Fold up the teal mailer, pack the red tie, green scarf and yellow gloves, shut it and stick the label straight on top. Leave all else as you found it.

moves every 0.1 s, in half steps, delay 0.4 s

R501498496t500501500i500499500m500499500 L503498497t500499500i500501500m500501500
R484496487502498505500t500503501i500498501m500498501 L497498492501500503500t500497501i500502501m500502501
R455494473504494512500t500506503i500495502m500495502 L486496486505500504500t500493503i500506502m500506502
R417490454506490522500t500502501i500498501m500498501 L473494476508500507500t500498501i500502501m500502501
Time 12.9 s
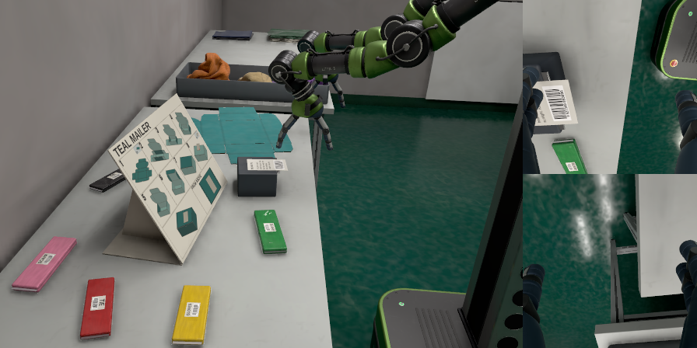C527 R564648707500600500400500509126t500425646i512574647m488574647e615569660 L535642585500600500600500491126t500575645i512426647m488426647e591560549

R386486436510486530500t500506502i500495501m500495501 L463492468511500511500t500490503i500508502m500508502
R363484422511486537500t500498499i500502499m500502499 L456492463511500515500t500500498i500501499m500501499
R356482418511486543500t500507502i500495502m500495502 L453490460511502515500t500500498i500501499m500501499
R355478415510488547500t500499497i500500498m500500498 L454490458512502518500t500502497i500500498m500500498
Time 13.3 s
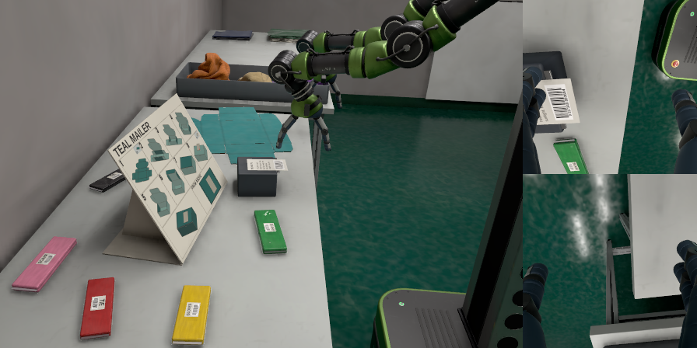C527 R558648705495600501400495506124t500429648i512570648m488570648e614569659 L533642584499600502600502491123t500570647i512430648m488430648e591560547

R358476414509490549500 L454488458512504518500t500498499i500502499m500502499
R360474413507492552500t500498498i500500498m500500498 L454488458512504518500t500496499i500503499m500503499
R364472414507494554500t500502500i500499500m500499500 L452486459512504518500t500495500i500504500m500504500
R367472413504496555500t500511503i500493502m500493502 L454488458510506519500t500495500i500504500m500504500
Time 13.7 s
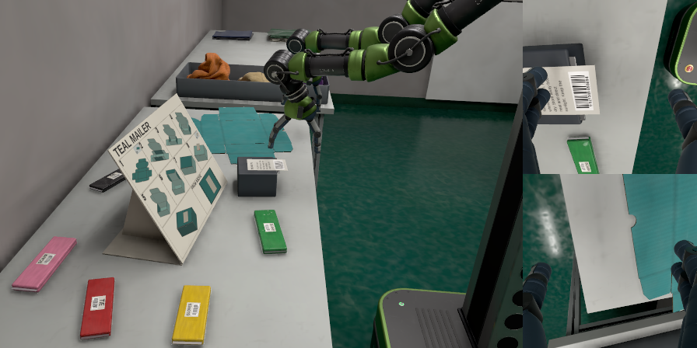C527 R535645693474596506403474498116t500433648i512567649m488567649e610569652 L525640578491599508599510491118t500568646i512433647m488433647e591562543

R371470413503498559500t500503501i500498501m500498501 L455488456510506519500t500495500i500505500m500505500
R374466410500500560500t500509501i500493501m500493501 L455488456509506521500t500495500
R379462409497502561500t500498499i500501499m500501499 L456488455509506521500t500495500i500505500m500505500
R383458409493504562500t500507501i500495501m500495501 L457488455509508521500t500495500i500505500m500505500
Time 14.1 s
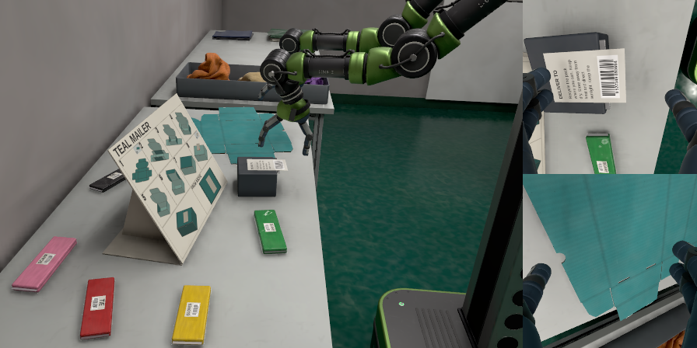C527 R512641679448585508414449493113t500435647i512565648m488565648e607569646 L518639572482597515597520490108t500563645i512437647m488437647e591564538

R388454408490506563500t500498498i500501498m500501498 L460490454508508523500t500495500i500505500m500505500
R397452412489506560500t500500499i500500499m500500499 L462492455508510523500t500495500i500505500m500505500
R408452417486508557500t500510501i500492501m500492501 L464494454506510524500t500495500i500505500m500505500
R433462435489506543500t500501500i500499500m500499500 L464494454506510524500t500495500i500505500m500505500
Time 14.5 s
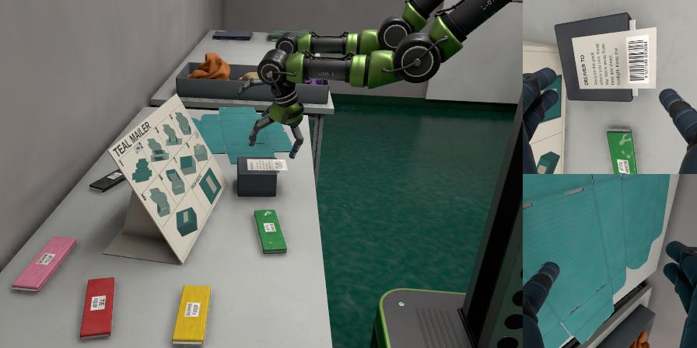C527 R492636665424565508435424494105t500440647i512562648m488562648e606569640 L510637565472594520594531488096t500557645i512443647m488443647e592565534

R462474461492504527500t500509501i500492501m500492501 L465496452505510526500t500495500i500505500m500505500
R485486483t500493498i500504499m500504499 L468498451503510525500t500495500i500505500m500505500
Rt500493498 L468498451503510525500t500496500i500505500m500505500
L468496451501510526500t500495500i500505500m500505500
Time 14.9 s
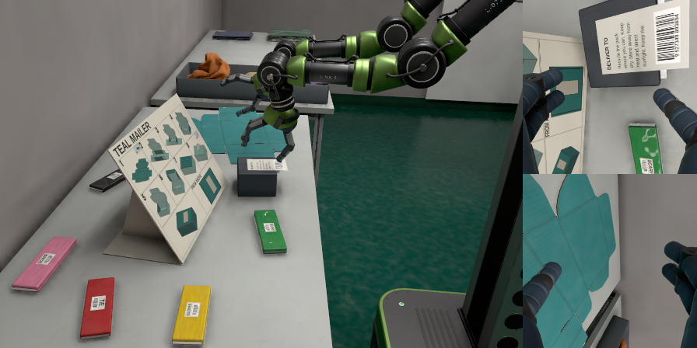C527 R475628651408538508462407502096t500445647i512557648m488557648e603568636 L502636558461588527588544484083t500550645i512450647m488450647e593567530

Ri500502499m500502499 L469496449501512526500t500498500i500501500m500501500
L471498448499512525500t500490500i500507500m500507500
L469496447499514525500t500496500i500504500m500504500
L471494448498514527500t500495500i500505500m500505500
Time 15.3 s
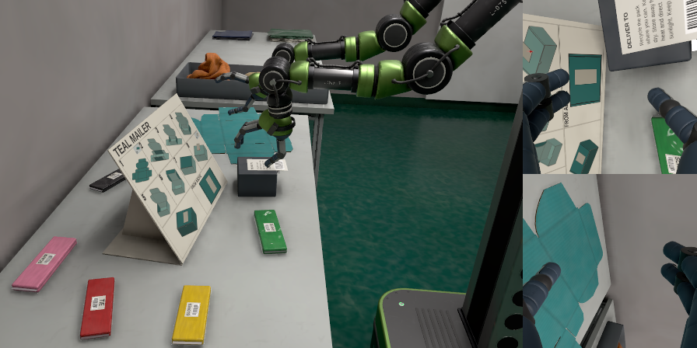C527 R473627649407535508465406503103t500439646i512560647m488560647e603568635 L497636551452582530581555480073t500545645i512455647m488455647e595569526

L471492448498514527500t500498500i500502500m500502500
L472492450497514525500t500490498i500507499m500507499
L475492454496514522500t500497500i500504500m500504500
L482494465495510517500t500496500i500503500m500503500
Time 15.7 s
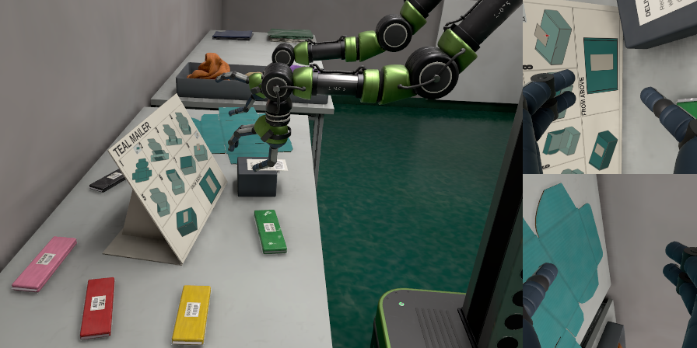C527 R473627649407535508465406503105t500438645i512561647m488561647e603568635 L492635543443575534571565474062t500539645i512459647m488459647e597571522

L490496477t500503501i500502501m500502501
L497498490498502506500
Li500501500m500501500
Lt500501500
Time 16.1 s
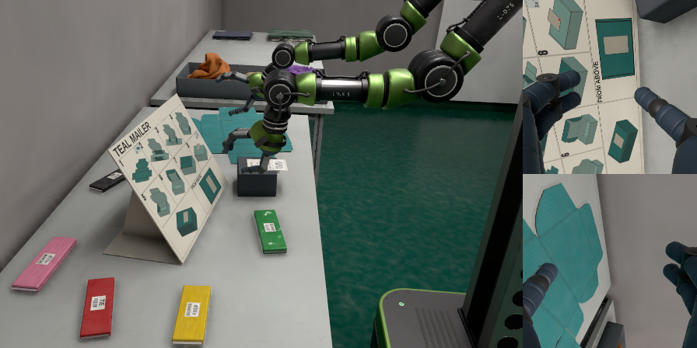C527 R473627649407535508465406503105t500438645i512561647m488561647e603568635 L487634535437568537560573468052t500533645i512464646m488464646e598571519

hold
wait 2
R504496500 L504496500
hold
hold
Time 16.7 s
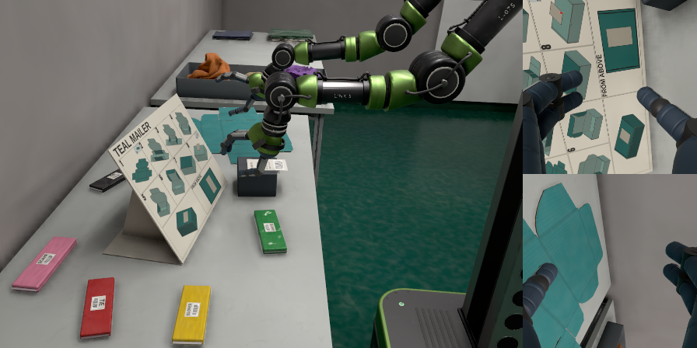C527 R473627649407535508465406503105t500438645i512561647m488561647e603568635 L487634534436567537558574466053t500536645i512466647m488466647e599572519

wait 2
B501497500
B503491501
B505481501
B508470502
L503496510 B511460502
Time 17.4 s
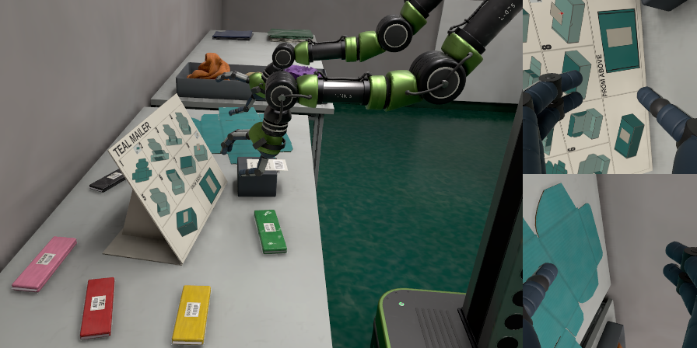C527 R474627650407535508465406503105t500438645i512561647m488561647e603568636 L487634534436567537558574467053t500536645i512466647m488466647e599572519

B514452503
B515446503
B517440504
B518435504
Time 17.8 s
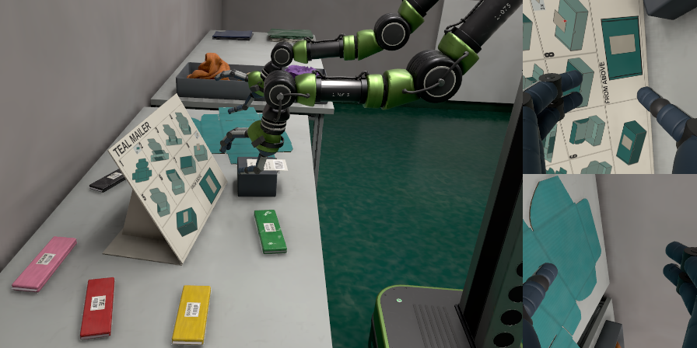C527 R471626659407535508465406503105t500438645i512561647m488561647e600568646 L485634544436567537558574467053t500536645i512466647m488466647e597572530

B519432504
B519431504
B519431505
B519432505
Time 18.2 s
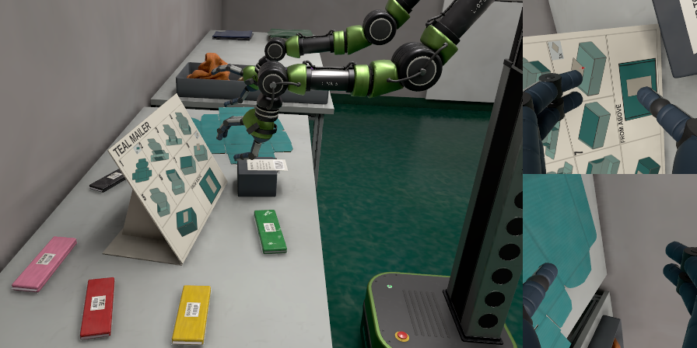C527 R465626682406535507465406503105t500438645i512561647m488561647e595568670 L481634567435567536559574467053t500536645i512466647m488466647e593572553

B518434504
B517439503
B515445503
B513453503
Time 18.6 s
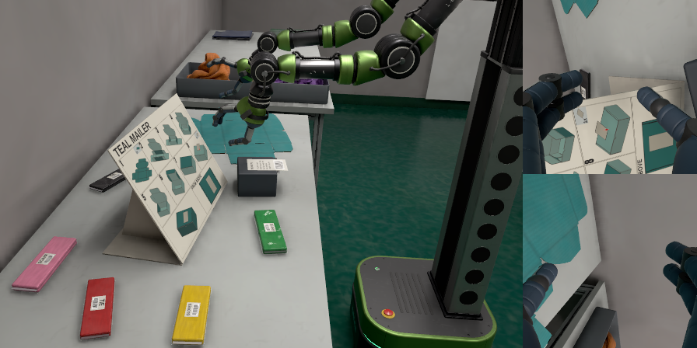C527 R459627705406535505465406502105t500438645i512561647m488561647e588568698 L476634591435567535559574468053t500536645i512466647m488466647e588572581

B511461503
B509470502
B506480501
B503490500
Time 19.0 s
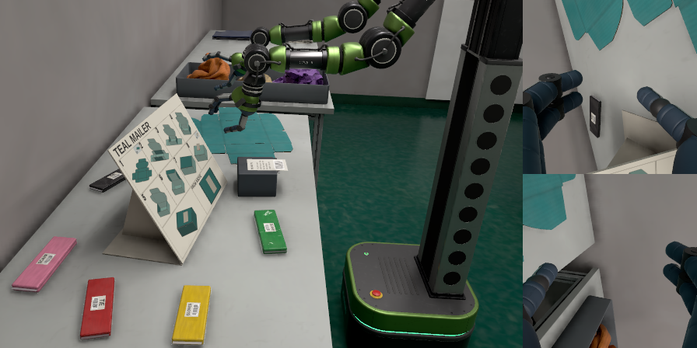C527 R453627729406535504465406502105t500438645i512561647m488561647e583568721 L471634614435567534560574468053t500536645i512466647m488466647e583572604

hold
hold
hold
hold
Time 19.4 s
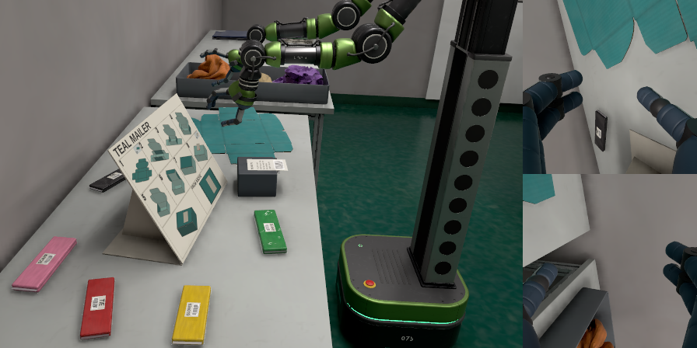C527 R450627739406535504465406502105t500438645i512561647m488561647e581568730 L469634624434567534560574469053t500536645i512466647m488466647e581572613

hold
hold
R504504501 L502504501
R503516499e494514500 L503516499e496514500
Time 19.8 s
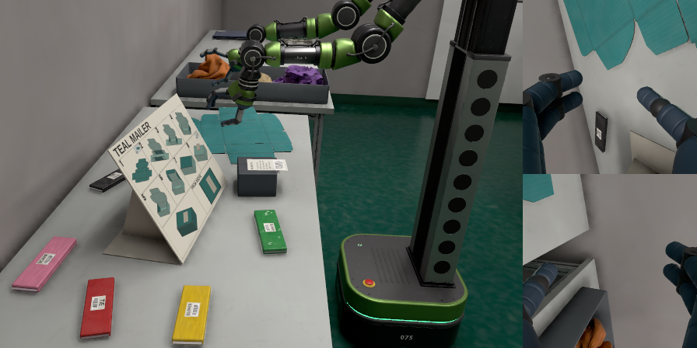C527 R451626738406535504465406502105t500438645i512561647m488561647e580568730 L469634623434567534560574469053t500536645i512466647m488466647e581572613

R503534497e494532500 L503536497e496534500
R503554499e491546501 L503554499e494550500
R503564499e491550501 L502566501e494554500
R502564501e491550501 L502564501e494552500
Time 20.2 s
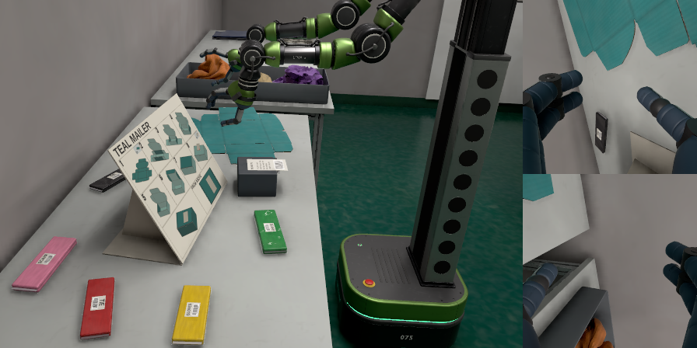C527 R450627739406535504465406502105t500438645i512561647m488561647e580568730 L469634624434567534560574469053t500536645i512466647m488466647e581572613

R502560501e493550502 L502560501e494552500
R504556500e494552500 L503554499e496554500
R504552500e494552500 L504554500e496554500
R504546500e497554501 L503546499e496554500
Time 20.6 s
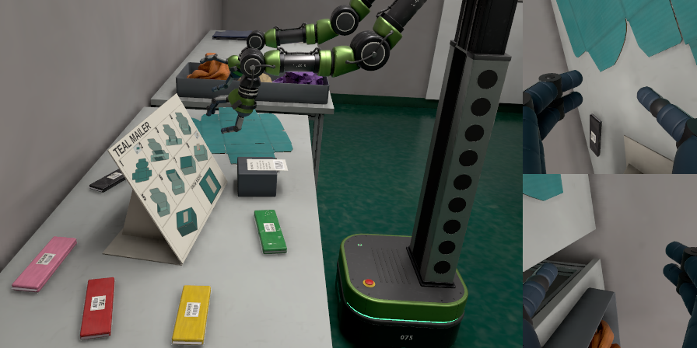C527 R450637738406535504465406502105t500438645i512561647m488561647e580576730 L469644624434567534560574469053t500536645i512466647m488466647e581581613

R503532499e498546499 L502532501e496546500
hold
hold
hold
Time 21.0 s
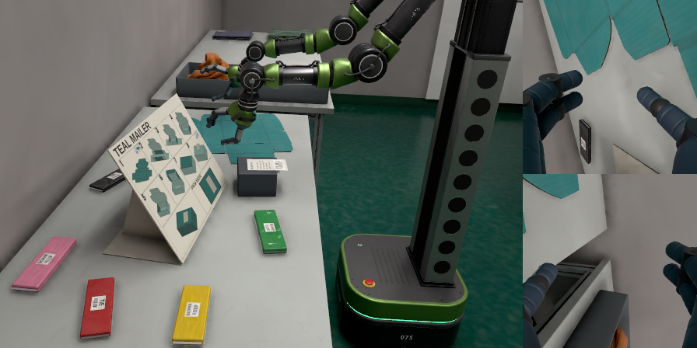C527 R451646738406535504465406502105t500438645i512561647m488561647e580585730 L469653624434567534560574469053t500536645i512466647m488466647e581590613

hold
R504508506 L501506503
R505518510 L500514506
R505526515 L499520508
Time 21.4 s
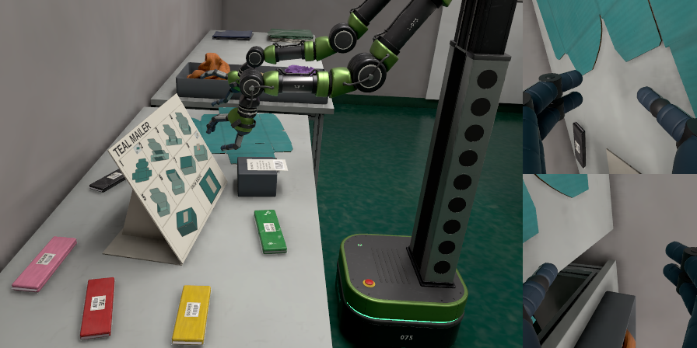C527 R450648738406535504465406502105t500438645i512561647m488561647e580589730 L469655624434567534560574469053t500536645i512466647m488466647e581594613

R505530515501502503500 L498522510500502500500
R507530514 L499522508
R511530511 L501524509
R517522507 L503524508
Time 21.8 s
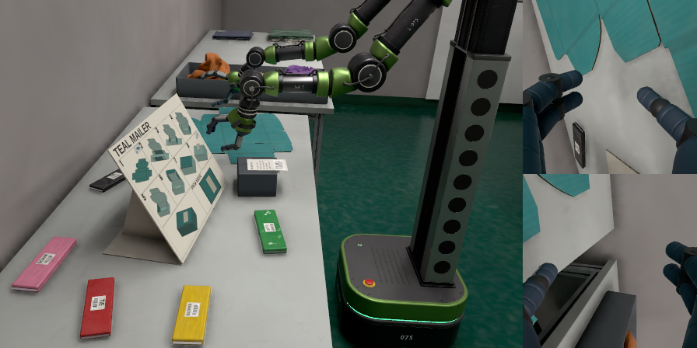C527 R451650739406535504465406502105t500438645i512561647m488561647e580589730 L468657624434567534560574469053t500536645i512466647m488466647e580593613

R528514505 L507522505
R549506500 L513518505
R572504496 L520512504
R598502491t500497500 L532508502
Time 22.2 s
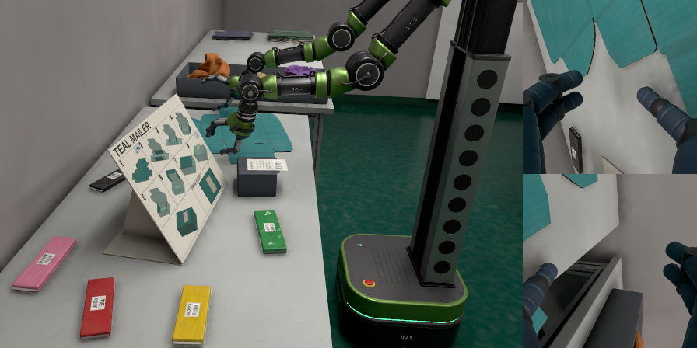C527 R451655741406534505466406502105t500438645i512561647m488561647e579588731 L468661626435567535559574468053t500536645i512466647m488466647e579592614

R617502488 L542504497
R628502486t500496499 L555502492
R633502486t500495499 L567502488
R633502486 L581502485t500503501
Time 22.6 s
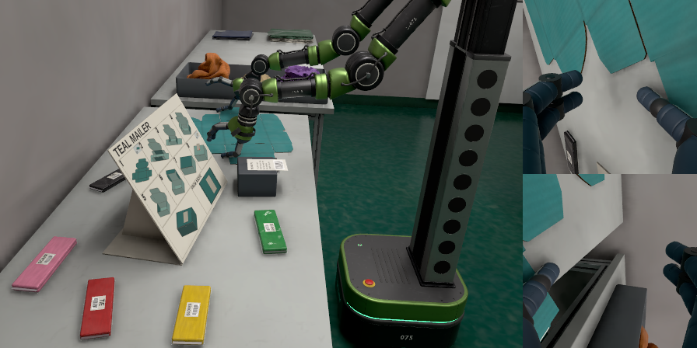C527 R459656741406534505466406502103t500441646i512561647m488561647e590596730 L469663627435567535559574468051t500534645i512466647m488466647e581593614

R634502486t500494499 L592502485
R634502486t500494498 L602502482t500504501
R634502486t500494498 L605502483t500505500
R634502486t500493498 L604502481
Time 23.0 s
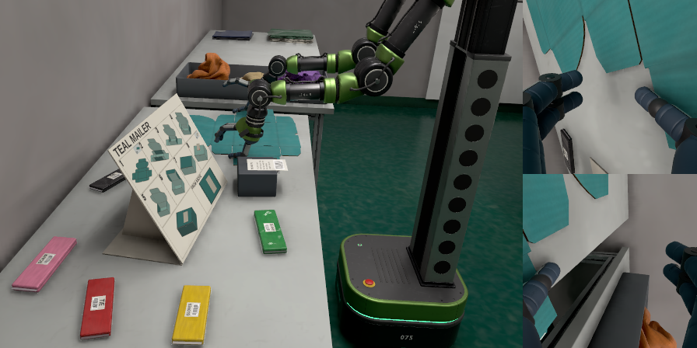C527 R478656740406534505466406502103t500441646i512561647m488561647e612605728 L478664626435567535559574468050t500533645i512466647m488466647e591599614

R632502487 L600502481t500506500
R625502489t500493498 L593502483
R610502489 L583502485
R578504492 L560502489t500506501
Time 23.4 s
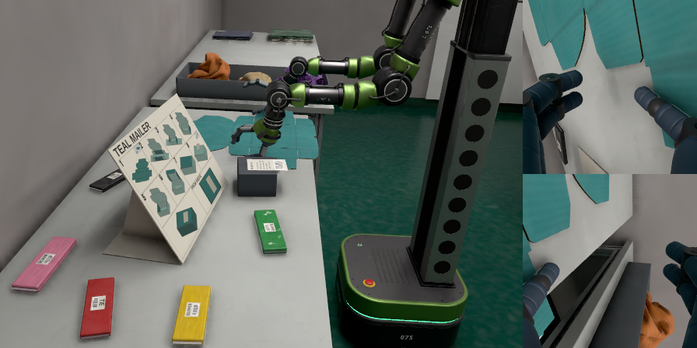C527 R498656738406534505466406502104t500440646i512561647m488561647e632609725 L493664623435567535559574468050t500533645i512466647m488466647e607605613

Rt500493499
Lt500506501
Lt500506500
Rt500493498 Lt500507500
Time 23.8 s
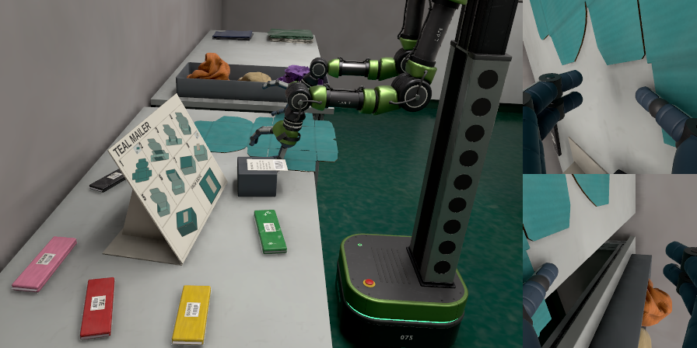C527 R517656736406534505466406502105t500439645i512561647m488561647e650608723 L507663621435567535559574468051t500534645i512466647m488466647e620608614

hold
R500494500t500492498 L500492500
R496474500 L496476500t500508501
R491468501501496498500t500501500i500498500m500498500 L500468506502502501500
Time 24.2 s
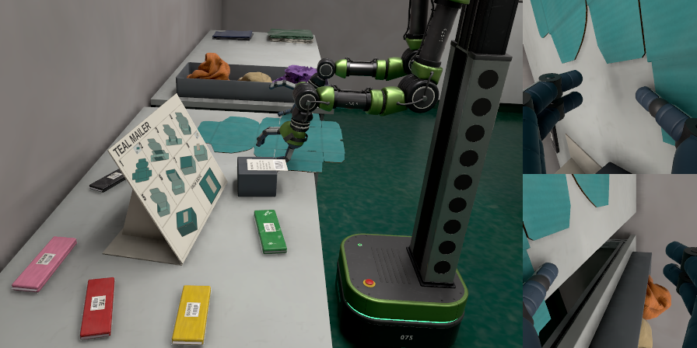C527 R520656736406534505467406502104t500439646i512561647m488561647e652608723 L509663620435567535559574468051t500534645i512466647m488466647e621608614

R491474501503490497500t500509501i500495501m500495501 L509470514501504503500t500503501
R491488501506482496500t500518502i500490501m500490501 L535482531499510502500t500496500
R491500501509476493500t500503500i500498500m500498500 L560494549499516502500t500494499
R491504501509470493500t500500499 L588498571499524502500
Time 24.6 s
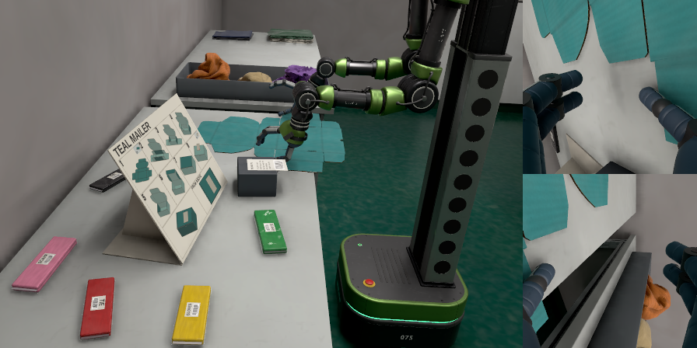C527 R519653736406534504466406501106t500436645i512560647m488560647e651608723 L509660620435567535559574468058t500541646i512466647m488466647e621608614

R492508499510466491500t500504500i500497500m500497500 L611500589499530502500
R491510501510464491500t500502500i500498500m500498500 L626500599501536503500t500499500
R490508498509464493500t500502500i500496500m500496500 L635500605502540501500
R491508501507462492500t500502499i500497499m500497499 L638498604502544501500
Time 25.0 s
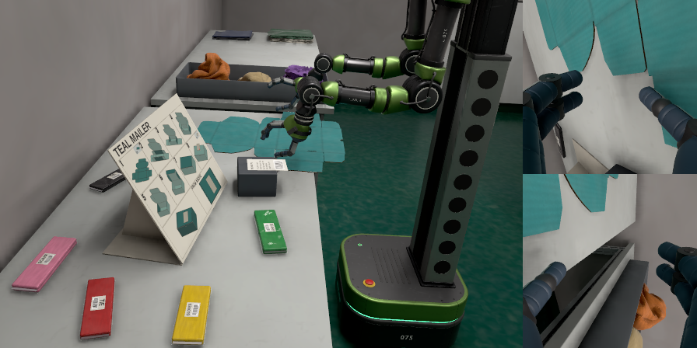C527 R518652736407537496463407494093t500445646i512555647m488555647e648608723 L516659627437567539556574464053t500536645i512466647m488466647e628609614

R492508499507462494500i500497500m500497500 L638496602502546501500
R491508501507460494500t500505500i500496500m500496500 L635494598504548501500
R492508499507460494500i500495500m500495500 L629494592504548500500
R492506499506460496500t500508500i500494500m500494500 L614494581504542500500
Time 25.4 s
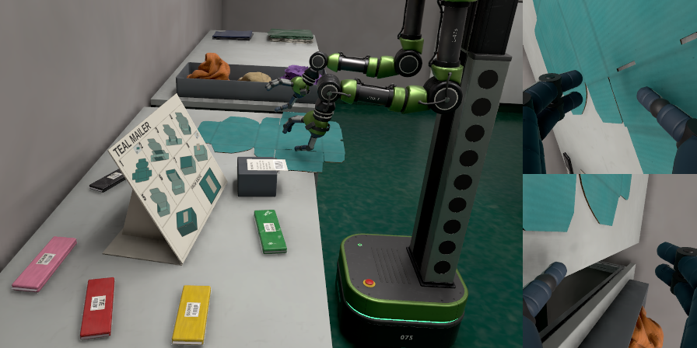C527 R516654735411541479462409482086t500449646i512551647m488551647e643609724 L537659644446566551547575454052t500535645i512466647m488466647e644608613

R494506500506460496500t500503500i500498500m500498500 L593496565504536500500
R494506500505458498500t500505500i500495500m500495500 L566504545504526501500
R494506500503458497500i500495500m500495500 L541518527504516501500
R493504502503458499500t500505500 L521534513
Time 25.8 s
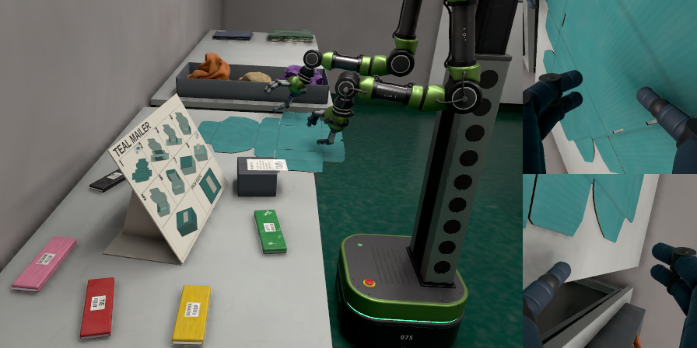C527 R515656735419545462464411470075t500454646i512546647m488546647e636609725 L557658659460566564534575444052t500535645i512466647m488466647e656606607

R496504500503456499500i500495500m500495500 L509552506
R496502500502456501500t500505500i500495500m500495500 L504550501
R496502500502454501500i500495500m500495500
R496502500501446503500t500504500i500497500m500497500 L503518499
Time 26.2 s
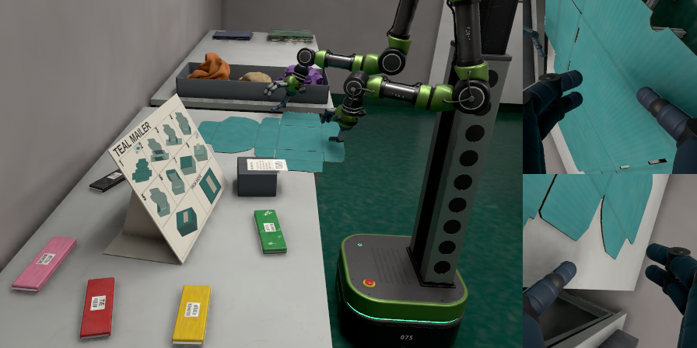C527 R514657734432547444472413460064t500460645i512541647m488541647e628608728 L566661665467564569527577442052t500535645i512466647m488466647e659605604

R496502500500430504500t500510498i500492499m500492499 Lt500502500
R498502499499420508500t500503500i500497500m500497500
R498500499496420509500t500498500i500499500m500499500 Lt500503501
R499504497496434509500t500495501i500502500m500502500
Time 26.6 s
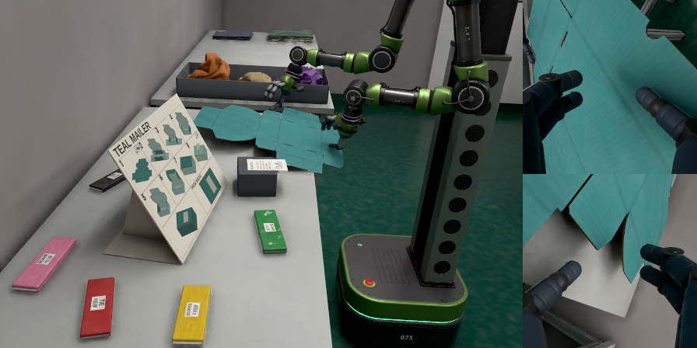C527 R513658734446548431482413454055t500464646i512536647m488536647e620607732 L566667665467564569527577442051t500534645i512466647m488466647e658605604

R501512492497454507500
R502520479500474504500 Lt500503500
R500520461501488503500 Lt500503500
R497514447 L498482499
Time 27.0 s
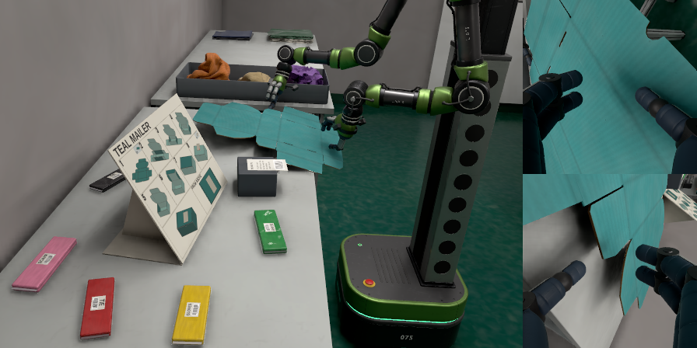C527 R513658733477544413506412453050t500466645i512533647m488533647e605602739 L566667665467564569527577442051t500534645i512466647m488466647e658605604

R495506436 L492454499500502500500
R497500443500500500500 L473434498500504500500
R498496461 L449430497498508499500
L424444496498512499500
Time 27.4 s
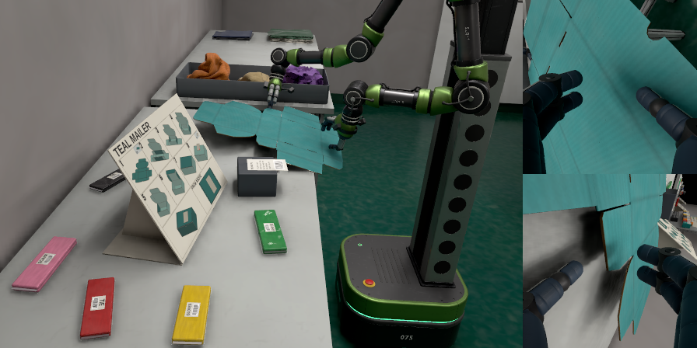C527 R513661729486544411513412455052t500465646i512534646m488534646e601600739 L566667665467564569527577442052t500535645i512466647m488466647e658605604

L402464493496514499500t500499500
L392486492496516499500t500498500
L392508492496516499500
Rt500501500 L409526492496514499500
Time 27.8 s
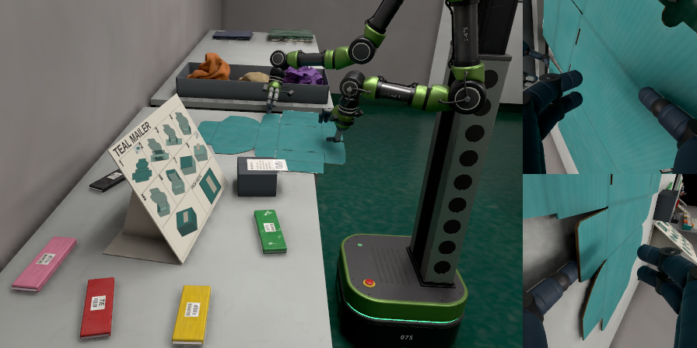C527 R512661721487544411513412454053t500464646i512534646m488534646e602601737 L558656665471565570525576440054t500537646i512466647m488466647e653606607

L434540493
L461546495
L482552497
L494544498
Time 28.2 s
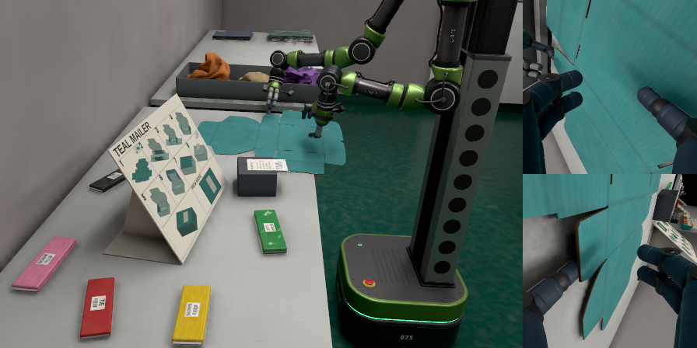C527 R512661721487544411513412455053t500464646i512534646m488534646e602601737 L543657664477566571521575437053t500536646i512466647m488466647e636609614

L501530498
Rt500501499 L502520501500500500500t500507501
Lt500511502
Lt500514503
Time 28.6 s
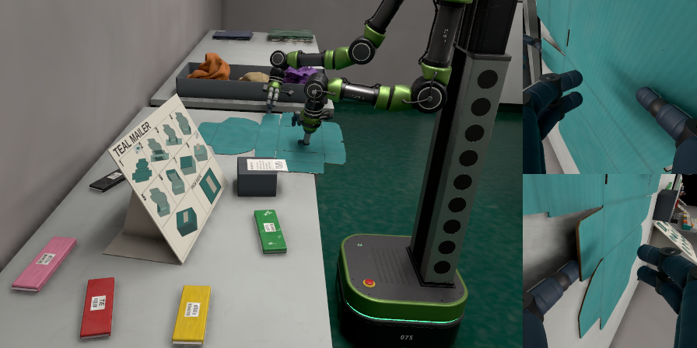C527 R513661721486544411513412455053t500464646i512534646m488534646e602601737 L538664663478567571520574436045t500528644i512466647m488466647e631609615

Lt500517503
Lt500519503
Lt500521503
R498500499t500502500 Lt500523503
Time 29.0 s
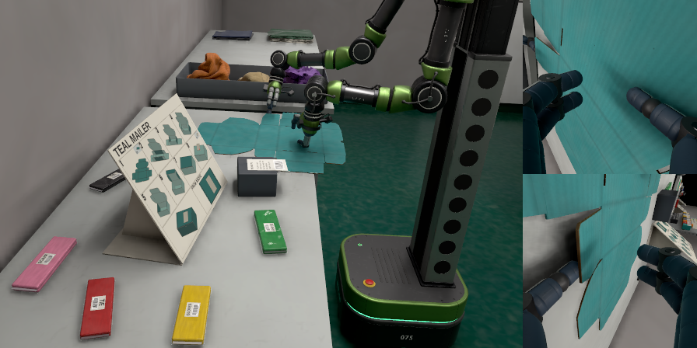C527 R513661721487544411513412455053t500464645i512534646m488534646e602601737 L538665663478567571520574436042t500525643i512466647m488466647e630609615

Lt500525503
R497500501 Lt500526503
Rt500501501 Lt500528503
Lt500529502
Lt500530502
Lt500531501
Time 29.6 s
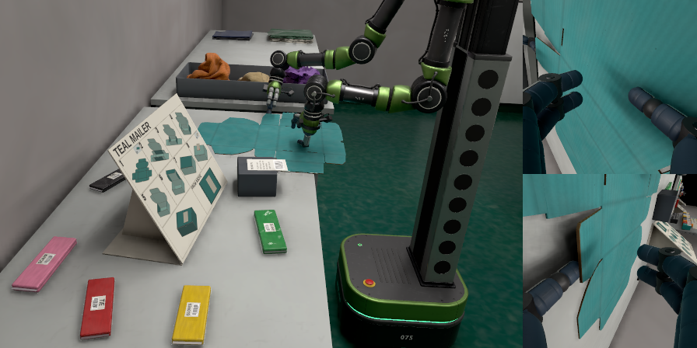C527 R513661721487544411513412455052t500465645i512534646m488534646e602601737 L538664663478567571520574436044t500527644i512466647m488466647e630609615

R500500496 Lt500532501
R498494484499498502500 Lt500533501
R497486471499496504500 Lt500533500
R501466466493494506500 Lt500534500
R506450464492492510500t500501499 Lt500534499
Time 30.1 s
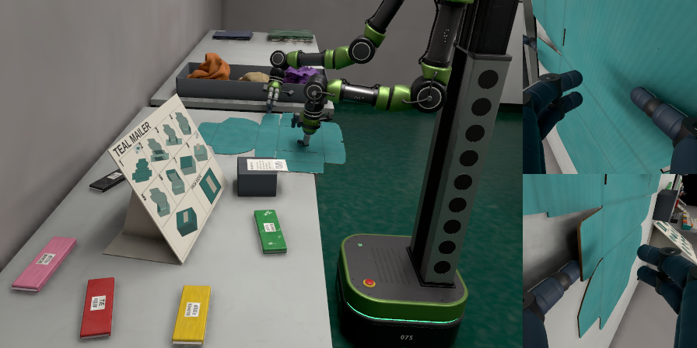C527 R512661722486544411513412455052t500465646i512534646m488534646e602601737 L538664663478567571520574436046t500529645i512466647m488466647e630609615

R507442455494490510500 Lt500535499
R505444444497490512500t500501499 Lt500536499
R501456432503490510500
R495472421508494507500 Lt500536498
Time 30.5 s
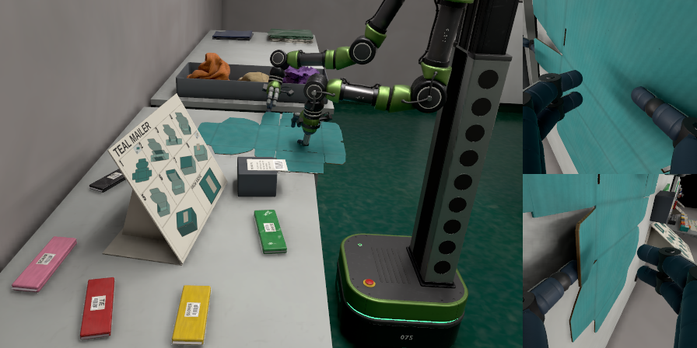C527 R512659718487542410516412456052t500465646i512534646m488534646e603602735 L538664663478567571520574436047t500530645i512466647m488466647e630609615

R490496412515496506500 Lt500537498
R484518405520500504500 Lt500537498
R484540405529500503500
R485556412538500502500
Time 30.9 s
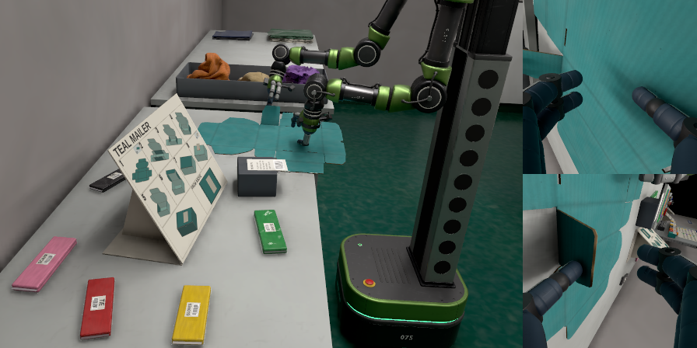C527 R513650708490541410524413457053t500464645i512534646m488534646e607603732 L538663663478567571520574436048t500531645i512466647m488466647e630609615

R491564430542498502500t500500501
R495564448542498502500t500500501
R495546468530498501500
R497520486
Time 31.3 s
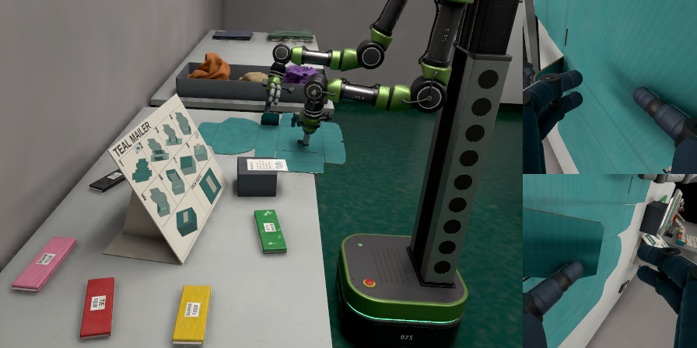C527 R511654694489553416526420446052t500465645i512534646m488534646e607604726 L538663664478567571520574436049t500532645i512466647m488466647e630609615

R502480505t500495501
R506440524t500493501
R508404546t500493501
R511388560t500495500
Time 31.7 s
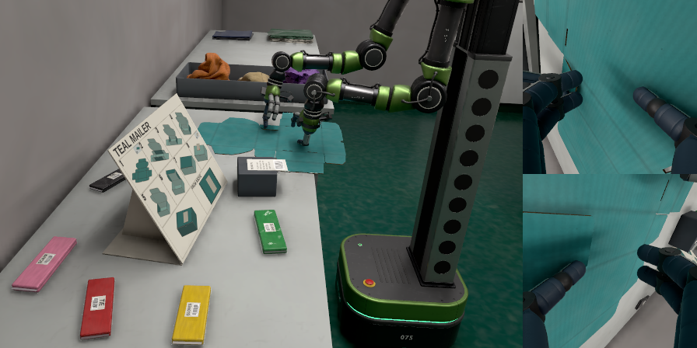C527 R510661688489568427527431433047t500470645i512534646m488534646e606603723 L538663664478567571520574436049t500532645i512466647m488466647e630609615

R513400561t500499500
R516422552500500500500t500501500
R522452530497506503500t500502500
R535476509493514508500
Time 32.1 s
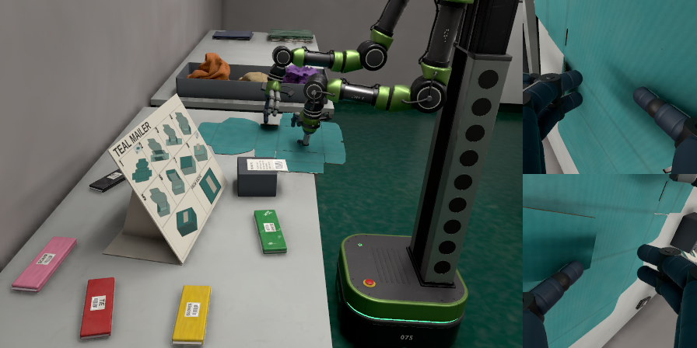C527 R511652692489569428527432432054t500463646i512534646m488534646e608604724 L538663664478567571520574436049t500532645i512466647m488466647e630609615

R559498491485528511500
R585512480479544515500
R615530475469560514500
R639542475461572511500
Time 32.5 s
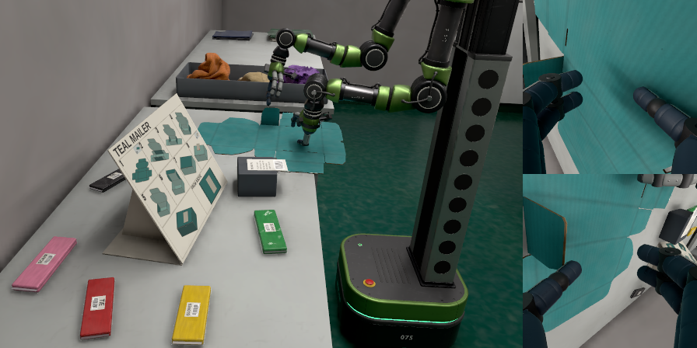C527 R515640700486567427526432432053t500464646i512534646m488534646e612605726 L538663664478567571520574436049t500532645i512466647m488466647e630609615

R654550479455578506500
R660552481452580501500
R663552485450576495500
R664548487448572490500
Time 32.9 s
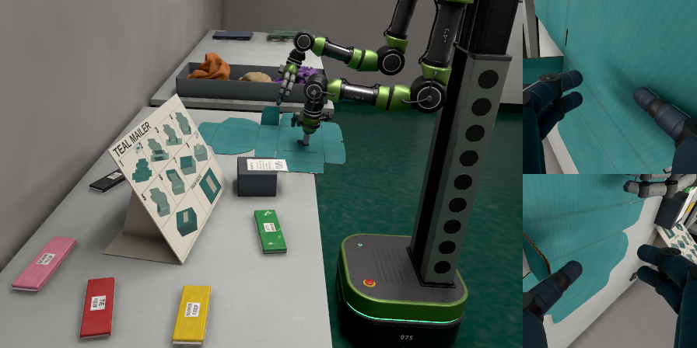C527 R530643697461555427513424436053t500464646i512534646m488534646e640609725 L538663664478567571520574436049t500532645i512466647m488466647e630609615

R666544492449564488500
R663542495449558487500
R646544500455546484500
R623548503461536485500
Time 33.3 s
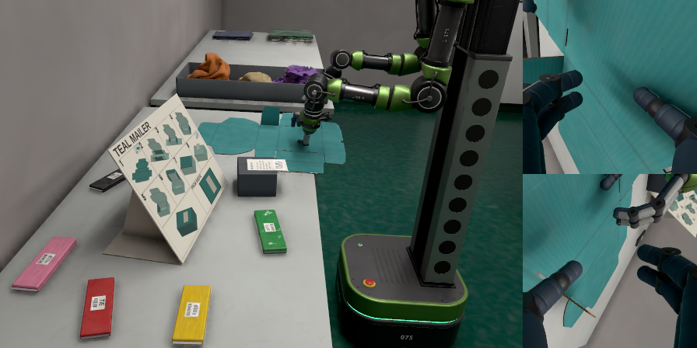C527 R555651694432538437489410458053t500464646i512534646m488534646e676601728 L538663664478567571519574436049t500532645i512466647m488466647e630609615

R585554508470526488500
R553562508480520492500
R519560505486516497500
R501554503
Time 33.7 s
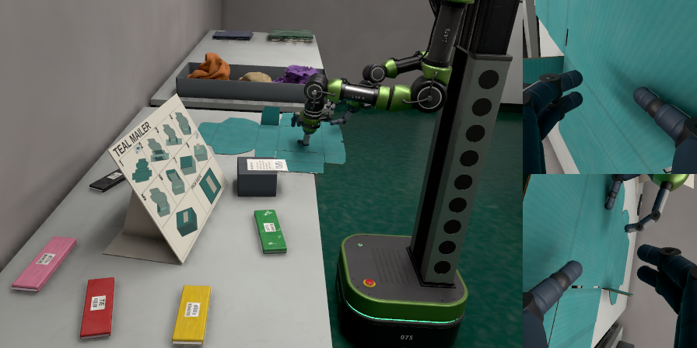C527 R577656694419530449475404484053t500464646i512534646m488534646e695588742 L538663664478567571519574436049t500532645i512466647m488466647e630609615

R491536501496506500500
hold
hold
hold
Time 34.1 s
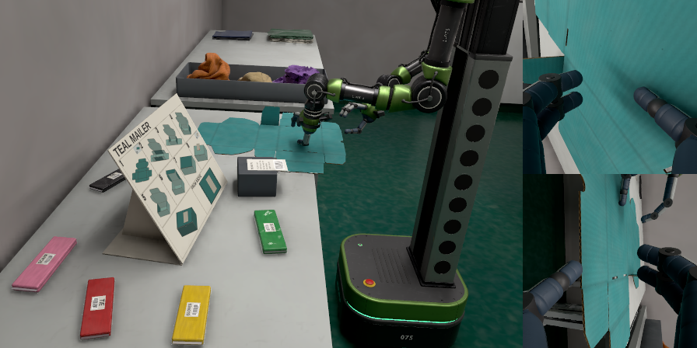C527 R586666696414527456470405500053t500464646i512534646m488534646e692587752 L538663664478567571519574436049t500532645i512466647m488466647e630609615

hold
hold
hold
R494502498
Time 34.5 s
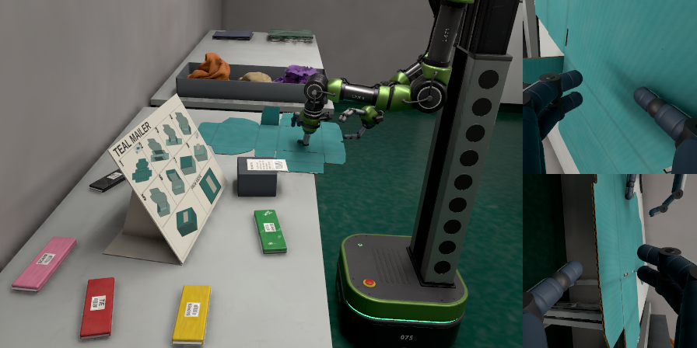C527 R585669696414526457470404501053t500464646i512534646m488534646e691588751 L538663664478567571519574436049t500532645i512466647m488466647e630609615

R493504495
hold
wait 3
R477498493498502499500
R458496488497504501500
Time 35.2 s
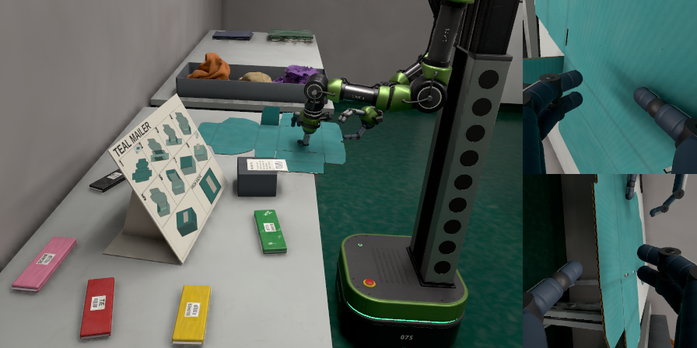C527 R585669696414526457470405501053t500464646i512534646m488534646e691588751 L538663664478567571519574436049t500532645i512466647m488466647e630609615

R445488482
R446480479497504501500
R458456481500500500500
R466434482502496501500
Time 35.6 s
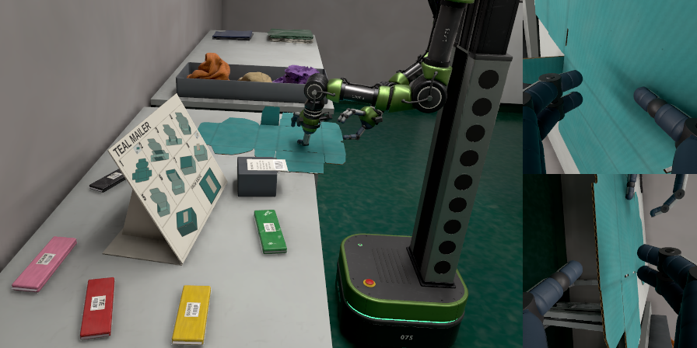C527 R582668695413525457471404502053t500464646i512534646m488534646e690589750 L538663664478567571519574436049t500532645i512466647m488466647e630609615

R463420485506496500500
R451418489509496499500
R435428490511498500500t500506499
R428444493511500500500t500509499
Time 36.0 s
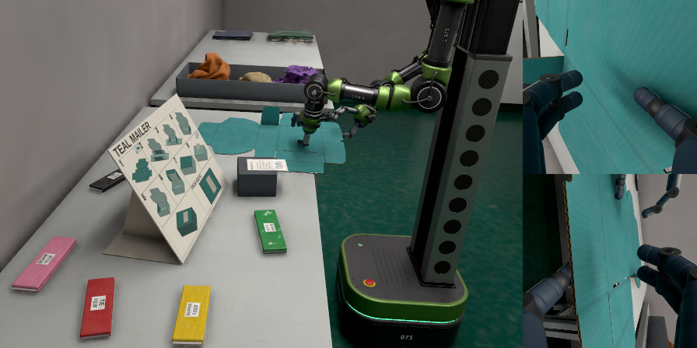C527 R576663692413525458471404503055t500462646i512534646m488534646e687591748 L538663664478567571520574436049t500532645i512466647m488466647e630609615

R438466495508500501500t500510499
R456482498506500500500t500510499
R487496506501496496500t500510500
R513508516501496492500t500510500
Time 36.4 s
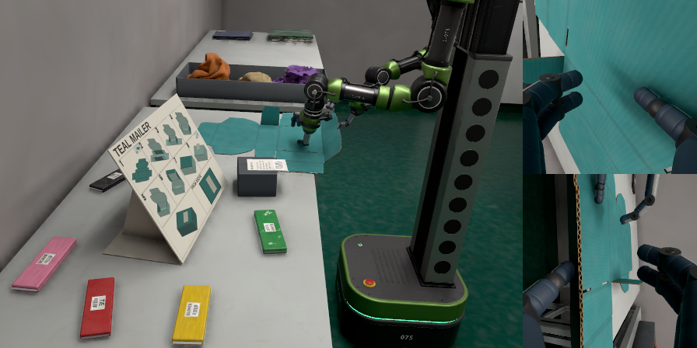C527 R568652691414529458470405496058t500460645i512534646m488534646e687593745 L538663664478567571519574436050t500533645i512466647m488466647e630609615

R538526534503498488500t500510500
R550542552506504485500
R549552562510512487500
R537552564511516487500
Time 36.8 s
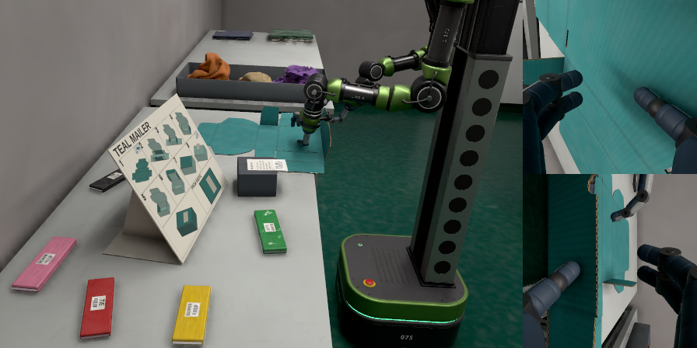C527 R566651692415532457467406494053t500464645i512534646m488534646e686594741 L537663664478567571519574436049t500533645i512466647m488466647e630609615

R521536545510514491500t500500499
R509522525t500497500
R503510510t500495500
Rt500495500
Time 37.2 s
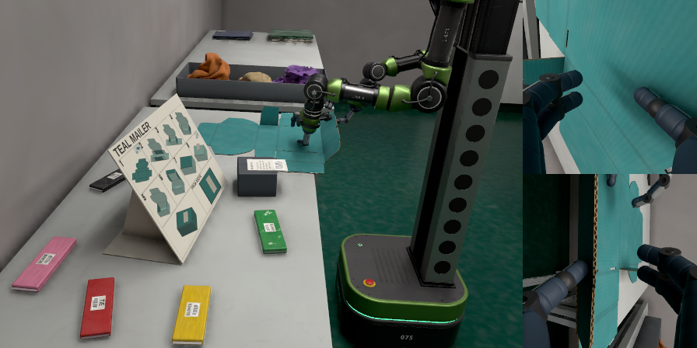C527 R573658701416540462461408492047t500471645i512534646m488534646e693591735 L537663664478567571519574436049t500533645i512466647m488466647e630609615

Rt500496500
hold
R495506513501502498500
R492514538503506493500
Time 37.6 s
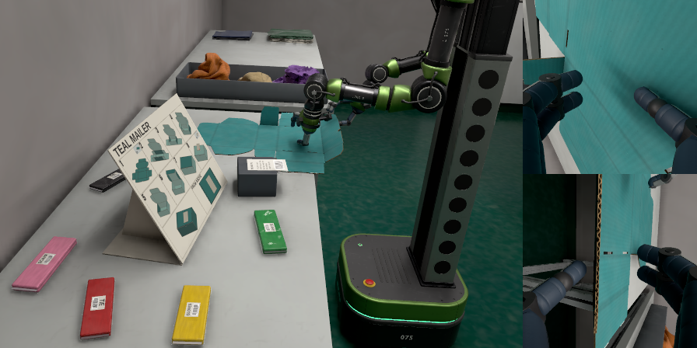C527 R575661704416542466458410491051t500467645i512534646m488534646e694590733 L537663664478567571519574436049t500533645i512466647m488466647e630609615

R484518556506508490500
R477512558511506487500
R465494544513498488500
R456472525515488489500
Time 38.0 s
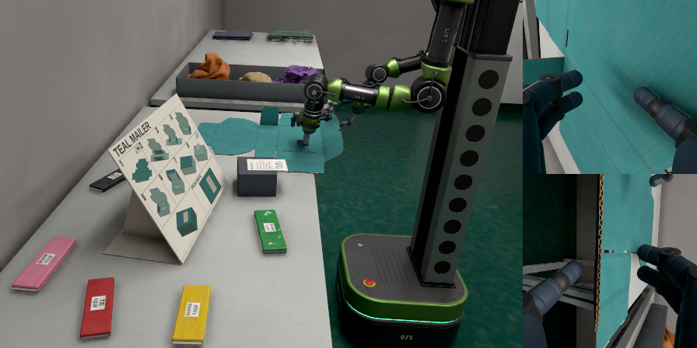C527 R575661706416543467457410491053t500464645i512534646m488534646e694590730 L537663664478567571519574436049t500533645i512466647m488466647e630609615

R445452508516474491500
R440438494520460493500
R442434477519446495500
R447436460514436497500
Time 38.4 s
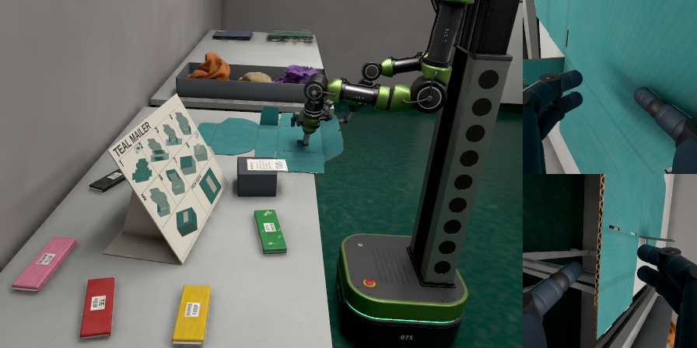C527 R570661714420551470451414484053t500464645i512534646m488534646e689594719 L537663664478567571519575436049t500533645i512466647m488466647e630609615

R461448442510430497500t500502500
R471464426506428496500
R487480413505428493500t500503500
R505498401504428489500
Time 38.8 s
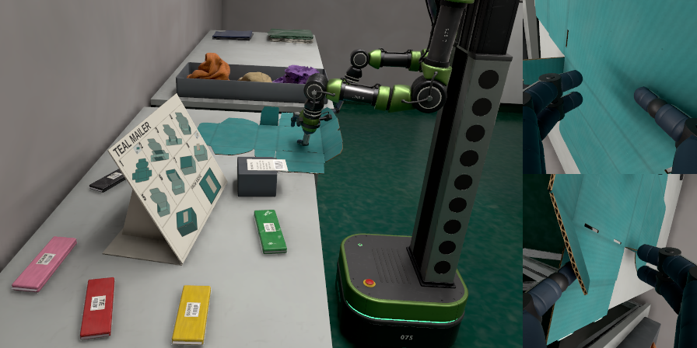C527 R562651710432557453457418463054t500463645i512534646m488534646e679599720 L537663664478567571519574436049t500533645i512466647m488466647e630609615

R523518399506428485500
R533536405511430483500
R537550422516438482500
R535560439520450482500
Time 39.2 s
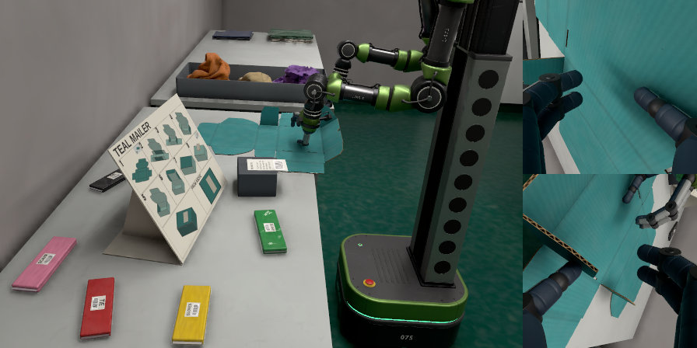C527 R560647699453560435470420448053t500464645i512534646m488534646e667604725 L537663664478567571519574436049t500533645i512466647m488466647e630609615

R529554460518464486500t500501501
R516536476
R499500497501494498500
R477458519490506505500t500498500
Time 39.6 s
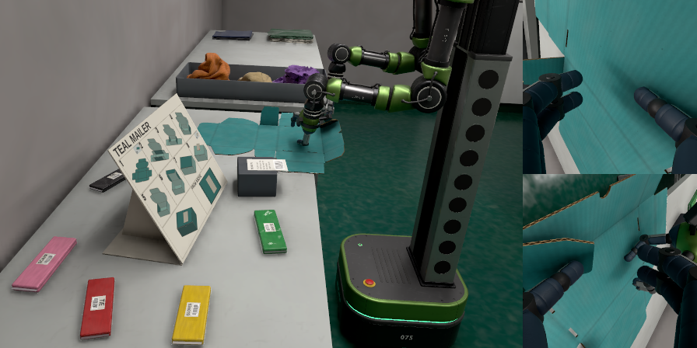C527 R568655684486569429485428432051t500466645i512534646m488534646e658607729 L537663664478567571519574436049t500532645i512466647m488466647e630609615

R460422540479518509500
R451400560474526511500t500497500
R451400571476532512500
R456412573480532512500t500499500
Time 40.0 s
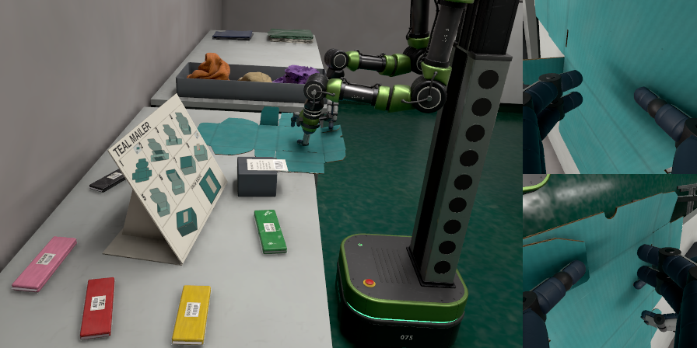C527 R568656683490571430488429430050t500467646i512534646m488534646e655607729 L537663664478567571519574436049t500532645i512466647m488466647e630609615

R468436558486526509500
R482462536491516505500
hold
hold
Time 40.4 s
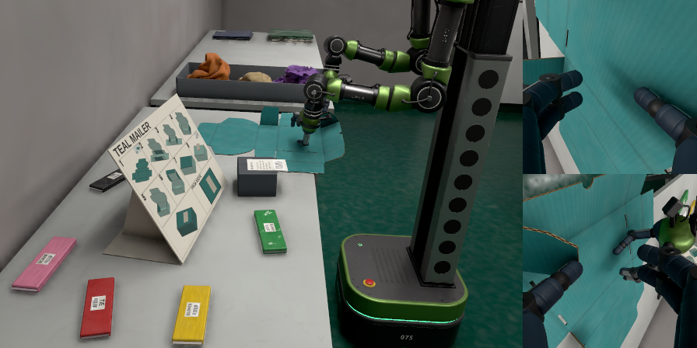C527 R561641694475560424483420442053t500464646i512534646m488534646e656607725 L537663664478567571519574436049t500532645i512466647m488466647e630609615

hold
hold
hold
R462516509499494504500
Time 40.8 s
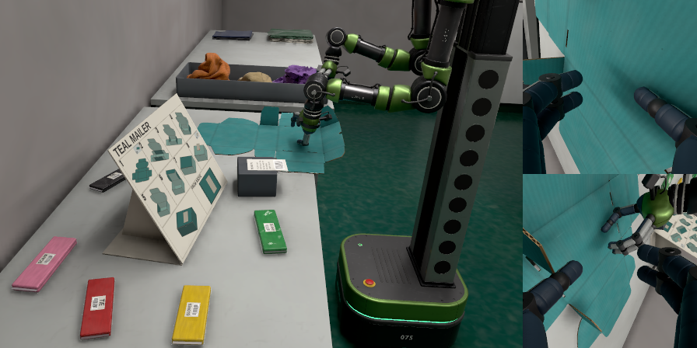C527 R559636698469557424481418447053t500464646i512534646m488534646e656607723 L537663664478567571519574436049t500532645i512466647m488466647e630609615

R424532519499486508500
R382546533497480512500
R359554541500476515500
R349554546501476520500
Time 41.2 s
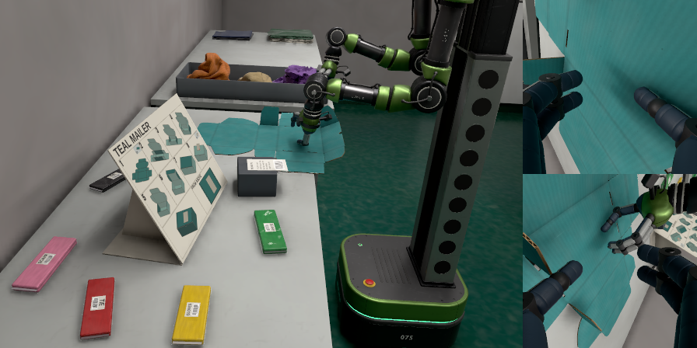C527 R557637699469556423482417447053t500464646i512534646m488534646e656607723 L537663664478567571519574436049t500533645i512466647m488466647e630609615

R345554544504478523500
R341548538505476526500
R341542528506474528500
R350534516508474529500
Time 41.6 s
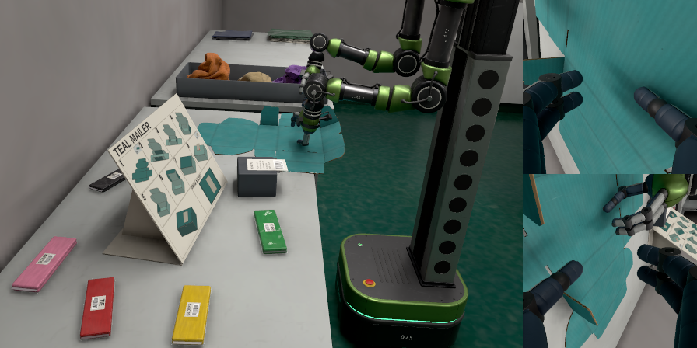C527 R538644704474553419494416446053t500464646i512534646m488534646e636609725 L537663664478567571519574436049t500532645i512466647m488466647e630609615

R367528504511476528500
R397522489511480526500
R424516474511484521500
R456514459507490516500
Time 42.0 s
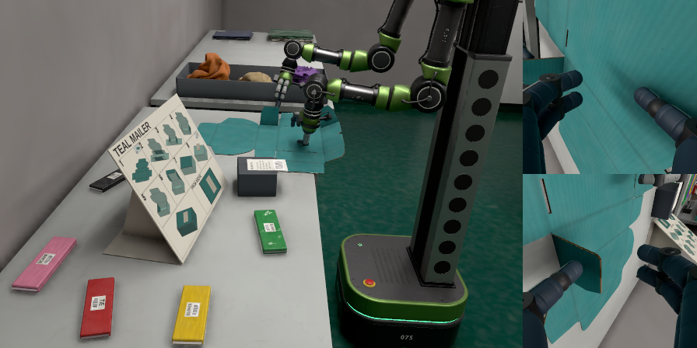C527 R514651709479551417514417446053t500464646i512534646m488534646e612605730 L537663664478567571520574436049t500532645i512466647m488466647e630609615

R481512450
R505514450
R522512461
R534500475
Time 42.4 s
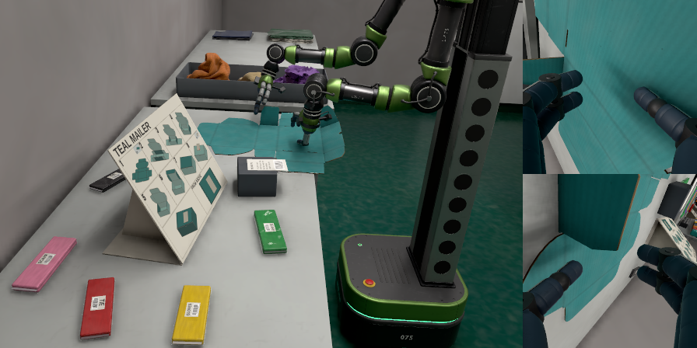C527 R499654706481553417531423444053t500464646i512534646m488534646e600601730 L537663664478567571520574436049t500532645i512466647m488466647e630609615

R539480488498500499500
R548456493494500500500
R557436497489500500500
R576436498487500501500
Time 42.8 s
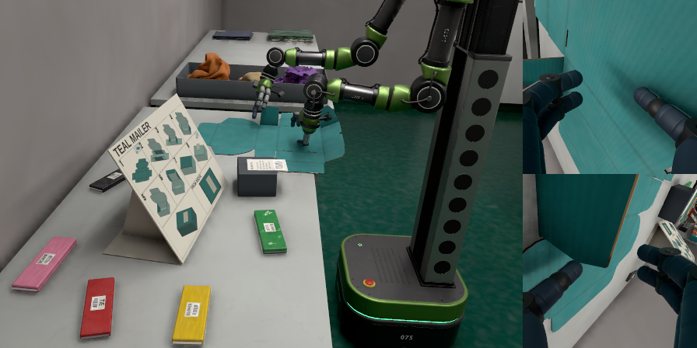C527 R502655700480553417532424444053t500464646i512534646m488534646e603602728 L537663664478567571520574436049t500532645i512466647m488466647e630609615

R594444496485500500500t500502499
R610464494485498500500
R619482493486498499500t500503499
R610502494486500499500t500502500
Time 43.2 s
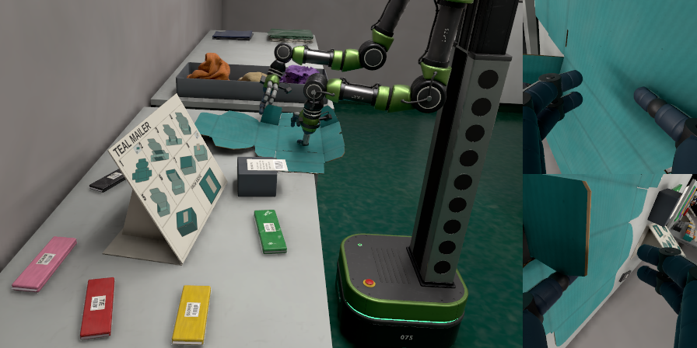C527 R511646699480548415532421448055t500462646i512534646m488534646e612605728 L537663664478567571520574436049t500532645i512466647m488466647e630609615

R593518494488500497500
R564534495
R538542496494500498500t500498500
R519538497t500496501
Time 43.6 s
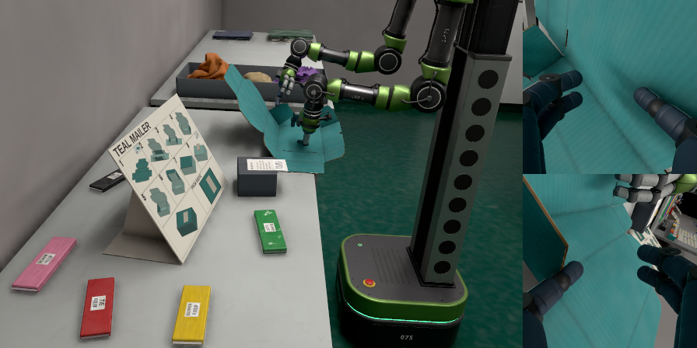C527 R529642699480542412533418453050t500467645i512534646m488534646e629609726 L537663664478567571520574436049t500532645i512466647m488466647e630609615

Rt500492501
Rt500488502
Rt500485502
Rt500483502
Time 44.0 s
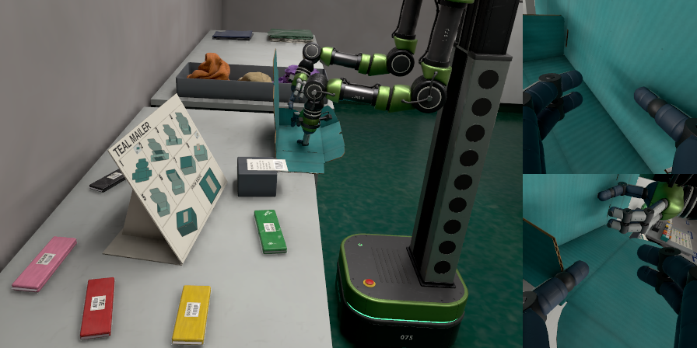C527 R536646698479539410533417456043t500474644i512534646m488534646e637609725 L537663664478567571519574436049t500533645i512466647m488466647e630609615

Rt500481502
Rt500479502
Rt500477502
Rt500475502
Rt500474501
Rt500473501
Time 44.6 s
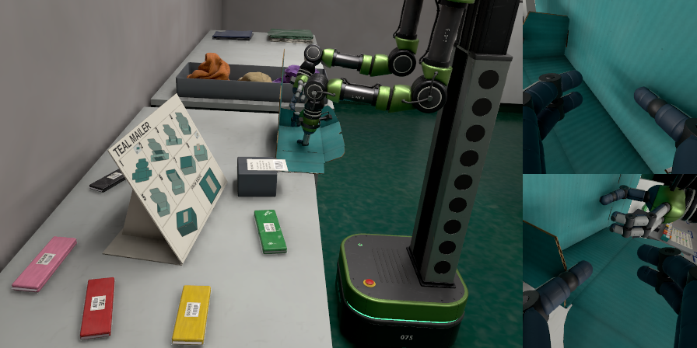C527 R536646698479540411533417455043t500474644i512534646m488534646e638609725 L537663664477567571519575436049t500532645i512466647m488466647e630609615

Rt500472500
Rt500471500 L506504496
Rt500470500 L509474493
Rt500469499 L509454482501504498500
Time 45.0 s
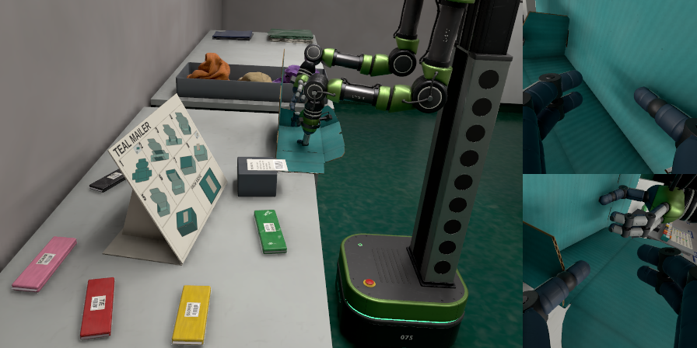C527 R536646698479540411533417455046t500471645i512534646m488534646e638609725 L537663664477566571519575436049t500533645i512466647m488466647e630609615

Rt500468499 L505450470506508500500
Rt500467499 L491452451516522508500t500516497
Rt500467499 L477456428527536519500t500499500
R493520502t500466498 L463454408534550535500t500477502
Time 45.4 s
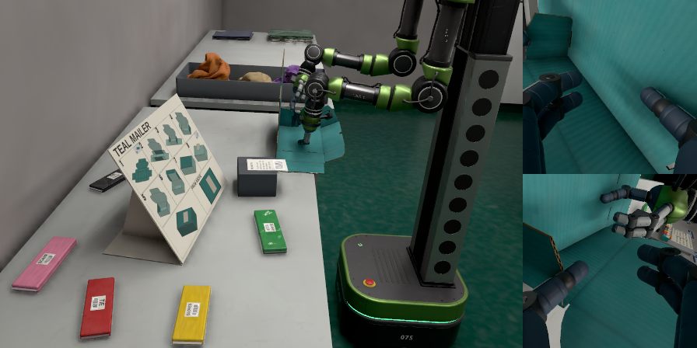C527 R536646698479540411532417455047t500470645i512534646m488534646e638609725 L539658662478567571519575436072t500555645i512466647m488466647e631609615

Rt500466498 L454454392537560549500t500473502
Rt500465498 L453452385535562563500t500479501
Rt500465498 L456454384529560574500t500489500
L454460392520556579500
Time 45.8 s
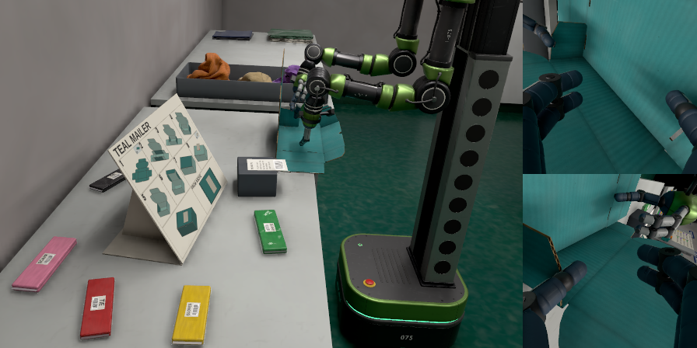C527 R536646698479540411532417455049t500468645i512534646m488534646e638609725 L537652653485556581503582444074t500557645i512466647m488466647e630609615

L449470405513550581500
Rt500465497 L442488423509542576500
L437510441507534569500
L441532458511522554500
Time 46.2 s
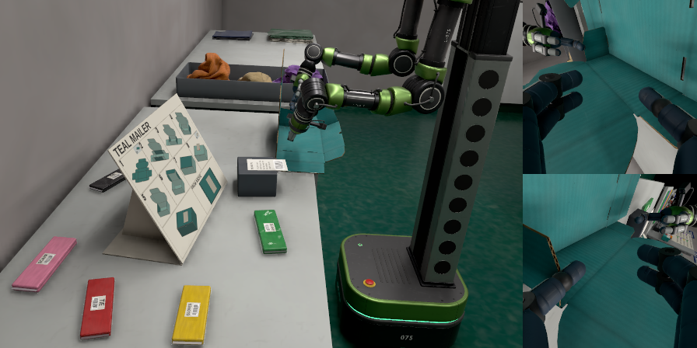C527 R536645698479540411532417455050t500467645i512534646m488534646e638609725 L530642633499536593450581468053t500536646i512466647m488466647e622608612

L452552470514510536500
L468556488514502518500
L484550507512498507500
L499540525508498501500
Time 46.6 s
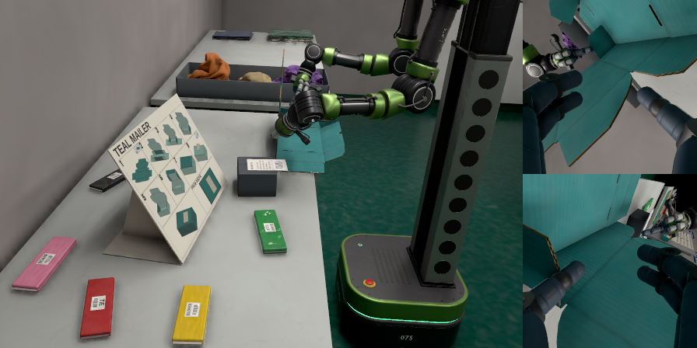C527 R536645698479540411532417455050t500467645i512534646m488534646e638609725 L521643624504531595420558484053t500536646i512466647m488466647e613606607

L513534537
L535530537504498495500
L561524526506494491500
L577518522509492488500
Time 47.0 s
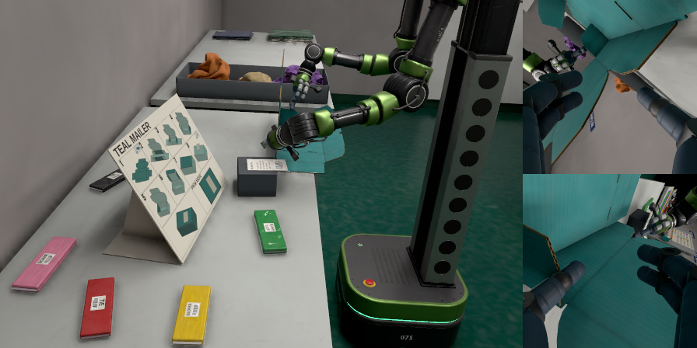C527 R536645698479541411532417455050t500467645i512534646m488534646e638609725 L519650623503525597417555488053t500536646i512466647m488466647e608605604

L585512525509492488500
L576508543506494490500
L564504562504496491500
L542504583500494494500
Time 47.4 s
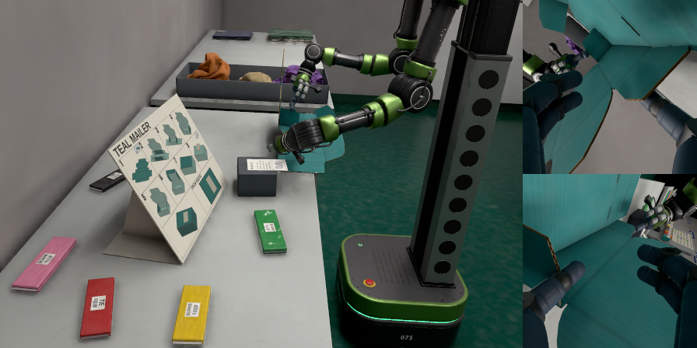C527 R536645698479541411533417454051t500466645i512534646m488534646e638609725 L528654628501522598420558488053t500536646i512466647m488466647e616607608

L519502598500492496500
L496502604503482499500
L474502604506472502500
L460502592509462504500t500499500
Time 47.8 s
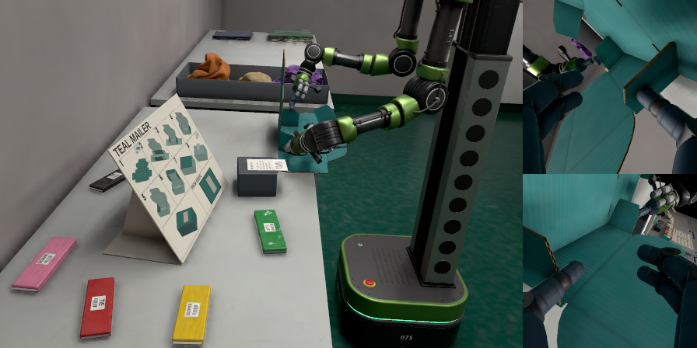C527 R536645698479541411533417454051t500466645i512534646m488534646e638609725 L538654636499520598423562486053t500536646i512466647m488466647e629609613

L451502571514454503500
L456500547514460503500
L469502524
hold
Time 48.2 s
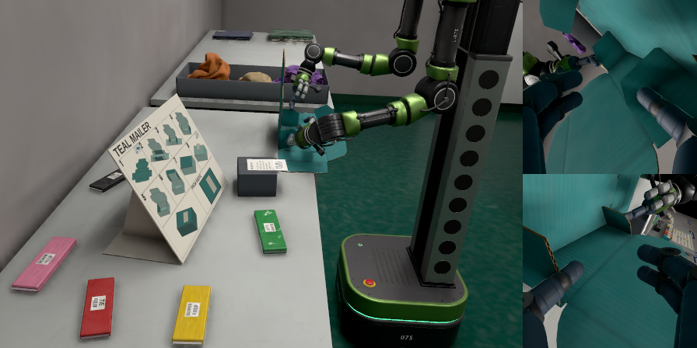C527 R536645698479541411533417454051t500466645i512534646m488534646e638609725 L535654653484517597425562476052t500535645i512466647m488466647e637609615

Lt500501500
L495502502500498500500
L495502502t500502500
hold
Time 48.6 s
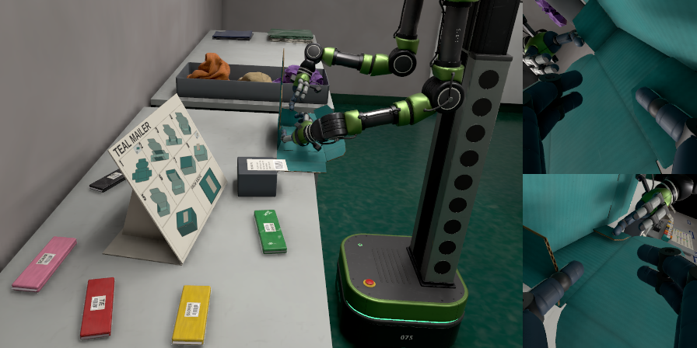C527 R536645698479540411533417454052t500465645i512534646m488534646e638609725 L530654657470512595428562469051t500534645i512466647m488466647e640609615

hold
L521480485t500503501
L545456468
L557434454
L550428449501500498500
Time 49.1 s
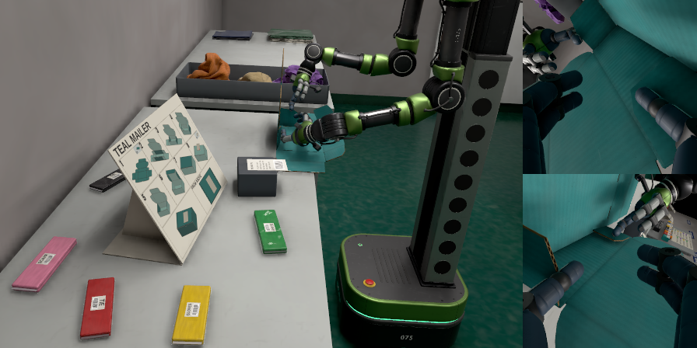C527 R536645698479540411533417455052t500465645i512534646m488534646e638609725 L530654657469512594428562469051t500534645i512466647m488466647e641609615

L542442443503500493500
L538466436505502483500t500499499
L545498419509500467500
L553524403513498449500
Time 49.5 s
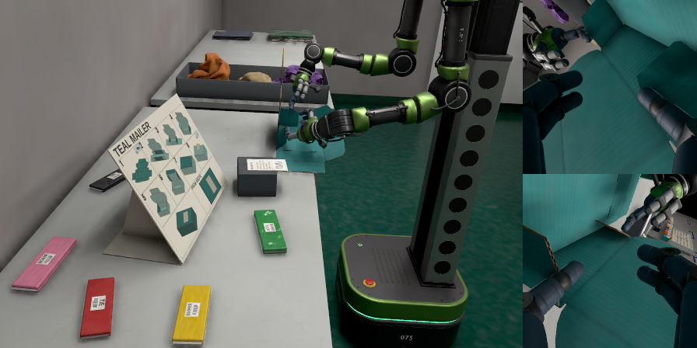C527 R536645698479540411533417454052t500465645i512534646m488534646e638609725 L537647652469512594428562468054t500537646i512466647m488466647e650607617

L564550392518488432500
L567566389519478419500
L566574393517468414500
L560574401514460411500
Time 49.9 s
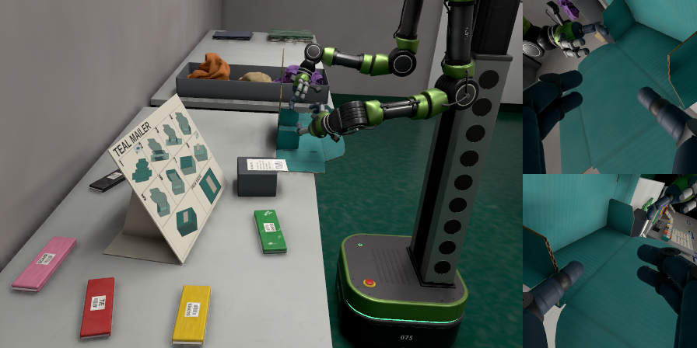C527 R536645698479540411533417455052t500465645i512534646m488534646e638609725 L544642641470513595435570470053t500536645i512466647m488466647e651607622

L552572422514458415500
L547570447515458418500
L540562481518460421500
L532554511521464424500
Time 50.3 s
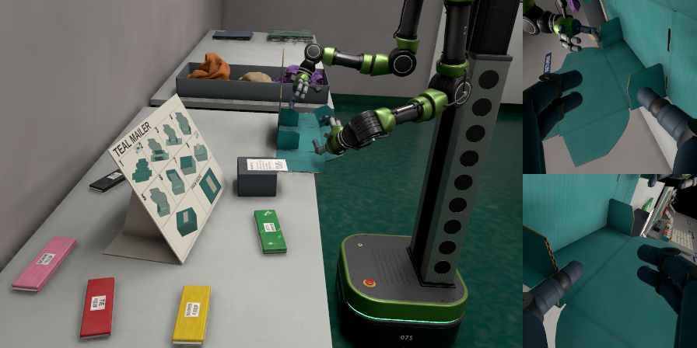C527 R536645698479540411533417455052t500465645i512534646m488534646e638609725 L556653621463518591479594473053t500536645i512466647m488466647e648607626

L524540537522468429500
L516526552521472435500
L510512551517478446500
L501500541509484461500
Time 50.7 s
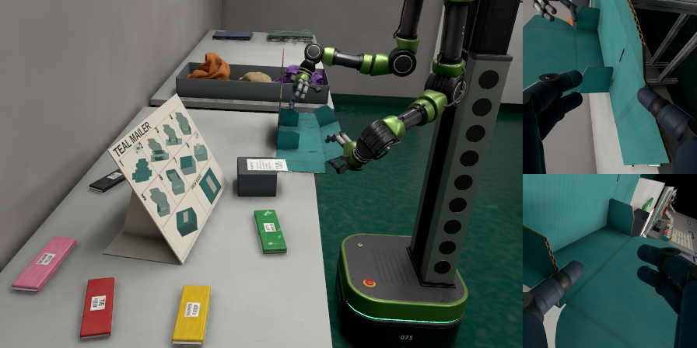C527 R536645698479540411533417455052t500465645i512534646m488534646e638609725 L563663615453527584526595484053t500536645i512466647m488466647e647607627

L483476528494494476500
L467452519480502492500
L457428522468516505500
L455418532462530515500
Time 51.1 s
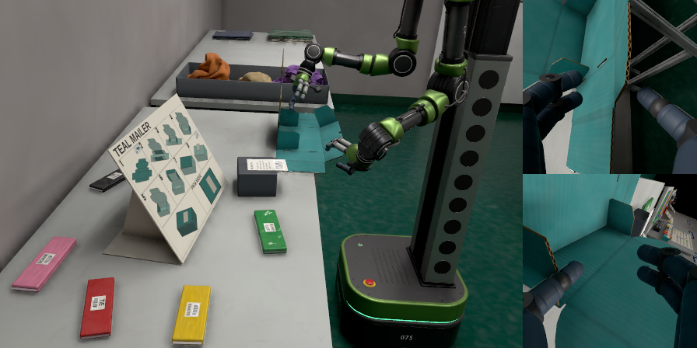C527 R536645698479540411533417455052t500465645i512534646m488534646e638609725 L566666623451534580556583499053t500536645i512466647m488466647e650607627

L461422549461542523500
L472432566463548524500
L487450583466552525500t500499501
L499468594472552523500t500498501
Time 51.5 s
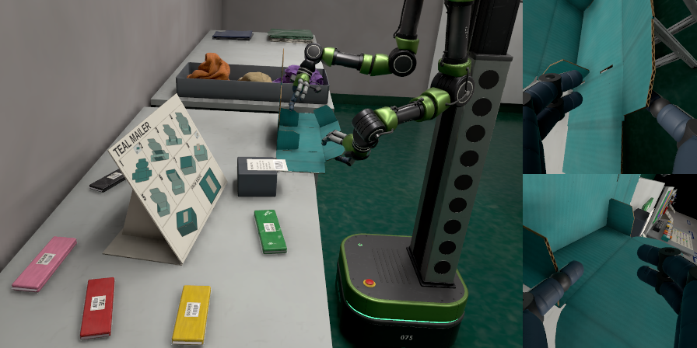C527 R536645698479540411533417454052t500465645i512534646m488534646e638609725 L562659625454544577558581488053t500536645i512466647m488466647e652607624

L517492604477554519500
L530512604482554512500t500498500
L540534595481552505500
L542550583478550502500
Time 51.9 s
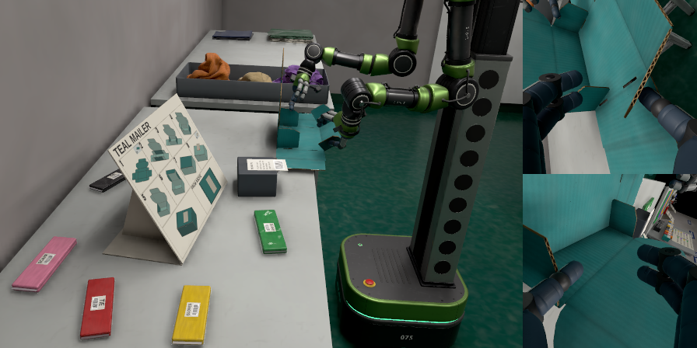C527 R536645698479541411533418454052t500465645i512534646m488534646e638609725 L559648637470557577537581455053t500536646i512466647m488466647e653607618

L538562567477542499500
L532566549478534500500
L519550529485520500500
L506524511t500501499
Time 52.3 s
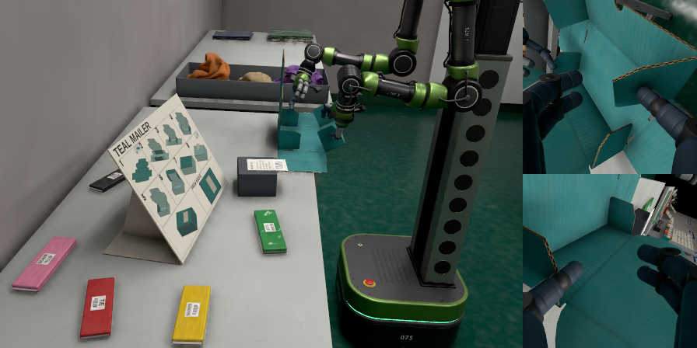C527 R536645698479541411533418454052t500465645i512534646m488534646e638609725 L564650651486563576519577440052t500535646i512466647m488466647e653607612

L490478494506500502500
L473436475517494507500t500502500
L462402455524484510500
L457390440526478510500t500502500
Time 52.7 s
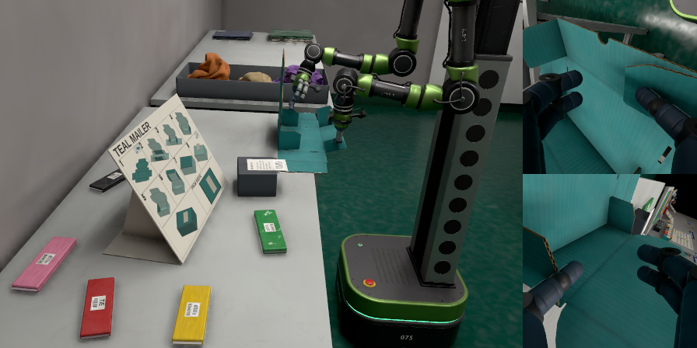C527 R536645698479541411533417454052t500465645i512534646m488534646e638609725 L570659658499571570507570429050t500534646i512466647m488466647e651607610

L459400434522472509500t500501500
L464418439517472505500
L476448456512480503500
L485474477506488500500
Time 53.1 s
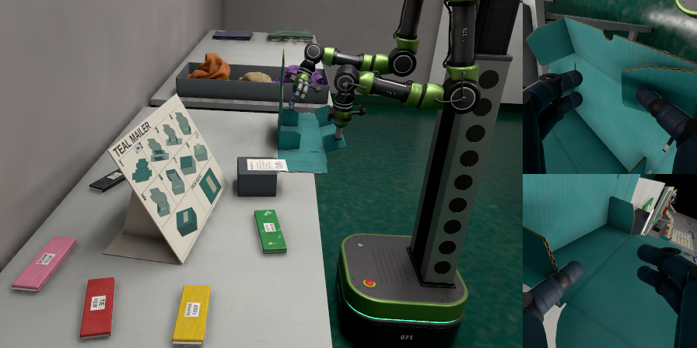C527 R536645698479541411533417454052t500465645i512534646m488534646e638609725 L565647653492564576508577437052t500535645i512466647m488466647e653607612

L492492493
hold
hold
hold
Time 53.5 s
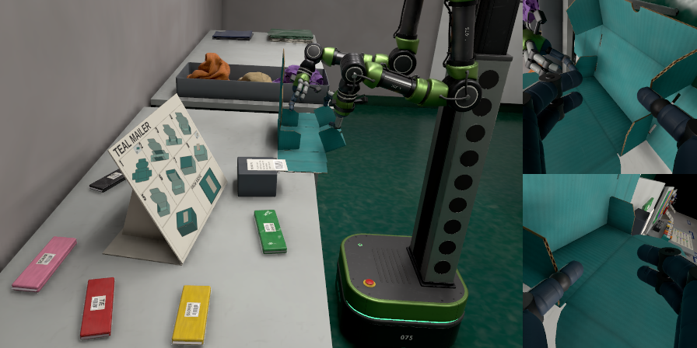C527 R536645698479541411533417454052t500465645i512534646m488534646e638609725 L561636644481557580513582444053t500536645i512466647m488466647e653607616

hold
L495502502
L490504503
L488506504
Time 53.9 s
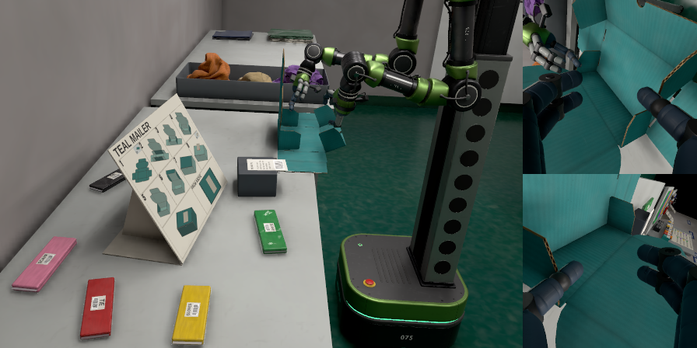C527 R536645698479541411533417454052t500465645i512534646m488534646e638609725 L561636644480557580514582445053t500536645i512466647m488466647e653607616

hold
hold
hold
hold
R497520501 L480502507518484488500t500499500i500501500m500501500
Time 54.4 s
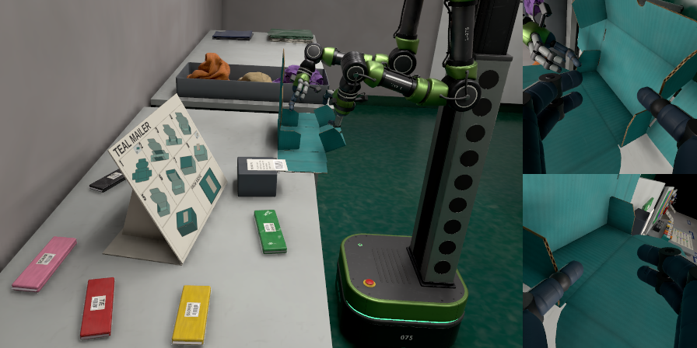C527 R536645698479541411533417454052t500465645i512534646m488534646e638609725 L560636644480557580514582445053t500536645i512466647m488466647e652607616

R496514499 L467504513537466476500t500493499i500505499m500505499
R496508494 L450504517556450462500t500495500i500505500m500505500
R495504490 L443504518568442454500i500503500m500503500
R495502490 L440502515573440445500t500489498i500509499m500509499
R495502490t500474497 L444504512575442439500t500496500i500504500m500504500
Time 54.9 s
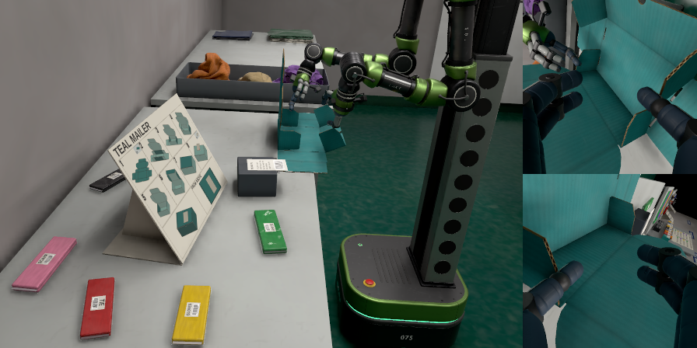C527 R536645698479541411533417454054t500463645i512534646m488534646e638609725 L558636645477552582521585452049t500534645i512467646m488467646e651607616

R495504491t500479498 L444508510575448435500t500497501i500504501m500504501
Rt500483499 L449512510577452431500t500497500i500503500m500503500
R494510498t500488499 L451514509580456428500t500486496i500511497m500511497
Rt500492499 L455516506581460425500t500496501i500505500m500505500
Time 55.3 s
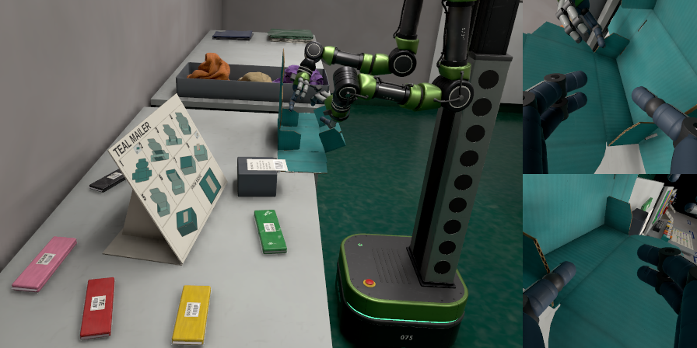C527 R536643697479541411532417454063t500454646i512534646m488534646e638609725 L550636648463531588549587491035t500526644i512473646m488473646e646608617

Rt500495500 L455514506582466423500t500499502i500503501m500503501
Rt500497500 L455514504580472422500t500501501i500500501m500500501
Rt500499500 L455514504580478422500t500489496i500509498m500509498
Rt500499500 L459514501574482426500t500498500i500502500m500502500
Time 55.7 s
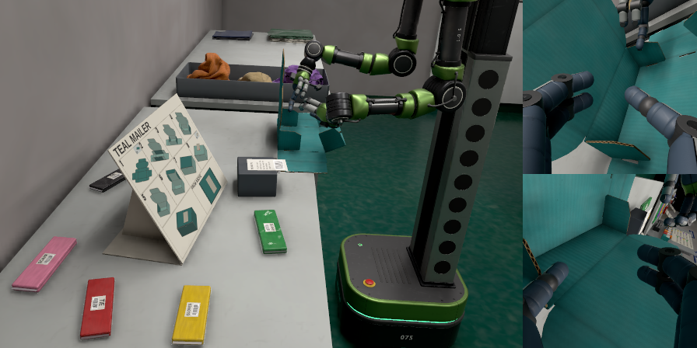C527 R536643696479541411532417454067t500450646i512534646m488534646e638609725 L542637649447511584573556539020t500518643i512480645m488480645e640609617

Rt500501500 L465512501564488437500t500495499i500504499m500504499
Rt500501500 L476512501550492451500t500503502i500500501m500500501
Rt500502500 L487524501533496470500t500497499i500503499m500503499
Rt500502499 L496538500t500502502i500500501m500500501
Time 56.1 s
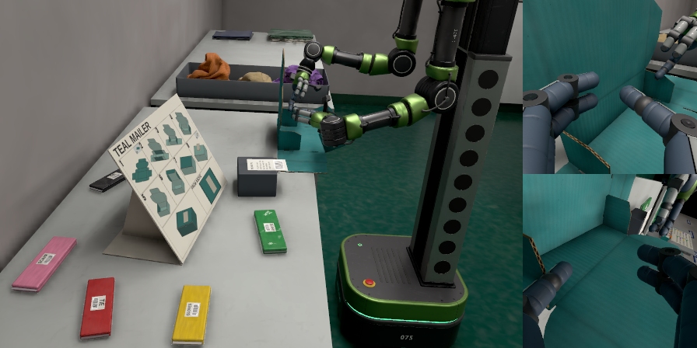C527 R535643696479540411532417455062t500455646i512534646m488534646e638609725 L534639650436500577577499564012t500514643i512485645m488485645e634609615

Rt500503499 L509548499t500496499i500503499m500503499
Rt500503499 L520548499t500503501i500498501m500498501
Rt500502500 L520536499t500502501i500499501m500499501
Rt500502500
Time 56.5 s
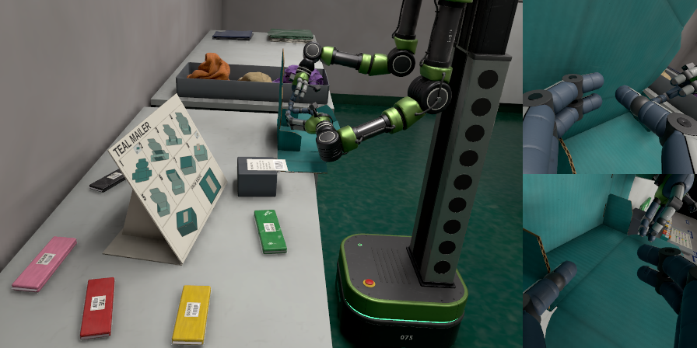C527 R535644696480540410532416456057t500460646i512534646m488534646e637609725 L530643650432497574569461561010t500513644i512486646m488486645e629609614

Lm500495502
hold
Rt500501500 Lm500494502
Lm500493502
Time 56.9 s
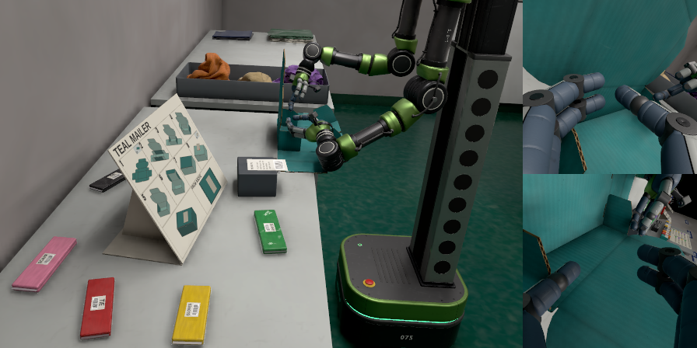C527 R535644696480539410532416456054t500463645i512534646m488534646e637609725 L531647649432495573569462562011t500515645i512485647m488489646e627609613

Lm500492502
Lm500491502
R504498500 Lm500491501
Lm500490501
hold
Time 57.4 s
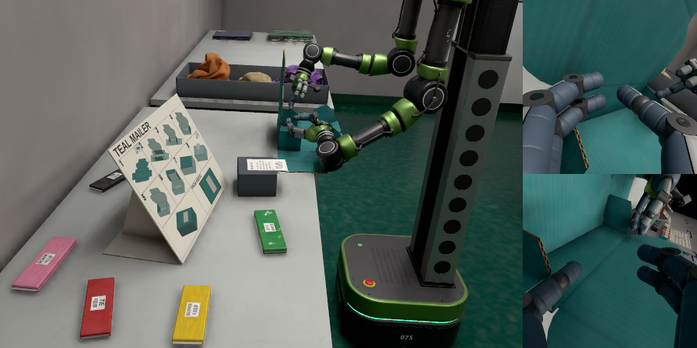C527 R535644696480539410532416456053t500464645i512534646m488534646e637609725 L532647649432496574570463562011t500516646i512485647m488489646e627609613

Lm500489502
Lm500488502
hold
R500500500 Lm500488503
Lm500487503
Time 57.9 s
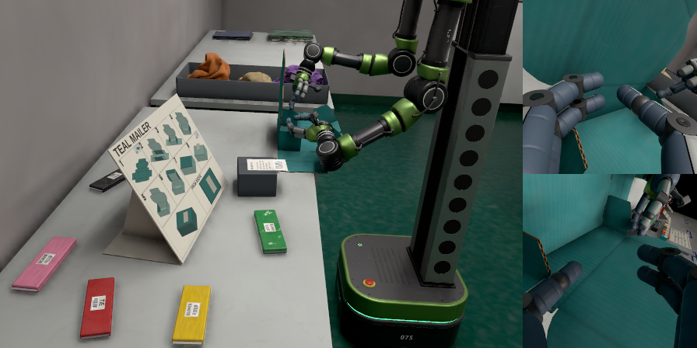C527 R536644696480539410532416456053t500464645i512534646m488534646e638609725 L532647650432496574570464562011t500516646i512485647m488488646e627609613

R500504500
R500508500
R499510502
R499508504 Lm500487502
R500506506
R499504508
R501502509 Lm500487502
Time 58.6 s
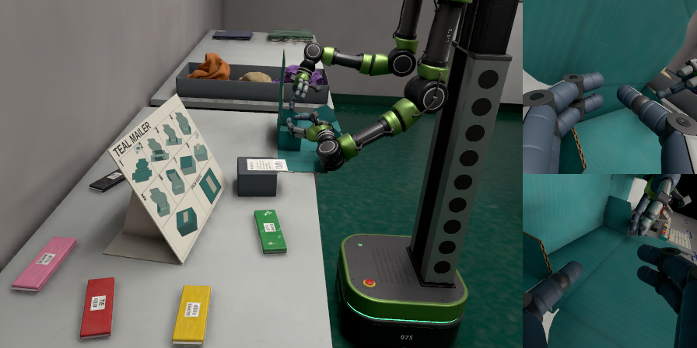C527 R536644696480539410532416456053t500464645i512534646m488534646e638609725 L532647650432496574570464562012t500516646i512485647m488487646e627609613

R501488509t500497501
R502460505
R504438501
R509440495499504497500 Lm500486502
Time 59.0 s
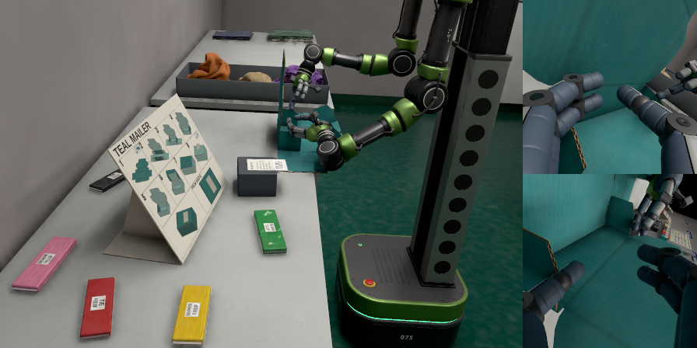C527 R536645698480539410532416456051t500467645i512534646m488534646e638609725 L532647650432496574570464562012t500516646i512485647m488486647e627609613

R518458486498512493500t500500499
R532484468500524485500
R551504447501542477500t500501500
R576522420499560470500
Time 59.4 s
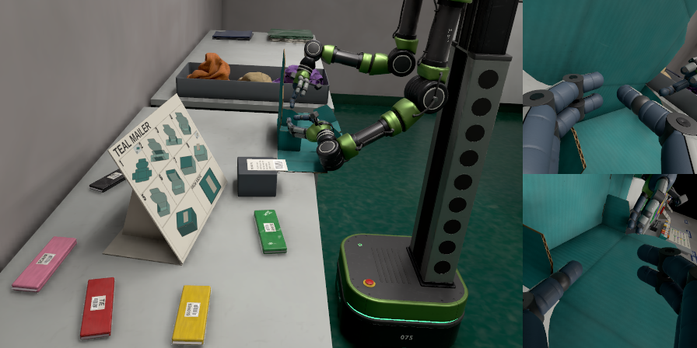C527 R537638699479539410532416456053t500464646i512534646m488534646e638609725 L532647650432496574570464562012t500516646i512485647m488486647e628609613

R596534403497572469500
R608540396495574474500
R610544401492570482500
R608542411488558491500 L506518500m500486502
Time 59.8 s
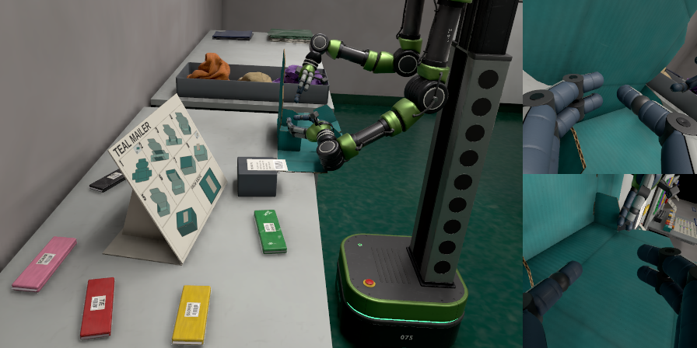C527 R542637693470542414518414452053t500464645i512534646m488534646e649608724 L532647650432496574570464562012t500516646i512485647m488486646e628609613

R608540422486546499500
R609536431481534503500
R606534439476522506500
R597536446473514502500 Lm500487502
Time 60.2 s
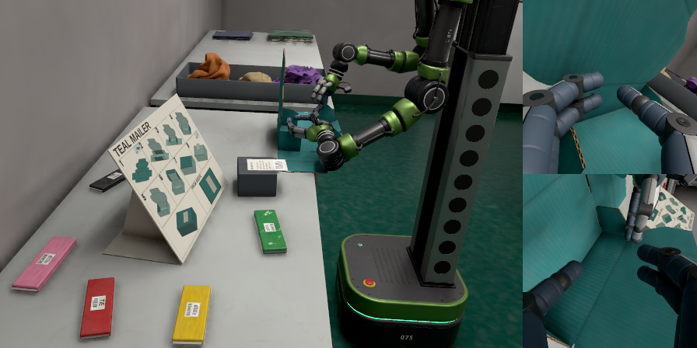C527 R560644676442546432484412454052t500465646i512534646m488534646e669603737 L532647650432496574570464562013t500516646i512485647m488485647e627609613

R573548458471514497500
R542560469471518491500 Lm500488502
R508570480471526486500
R482568484471532486500
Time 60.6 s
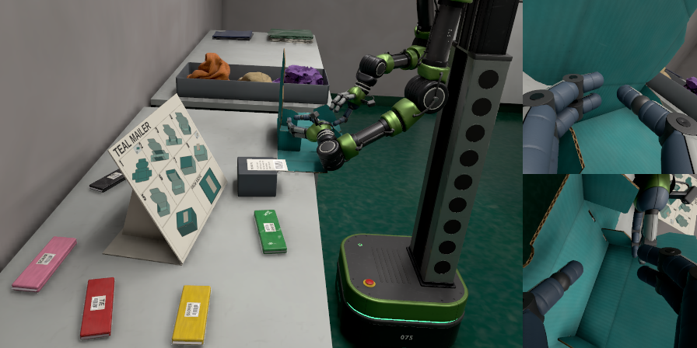C527 R575648667432538438480408465052t500465646i512534646m488534646e667598759 L532647650432496574570464562013t500516646i512485647m488485647e628609613

R471554486477530489500
R469532481482522491500
R469504470489510496500 Lm500489502
R464478460496502500500
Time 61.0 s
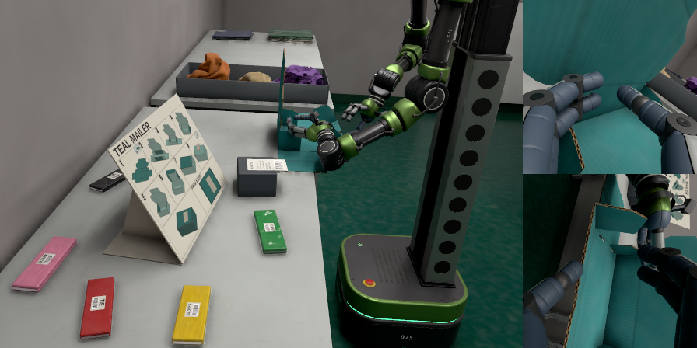C527 R581657662426532440474405482052t500465646i512534646m488534646e660598762 L532647650432496574570464562013t500516646i512485647m488485647e628609613

R457452462502498507500
R448434469508496512500
R437434480514498514500
R432444486516498513500 Lm500489502
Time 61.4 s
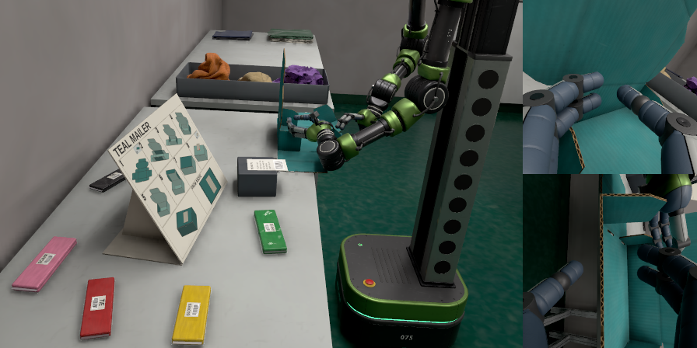C527 R576662659421529446468405495052t500465646i512534646m488534646e658601757 L532647650432496574570464562013t500516646i512485647m488485647e628609613

R439462491515500510500 Lm500490502
R451478494
R467488496507502505500t500503499
Rt500505499
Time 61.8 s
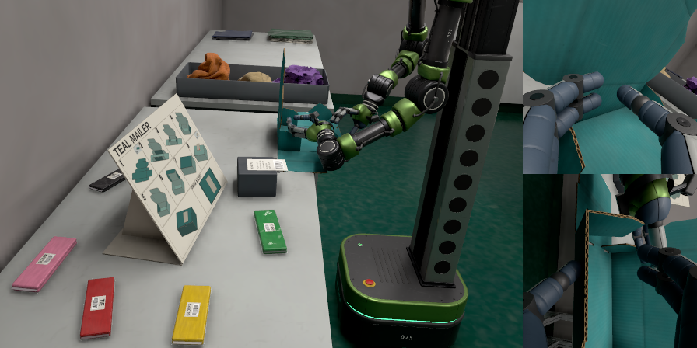C527 R567652655420527446475404489054t500463646i512534646m488534646e657603751 L532647650432496574570464562013t500516646i512485647m488484647e628609613

Rt500506499 Lm500491502
Rt500507499
hold
Rt500507500 Lm500492501
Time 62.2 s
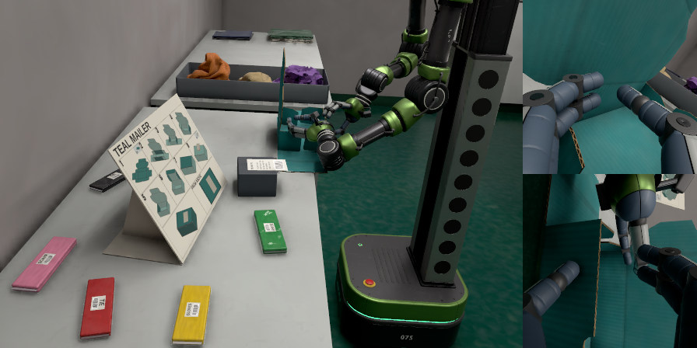C527 R562649654419528448477404485057t500460646i512534646m488534646e655605747 L532647649432496574570464562013t500516646i512485647m488484647e628609613

Rt500507500 L506520500501500496500
L506524502490500509500
L506530507479498522500
L503536508469498531500
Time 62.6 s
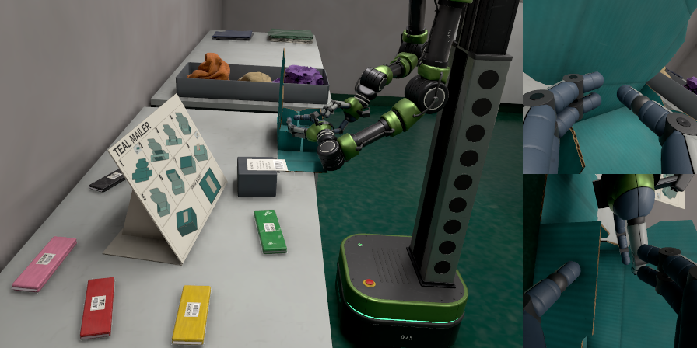C527 R562649654419528448477404485054t500463645i512534646m488534646e655605747 L532647650432496574570464562013t500516646i512485647m488484647e628609613

Rt500505500 L503538508466498536500
L500538506468498532500
Rt500503500 L499536504474498528500
L497532503481500521500
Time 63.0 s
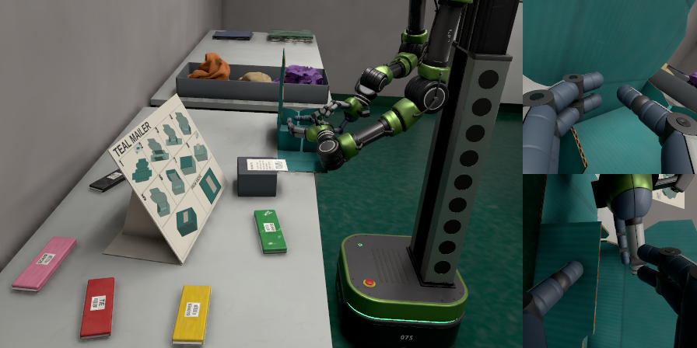C527 R562649654419528448477404485052t500465645i512534646m488534646e655605747 L532648650432496573572478565013t500516646i512485647m488486647e628609614

Rt500502500 L495530502487500512500
Rt500501500 L495526502494500504500
hold
Rt500499500 L496524500
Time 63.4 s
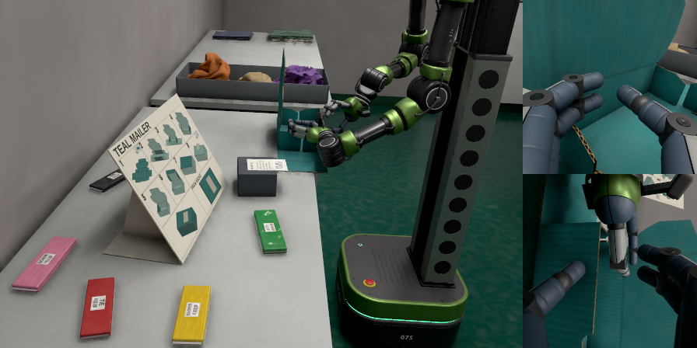C527 R562649654419527448477404485050t500467645i512534646m488534646e655605747 L533651651432496573573504568013t500516646i512485647m488486647e630609614

hold
hold
Rt500498500 L496524500506504500500m500494501
hold
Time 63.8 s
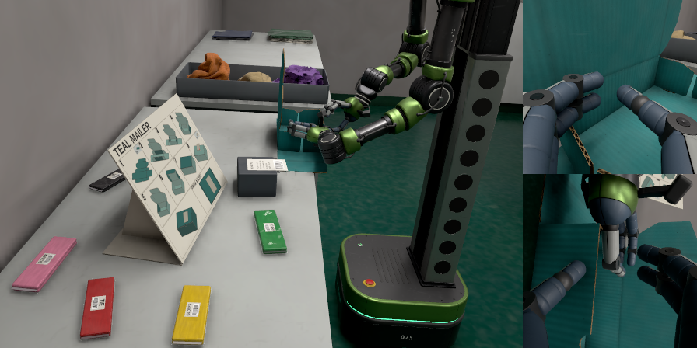C527 R562649654419527448478404485050t500467645i512534646m488534646e655605747 L533651651431499573572509569014t500515646i512485647m488484647e631609614

R496504500t500497500 Lm500495501
R512504509 L497522503
R530504522 Lt500501500
R530502540505500493500 Lm500496502
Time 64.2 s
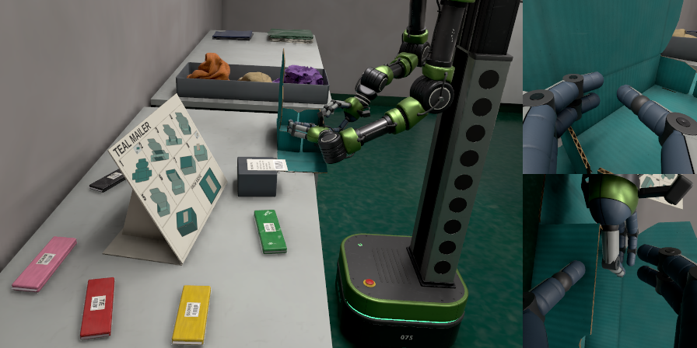C527 R562649654419527448478404485051t500466645i512534646m488534646e655605747 L533651651431499572572510569014t500515646i512485647m488484647e631609614

R515502555510504485500t500499500i500502500m500501500
R495502584517508468500
R481502613519512452500t500498500i500502500m500503500 Lm500496501
R474500636516512438500m500502500 Lm500497501
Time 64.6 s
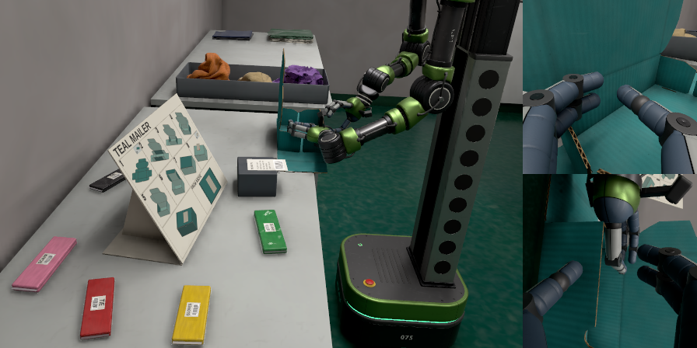C527 R566649658419529449477404484053t500464645i512534646m488534646e657603751 L533651651431499573572510569014t500516646i512485647m488484647e631609614

R473496644507510432500i500501500
R475494645499508433500t500498500i500502500m500502500 Lt500499500
R478496644485506440500 Lm500496500
R480502643475508449500t500498500i500503500m500503500
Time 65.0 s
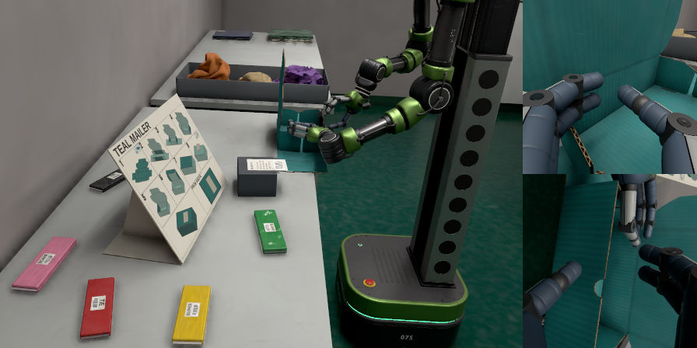C527 R564650673425549456457413477056t500462645i512536646m488536646e665602747 L533651651431499573572510568014t500516646i512485647m488485647e631609614

R487520643463512462500i500502500m500502500
R495538644453520471500 Lm500496501
R504556643446530485500t500499500
R510568644440542500500
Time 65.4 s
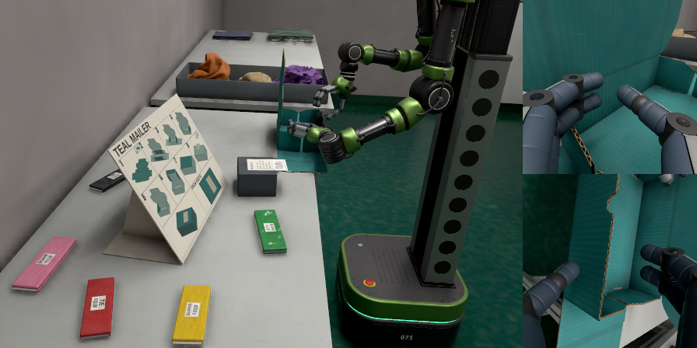C527 R562649696443569456429431483060t500461645i512538646m488538646e665605728 L533651651431499573572510568012t500515646i512485647m488486646e631609614

R516576640442554516500
R518576634452562530500
R517570621466562536500 Lm500495502
R515560603480558535500
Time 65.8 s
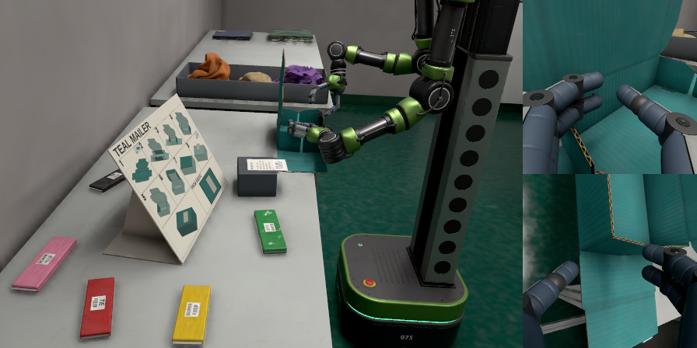C527 R562656718445562444421439511062t500460645i512539646m488539646e657607716 L533651651432499573572510568012t500515646i512485647m488486646e631609614

R507546576489546528500 Lt500501500
R495536550496534520500i500501500m500501500 Lt500501499
R472524528500526515500
R450516513505524515500t500498500i500502500m500502500
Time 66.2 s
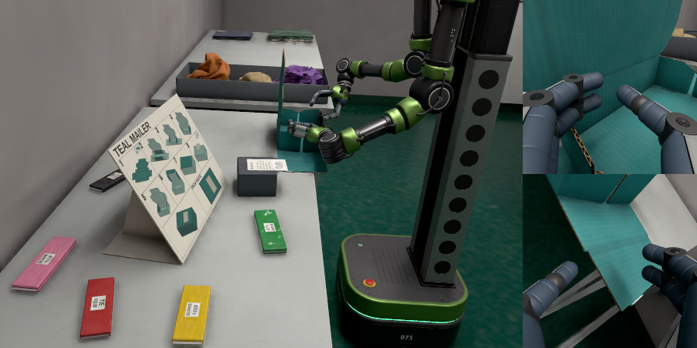C527 R565666738419537454442434548062t500460645i512539646m488539646e651607709 L533651651432499573572510568013t500515646i512485647m488485647e631609614

R442506505503522519500 Lm500496501
R447498503498520523500 Lt500502501
R462480504482514519500t500497500i500503500m500503500 Lt500499500i500503499m500502499
R474462505464506514500t500499500i500502500m500502500 Lt500495498i500505498m500505498
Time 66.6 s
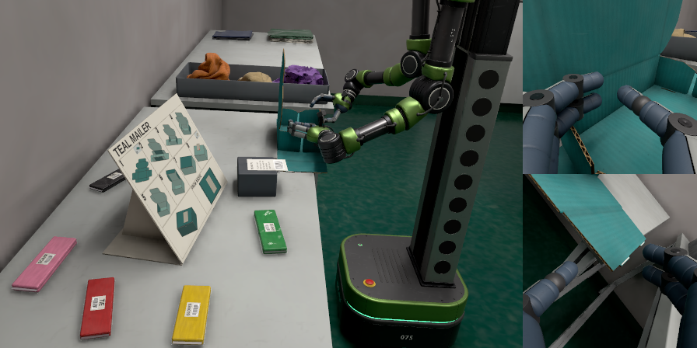C527 R562670745409527468459429558063t500459645i512540646m488540646e649607709 L533651651432499573572510568013t500516645i512485647m488485647e631609614

R482444502453498505500t500497500i500503500m500503500 Lt500494498i500505498
R482432497449490499500 Lt500496499
R472424483457480489500 Lt500499500i500501500
R457420466471474482500 Lt500501501i500498501m500499501
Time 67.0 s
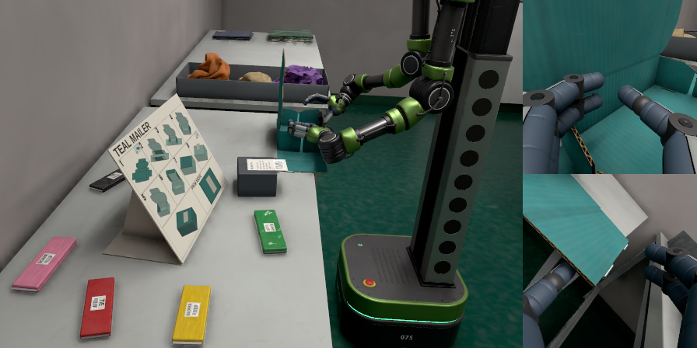C527 R555668746404515474472430565068t500457645i512542646m488542646e649607710 L532651651432499573572510568009t500515644i512488646m488488645e631609614

R444424446481470471500 L497524501t500502501m500498501
R437428432485472462500t500502500i500498500m500498500 Lt500502501i500497501m500498501
R437438426485480451500t500503500 Lt500502501
R444448424482490441500t500508500i500494500m500494500
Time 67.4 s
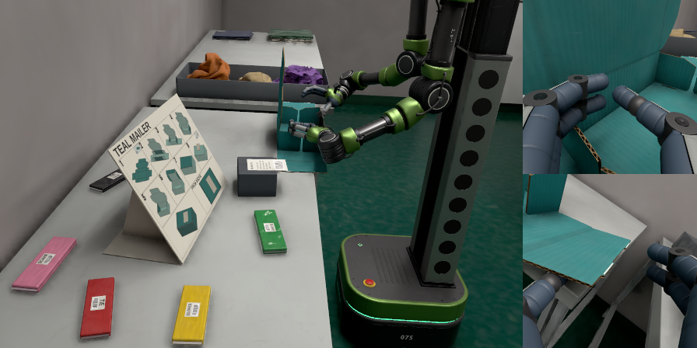C527 R552656744407511464464449578072t500454645i512544646m488544646e646608715 L532651651432499573573510568005t500512644i512490645m488489645e631609614

R454454415484504436500t500515498i500488499m500488499 Lt500502500m500499500
R465454404490518434500t500521496i500483498m500483498 Li500499500
R478456399497528441500t500498501i500500501m500500501 Lt500501500
R486460404501534453500t500489502
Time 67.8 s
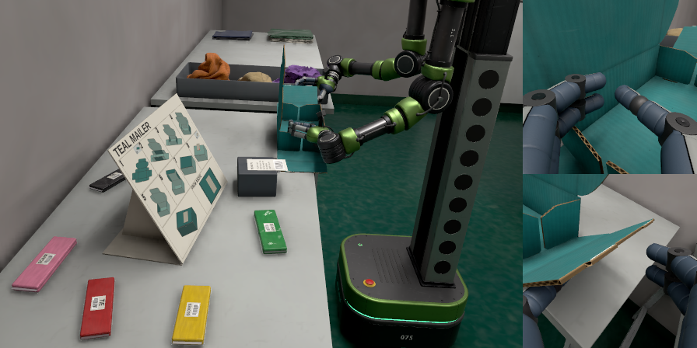C527 R543646733417529452444466576066t500458645i512541646m488542646e644609719 L532651651432499573573510568009t500514645i512487646m488488646e631609614

R494472429504528469500t500485503m500507501 Lt500498500i500501500m500499501
R495484457t500490501i500503500 Lt500497499i500502499
R496494483500508494500t500493501 Lm500499500
R496500494 Lt500499500i500501500m500499500
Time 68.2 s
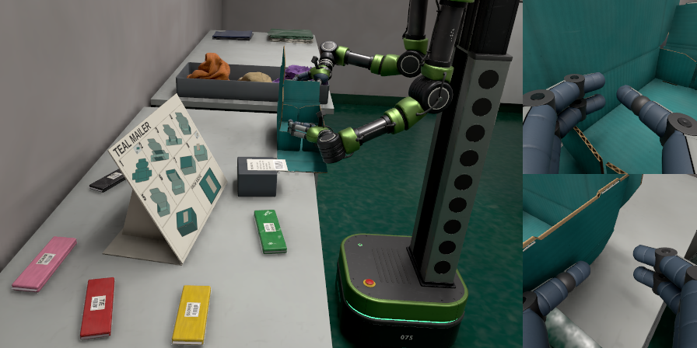C527 R539639716426556462448488585055t500464645i512536647m488536647e649608720 L532651651432499573573510568010t500515645i512487646m488489645e631609614

Lt500501501i500499501
Rt500495500 Lm500498501
Lt500502500
R496504488502508501500t500496499 Lt500501500i500499500m500497501
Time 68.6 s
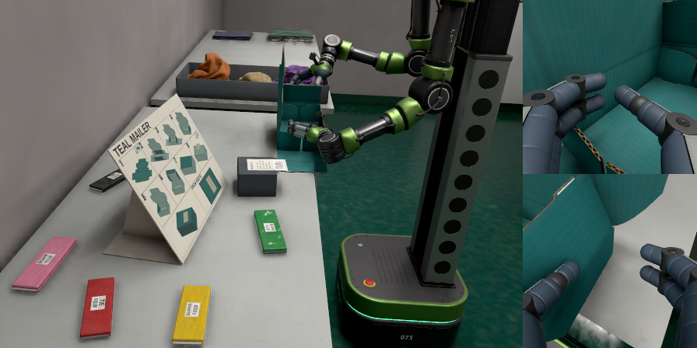C527 R539637713427560467452490587060t500460646i512537647m488537647e653608720 L532651651432499573573510568007t500513644i512488645m488489645e631609614

R498504467509524499500 Lt500501500
R498506450510536497500t500497499
R498514439506542496500t500497500
R494530439497540492500
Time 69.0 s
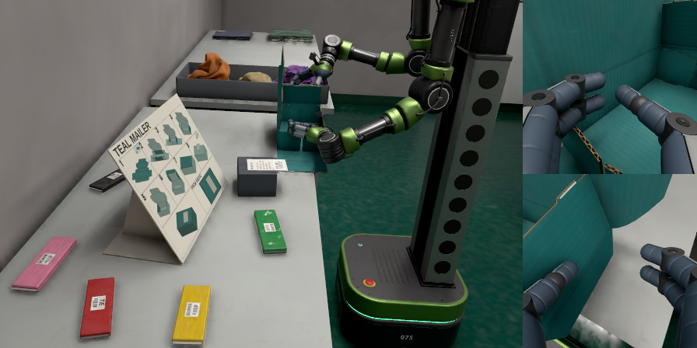C527 R539637713427559467453490588061t500459646i512538647m488537647e653608720 L532651651432499573573510568009t500515645i512487646m488489645e631609614

R490552444492536488500
R483578455485536483500t500500501i500499500m500499500 Lm500499501
R478598470481540477500
R474600485482538476500t500502500i500498500m500498500
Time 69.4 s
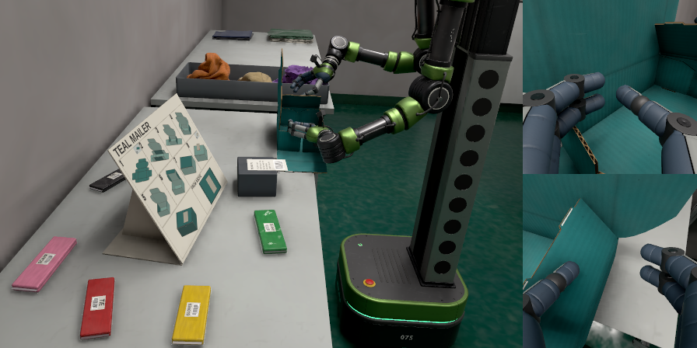C527 R540638705423562485471487595059t500461645i512538647m488537647e662606723 L532651651432499573573510568010t500515645i512487646m488488645e631609614

R470590495487532478500t500509499i500493499m500493499
R471572502493522480500t500516497i500488498m500488498 Lm500498500
R474554505500512485500t500525493i500481496m500481496
R478540506501506487500t500524492i500480495m500480495
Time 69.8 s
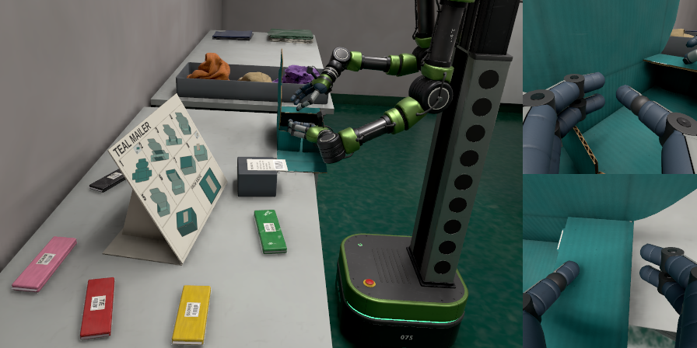C527 R537651700428569494491498600058t500461646i512537647m488537647e661606727 L532651651432499573573510568010t500515645i512486646m488488646e631609614

R483532506504504491500t500511497i500487497m500487497
R487526501t500502501i500489499m500489499 Lt500499500i500501500
Rt500494504i500495501m500495501 Lm500500501
Rt500492504i500498501m500498501
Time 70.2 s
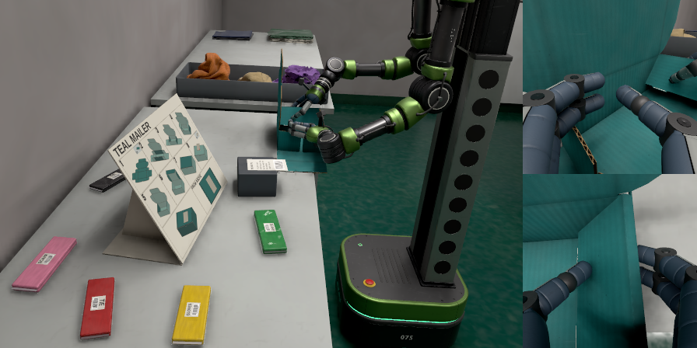C527 R534661701434576500501501600024t500483640i512525644m488525644e655607726 L532651651432499573573510568010t500515645i512486646m488488646e631609614

Rt500493503i500499501m500499501
Rt500495501i500500501m500499500 Lm500499500
Rt500496501m500500501 Lt500501500i500499500m500498500
Rt500497501i500500499
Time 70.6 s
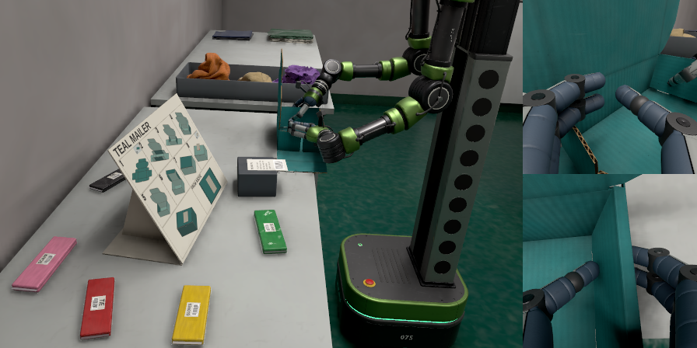C527 R533663702436577501502500600028t500479643i512524646m488524645e653608726 L532651651432499573573510568009t500514645i512487646m488488646e631609614

Rt500497501m500501500
Ri500501500
hold
hold
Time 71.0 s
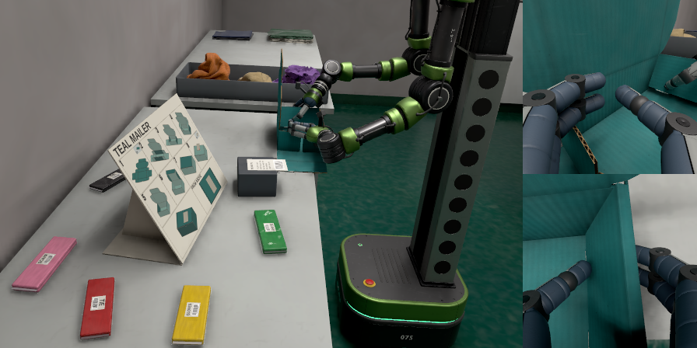C527 R533663701436577501502500600037t500472645i512527646m488527647e653608726 L532651651432499573573510568010t500515645i512487646m488488646e631609614

R491508501499502497500 L499518502
R486516503 L499512504t500499500m500499500
R481522503500504496500 L499508508
R483524504500504496500i500499500 L500504511i500501500
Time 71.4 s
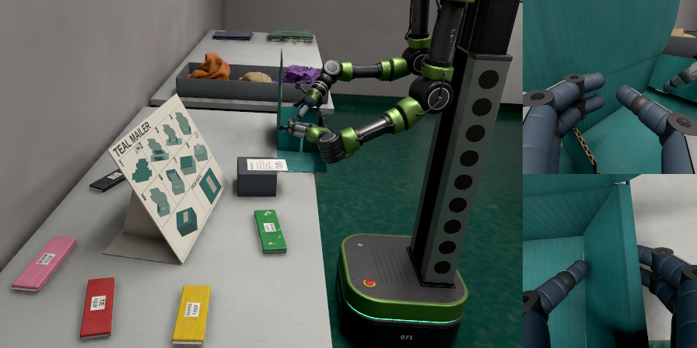C527 R533663701436577501502500600040t500471646i512528646m488528646e653608726 L532651651432499573573510568010t500515645i512486646m488488646e631609614

R488518504t500501500 L499500513
R494510504501502498500 L499498513t500501500
L499496513i500499500m500498501
Ri500498500m500498500 L501496509
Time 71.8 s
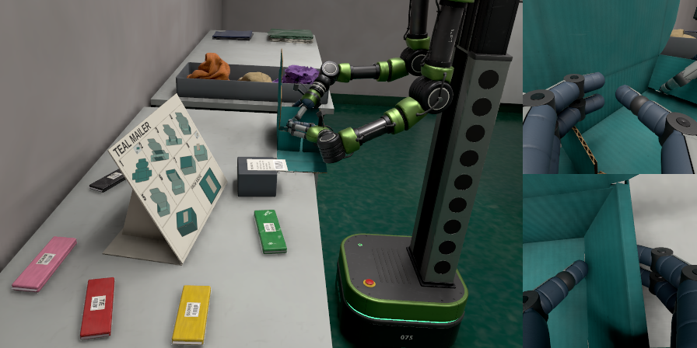C527 R531666701437578501503501600040t500470646i512527646m488527646e651608726 L532651652432499573573509568009t500514645i512487646m488488645e631609614

R501502503t500505499i500497500m500497500
R500502504t500511497i500493498m500493498 Lt500499500i500501500m500501500
R502502507t500519494i500487497m500488497 L501500503
R501500509t500517494i500487496m500487496 Lt500498500
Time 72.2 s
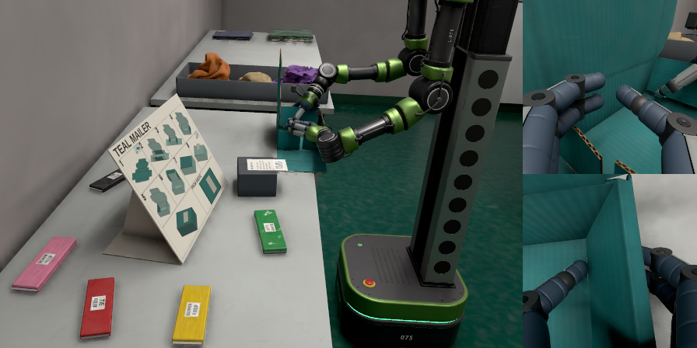C527 R530667702438579502504500600039t500470646i512526646m488526646e650608726 L532650653432498574573508568011t500515645i512486646m488486646e631609614

R502500507t500514496i500485496m500485496 Lt500499500
R502498507t500509497i500485495m500485495
R502498505t500509497i500485495m500485495 Lt500501500i500499500
R504498506t500509496i500485494m500485494
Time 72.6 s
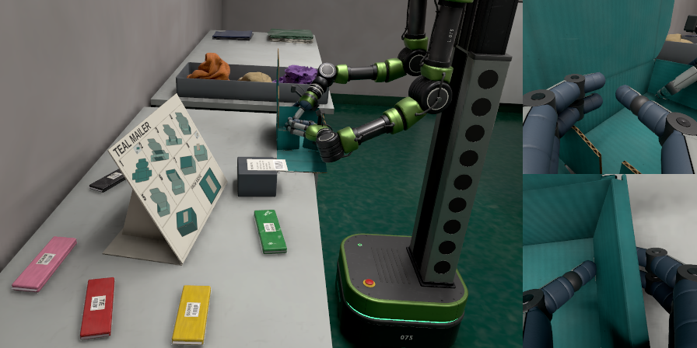C527 R530667703438579502504500600018t500485641i512519645m488520645e650608726 L532650654432497574573508568010t500514645i512487646m488486646e631609614

Rt500507497 Lm500499500
R503498503t500511496i500482493m500482493 Lt500501500
hold
Ri500482493m500482493
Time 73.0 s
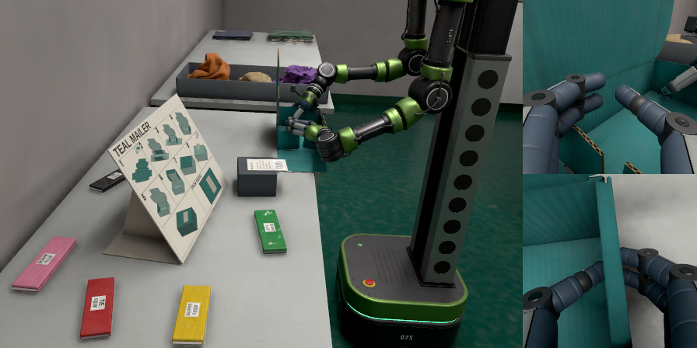C527 R530668704439579504505499600005t500492640i512513644m488514644e650608726 L532650654432497574573508568010t500514645i512487646m488487646e631609614

Rt500513495i500482492m500482492 Lm500501500
Ri500482492m500481492 Lt500499500i500501500
R503502499t500514494
R503504499498498506500t500512495i500483492m500483492
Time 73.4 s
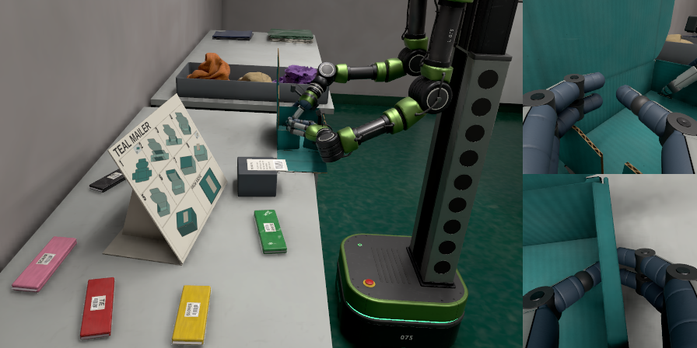C527 R530667705439579504505499600003t500491641i512511645m488512644e650608726 L532650654432497574573508568011t500515645i512486646m488486646e631609614

R503510499499498508500t500507498i500487494m500487494
R503516499499498513500t500509497i500485493m500485493 Li500499500
R503524499499498514500t500511495i500483492m500483492 Lt500501500
R504528500500498517500i500485493m500485493
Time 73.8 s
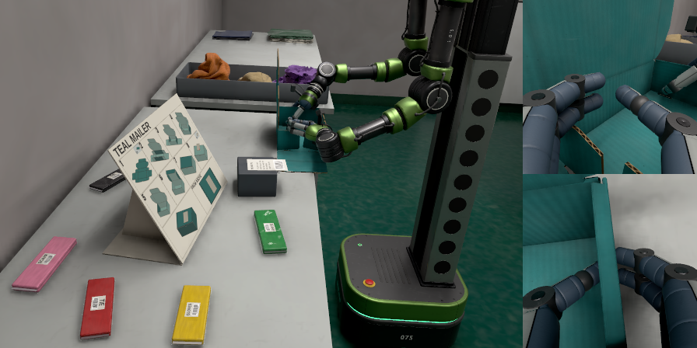C527 R530667705438579503505500600003t500491642i512511645m488512645e650608726 L532650654432497574573508568010t500514645i512487646m488486646e631609614

R504530500i500489496m500489496
R504532500500498515500t500507497i500492497m500492497 Lm500499500
Rt500505498i500494498m500494498
R504532500498496516500t500503499i500496498m500496499 Lm500501500
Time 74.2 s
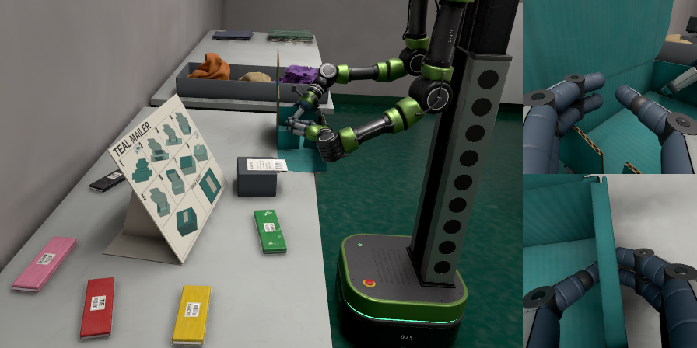C527 R530668705436577504506500600003t500491642i512511645m488512645e651608726 L532650654432497574573508568011t500515645i512487646m488486646e631609614

R504530500t500502500i500497499m500497500 Lt500499500i500501500
R503526499t500501500i500498499m500498500
R498516499i500499500m500499500
R492504499493498517500t500497502i500502502m500503502
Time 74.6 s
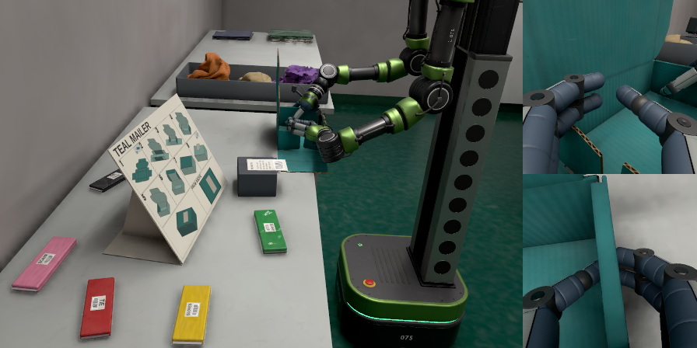C527 R530668705436577505505498600005t500490642i512511645m488511644e651608726 L532650653432497574573508568011t500515645i512486646m488486646e631609614

R487502499495498524500t500502500i500498500m500498500 Lt500501500i500499500
R482502502498496532500t500509496i500492497m500494498 Lm500499500
R485508500t500515492i500487494m500488495
Rt500512494i500489495m500489496
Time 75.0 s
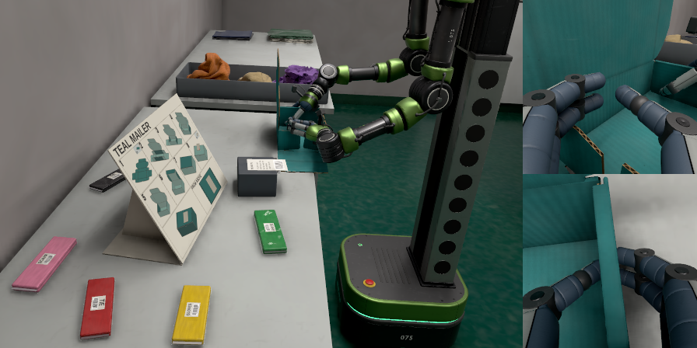C527 R530668705436576505506499600007t500488644i512512646m488512645e651608726 L532650653432497574573508568010t500514645i512487646m488487646e631609614

R491516501t500512495
Ri500489496 Lm500501500
Lt500499500i500501500
Rt500511495i500490496
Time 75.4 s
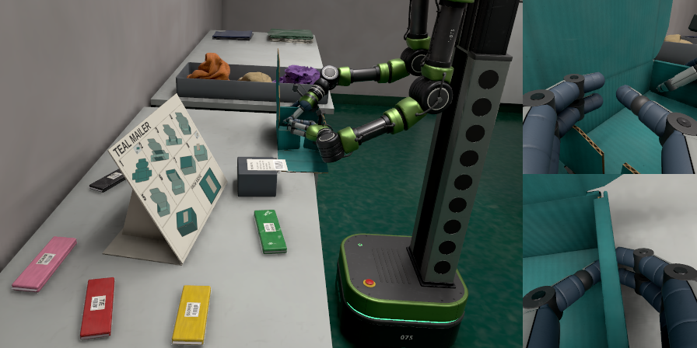C527 R528666705430571504506499600004t500490643i512511645m488512645e652608726 L532650653432497574573508568011t500515645i512486646m488486646e631609614

Rt500510495m500491496
Rt500509496i500491497m500491497
R491516501505496515500i500492497m500492497 L499486497t500501500i500499500
R492516499514496514500 L502460490
R492518499522496515500t500508497 L504448484m500499500
R495518496526496515500i500492497 L507456481499498504500t500501500i500499500
R495520496531496514500m500493498 L512476475496496505500t500503500i500496500m500496500
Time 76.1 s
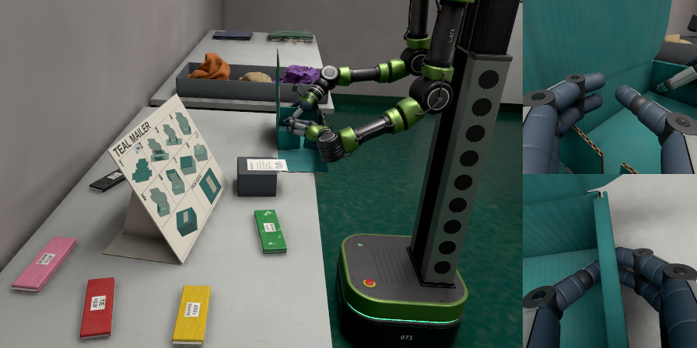C527 R528666705430571504506499600004t500490643i512511646m488512645e652608726 L532650653432497574573508568010t500514645i512487646m488486647e631609614

R496518494532496512500i500492497 L518492466493494508500t500504500m500496500
R498516495527498508500 L522498455490494509500t500506500i500494500m500494500
R499514497i500490496m500493497 L528500446487492512500m500496500
L531504443485492511500t500505500i500495500m500495500
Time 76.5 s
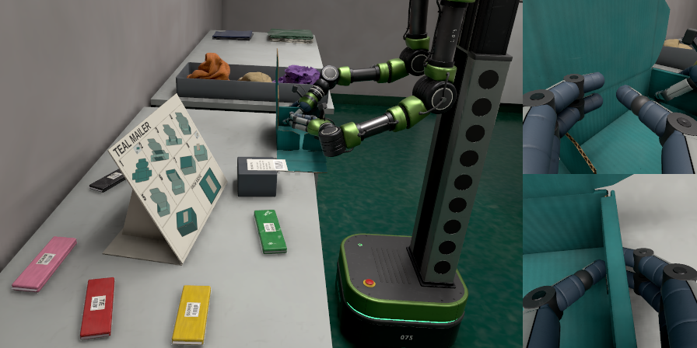C527 R527667705429569512505488599004t500490643i512512646m488511645e651608727 L533643651432497573573509568012t500515645i512486646m488486647e636609615

L532508442485490511500
R500514500 L531512443485490511500t500505500i500495500m500495500
L530518445486490509500m500496500
Rt500508497i500489496m500493498 L531522450484490509500t500505500i500494500m500494500
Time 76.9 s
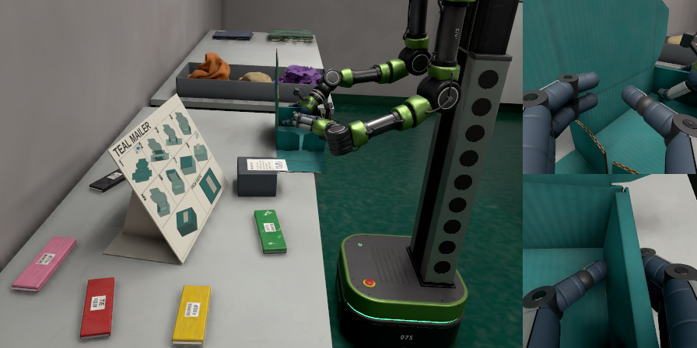C527 R527667705426565518503476597004t500490643i512513646m488510645e651608728 L537642644430497571570516570024t500521645i512480646m488480647e640609617

L532528452482490508500
L531530454482490508500t500505500i500494500m500494500
L532532457481490505500m500496500
L531534459481490505500t500505500i500495500m500495500
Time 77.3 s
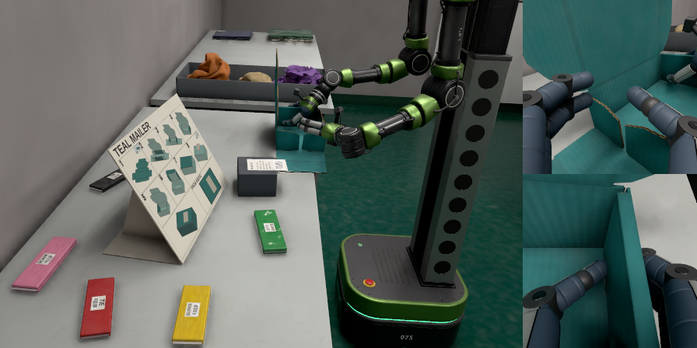C527 R527667705426565518503476597004t500491643i512514646m488510645e651608727 L542644635426499568565526571034t500527645i512475646m488475647e644608620

L531534459481490503500
L531536459481492503500t500506500i500495500m500495500
L533536459482492502500
L532536461482494502500t500505500i500495500m500495500
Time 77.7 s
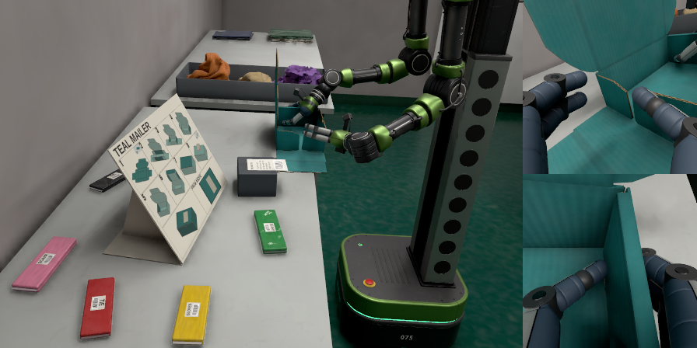C527 R527667705426565518503476597004t500491643i512514646m488510645e651608727 L547649628423503563560536572045t500532645i512469646m488469647e646608624

L532534461483494500500m500496500
L535538454480492501500t500503500i500497500
L541550439476490501500
L543560429471488502500m500499500
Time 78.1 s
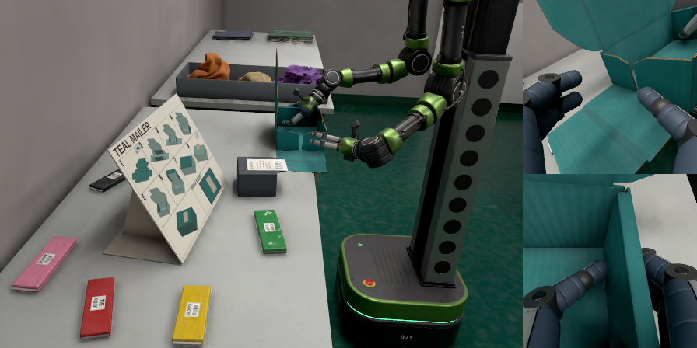C527 R527667705426565518503476597004t500491643i512514646m488510645e651608727 L553655621420507559556544570056t500538645i512464646m488464647e647607627

L536564424467486502500
L523558436469486503500
L506546453475488503500
L483532472481486505500
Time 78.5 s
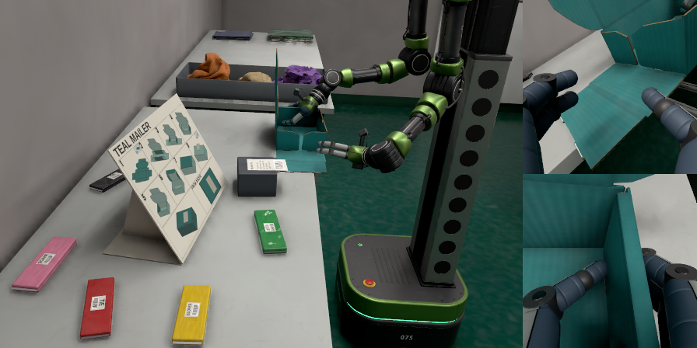C527 R527667705426565518503476597004t500491643i512514646m488510645e651608727 L560663611417514554551554567062t500541645i512461646m488461647e645607630

L458518486485484511500
L442508494488480519500t500501500i500498500m500498500
L436500498493478528500
L443490497504480527500t500502500i500497500m500497500
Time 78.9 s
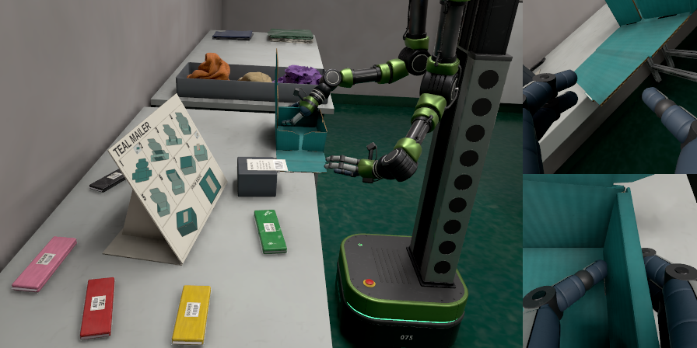C527 R527667705426565518503476597004t500491643i512514646m488510645e651608727 L562671603413519545546565561063t500541645i512461646m488461647e643607630

L461480495518486520500
L474464494534496507500t500503500i500497500m500497500
L482446497549506496500
L481434505556516483500
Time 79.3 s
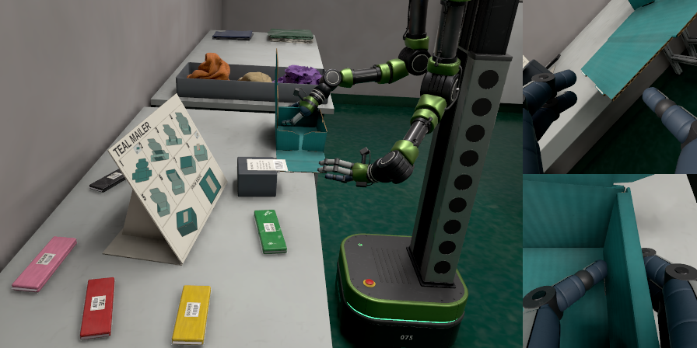C527 R527667705426565518503476597004t500491643i512514646m488510645e651608727 L554671602407512536533572562065t500542645i512459646m488459647e644607629

L476426518556522473500
L471426536550526461500t500501501
L464426554539524451500
L460430574527520442500t500497500i500502500m500502500
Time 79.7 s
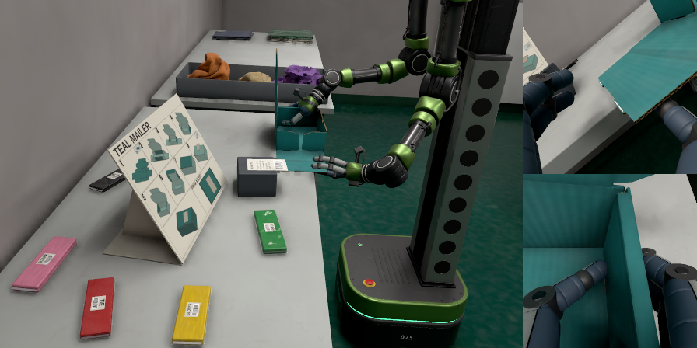C527 R527667705426565518503476597004t500491643i512514646m488510645e651608727 L549664601407501536530557577070t500544645i512457646m488457647e641608625

L457432588517512436500t500493500i500505500m500505500
L460434600505504433500t500486498i500510499m500510499
L465434611494494433500t500479496i500517498m500517498
L473438612484488442500t500486498i500513499m500513499
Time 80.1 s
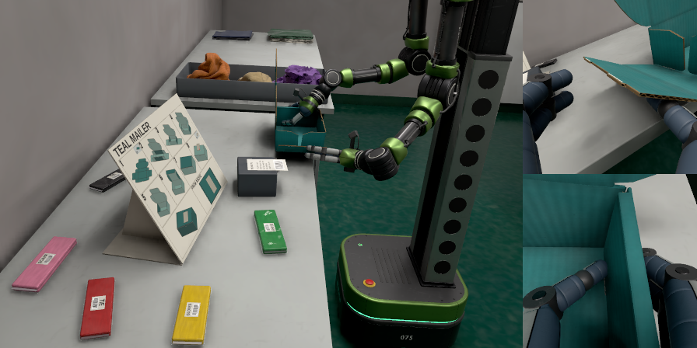C527 R527667704426564519504476597004t500491643i512514646m488510645e651608727 L545654607413510547548531582071t500545646i512456646m488456647e641608622

L485446604478482453500t500510502i500496501m500496501
L493458579480484469500t500518503
L498474549488488482500t500518502
Lt500512500
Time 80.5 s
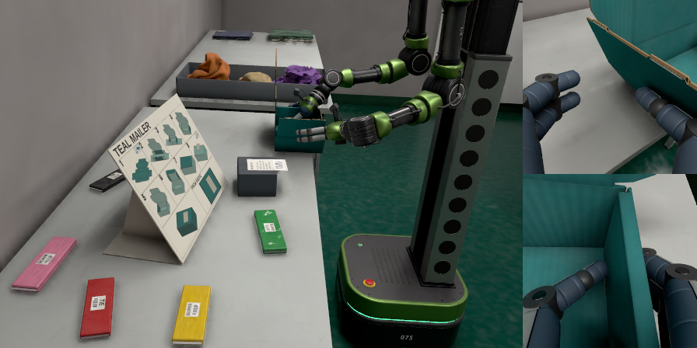C527 R527667704426564519504476597004t500491643i512514646m488510645e651608728 L538644623423540549557510582040t500526643i512469645m488469645e647608622

Lt500508500
L499500502500500500500
Lt500504500
Lt500502500
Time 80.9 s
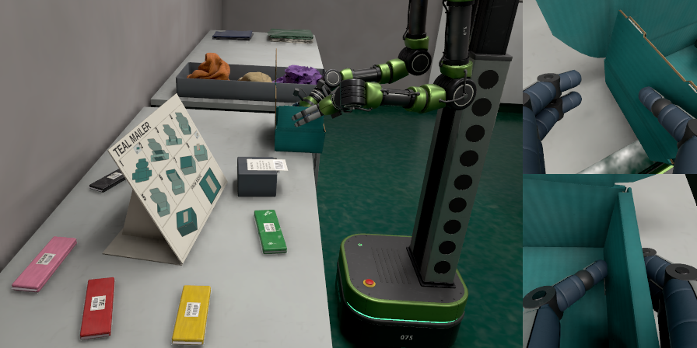C527 R527667704426564519504476597004t500491643i512514646m488510645e651608728 L537638634428558538552508585059t500540646i512463646m488463647e651607619

L496502511496498494500
L489502534490492483500t500501500
L483504554486486475500t500500501
L484514562489480472500
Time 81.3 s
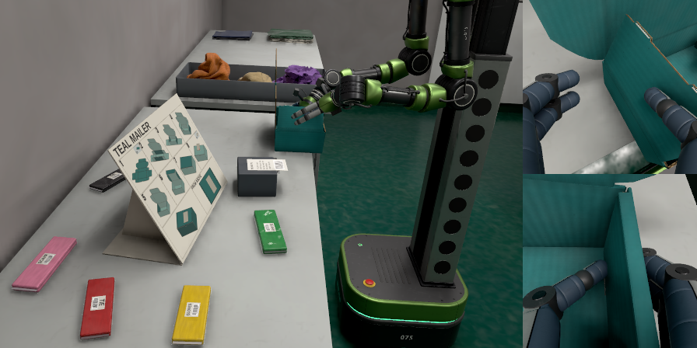C527 R527667704426564519504476597004t500491643i512514646m488510645e651608728 L537638635428558538551509585063t500543646i512463646m488463647e652607619

L485530559497474475500t500501500
L489554549504468478500t500501500
L490572537508460480500t500499500i500501500m500501500
L489584522512452481500t500495499i500504500m500504499
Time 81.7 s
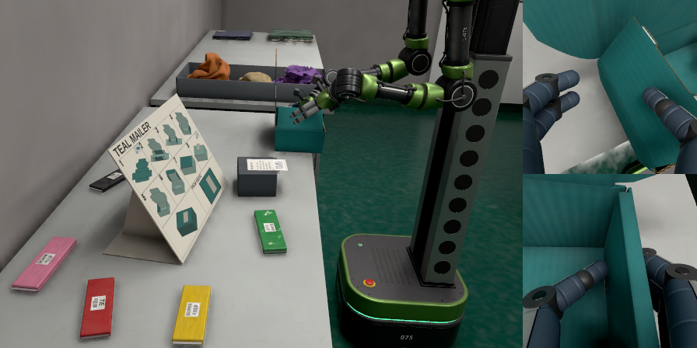C527 R527667704426564519504476597004t500491643i512514646m488510645e651608728 L535639642434569528546508588060t500540646i512463646m488463647e650607616

L487586510513450484500t500489498i500508499m500508499
L484580502509456488500t500482496i500514498m500514498
L482568497503468493500t500482496i500514497m500514497
L483554495499480497500t500493499i500508499m500507499
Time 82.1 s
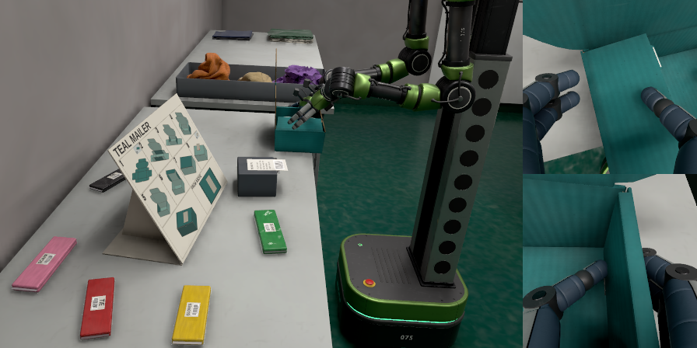C527 R527667704426564519504476597004t500491643i512514646m488510645e651608728 L533650647437576517526499597055t500537645i512465646m488465646e649607613

L484542496496488499500t500503501i500502500m500501500
L486532497t500508502i500498501m500498501
L489522496496496500500t500502502i500502501m500502501
Lt500499501m500502501
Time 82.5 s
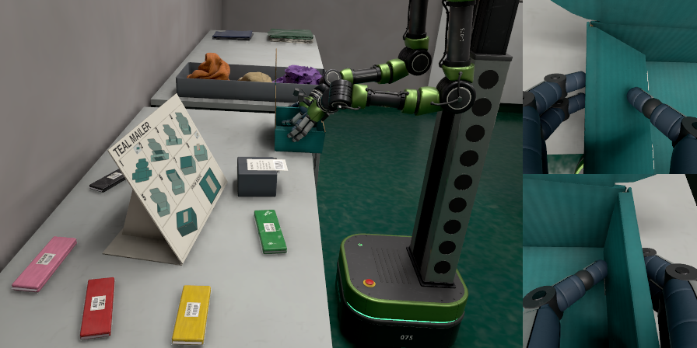C527 R527667704426564519504476597004t500491643i512514646m488510645e651608727 L531660646438578508508496600032t500523642i512473645m488473645e649608612

Lt500503502i500497501m500497501
hold
Lt500504501
hold
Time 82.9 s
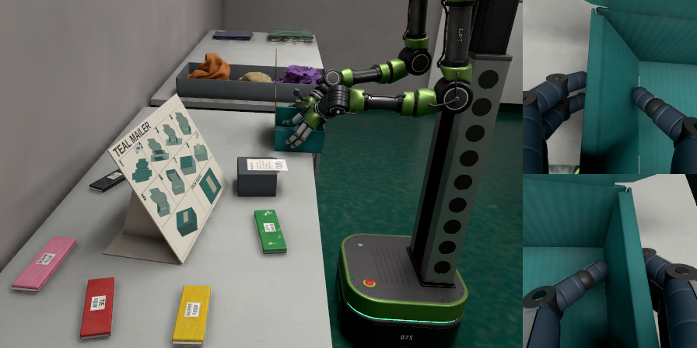C527 R527667705426564519504476597004t500491643i512514646m488510645e651608728 L530663646438578505506498600037t500528644i512474646m488474646e648608612

hold
R500500500500500500500
Lt500499500
hold
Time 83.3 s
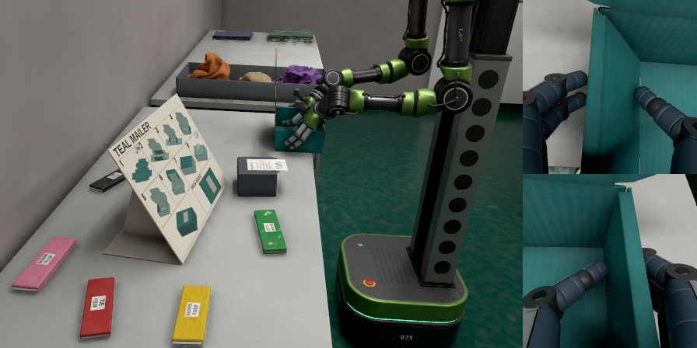C527 R527667704426564519504476597004t500491643i512514646m488510645e651608728 L530664646438578505505498600046t500533646i512470647m488470647e647608612

L500500500
R500502500 Lt500498500
R502504501 L503498499t500500499i500498500m500498500
R506508502504500501500t500507497i500490496m500495497 L504494500502500501500
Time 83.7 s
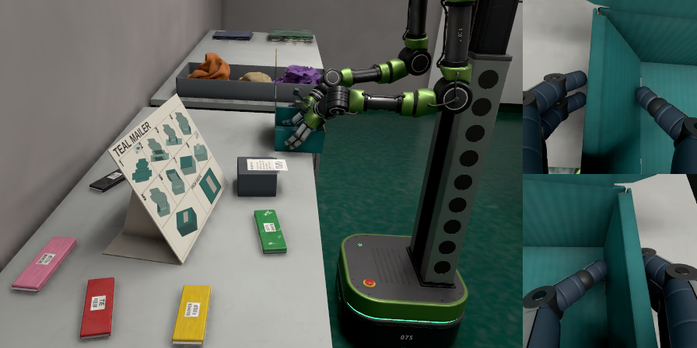C527 R526667704426565519504476597004t500490643i512514646m488510645e651608728 L529664646438578505506498600046t500533646i512470647m488470647e648608612

R508512501505500504500 L506492500503500499500t500498500i500501500m500499500
R508514501m500495498 L504496500i500501500m500501500
Rt500508497 L501502498498500499500t500496500
Rt500509497i500489496m500494498 L499506497t500496499
Lt500496499
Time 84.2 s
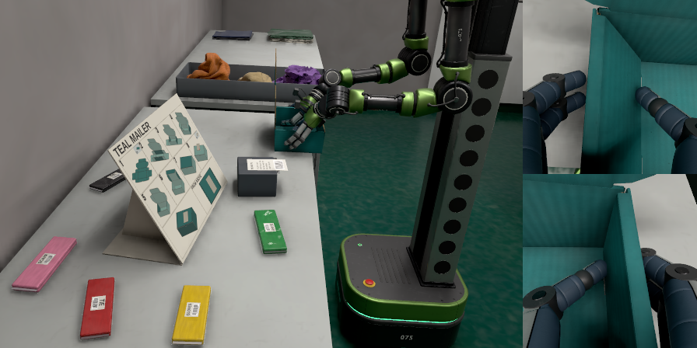C527 R526667705426565519504476597005t500490643i512514646m488510645e651608728 L530663646438578505505498600048t500534645i512468647m488469647e648608612

Lt500496499
hold
hold
Rt500507497 L496506499500496500500t500498500i500501500
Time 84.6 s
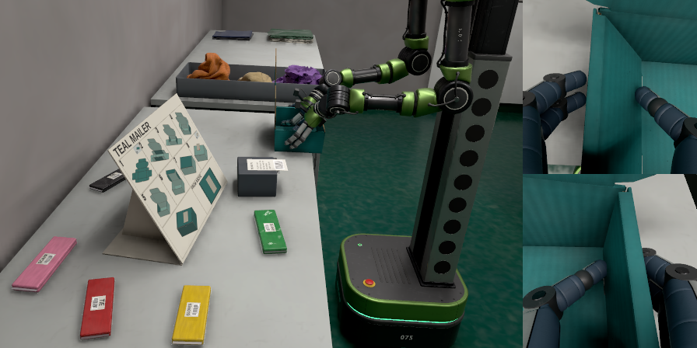C527 R527667704426564519504475597004t500490643i512514646m488510645e651608728 L530663646438578505505498600046t500533645i512469647m488470647e648608612

L494512500498492499500t500495499i500504499m500504499
L489518500496490499500t500489498i500509498m500508498
L487520499496490499500t500485496i500512497m500512497
L491516496t500480493i500515496m500515496
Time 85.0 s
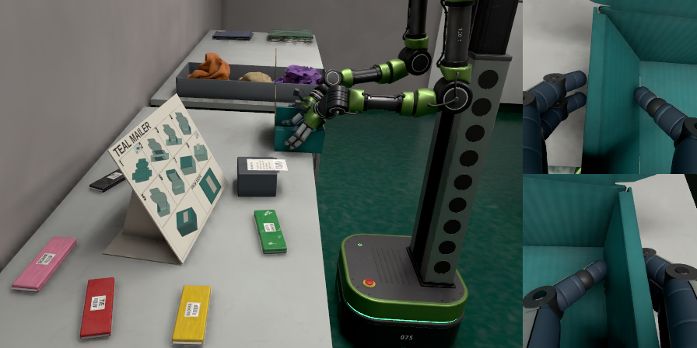C527 R527667704426564519504475597004t500490643i512514646m488510645e651608728 L530664646438578505505498600045t500532645i512470647m488470647e648608612

L494510493t500481493i500515496m500515496
L498506493t500488496i500511497m500512497
L498504493t500483495i500516496m500516496
L499504491t500482493m500516495
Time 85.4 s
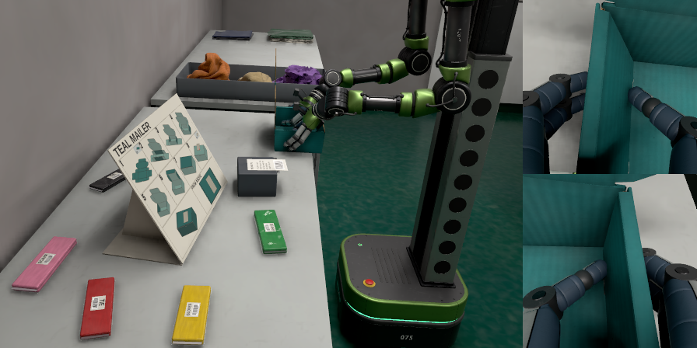C527 R527667705426564520504475597004t500490643i512514646m488510645e651608728 L528666645438579501500500600026t500521643i512478645m488478644e646608612

L498504488t500480492i500516495m500516495
L498506488
L498506488
hold
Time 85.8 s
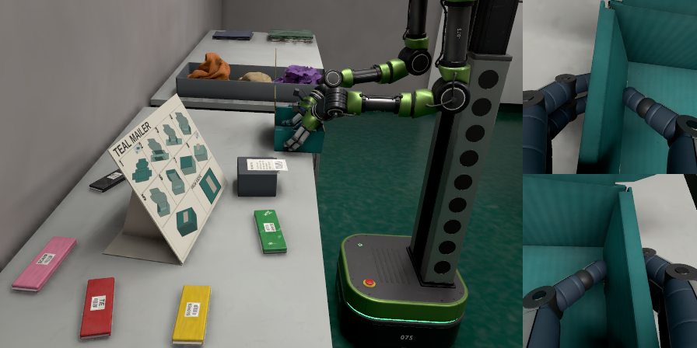C527 R527667705426564520504475597005t500490643i512514646m488510645e651608728 L528666645438579500500500600020t500519642i512482644m488481644e646608612

L498504493
R507512503493500502500 Lt500481493i500512496m500513496
R507512503484500502500 Li500512496
R507510505475500503500 L501502498i500512496m500513496
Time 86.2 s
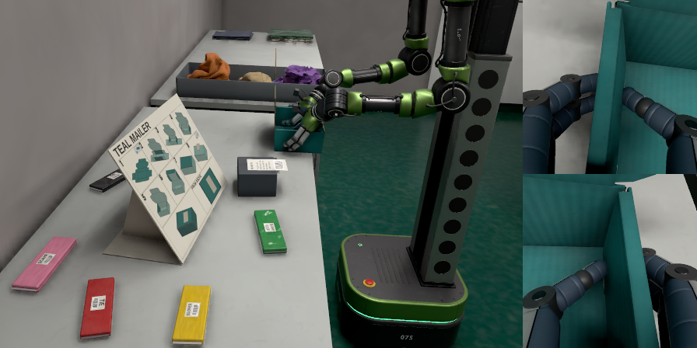C527 R527667705426564520504475597005t500490643i512514646m488510645e651608728 L528666643438579500500500600013t500516642i512486644m488486643e646608613

R507510505471500503500 Lt500488496i500511497m500511497
R507508505467500502500 L500504500t500485493i500512495m500513495
R506508507467496502500 L500508500499500502500t500484492i500511495m500512495
R506508507473494502500i500490496 L498514499500500506500t500482492i500512495m500513495
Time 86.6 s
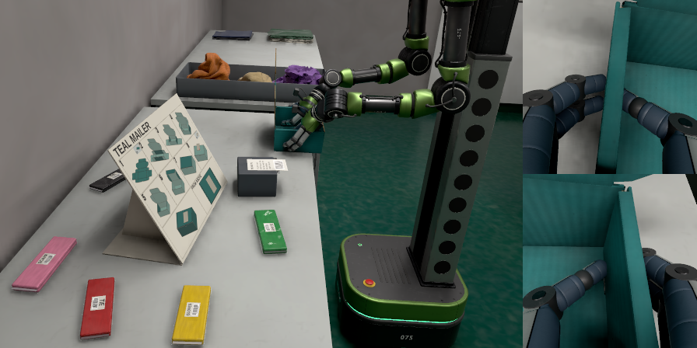C527 R527667705426565517504479598005t500490643i512514646m488511645e652608727 L528667643438579500500500600004t500511641i512490643m488489643e646608613

L498520499500500511500
L497526497499500513500
L499530497499498513500
L499532497t500483493i500511496m500511496
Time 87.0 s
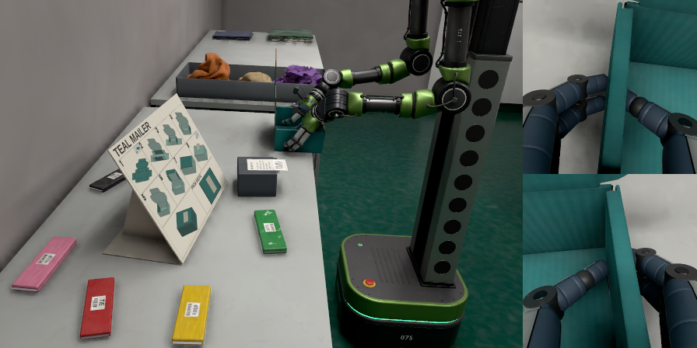C527 R527667705426566511509493599005t500492642i512514646m488514646e652608727 L528667643438578500500500600003t500512641i512491643m488491643e647608612

Lt500485494i500509497m500510497
L497532497498500506500t500486494i500508497m500508497
Lt500487496i500507498m500508498
Lt500488496m500507498
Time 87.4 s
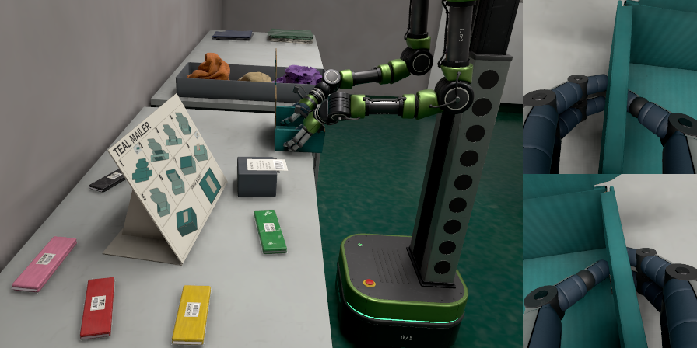C527 R526667705426566511511496599005t500492642i512514646m488514646e652608727 L528667643433575500499499600003t500512642i512491643m488491643e648608612

L497528497t500489496i500506498m500506498
L490516498499500508500t500490497i500504499m500505499
L484504498499500513500t500489496i500505498m500506498
L477502498499500519500t500485494i500508497m500509497
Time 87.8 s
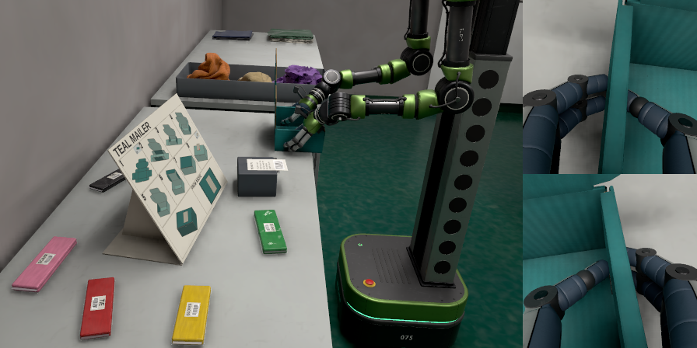C527 R526667705426566511511496599005t500492642i512514646m488514646e652608727 L528667643434575500499500600004t500512642i512491643m488491643e648608612

L473502498499500525500t500482492i500510496m500511496
L475506497499500523500t500480491i500512495m500512495
Rt500504498i500488496 Lt500480490
R507512503 L483510495
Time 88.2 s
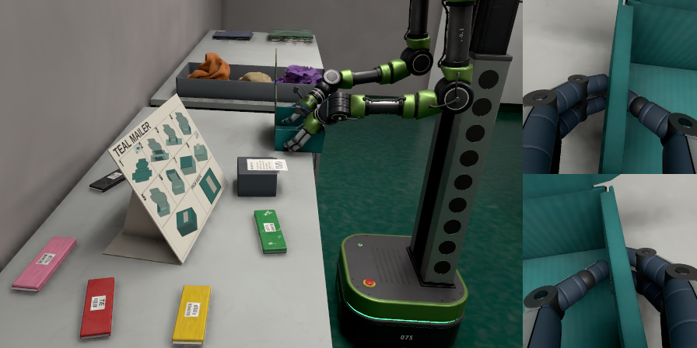C527 R526667705426566511511496599005t500492642i512514646m488515646e652608727 L528667643433574500499500600004t500513642i512492643m488491644e648608612

hold
Li500510495
hold
Ri500488496
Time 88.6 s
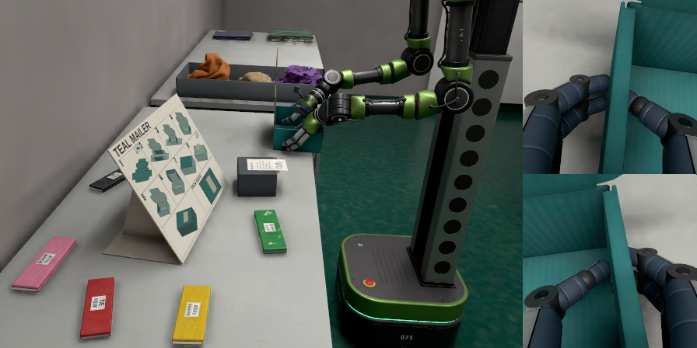C527 R527666705425565512511496599005t500493642i512515647m488515646e653608727 L527666643431572500500500600003t500513642i512493643m488492643e648608612

hold
R507506503 L483504495
R507496503 L483496495
R495492502 L471490497
R473494504 L449492497i500510495
R446498507 L425494499500500515500
R422504508t500503499i500488496 L403498501
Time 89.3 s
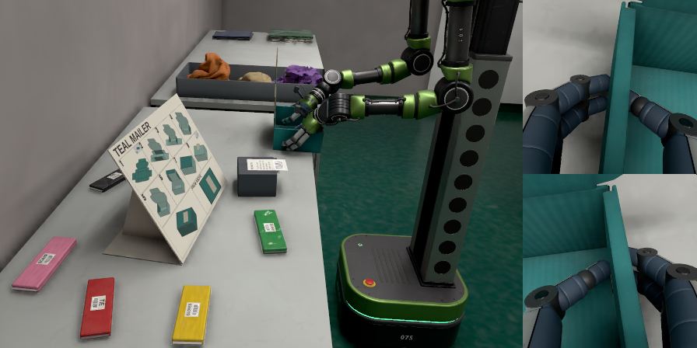C527 R527666705425565511511496599005t500493642i512515647m488515647e653608727 L526666643430572500500500600003t500514642i512493643m488493643e648608612

R414504507494490500500i500489496m500490496 L396498502
R419506509494492500500t500502499 L400500502
R439506506 L423506500499498508500
Rt500501500i500490496m500491497 L451516498
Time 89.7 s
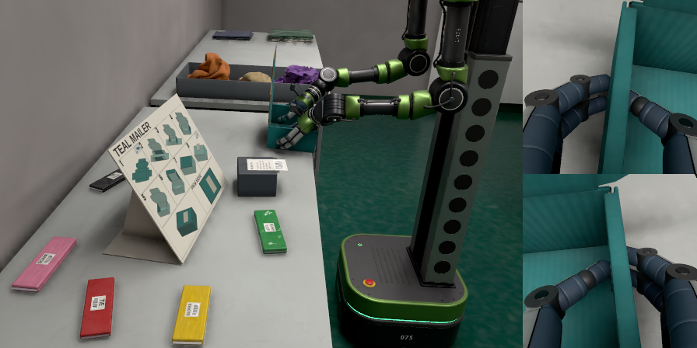C527 R520664705425566509510497599005t500493642i512516647m488515647e647609726 L518665643428570501501499600003t500513642i512493643m488492644e641609613

R488506504 L475520497498498510500
hold
Rt500501499
Ri500491497m500492497
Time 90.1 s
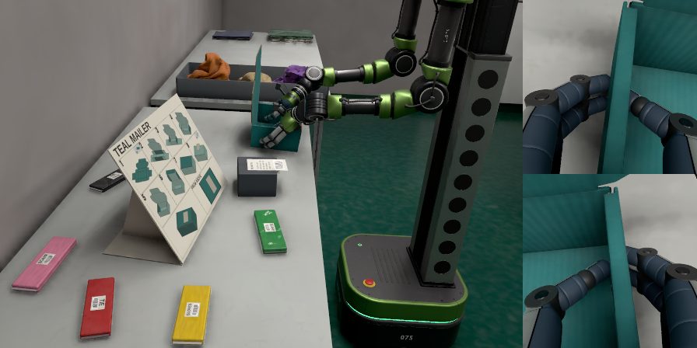C527 R508665706426566510510497599006t500493642i512516647m488516647e635609725 L506665644429570502502499600003t500513642i512493643m488492644e629609615

Rt500500499i500492497m500493497
R504504501
Rt500501500i500494498m500494498
R504498501t500501500i500498499m500498499
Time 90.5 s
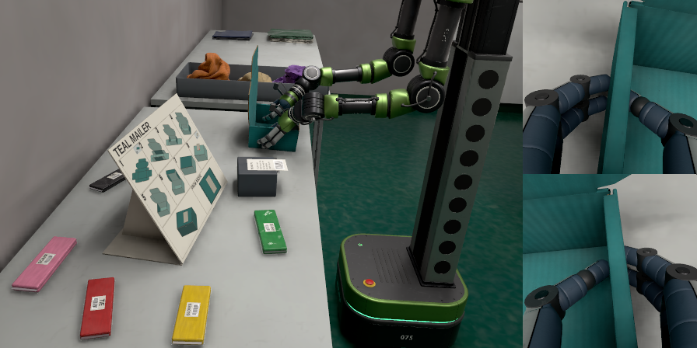C527 R508665706426567509510497599006t500492643i512515647m488515647e634609725 L505666644430571501502500600003t500513642i512493643m488492644e627609615

R504494501t500499500i500501500m500502500
R504486501t500498500i500503500m500503500
R504480500t500500499i500501500m500501500
R512470498t500500499i500502500m500502500
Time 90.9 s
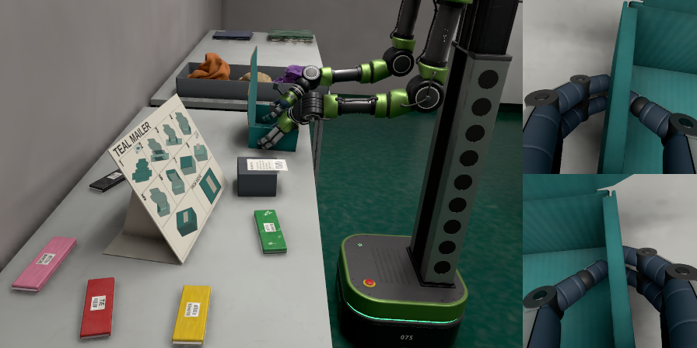C527 R508665706426567509510498600007t500491643i512515647m488515647e634609725 L505666644431572501502500600003t500513642i512493643m488492644e627609615

R520460497t500498499i500505500m500504500
R540446496t500491501i500507500m500506500
R555438496t500491502i500503500m500503500
R567430494t500488502i500505500m500505500
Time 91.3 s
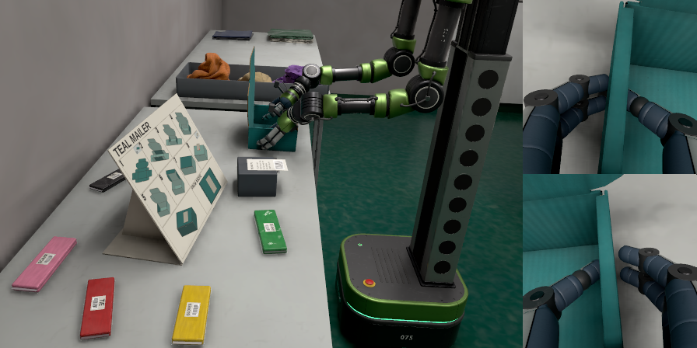C527 R509662706425566505507499600012t500488643i512517647m488517647e636609725 L505666644431572500501500600003t500512642i512492644m488492644e627609615

R569428495t500494501i500503499
R562434494500498500500t500495500i500504499m500505499
R548444498502496501500t500498500
R522450500510488506500m500502500
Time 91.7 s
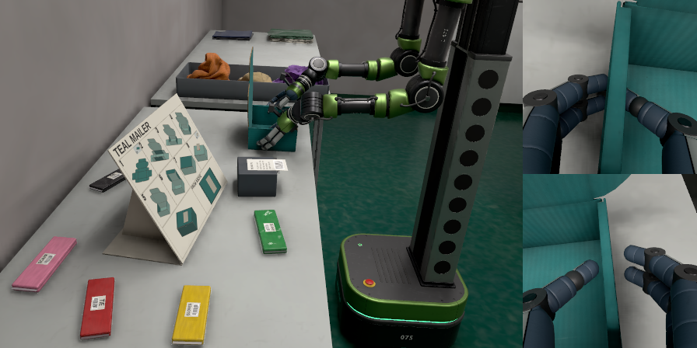C527 R516653706425566505506499600028t500477645i512523647m488522647e644609725 L505666643431572500500500600003t500512642i512491644m488491644e627609615

R493450506519476512500t500498500i500502500m500502500
R466440510531458521500
R447426516541444527500t500498500i500502500
R439412519548432532500
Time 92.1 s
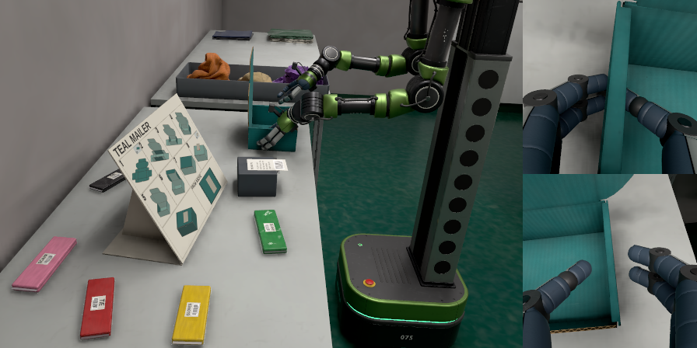C527 R525642706424565504503497600036t500473645i512526646m488527646e653608726 L505666643431572500500500600003t500512642i512491644m488491644e627609615

R434402521551424535500t500499500m500501500
R433398523550420537500t500499500i500501500
R433398523548418536500
R433404523543418534500
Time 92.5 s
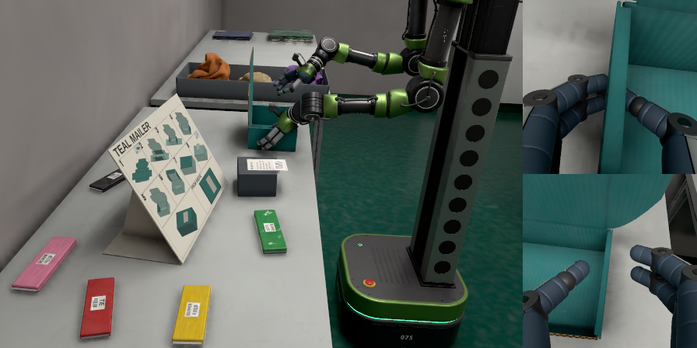C527 R518632707416555495480478595040t500471645i512528646m488528646e646609725 L505666643431572500500500600003t500512642i512491644m488491644e627609615

R435410524537420532500
R444422521531430525500
R457438517522444520500
R470456510515460512500
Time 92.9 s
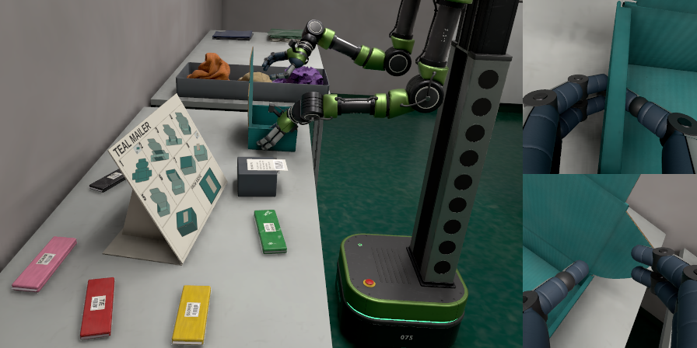C527 R507614711415541466447445565041t500470645i512529646m488529646e628608726 L505666643431572500500500600003t500512642i512491644m488491644e627609615

R480472503508474507500
R488484497505486504500
hold
R499498497
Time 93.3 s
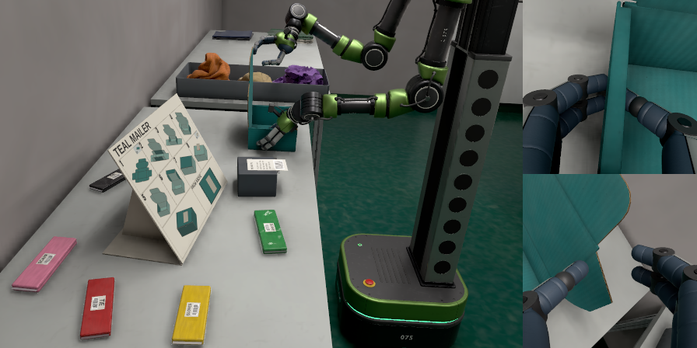C527 R500605713424537447438433541041t500470645i512529646m488529646e609604731 L505667643431573500500500600003t500512642i512491644m488491644e627609615

hold
hold
R498500484498496499500t500502500i500499500m500499500
R496500466498492499500t500505499i500496499m500496499
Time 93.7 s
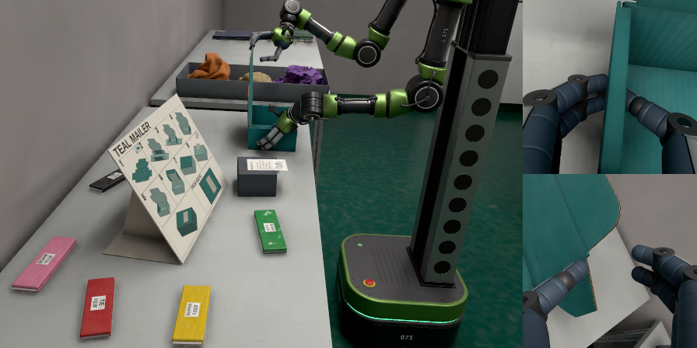C527 R499603713427537443437431536041t500470645i512529646m488529646e606603732 L505666643431573500500500600003t500512642i512491644m488491644e627609615

R492500443497486501500t500502500i500498500m500498500
R492500432499484504500t500506498i500495499m500495499
R493500437499482508500t500501500i500500501m500500501
R496500451500480511500t500505499i500496499m500496499
R500502468503478519500t500500501i500498500m500500501
R508506480507474526500t500502500i500494499m500497500
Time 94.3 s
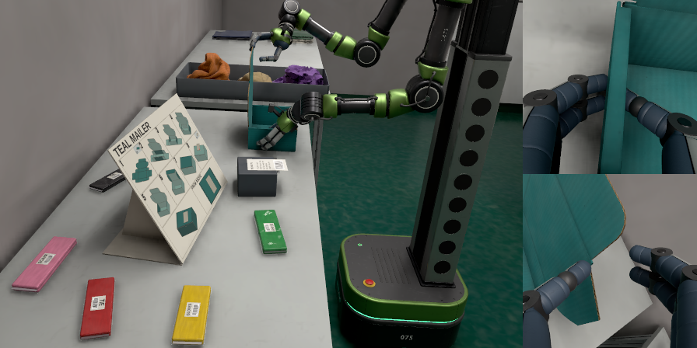C527 R498603708429536439436431534036t500473645i512527646m488526646e604603731 L505666643431572500500500600003t500512642i512491644m488491644e627609615

R520510487512466541500
R534512490516460558500t500503499i500490499m500497499
R543512489517460571500t500504499i500490499m500497499 Lt500483491
R551514490518460580500t500504499i500489499m500497499
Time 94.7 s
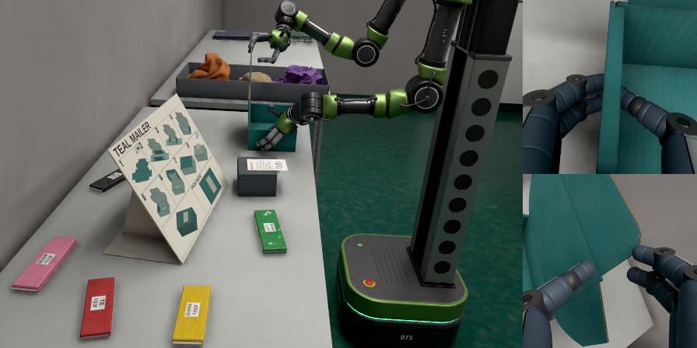C527 R498602700434532432438427527034t500477644i512531647m488524646e603602730 L505667642432573500500500600003t500511642i512490644m488490644e626609615

R556520490515466583500t500503499m500497499
R555526492514470585500t500503499i500488498
R546530492513476581500t500503499i500487498m500498499
R531532493515480577500t500504499i500485497m500496499
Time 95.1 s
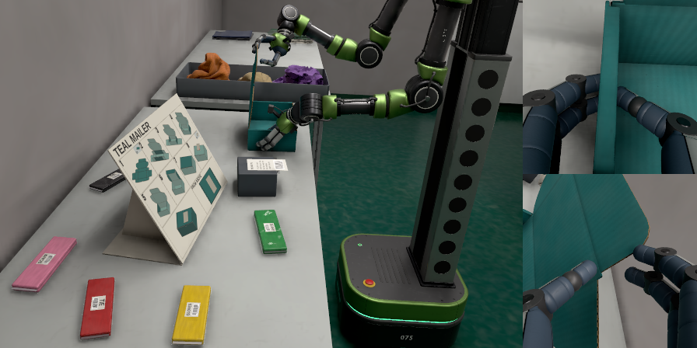C527 R503603698441517421460409511029t500480644i512531646m488521645e611605730 L505667642431573502502499600003t500511642i512489644m488491644e626609615

R514534493515482577500t500504499i500484497
R501536492515486577500t500504499i500483497m500496499
R490538494515492570500t500503500i500482497m500496500
R480538492516498564500t500501500i500482496m500495499 Lt500486492m500513494
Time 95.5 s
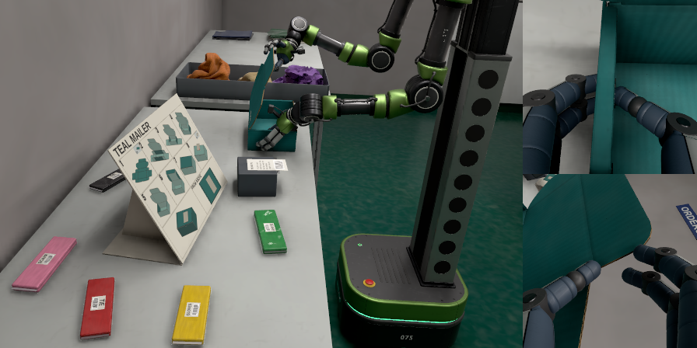C527 R511605698451497413503400502024t500483642i512531647m488518644e622608728 L505667642431573502502499600003t500510642i512489645m488490644e626609615

R464542492518502559500t500501500i500480495m500495499 Lt500487494
R449550488520506557500t500501500i500478495m500495499 Lt500488494i500518492
R436556488526512553500i500477495m500496499 Li500521491m500516493
R432560486531514547500t500498502i500476494m500496499 Lt500491495i500523490
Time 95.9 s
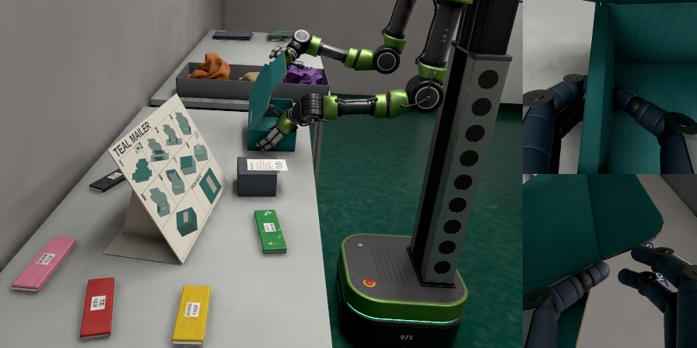C527 R512609697463483409546411498011t500493640i512530647m488513644e624608728 L504667643429571499500501600003t500508641i512485646m488488645e627609615

R447550488526514532500t500495504i500476494m500495499 Lt500493497i500526489m500519492
R472540485519508516500t500495505i500474494 Lt500493496i500524491m500518493
R504520480505502498500t500494505i500473493m500493498 Lt500494496i500526490m500520491
R528502479494494483500 Lm500521491
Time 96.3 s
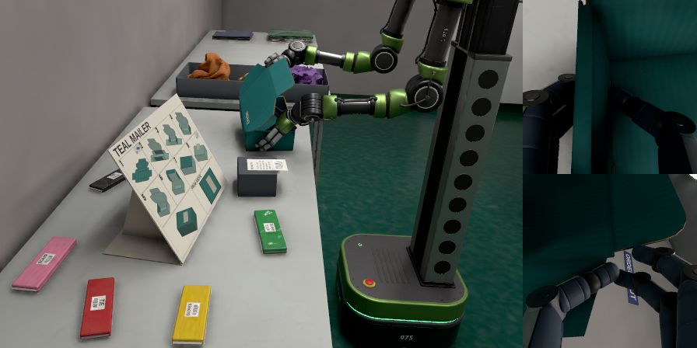C527 R505613697465481408567427490000t500503634i512528647m488509643e619607729 L503667642429571497497502600004t500504640i512480647m488485646e626609615

R544490481488492471500t500489507i500482495m500497499 Lt500495497
R550482487486490464500t500481510i500493499m500506502 Lt500494497i500528490m500522491
R549480496488492461500t500475510i500502500m500513503 L505510509t500493496i500528490
R546480503490494460500t500475510i500504501m500511503 Li500526490
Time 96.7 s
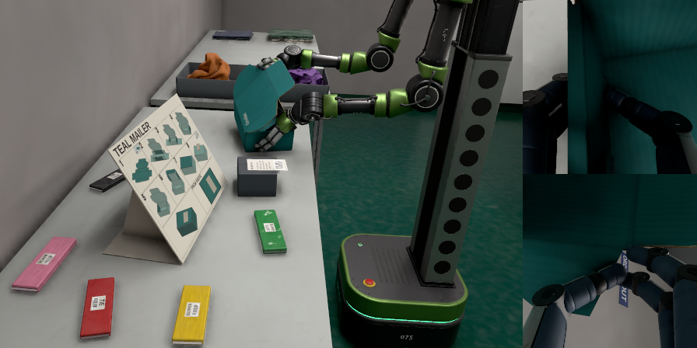C527 R501616698463483409572433484000t500505634i512522647m488508643e618607729 L503666642429570495496504600005t500501638i512476648m488482647e627609615

R537478515493498463500t500478506i500509501m500511502 Lt500491495i500523491m500517493
R533476530494500467500t500492502i500505501m500505501 Li500521492m500516493
R528478550495500474500t500495500i500506500m500506500
R524480565495502479500m500505500
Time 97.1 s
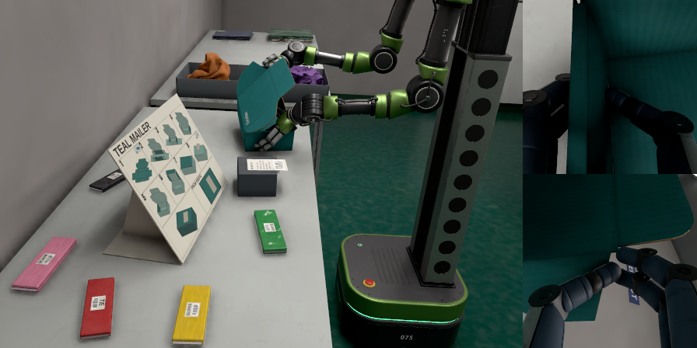C527 R509612697464483408556417494016t500484644i512518646m488517646e623608728 L503667643427568498498501600003t500504639i512481647m488486646e628609615

R519486576497502486500t500497500i500504500
R517490578497500490500i500502500m500503500
R511494558500500496500
hold
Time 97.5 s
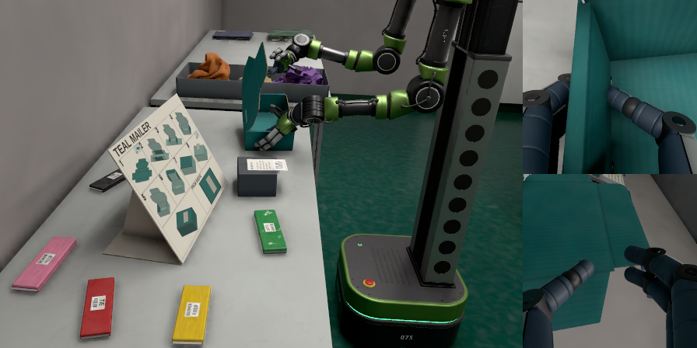C527 R513609703461486409541409496032t500474645i512524647m488524647e625608729 L503667643426568499500501600003t500504639i512481647m488486646e628609615

hold
hold
hold
L504506501497502503500
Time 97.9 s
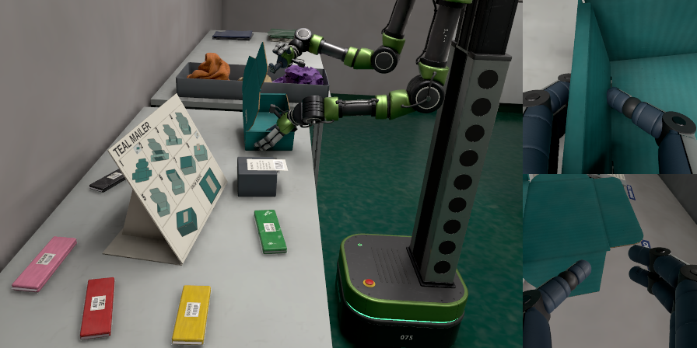C527 R515608714460487409538407496037t500473646i512526647m488527647e624608731 L503667644426568499500501600003t500504639i512481647m488486646e628609615

L506502502493502502500
L505500504488502504500
L505498504486502503500
L505496504483502504500i500520492m500515494
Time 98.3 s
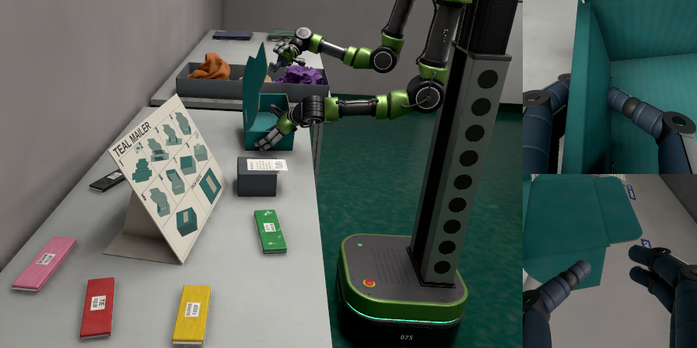C527 R515608714460487409538407496037t500473646i512526647m488527647e623608731 L503667644426568499500501600003t500504639i512481647m488486646e628609615

L503494503483502504500
L503494503481502503500t500492496i500517493m500513495
L503496503481502503500t500491496m500515494
L501498503483502504500t500490495
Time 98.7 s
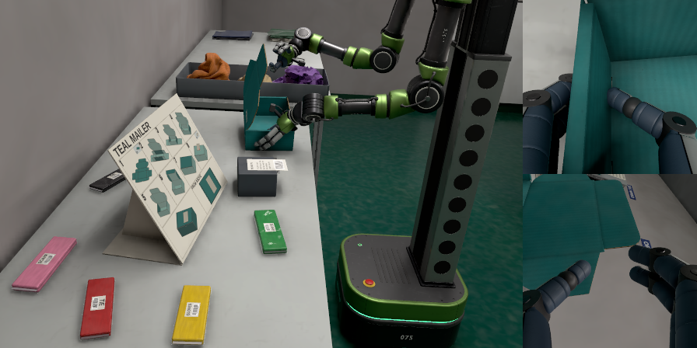C527 R515608714460487409537407496037t500473646i512526647m488527647e623608731 L504667644426567494500508600003t500504639i512482647m488486646e628609615

L501500503486500503500t500495498i500511496m500510496
L502504501488500502500t500496499i500509496m500508497
L502510501491500501500t500496499
L502512501m500507497
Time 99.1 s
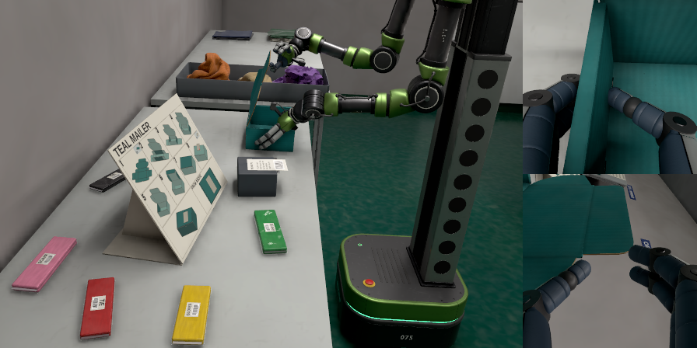C527 R515608714460487409538407496037t500473646i512526647m488527647e624608731 L504666644425565489501518598003t500505639i512483647m488486646e628609616

L501514498t500494498i500512496m500508497
L503512499t500492497i500514495m500510496
L503512499499498502500t500490495i500516494m500512495
Lt500488494i500517493m500514495
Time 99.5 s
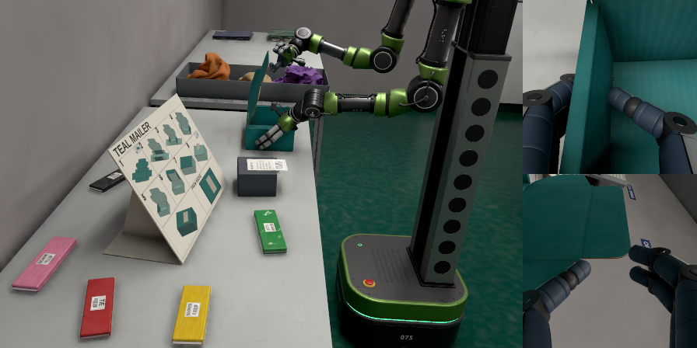C527 R515608714460487409538407496037t500473646i512526647m488527647e624608731 L504667645425564486501523597004t500506640i512482647m488486646e628609616

hold
Lm500513495
hold
R496498499497504486500 L503512499
R490494494491510462500 L503516499
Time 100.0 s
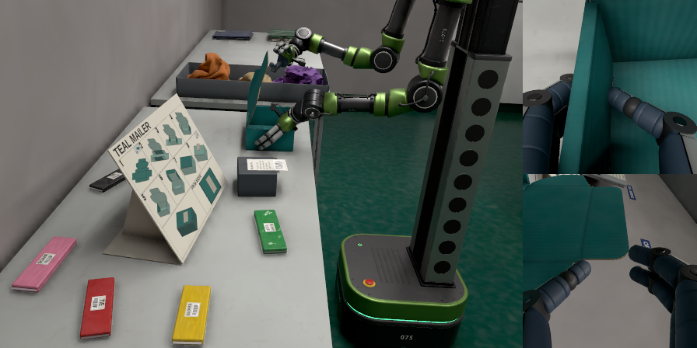C527 R515608714460487409538407496037t500473646i512526647m488527647e623608731 L504667645425565486501523597003t500505639i512483647m488487646e627609616

R482490491486520437500
R475486488484530414500
R469484486488542405500 Lt500492497i500520492m500515493
R467482485493550403500
R469484486498552413500
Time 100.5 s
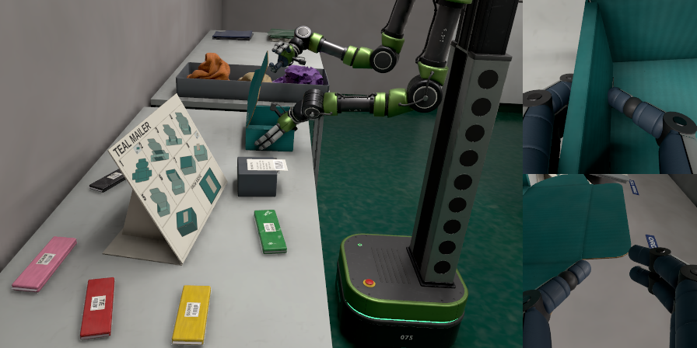C527 R513607713452492413517401499037t500472646i512526647m488527647e623608731 L504667645425564486502523597003t500505639i512483647m488487646e627609616

R474486490503548428500 L503516499
R480490490503536448500
R488494487502522467500
R491496473499504480500t500501500i500499500m500499500
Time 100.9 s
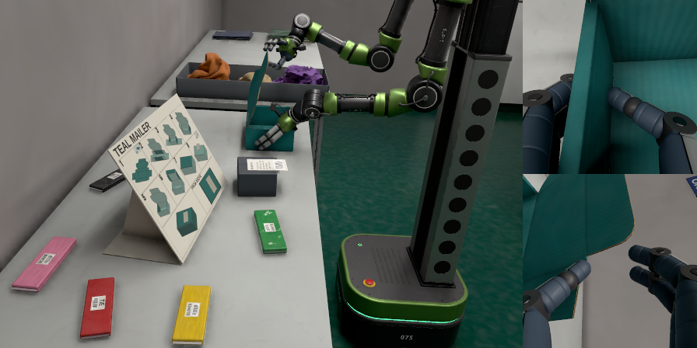C527 R509605711435515425472404505037t500472646i512526647m488527647e618607731 L504667645425564485501523597003t500505639i512483647m488487646e627609616

R493498452494490489500
R493500437491478496500t500502500i500498500m500498500
R495500431490472503500t500506498i500496499m500495499
R499502444491470512500t500502500i500499500m500498500
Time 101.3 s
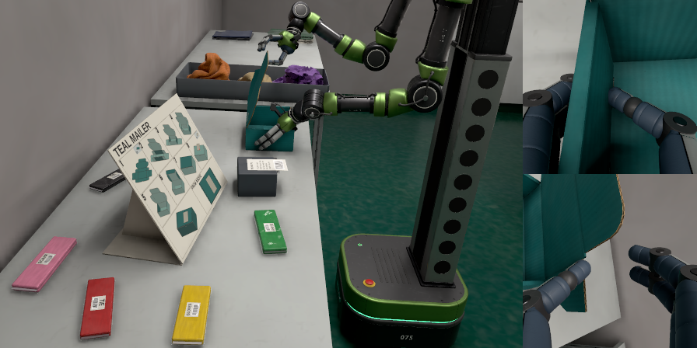C527 R506604709431533436450414509036t500473646i512526647m488526647e613606730 L504667645425564485501524597003t500505639i512483647m488487646e627609616

R503502460493472519500t500506498i500495499m500495499
R507504477493474534500t500500501i500500501m500499500
R514508486497472552500t500506499i500495499m500495499
R518514492499472568500t500501501i500498500m500498500
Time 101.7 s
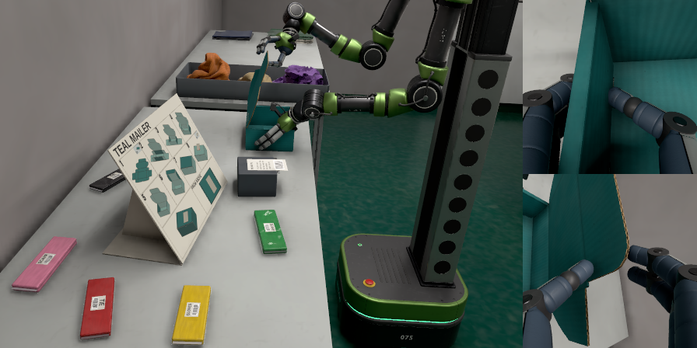C527 R505604698440528425451413506029t500477645i512523646m488523646e609605729 L504667645425564485501523597003t500505639i512483647m488487646e627609616

R522518494501470580500t500504499i500496499m500497499
R521522495503472585500t500508497i500493498m500494498
R519522497505474586500t500512495i500487496m500490497
R508522497507478580500t500514495i500483495m500490497
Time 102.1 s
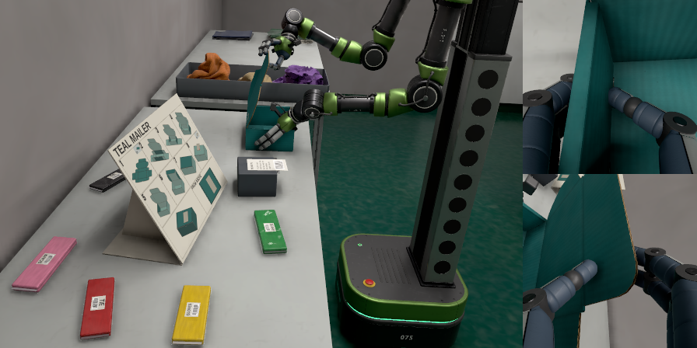C527 R507605696446514417471404503023t500480645i512521646m488520646e613606729 L504667645425564485501524597003t500505639i512483647m488487646e627609616

R494518498508482572500t500513495i500481494m500492498
R478516496509488566500t500516494i500478492m500493498
R464518494508492561500t500513495m500496499
R445524491508496561500t500518492i500473489m500494497
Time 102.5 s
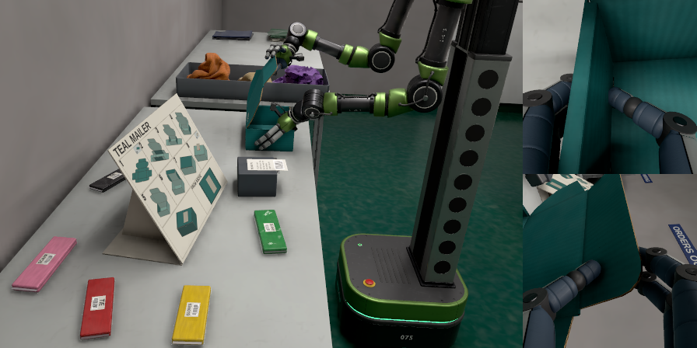C527 R510608695460491409520402500016t500484643i512523647m488510643e620607729 L504667645425564485501524597003t500505639i512483647m488487646e627609616

R423534489513502561500t500516493m500495498
R410544488517508554500t500516493i500472489m500494498
R410550488520514542500i500473489m500494498
R429544489518514526500t500512495i500476490m500492497
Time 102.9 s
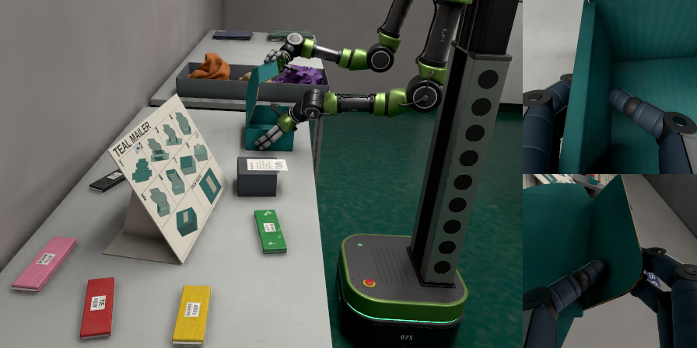C527 R505611695469483406551414499005t500490641i512520646m488503641e616606729 L504667645425564485501524597003t500505639i512483647m488487646e627609616

R457530489512512513500t500510496i500481492
R493510491504504501500t500506499i500489497m500497500
R533488494495494491500t500501501i500494499m500501501
R557474497489488485500t500501500i500497499m500499500
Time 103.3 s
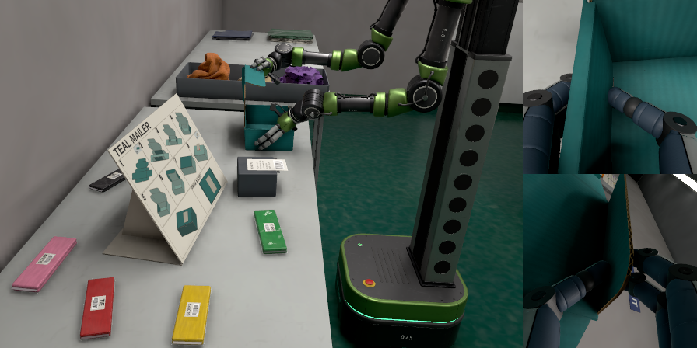C527 R491617694468484407569429489000t500492641i512511644m488504641e607604730 L504667645425564484500524597003t500505639i512482647m488487646e627609616

R568468501487488478500t500501499i500500499m500499499
R566468507488490471500t500501499
R560472511489492468500t500499499i500500499m500501499
R551476518492494467500t500501499i500497499m500501500
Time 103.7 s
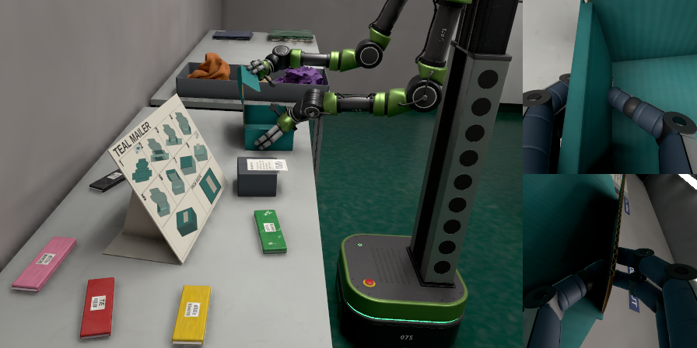C527 R495616694469483407567426492001t500491643i512513645m488505642e608604730 L503667645425564484500524597003t500505639i512482647m488487646e627609616

R542476529495498470500t500500499i500498499m500502500
R534478544497500475500t500493500i500505499m500511502
R528480560497502480500t500489501i500509500m500515504
R525484574498500484500t500489501i500510500m500515504
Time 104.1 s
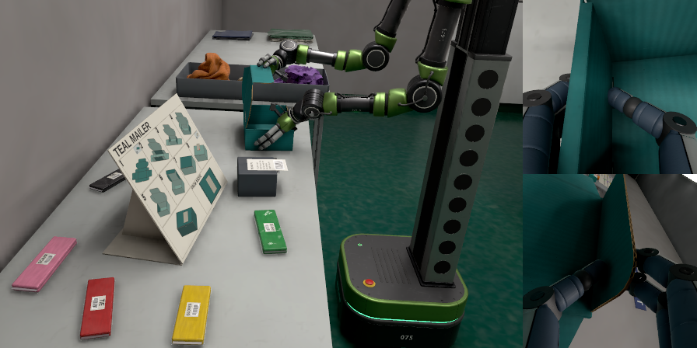C527 R504612695469483406553415498007t500487643i512516646m488505642e615606730 L503667645425564484499524597003t500505639i512482647m488487646e627609616

R520490581498500488500t500490502i500507501m500511503
R514494568t500496501i500503501m500507501
R508496544i500500501
R503498519m500503500
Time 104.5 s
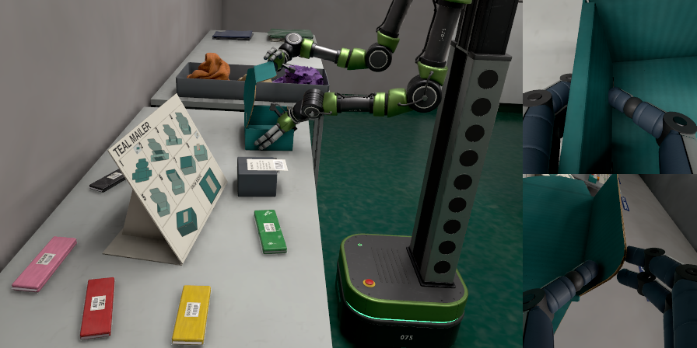C527 R508609703467485407544410499027t500476644i512524646m488519645e617606731 L503667645425564484500524597003t500505639i512483647m488487646e627609616

hold
hold
hold
hold
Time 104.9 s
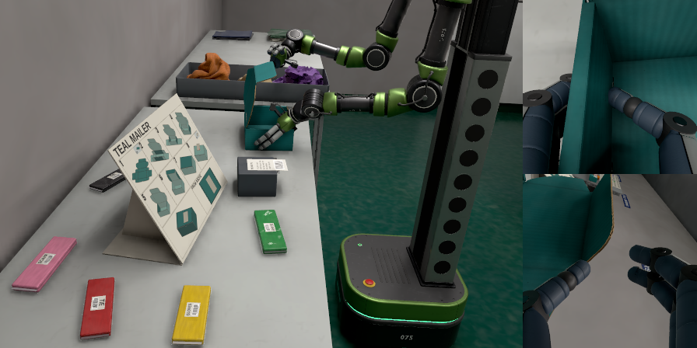C527 R510608713466485407542409499037t500472645i512526647m488526646e616606733 L503667645425564484500524597003t500505639i512483647m488487646e627609616

R497508503487504484500
R493518508473510466500
R488528515457514445500
R484534518449516433500
R481536521445516427500
R479538520442514423500
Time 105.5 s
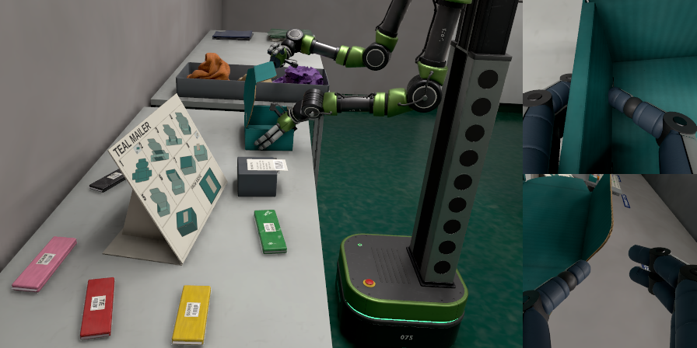C527 R509609713464482408536407504037t500472645i512526647m488526646e616606733 L503667645425564484500524597003t500505639i512483647m488487646e627609616

R479538520442512423500
R479538522442510423500
R479538522443508422500
R476540523445506422500
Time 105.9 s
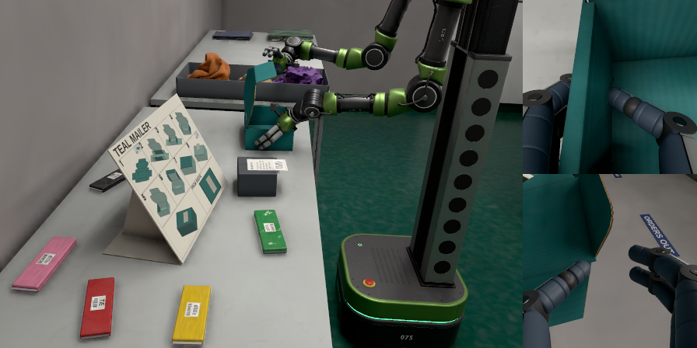C527 R506614716450475417505404526037t500472645i512526647m488526646e615606734 L503667645425564484500524597003t500505639i512483647m488487646e627609616

R475540520445504420500
R473540519446502419500
R472538517449500417500
R471536514451498418500
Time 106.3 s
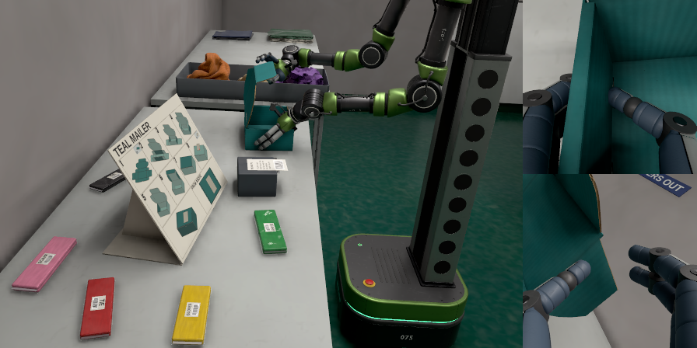C527 R502621721433476430465427558037t500472645i512526647m488526646e611604736 L503667645425564484500524597003t500505639i512483647m488487646e627609616

R472532511456496427500
R474526507466494439500
R468514498486488458500
R462502487503482475500
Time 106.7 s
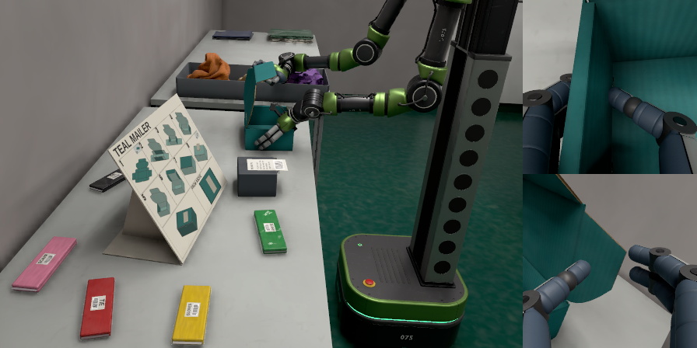C527 R498627724425487435444462573037t500472645i512526647m488526646e604602740 L503667645425564484500524597003t500505639i512483647m488487646e627609616

R465496469513480488500
R475496454513484494500
R491498447510492497500t500503499i500497499m500498500
R505500450505502498500t500503500i500496500
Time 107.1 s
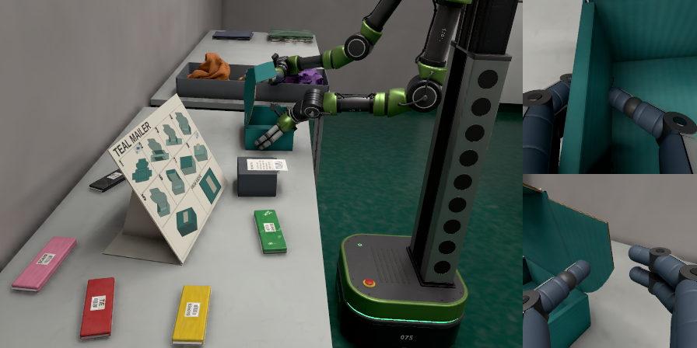C527 R493631725425501433434494574037t500472645i512526647m488526646e595597743 L503667645425564484500524597003t500505639i512483647m488487646e627609616

R515502463503516499500t500504499i500496499m500497499
R518502475501530498500t500511497i500491498m500491498
R524504484499550497500t500500501i500499500m500500501
R528504483494566498500t500507499i500494499m500494500
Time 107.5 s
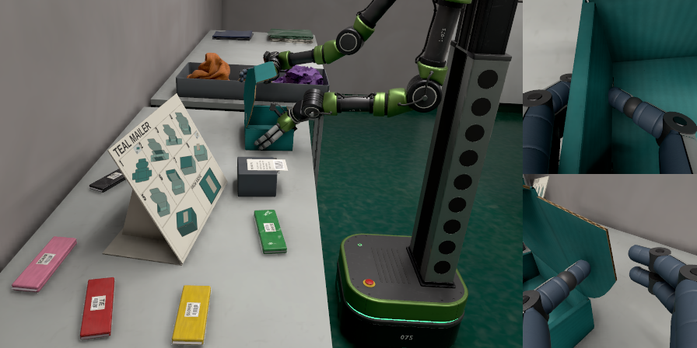C527 R489631718431508428427493568034t500474645i512525646m488526646e591595742 L503667645425564484500524597003t500505639i512483647m488487646e627609616

R533506483490578498500t500511496i500491497m500490497
R535504482486584499500
R533502483484586498500t500508497i500493498m500490497
R531502482482584497500t500502500i500498500m500496499
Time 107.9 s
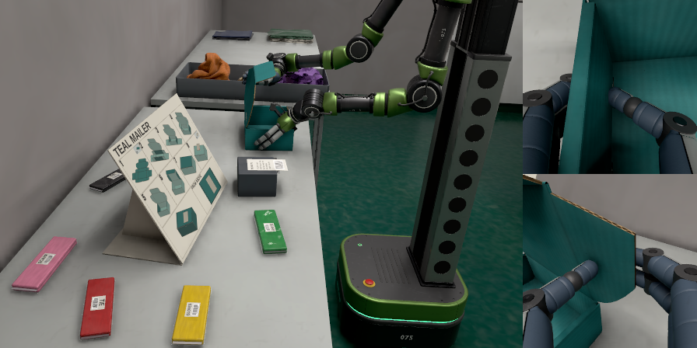C527 R492632714417509445444493583025t500479644i512519646m488523646e608604734 L503667645425564484500524597003t500505639i512483647m488487646e627609616

R535506477486570499500t500500501i500500501m500499500
R543510472491550501500t500499500i500502500m500502500
R546512464501522503500t500497500i500503500m500503500
R547512456507496505500t500499500i500501500m500499500
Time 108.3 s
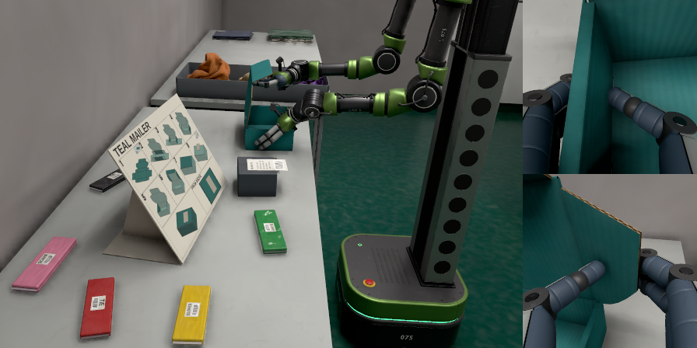C527 R496632713402508480480500598011t500487641i512512643m488517644e632609726 L503667645425564484500524597003t500505640i512483647m488487646e627609616

R540506443509472506500t500499500i500501500m500499500
R532500431507456505500t500496500i500504500m500502499
R516492420504444501500t500490502i500511501m500506500
R498486418503436497500t500492502
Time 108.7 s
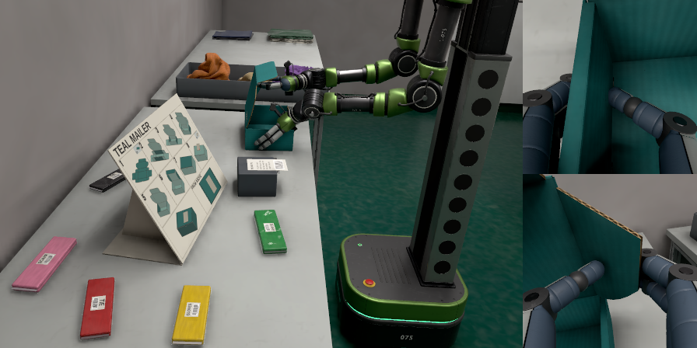C527 R503633708400507505505503600016t500485642i512515644m488522646e643609725 L503667645425564484500524597003t500505640i512483647m488487646e627609616

R475484421504434491500t500490503i500510501m500508501
R452482430506434485500t500492502i500508501m500508501
R435486442509444478500t500493501i500505500
R429490457511454477500m500501500
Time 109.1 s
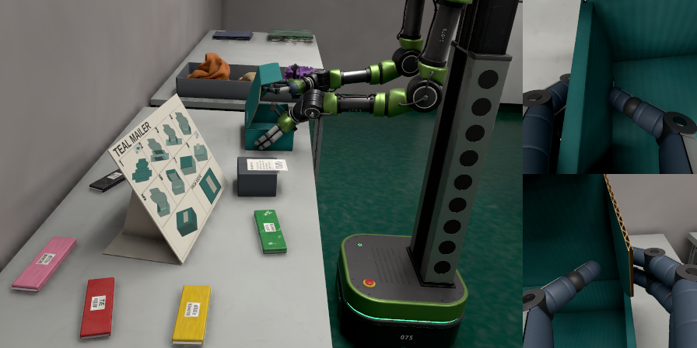C527 R507633696402506479479500598033t500477643i512527646m488527646e641609725 L503667645425564485501523597003t500505640i512482647m488487646e627609616

R444494474510472480500i500497500m500497500
Ri500496500
R488498493i500495500
Ri500496500
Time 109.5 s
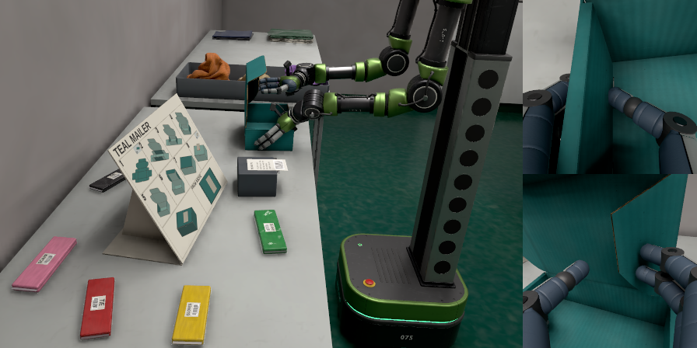C527 R500631686413513452452500588050t500469645i512538647m488534647e622608725 L503667645425564485501523597003t500505640i512482647m488487646e627609616

Ri500497501
Ri500498501
hold
Ri500499500
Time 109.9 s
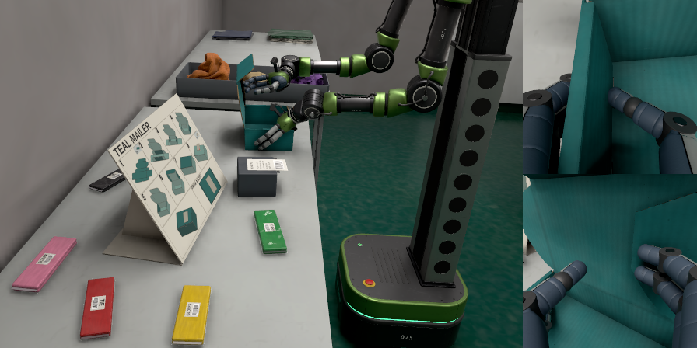C527 R495630684419521445444501583047t500468645i512533646m488531647e616606726 L503667645425564484500524597003t500505640i512483647m488487646e627609616

hold
R505500498
R536500497
R572500496
R604500502
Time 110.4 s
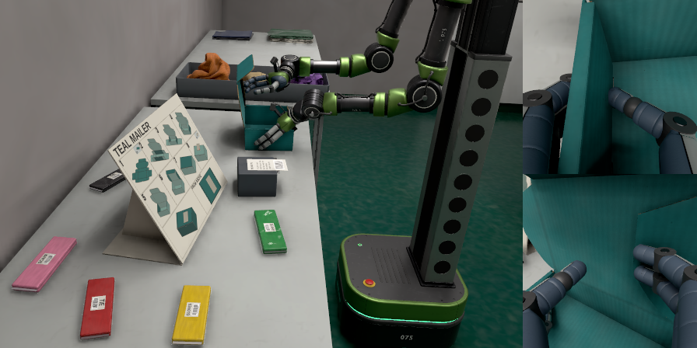C527 R495630684419521445444501583045t500468645i512530647m488531647e615606726 L503667645425564484500524597003t500505640i512483647m488487646e627609616

R616500511500498500500
R605500522i500501500
R586500527
R556500522
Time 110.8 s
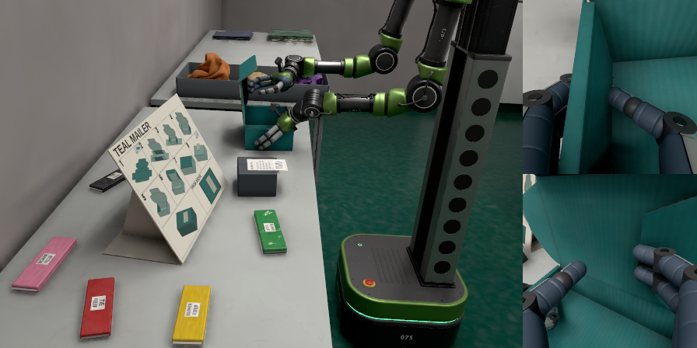C527 R503630684419521445444501583045t500468645i512530647m488531647e624608725 L503667645425564484500524597003t500505640i512483647m488487646e627609616

hold
hold
R502500501
hold
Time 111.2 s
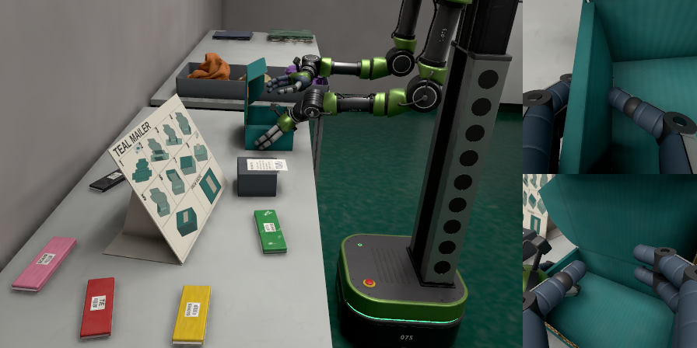C527 R519630688420521445443501582046t500468645i512531647m488531647e638609725 L503667645425564484500524597003t500505640i512483647m488487646e627609616

hold
R497512512507512488500t500501500i500498500m500498500
R495524524514522475500t500506499i500495499m500494499
R493538540519536462500t500501500i500498500m500498500
R492544548521544459500t500509498i500493498m500493498
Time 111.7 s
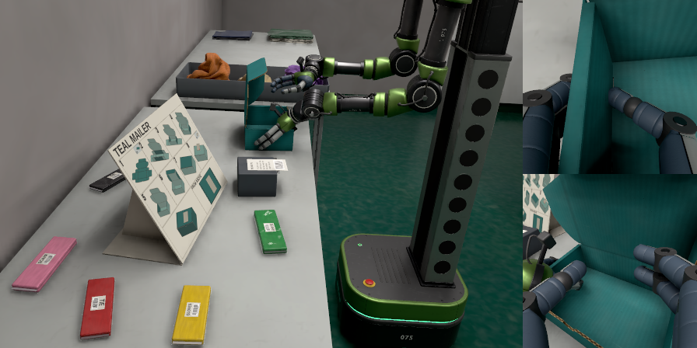C527 R520630688420521444443501582046t500468645i512531647m488531647e640609725 L503667645425564484500524597003t500505640i512483647m488487646e627609616

R491548555521550457500t500502501i500497500m500497500
R491548555519552458500t500505499i500496499m500495499
R494552554514556460500t500513496i500489498m500489498
R494556549510556463500t500501500i500500501m500500501
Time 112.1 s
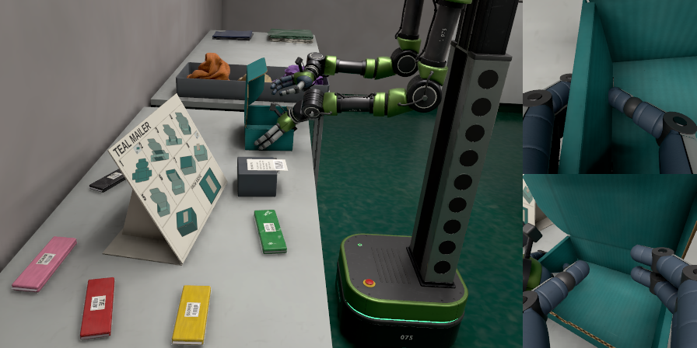C527 R518636694417538459457502590037t500472645i512527646m488527646e643609724 L503667645425564484500524597003t500505640i512483647m488487646e627609616

R489556534505546470500t500502500i500498500m500498500
R480554518502532479500t500494503i500503502m500503502
R459558505t500500501i500499500m500499500
R442566501t500500502i500499501m500499501
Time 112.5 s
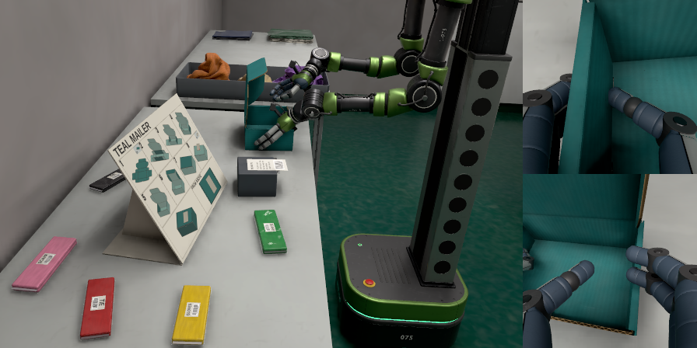C527 R517644702420557484481500598020t500482642i512520645m488519645e645609725 L503667645425564484500524597003t500505640i512483647m488487646e627609616

R434564498t500502500i500497500m500497500
R441556498t500508497i500493498m500493498
R453542499t500502500i500499500m500499500
R468530498t500505499i500496499m500496499
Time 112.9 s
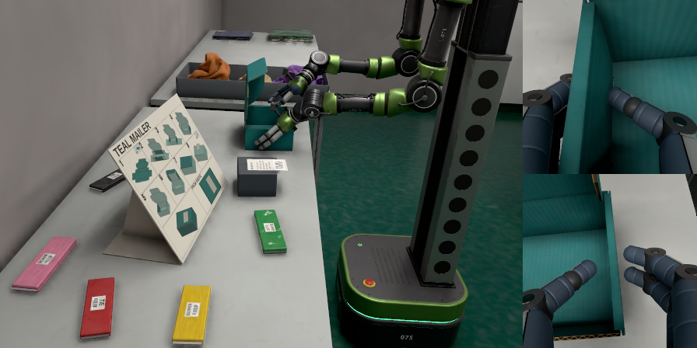C527 R512654706425566499499500600025t500479645i512521646m488520646e639609725 L503667645425564484500524597003t500505640i512483647m488487646e627609616

R481526499t500498501i500501501m500501501
R492526499t500506498i500495499m500494499 L506516496502502501500
R498526499t500500501i500499501m500499501 L504512495510502502500
R501522498501500498500t500502500i500498500m500498500 L506510491519502501500
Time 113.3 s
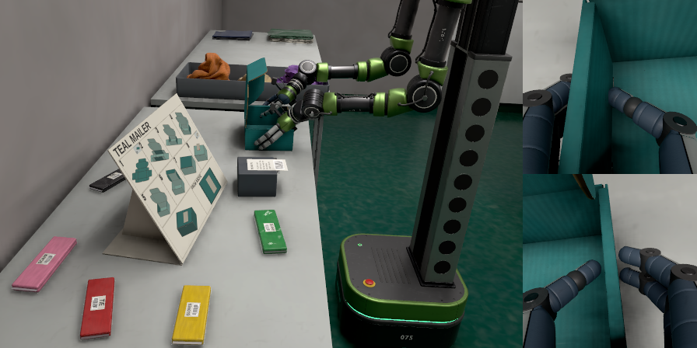C527 R504662706425566499499500600017t500483644i512517646m488517646e630609725 L503667645425564484500524597003t500505640i512483647m488487646e627609616

R501522496509500499500t500509496i500492497m500492497 L506506490527502502500
R502522494516500502500t500519491i500484494m500484494 L504504489532504502500
R500522494522500504500t500520490i500484493m500484493 L505502487533506502500
R500522494524498505500t500518491 L505498487533508502500t500494498i500518493m500515494
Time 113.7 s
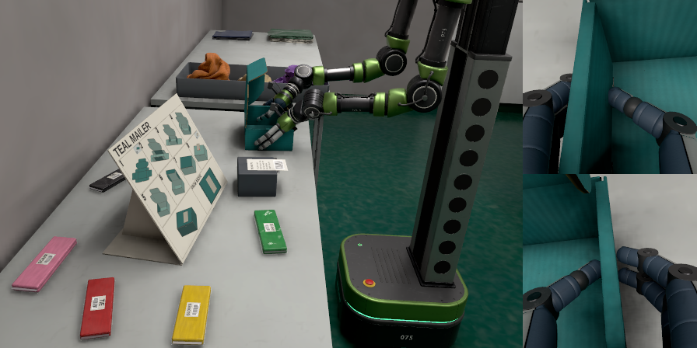C527 R502665706426567499499500600012t500485644i512515646m488514646e627608725 L503667645425564485500522597003t500505640i512483647m488487646e627609616

R500522496526500506500t500518492i500487495 L507494488t500498500i500515495m500513496
R498524499525500508500t500517492i500488495m500489495 L508490490519514501500t500500501i500510496m500509497
R499524502520500508500 L507486492t500500499i500504499m500504499
R500522504512500507500t500515493i500488495 L509478495i500500499m500501499
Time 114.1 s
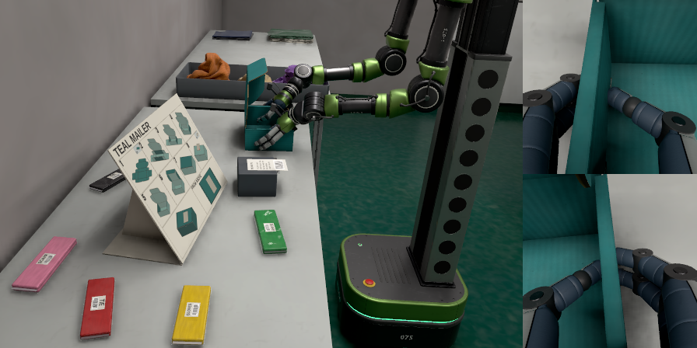C527 R503665705427569504499493600004t500489643i512510644m488509645e627608724 L503667644424565490495510599003t500504640i512483647m488484646e628609615

L515470495t500500499i500499500m500500499
Rt500516493i500486494 L523462496t500498499i500499500m500501499
R500520504 L537450498t500499499i500498500m500499500
Rt500516492i500484493m500487494 L555440498t500501499i500495500m500496500
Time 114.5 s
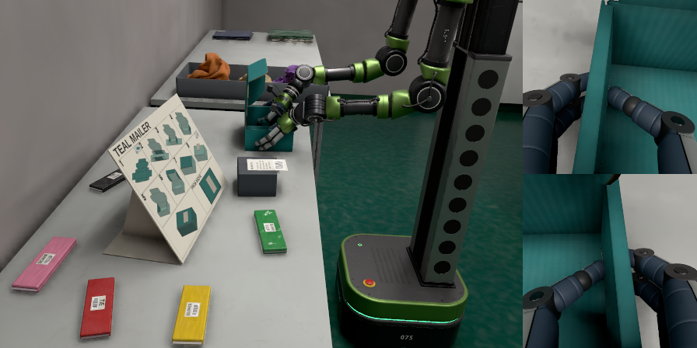C527 R502666704426566512499481598003t500490642i512512645m488509644e627608724 L504665643424565494495503600006t500506641i512482648m488483647e630609615

L567432499t500512501i500492499m500492500
L572430498t500511502i500498499m500497500
Rt500517492i500483493m500486494 L566436502t500515503i500495499m500494500
Rt500518492 L555448502t500509502i500497500
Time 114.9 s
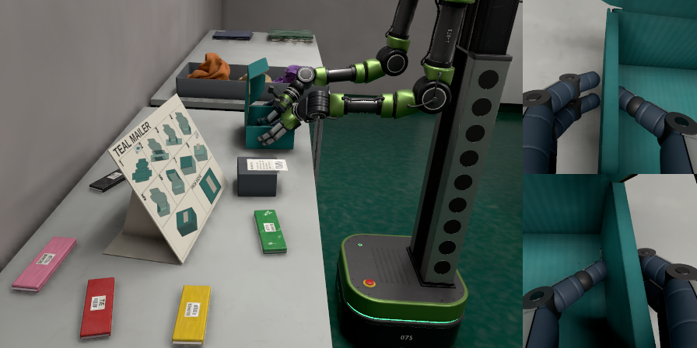C527 R502666704425564513499480598003t500491641i512512645m488509644e628608724 L509658643424565500500500600011t500510642i512480647m488482646e636609614

Rm500485494 L536466501t500505502
Lt500502501
hold
hold
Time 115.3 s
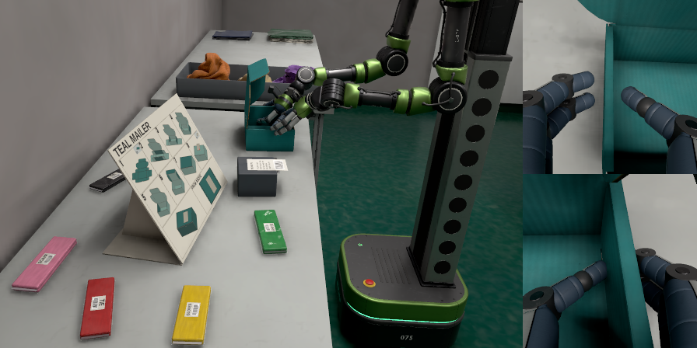C527 R502666704424564513499480598003t500491641i512512645m488510644e628608724 L519648643424565500501500600030t500524644i512475646m488476646e647608612

Rt500516492i500484493m500486494
hold
hold
hold
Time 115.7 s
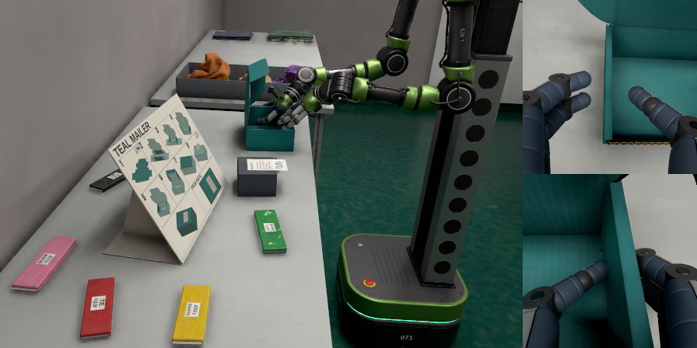C527 R502666704424564513499480598003t500491641i512512645m488510644e628608724 L522645643424565500501500600036t500527645i512474647m488474646e649607612

L501500503
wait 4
L491496496499506502500
L479492487500512504500
L458482471501526513500
L438474454504538523500
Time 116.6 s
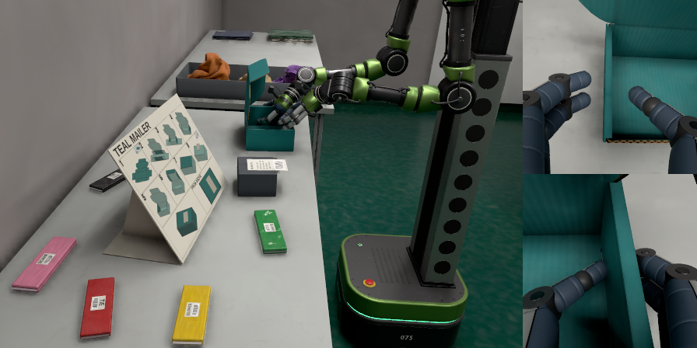C527 R502666704424564513499480598003t500491641i512512645m488510644e628608724 L522645643424565500501500600036t500527645i512474647m488474646e650607612

L416462435511556543500
L402452421519564561500
L406446416526562570500
L420446424527550569500
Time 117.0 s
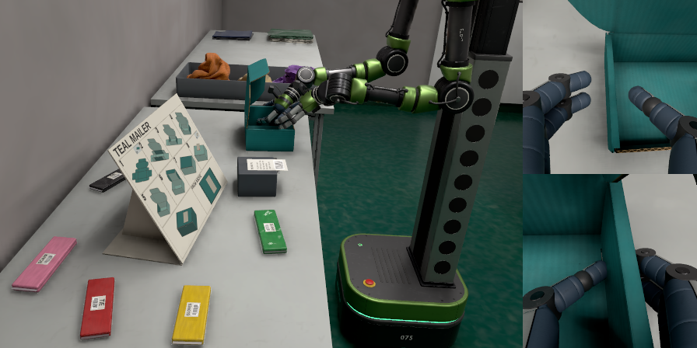C527 R502666704424564513499480598003t500491641i512512645m488510644e628608724 L516642638420559512515500599036t500527645i512474647m488474646e645608614

L437456447521534551500
L446470474512522530500
L449484504504514512500
L456492525497508501500i500501500
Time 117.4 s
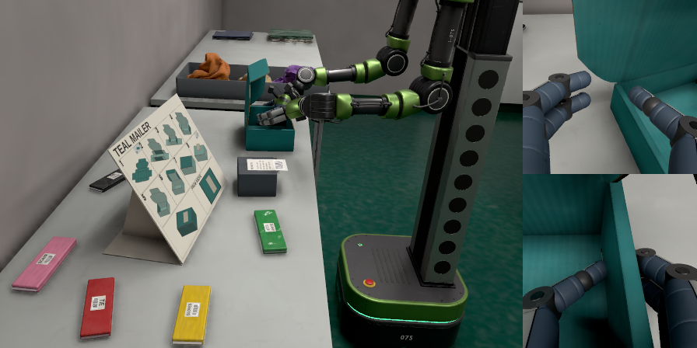C527 R502666704424564513499480598003t500491641i512513645m488510644e628608724 L503635628414529543544498590036t500527645i512474647m488474646e625609612

L467498545495504496500t500496499i500503499m500503499
L481498555494500493500t500497500i500503500m500503500
L492500548495494491500t500495499i500504499m500504499
L499500534494484489500t500499501i500502501m500502501
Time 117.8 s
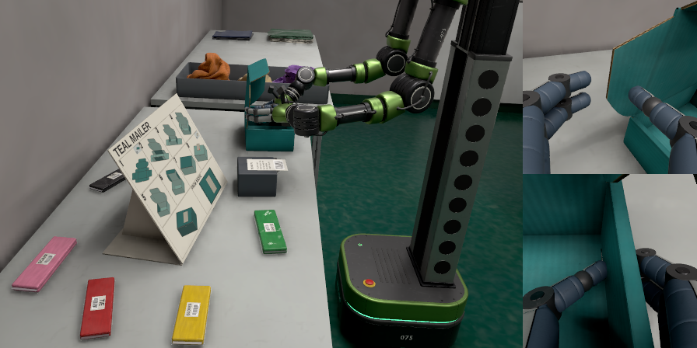C527 R502666704424564513499480598003t500491641i512513645m488510644e628608724 L494630626417516553554500584036t500527645i512474647m488474646e613607608

L506500524494468489500t500498500i500502500m500502500
L513500520495450490500t500497499i500502499
L522500520499434491500t500495499i500504499m500503499
L529500520503424497500t500495499i500504499m500505499
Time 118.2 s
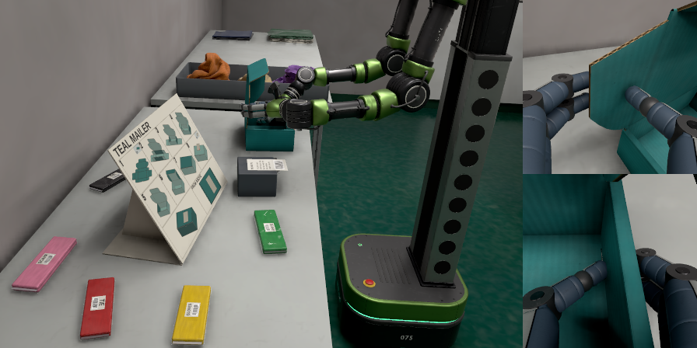C527 R502666704424564513499480598003t500491641i512513645m488510644e628608724 L493631632416521550551500586028t500523645i512477646m488477646e613607610

L531498521509418504500i500504499m500507498
L531500521512420509500t500495498i500504499
L537500527508438512500t500494498i500504499m500508498
L543502534503464510500t500496499i500502500m500505499
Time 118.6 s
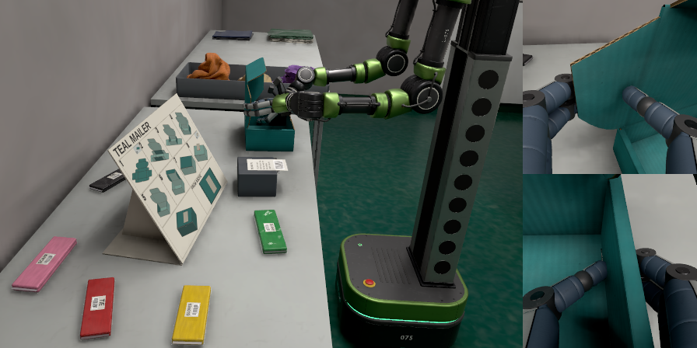C527 R502666704424564513499480598003t500491641i512513645m488510644e628608724 L495631635406526522523500597024t500520644i512480646m488477646e628609614

L544504541494490509500t500500501i500499500m500501500
L537504547491510505500t500504501m500498500
L529502559490528503500t500505501i500496500m500497500
L519498572494542500500t500502500i500499500m500501500
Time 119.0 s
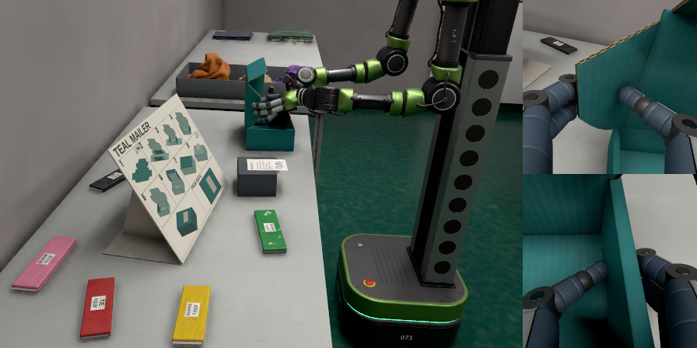C527 R502666704424564513499480598003t500491641i512513645m488510644e628608724 L501631638403521488486496599016t500516643i512484645m488480646e641609613

L505492579497554497500t500502500i500499500m500502500
L487490581498562495500t500505500i500497500m500498500
L463490578498564493500t500509501i500493500m500493500
L442494570497564492500t500507501i500496500m500495500
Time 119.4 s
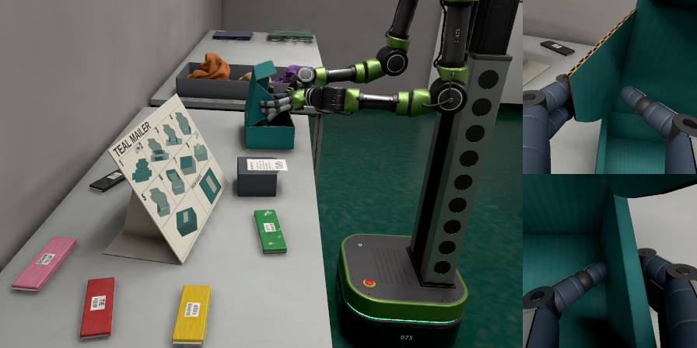C527 R502666704424564512499480598003t500491641i512513645m488510644e628608724 L506631646402519497497500600026t500520644i512479645m488475646e644608612

L429502556497554490500t500507501i500497500m500496500
L424506541497544490500i500499500
L443506525t500504500
L471502514t500502500
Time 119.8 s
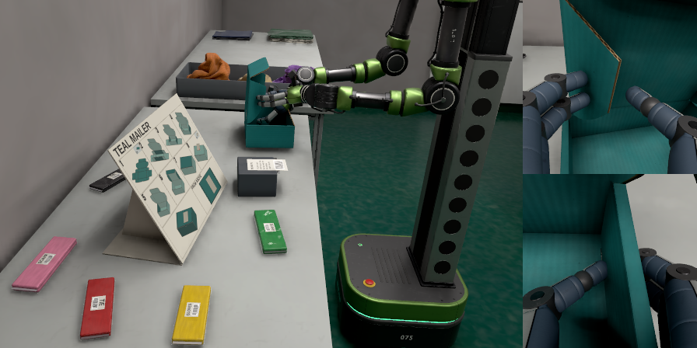C527 R502666704424564512499480598003t500491641i512513645m488510644e628608724 L502629659407522529530500596040t500527645i512468646m488471646e634609614

L522502511499506497500i500501500
L566500513
L601502505
L615500496
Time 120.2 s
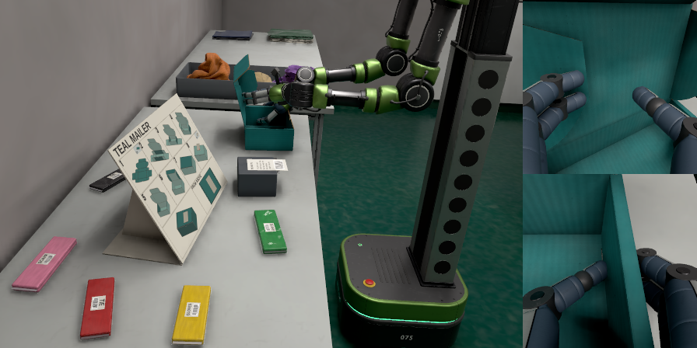C527 R502666704424564513499480598003t500491641i512513645m488510644e628608724 L493630664415526545547500588046t500532645i512467646m488469646e618608616

L608500482i500501501
L589500477
L557500482
hold
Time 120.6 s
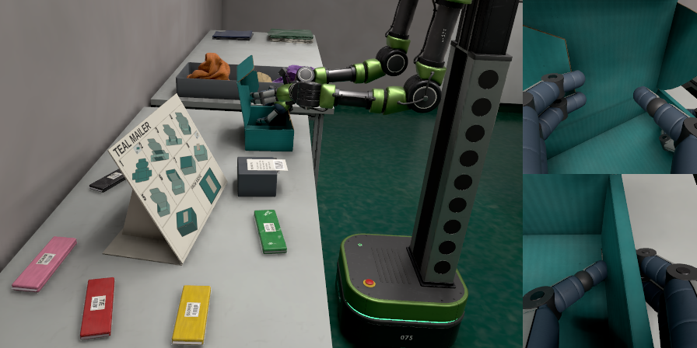C527 R502666704424564513499479598003t500491641i512513645m488510644e628608724 L506630665415526546548500588046t500532645i512468646m488469646e630609615

hold
hold
hold
hold
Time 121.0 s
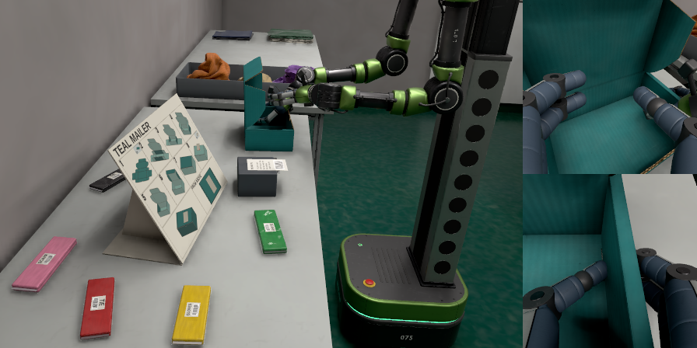C527 R502666704424564513499479598003t500491641i512513645m488510644e628608724 L517630662415526546548500588045t500532645i512469647m488469646e641609614

hold
R504512506486500497500t500515494i500485494m500487495 L504504491480504518500t500502500i500498499m500498500
R504504506474500496500t500510497i500489497m500492497 L506506479460510536500t500504500i500496499m500496500
R502496505465500495500t500503499i500496499m500497499 L509508467438516555500
R503488503467500498500t500500499i500501500m500499500 L512508459425522565500t500504500i500496500m500496500
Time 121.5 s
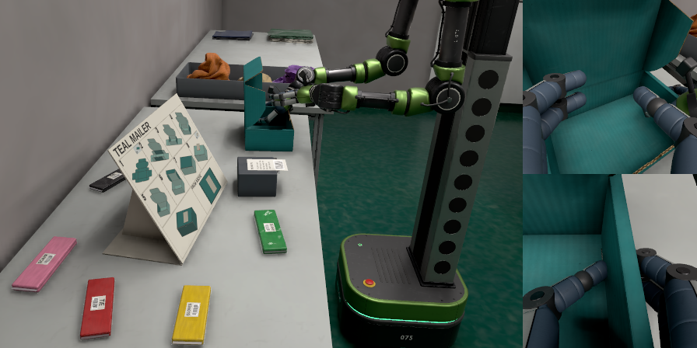C527 R502666704424564513499479598003t500491641i512513645m488510644e628608724 L518630662415526546548500588045t500532645i512469647m488469646e642609614

R510474502477498499500t500499499i500502499m500500499 L514510454417526568500t500503500i500497500m500496500
R519460501t500501499i500500499m500498499 L517510451413530567500t500504500i500496500m500496500
R539442500494498500500t500500499i500501500m500499499 L517508451410534565500t500504500i500496500m500496500
R556432500t500497500i500505501m500501499 L517508451409538561500t500504500i500496500m500496500
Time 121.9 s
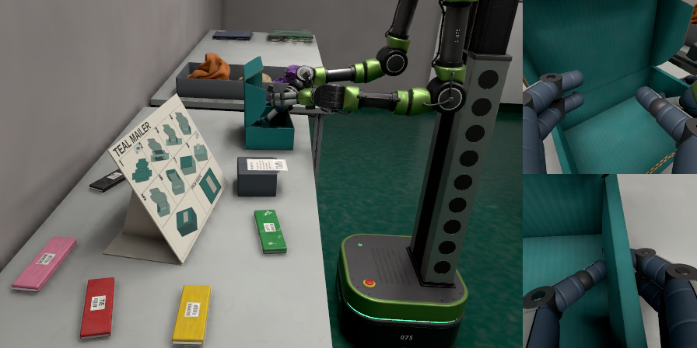C527 R502666705426567505499492600005t500490642i512513645m488512645e628609724 L518631658413519546550528582052t500535645i512466646m488466646e644608614

R573422501t500487502i500510501m500510499 L515506450408542558500t500503500i500496500m500495500
R579418501t500487503i500506501m500508500 L516506448409546552500t500504500i500496500m500495500
R574426499505496504500t500487503i500508501m500510501 L514506448407548550500t500504500i500496500m500496500
R562440496516488508500t500493502i500506501m500507501 L514506448405550544500t500504500i500496500m500497500
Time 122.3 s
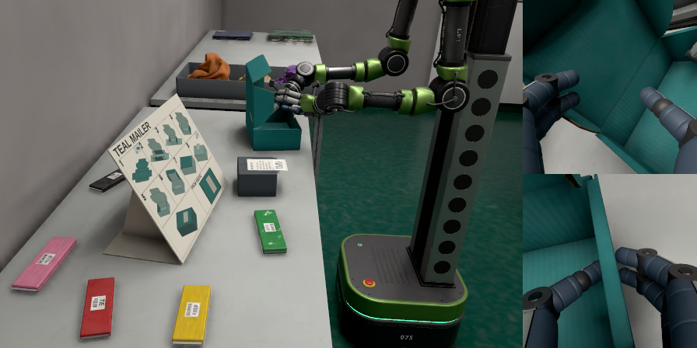C527 R505660705426567500499499600009t500489641i512514645m488515646e634609725 L520632651416511553541577548061t500540645i512462646m488462646e646608615

R547456490536470518500t500496501i500506501m500505501 L514506448405554540500t500504500i500496500m500497500
R537466487555452528500t500496501i500505501m500504501 L514504448405558534500i500496500m500496500
R533470483573434537500t500497500i500504500 L514502448405560527500t500504500i500496500m500496500
R533472481583424541500t500496500i500504500m500504500 L516502448407562524500m500496500
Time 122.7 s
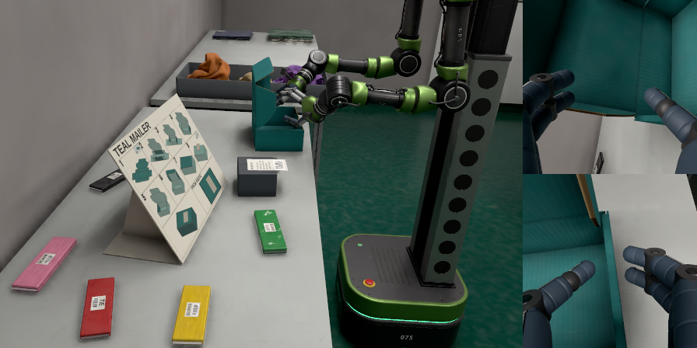C527 R518646705425566499497498600034t500473645i512524646m488525646e646609725 L523634642429520568516598488071t500545645i512457646m488457646e646608616

R536470480588416543500 L516502448407562517500t500504500i500497500m500496500
R539468479588412543500t500497500i500504500m500504500 L517500451411562512500t500503500i500497500m500496500
R539466477589410542500 L515498456422556508500t500503500i500497500
R537464476588410539500t500497500i500504500m500503500 L514500465438546504500
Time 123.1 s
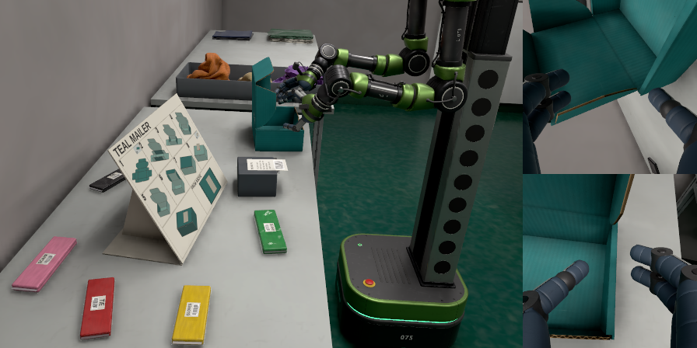C527 R523641702415552495471461588043t500469645i512529647m488529647e652608726 L526635634447546571488579440079t500549645i512452646m488452646e642609616

R537466478587408536500 L507500477461528502500
R536464480584410533500t500497500m500503500 L505500487478514500500
R533470483573422527500m500502500
R527474487558436521500i500501500
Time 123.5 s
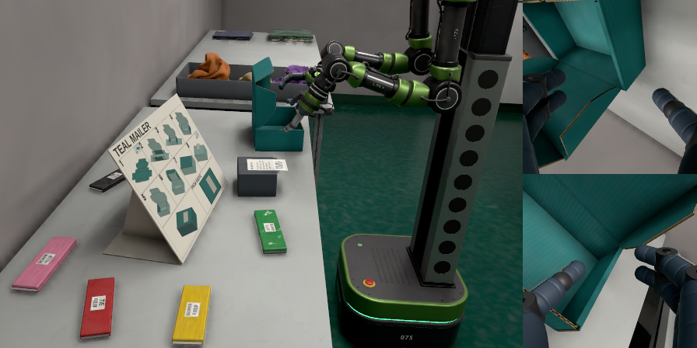C527 R528636699411540478455424546049t500467645i512533647m488533647e656607726 L528636627463571560464548420085t500552645i512449646m488449647e638609615

R517484490538460513500
R509490495519478505500
hold
hold
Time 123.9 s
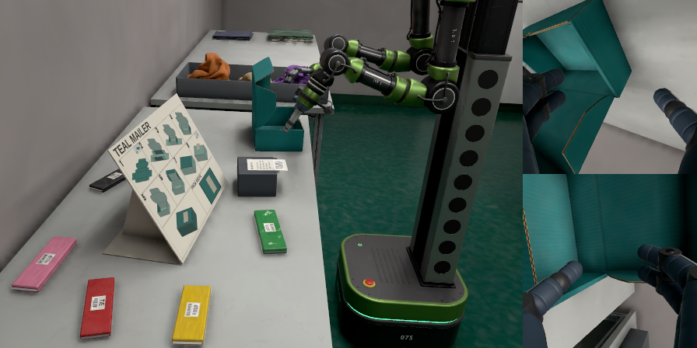C527 R534631695420539454462408487054t500464645i512535647m488535647e656607727 L529636625468578553456538418086t500553645i512449646m488449646e637609615

hold
hold
hold
hold
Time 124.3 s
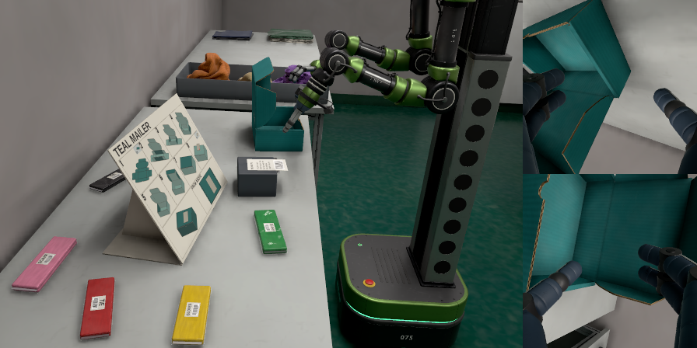C527 R535629694425542449468410471055t500463645i512535647m488535647e655607727 L529636625468579553456537418086t500553645i512449646m488449646e637609615

R504500500 L504498500
L506496500
hold
R504498501
hold
R502498501
hold
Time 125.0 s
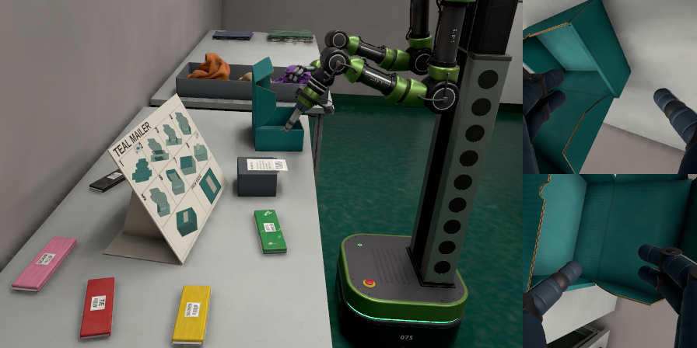C527 R535629694425543449468410471055t500463645i512535647m488535647e656607727 L529636625468578553456538418086t500553645i512449646m488449646e638609615

B501503500
B503513500
B506529500
B508543499
B510549499
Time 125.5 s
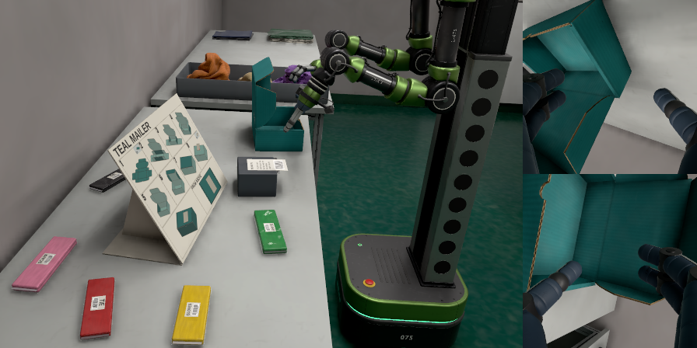C527 R535629694425542449468410471055t500463645i512535647m488535647e655607727 L529636624468579553456537418086t500553645i512449646m488449646e638609615

B509545500
L501500498 B507533500
B503516500
hold
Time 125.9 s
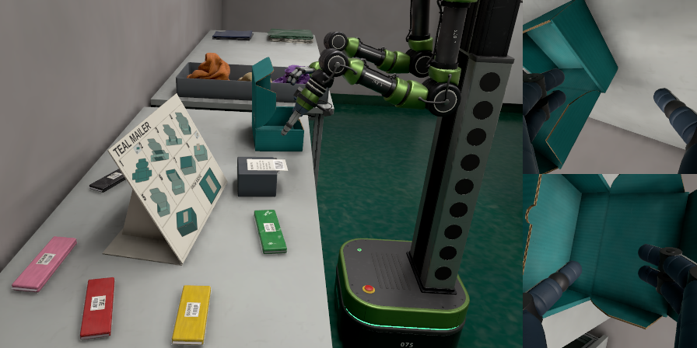C527 R532629679425542449468410471055t500463645i512535647m488535647e652607712 L526636610468578553456537418086t500553645i512449646m488449646e634609600

B500499500
B501501500
B501504500
B501505500
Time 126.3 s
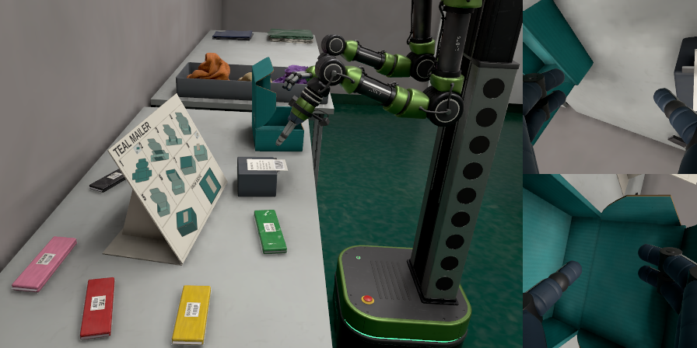C527 R529629669425543449468410471055t500463645i512535647m488535647e650607703 L523636600468578553456538419086t500553645i512449646m488449646e632609591

B501507500
B501507500
B501508500
B502508500
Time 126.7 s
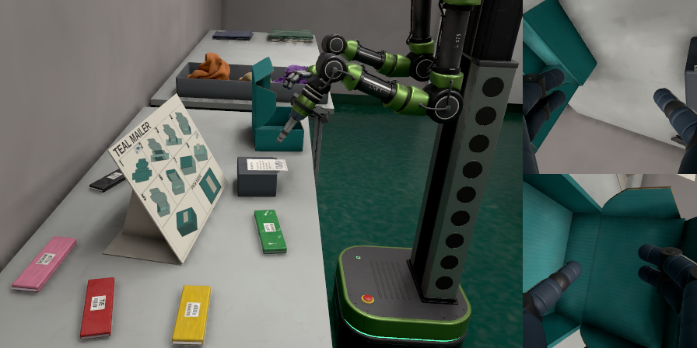C527 R529629669425543449468410471055t500463645i512535647m488535647e649607702 L523636599468578553456538418086t500553645i512449646m488449646e631609590

B502508500
B502509500
B502510500
B502511500
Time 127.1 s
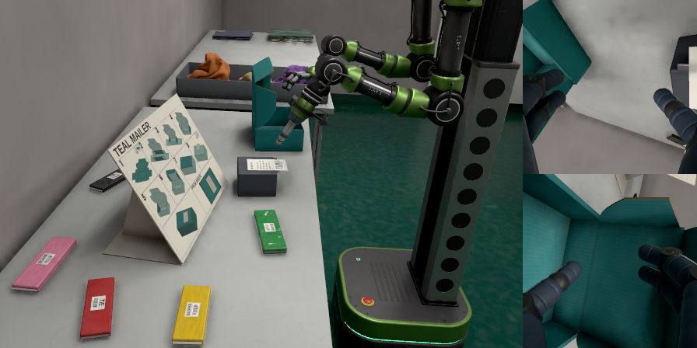C527 R529629667425542449468410471055t500463645i512535647m488535647e649607699 L523636597468578553456537418086t500553645i512449646m488449646e631609587

B502511500
B502511500
B503511500
B503511500
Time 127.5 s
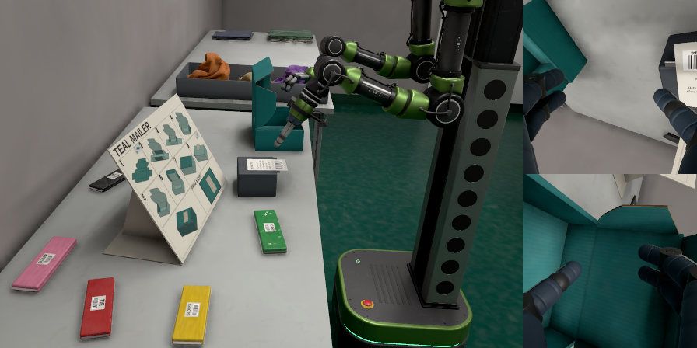C527 R527629662425542449468410471055t500463645i512535647m488535647e648607695 L521636592468578553456538418086t500553645i512449646m488449646e630609583

B502511500
B502511500
B502511500
B502510500
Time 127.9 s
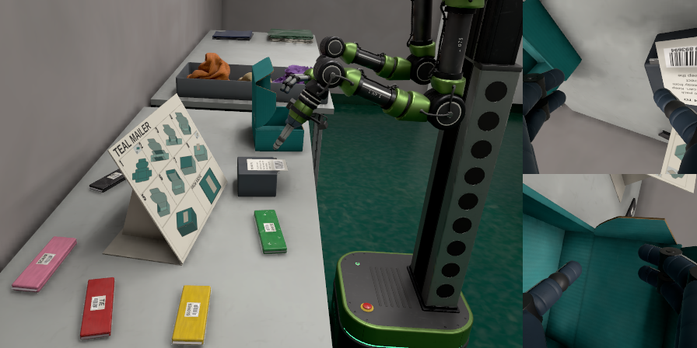C527 R526629658425542449468410471055t500463645i512535647m488535647e646607690 L520636588468578553456538418086t500553645i512449646m488449646e628609579

B502509500
B502509500
B502509499
B501508499
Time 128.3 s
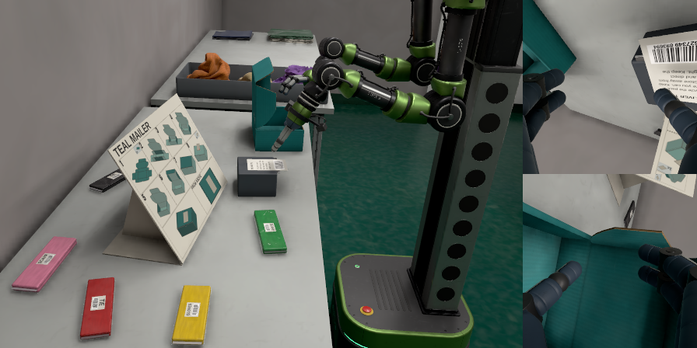C527 R525629654425542449468410471055t500463645i512535647m488535647e645607686 L519636584468578553456538418086t500553645i512449646m488449646e628609574

B501506500
B501505501
B501505500
B501504500
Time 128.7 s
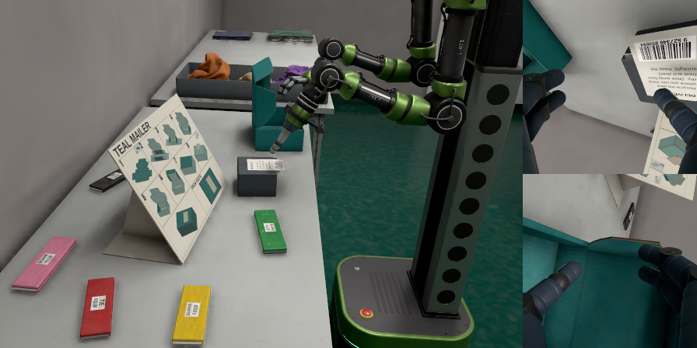C527 R524629650425543449468410471055t500463645i512535647m488535647e645607683 L518636581468578553456538418086t500553645i512449646m488449646e626609571

B501503500
hold
hold
hold
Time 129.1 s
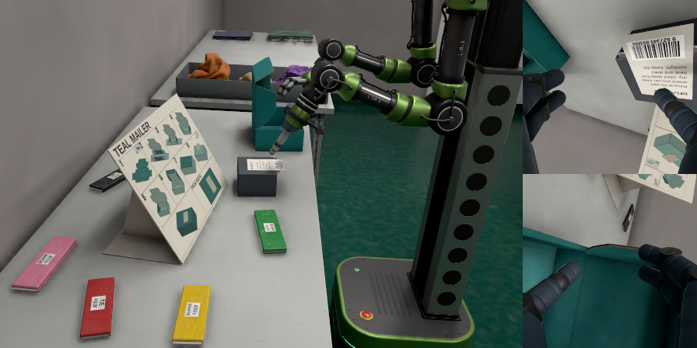C527 R524629648425542449468410471055t500463645i512535647m488535647e644607681 L518636579468578553456538418086t500553645i512449646m488449646e626609569

B500501500
hold
B500502500
hold
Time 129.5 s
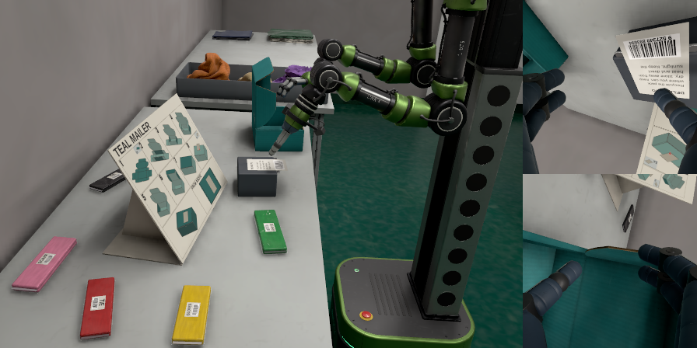C527 R524629648425542449468410471055t500463645i512535647m488535647e644607680 L517636578468578553456538418086t500553645i512449646m488449646e626609568

B501502500
B501502500
B501503500
B500503500
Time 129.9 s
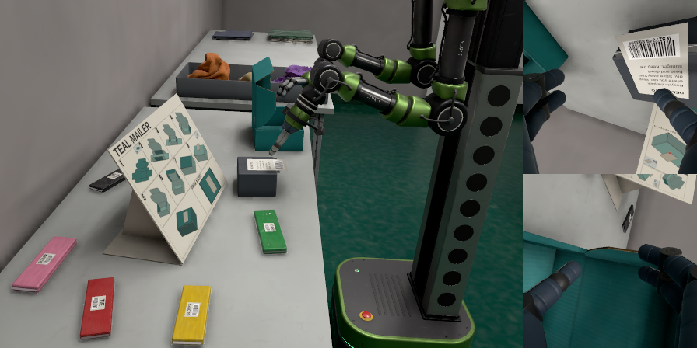C527 R524629647425543449468410471055t500463645i512535647m488535647e644607680 L517636577468578553456538418086t500553645i512449646m488449646e626609568

B501504500
B501504500
B501504500
B500504500
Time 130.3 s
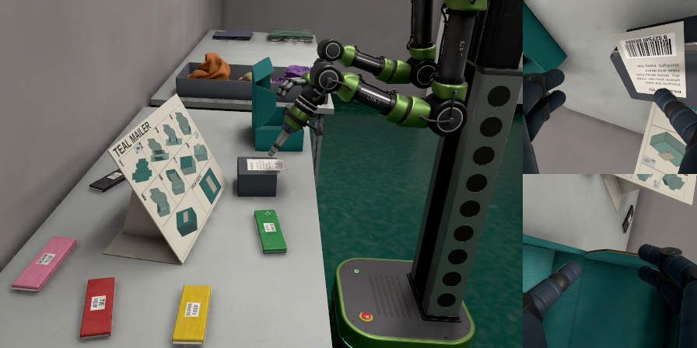C527 R523629646425542449468410471055t500463645i512535647m488535647e643607679 L517636577468579553456538418086t500553645i512449646m488449646e625609567

B501505500
B501505500
B501505500
B501505500
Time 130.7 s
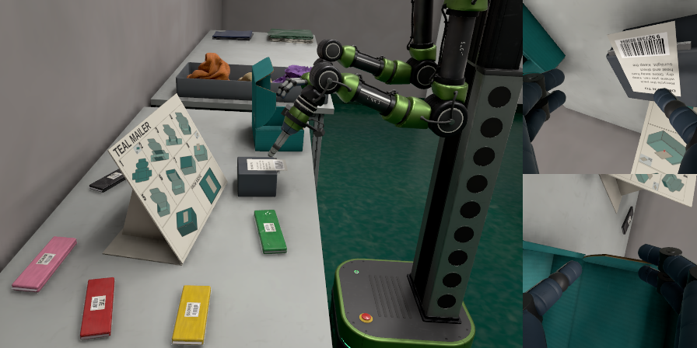C527 R523629645425543449468410471055t500463645i512535647m488535647e643607677 L517636575468578553456538418086t500553645i512449646m488449646e625609565

B501505499
B501505499
B501505500
B501506501
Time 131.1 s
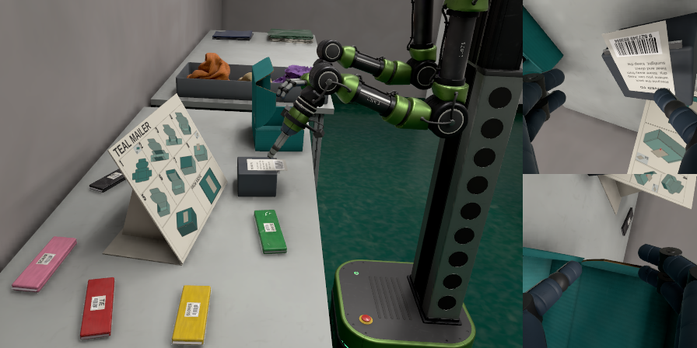C527 R522629642425542449468410471055t500463645i512535647m488535647e643607675 L516636573468578553456538418086t500553645i512449646m488449646e625609563

B501506500
B501506500
B501506500
B501506500
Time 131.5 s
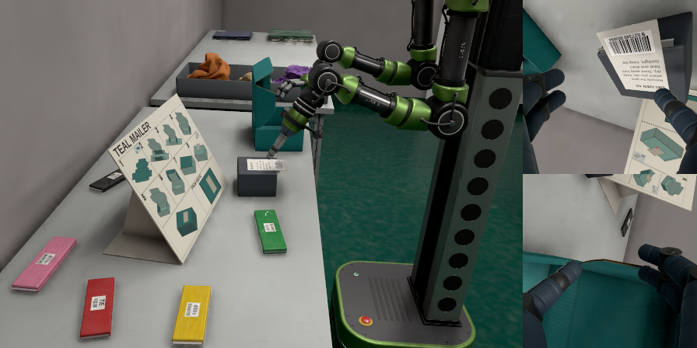C527 R522629640425542449468410471055t500463645i512535647m488535647e642607673 L515636571468579553456537418086t500553645i512449646m488449646e624609561

B502505500
B502505500
B501505500
B501506500
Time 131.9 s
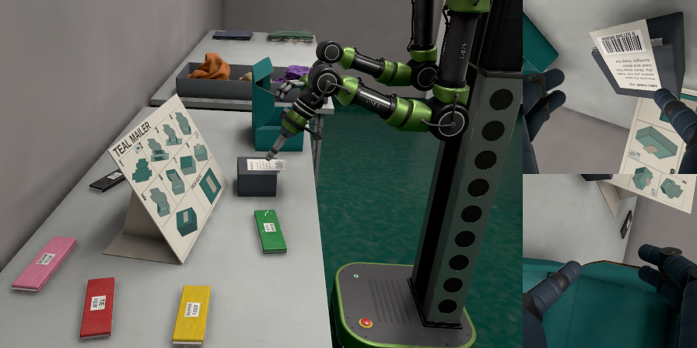C527 R521629638425542449468410471055t500463645i512535647m488535647e642607670 L515636568468578553456538418086t500553645i512449646m488449646e623609558

B501505500
B501505500
B501505500
B501505500
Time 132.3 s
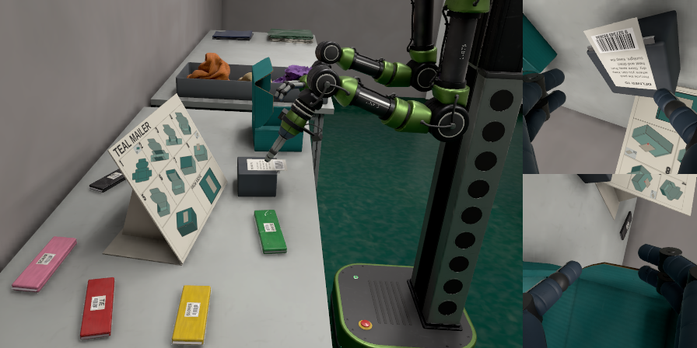C527 R521629636425542449468410471055t500463645i512535647m488535647e641607668 L514636566468579553456538418086t500553645i512449646m488449646e623609556

B501504500
B501504500
B501504500
B500503500
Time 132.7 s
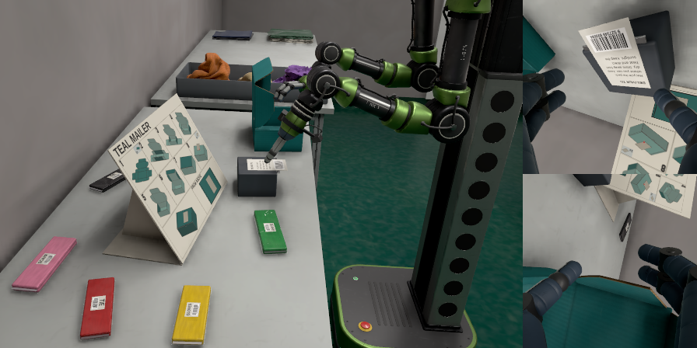C527 R520629634425543449468410471055t500463645i512535647m488535647e640607666 L514636564468578553456538418086t500553645i512449646m488449646e622609554

B500503500
B501503500
B501503500
hold
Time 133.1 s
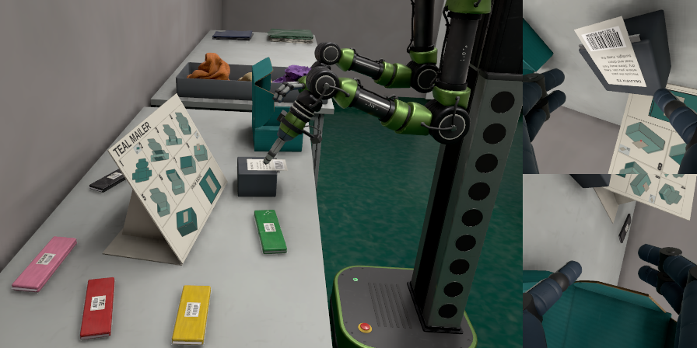C527 R520629632425543449468410471055t500463645i512535647m488535647e640607665 L513636563468578553456538418086t500553645i512449646m488449646e622609553

B500502500
hold
hold
hold
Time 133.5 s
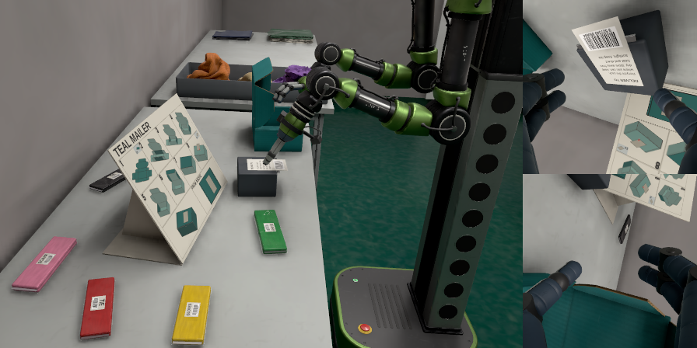C527 R519629631425543449468410471055t500463645i512535647m488535647e640607664 L513636562468578553456538418086t500553645i512449646m488449646e622609552

B500501500
B501505500
B503511499
B504519499
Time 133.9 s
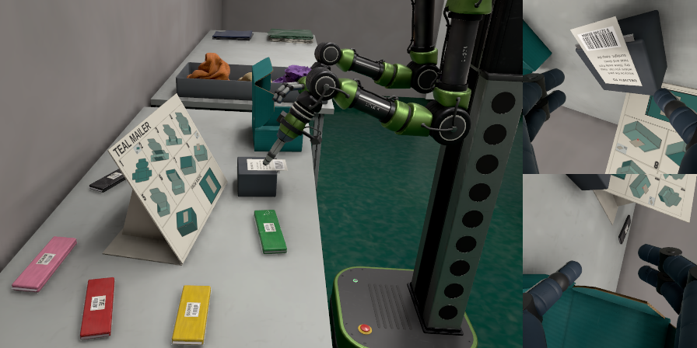C527 R520629631425542449468410471055t500463645i512535647m488535647e640607663 L513636561468578553456538418086t500553645i512449646m488449646e622609551

B506528500
B507536500
B509543500
B510549500
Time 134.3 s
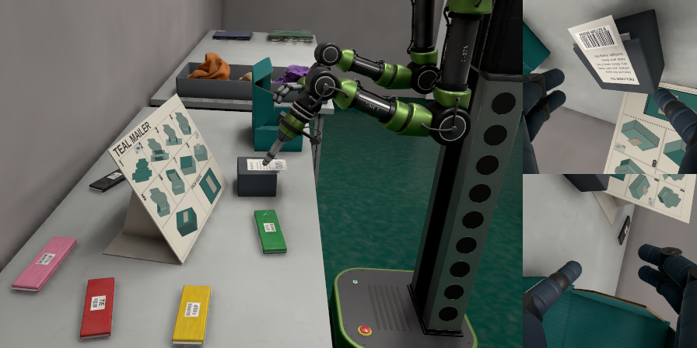C527 R518629627425542449468409472055t500463645i512535647m488535647e639607659 L512636557468579553456537418086t500553645i512449646m488449646e620609548

B511554500
B512559499
B513564499
B514568499
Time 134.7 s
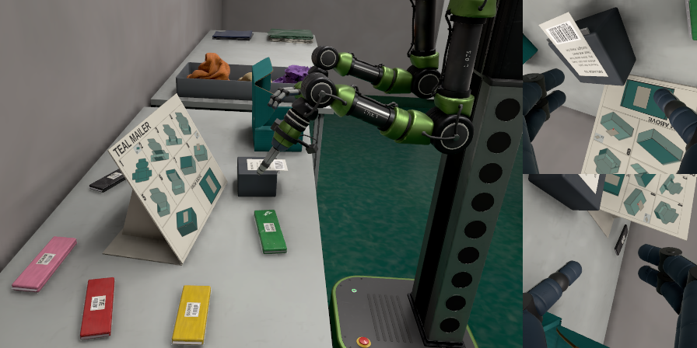C527 R514629611425542449468410471055t500463645i512535647m488535647e634607643 L508636541468579553456537418086t500553645i512449646m488449646e616609531

B515571500
B515573500
B515574499
B515574499
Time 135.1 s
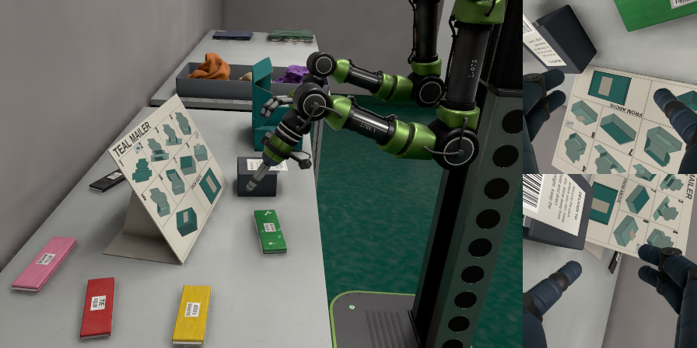C527 R508629586425542449468410472055t500463645i512535647m488535647e628607617 L501636516468579553456537418086t500553645i512449646m488449646e609609505

B516573499
B515571500
B514569500
B513566500
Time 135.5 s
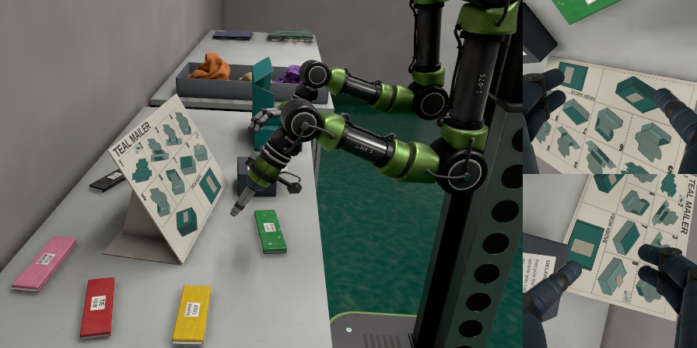C527 R500629556425543449468410471055t500463645i512535647m488535647e620607587 L493636486469578553456538419086t500553645i512449646m488449646e602609476

B513561499
B512556499
B510551500
B509545500
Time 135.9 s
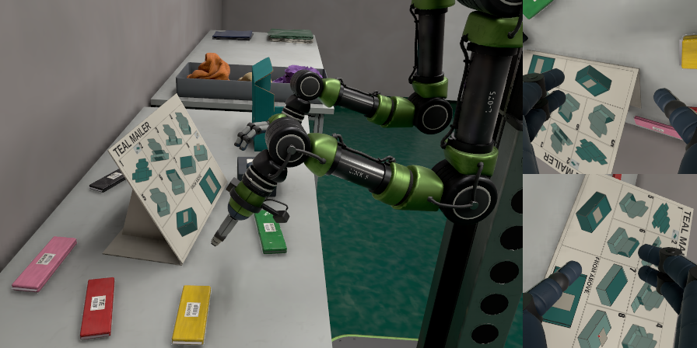C527 R492629527425543449468410471055t500463645i512535647m488535647e613607559 L486636458469578554456538419086t500553645i512449646m488449646e594609447

B508537500
B506530499
B504522500
B503515500
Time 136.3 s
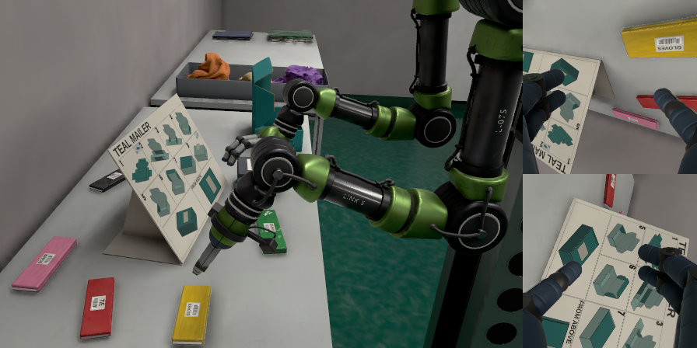C527 R487629506425543449468410471055t500463645i512535647m488535647e608607538 L480636437469578554455538419086t500553645i512449646m488449646e589609426

hold
hold
hold
hold
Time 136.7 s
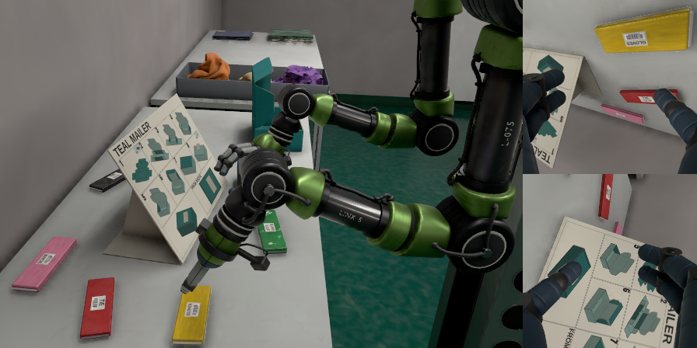C527 R484629496425543450468410471055t500463645i512535647m488535647e605607528 L478636426469578554455538419086t500553645i512449646m488449646e586609417

hold
hold
R503500493520480504500t500498500i500503500m500502500 L466512504489516500500t500499500m500501500
R504502489540460507500t500496500i500504500m500504500 L430526513478532502500i500501500
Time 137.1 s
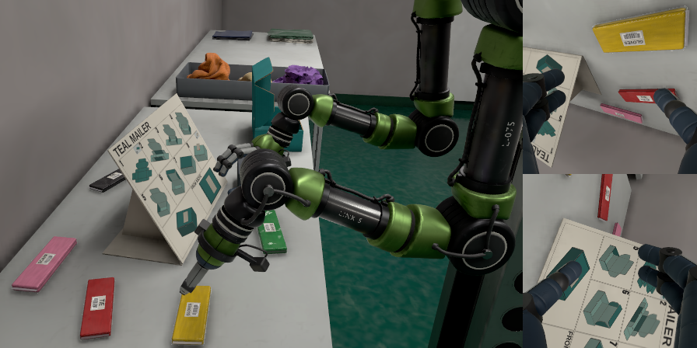C527 R484629497425542449468410472055t500463645i512535647m488535647e605607528 L478636427469579553455537419086t500553645i512449646m488449646e586609416

R507502483560436511500t500495500i500505500m500505500 L390540523463548502500t500495500i500504500m500504500
R507504481573422512500 L366548529454558501500t500497500i500502500m500502500
R508502480578414509500t500496500i500505500m500505500 L352552532449564499500t500495500i500504500m500504500
R509502478581412506500t500496500 L349552533445568498500t500500501i500501500m500501500
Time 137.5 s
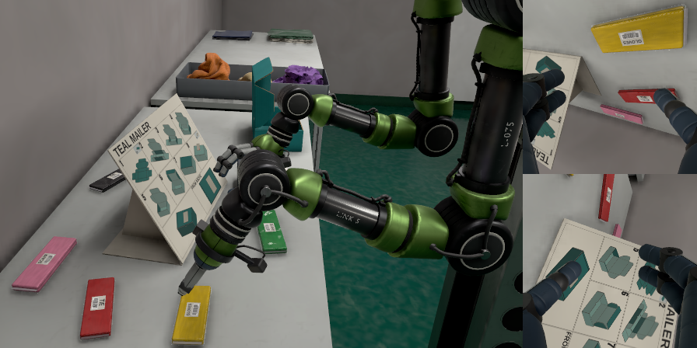C527 R485629496428545447472412462058t500462645i512537647m488537647e603608528 L474637427472581552450534420086t500552645i512449646m488449646e581609416

R511500477581410502500t500495500i500505500m500505500 L351550536443570497500t500501500
R512500475582410498500 L356546533441570496500t500501500
R514498475582410494500t500495500i500505500m500505500 L374538532448564497500
R514498475582412489500 L395530525456556498500
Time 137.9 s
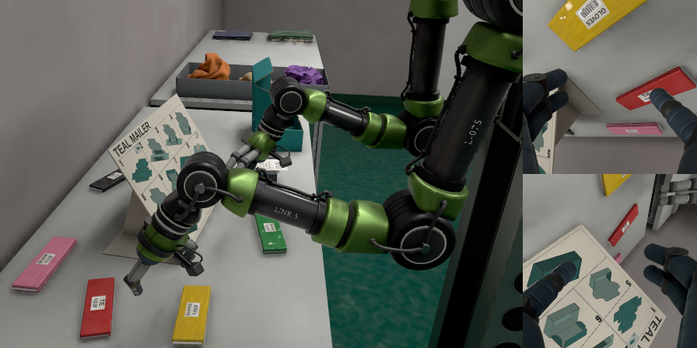C527 R486631493450565442503435424068t500457645i512542647m488542647e595609528 L452646432488592536426516435078t500548646i512453646m488452646e557606417

R516498476579414484500t500495500i500506500m500506500 L428520519468540500500
R516496476576418481500i500504500m500504500 L454512512478528502500
R514496480568430480500t500496500i500504500m500504500 L476504506487516501500
R513496484556444483500 L490500503
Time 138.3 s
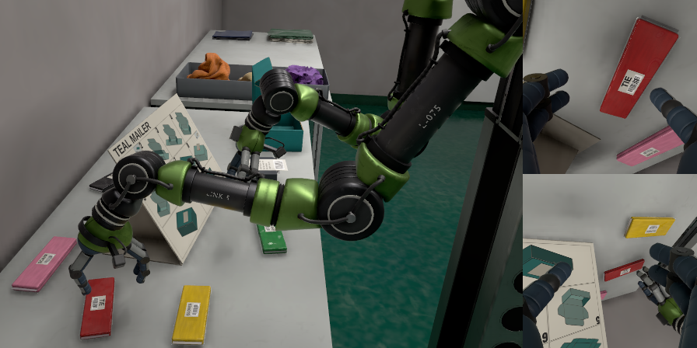C527 R488632489477589460543472414079t500451645i512547647m488547647e584609525 L431654436500599510407504463079t500549646i512452646m488452646e533596423

R511496489537464489500
hold
hold
hold
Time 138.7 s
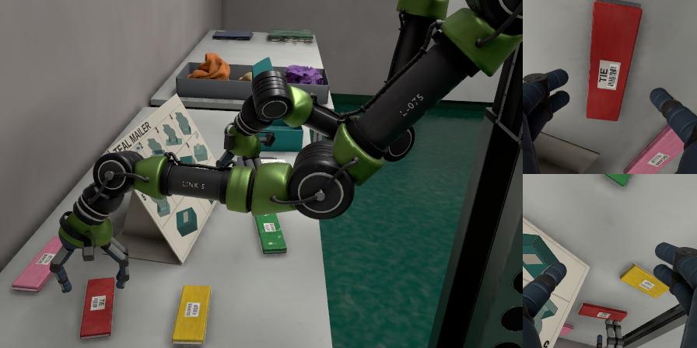C527 R491631486498600495576498435088t500447645i512552647m488552647e575608519 L424655437500600500403500475079t500549646i512452646m488452646e526591426

hold
L504508501i500501500m500501500
L505518504500502500500t500495500i500504500m500504500
L506528507t500497500
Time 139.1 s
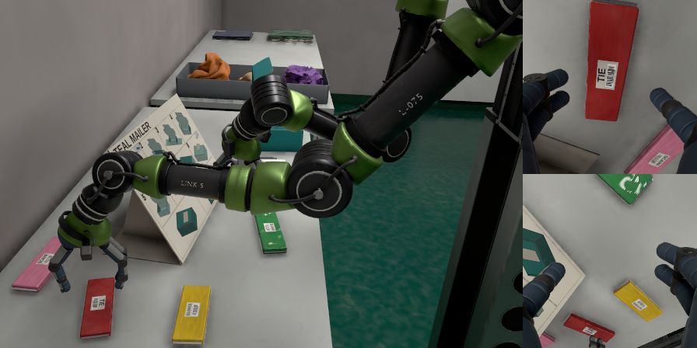C527 R492631486500600500579500439089t500446645i512552647m488552647e574608518 L424655437500600500403500475079t500549646i512452646m488452646e526591426

L506530507499504502500t500494500i500505500m500505500
L504536506t500485499i500512500m500512500
L505540504t500495500i500505500m500505500
L504546501t500495500i500505500m500505500
L504548501t500504500i500498500m500498500
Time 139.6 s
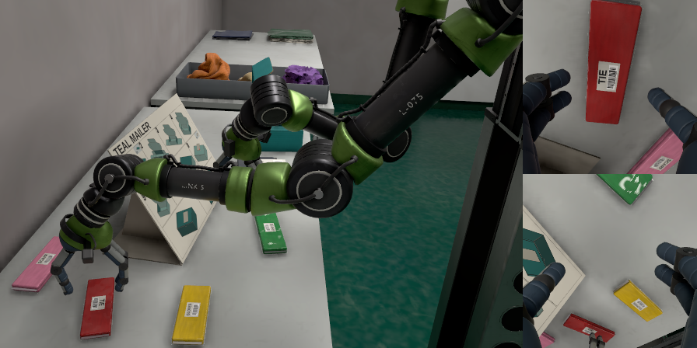C527 R492631486500600500579500439089t500446645i512552647m488552647e574608518 L425659438500600500403500476071t500545646i512456646m488456646e526591426

L503538499t500503500
hold
L502506501m500499500
Lt500496500i500504500m500504500
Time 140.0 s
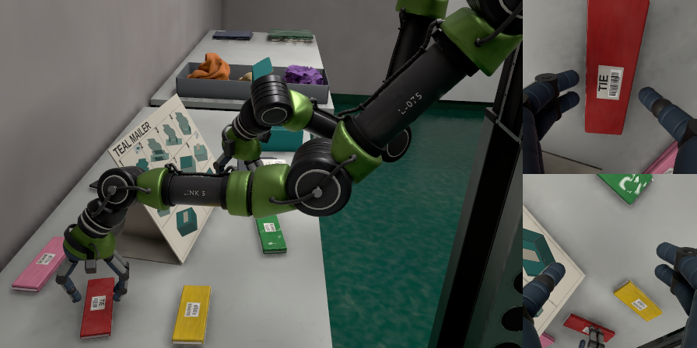C527 R492631486500600500579500439089t500446645i512552647m488552647e574608518 L425666438500600500403500477057t500537645i512463646m488463647e525590427

Lt500488500i500512500m500512500
Lt500488500
Lt500497500i500502500m500502500
Lt500487497i500509498m500509498
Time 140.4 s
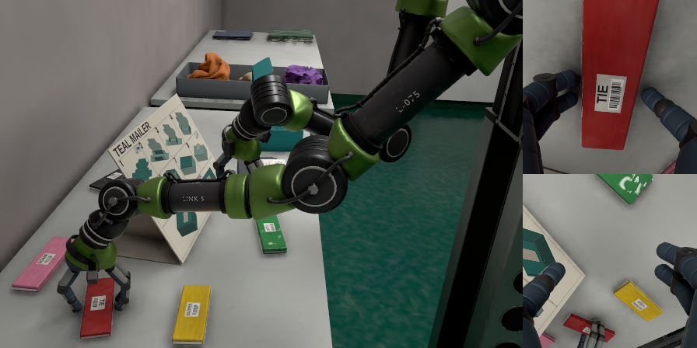C527 R492631486500600500579500439089t500446645i512552647m488552647e574608518 L425669438500600500403500477062t500540645i512461646m488461646e524590427

Lt500477493i500517496m500517496
Lt500473490i500522494m500522494
Lt500472490i500524494m500524494
Lt500473491i500525494m500525494
hold
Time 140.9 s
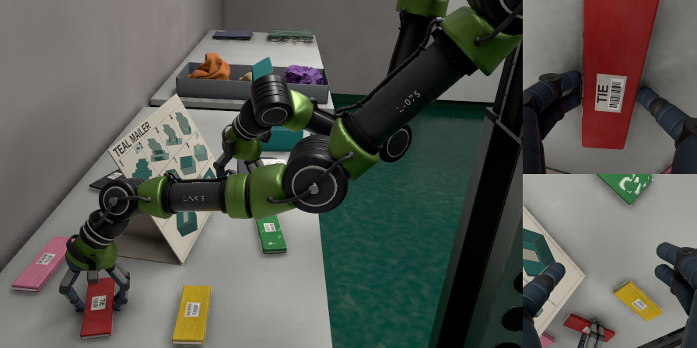C527 R492631486500600500579500439089t500446645i512552647m488552647e574608518 L425669438500600500403500477050t500533645i512466647m488465647e524589427

hold
L501470498
L503444497
L511432489500498500500
R502498501 L524440477499494497500
L544448453498488495500
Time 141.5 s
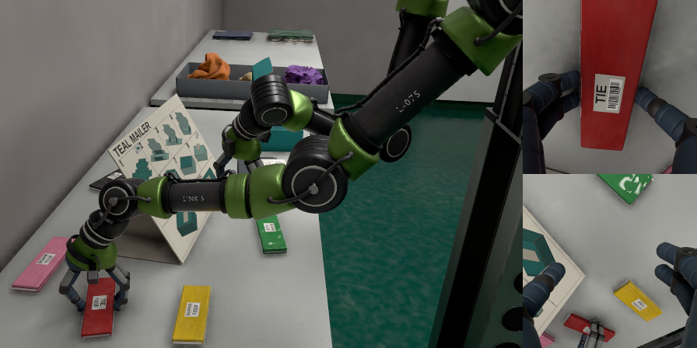C527 R492631486500600500579500439089t500446645i512552647m488552647e574608518 L425669438500600500403500477049t500532644i512466647m488465646e525590427

L564446431498482495500
L587440410498476495500
R500502494500498500500 L604432395500472496500
R489516468501488498500 L613426388499470497500
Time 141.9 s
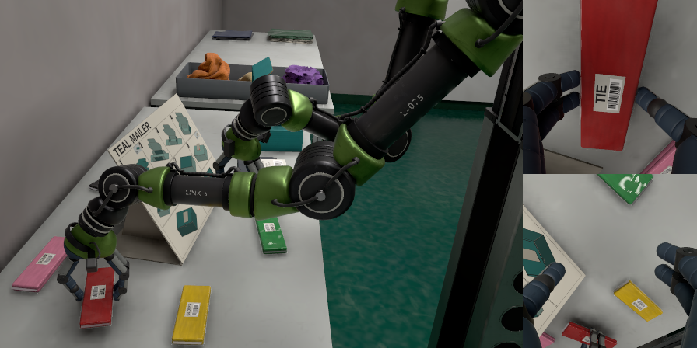C527 R492631486500600500579500439089t500446645i512552647m488552647e574608518 L427660436500600500403500475049t500532644i512466647m488465646e529593425

R474532436503474499500 L618422385499468497500
R459548402503460497500 L620420386500468500500
R449558379503452497500 L621420389500466500500
R446562365503448499500 L620422392501466503500
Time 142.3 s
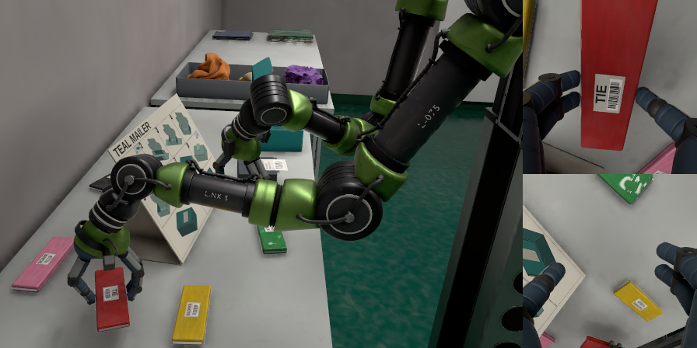C527 R491632485500600500580500440089t500446645i512552647m488552647e573608517 L442649420502600499408502461049t500532644i512466647m488465646e543601419

R446564358500448500500 L616424397499466502500
R446564358497448501500 L602434411499470502500
R449562362495450502500 L584444430499476502500
R454556377495456502500 L554464457499484502500
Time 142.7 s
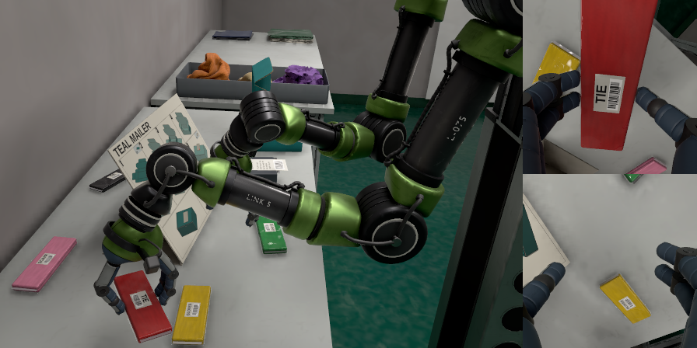C527 R485639471502600502590499457089t500446645i512552647m488552647e566605510 L459638404502600500415501448049t500532644i512466647m488465646e558606415

R464546395494464504500 L528480479
R474532423495474502500
R484520448495482502500
R491510473
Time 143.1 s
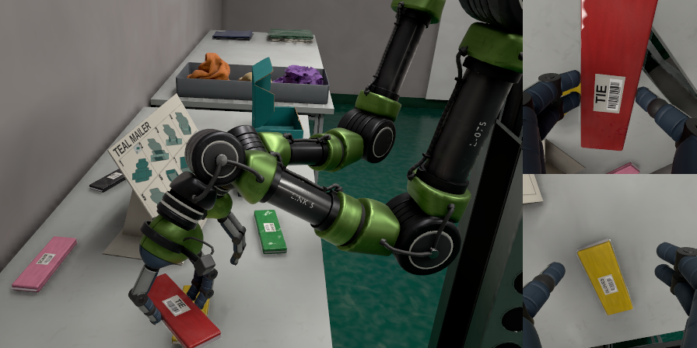C527 R475651446502600503599499486089t500446645i512552647m488552647e557600499 L475627390499600500425500434049t500532644i512466647m488465646e566608414

hold
hold
R502498501497500501500
hold
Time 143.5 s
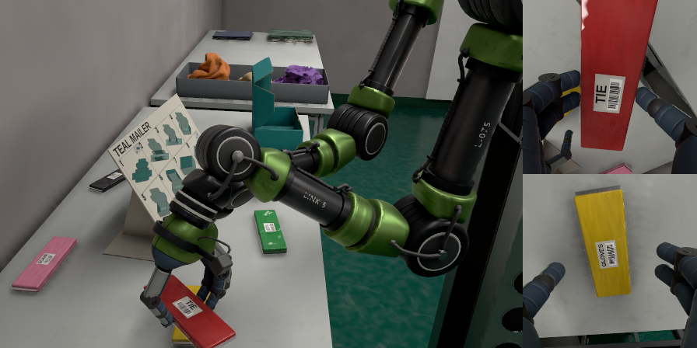C527 R472655436501600501600499498089t500446645i512552647m488552647e552596494 L476627389499600500426500433049t500532644i512466647m488465646e567608414

hold
hold
hold
hold
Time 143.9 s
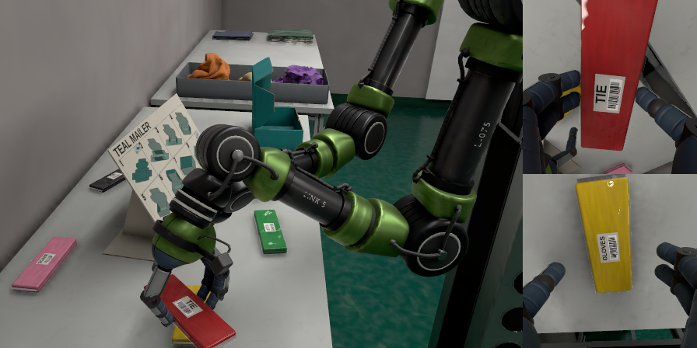C527 R472655435500600500600500499089t500446645i512552647m488552647e552596494 L476626389499600500426500433049t500532644i512466647m488465646e567608414

R501498503
R500498504
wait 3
R502508501500498500500t500501500
R502518501t500505500i500497500m500496500
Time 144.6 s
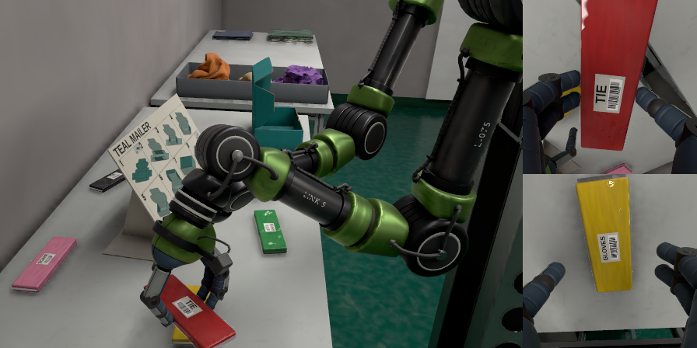C527 R471655435500600500600500499089t500446645i512552647m488552647e552596494 L476626389499600500426500433049t500532644i512466647m488465646e566608414

R501526498500496500500t500503500m500497500
R500532500t500507500i500495500m500495500
R500536500500496500500t500516499i500488500m500488500
R500542500t500504500i500495500m500495500
R502548501t500503500i500497500m500497500
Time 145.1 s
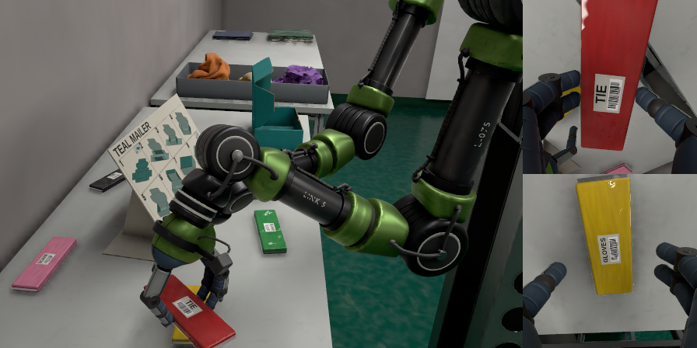C527 R471658435500600500600500500083t500450645i512551647m488550647e552596494 L476626389499600500426500433049t500532644i512466647m488465646e566608414

R502550501t500495500i500501500m500502500
R503538503t500497500m500501500
hold
Lt500474492i500525493
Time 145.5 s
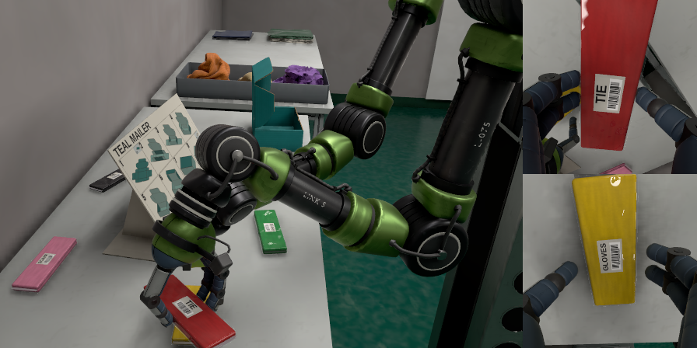C527 R471665435501600500600499501068t500458645i512543647m488543647e551595493 L476626389499600500426500433049t500532644i512466647m488465646e566608414

Rt500505500i500496500m500496500 L503496503
Rt500512500i500488500m500488500
Rt500507500i500494500m500495500
Rt500517497i500486498m500486498
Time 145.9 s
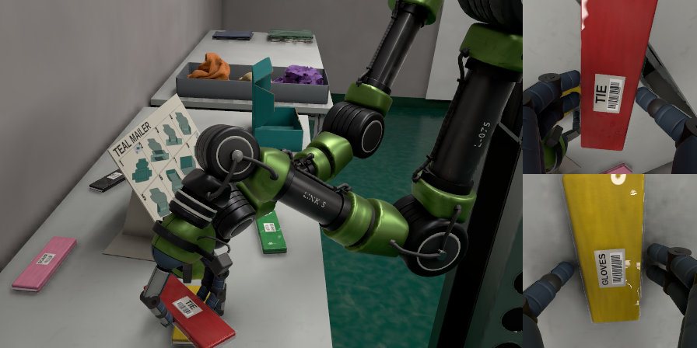C527 R471669435501600500600499502071t500455645i512544647m488544647e551595492 L476626389499600500426500433049t500532644i512466646m488465646e566608414

Rt500526493i500479496m500480496
Rt500527492i500478495m500478495
Rt500528492i500475495m500476495
Rt500526493
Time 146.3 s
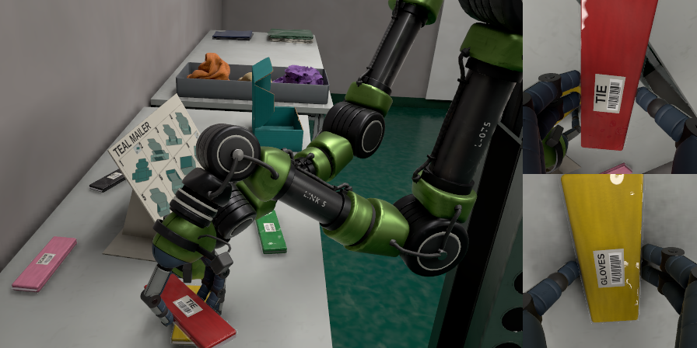C527 R471669435501600500600499501055t500464645i512537646m488537646e551595492 L476626389499600500426500433049t500532645i512466646m488465646e566608414

Ri500476495
Rt500525493m500477495
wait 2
R502470501t500524493i500478495m500478495
R501444503
R506436511
R515448527500502500500
R530462559500506500500
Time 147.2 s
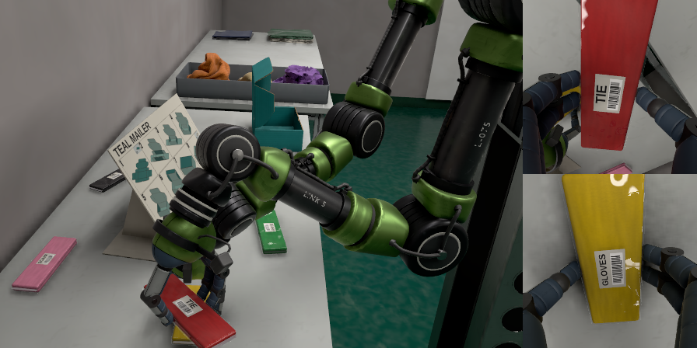C527 R471667435501600500600499501054t500465644i512536646m488536646e551595493 L476626389499600500426500433049t500532645i512466646m488465646e566608414

R543468588498510499500
R559466622496512499500
R572462644496514499500
R582456657496514499500
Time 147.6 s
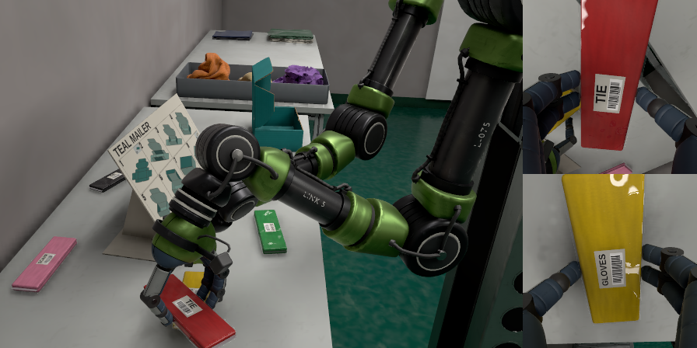C527 R473659440500600500600500500054t500465644i512536646m488536646e554598496 L476626389499600500426500433049t500532645i512466646m488465646e566608414

R589454662496514499500
R591452663497516497500
R591452661499518497500
R590450660499520497500
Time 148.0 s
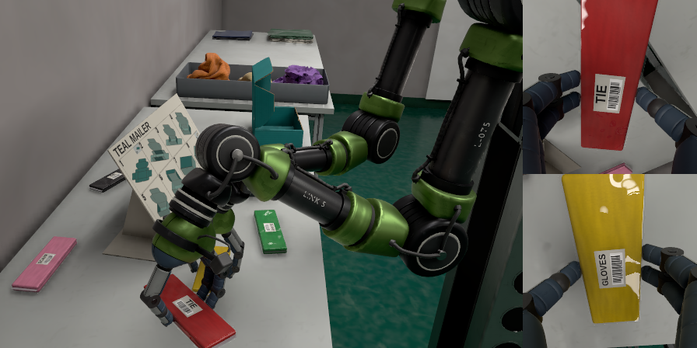C527 R484653462501600497600499492054t500465644i512536646m488536646e568606511 L476626389499600500426500433049t500532645i512466646m488465646e566608414

R591448656501520498500
R592446654503524499500
R593446653504526500500
R594448649506528500500
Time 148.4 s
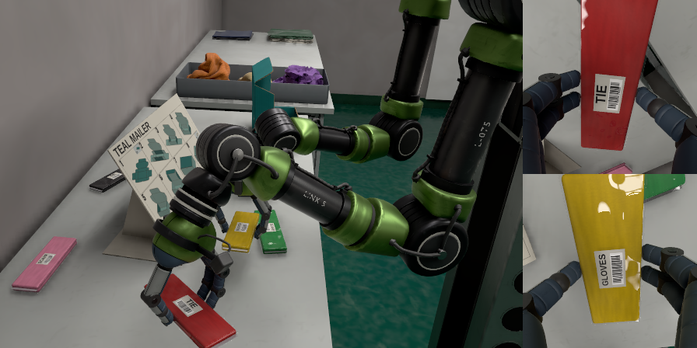C527 R496647484501600495599498484054t500465644i512536646m488536646e586609526 L476626389499600500426500433049t500532645i512466646m488465646e566608414

R590448643506528500500
R579454621506526500500
R565462597506524500500
R542476562506516500500
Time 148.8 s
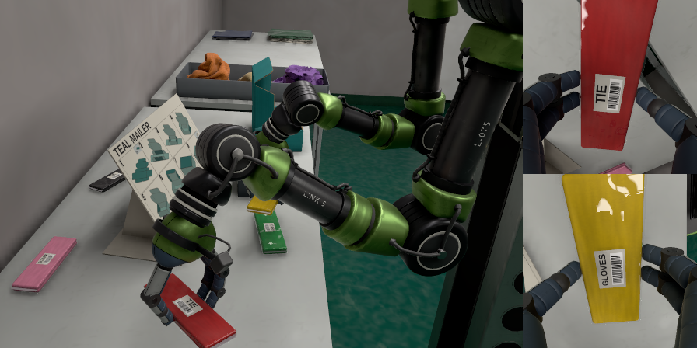C527 R512637511500600496595498469054t500465644i512536646m488536646e605607533 L476626389499600500426500433049t500532645i512466646m488465646e566608414

hold
hold
hold
hold
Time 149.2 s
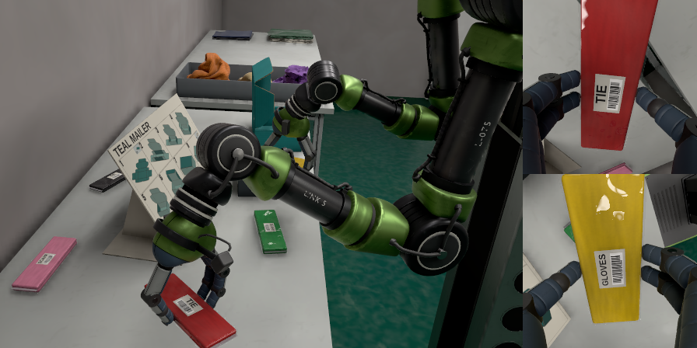C527 R522631526500600499591500458054t500465644i512536646m488536646e618603531 L476626389499600500426499433049t500532645i512466646m488465646e566608414

hold
hold
hold
R503500499
hold
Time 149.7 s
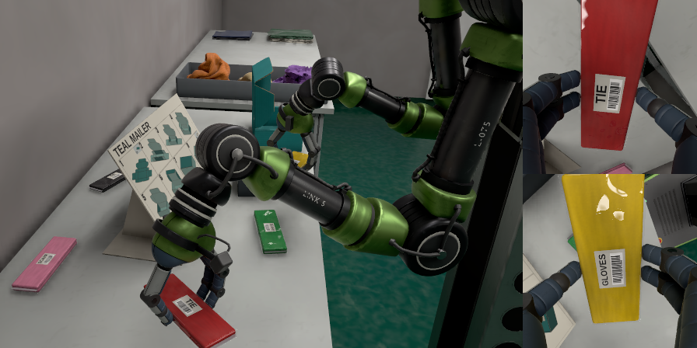C527 R522631527500600500591500458054t500465644i512536646m488536646e619603531 L476626389499600500426499433049t500532645i512466646m488465646e566608414

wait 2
R502500501
B500497500
Lt500475493m500525493 B499491500
B498485500
B498479500
B498472499
B497466499
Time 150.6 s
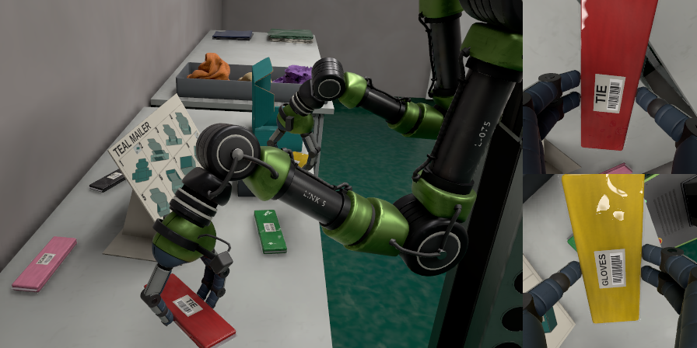C527 R522631527500600500591500458054t500465644i512536646m488536646e619603532 L476626390499600500426500433049t500532645i512466646m488465646e566608415

B496461500
L501498503 B495456500
B495450499
B495445499
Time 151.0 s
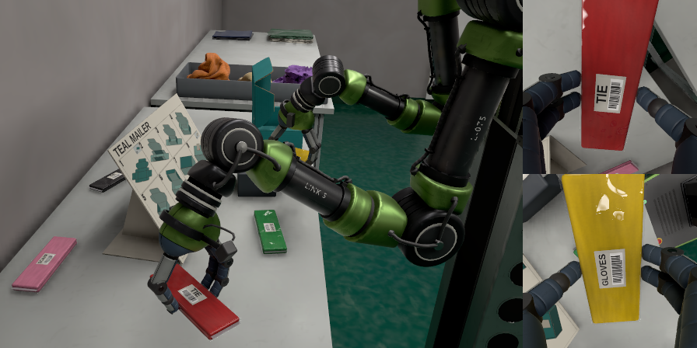C527 R524631537500600500591500458054t500465644i512536646m488536646e621603543 L477626399499600500426500433049t500533645i512466646m488466646e568608426

B494441499
B494437499
B493433499
B493430500
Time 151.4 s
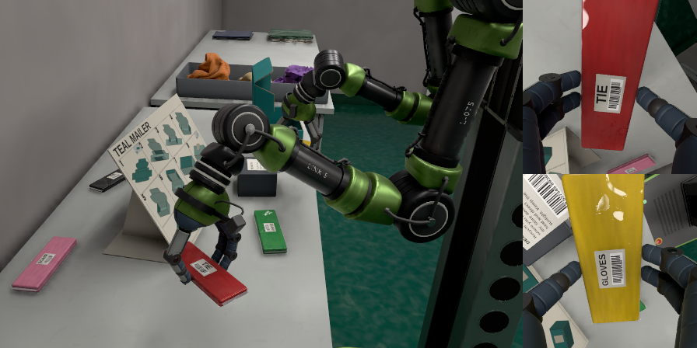C527 R527631555500600500591500458054t500465644i512536646m488536646e624603563 L480626418499600500426500433049t500533645i512466646m488466646e571608445

B493428499
B493426499
B493424499
B492423499
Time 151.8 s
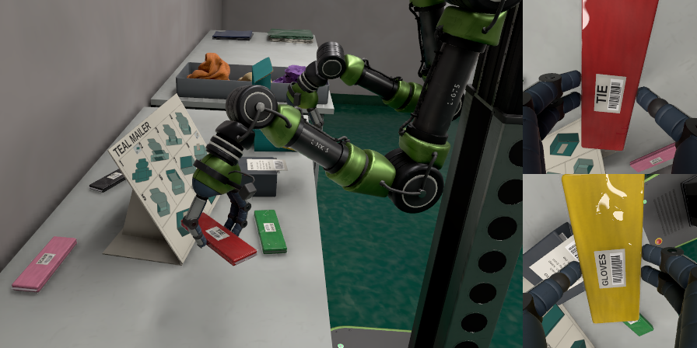C527 R531631582500600500590500457054t500465644i512536646m488536646e629603589 L484626445499600500425500433049t500533645i512466646m488466646e575608472

B492422499
B492423499
B493423499
B492424499
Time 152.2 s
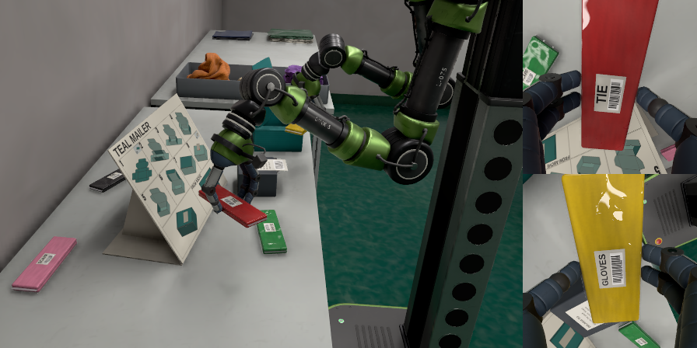C527 R536631616500600500590500457054t500465644i512536646m488536646e634603620 L489626479499600500425500434049t500533645i512466646m488466646e580608503

B492426499
B493428499
B494431499
B494434499
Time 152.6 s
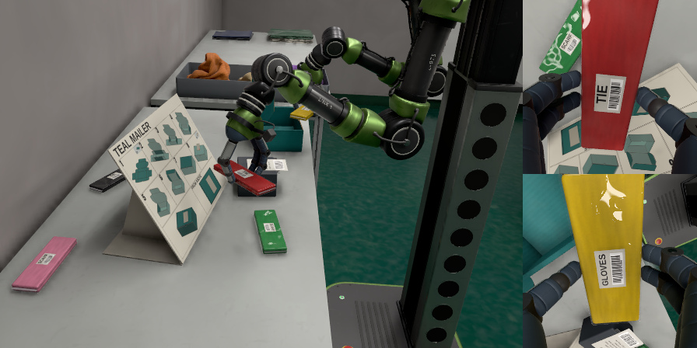C527 R542631648500600500590500457054t500465644i512536646m488536646e639603651 L494626511499600500425499434049t500533645i512466646m488466646e585608535

B494438499
B494441499
B495446500
B495451500
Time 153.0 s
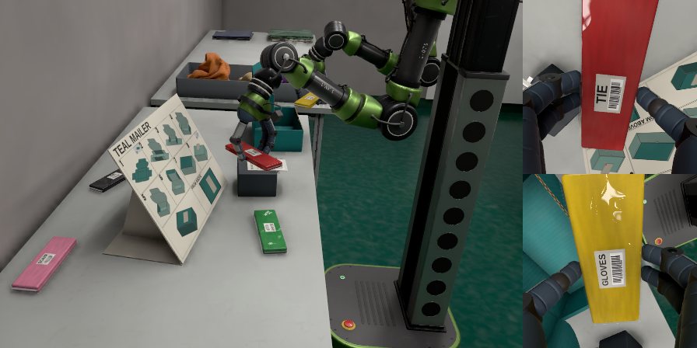C527 R546632674500600500590500457054t500465644i512536646m488536646e644603680 L498626537499600500425499434049t500533645i512466646m488466646e589608563

B496457499
B496462499
B497467500
B497473500
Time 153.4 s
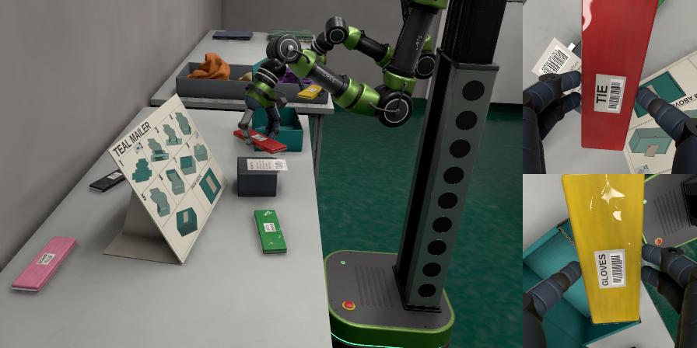C527 R551632700500600500590500456054t500465644i512536646m488536646e648603702 L503626563499600500425499434049t500533645i512466646m488466646e593608586

B498480500
Rt500524494 B498486499
B499492500
hold
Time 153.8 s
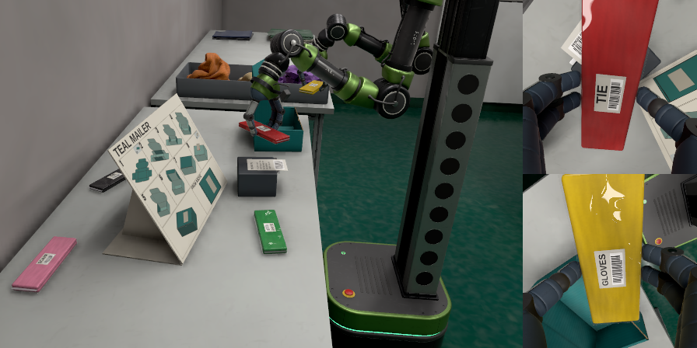C527 R553632712500600500590500456054t500465644i512536646m488536646e650603716 L505626576499600500425499434049t500533645i512466646m488466646e595608600

hold
hold
hold
hold
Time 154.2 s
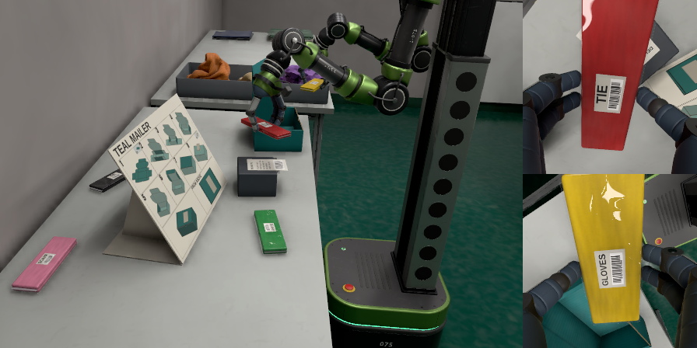C527 R554632718500600500590500456054t500465644i512536646m488536646e651603720 L506626581499600500425499434049t500533645i512466646m488466646e596608603

hold
L525504534506500496500
L549510567510498491500
L577516605515498484500
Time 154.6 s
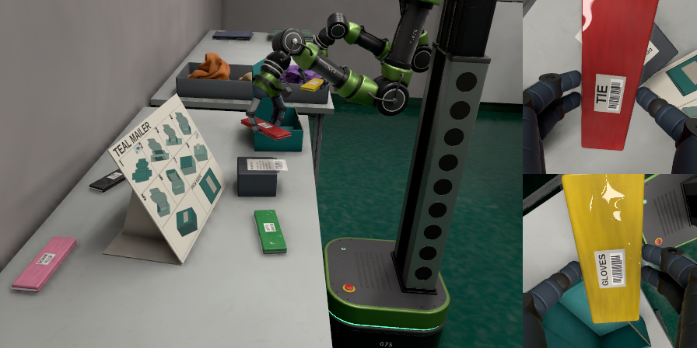C527 R554631717500600500590500456054t500465644i512536646m488536646e651603720 L505626580499600500425500434049t500533645i512466646m488466646e596608603

L591518628514500480500
L598522644511510478500
L600528651505520481500
L596536654502530484500
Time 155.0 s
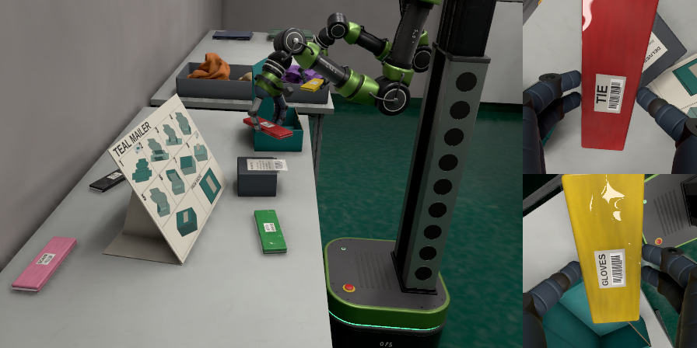C527 R554631717500600500590500456054t500465644i512536646m488536646e651603720 L511628589503600504425505434049t500533645i512466646m488466646e600608605

L589540656501536486500
L575540659502538490500
L557536662503540497500
L527530666505542509500
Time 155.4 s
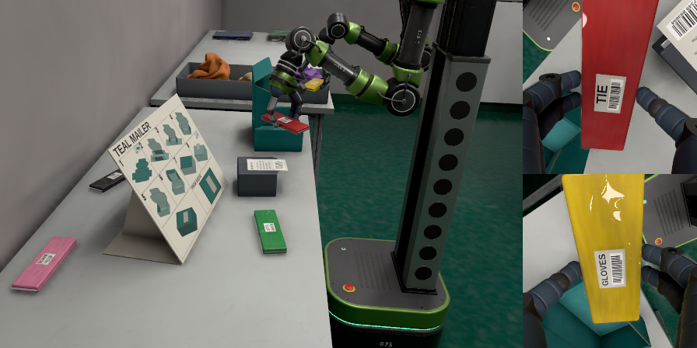C527 R554631717500600500590500456054t500465644i512536646m488536646e651603720 L524631609513599507422514439049t500533645i512466646m488466646e610609606

L499526667505544519500
L470526662505544526500
L455532652502544527500
L442550632498540523500
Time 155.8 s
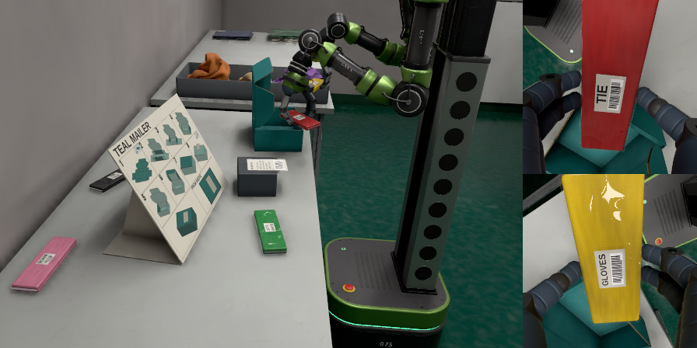C527 R554631717500600500590500456054t500465644i512536646m488536646e651603720 L535637634518598504412518456049t500533645i512466646m488466646e613609604

L439568607491536518500
L439588579489526513500
L442600555493518508500
L454594536499510504500
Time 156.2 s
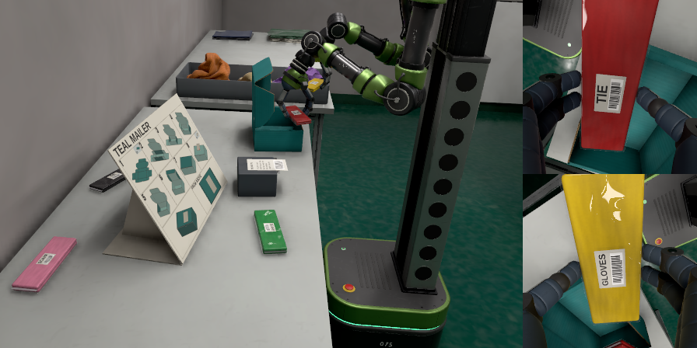C527 R554631717500600500590500456054t500465644i512536646m488536646e651603720 L530643661505600501402505481049t500533645i512466646m488466646e607609609

L467578519504504501500
L479556509
L490540505506500500500
L495528502508498501500
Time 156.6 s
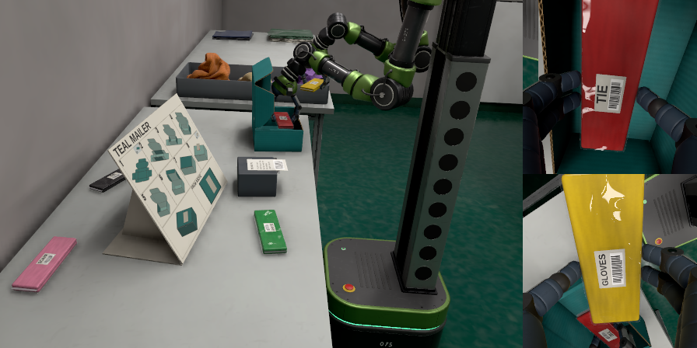C527 R554632717500600500590500456054t500465644i512536646m488536646e651603720 L521656671500600495400500492049t500533645i512466646m488466646e600608616

L495522502
hold
L498508499t500480495i500519495m500518495
Lt500493499i500507499m500506499
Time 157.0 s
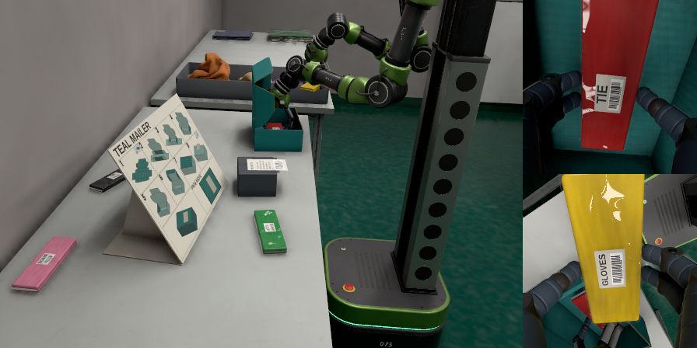C527 R554632717500600500590500456054t500465644i512536646m488536646e651603720 L517665673500600497400500493049t500533645i512466646m488466646e598607617

L501500498502500501500t500501500i500499500m500499500
Lt500502500i500498500m500498500
L503498499t500502500i500497500m500497500
Lt500502500i500497500m500497500
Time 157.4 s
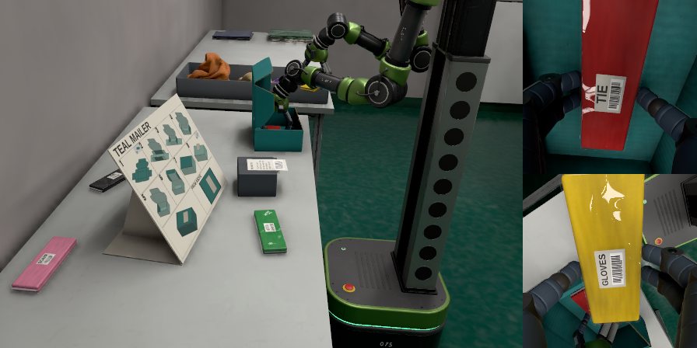C527 R554632717500600500590500456054t500465644i512536646m488536646e651603720 L517668673500600499400500492050t500534645i512466646m488466646e598607617

hold
Lt500502500i500499500m500499500
hold
hold
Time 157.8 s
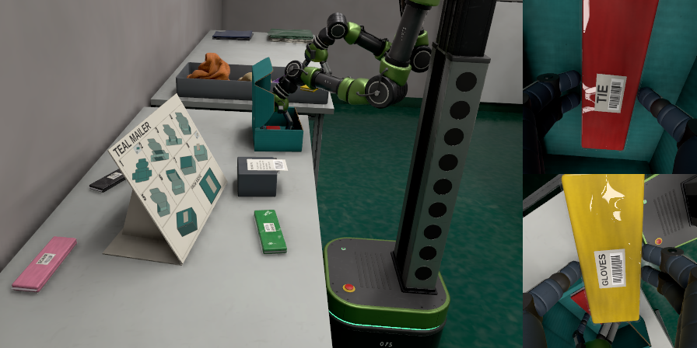C527 R554632717500600500590500456054t500465644i512536646m488536646e651603720 L517668673500600500400500492056t500536645i512464646m488463646e598608617

Lt500501500
hold
L501500496
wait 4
L502458494499498502500
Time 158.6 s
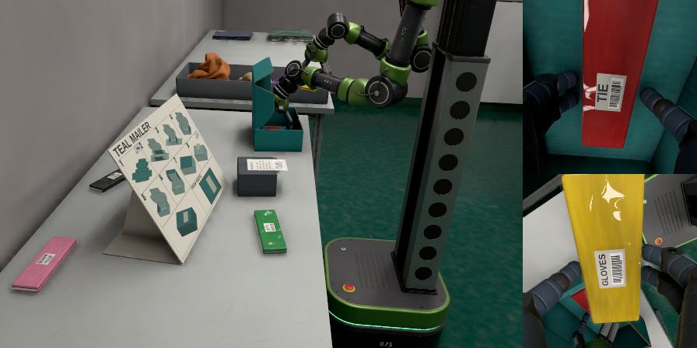C527 R554632717500600500590500456054t500465644i512536646m488536646e651603720 L517668673500600500400500492059t500539645i512462646m488462646e598608617

L506418490499494504500t500502500i500499500m500499500
L514386480497486507500
L528380468496476509500t500502500i500498500m500498500
L548394454497464507500
L568414443500454504500t500503500i500497500m500497500
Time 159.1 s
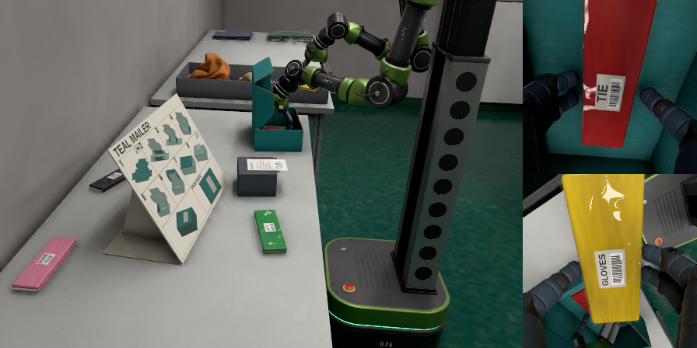C527 R554632717500600500590500456054t500465644i512536646m488536646e651603720 L517663673499600500400499491060t500539645i512462646m488462646e599608616

L582446427504442501500
L587470410506430500500t500503500i500496500m500497500
L575492392508420497500
L553502377509414495500t500503500i500496500m500497500
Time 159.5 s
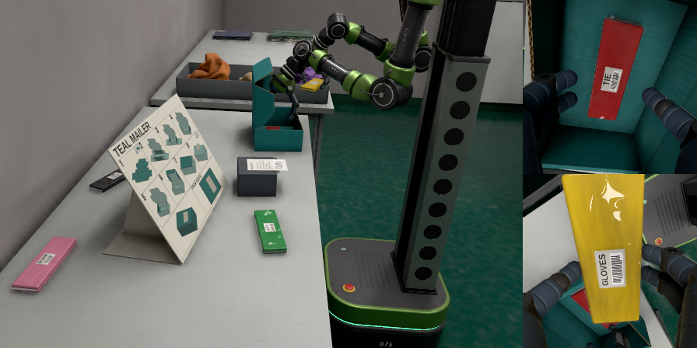C527 R554632717500600500590500456054t500465644i512536646m488536646e651603720 L522646667494600498403494475064t500541645i512460646m488460646e603608613

L522504358509410493500
L495504343511408494500t500503500i500497500m500496500
Rt500523495 L477500330514406493500t500503500
L467500322515406495500t500503500i500497500m500496500
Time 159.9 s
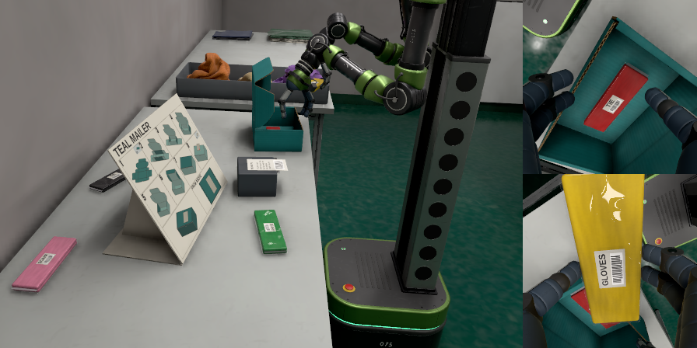C527 R554631717500600500590500456054t500465644i512536646m488536646e651603720 L534643651495600501421497439070t500544645i512456646m488457646e612609604

L465498316516404498500t500503500
L466500313516402504500t500503500i500497500m500497500
L471502312513400510500t500503500i500497500m500497500
L475504312512398513500t500503500i500497500m500497500
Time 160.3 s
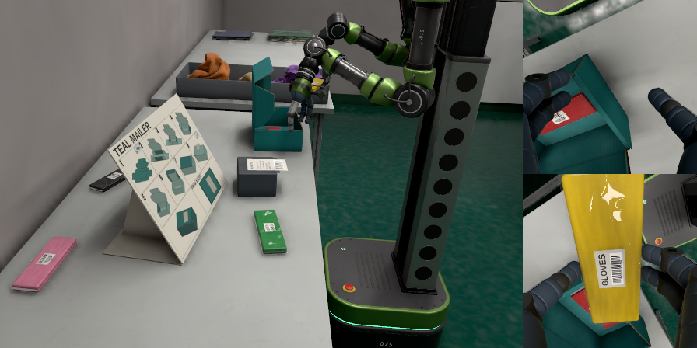C527 R554631717500600500590500456054t500465645i512536646m488536646e651603720 L532643623497600508465507406078t500548645i512453646m488453646e616609603

L476506316509398516500t500503500i500497500m500497500
L476508321506400517500t500503500i500497500m500497500
L474508326503406519500t500503500i500497500m500497500
L471508329503412519500
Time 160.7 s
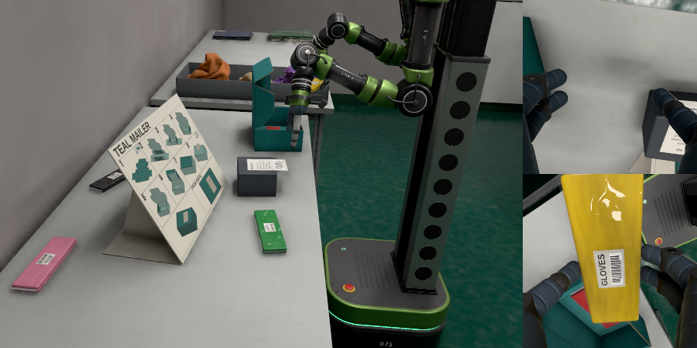C527 R554631717500600500590500456054t500465645i512536646m488536646e651603720 L527643597488598513511515402084t500551645i512450646m488450646e614609605

L467510332503418519500
L464512335502420516500i500499500
L465518338501422513500
L464524340503422510500
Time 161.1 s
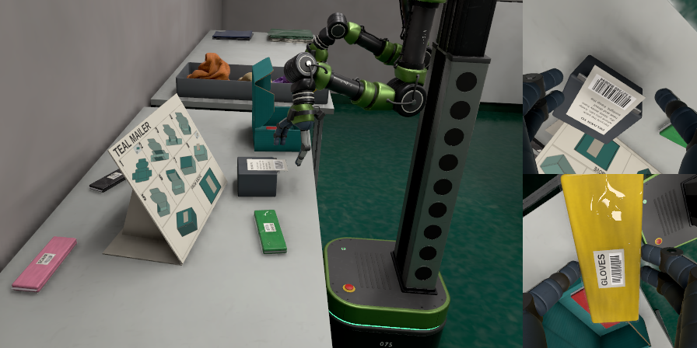C527 R554631717500600500590500456054t500465645i512536646m488536646e651603720 L522644570473596508557522421090t500554645i512447646m488447646e607609604

L467532343502420507500
L469536348501420503500
L475536361500424500500
L479532378501430498500
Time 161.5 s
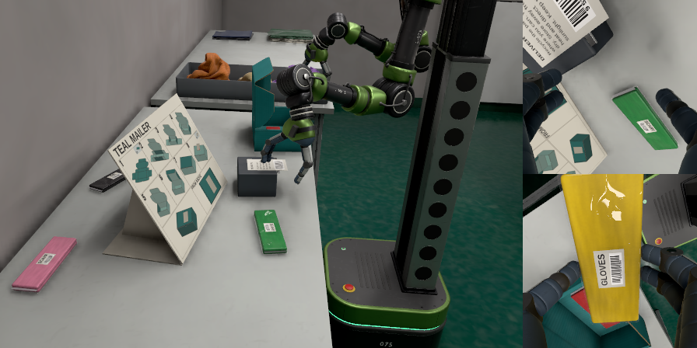C527 R554631717500600500590500456054t500465645i512536646m488536646e651603720 L516647541465593495585529456091t500555645i512447646m488446646e595607596

L485522406501446498500
L492514432499460497500
L495506457499474497500
L498502471499482497500
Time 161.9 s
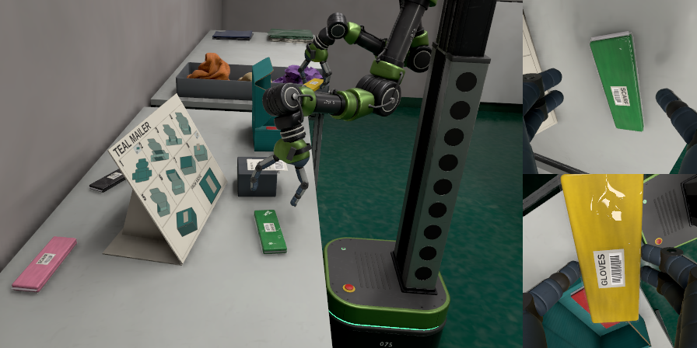C527 R554631717500600500590500456054t500465645i512536646m488536646e651603720 L511654519470594482595530494091t500555645i512447646m488446646e581602584

L500500478501486498500
L498500482500490500500
L501500487500492500500
L500498494
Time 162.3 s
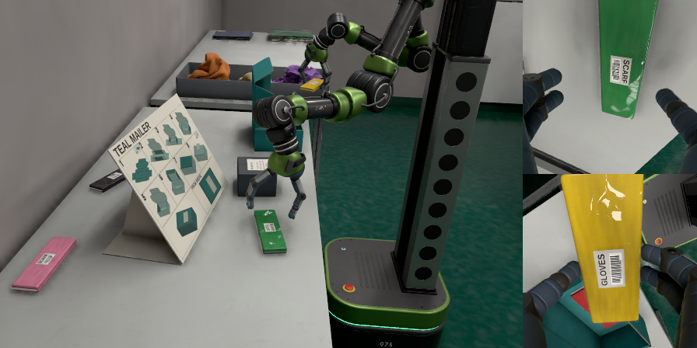C527 R554631717500600500590500456054t500465645i512536646m488536646e651603720 L510655511474594477595528509091t500555645i512447646m488446646e575597577

hold
hold
hold
hold
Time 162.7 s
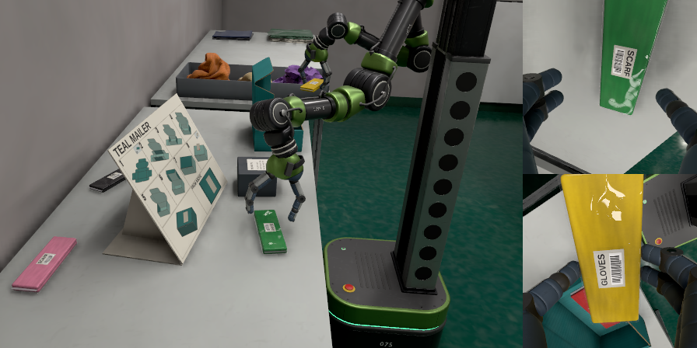C527 R554631717500600500590500456054t500465645i512536646m488536646e651603720 L510655509476594476595528513091t500555645i512447646m488446646e574596575

hold
L502498505
hold
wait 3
L500506504498500495500t500497500i500502500m500503500
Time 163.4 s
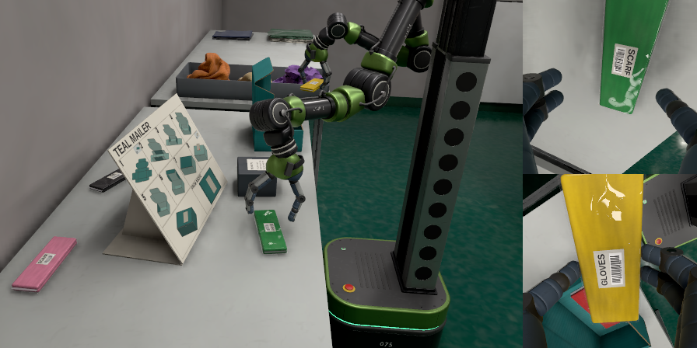C527 R554631717500600500590500456054t500465645i512536646m488536646e651603720 L510655509476594476595528513091t500555645i512447646m488446646e574596575

L497516507496500488500t500492501i500506501m500506501
L496524511497500481500t500497500i500502500m500503500
L495528513497500480500t500491500i500508500m500508500
L496534511502500479500t500498500i500503500m500503500
L497538507504500478500t500494500i500504500m500504500
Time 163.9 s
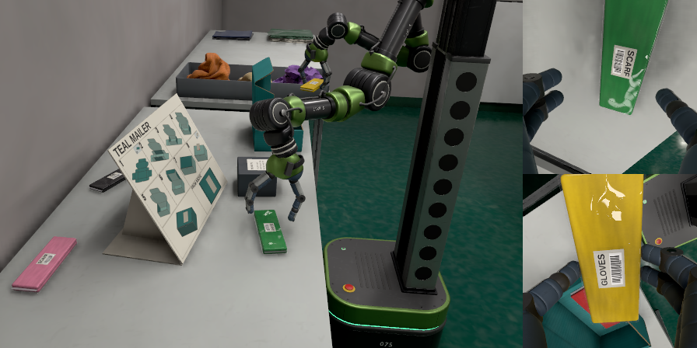C527 R554631717500600500590500456054t500465645i512536646m488536646e651603720 L510656509478594476596526513086t500552645i512448647m488449646e573595575

L499544504511500477500t500500499m500501500
L500546500518500475500t500501500
L502534501516500481500t500501500
hold
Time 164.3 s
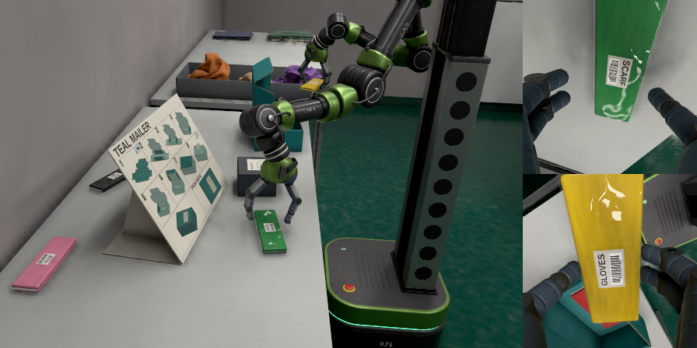C527 R554631717500600500590500456054t500465645i512536646m488536646e651603720 L509661511487596476598516513075t500546646i512453647m488454647e567591573

hold
Lt500496500i500503500m500503500
Lt500488500i500512500m500512500
L503498503i500512500m500512500
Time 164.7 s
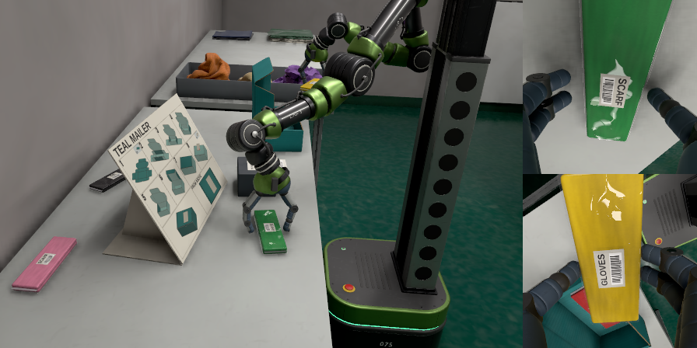C527 R554631717500600500590500456054t500465645i512536646m488536646e651603720 L509668511499599483599503514074t500546645i512455647m488455647e556580565

Lt500497500i500502500m500503500
Lt500488498i500508499m500508499
Lt500477494i500516497m500516497
Lt500472491i500522495m500522495
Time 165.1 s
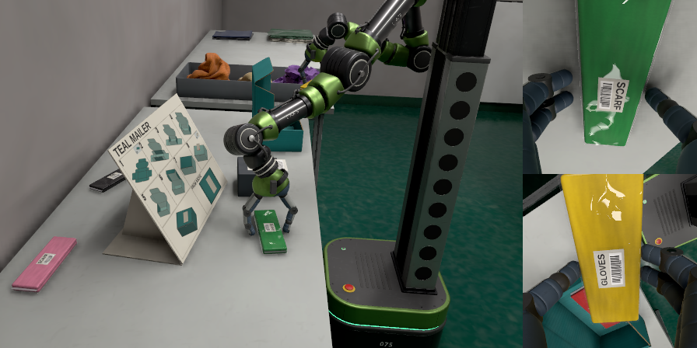C527 R554631717500600500590500456054t500465645i512536646m488536646e651603720 L509668511500599484599502514060t500539645i512461647m488461647e556580565

Lt500476493i500521496m500521496
Lt500477494m500522496
Lt500479495m500521496
Lt500480495i500520496m500520496
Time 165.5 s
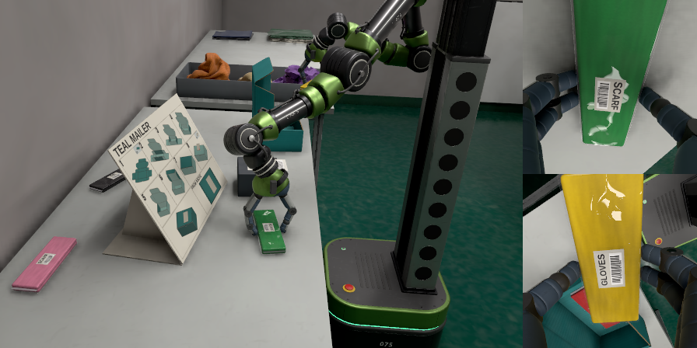C527 R554631717500600500590500456054t500465645i512536646m488536646e651603720 L509668511500599484599502514054t500534644i512463647m488463646e556580565

Li500519496m500519496
Lt500481496
L502490501497500503500i500518497m500518497
L502468501492500510500
L503448503485500516500t500481496
L505432504480500522500i500517497
L508426507476500527500
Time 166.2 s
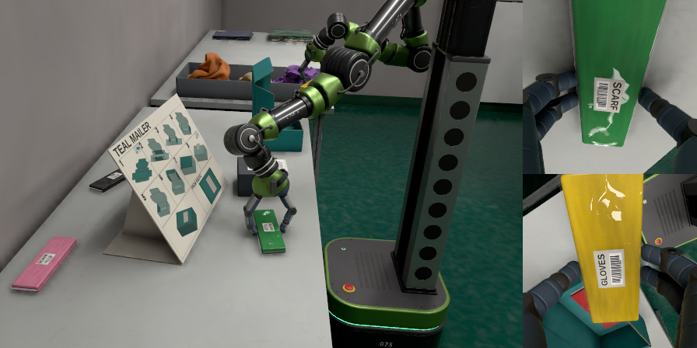C527 R554631717500600500590500456054t500465645i512536646m488536646e651603720 L509668511500599484599502514054t500535645i512463646m488463646e556580565

L508426512475504531500
L510434530484518530500
L512442552494536526500
L518442585505558519500
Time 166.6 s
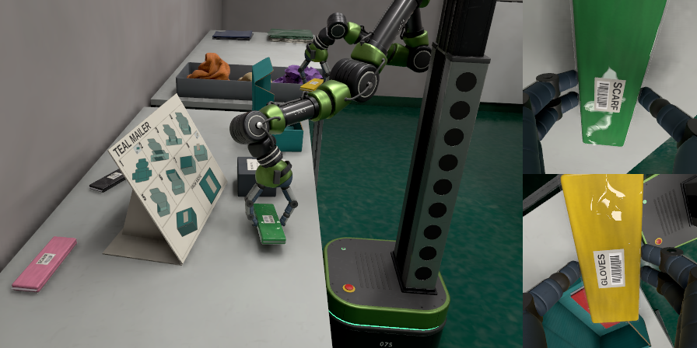C527 R554631717500600500590500456054t500465645i512536646m488536646e651603720 L509660511490596475598514513054t500535645i512464647m488464646e567592573

L524440613509574514500
L532444637508584507500
L537452652504586501500
L538468661500584494500
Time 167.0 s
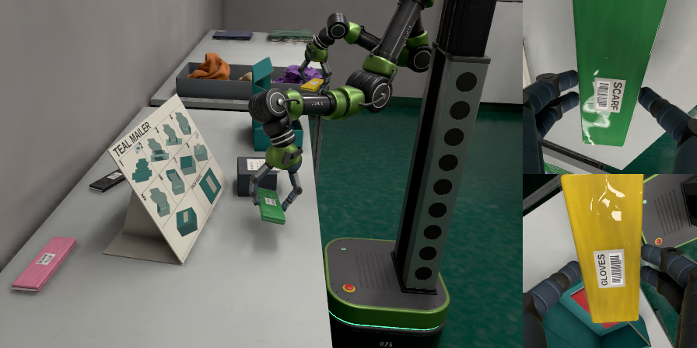C527 R554631717500600500590500456054t500465645i512536646m488536646e651603720 L510649520470592475595530493054t500535645i512464647m488464646e579601583

L538480665498580488500
L539492668496578483500
L543498670493576480500
L547502671494578478500
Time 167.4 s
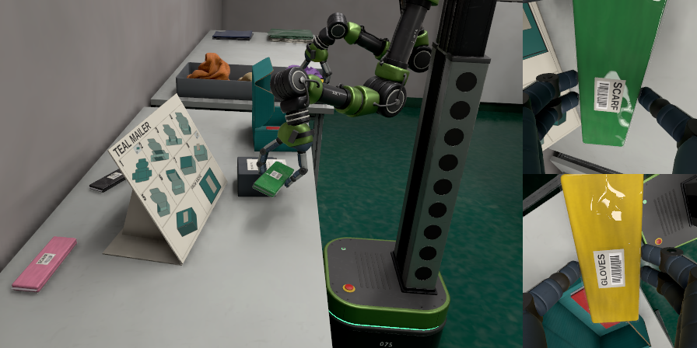C527 R554631717500600500590500456054t500465645i512536646m488536646e651603720 L515642544462592494582531452054t500535645i512464647m488464646e593607595

L549502670494582478500
L552498669495588481500
L554496668495594481500
L554494668498602484500
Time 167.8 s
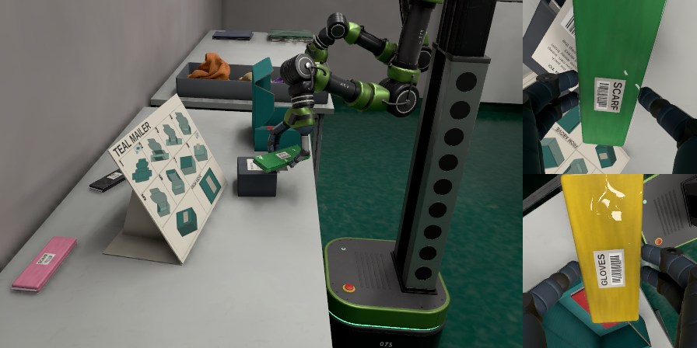C527 R554631717500600500590500456054t500465645i512536646m488536646e651603720 L521641568470595503561522424054t500535645i512464647m488464646e606609604

L553494671500608485500
L550496674502616490500
L544500678504618495500
L533504678506620500500
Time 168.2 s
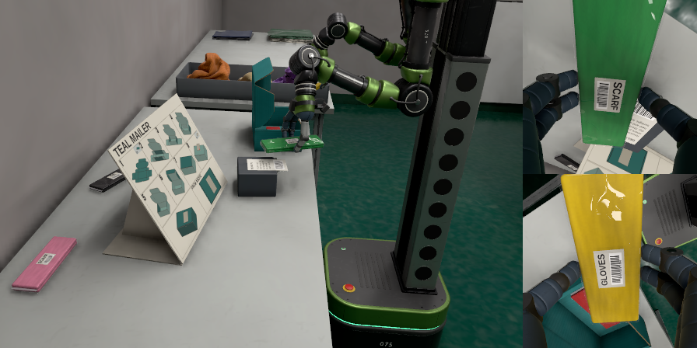C527 R554631717500600500590500456054t500465645i512536646m488536646e651603720 L530641598487598512512514402054t500535645i512464647m488464646e617609606

L522508679507616505500
L506512676503612508500
L486512673498608510500
L462514668489602511500
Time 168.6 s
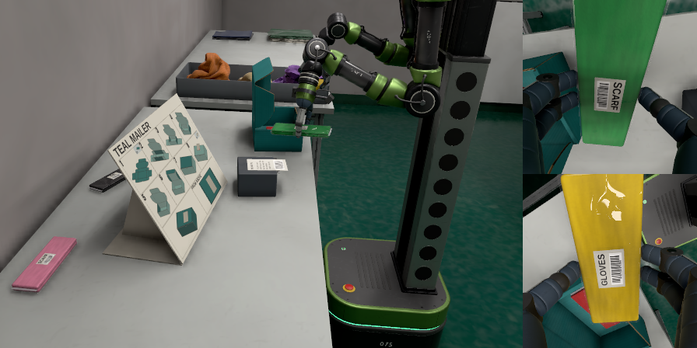C527 R554631717500600500590500456054t500465645i512536646m488536646e651603720 L536641623498599516458514410054t500535645i512464647m488464646e622608601

L438516658483596515500
L423524640483582515500
L417536618488568515500
L423554586497550512500
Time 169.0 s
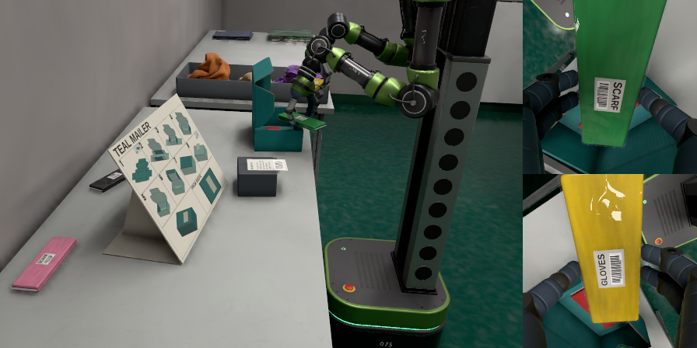C527 R554631717500600500590500456054t500465645i512536646m488536646e651603720 L535643649504599514414510450054t500535645i512464647m488464646e616609602

L436566559505536509500
L455564532511520504500
L470554516513510501500
L483542504511504500500
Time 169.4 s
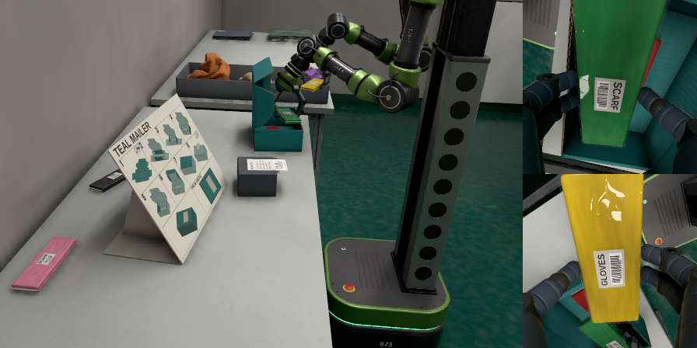C527 R554632717500600500590500456054t500465645i512536646m488536646e651603720 L523648669501600504401501488054t500535645i512464647m488464646e603608612

L492532499511500500500
L496526499509500499500
L499524497509498499500
L498524495507498498500
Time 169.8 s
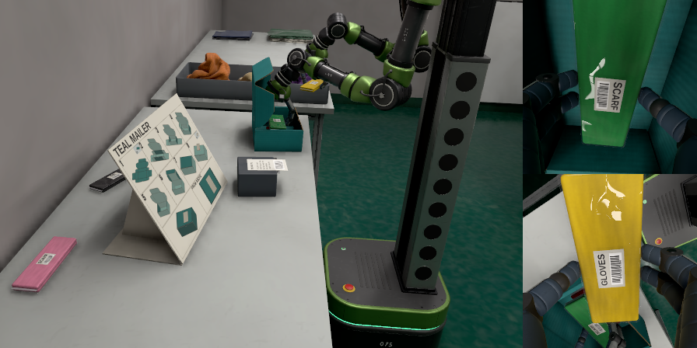C527 R554631717500600500590500456054t500465645i512536646m488536646e651603720 L517657673500600509400501498054t500535645i512464647m488464646e601608614

L500522496507498498500
L499516497
Lt500487498i500512498m500512498
Lt500496500i500503500m500504500
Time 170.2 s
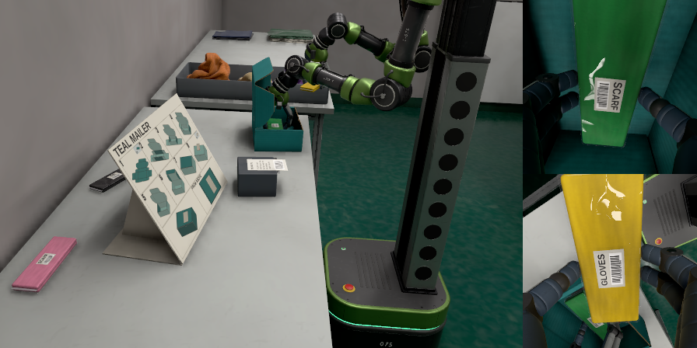C527 R554632717500600500590500456054t500465645i512536646m488536646e651603720 L516662673501599513400501497054t500535645i512464647m488464646e601608613

Lt500501500i500499500m500499500
L503498499t500502500i500498500m500498500
Lt500503500i500497500m500497500
Lt500504500i500496500m500496500
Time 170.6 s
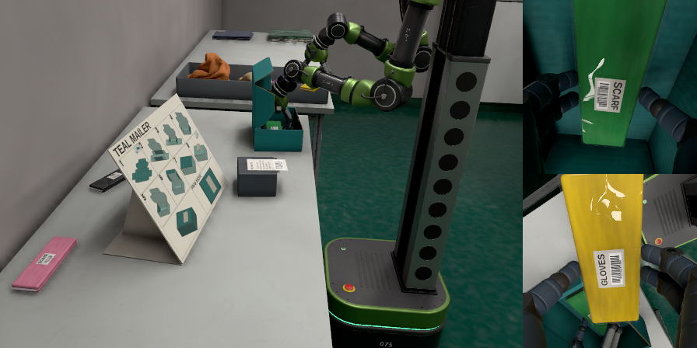C527 R554632717500600500590500456054t500465645i512536646m488536646e651603720 L516664673501599515400502497056t500536645i512463647m488463647e601608613

Lt500507500i500494500m500494500
Li500496500m500496500
hold
hold
hold
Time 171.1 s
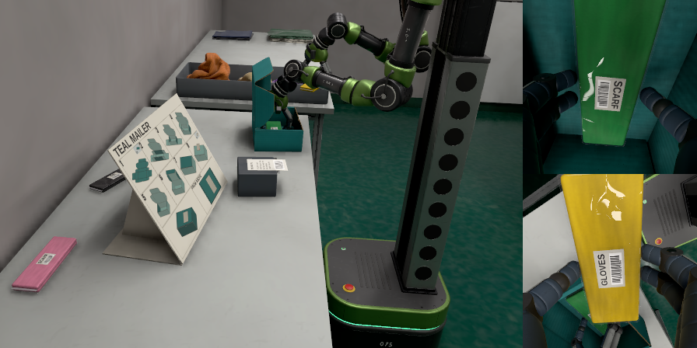C527 R554632717500600500590500456054t500465645i512536646m488536646e651603720 L516664673501599515400502497066t500541645i512458647m488458647e601608613

hold
hold
hold
L501500496
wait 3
L503492499
L503464499503496499500
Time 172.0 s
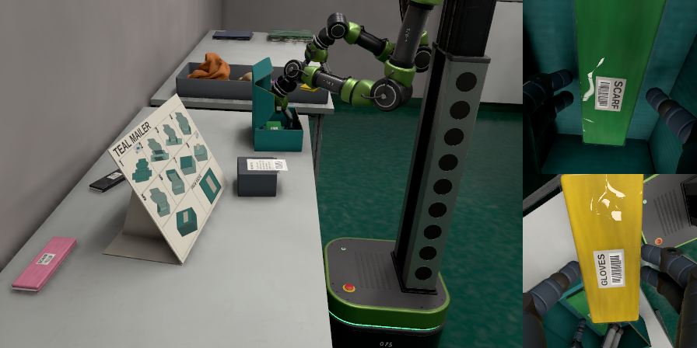C527 R554632717500600500590500456054t500465645i512536646m488536646e651603720 L516664673501599515400502497071t500545645i512456647m488456647e602608612

L504430500507490498500
L512412498519474497500
L523414496532458491500
L544424487548440482500
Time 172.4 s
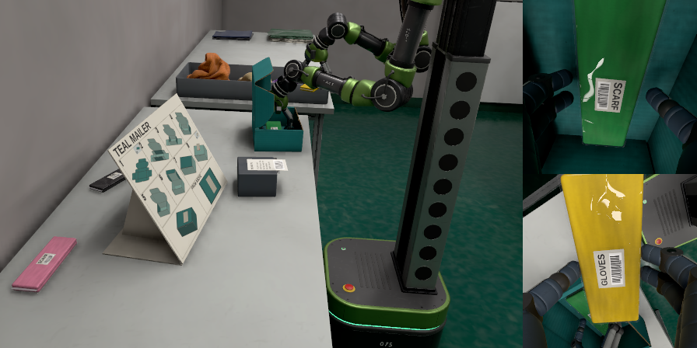C527 R554632717500600500590500456054t500465645i512536646m488536646e651603720 L516661673501599516400502496071t500545645i512456647m488456647e602608612

L560432479558428473500t500499500i500501500m500501500
L568438464564420463500
R498500495500498500500 L566442453567416455500
R479510472500488500500 L549442440565416448500
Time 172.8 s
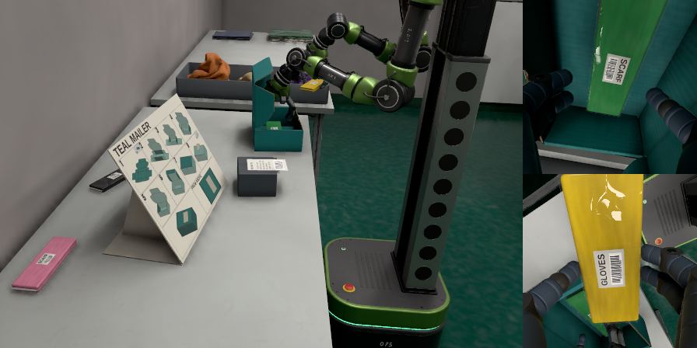C527 R554632717500600500590500456054t500465645i512536646m488536646e651603720 L519649673501596530403508478071t500545645i512456647m488456647e605609610

R456524448502476501500 L532442431564416446500
R429536418502462501500 L507440421564416441500
R413546399504454501500 L490440412563418439500t500499500
R404550385505450504500 L476440407565418439500i500501500m500501500
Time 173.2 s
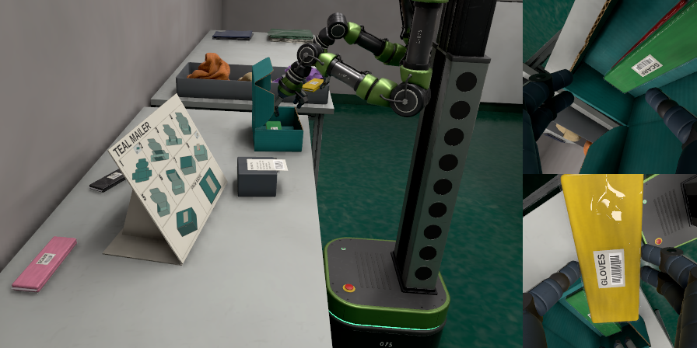C527 R553632716500600500591500458054t500465645i512536646m488536646e650603720 L529640667499579562425540447070t500544645i512457647m488457647e617609602

R400552377505452504500 L468442406564418441500
R401552375505454504500 L465446409565418444500
R403554380503460503500 L460452416564418446500t500499500
R414562397499468502500 L454460422562418445500i500501500m500501500
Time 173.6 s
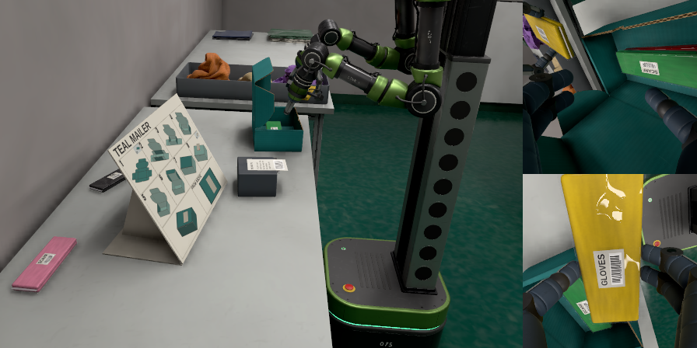C527 R541638702499600502598501479054t500465645i512536646m488536646e638607721 L528630654486555583472578444069t500544645i512457647m488457647e623608603

R427570418496478499500 L446464429564418441500
R447566443493488497500 L432462439564422437500m500501500
R463556462493494497500 L421460450567426434500
R477540476493496497500 L410456460570432431500
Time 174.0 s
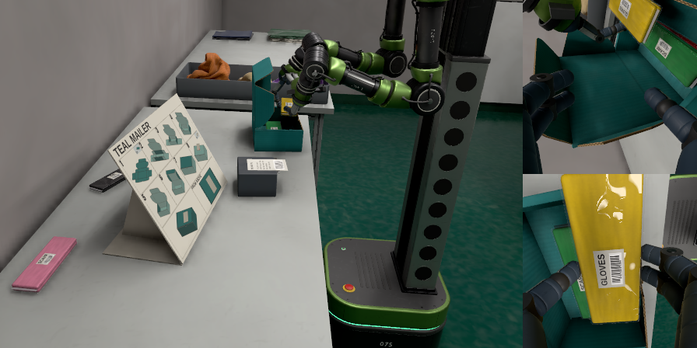C527 R524649682498600504600502503054t500465645i512536646m488535646e621609717 L520620639456530585524595479067t500543645i512458647m488458647e624608607

R485528483 L411456469573438430500
R493516491 L417460482575444431500
Rt500519496i500484497m500484497 L425466494571452434500
Rt500506499i500494499m500495499 L441478509563464439500
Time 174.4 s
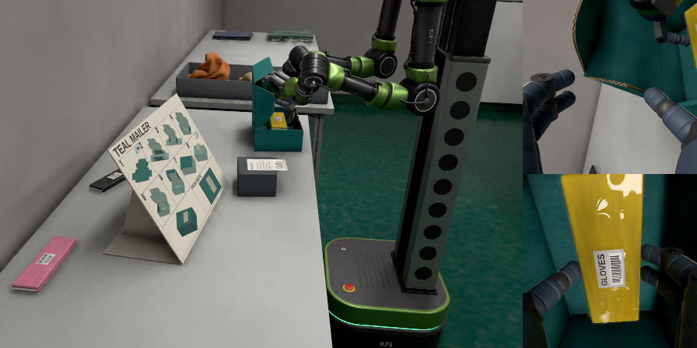C527 R518657675500600501600500507054t500465645i512536646m488535646e613609713 L509615631435521573552582522067t500543645i512458647m488458647e617609607

R502500501t500499500i500501500m500501500 L454486518550476449500
Rt500498500i500502500m500502500 L473494519533488466500
Rt500497500i500503500m500503500 L487498512
Rt500496500i500504500m500504500 L496498505507498494500
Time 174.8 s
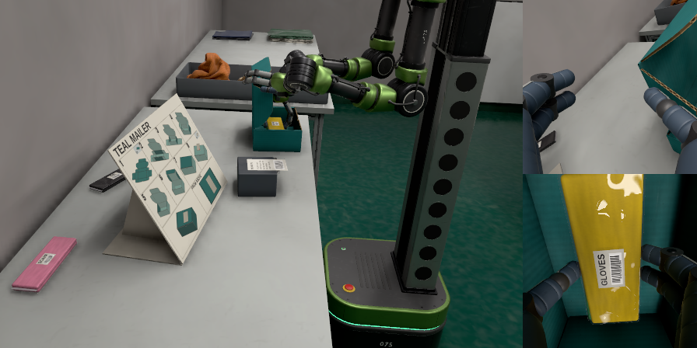C527 R517659674500600500600500508055t500464645i512536646m488536646e612609713 L495609629424521561563543564067t500543645i512458647m488458647e608609605

Rt500494500i500505500m500505500
hold
hold
R502474501498502499500
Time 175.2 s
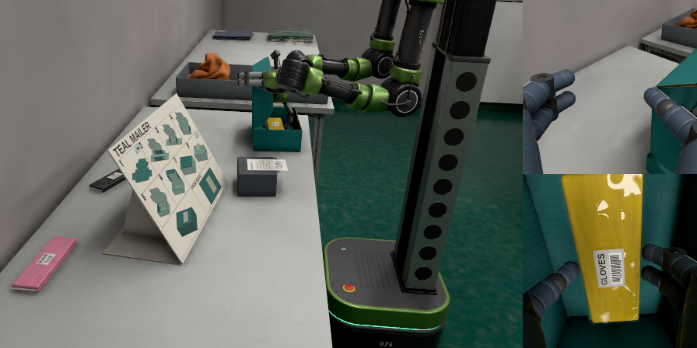C527 R517659674500600500600500508063t500460645i512540646m488540646e612609713 L492609631424524560565523573067t500543645i512458647m488458647e605609604

R505452504496504499500t500501500i500499500m500499500
R511440515490516494500t500505500i500496500m500496500
R521446528482532486500t500504500 L502498501503500499500t500499500
R537454543470550478500t500505500i500496500m500496500 L495486502514504486500t500495500i500503500m500503500
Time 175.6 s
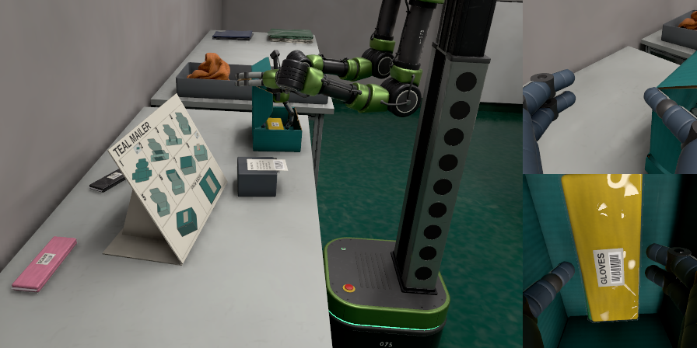C527 R517659674500600500600500508069t500456645i512543646m488543646e612609713 L492609631424524560565523573067t500543645i512458647m488458647e605609604

R549460551464562471500t500511499i500491500m500491500 L487476506527508470500t500498500i500502500m500502500
R561470558459570467500t500502500i500498500m500498500 L482470523538516453500t500496500i500504500m500504500
R564476562459574462500t500508499i500493499m500493499 L486474546541524441500t500499500i500501500m500501500
R550478569462574461500t500499501i500499500m500499500 L496482569539532434500i500501500m500501500
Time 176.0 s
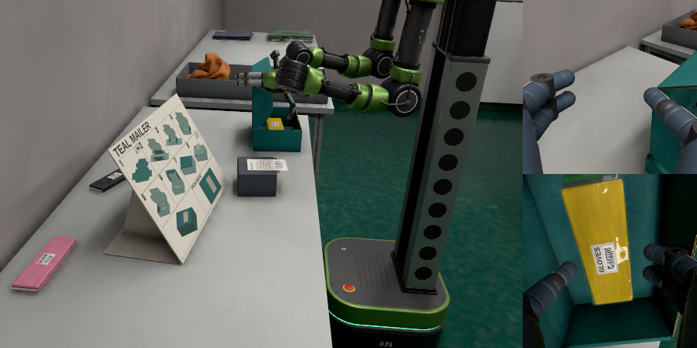C527 R520649678507599488599492490060t500461645i512539646m488538646e613609713 L491608631425524562566518573063t500540645i512460647m488460647e605609604

R531476574462574461500t500502501i500497501m500497501 L505490586537536428500t500501500
R505474586463576462500t500503500i500497500m500498500 L513496593531540426500
R489474594463576462500t500502500i500497500m500497500 L515500594527540427500
R479486597462574459500t500504499i500497499m500496499 L515500583520538437500
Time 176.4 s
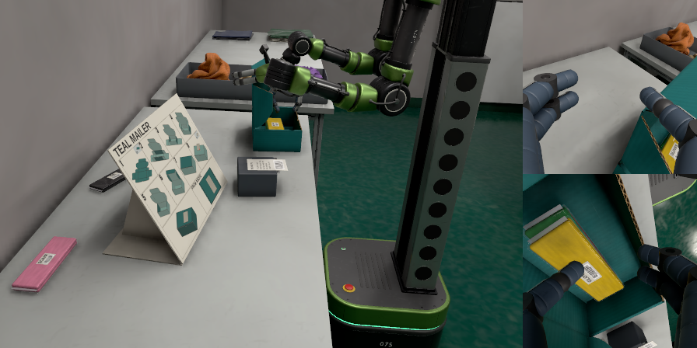C527 R529645688516591462584468457049t500467645i512533646m488533646e618609716 L489604639443531576574481564060t500539645i512461647m488461647e593607602

R479504591461572457500t500499500i500499500m500499500 L512500567514530448500
R487530577458568453500 L509498542509520467500
R492548559459562452500
R497552542463552457500 L506498507
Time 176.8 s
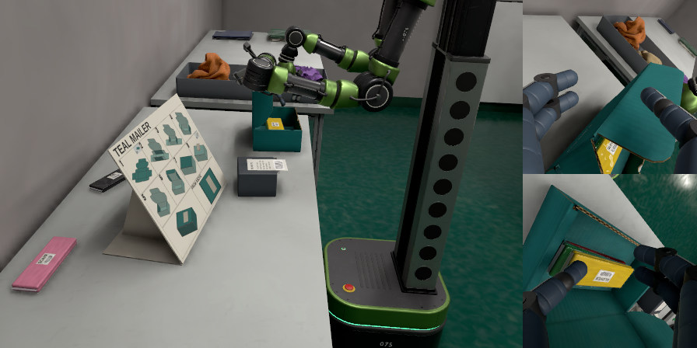C527 R528642699513579440557445439044t500469645i512530646m488530646e614609716 L491605652470535589572447545060t500539645i512461647m488461647e581604603

R499548530469542464500
R502546518481526477500
R501550509490514487500
R501554503
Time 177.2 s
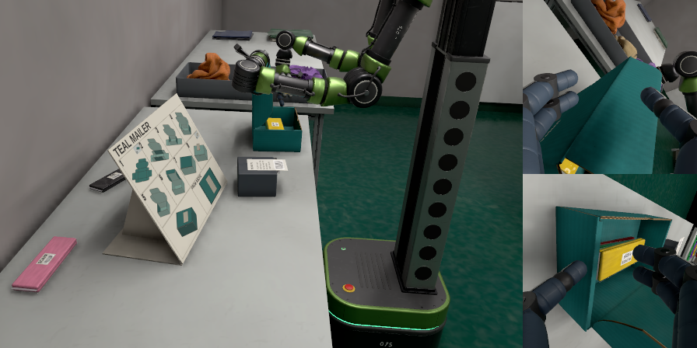C527 R526647710507560421517421441044t500468645i512530646m488530646e607608719 L493605657483535592567435537060t500539645i512461647m488461647e577603604

R502552501
R502538501
Ri500499500
hold
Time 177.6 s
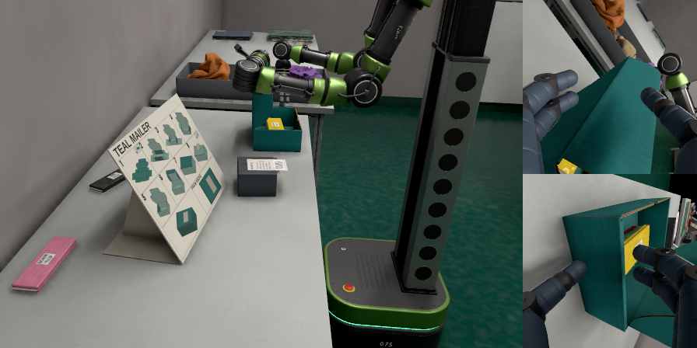C527 R525655712503552415502415448045t500468645i512530646m488530646e605608721 L493605657483535592567435537060t500539645i512461647m488461647e577603604

Ri500492500m500492500
Ri500490500m500490500
Ri500488500m500488500
Ri500487499m500487499
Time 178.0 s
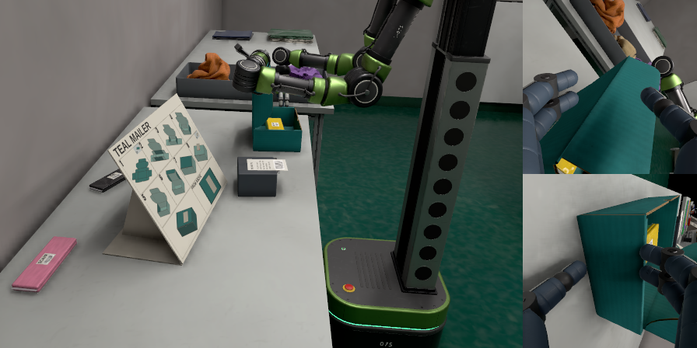C527 R525659713503551414502414449052t500468645i512538647m488538647e604608721 L493604657483535592567435537060t500539645i512461647m488461647e577603604

Ri500485499m500486499
Ri500484499m500485499
Ri500483498m500484498
Ri500483498m500483498
Ri500482498m500482498 L501496496497494501500t500499500i500501500m500501500
Ri500481497m500481497 L501484487490476505500t500495500i500504500m500504500
Ri500480497m500481497 L504470478481456510500i500505500m500505500
Rm500480497 L520462467478434513500t500493499i500506499m500506499
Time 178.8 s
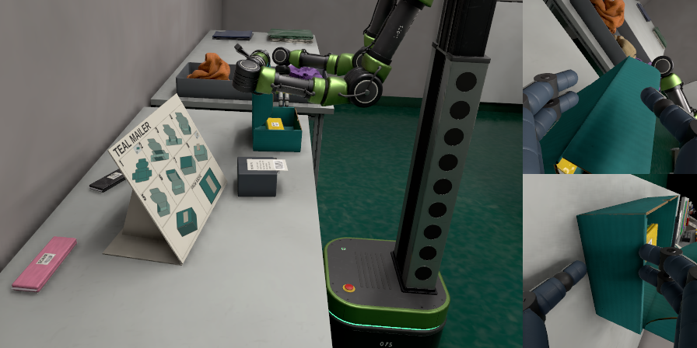C527 R525658713503551414502414449050t500468645i512536647m488536647e604608721 L493605657483535592567435537060t500539645i512461647m488461647e577603604

Ri500479496m500480496 L533460459478422517500t500499500i500501500m500501500
Ri500479496m500479496 L548462454487416523500t500496500i500503500m500503500
Ri500478496m500479496 L558468452491416529500t500490498i500508499m500508499
Ri500478495m500478495 L570480452495424530500t500497500i500504500m500504500
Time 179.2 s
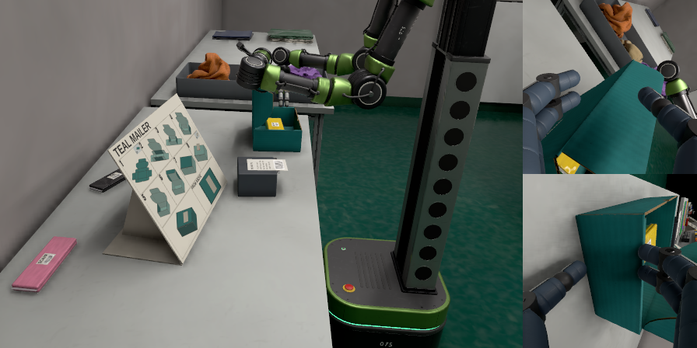C527 R525658713503551414502414450049t500468645i512535647m488535647e604608721 L493602655470540587563440550053t500535645i512465647m488465647e586606604

Ri500477495 L582496455495434528500t500495500i500504500m500504500
Rm500477495 L595518460489448523500t500502502i500500501m500500501
Ri500476495 L595542466484456519500t500502501
Rm500477495 L577568474476460518500
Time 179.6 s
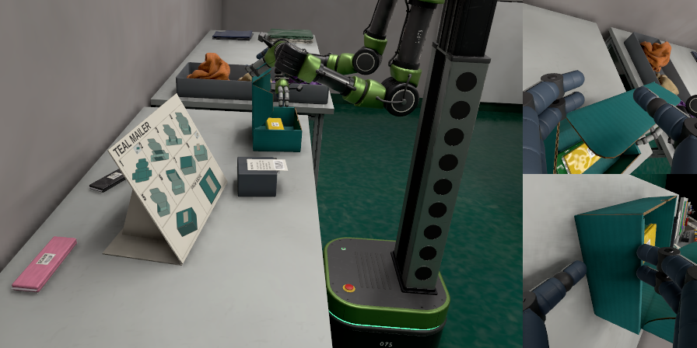C527 R525658713503550414502414450048t500468645i512534647m488534647e604608721 L500597647427539557537453580038t500527644i512471646m488472646e616609606

Ri500476494m500476494 L550594477470462522500t500501500
Ri500476494 L520622478458462524500
Ri500475493m500476494 L498640478451464526500
L490636481448472523500
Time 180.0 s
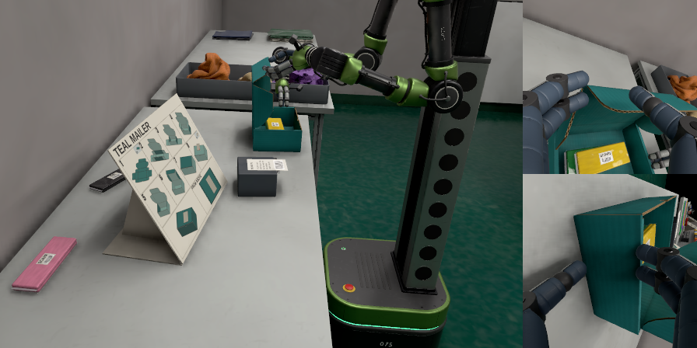C527 R525658712503550414502414450048t500468645i512533647m488533647e604608721 L513600641412533535521461590040t500529646i512471647m488472647e646602605

Rm500476494 L485614488452480518500i500501500m500501500
R503518497m500476494 L484580498463488511500
Ri500475494 L478550513t500499500
Ri500475493m500475493 L473526530494496500500
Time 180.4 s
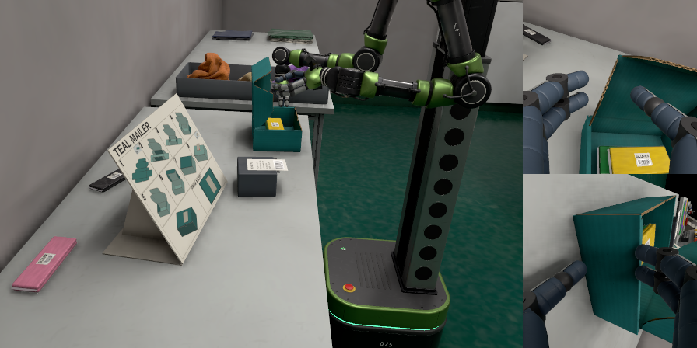C527 R525658712503550414502414450047t500468645i512532647m488532647e604608721 L516621636403524507504487599040t500529646i512471647m488471647e652599596

Ri500474493 L472510549503500497500
L485500571505514493500
Ri500474493 L494494586503530493500t500501500
Rm500475493 L496490587500546489500
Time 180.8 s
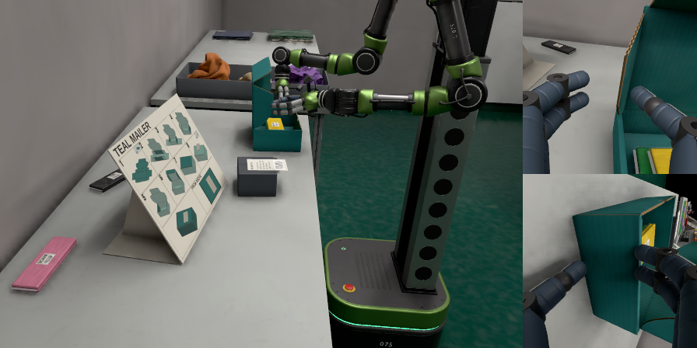C527 R525658712503550414502414450046t500468645i512532647m488532647e604608721 L514631636402519498499502600039t500529646i512472647m488472647e647601593

L483490581499556487500t500502500i500498500m500498500
Ri500473493m500474494 L461494573496564483500t500502500
L439498562495564481500t500503500i500497500m500497500
L425506548493558480500i500499499
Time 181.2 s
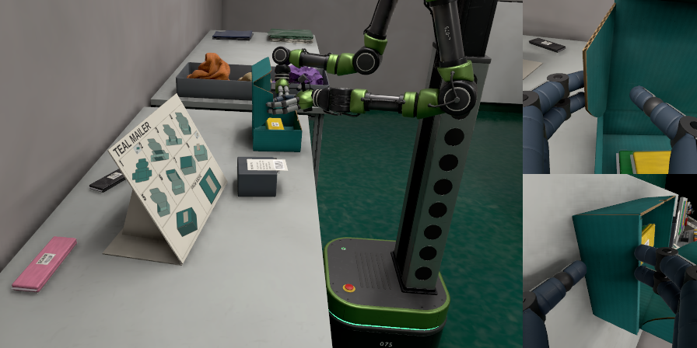C527 R525658712503550414502414450046t500468645i512532647m488532647e604608721 L512631647403522507507500600039t500529646i512472647m488472647e641603592

Rm500475493 L425512533492546482500
L445510519494530487500
Rm500474493 L468506509
hold
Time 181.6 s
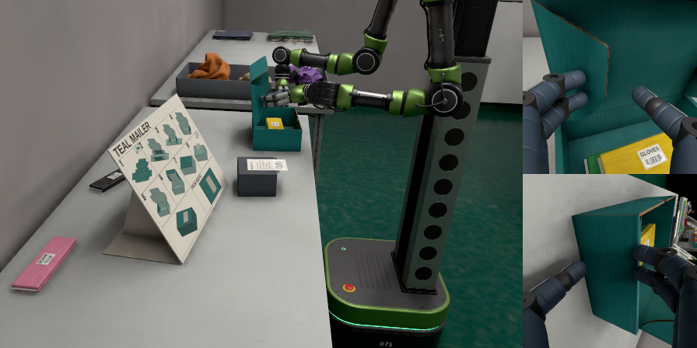C527 R525657712503550414502414450046t500468645i512531647m488531647e604608721 L505630660414531540542500591046t500532646i512468647m488470647e628607601

Lm500499500
Ri500473492 Li500500501
hold
hold
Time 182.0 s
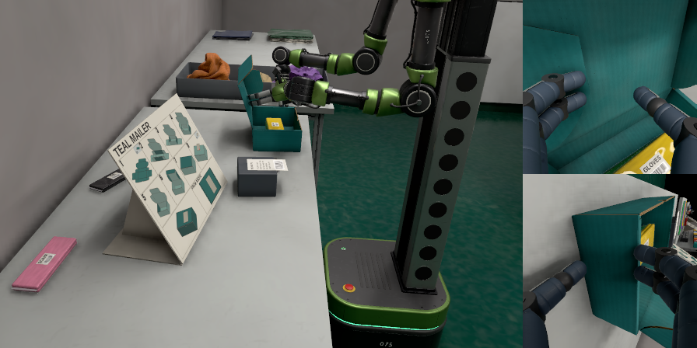C527 R525657712503550413503413450046t500468645i512531647m488531647e604608721 L498632663422537550553499585046t500532646i512469646m488470647e617609604

hold
L538502508
Ri500472492 L577502511
Rm500474492 L614502504
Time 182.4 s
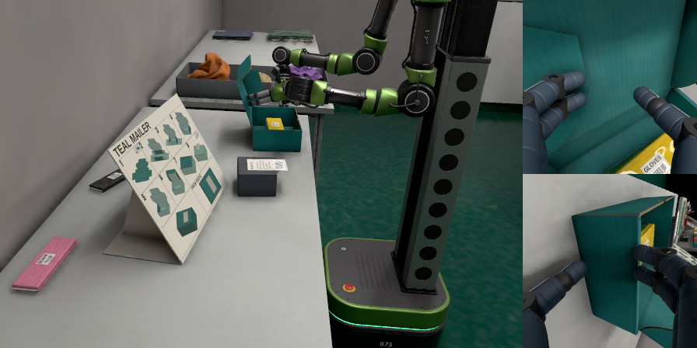C527 R525657712503550413502413450046t500468645i512531647m488531647e604608721 L498632663422537550554499584046t500532646i512469647m488469647e617609604

L624500491
L609496480501502498500
Rm500474492 L583490475502506494500m500499500
L554468472505514483500
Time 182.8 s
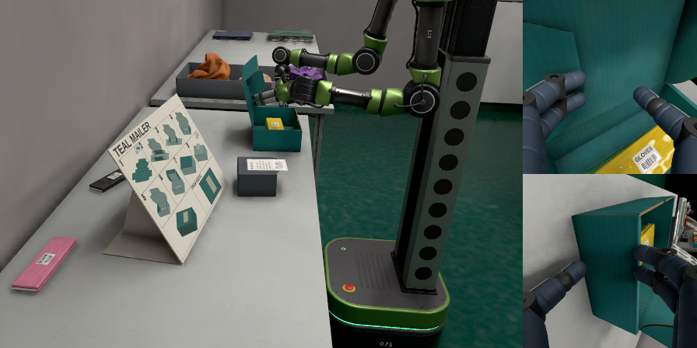C527 R525657712503550413503413450045t500468645i512531647m488531647e604608721 L510632664422537550553499585046t500532646i512469647m488469647e625608602

L532442468507524471500t500502500i500499500m500498500
L516412455511530461500
L502394441513532456500t500502500i500497500m500498500
Rm500474492 L484392427518528455500
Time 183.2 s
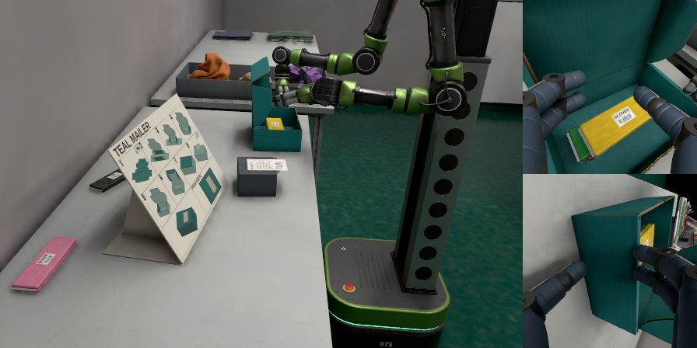C527 R525657712503550414502413450045t500468645i512531647m488531647e604608721 L524629660426540553557496582046t500532646i512469647m488468647e639604600

L462402421519522456500t500503500i500497500m500497500
L434420422522516461500
Ri500472491 L411434433523514464500t500503500i500497500m500497500
L391440455521516469500
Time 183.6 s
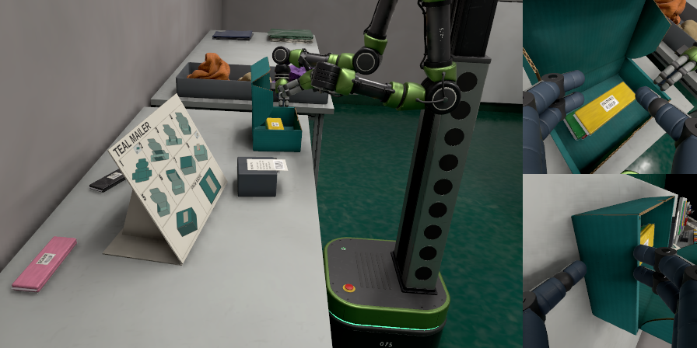C527 R525657712503550414502413450045t500468645i512531647m488531647e604608721 L525615653443549566565478573050t500534646i512467647m488467647e630607606

L383444482521518474500t500503500i500497500m500497500
L385454513520520478500t500502500
L397470539521522480500
L414496561518522488500
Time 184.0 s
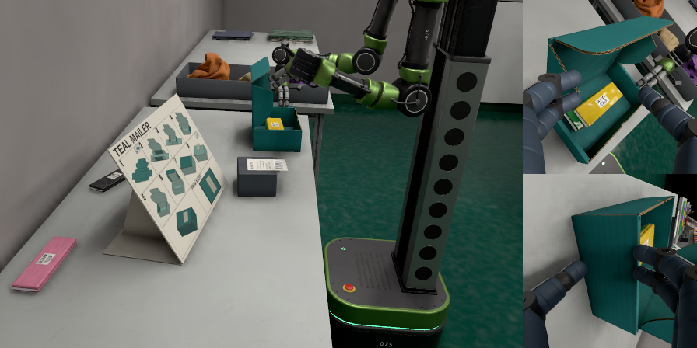C527 R525657712503550414502413450045t500468645i512531646m488530646e604608721 L512603641461549578565454561056t500537646i512464647m488464647e606609604

L430520574517520494500
L453538576519514497500
L473546569519510495500
Rm500474493 L488538547515504495500
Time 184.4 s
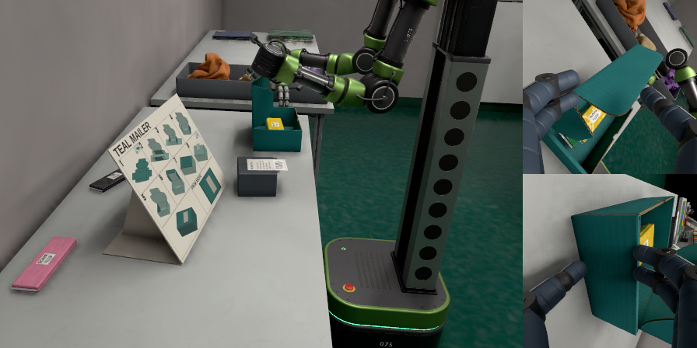C527 R525657712503550413502413450045t500468645i512531646m488530646e604608721 L497598645475544586566442549059t500539646i512462647m488462647e582604601

hold
hold
hold
L499500502500500500500
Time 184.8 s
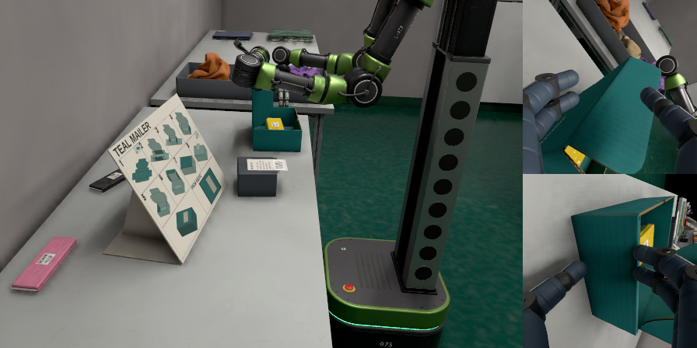C527 R525657712503550413503413450045t500468645i512531646m488530646e604608721 L492604657483535592567436537059t500539646i512462647m488462647e575602603

L499500502
Ri500472492 L500506511496504494500t500501500i500499500m500499500
L504516527487508484500
L508522540480512479500t500502500i500498500m500498500
L515524543477512482500t500501500m500499500
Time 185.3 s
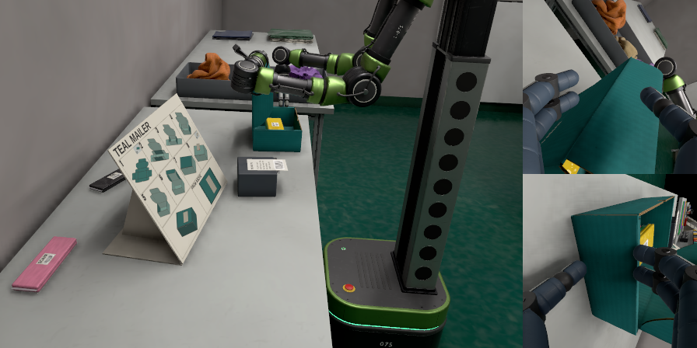C527 R525657712503550413502413450045t500468645i512531646m488530646e604608721 L491605657483535592567435537060t500539646i512462647m488462647e575602604

L527518536478510496500
L543514528480506513500
L561514520481504531500
L577516513480502550500
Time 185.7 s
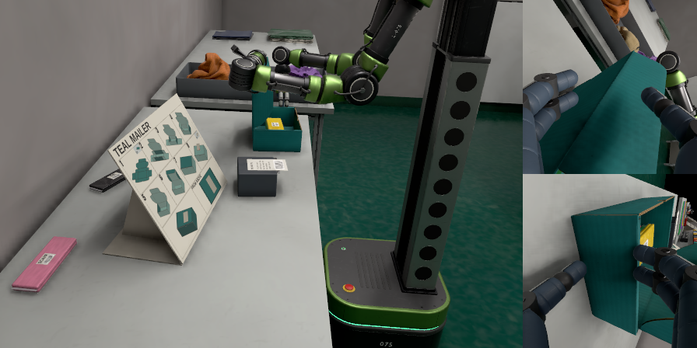C527 R525657712503550413502413450045t500468645i512531647m488531646e604608721 L493608662491543590563433539062t500540646i512461647m488461647e573601605

L586518510478502560500
L588522511474504565500
L584526511470506566500t500501500i500499500m500499500
L577532513466510564500
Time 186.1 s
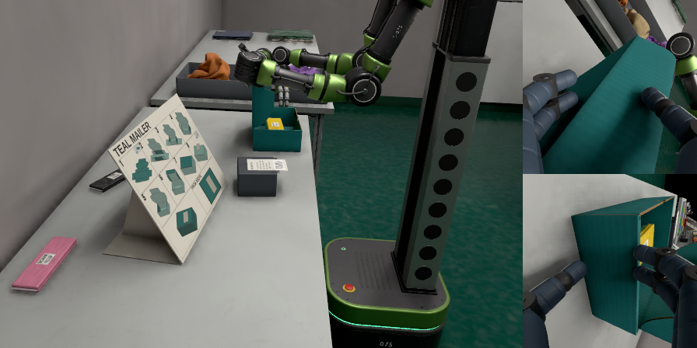C527 R525657712503550413503413450045t500468645i512531647m488531647e604608721 L502611665485552584574450545063t500541645i512460647m488461647e580604607

Ri500471491 L570540513462508563500t500502500m500498500
L565548515461506562500t500502500i500499500
L558556516459498559500t500502500
L552562521459490559500t500502500
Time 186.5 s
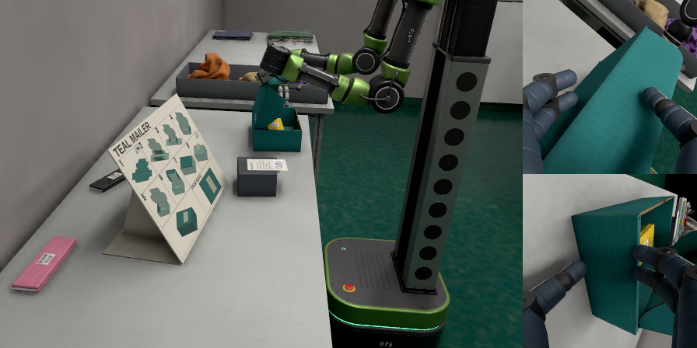C527 R525657712503550413502413450045t500468645i512531647m488531647e604608721 L515615667467557576587487548064t500541645i512460647m488460647e599608607

L542566523462482558500
L534570522462478558500
L525566518468478554500t500497500i500502500m500502500
L516558513475478548500t500491499i500506499m500507499
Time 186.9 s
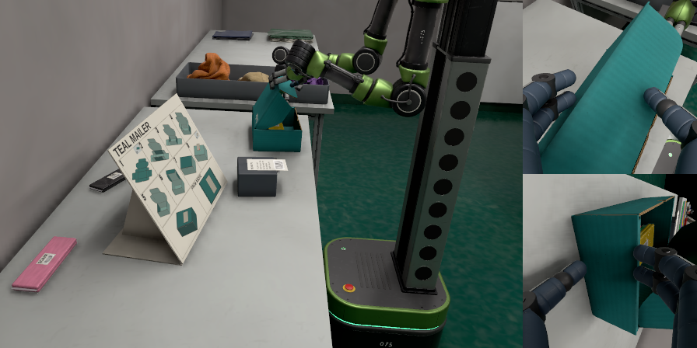C527 R525657712503550413502413450045t500468645i512531647m488531647e604608721 L524624669447558562584526548067t500543645i512459647m488458647e616609604

L510546508482482540500t500483498i500513498m500513499
L502534505489484532500t500476495i500517497m500520497
L500528504494486526500t500482496i500512498m500517498
L500526504496486520500t500488498i500509499m500517498
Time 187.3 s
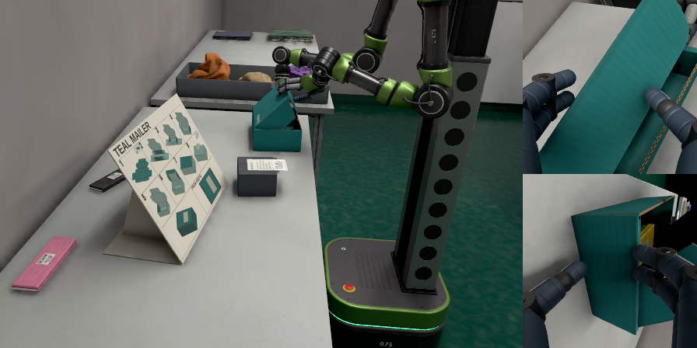C527 R525657712503550414502413450045t500468645i512531647m488530647e604608721 L528634672425549544566556550062t500540645i512463646m488459646e630606594

L505528504t500499501i500501501m500506500
L510536506498492506500t500505501i500495500m500497500
L515538506496496499500t500504501i500496500m500498500
L516534504493500491500t500505501i500496500m500498500
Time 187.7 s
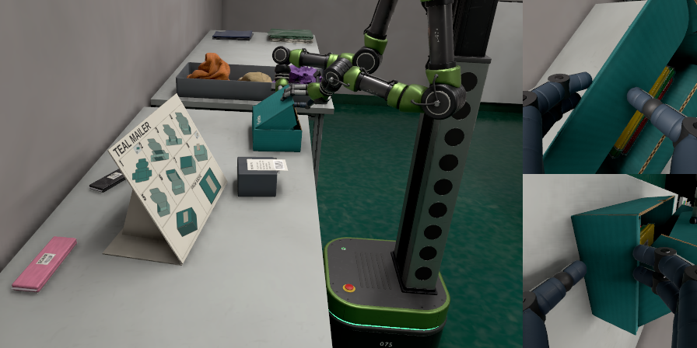C527 R525657712503550414502413450045t500468645i512530647m488530647e604608721 L529637672416539537554567551036t500524642i512476644m488465646e632605588

L519528495486508486500t500502500i500499500m500501500
L523522485474516483500t500502500i500499500
L524524477466524482500t500502500i500498500m500501500
L525530475460530482500
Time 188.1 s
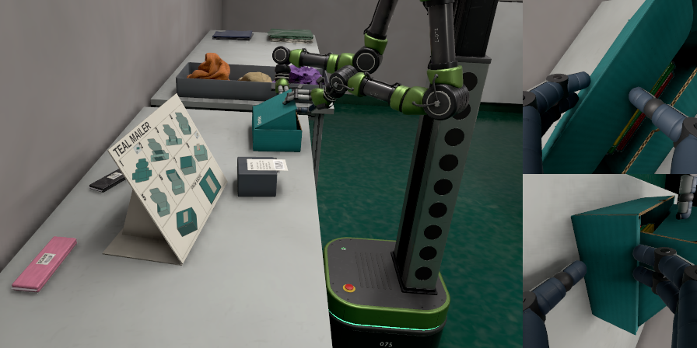C527 R525657712503550414502413450045t500468645i512530647m488530647e604608721 L532643672415539534552569550045t500529643i512473645m488461646e632604585

L521538478461532480500t500503500i500497500m500499500
L521546485462532481500t500502500i500497500
L517552490470526484500t500502500i500497500m500499499
L511558494481518488500
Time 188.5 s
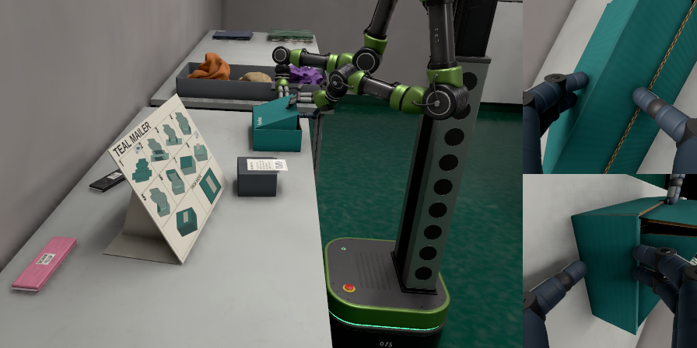C527 R525657712503550413502413450045t500468645i512530647m488530647e604608721 L535646670422551536562571533048t500531643i512471645m488460646e632605586

L506552496490510492500m500501500
L501534498495504496500m500502500
L500516500i500501500m500503500
Lm500504500
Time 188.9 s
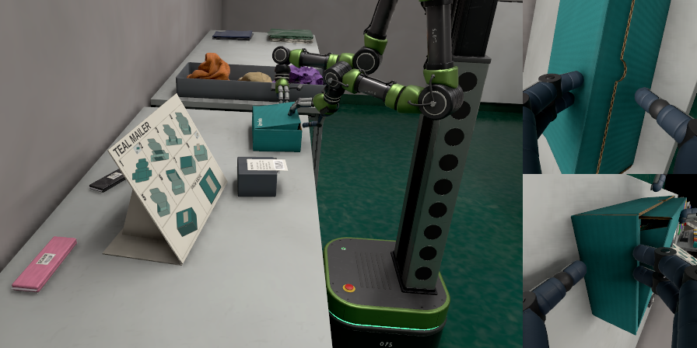C527 R525657712503550413502413450045t500468645i512531647m488530647e604608721 L539654667433564537571569510054t500533643i512466645m488457646e630606590

Rm500475493 Li500501500
Li500502500m500505500
hold
Lm500506500
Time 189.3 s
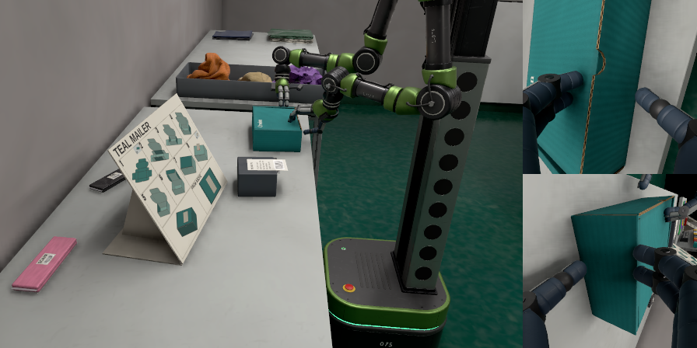C527 R525657712503550413502413450045t500468645i512531647m488530647e604608721 L539658667434565537572569508055t500533643i512466645m488456646e629606590

R503514499 L497496501m500507500
R503482499 L497464501i500503500
R504444500 L500426500m500507500
R510420508 L506406496i500501500m500505500
R516412515i500488496m500491497 L512408485t500501501i500497501m500501501
R516434513i500517506m500515505 L506430468500498500500t500503501i500496501
R515462506i500524508m500521506 L495450448499496502500t500501502i500498502m500503501
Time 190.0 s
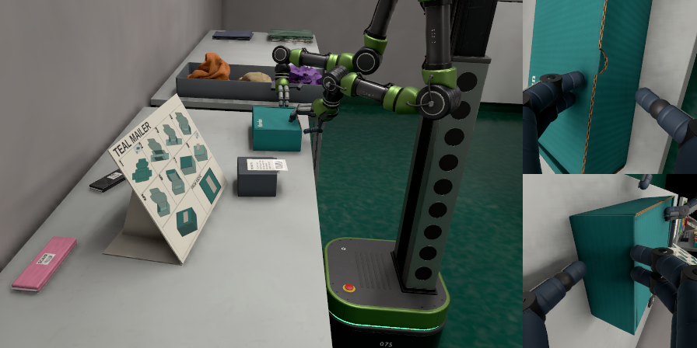C527 R525655712503551414502414449033t500468645i512518644m488518644e605608721 L539654667434566537573568508051t500533643i512469645m488461646e629606590

R508486501i500521505m500518504 L470466417497492501500i500499501
L452474388495488502500t500497501i500502500m500504500
Rm500505500 L434484362490484503500t500497500i500503500
Ri500502500 L425494346488482502500t500492499i500507499m500506499
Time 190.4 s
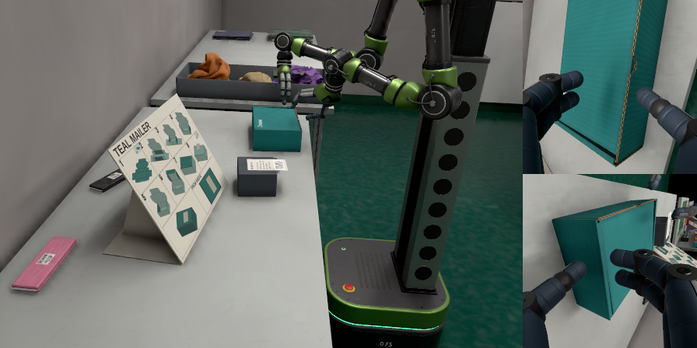C527 R527643714503553415502415447034t500468645i512519645m488520645e606608721 L540641663434566537573568508054t500536645i512466646m488463647e632605590

L421504336488482502500t500498500i500501500m500502500
L423510330488482502500t500492498i500506499m500507499
L432512323491482507500t500499500i500503500m500503500
L443512318490482513500t500496500i500504500m500504500
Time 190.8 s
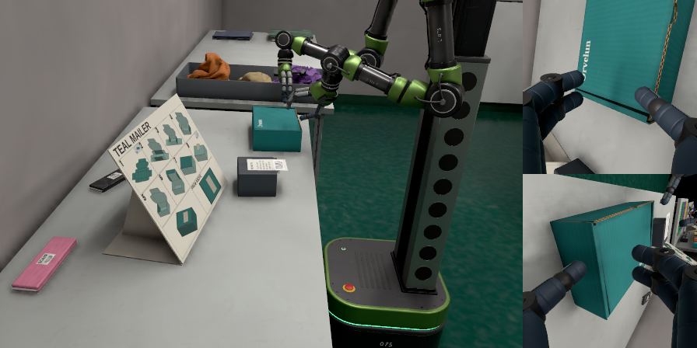C527 R527643714503553415502415447044t500468645i512530646m488530646e606608721 L529638641431567529571569511043t500530645i512470646m488469646e636605596

L457508313489480522500t500488497i500509498m500509498
L468504313487480527500t500497501i500504501m500504501
L479500313485480533500t500500501i500500501m500501501
L483498313480482535500t500497500i500503500m500504500
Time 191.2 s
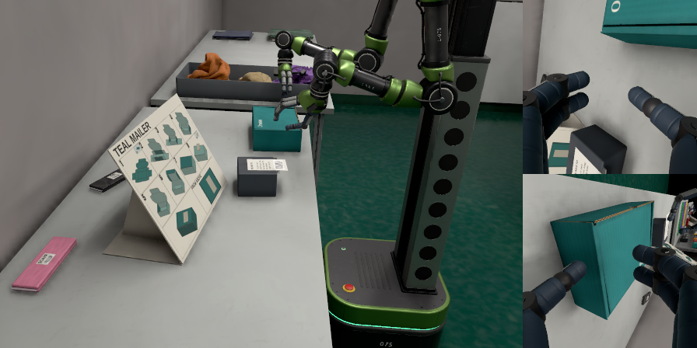C527 R527643714503553415502415447045t500468645i512530646m488531646e606608721 L519639617428566521569571514037t500527645i512473646m488472646e632607607

L487498314475486535500t500499501i500503500m500503500
L489498321472488534500t500496499i500504499m500504499
L493498344472490528500t500501501i500502500m500502500
L495496376476492523500t500496499i500503499m500504499
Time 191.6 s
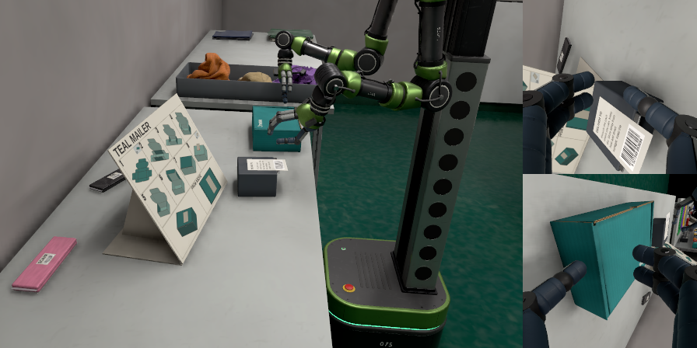C527 R527643714503553415502415447045t500468645i512530646m488531646e606608721 L514639587417554510555582515027t500522645i512477646m488477647e629607614

L499496420t500501501i500500501m500501501
L500498457491496507500t500496499i500502500m500502500
L502498484495498502500t500502501i500499501m500499501
hold
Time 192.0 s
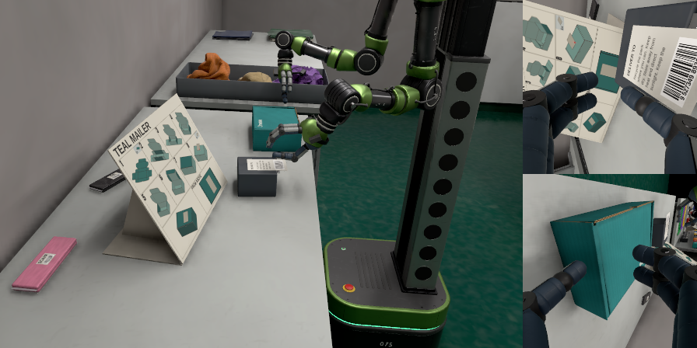C527 R527643714503553415502415447045t500468645i512530646m488531646e606608721 L512639561409541499540591505021t500519645i512481646m488481646e623608615

hold
hold
L500500500 B497497500
B489489502
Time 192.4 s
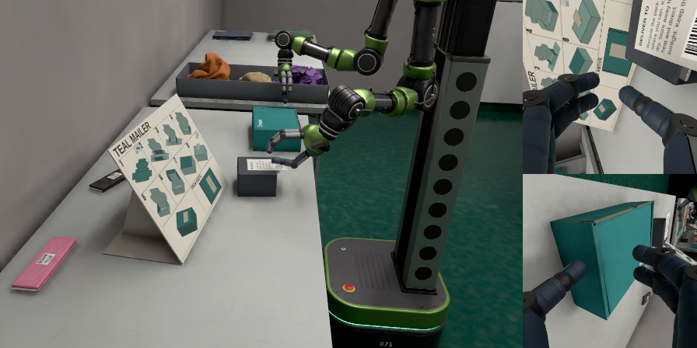C527 R527643714503553415502415447045t500468645i512530646m488531646e606608721 L512638556407538496538593502020t500519645i512481646m488481647e621608615

B477478504
B467468505
B462462505
B462461505
B467467505
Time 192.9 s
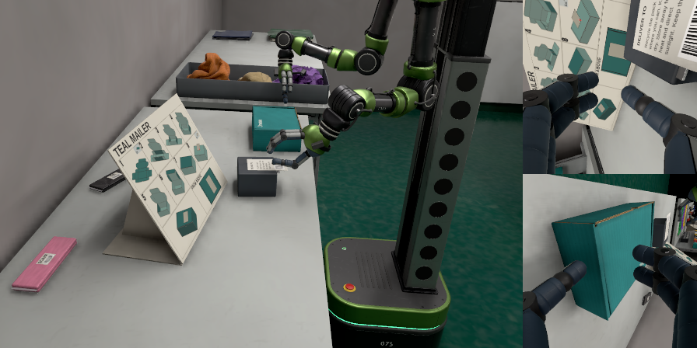C527 R530643716504553415502415447045t500468645i512530646m488531646e610608724 L516639558408538496538592502022t500520646i512481647m488481647e626608619

B476477504
B489489502
hold
hold
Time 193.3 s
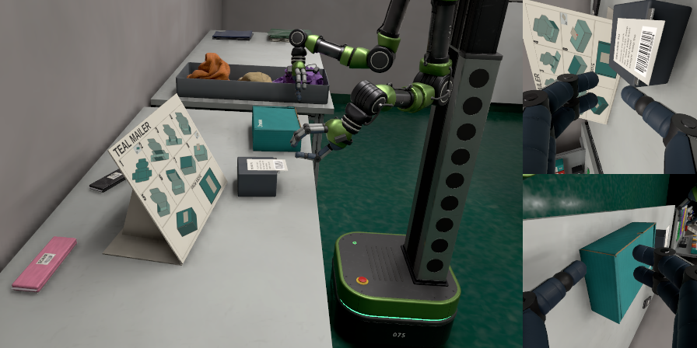C527 R548643731504552415503415448045t500468645i512530646m488531646e625608738 L536637573407537494537593502022t500520646i512481647m488481647e643608633

hold
hold
hold
hold
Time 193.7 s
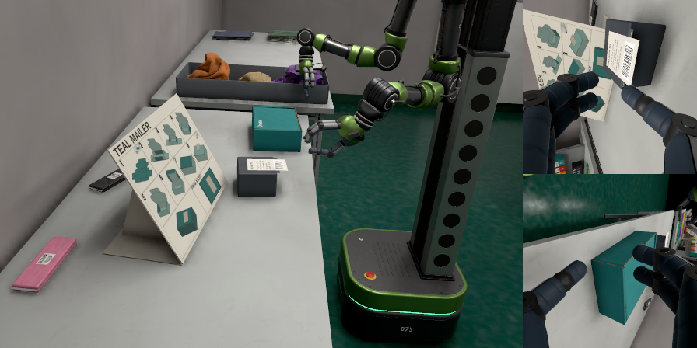C527 R549643732505553415503415447045t500468645i512530646m488531646e628608740 L538639573408538494538593502022t500520646i512481647m488481647e646608635

hold
hold
hold
hold
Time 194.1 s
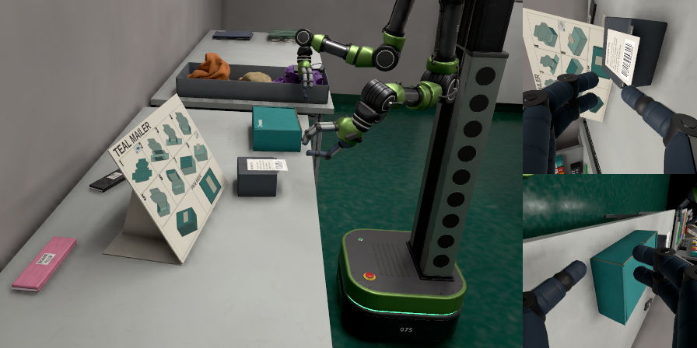C527 R550643732505553415503415447045t500468645i512530646m488531646e628608740 L538638574408538494538593502022t500520646i512481647m488481647e646608635

hold
hold
L490522503500500504500
L475548503500500511500
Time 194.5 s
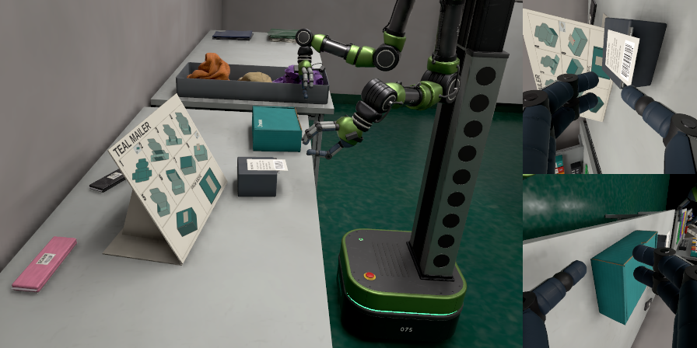C527 R549643732505553415503415447045t500468645i512530646m488531646e628608741 L538638574408538494538593502022t500520646i512481647m488481647e646608635

L460568504499500514500
L452570502500500517500
L446562500500500517500
L442550499500500515500
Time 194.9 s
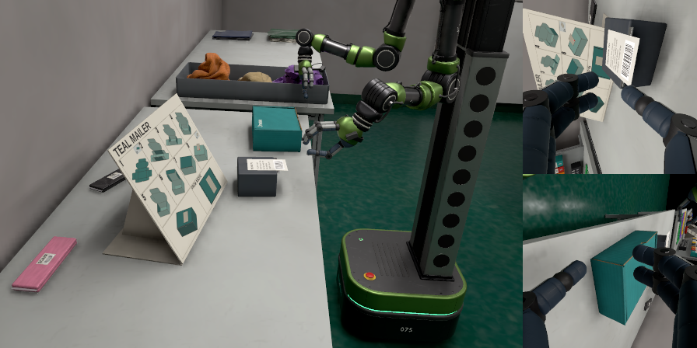C527 R550643732505553415503415447045t500468645i512530646m488531646e628608740 L537640574407537494537593502022t500520646i512481647m488481647e646608635

L445534498500500511500
L454518497499498508500t500496500i500504500m500505500
L470508499t500495500i500505500
Lt500495500i500505500m500506500
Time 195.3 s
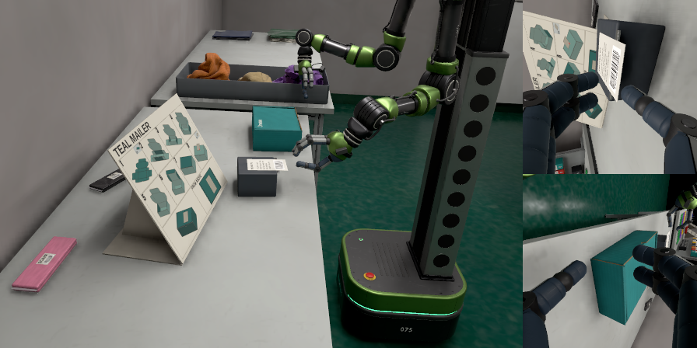C527 R549643732505553415503415447045t500468645i512530646m488531646e628608740 L529650574404528494528596502022t500520646i512481647m488481647e643609632

Lt500495500i500505500m500506500
Lt500495500i500505500m500506500
Lt500495500i500505500m500506500
Lt500495500i500505500m500506500
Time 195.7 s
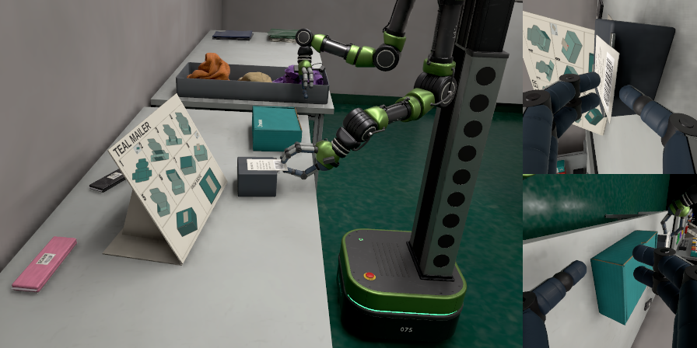C527 R549643732505553415503415447045t500468645i512530646m488531646e628608740 L521654574403524493524597502013t500516646i512485647m488486647e639609629

Lt500495500i500505500m500505500
Lt500495500i500505500m500502500
Lt500491495i500506497m500509496
Lt500482489i500513493m500516491
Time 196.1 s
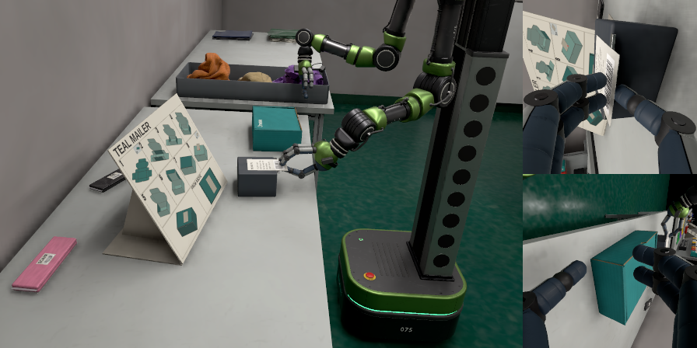C527 R550643732505553415503415447045t500468645i512530646m488531646e628608740 L521654574403524493524597502002t500510646i512490647m488492647e639609628

Lt500475484i500519489m500523487
Lt500477485
L504500500m500522488
Lt500478486
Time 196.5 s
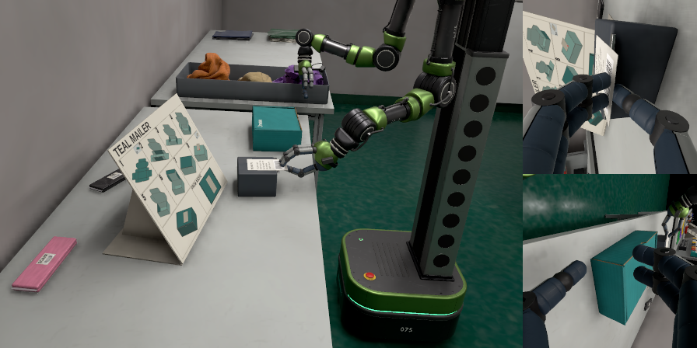C527 R549643732505553415503415447045t500468645i512530646m488531646e628608740 L521653574403524493524597502000t500507645i512494646m488494647e639609628

hold
hold
L511476500501500498500
L517452500501500496500
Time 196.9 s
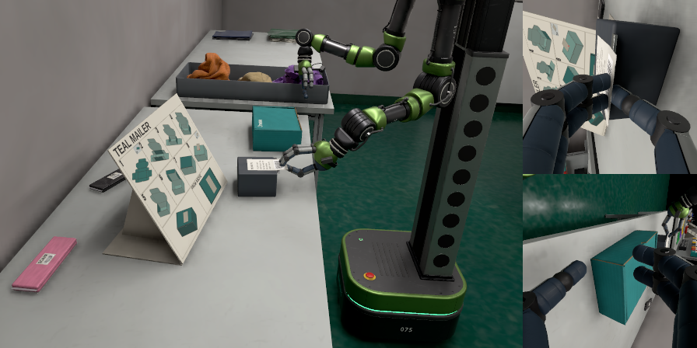C527 R549643732505553415503415447045t500468645i512530646m488531646e628608740 L521653574403523493523597501000t500506644i512494646m488494647e639609628

L527434502500500494500
L533424502501500492500
L538424502500502489500
L540428501501500487500
L542436502500500489500
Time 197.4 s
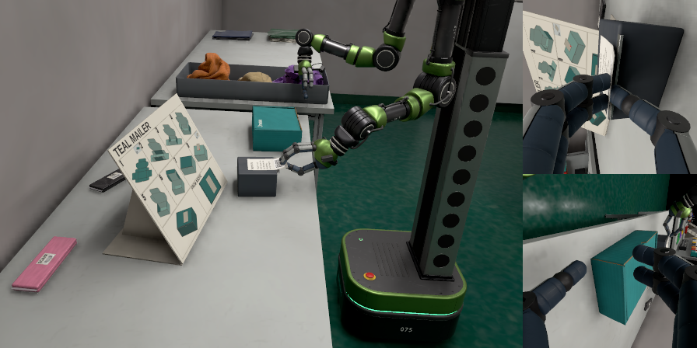C527 R549643732505553415503415447045t500468645i512530646m488531646e628608740 L523648574403525493525597502000t500505644i512494646m488494647e641609630

L540442507500500489500
L532450528502502490500
R497498497 L521458556503504488500
R471496476503498499500t500503500i500497500m500498500 L514462596505506487500t500480488
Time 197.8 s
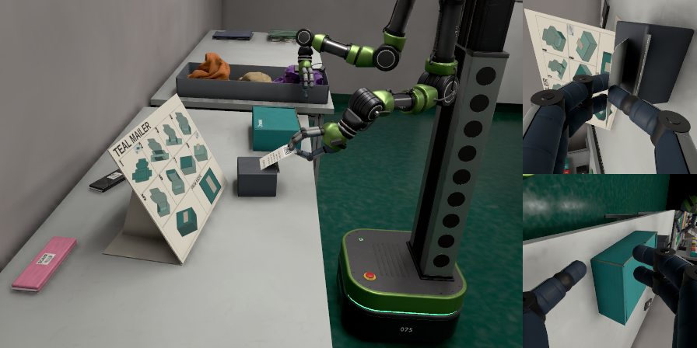C527 R549643732505553415503415447045t500468645i512530646m488531646e628608740 L529637574405531493531595502000t500505644i512494646m488494647e643608632

R438492450507494498500t500501500i500499500m500499500 L510466628507506483500
R404488421512494498500t500503500i500498500m500498500 L507472657505506483500
R384484403516494498500t500499500i500501500m500501500 L499480672502506484500
R374482390518498498500t500503500i500498500m500498500 L493486682499504487500
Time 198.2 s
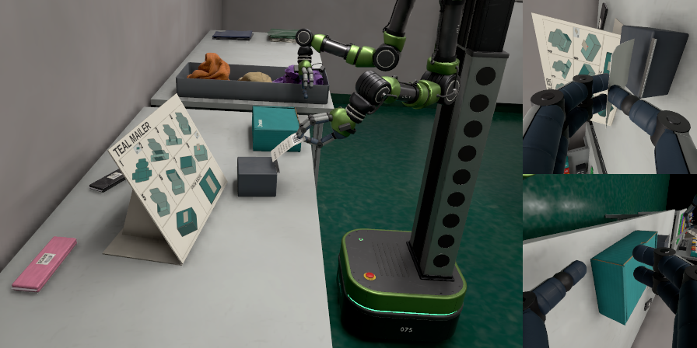C527 R549643732505553415503415447045t500468645i512530646m488531646e627608741 L533631579407537494536593502000t500505644i512494646m488494647e647608634

R371480387520502499500t500500501i500500501m500500501 L489490685497504492500
R375478386521506502500t500503500i500497500m500498500 L489494687495504496500
R382478391521508506500t500500501i500500501m500499500 L488496689495502502500
R400480405519510507500t500499500i500500499 L486498688495502507500
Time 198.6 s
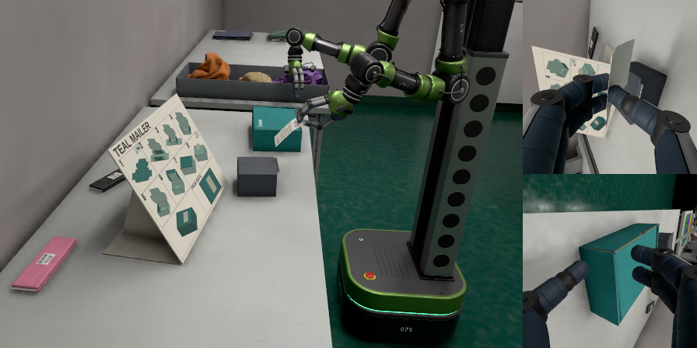C527 R532641718509559420504419441041t500470645i512528646m488529646e612605740 L533626607411546498546589503000t500505644i512494646m488494647e655607631

R422484424516508508500t500499500i500501500 L484502689496500511500
R453490451 L476506686500502517500m500522487
L471512678503502520500
R493496491502502501500 L473518655505502521500
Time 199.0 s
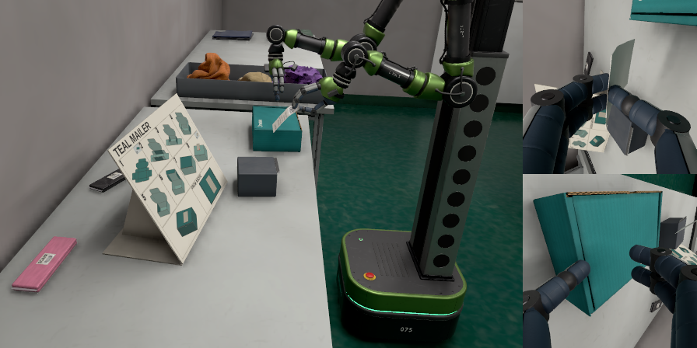C527 R512639700506567426503426433039t500471646i512527647m488528646e596598734 L530626636412547496547588500000t500505644i512494646m488494647e653607622

L479520625504502517500
L488516579505502510500
L495508541
hold
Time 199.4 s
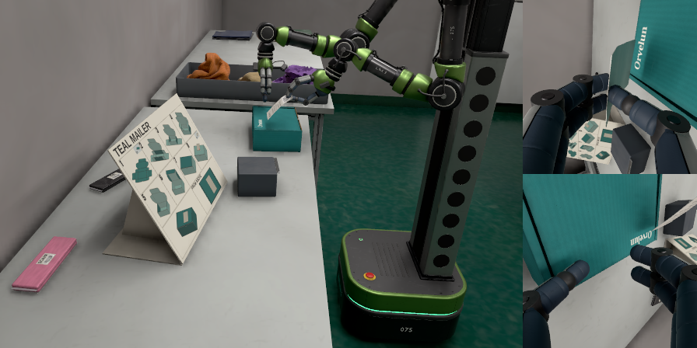C527 R506638694503571429503429429040t500471646i512528647m488528646e591595730 L527627661408540495540592499000t500505644i512494646m488495646e642609621

L500500504
hold
hold
L498514499
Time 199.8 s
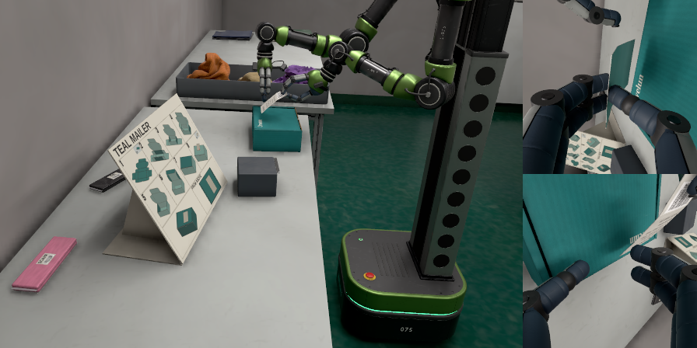C527 R506638694502571429502429429040t500471646i512528647m488528646e591594730 L524629674406534496534594501000t500505644i512494646m488495646e638609623

L496528499
L499538497
L507542498500502496500
L520546499501502487500
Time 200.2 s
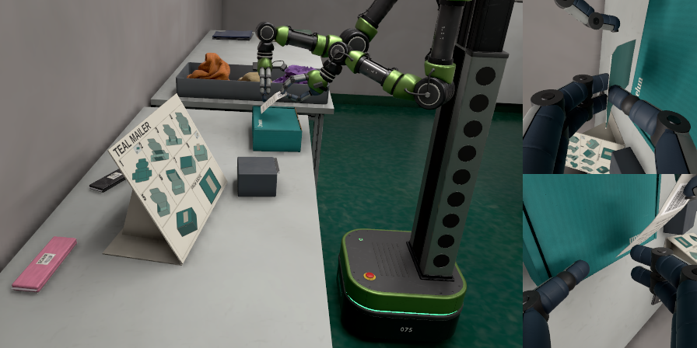C527 R506638694502571429502429429040t500471646i512528647m488528646e591594730 L524630674406534497534594501000t500505644i512494646m488495646e638609624

R504498495 L526550499501500477500
R507500466 L526554499502500468500
R509500433 L519554501501500464500
R510500409 L511540500501500470500
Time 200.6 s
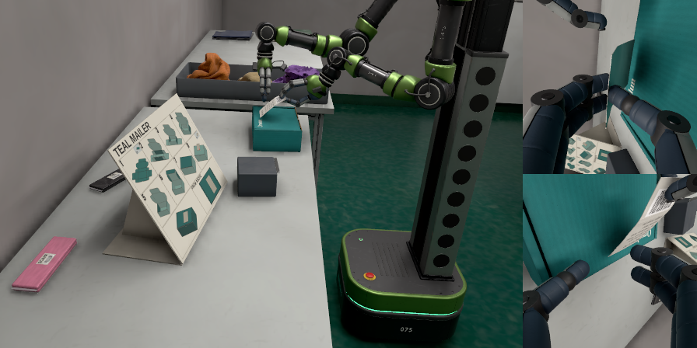C527 R506638694502571429502429429040t500471646i512528647m488528646e591594730 L524635674406535497535594501000t500505644i512494646m488495646e639609623

R508500402
R507504412 Lt500481489i500519489m500523487
R506510425
R505516444
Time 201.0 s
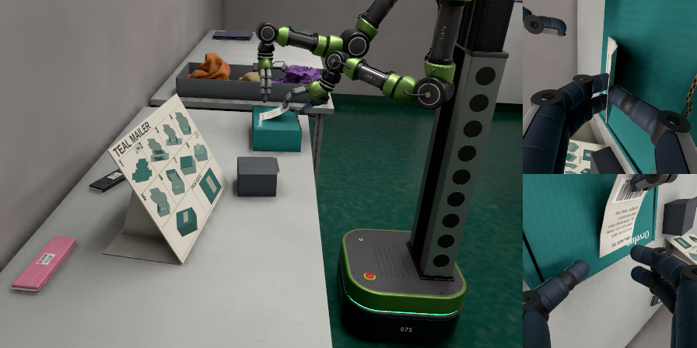C527 R507638688502571429502429429040t500471646i512528647m488528646e591594727 L527644674413550498550587502000t500505644i512494646m488495646e636609625

R504520457
R504526469
R502530479
R503534488
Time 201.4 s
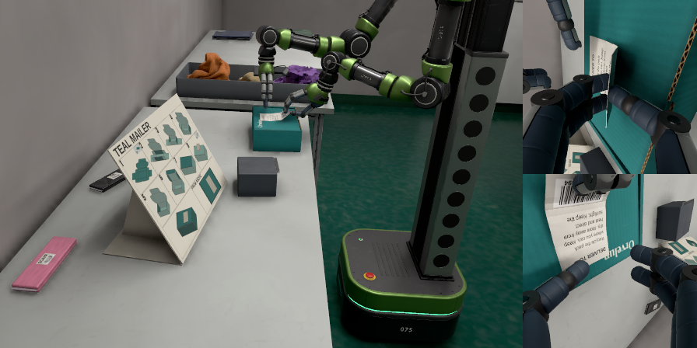C527 R508639675502571430502429429040t500471646i512528647m488528646e590593722 L528646674416554498554584502000t500506644i512494646m488495646e636609625

R502534494
R503528499
R504522500
R504518500t500494502
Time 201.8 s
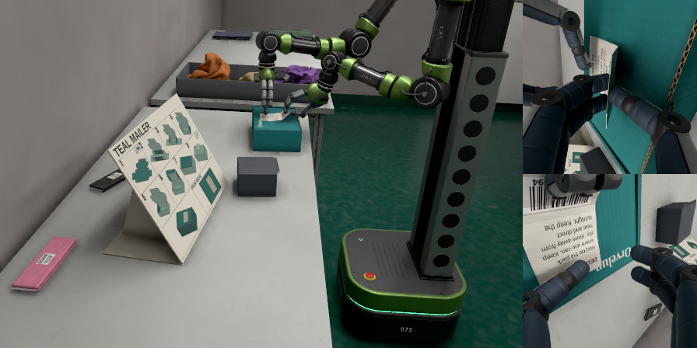C527 R508644669503571429502429429040t500471646i512528647m488528646e590593721 L528646674416554498554584502000t500506644i512494646m488495646e636609625

Rt500491502
Rt500488503
Rt500486503
Rt500484504
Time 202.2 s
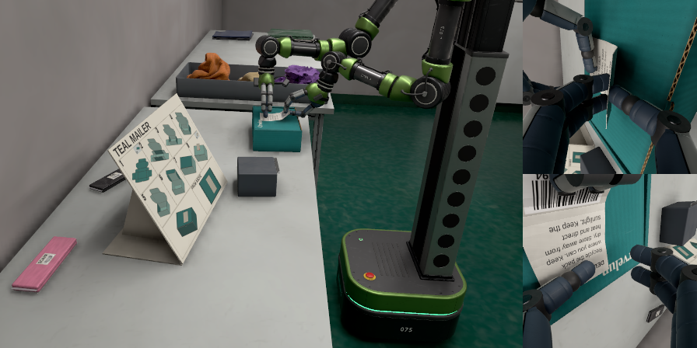C527 R508646670502571430503430429032t500478643i512528647m488528646e590593721 L528646674416554497554584502000t500506644i512494646m488495646e635609625

Rt500483504
Rt500481504 Lt500490495i500510495m500512494
Rt500480504 Lt500500499i500501500m500501500
Rt500479504 Lt500501500i500498500m500499500
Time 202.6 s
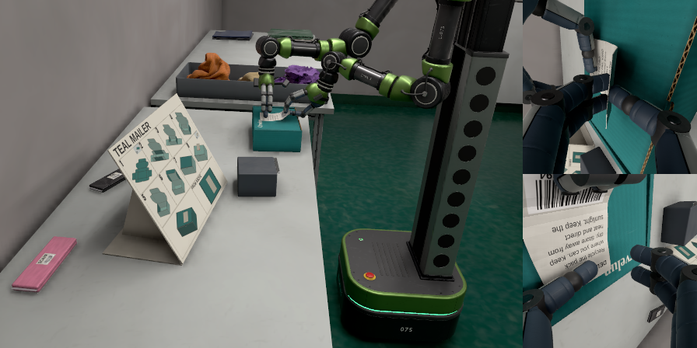C527 R508646670502571430503430429032t500479643i512528647m488528646e590592721 L528646674416554497554584502000t500506644i512494646m488495646e635609625

Rt500477504 Lt500502500i500497500m500497500
Rt500476503 Lt500503500i500496500m500496500
Rt500475503 Lt500506500i500495500m500493500
Rt500474503 L500500500t500508501i500495500
Rt500474503 Lt500508502
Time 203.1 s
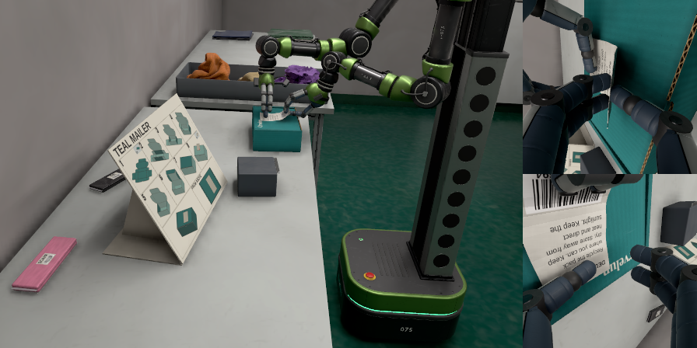C527 R508646670502571430503430429033t500477644i512528647m488528646e590592721 L528646674416554497554584502000t500508644i512492646m488493647e635609625

Rt500473503 Lt500507502i500497501m500498500
Rt500472503 Lt500505501
Rt500471502 L502498501t500504501i500498501m500498500
Rt500470502 L506498500t500503500i500498500
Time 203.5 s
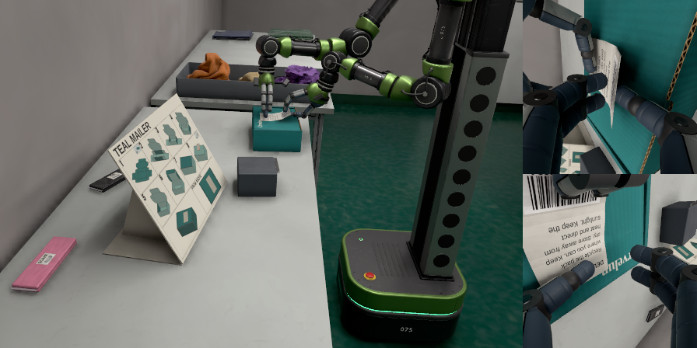C527 R508646669502571430503430429035t500476644i512528647m488528646e590592721 L528646674416554498554584502010t500514644i512488646m488487647e635609625

Rt500470502 L513496501t500503500i500497500m500497500
Rt500469502 L522496500
L532494500t500502499i500497500m500497500
Rt500468501 L543492500
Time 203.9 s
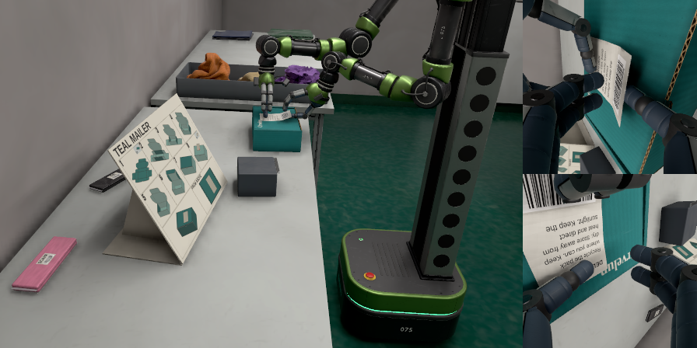C527 R508645669502571430503430429036t500475645i512528647m488528646e590592721 L528646674416554497554584502019t500521646i512485647m488485647e635609625

Rt500467501 L558490501t500502498i500497500m500497500
Rt500467501 L568488501i500498500m500498500
Rt500466501 L566490502
L556492500t500500498
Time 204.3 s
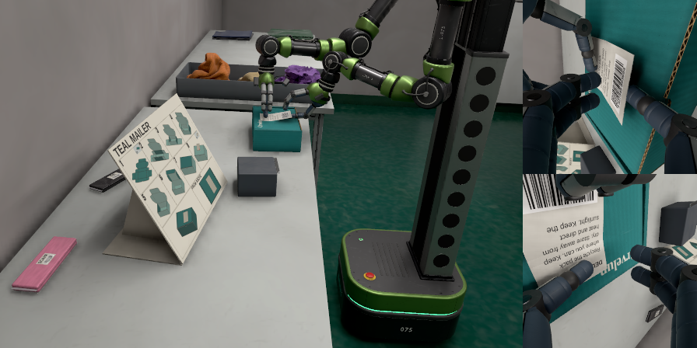C527 R508645669502571430502430429037t500474645i512528647m488528646e590593721 L530645674415553497553585502024t500523647i512482647m488482647e637609624

Lt500498500
Rt500468500 Lt500497501
hold
hold
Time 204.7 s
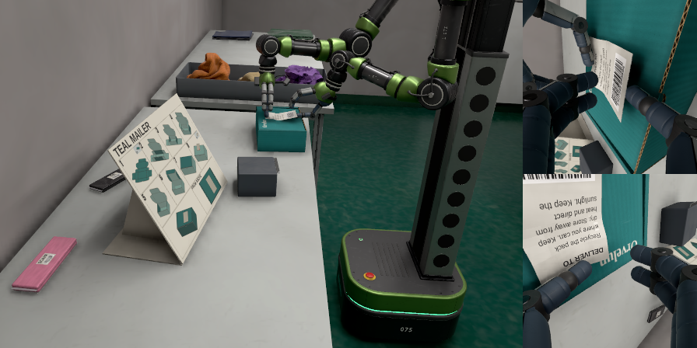C527 R508645669502571430502430429038t500472645i512528647m488528646e589592720 L539644674416554497554584502027t500524645i512480647m488480647e642609620

hold
Rt500468501
L496502500
L493502502
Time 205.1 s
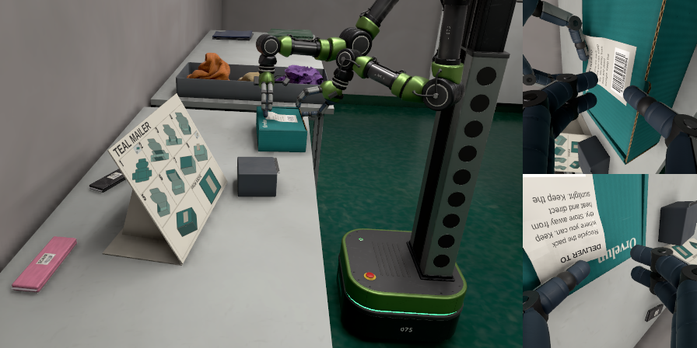C527 R508645669502571430503430429039t500472645i512528647m488528646e589592720 L540643674416554498554584502024t500521646i512480647m488480647e642609620

hold
hold
L497502501
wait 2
R512518498 L531490482
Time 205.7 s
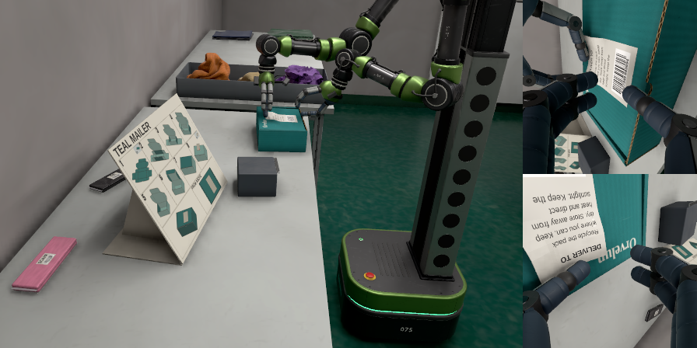C527 R508645669502571430503430429039t500472645i512528647m488528646e589592720 L540644674416554498554584502024t500521646i512480647m488480647e642609620

R519512497498498499500 L560480461
R531512497t500469501 L582468433
R543516500 L581462416
R553518502 L566460410
R558520501t500474500 L546466415
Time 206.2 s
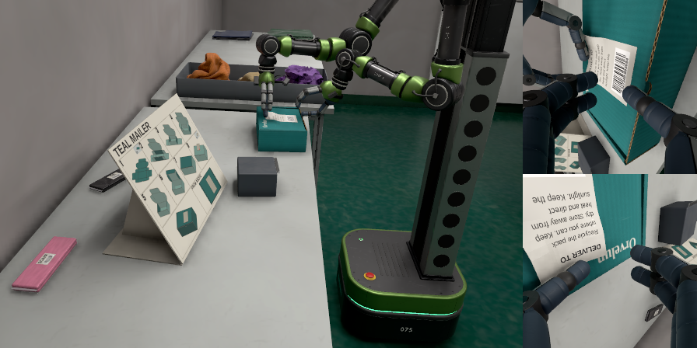C527 R508644669502571429503429429040t500470645i512528647m488528646e590593720 L543643672416554498554584502024t500521646i512480647m488480647e645608617

R557522503t500475500 L527476442
R555524502t500477500
R554524504t500478500
R555524502500500494500t500479501
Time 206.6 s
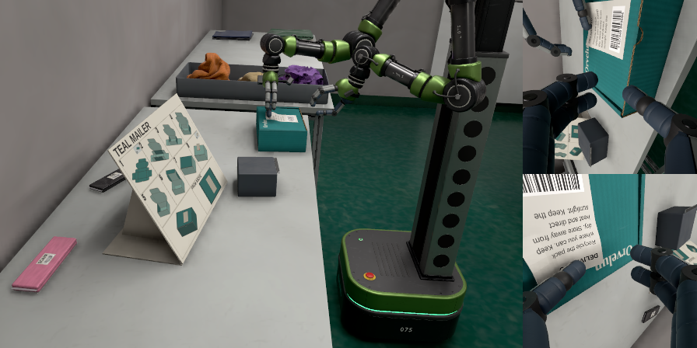C527 R513643669501571429505429429044t500466646i512528647m488528646e595596722 L554637659416555498555584502024t500521646i512480647m488480647e658604607

R557524503t500480501
R558522501t500480501
R558522501t500480501
R556520500t500481501
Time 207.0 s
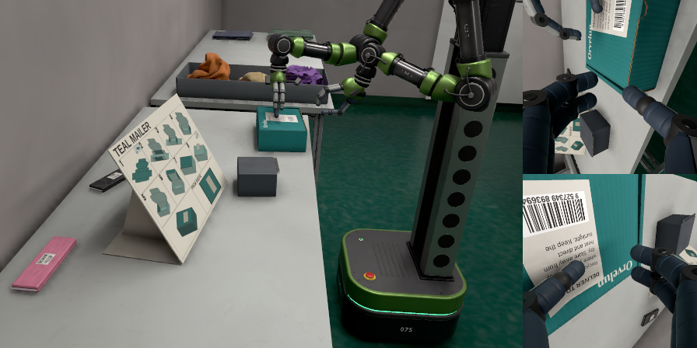C527 R520644669501571430505430429043t500467646i512528647m488528646e601599723 L556635655416554498554584502024t500521646i512480647m488480647e662603606

R555520502
R553520502t500482501
R542520502
R532518502t500483502
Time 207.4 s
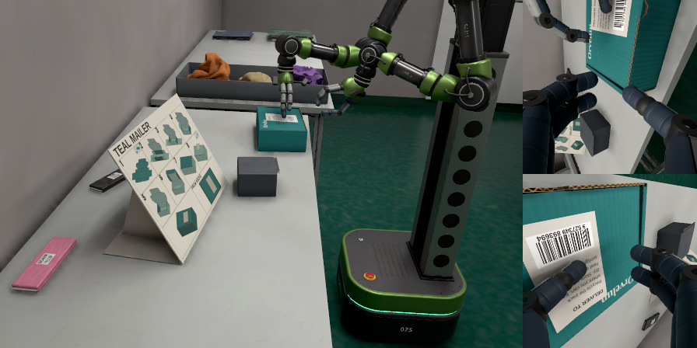C527 R526644669501571430505430429043t500468646i512528647m488528646e607602724 L556635655416554498554584502024t500521646i512480647m488480647e662603606

R519508501
R513494501
R509476504497500497500t500483501
R507462505495500496500t500485501
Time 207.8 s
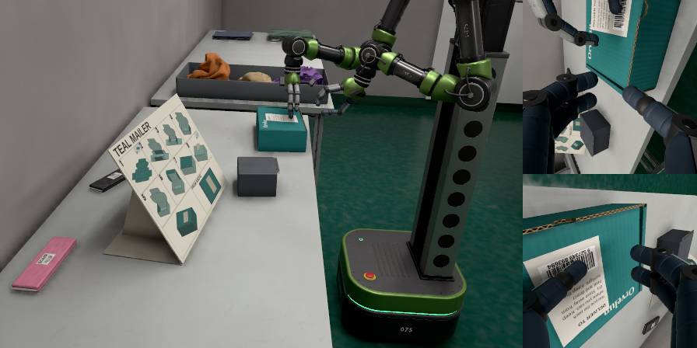C527 R532645670501571430504430429041t500469646i512528647m488528646e612604725 L556635655416554498554584502024t500521646i512480647m488480647e662603606

R503466508t500490500
R502476505t500502500
R501488503t500513499
Rt500515498
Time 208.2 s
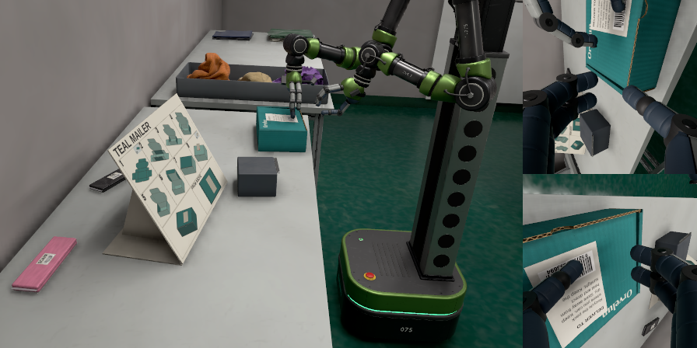C527 R533642670502571429504429429053t500457647i512528647m488528646e613604726 L556635655416555498554584502024t500521646i512480647m488480647e662603606

Rt500511498
hold
hold
Rt500501500
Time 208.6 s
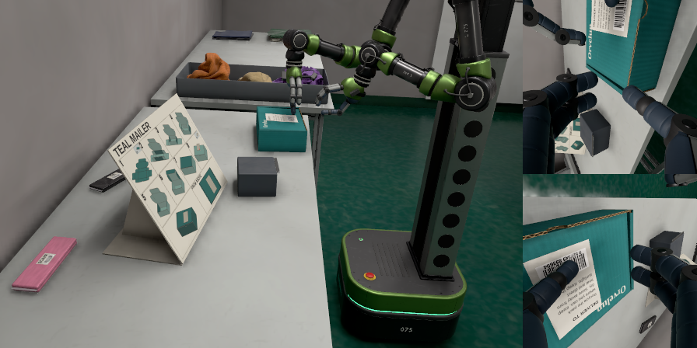C527 R533639670503570428503428430043t500467646i512528647m488528646e612604726 L556635655416554498554584502024t500521646i512480647m488480647e662603606

L504500500
L506500500
hold
hold
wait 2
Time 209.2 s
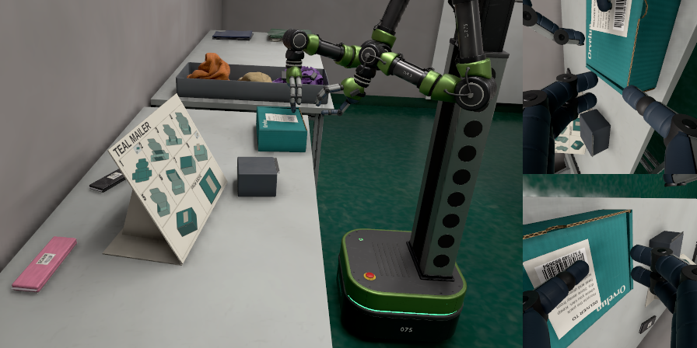C527 R533639670503570428503428430040t500471645i512528647m488528646e612604726 L556635655416554498554584502024t500521646i512480647m488480647e662603606

R463498496502500501500
R424496491
R400498491504500501500
R403504494
R423510498
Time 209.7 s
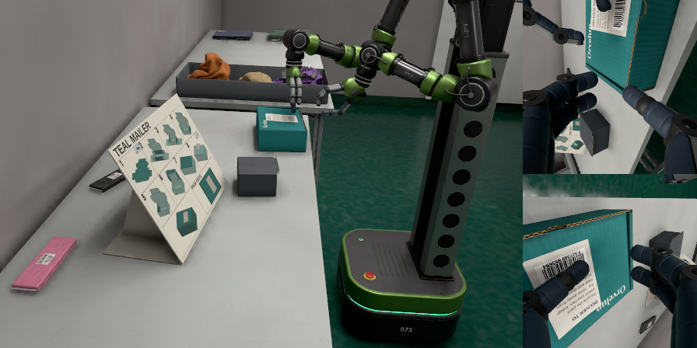C527 R531639670503570429503428430040t500471645i512528647m488528646e611604725 L556635655416554498554584502024t500521646i512480647m488480647e662603606

R444514500
R466520499
R480526501
R491530501 L502498501
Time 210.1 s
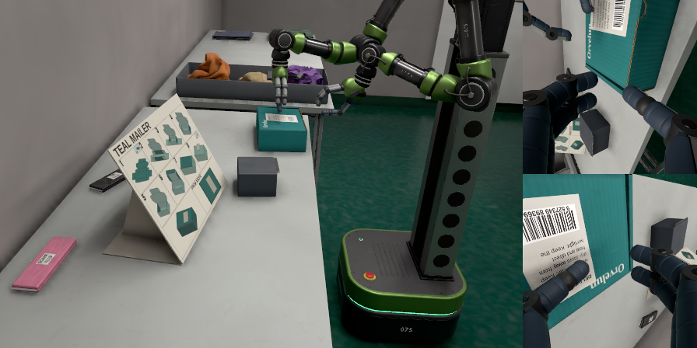C527 R517640669503571429503429429040t500471645i512528647m488528646e598597722 L556636655416555498555584502024t500521646i512480647m488480647e662603606

R497530501
R500524500
R502518501
hold
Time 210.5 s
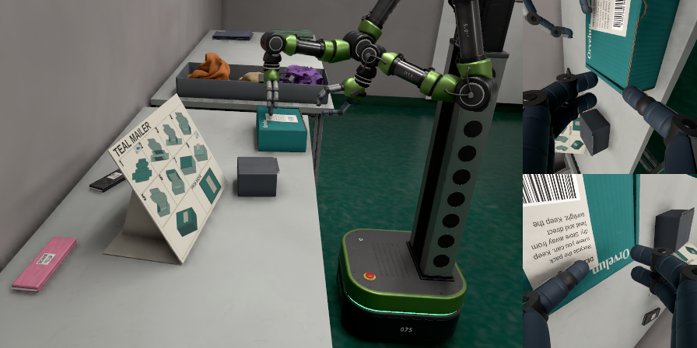C527 R512643669503571429503429429040t500471645i512528647m488528646e593595721 L556635655416554498554584502024t500521646i512480647m488480647e662603606

R503508499t500494502
R503496497t500492502
R503482497498500499500t500490503
R505464504496500499500t500490503
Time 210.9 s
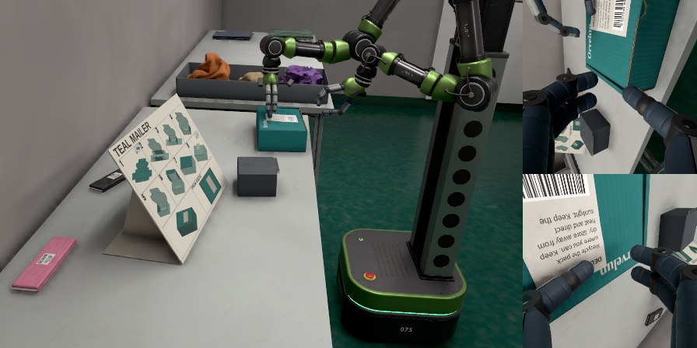C527 R512646669502571430503430429034t500477644i512528647m488528646e593595721 L556635655416554498554584502024t500521646i512480647m488480647e662603606

R506450511t500491502
R506456513496500500500t500497500
Rt500502499
R505488504t500504499
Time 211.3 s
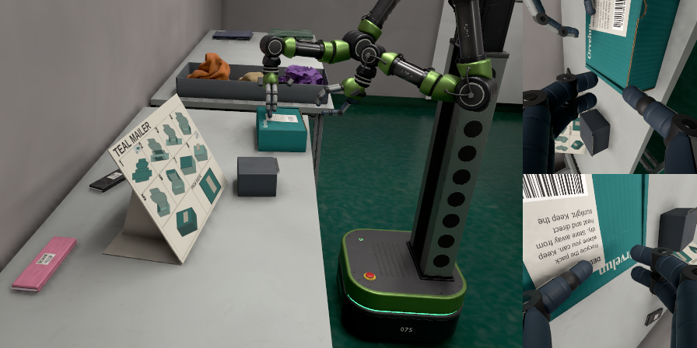C527 R512644669503571429503429429040t500470646i512528647m488528646e593595721 L556635655416555498554584502024t500521646i512480647m488480647e662603606

hold
hold
hold
R512486535490500498500t500499500i500502500m500501500 L504492489t500502500i500498500m500498500
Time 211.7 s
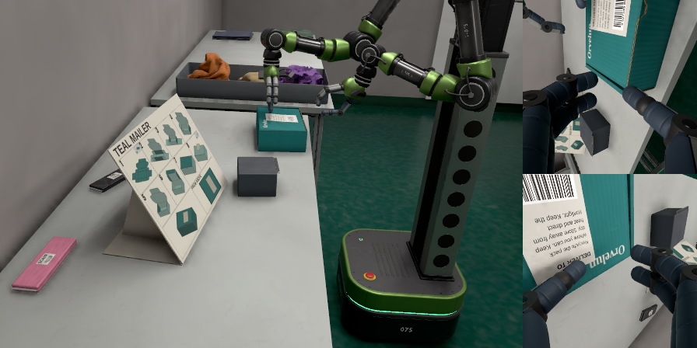C527 R512639670502570428503428431042t500469646i512528647m488528646e594595722 L556635655416554498554584502024t500521646i512480647m488480647e662603606

R521472573481500499500t500497500i500504500m500504500 L507484477t500504500i500496500m500496500
R535462613472500500500 L509478465t500504500i500496500m500496500
R546458634468500500500t500497500i500503500m500504500 L508474462i500497500m500497500
R556462642468500498500t500496500i500504500m500504500 L509474461t500504500i500496500m500496500
R561468640470500499500t500496500 L509474461
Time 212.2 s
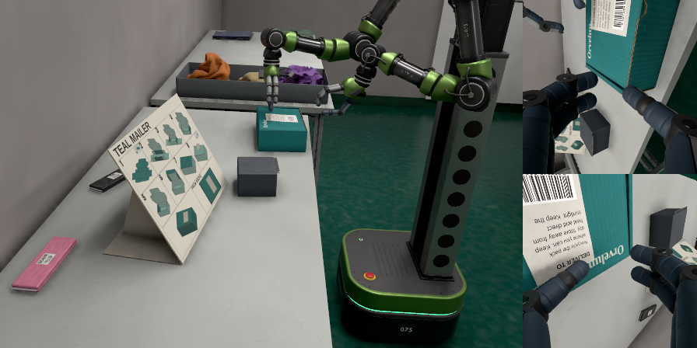C527 R513638672503568427503427432041t500470646i512529647m488529646e595597725 L556635654416555498554584502026t500522646i512479647m488479647e663603606

R565476631477498499500t500495500i500505500m500504500 L506476462t500504500i500496500m500496500
R567482619481498499500 L506478464i500497500m500497500
R560486599486498499500t500497500i500504500m500504500 L506484474
R549490577489500500500
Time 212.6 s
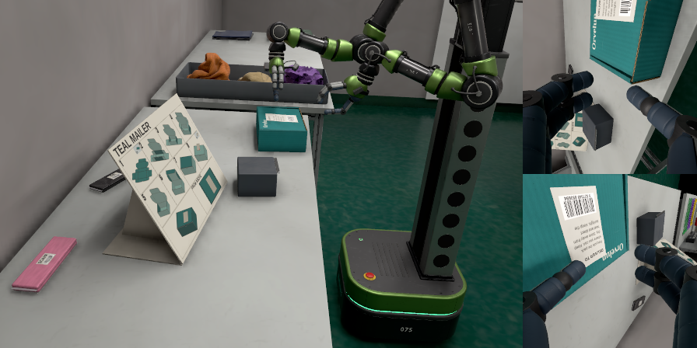C527 R521631695503553416502415447051t500465646i512534647m488534646e604602735 L558631647416555498555584502036t500527646i512474647m488474647e669601607

R532494549
L501498498
R508498507498498499500
hold
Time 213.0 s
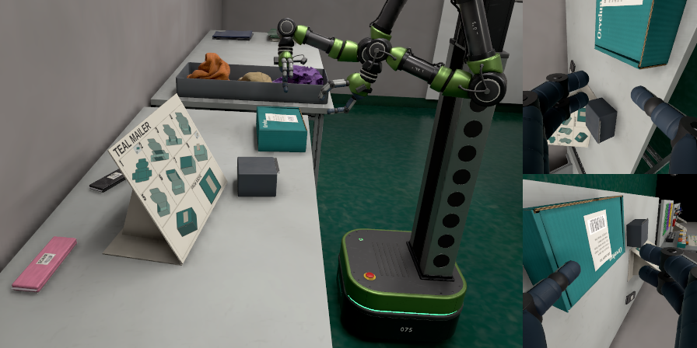C527 R530628712503545411502411455059t500461646i512538647m488538646e612604740 L558628643416555498555584502041t500530646i512471647m488471647e672600608

hold
R500498500500500500500
hold
hold
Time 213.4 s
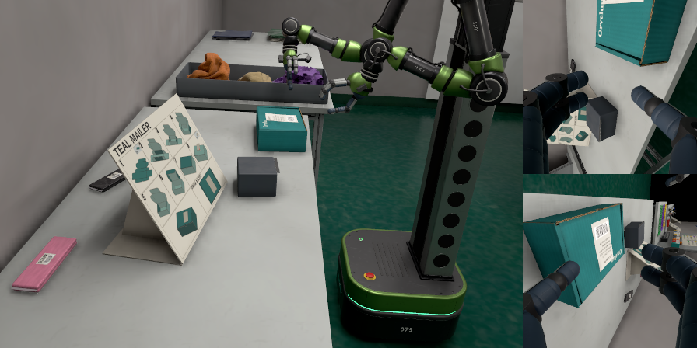C527 R532628716503544410502410456060t500461646i512538647m488538646e613605741 L558628643416554498554584502041t500530646i512471647m488471647e672600609

R503500499
hold
hold
hold
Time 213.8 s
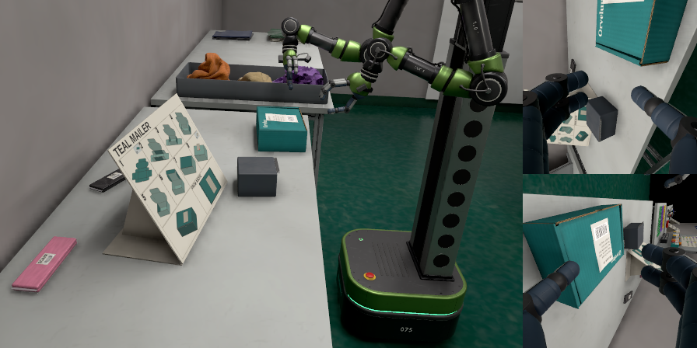C527 R532628716504544410502410456060t500461646i512538647m488538646e613605741 L558628643416554498554584502041t500530646i512471647m488471647e672600608

hold
hold
hold
hold
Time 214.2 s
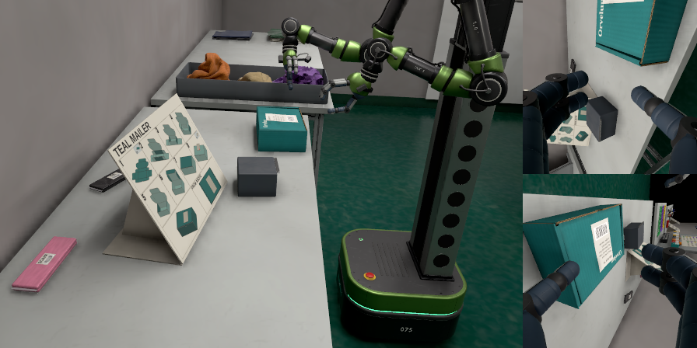C527 R532628716504544410502410456060t500461646i512538647m488538646e613605741 L558628643416554498554584502041t500530646i512471647m488471647e672600608

done
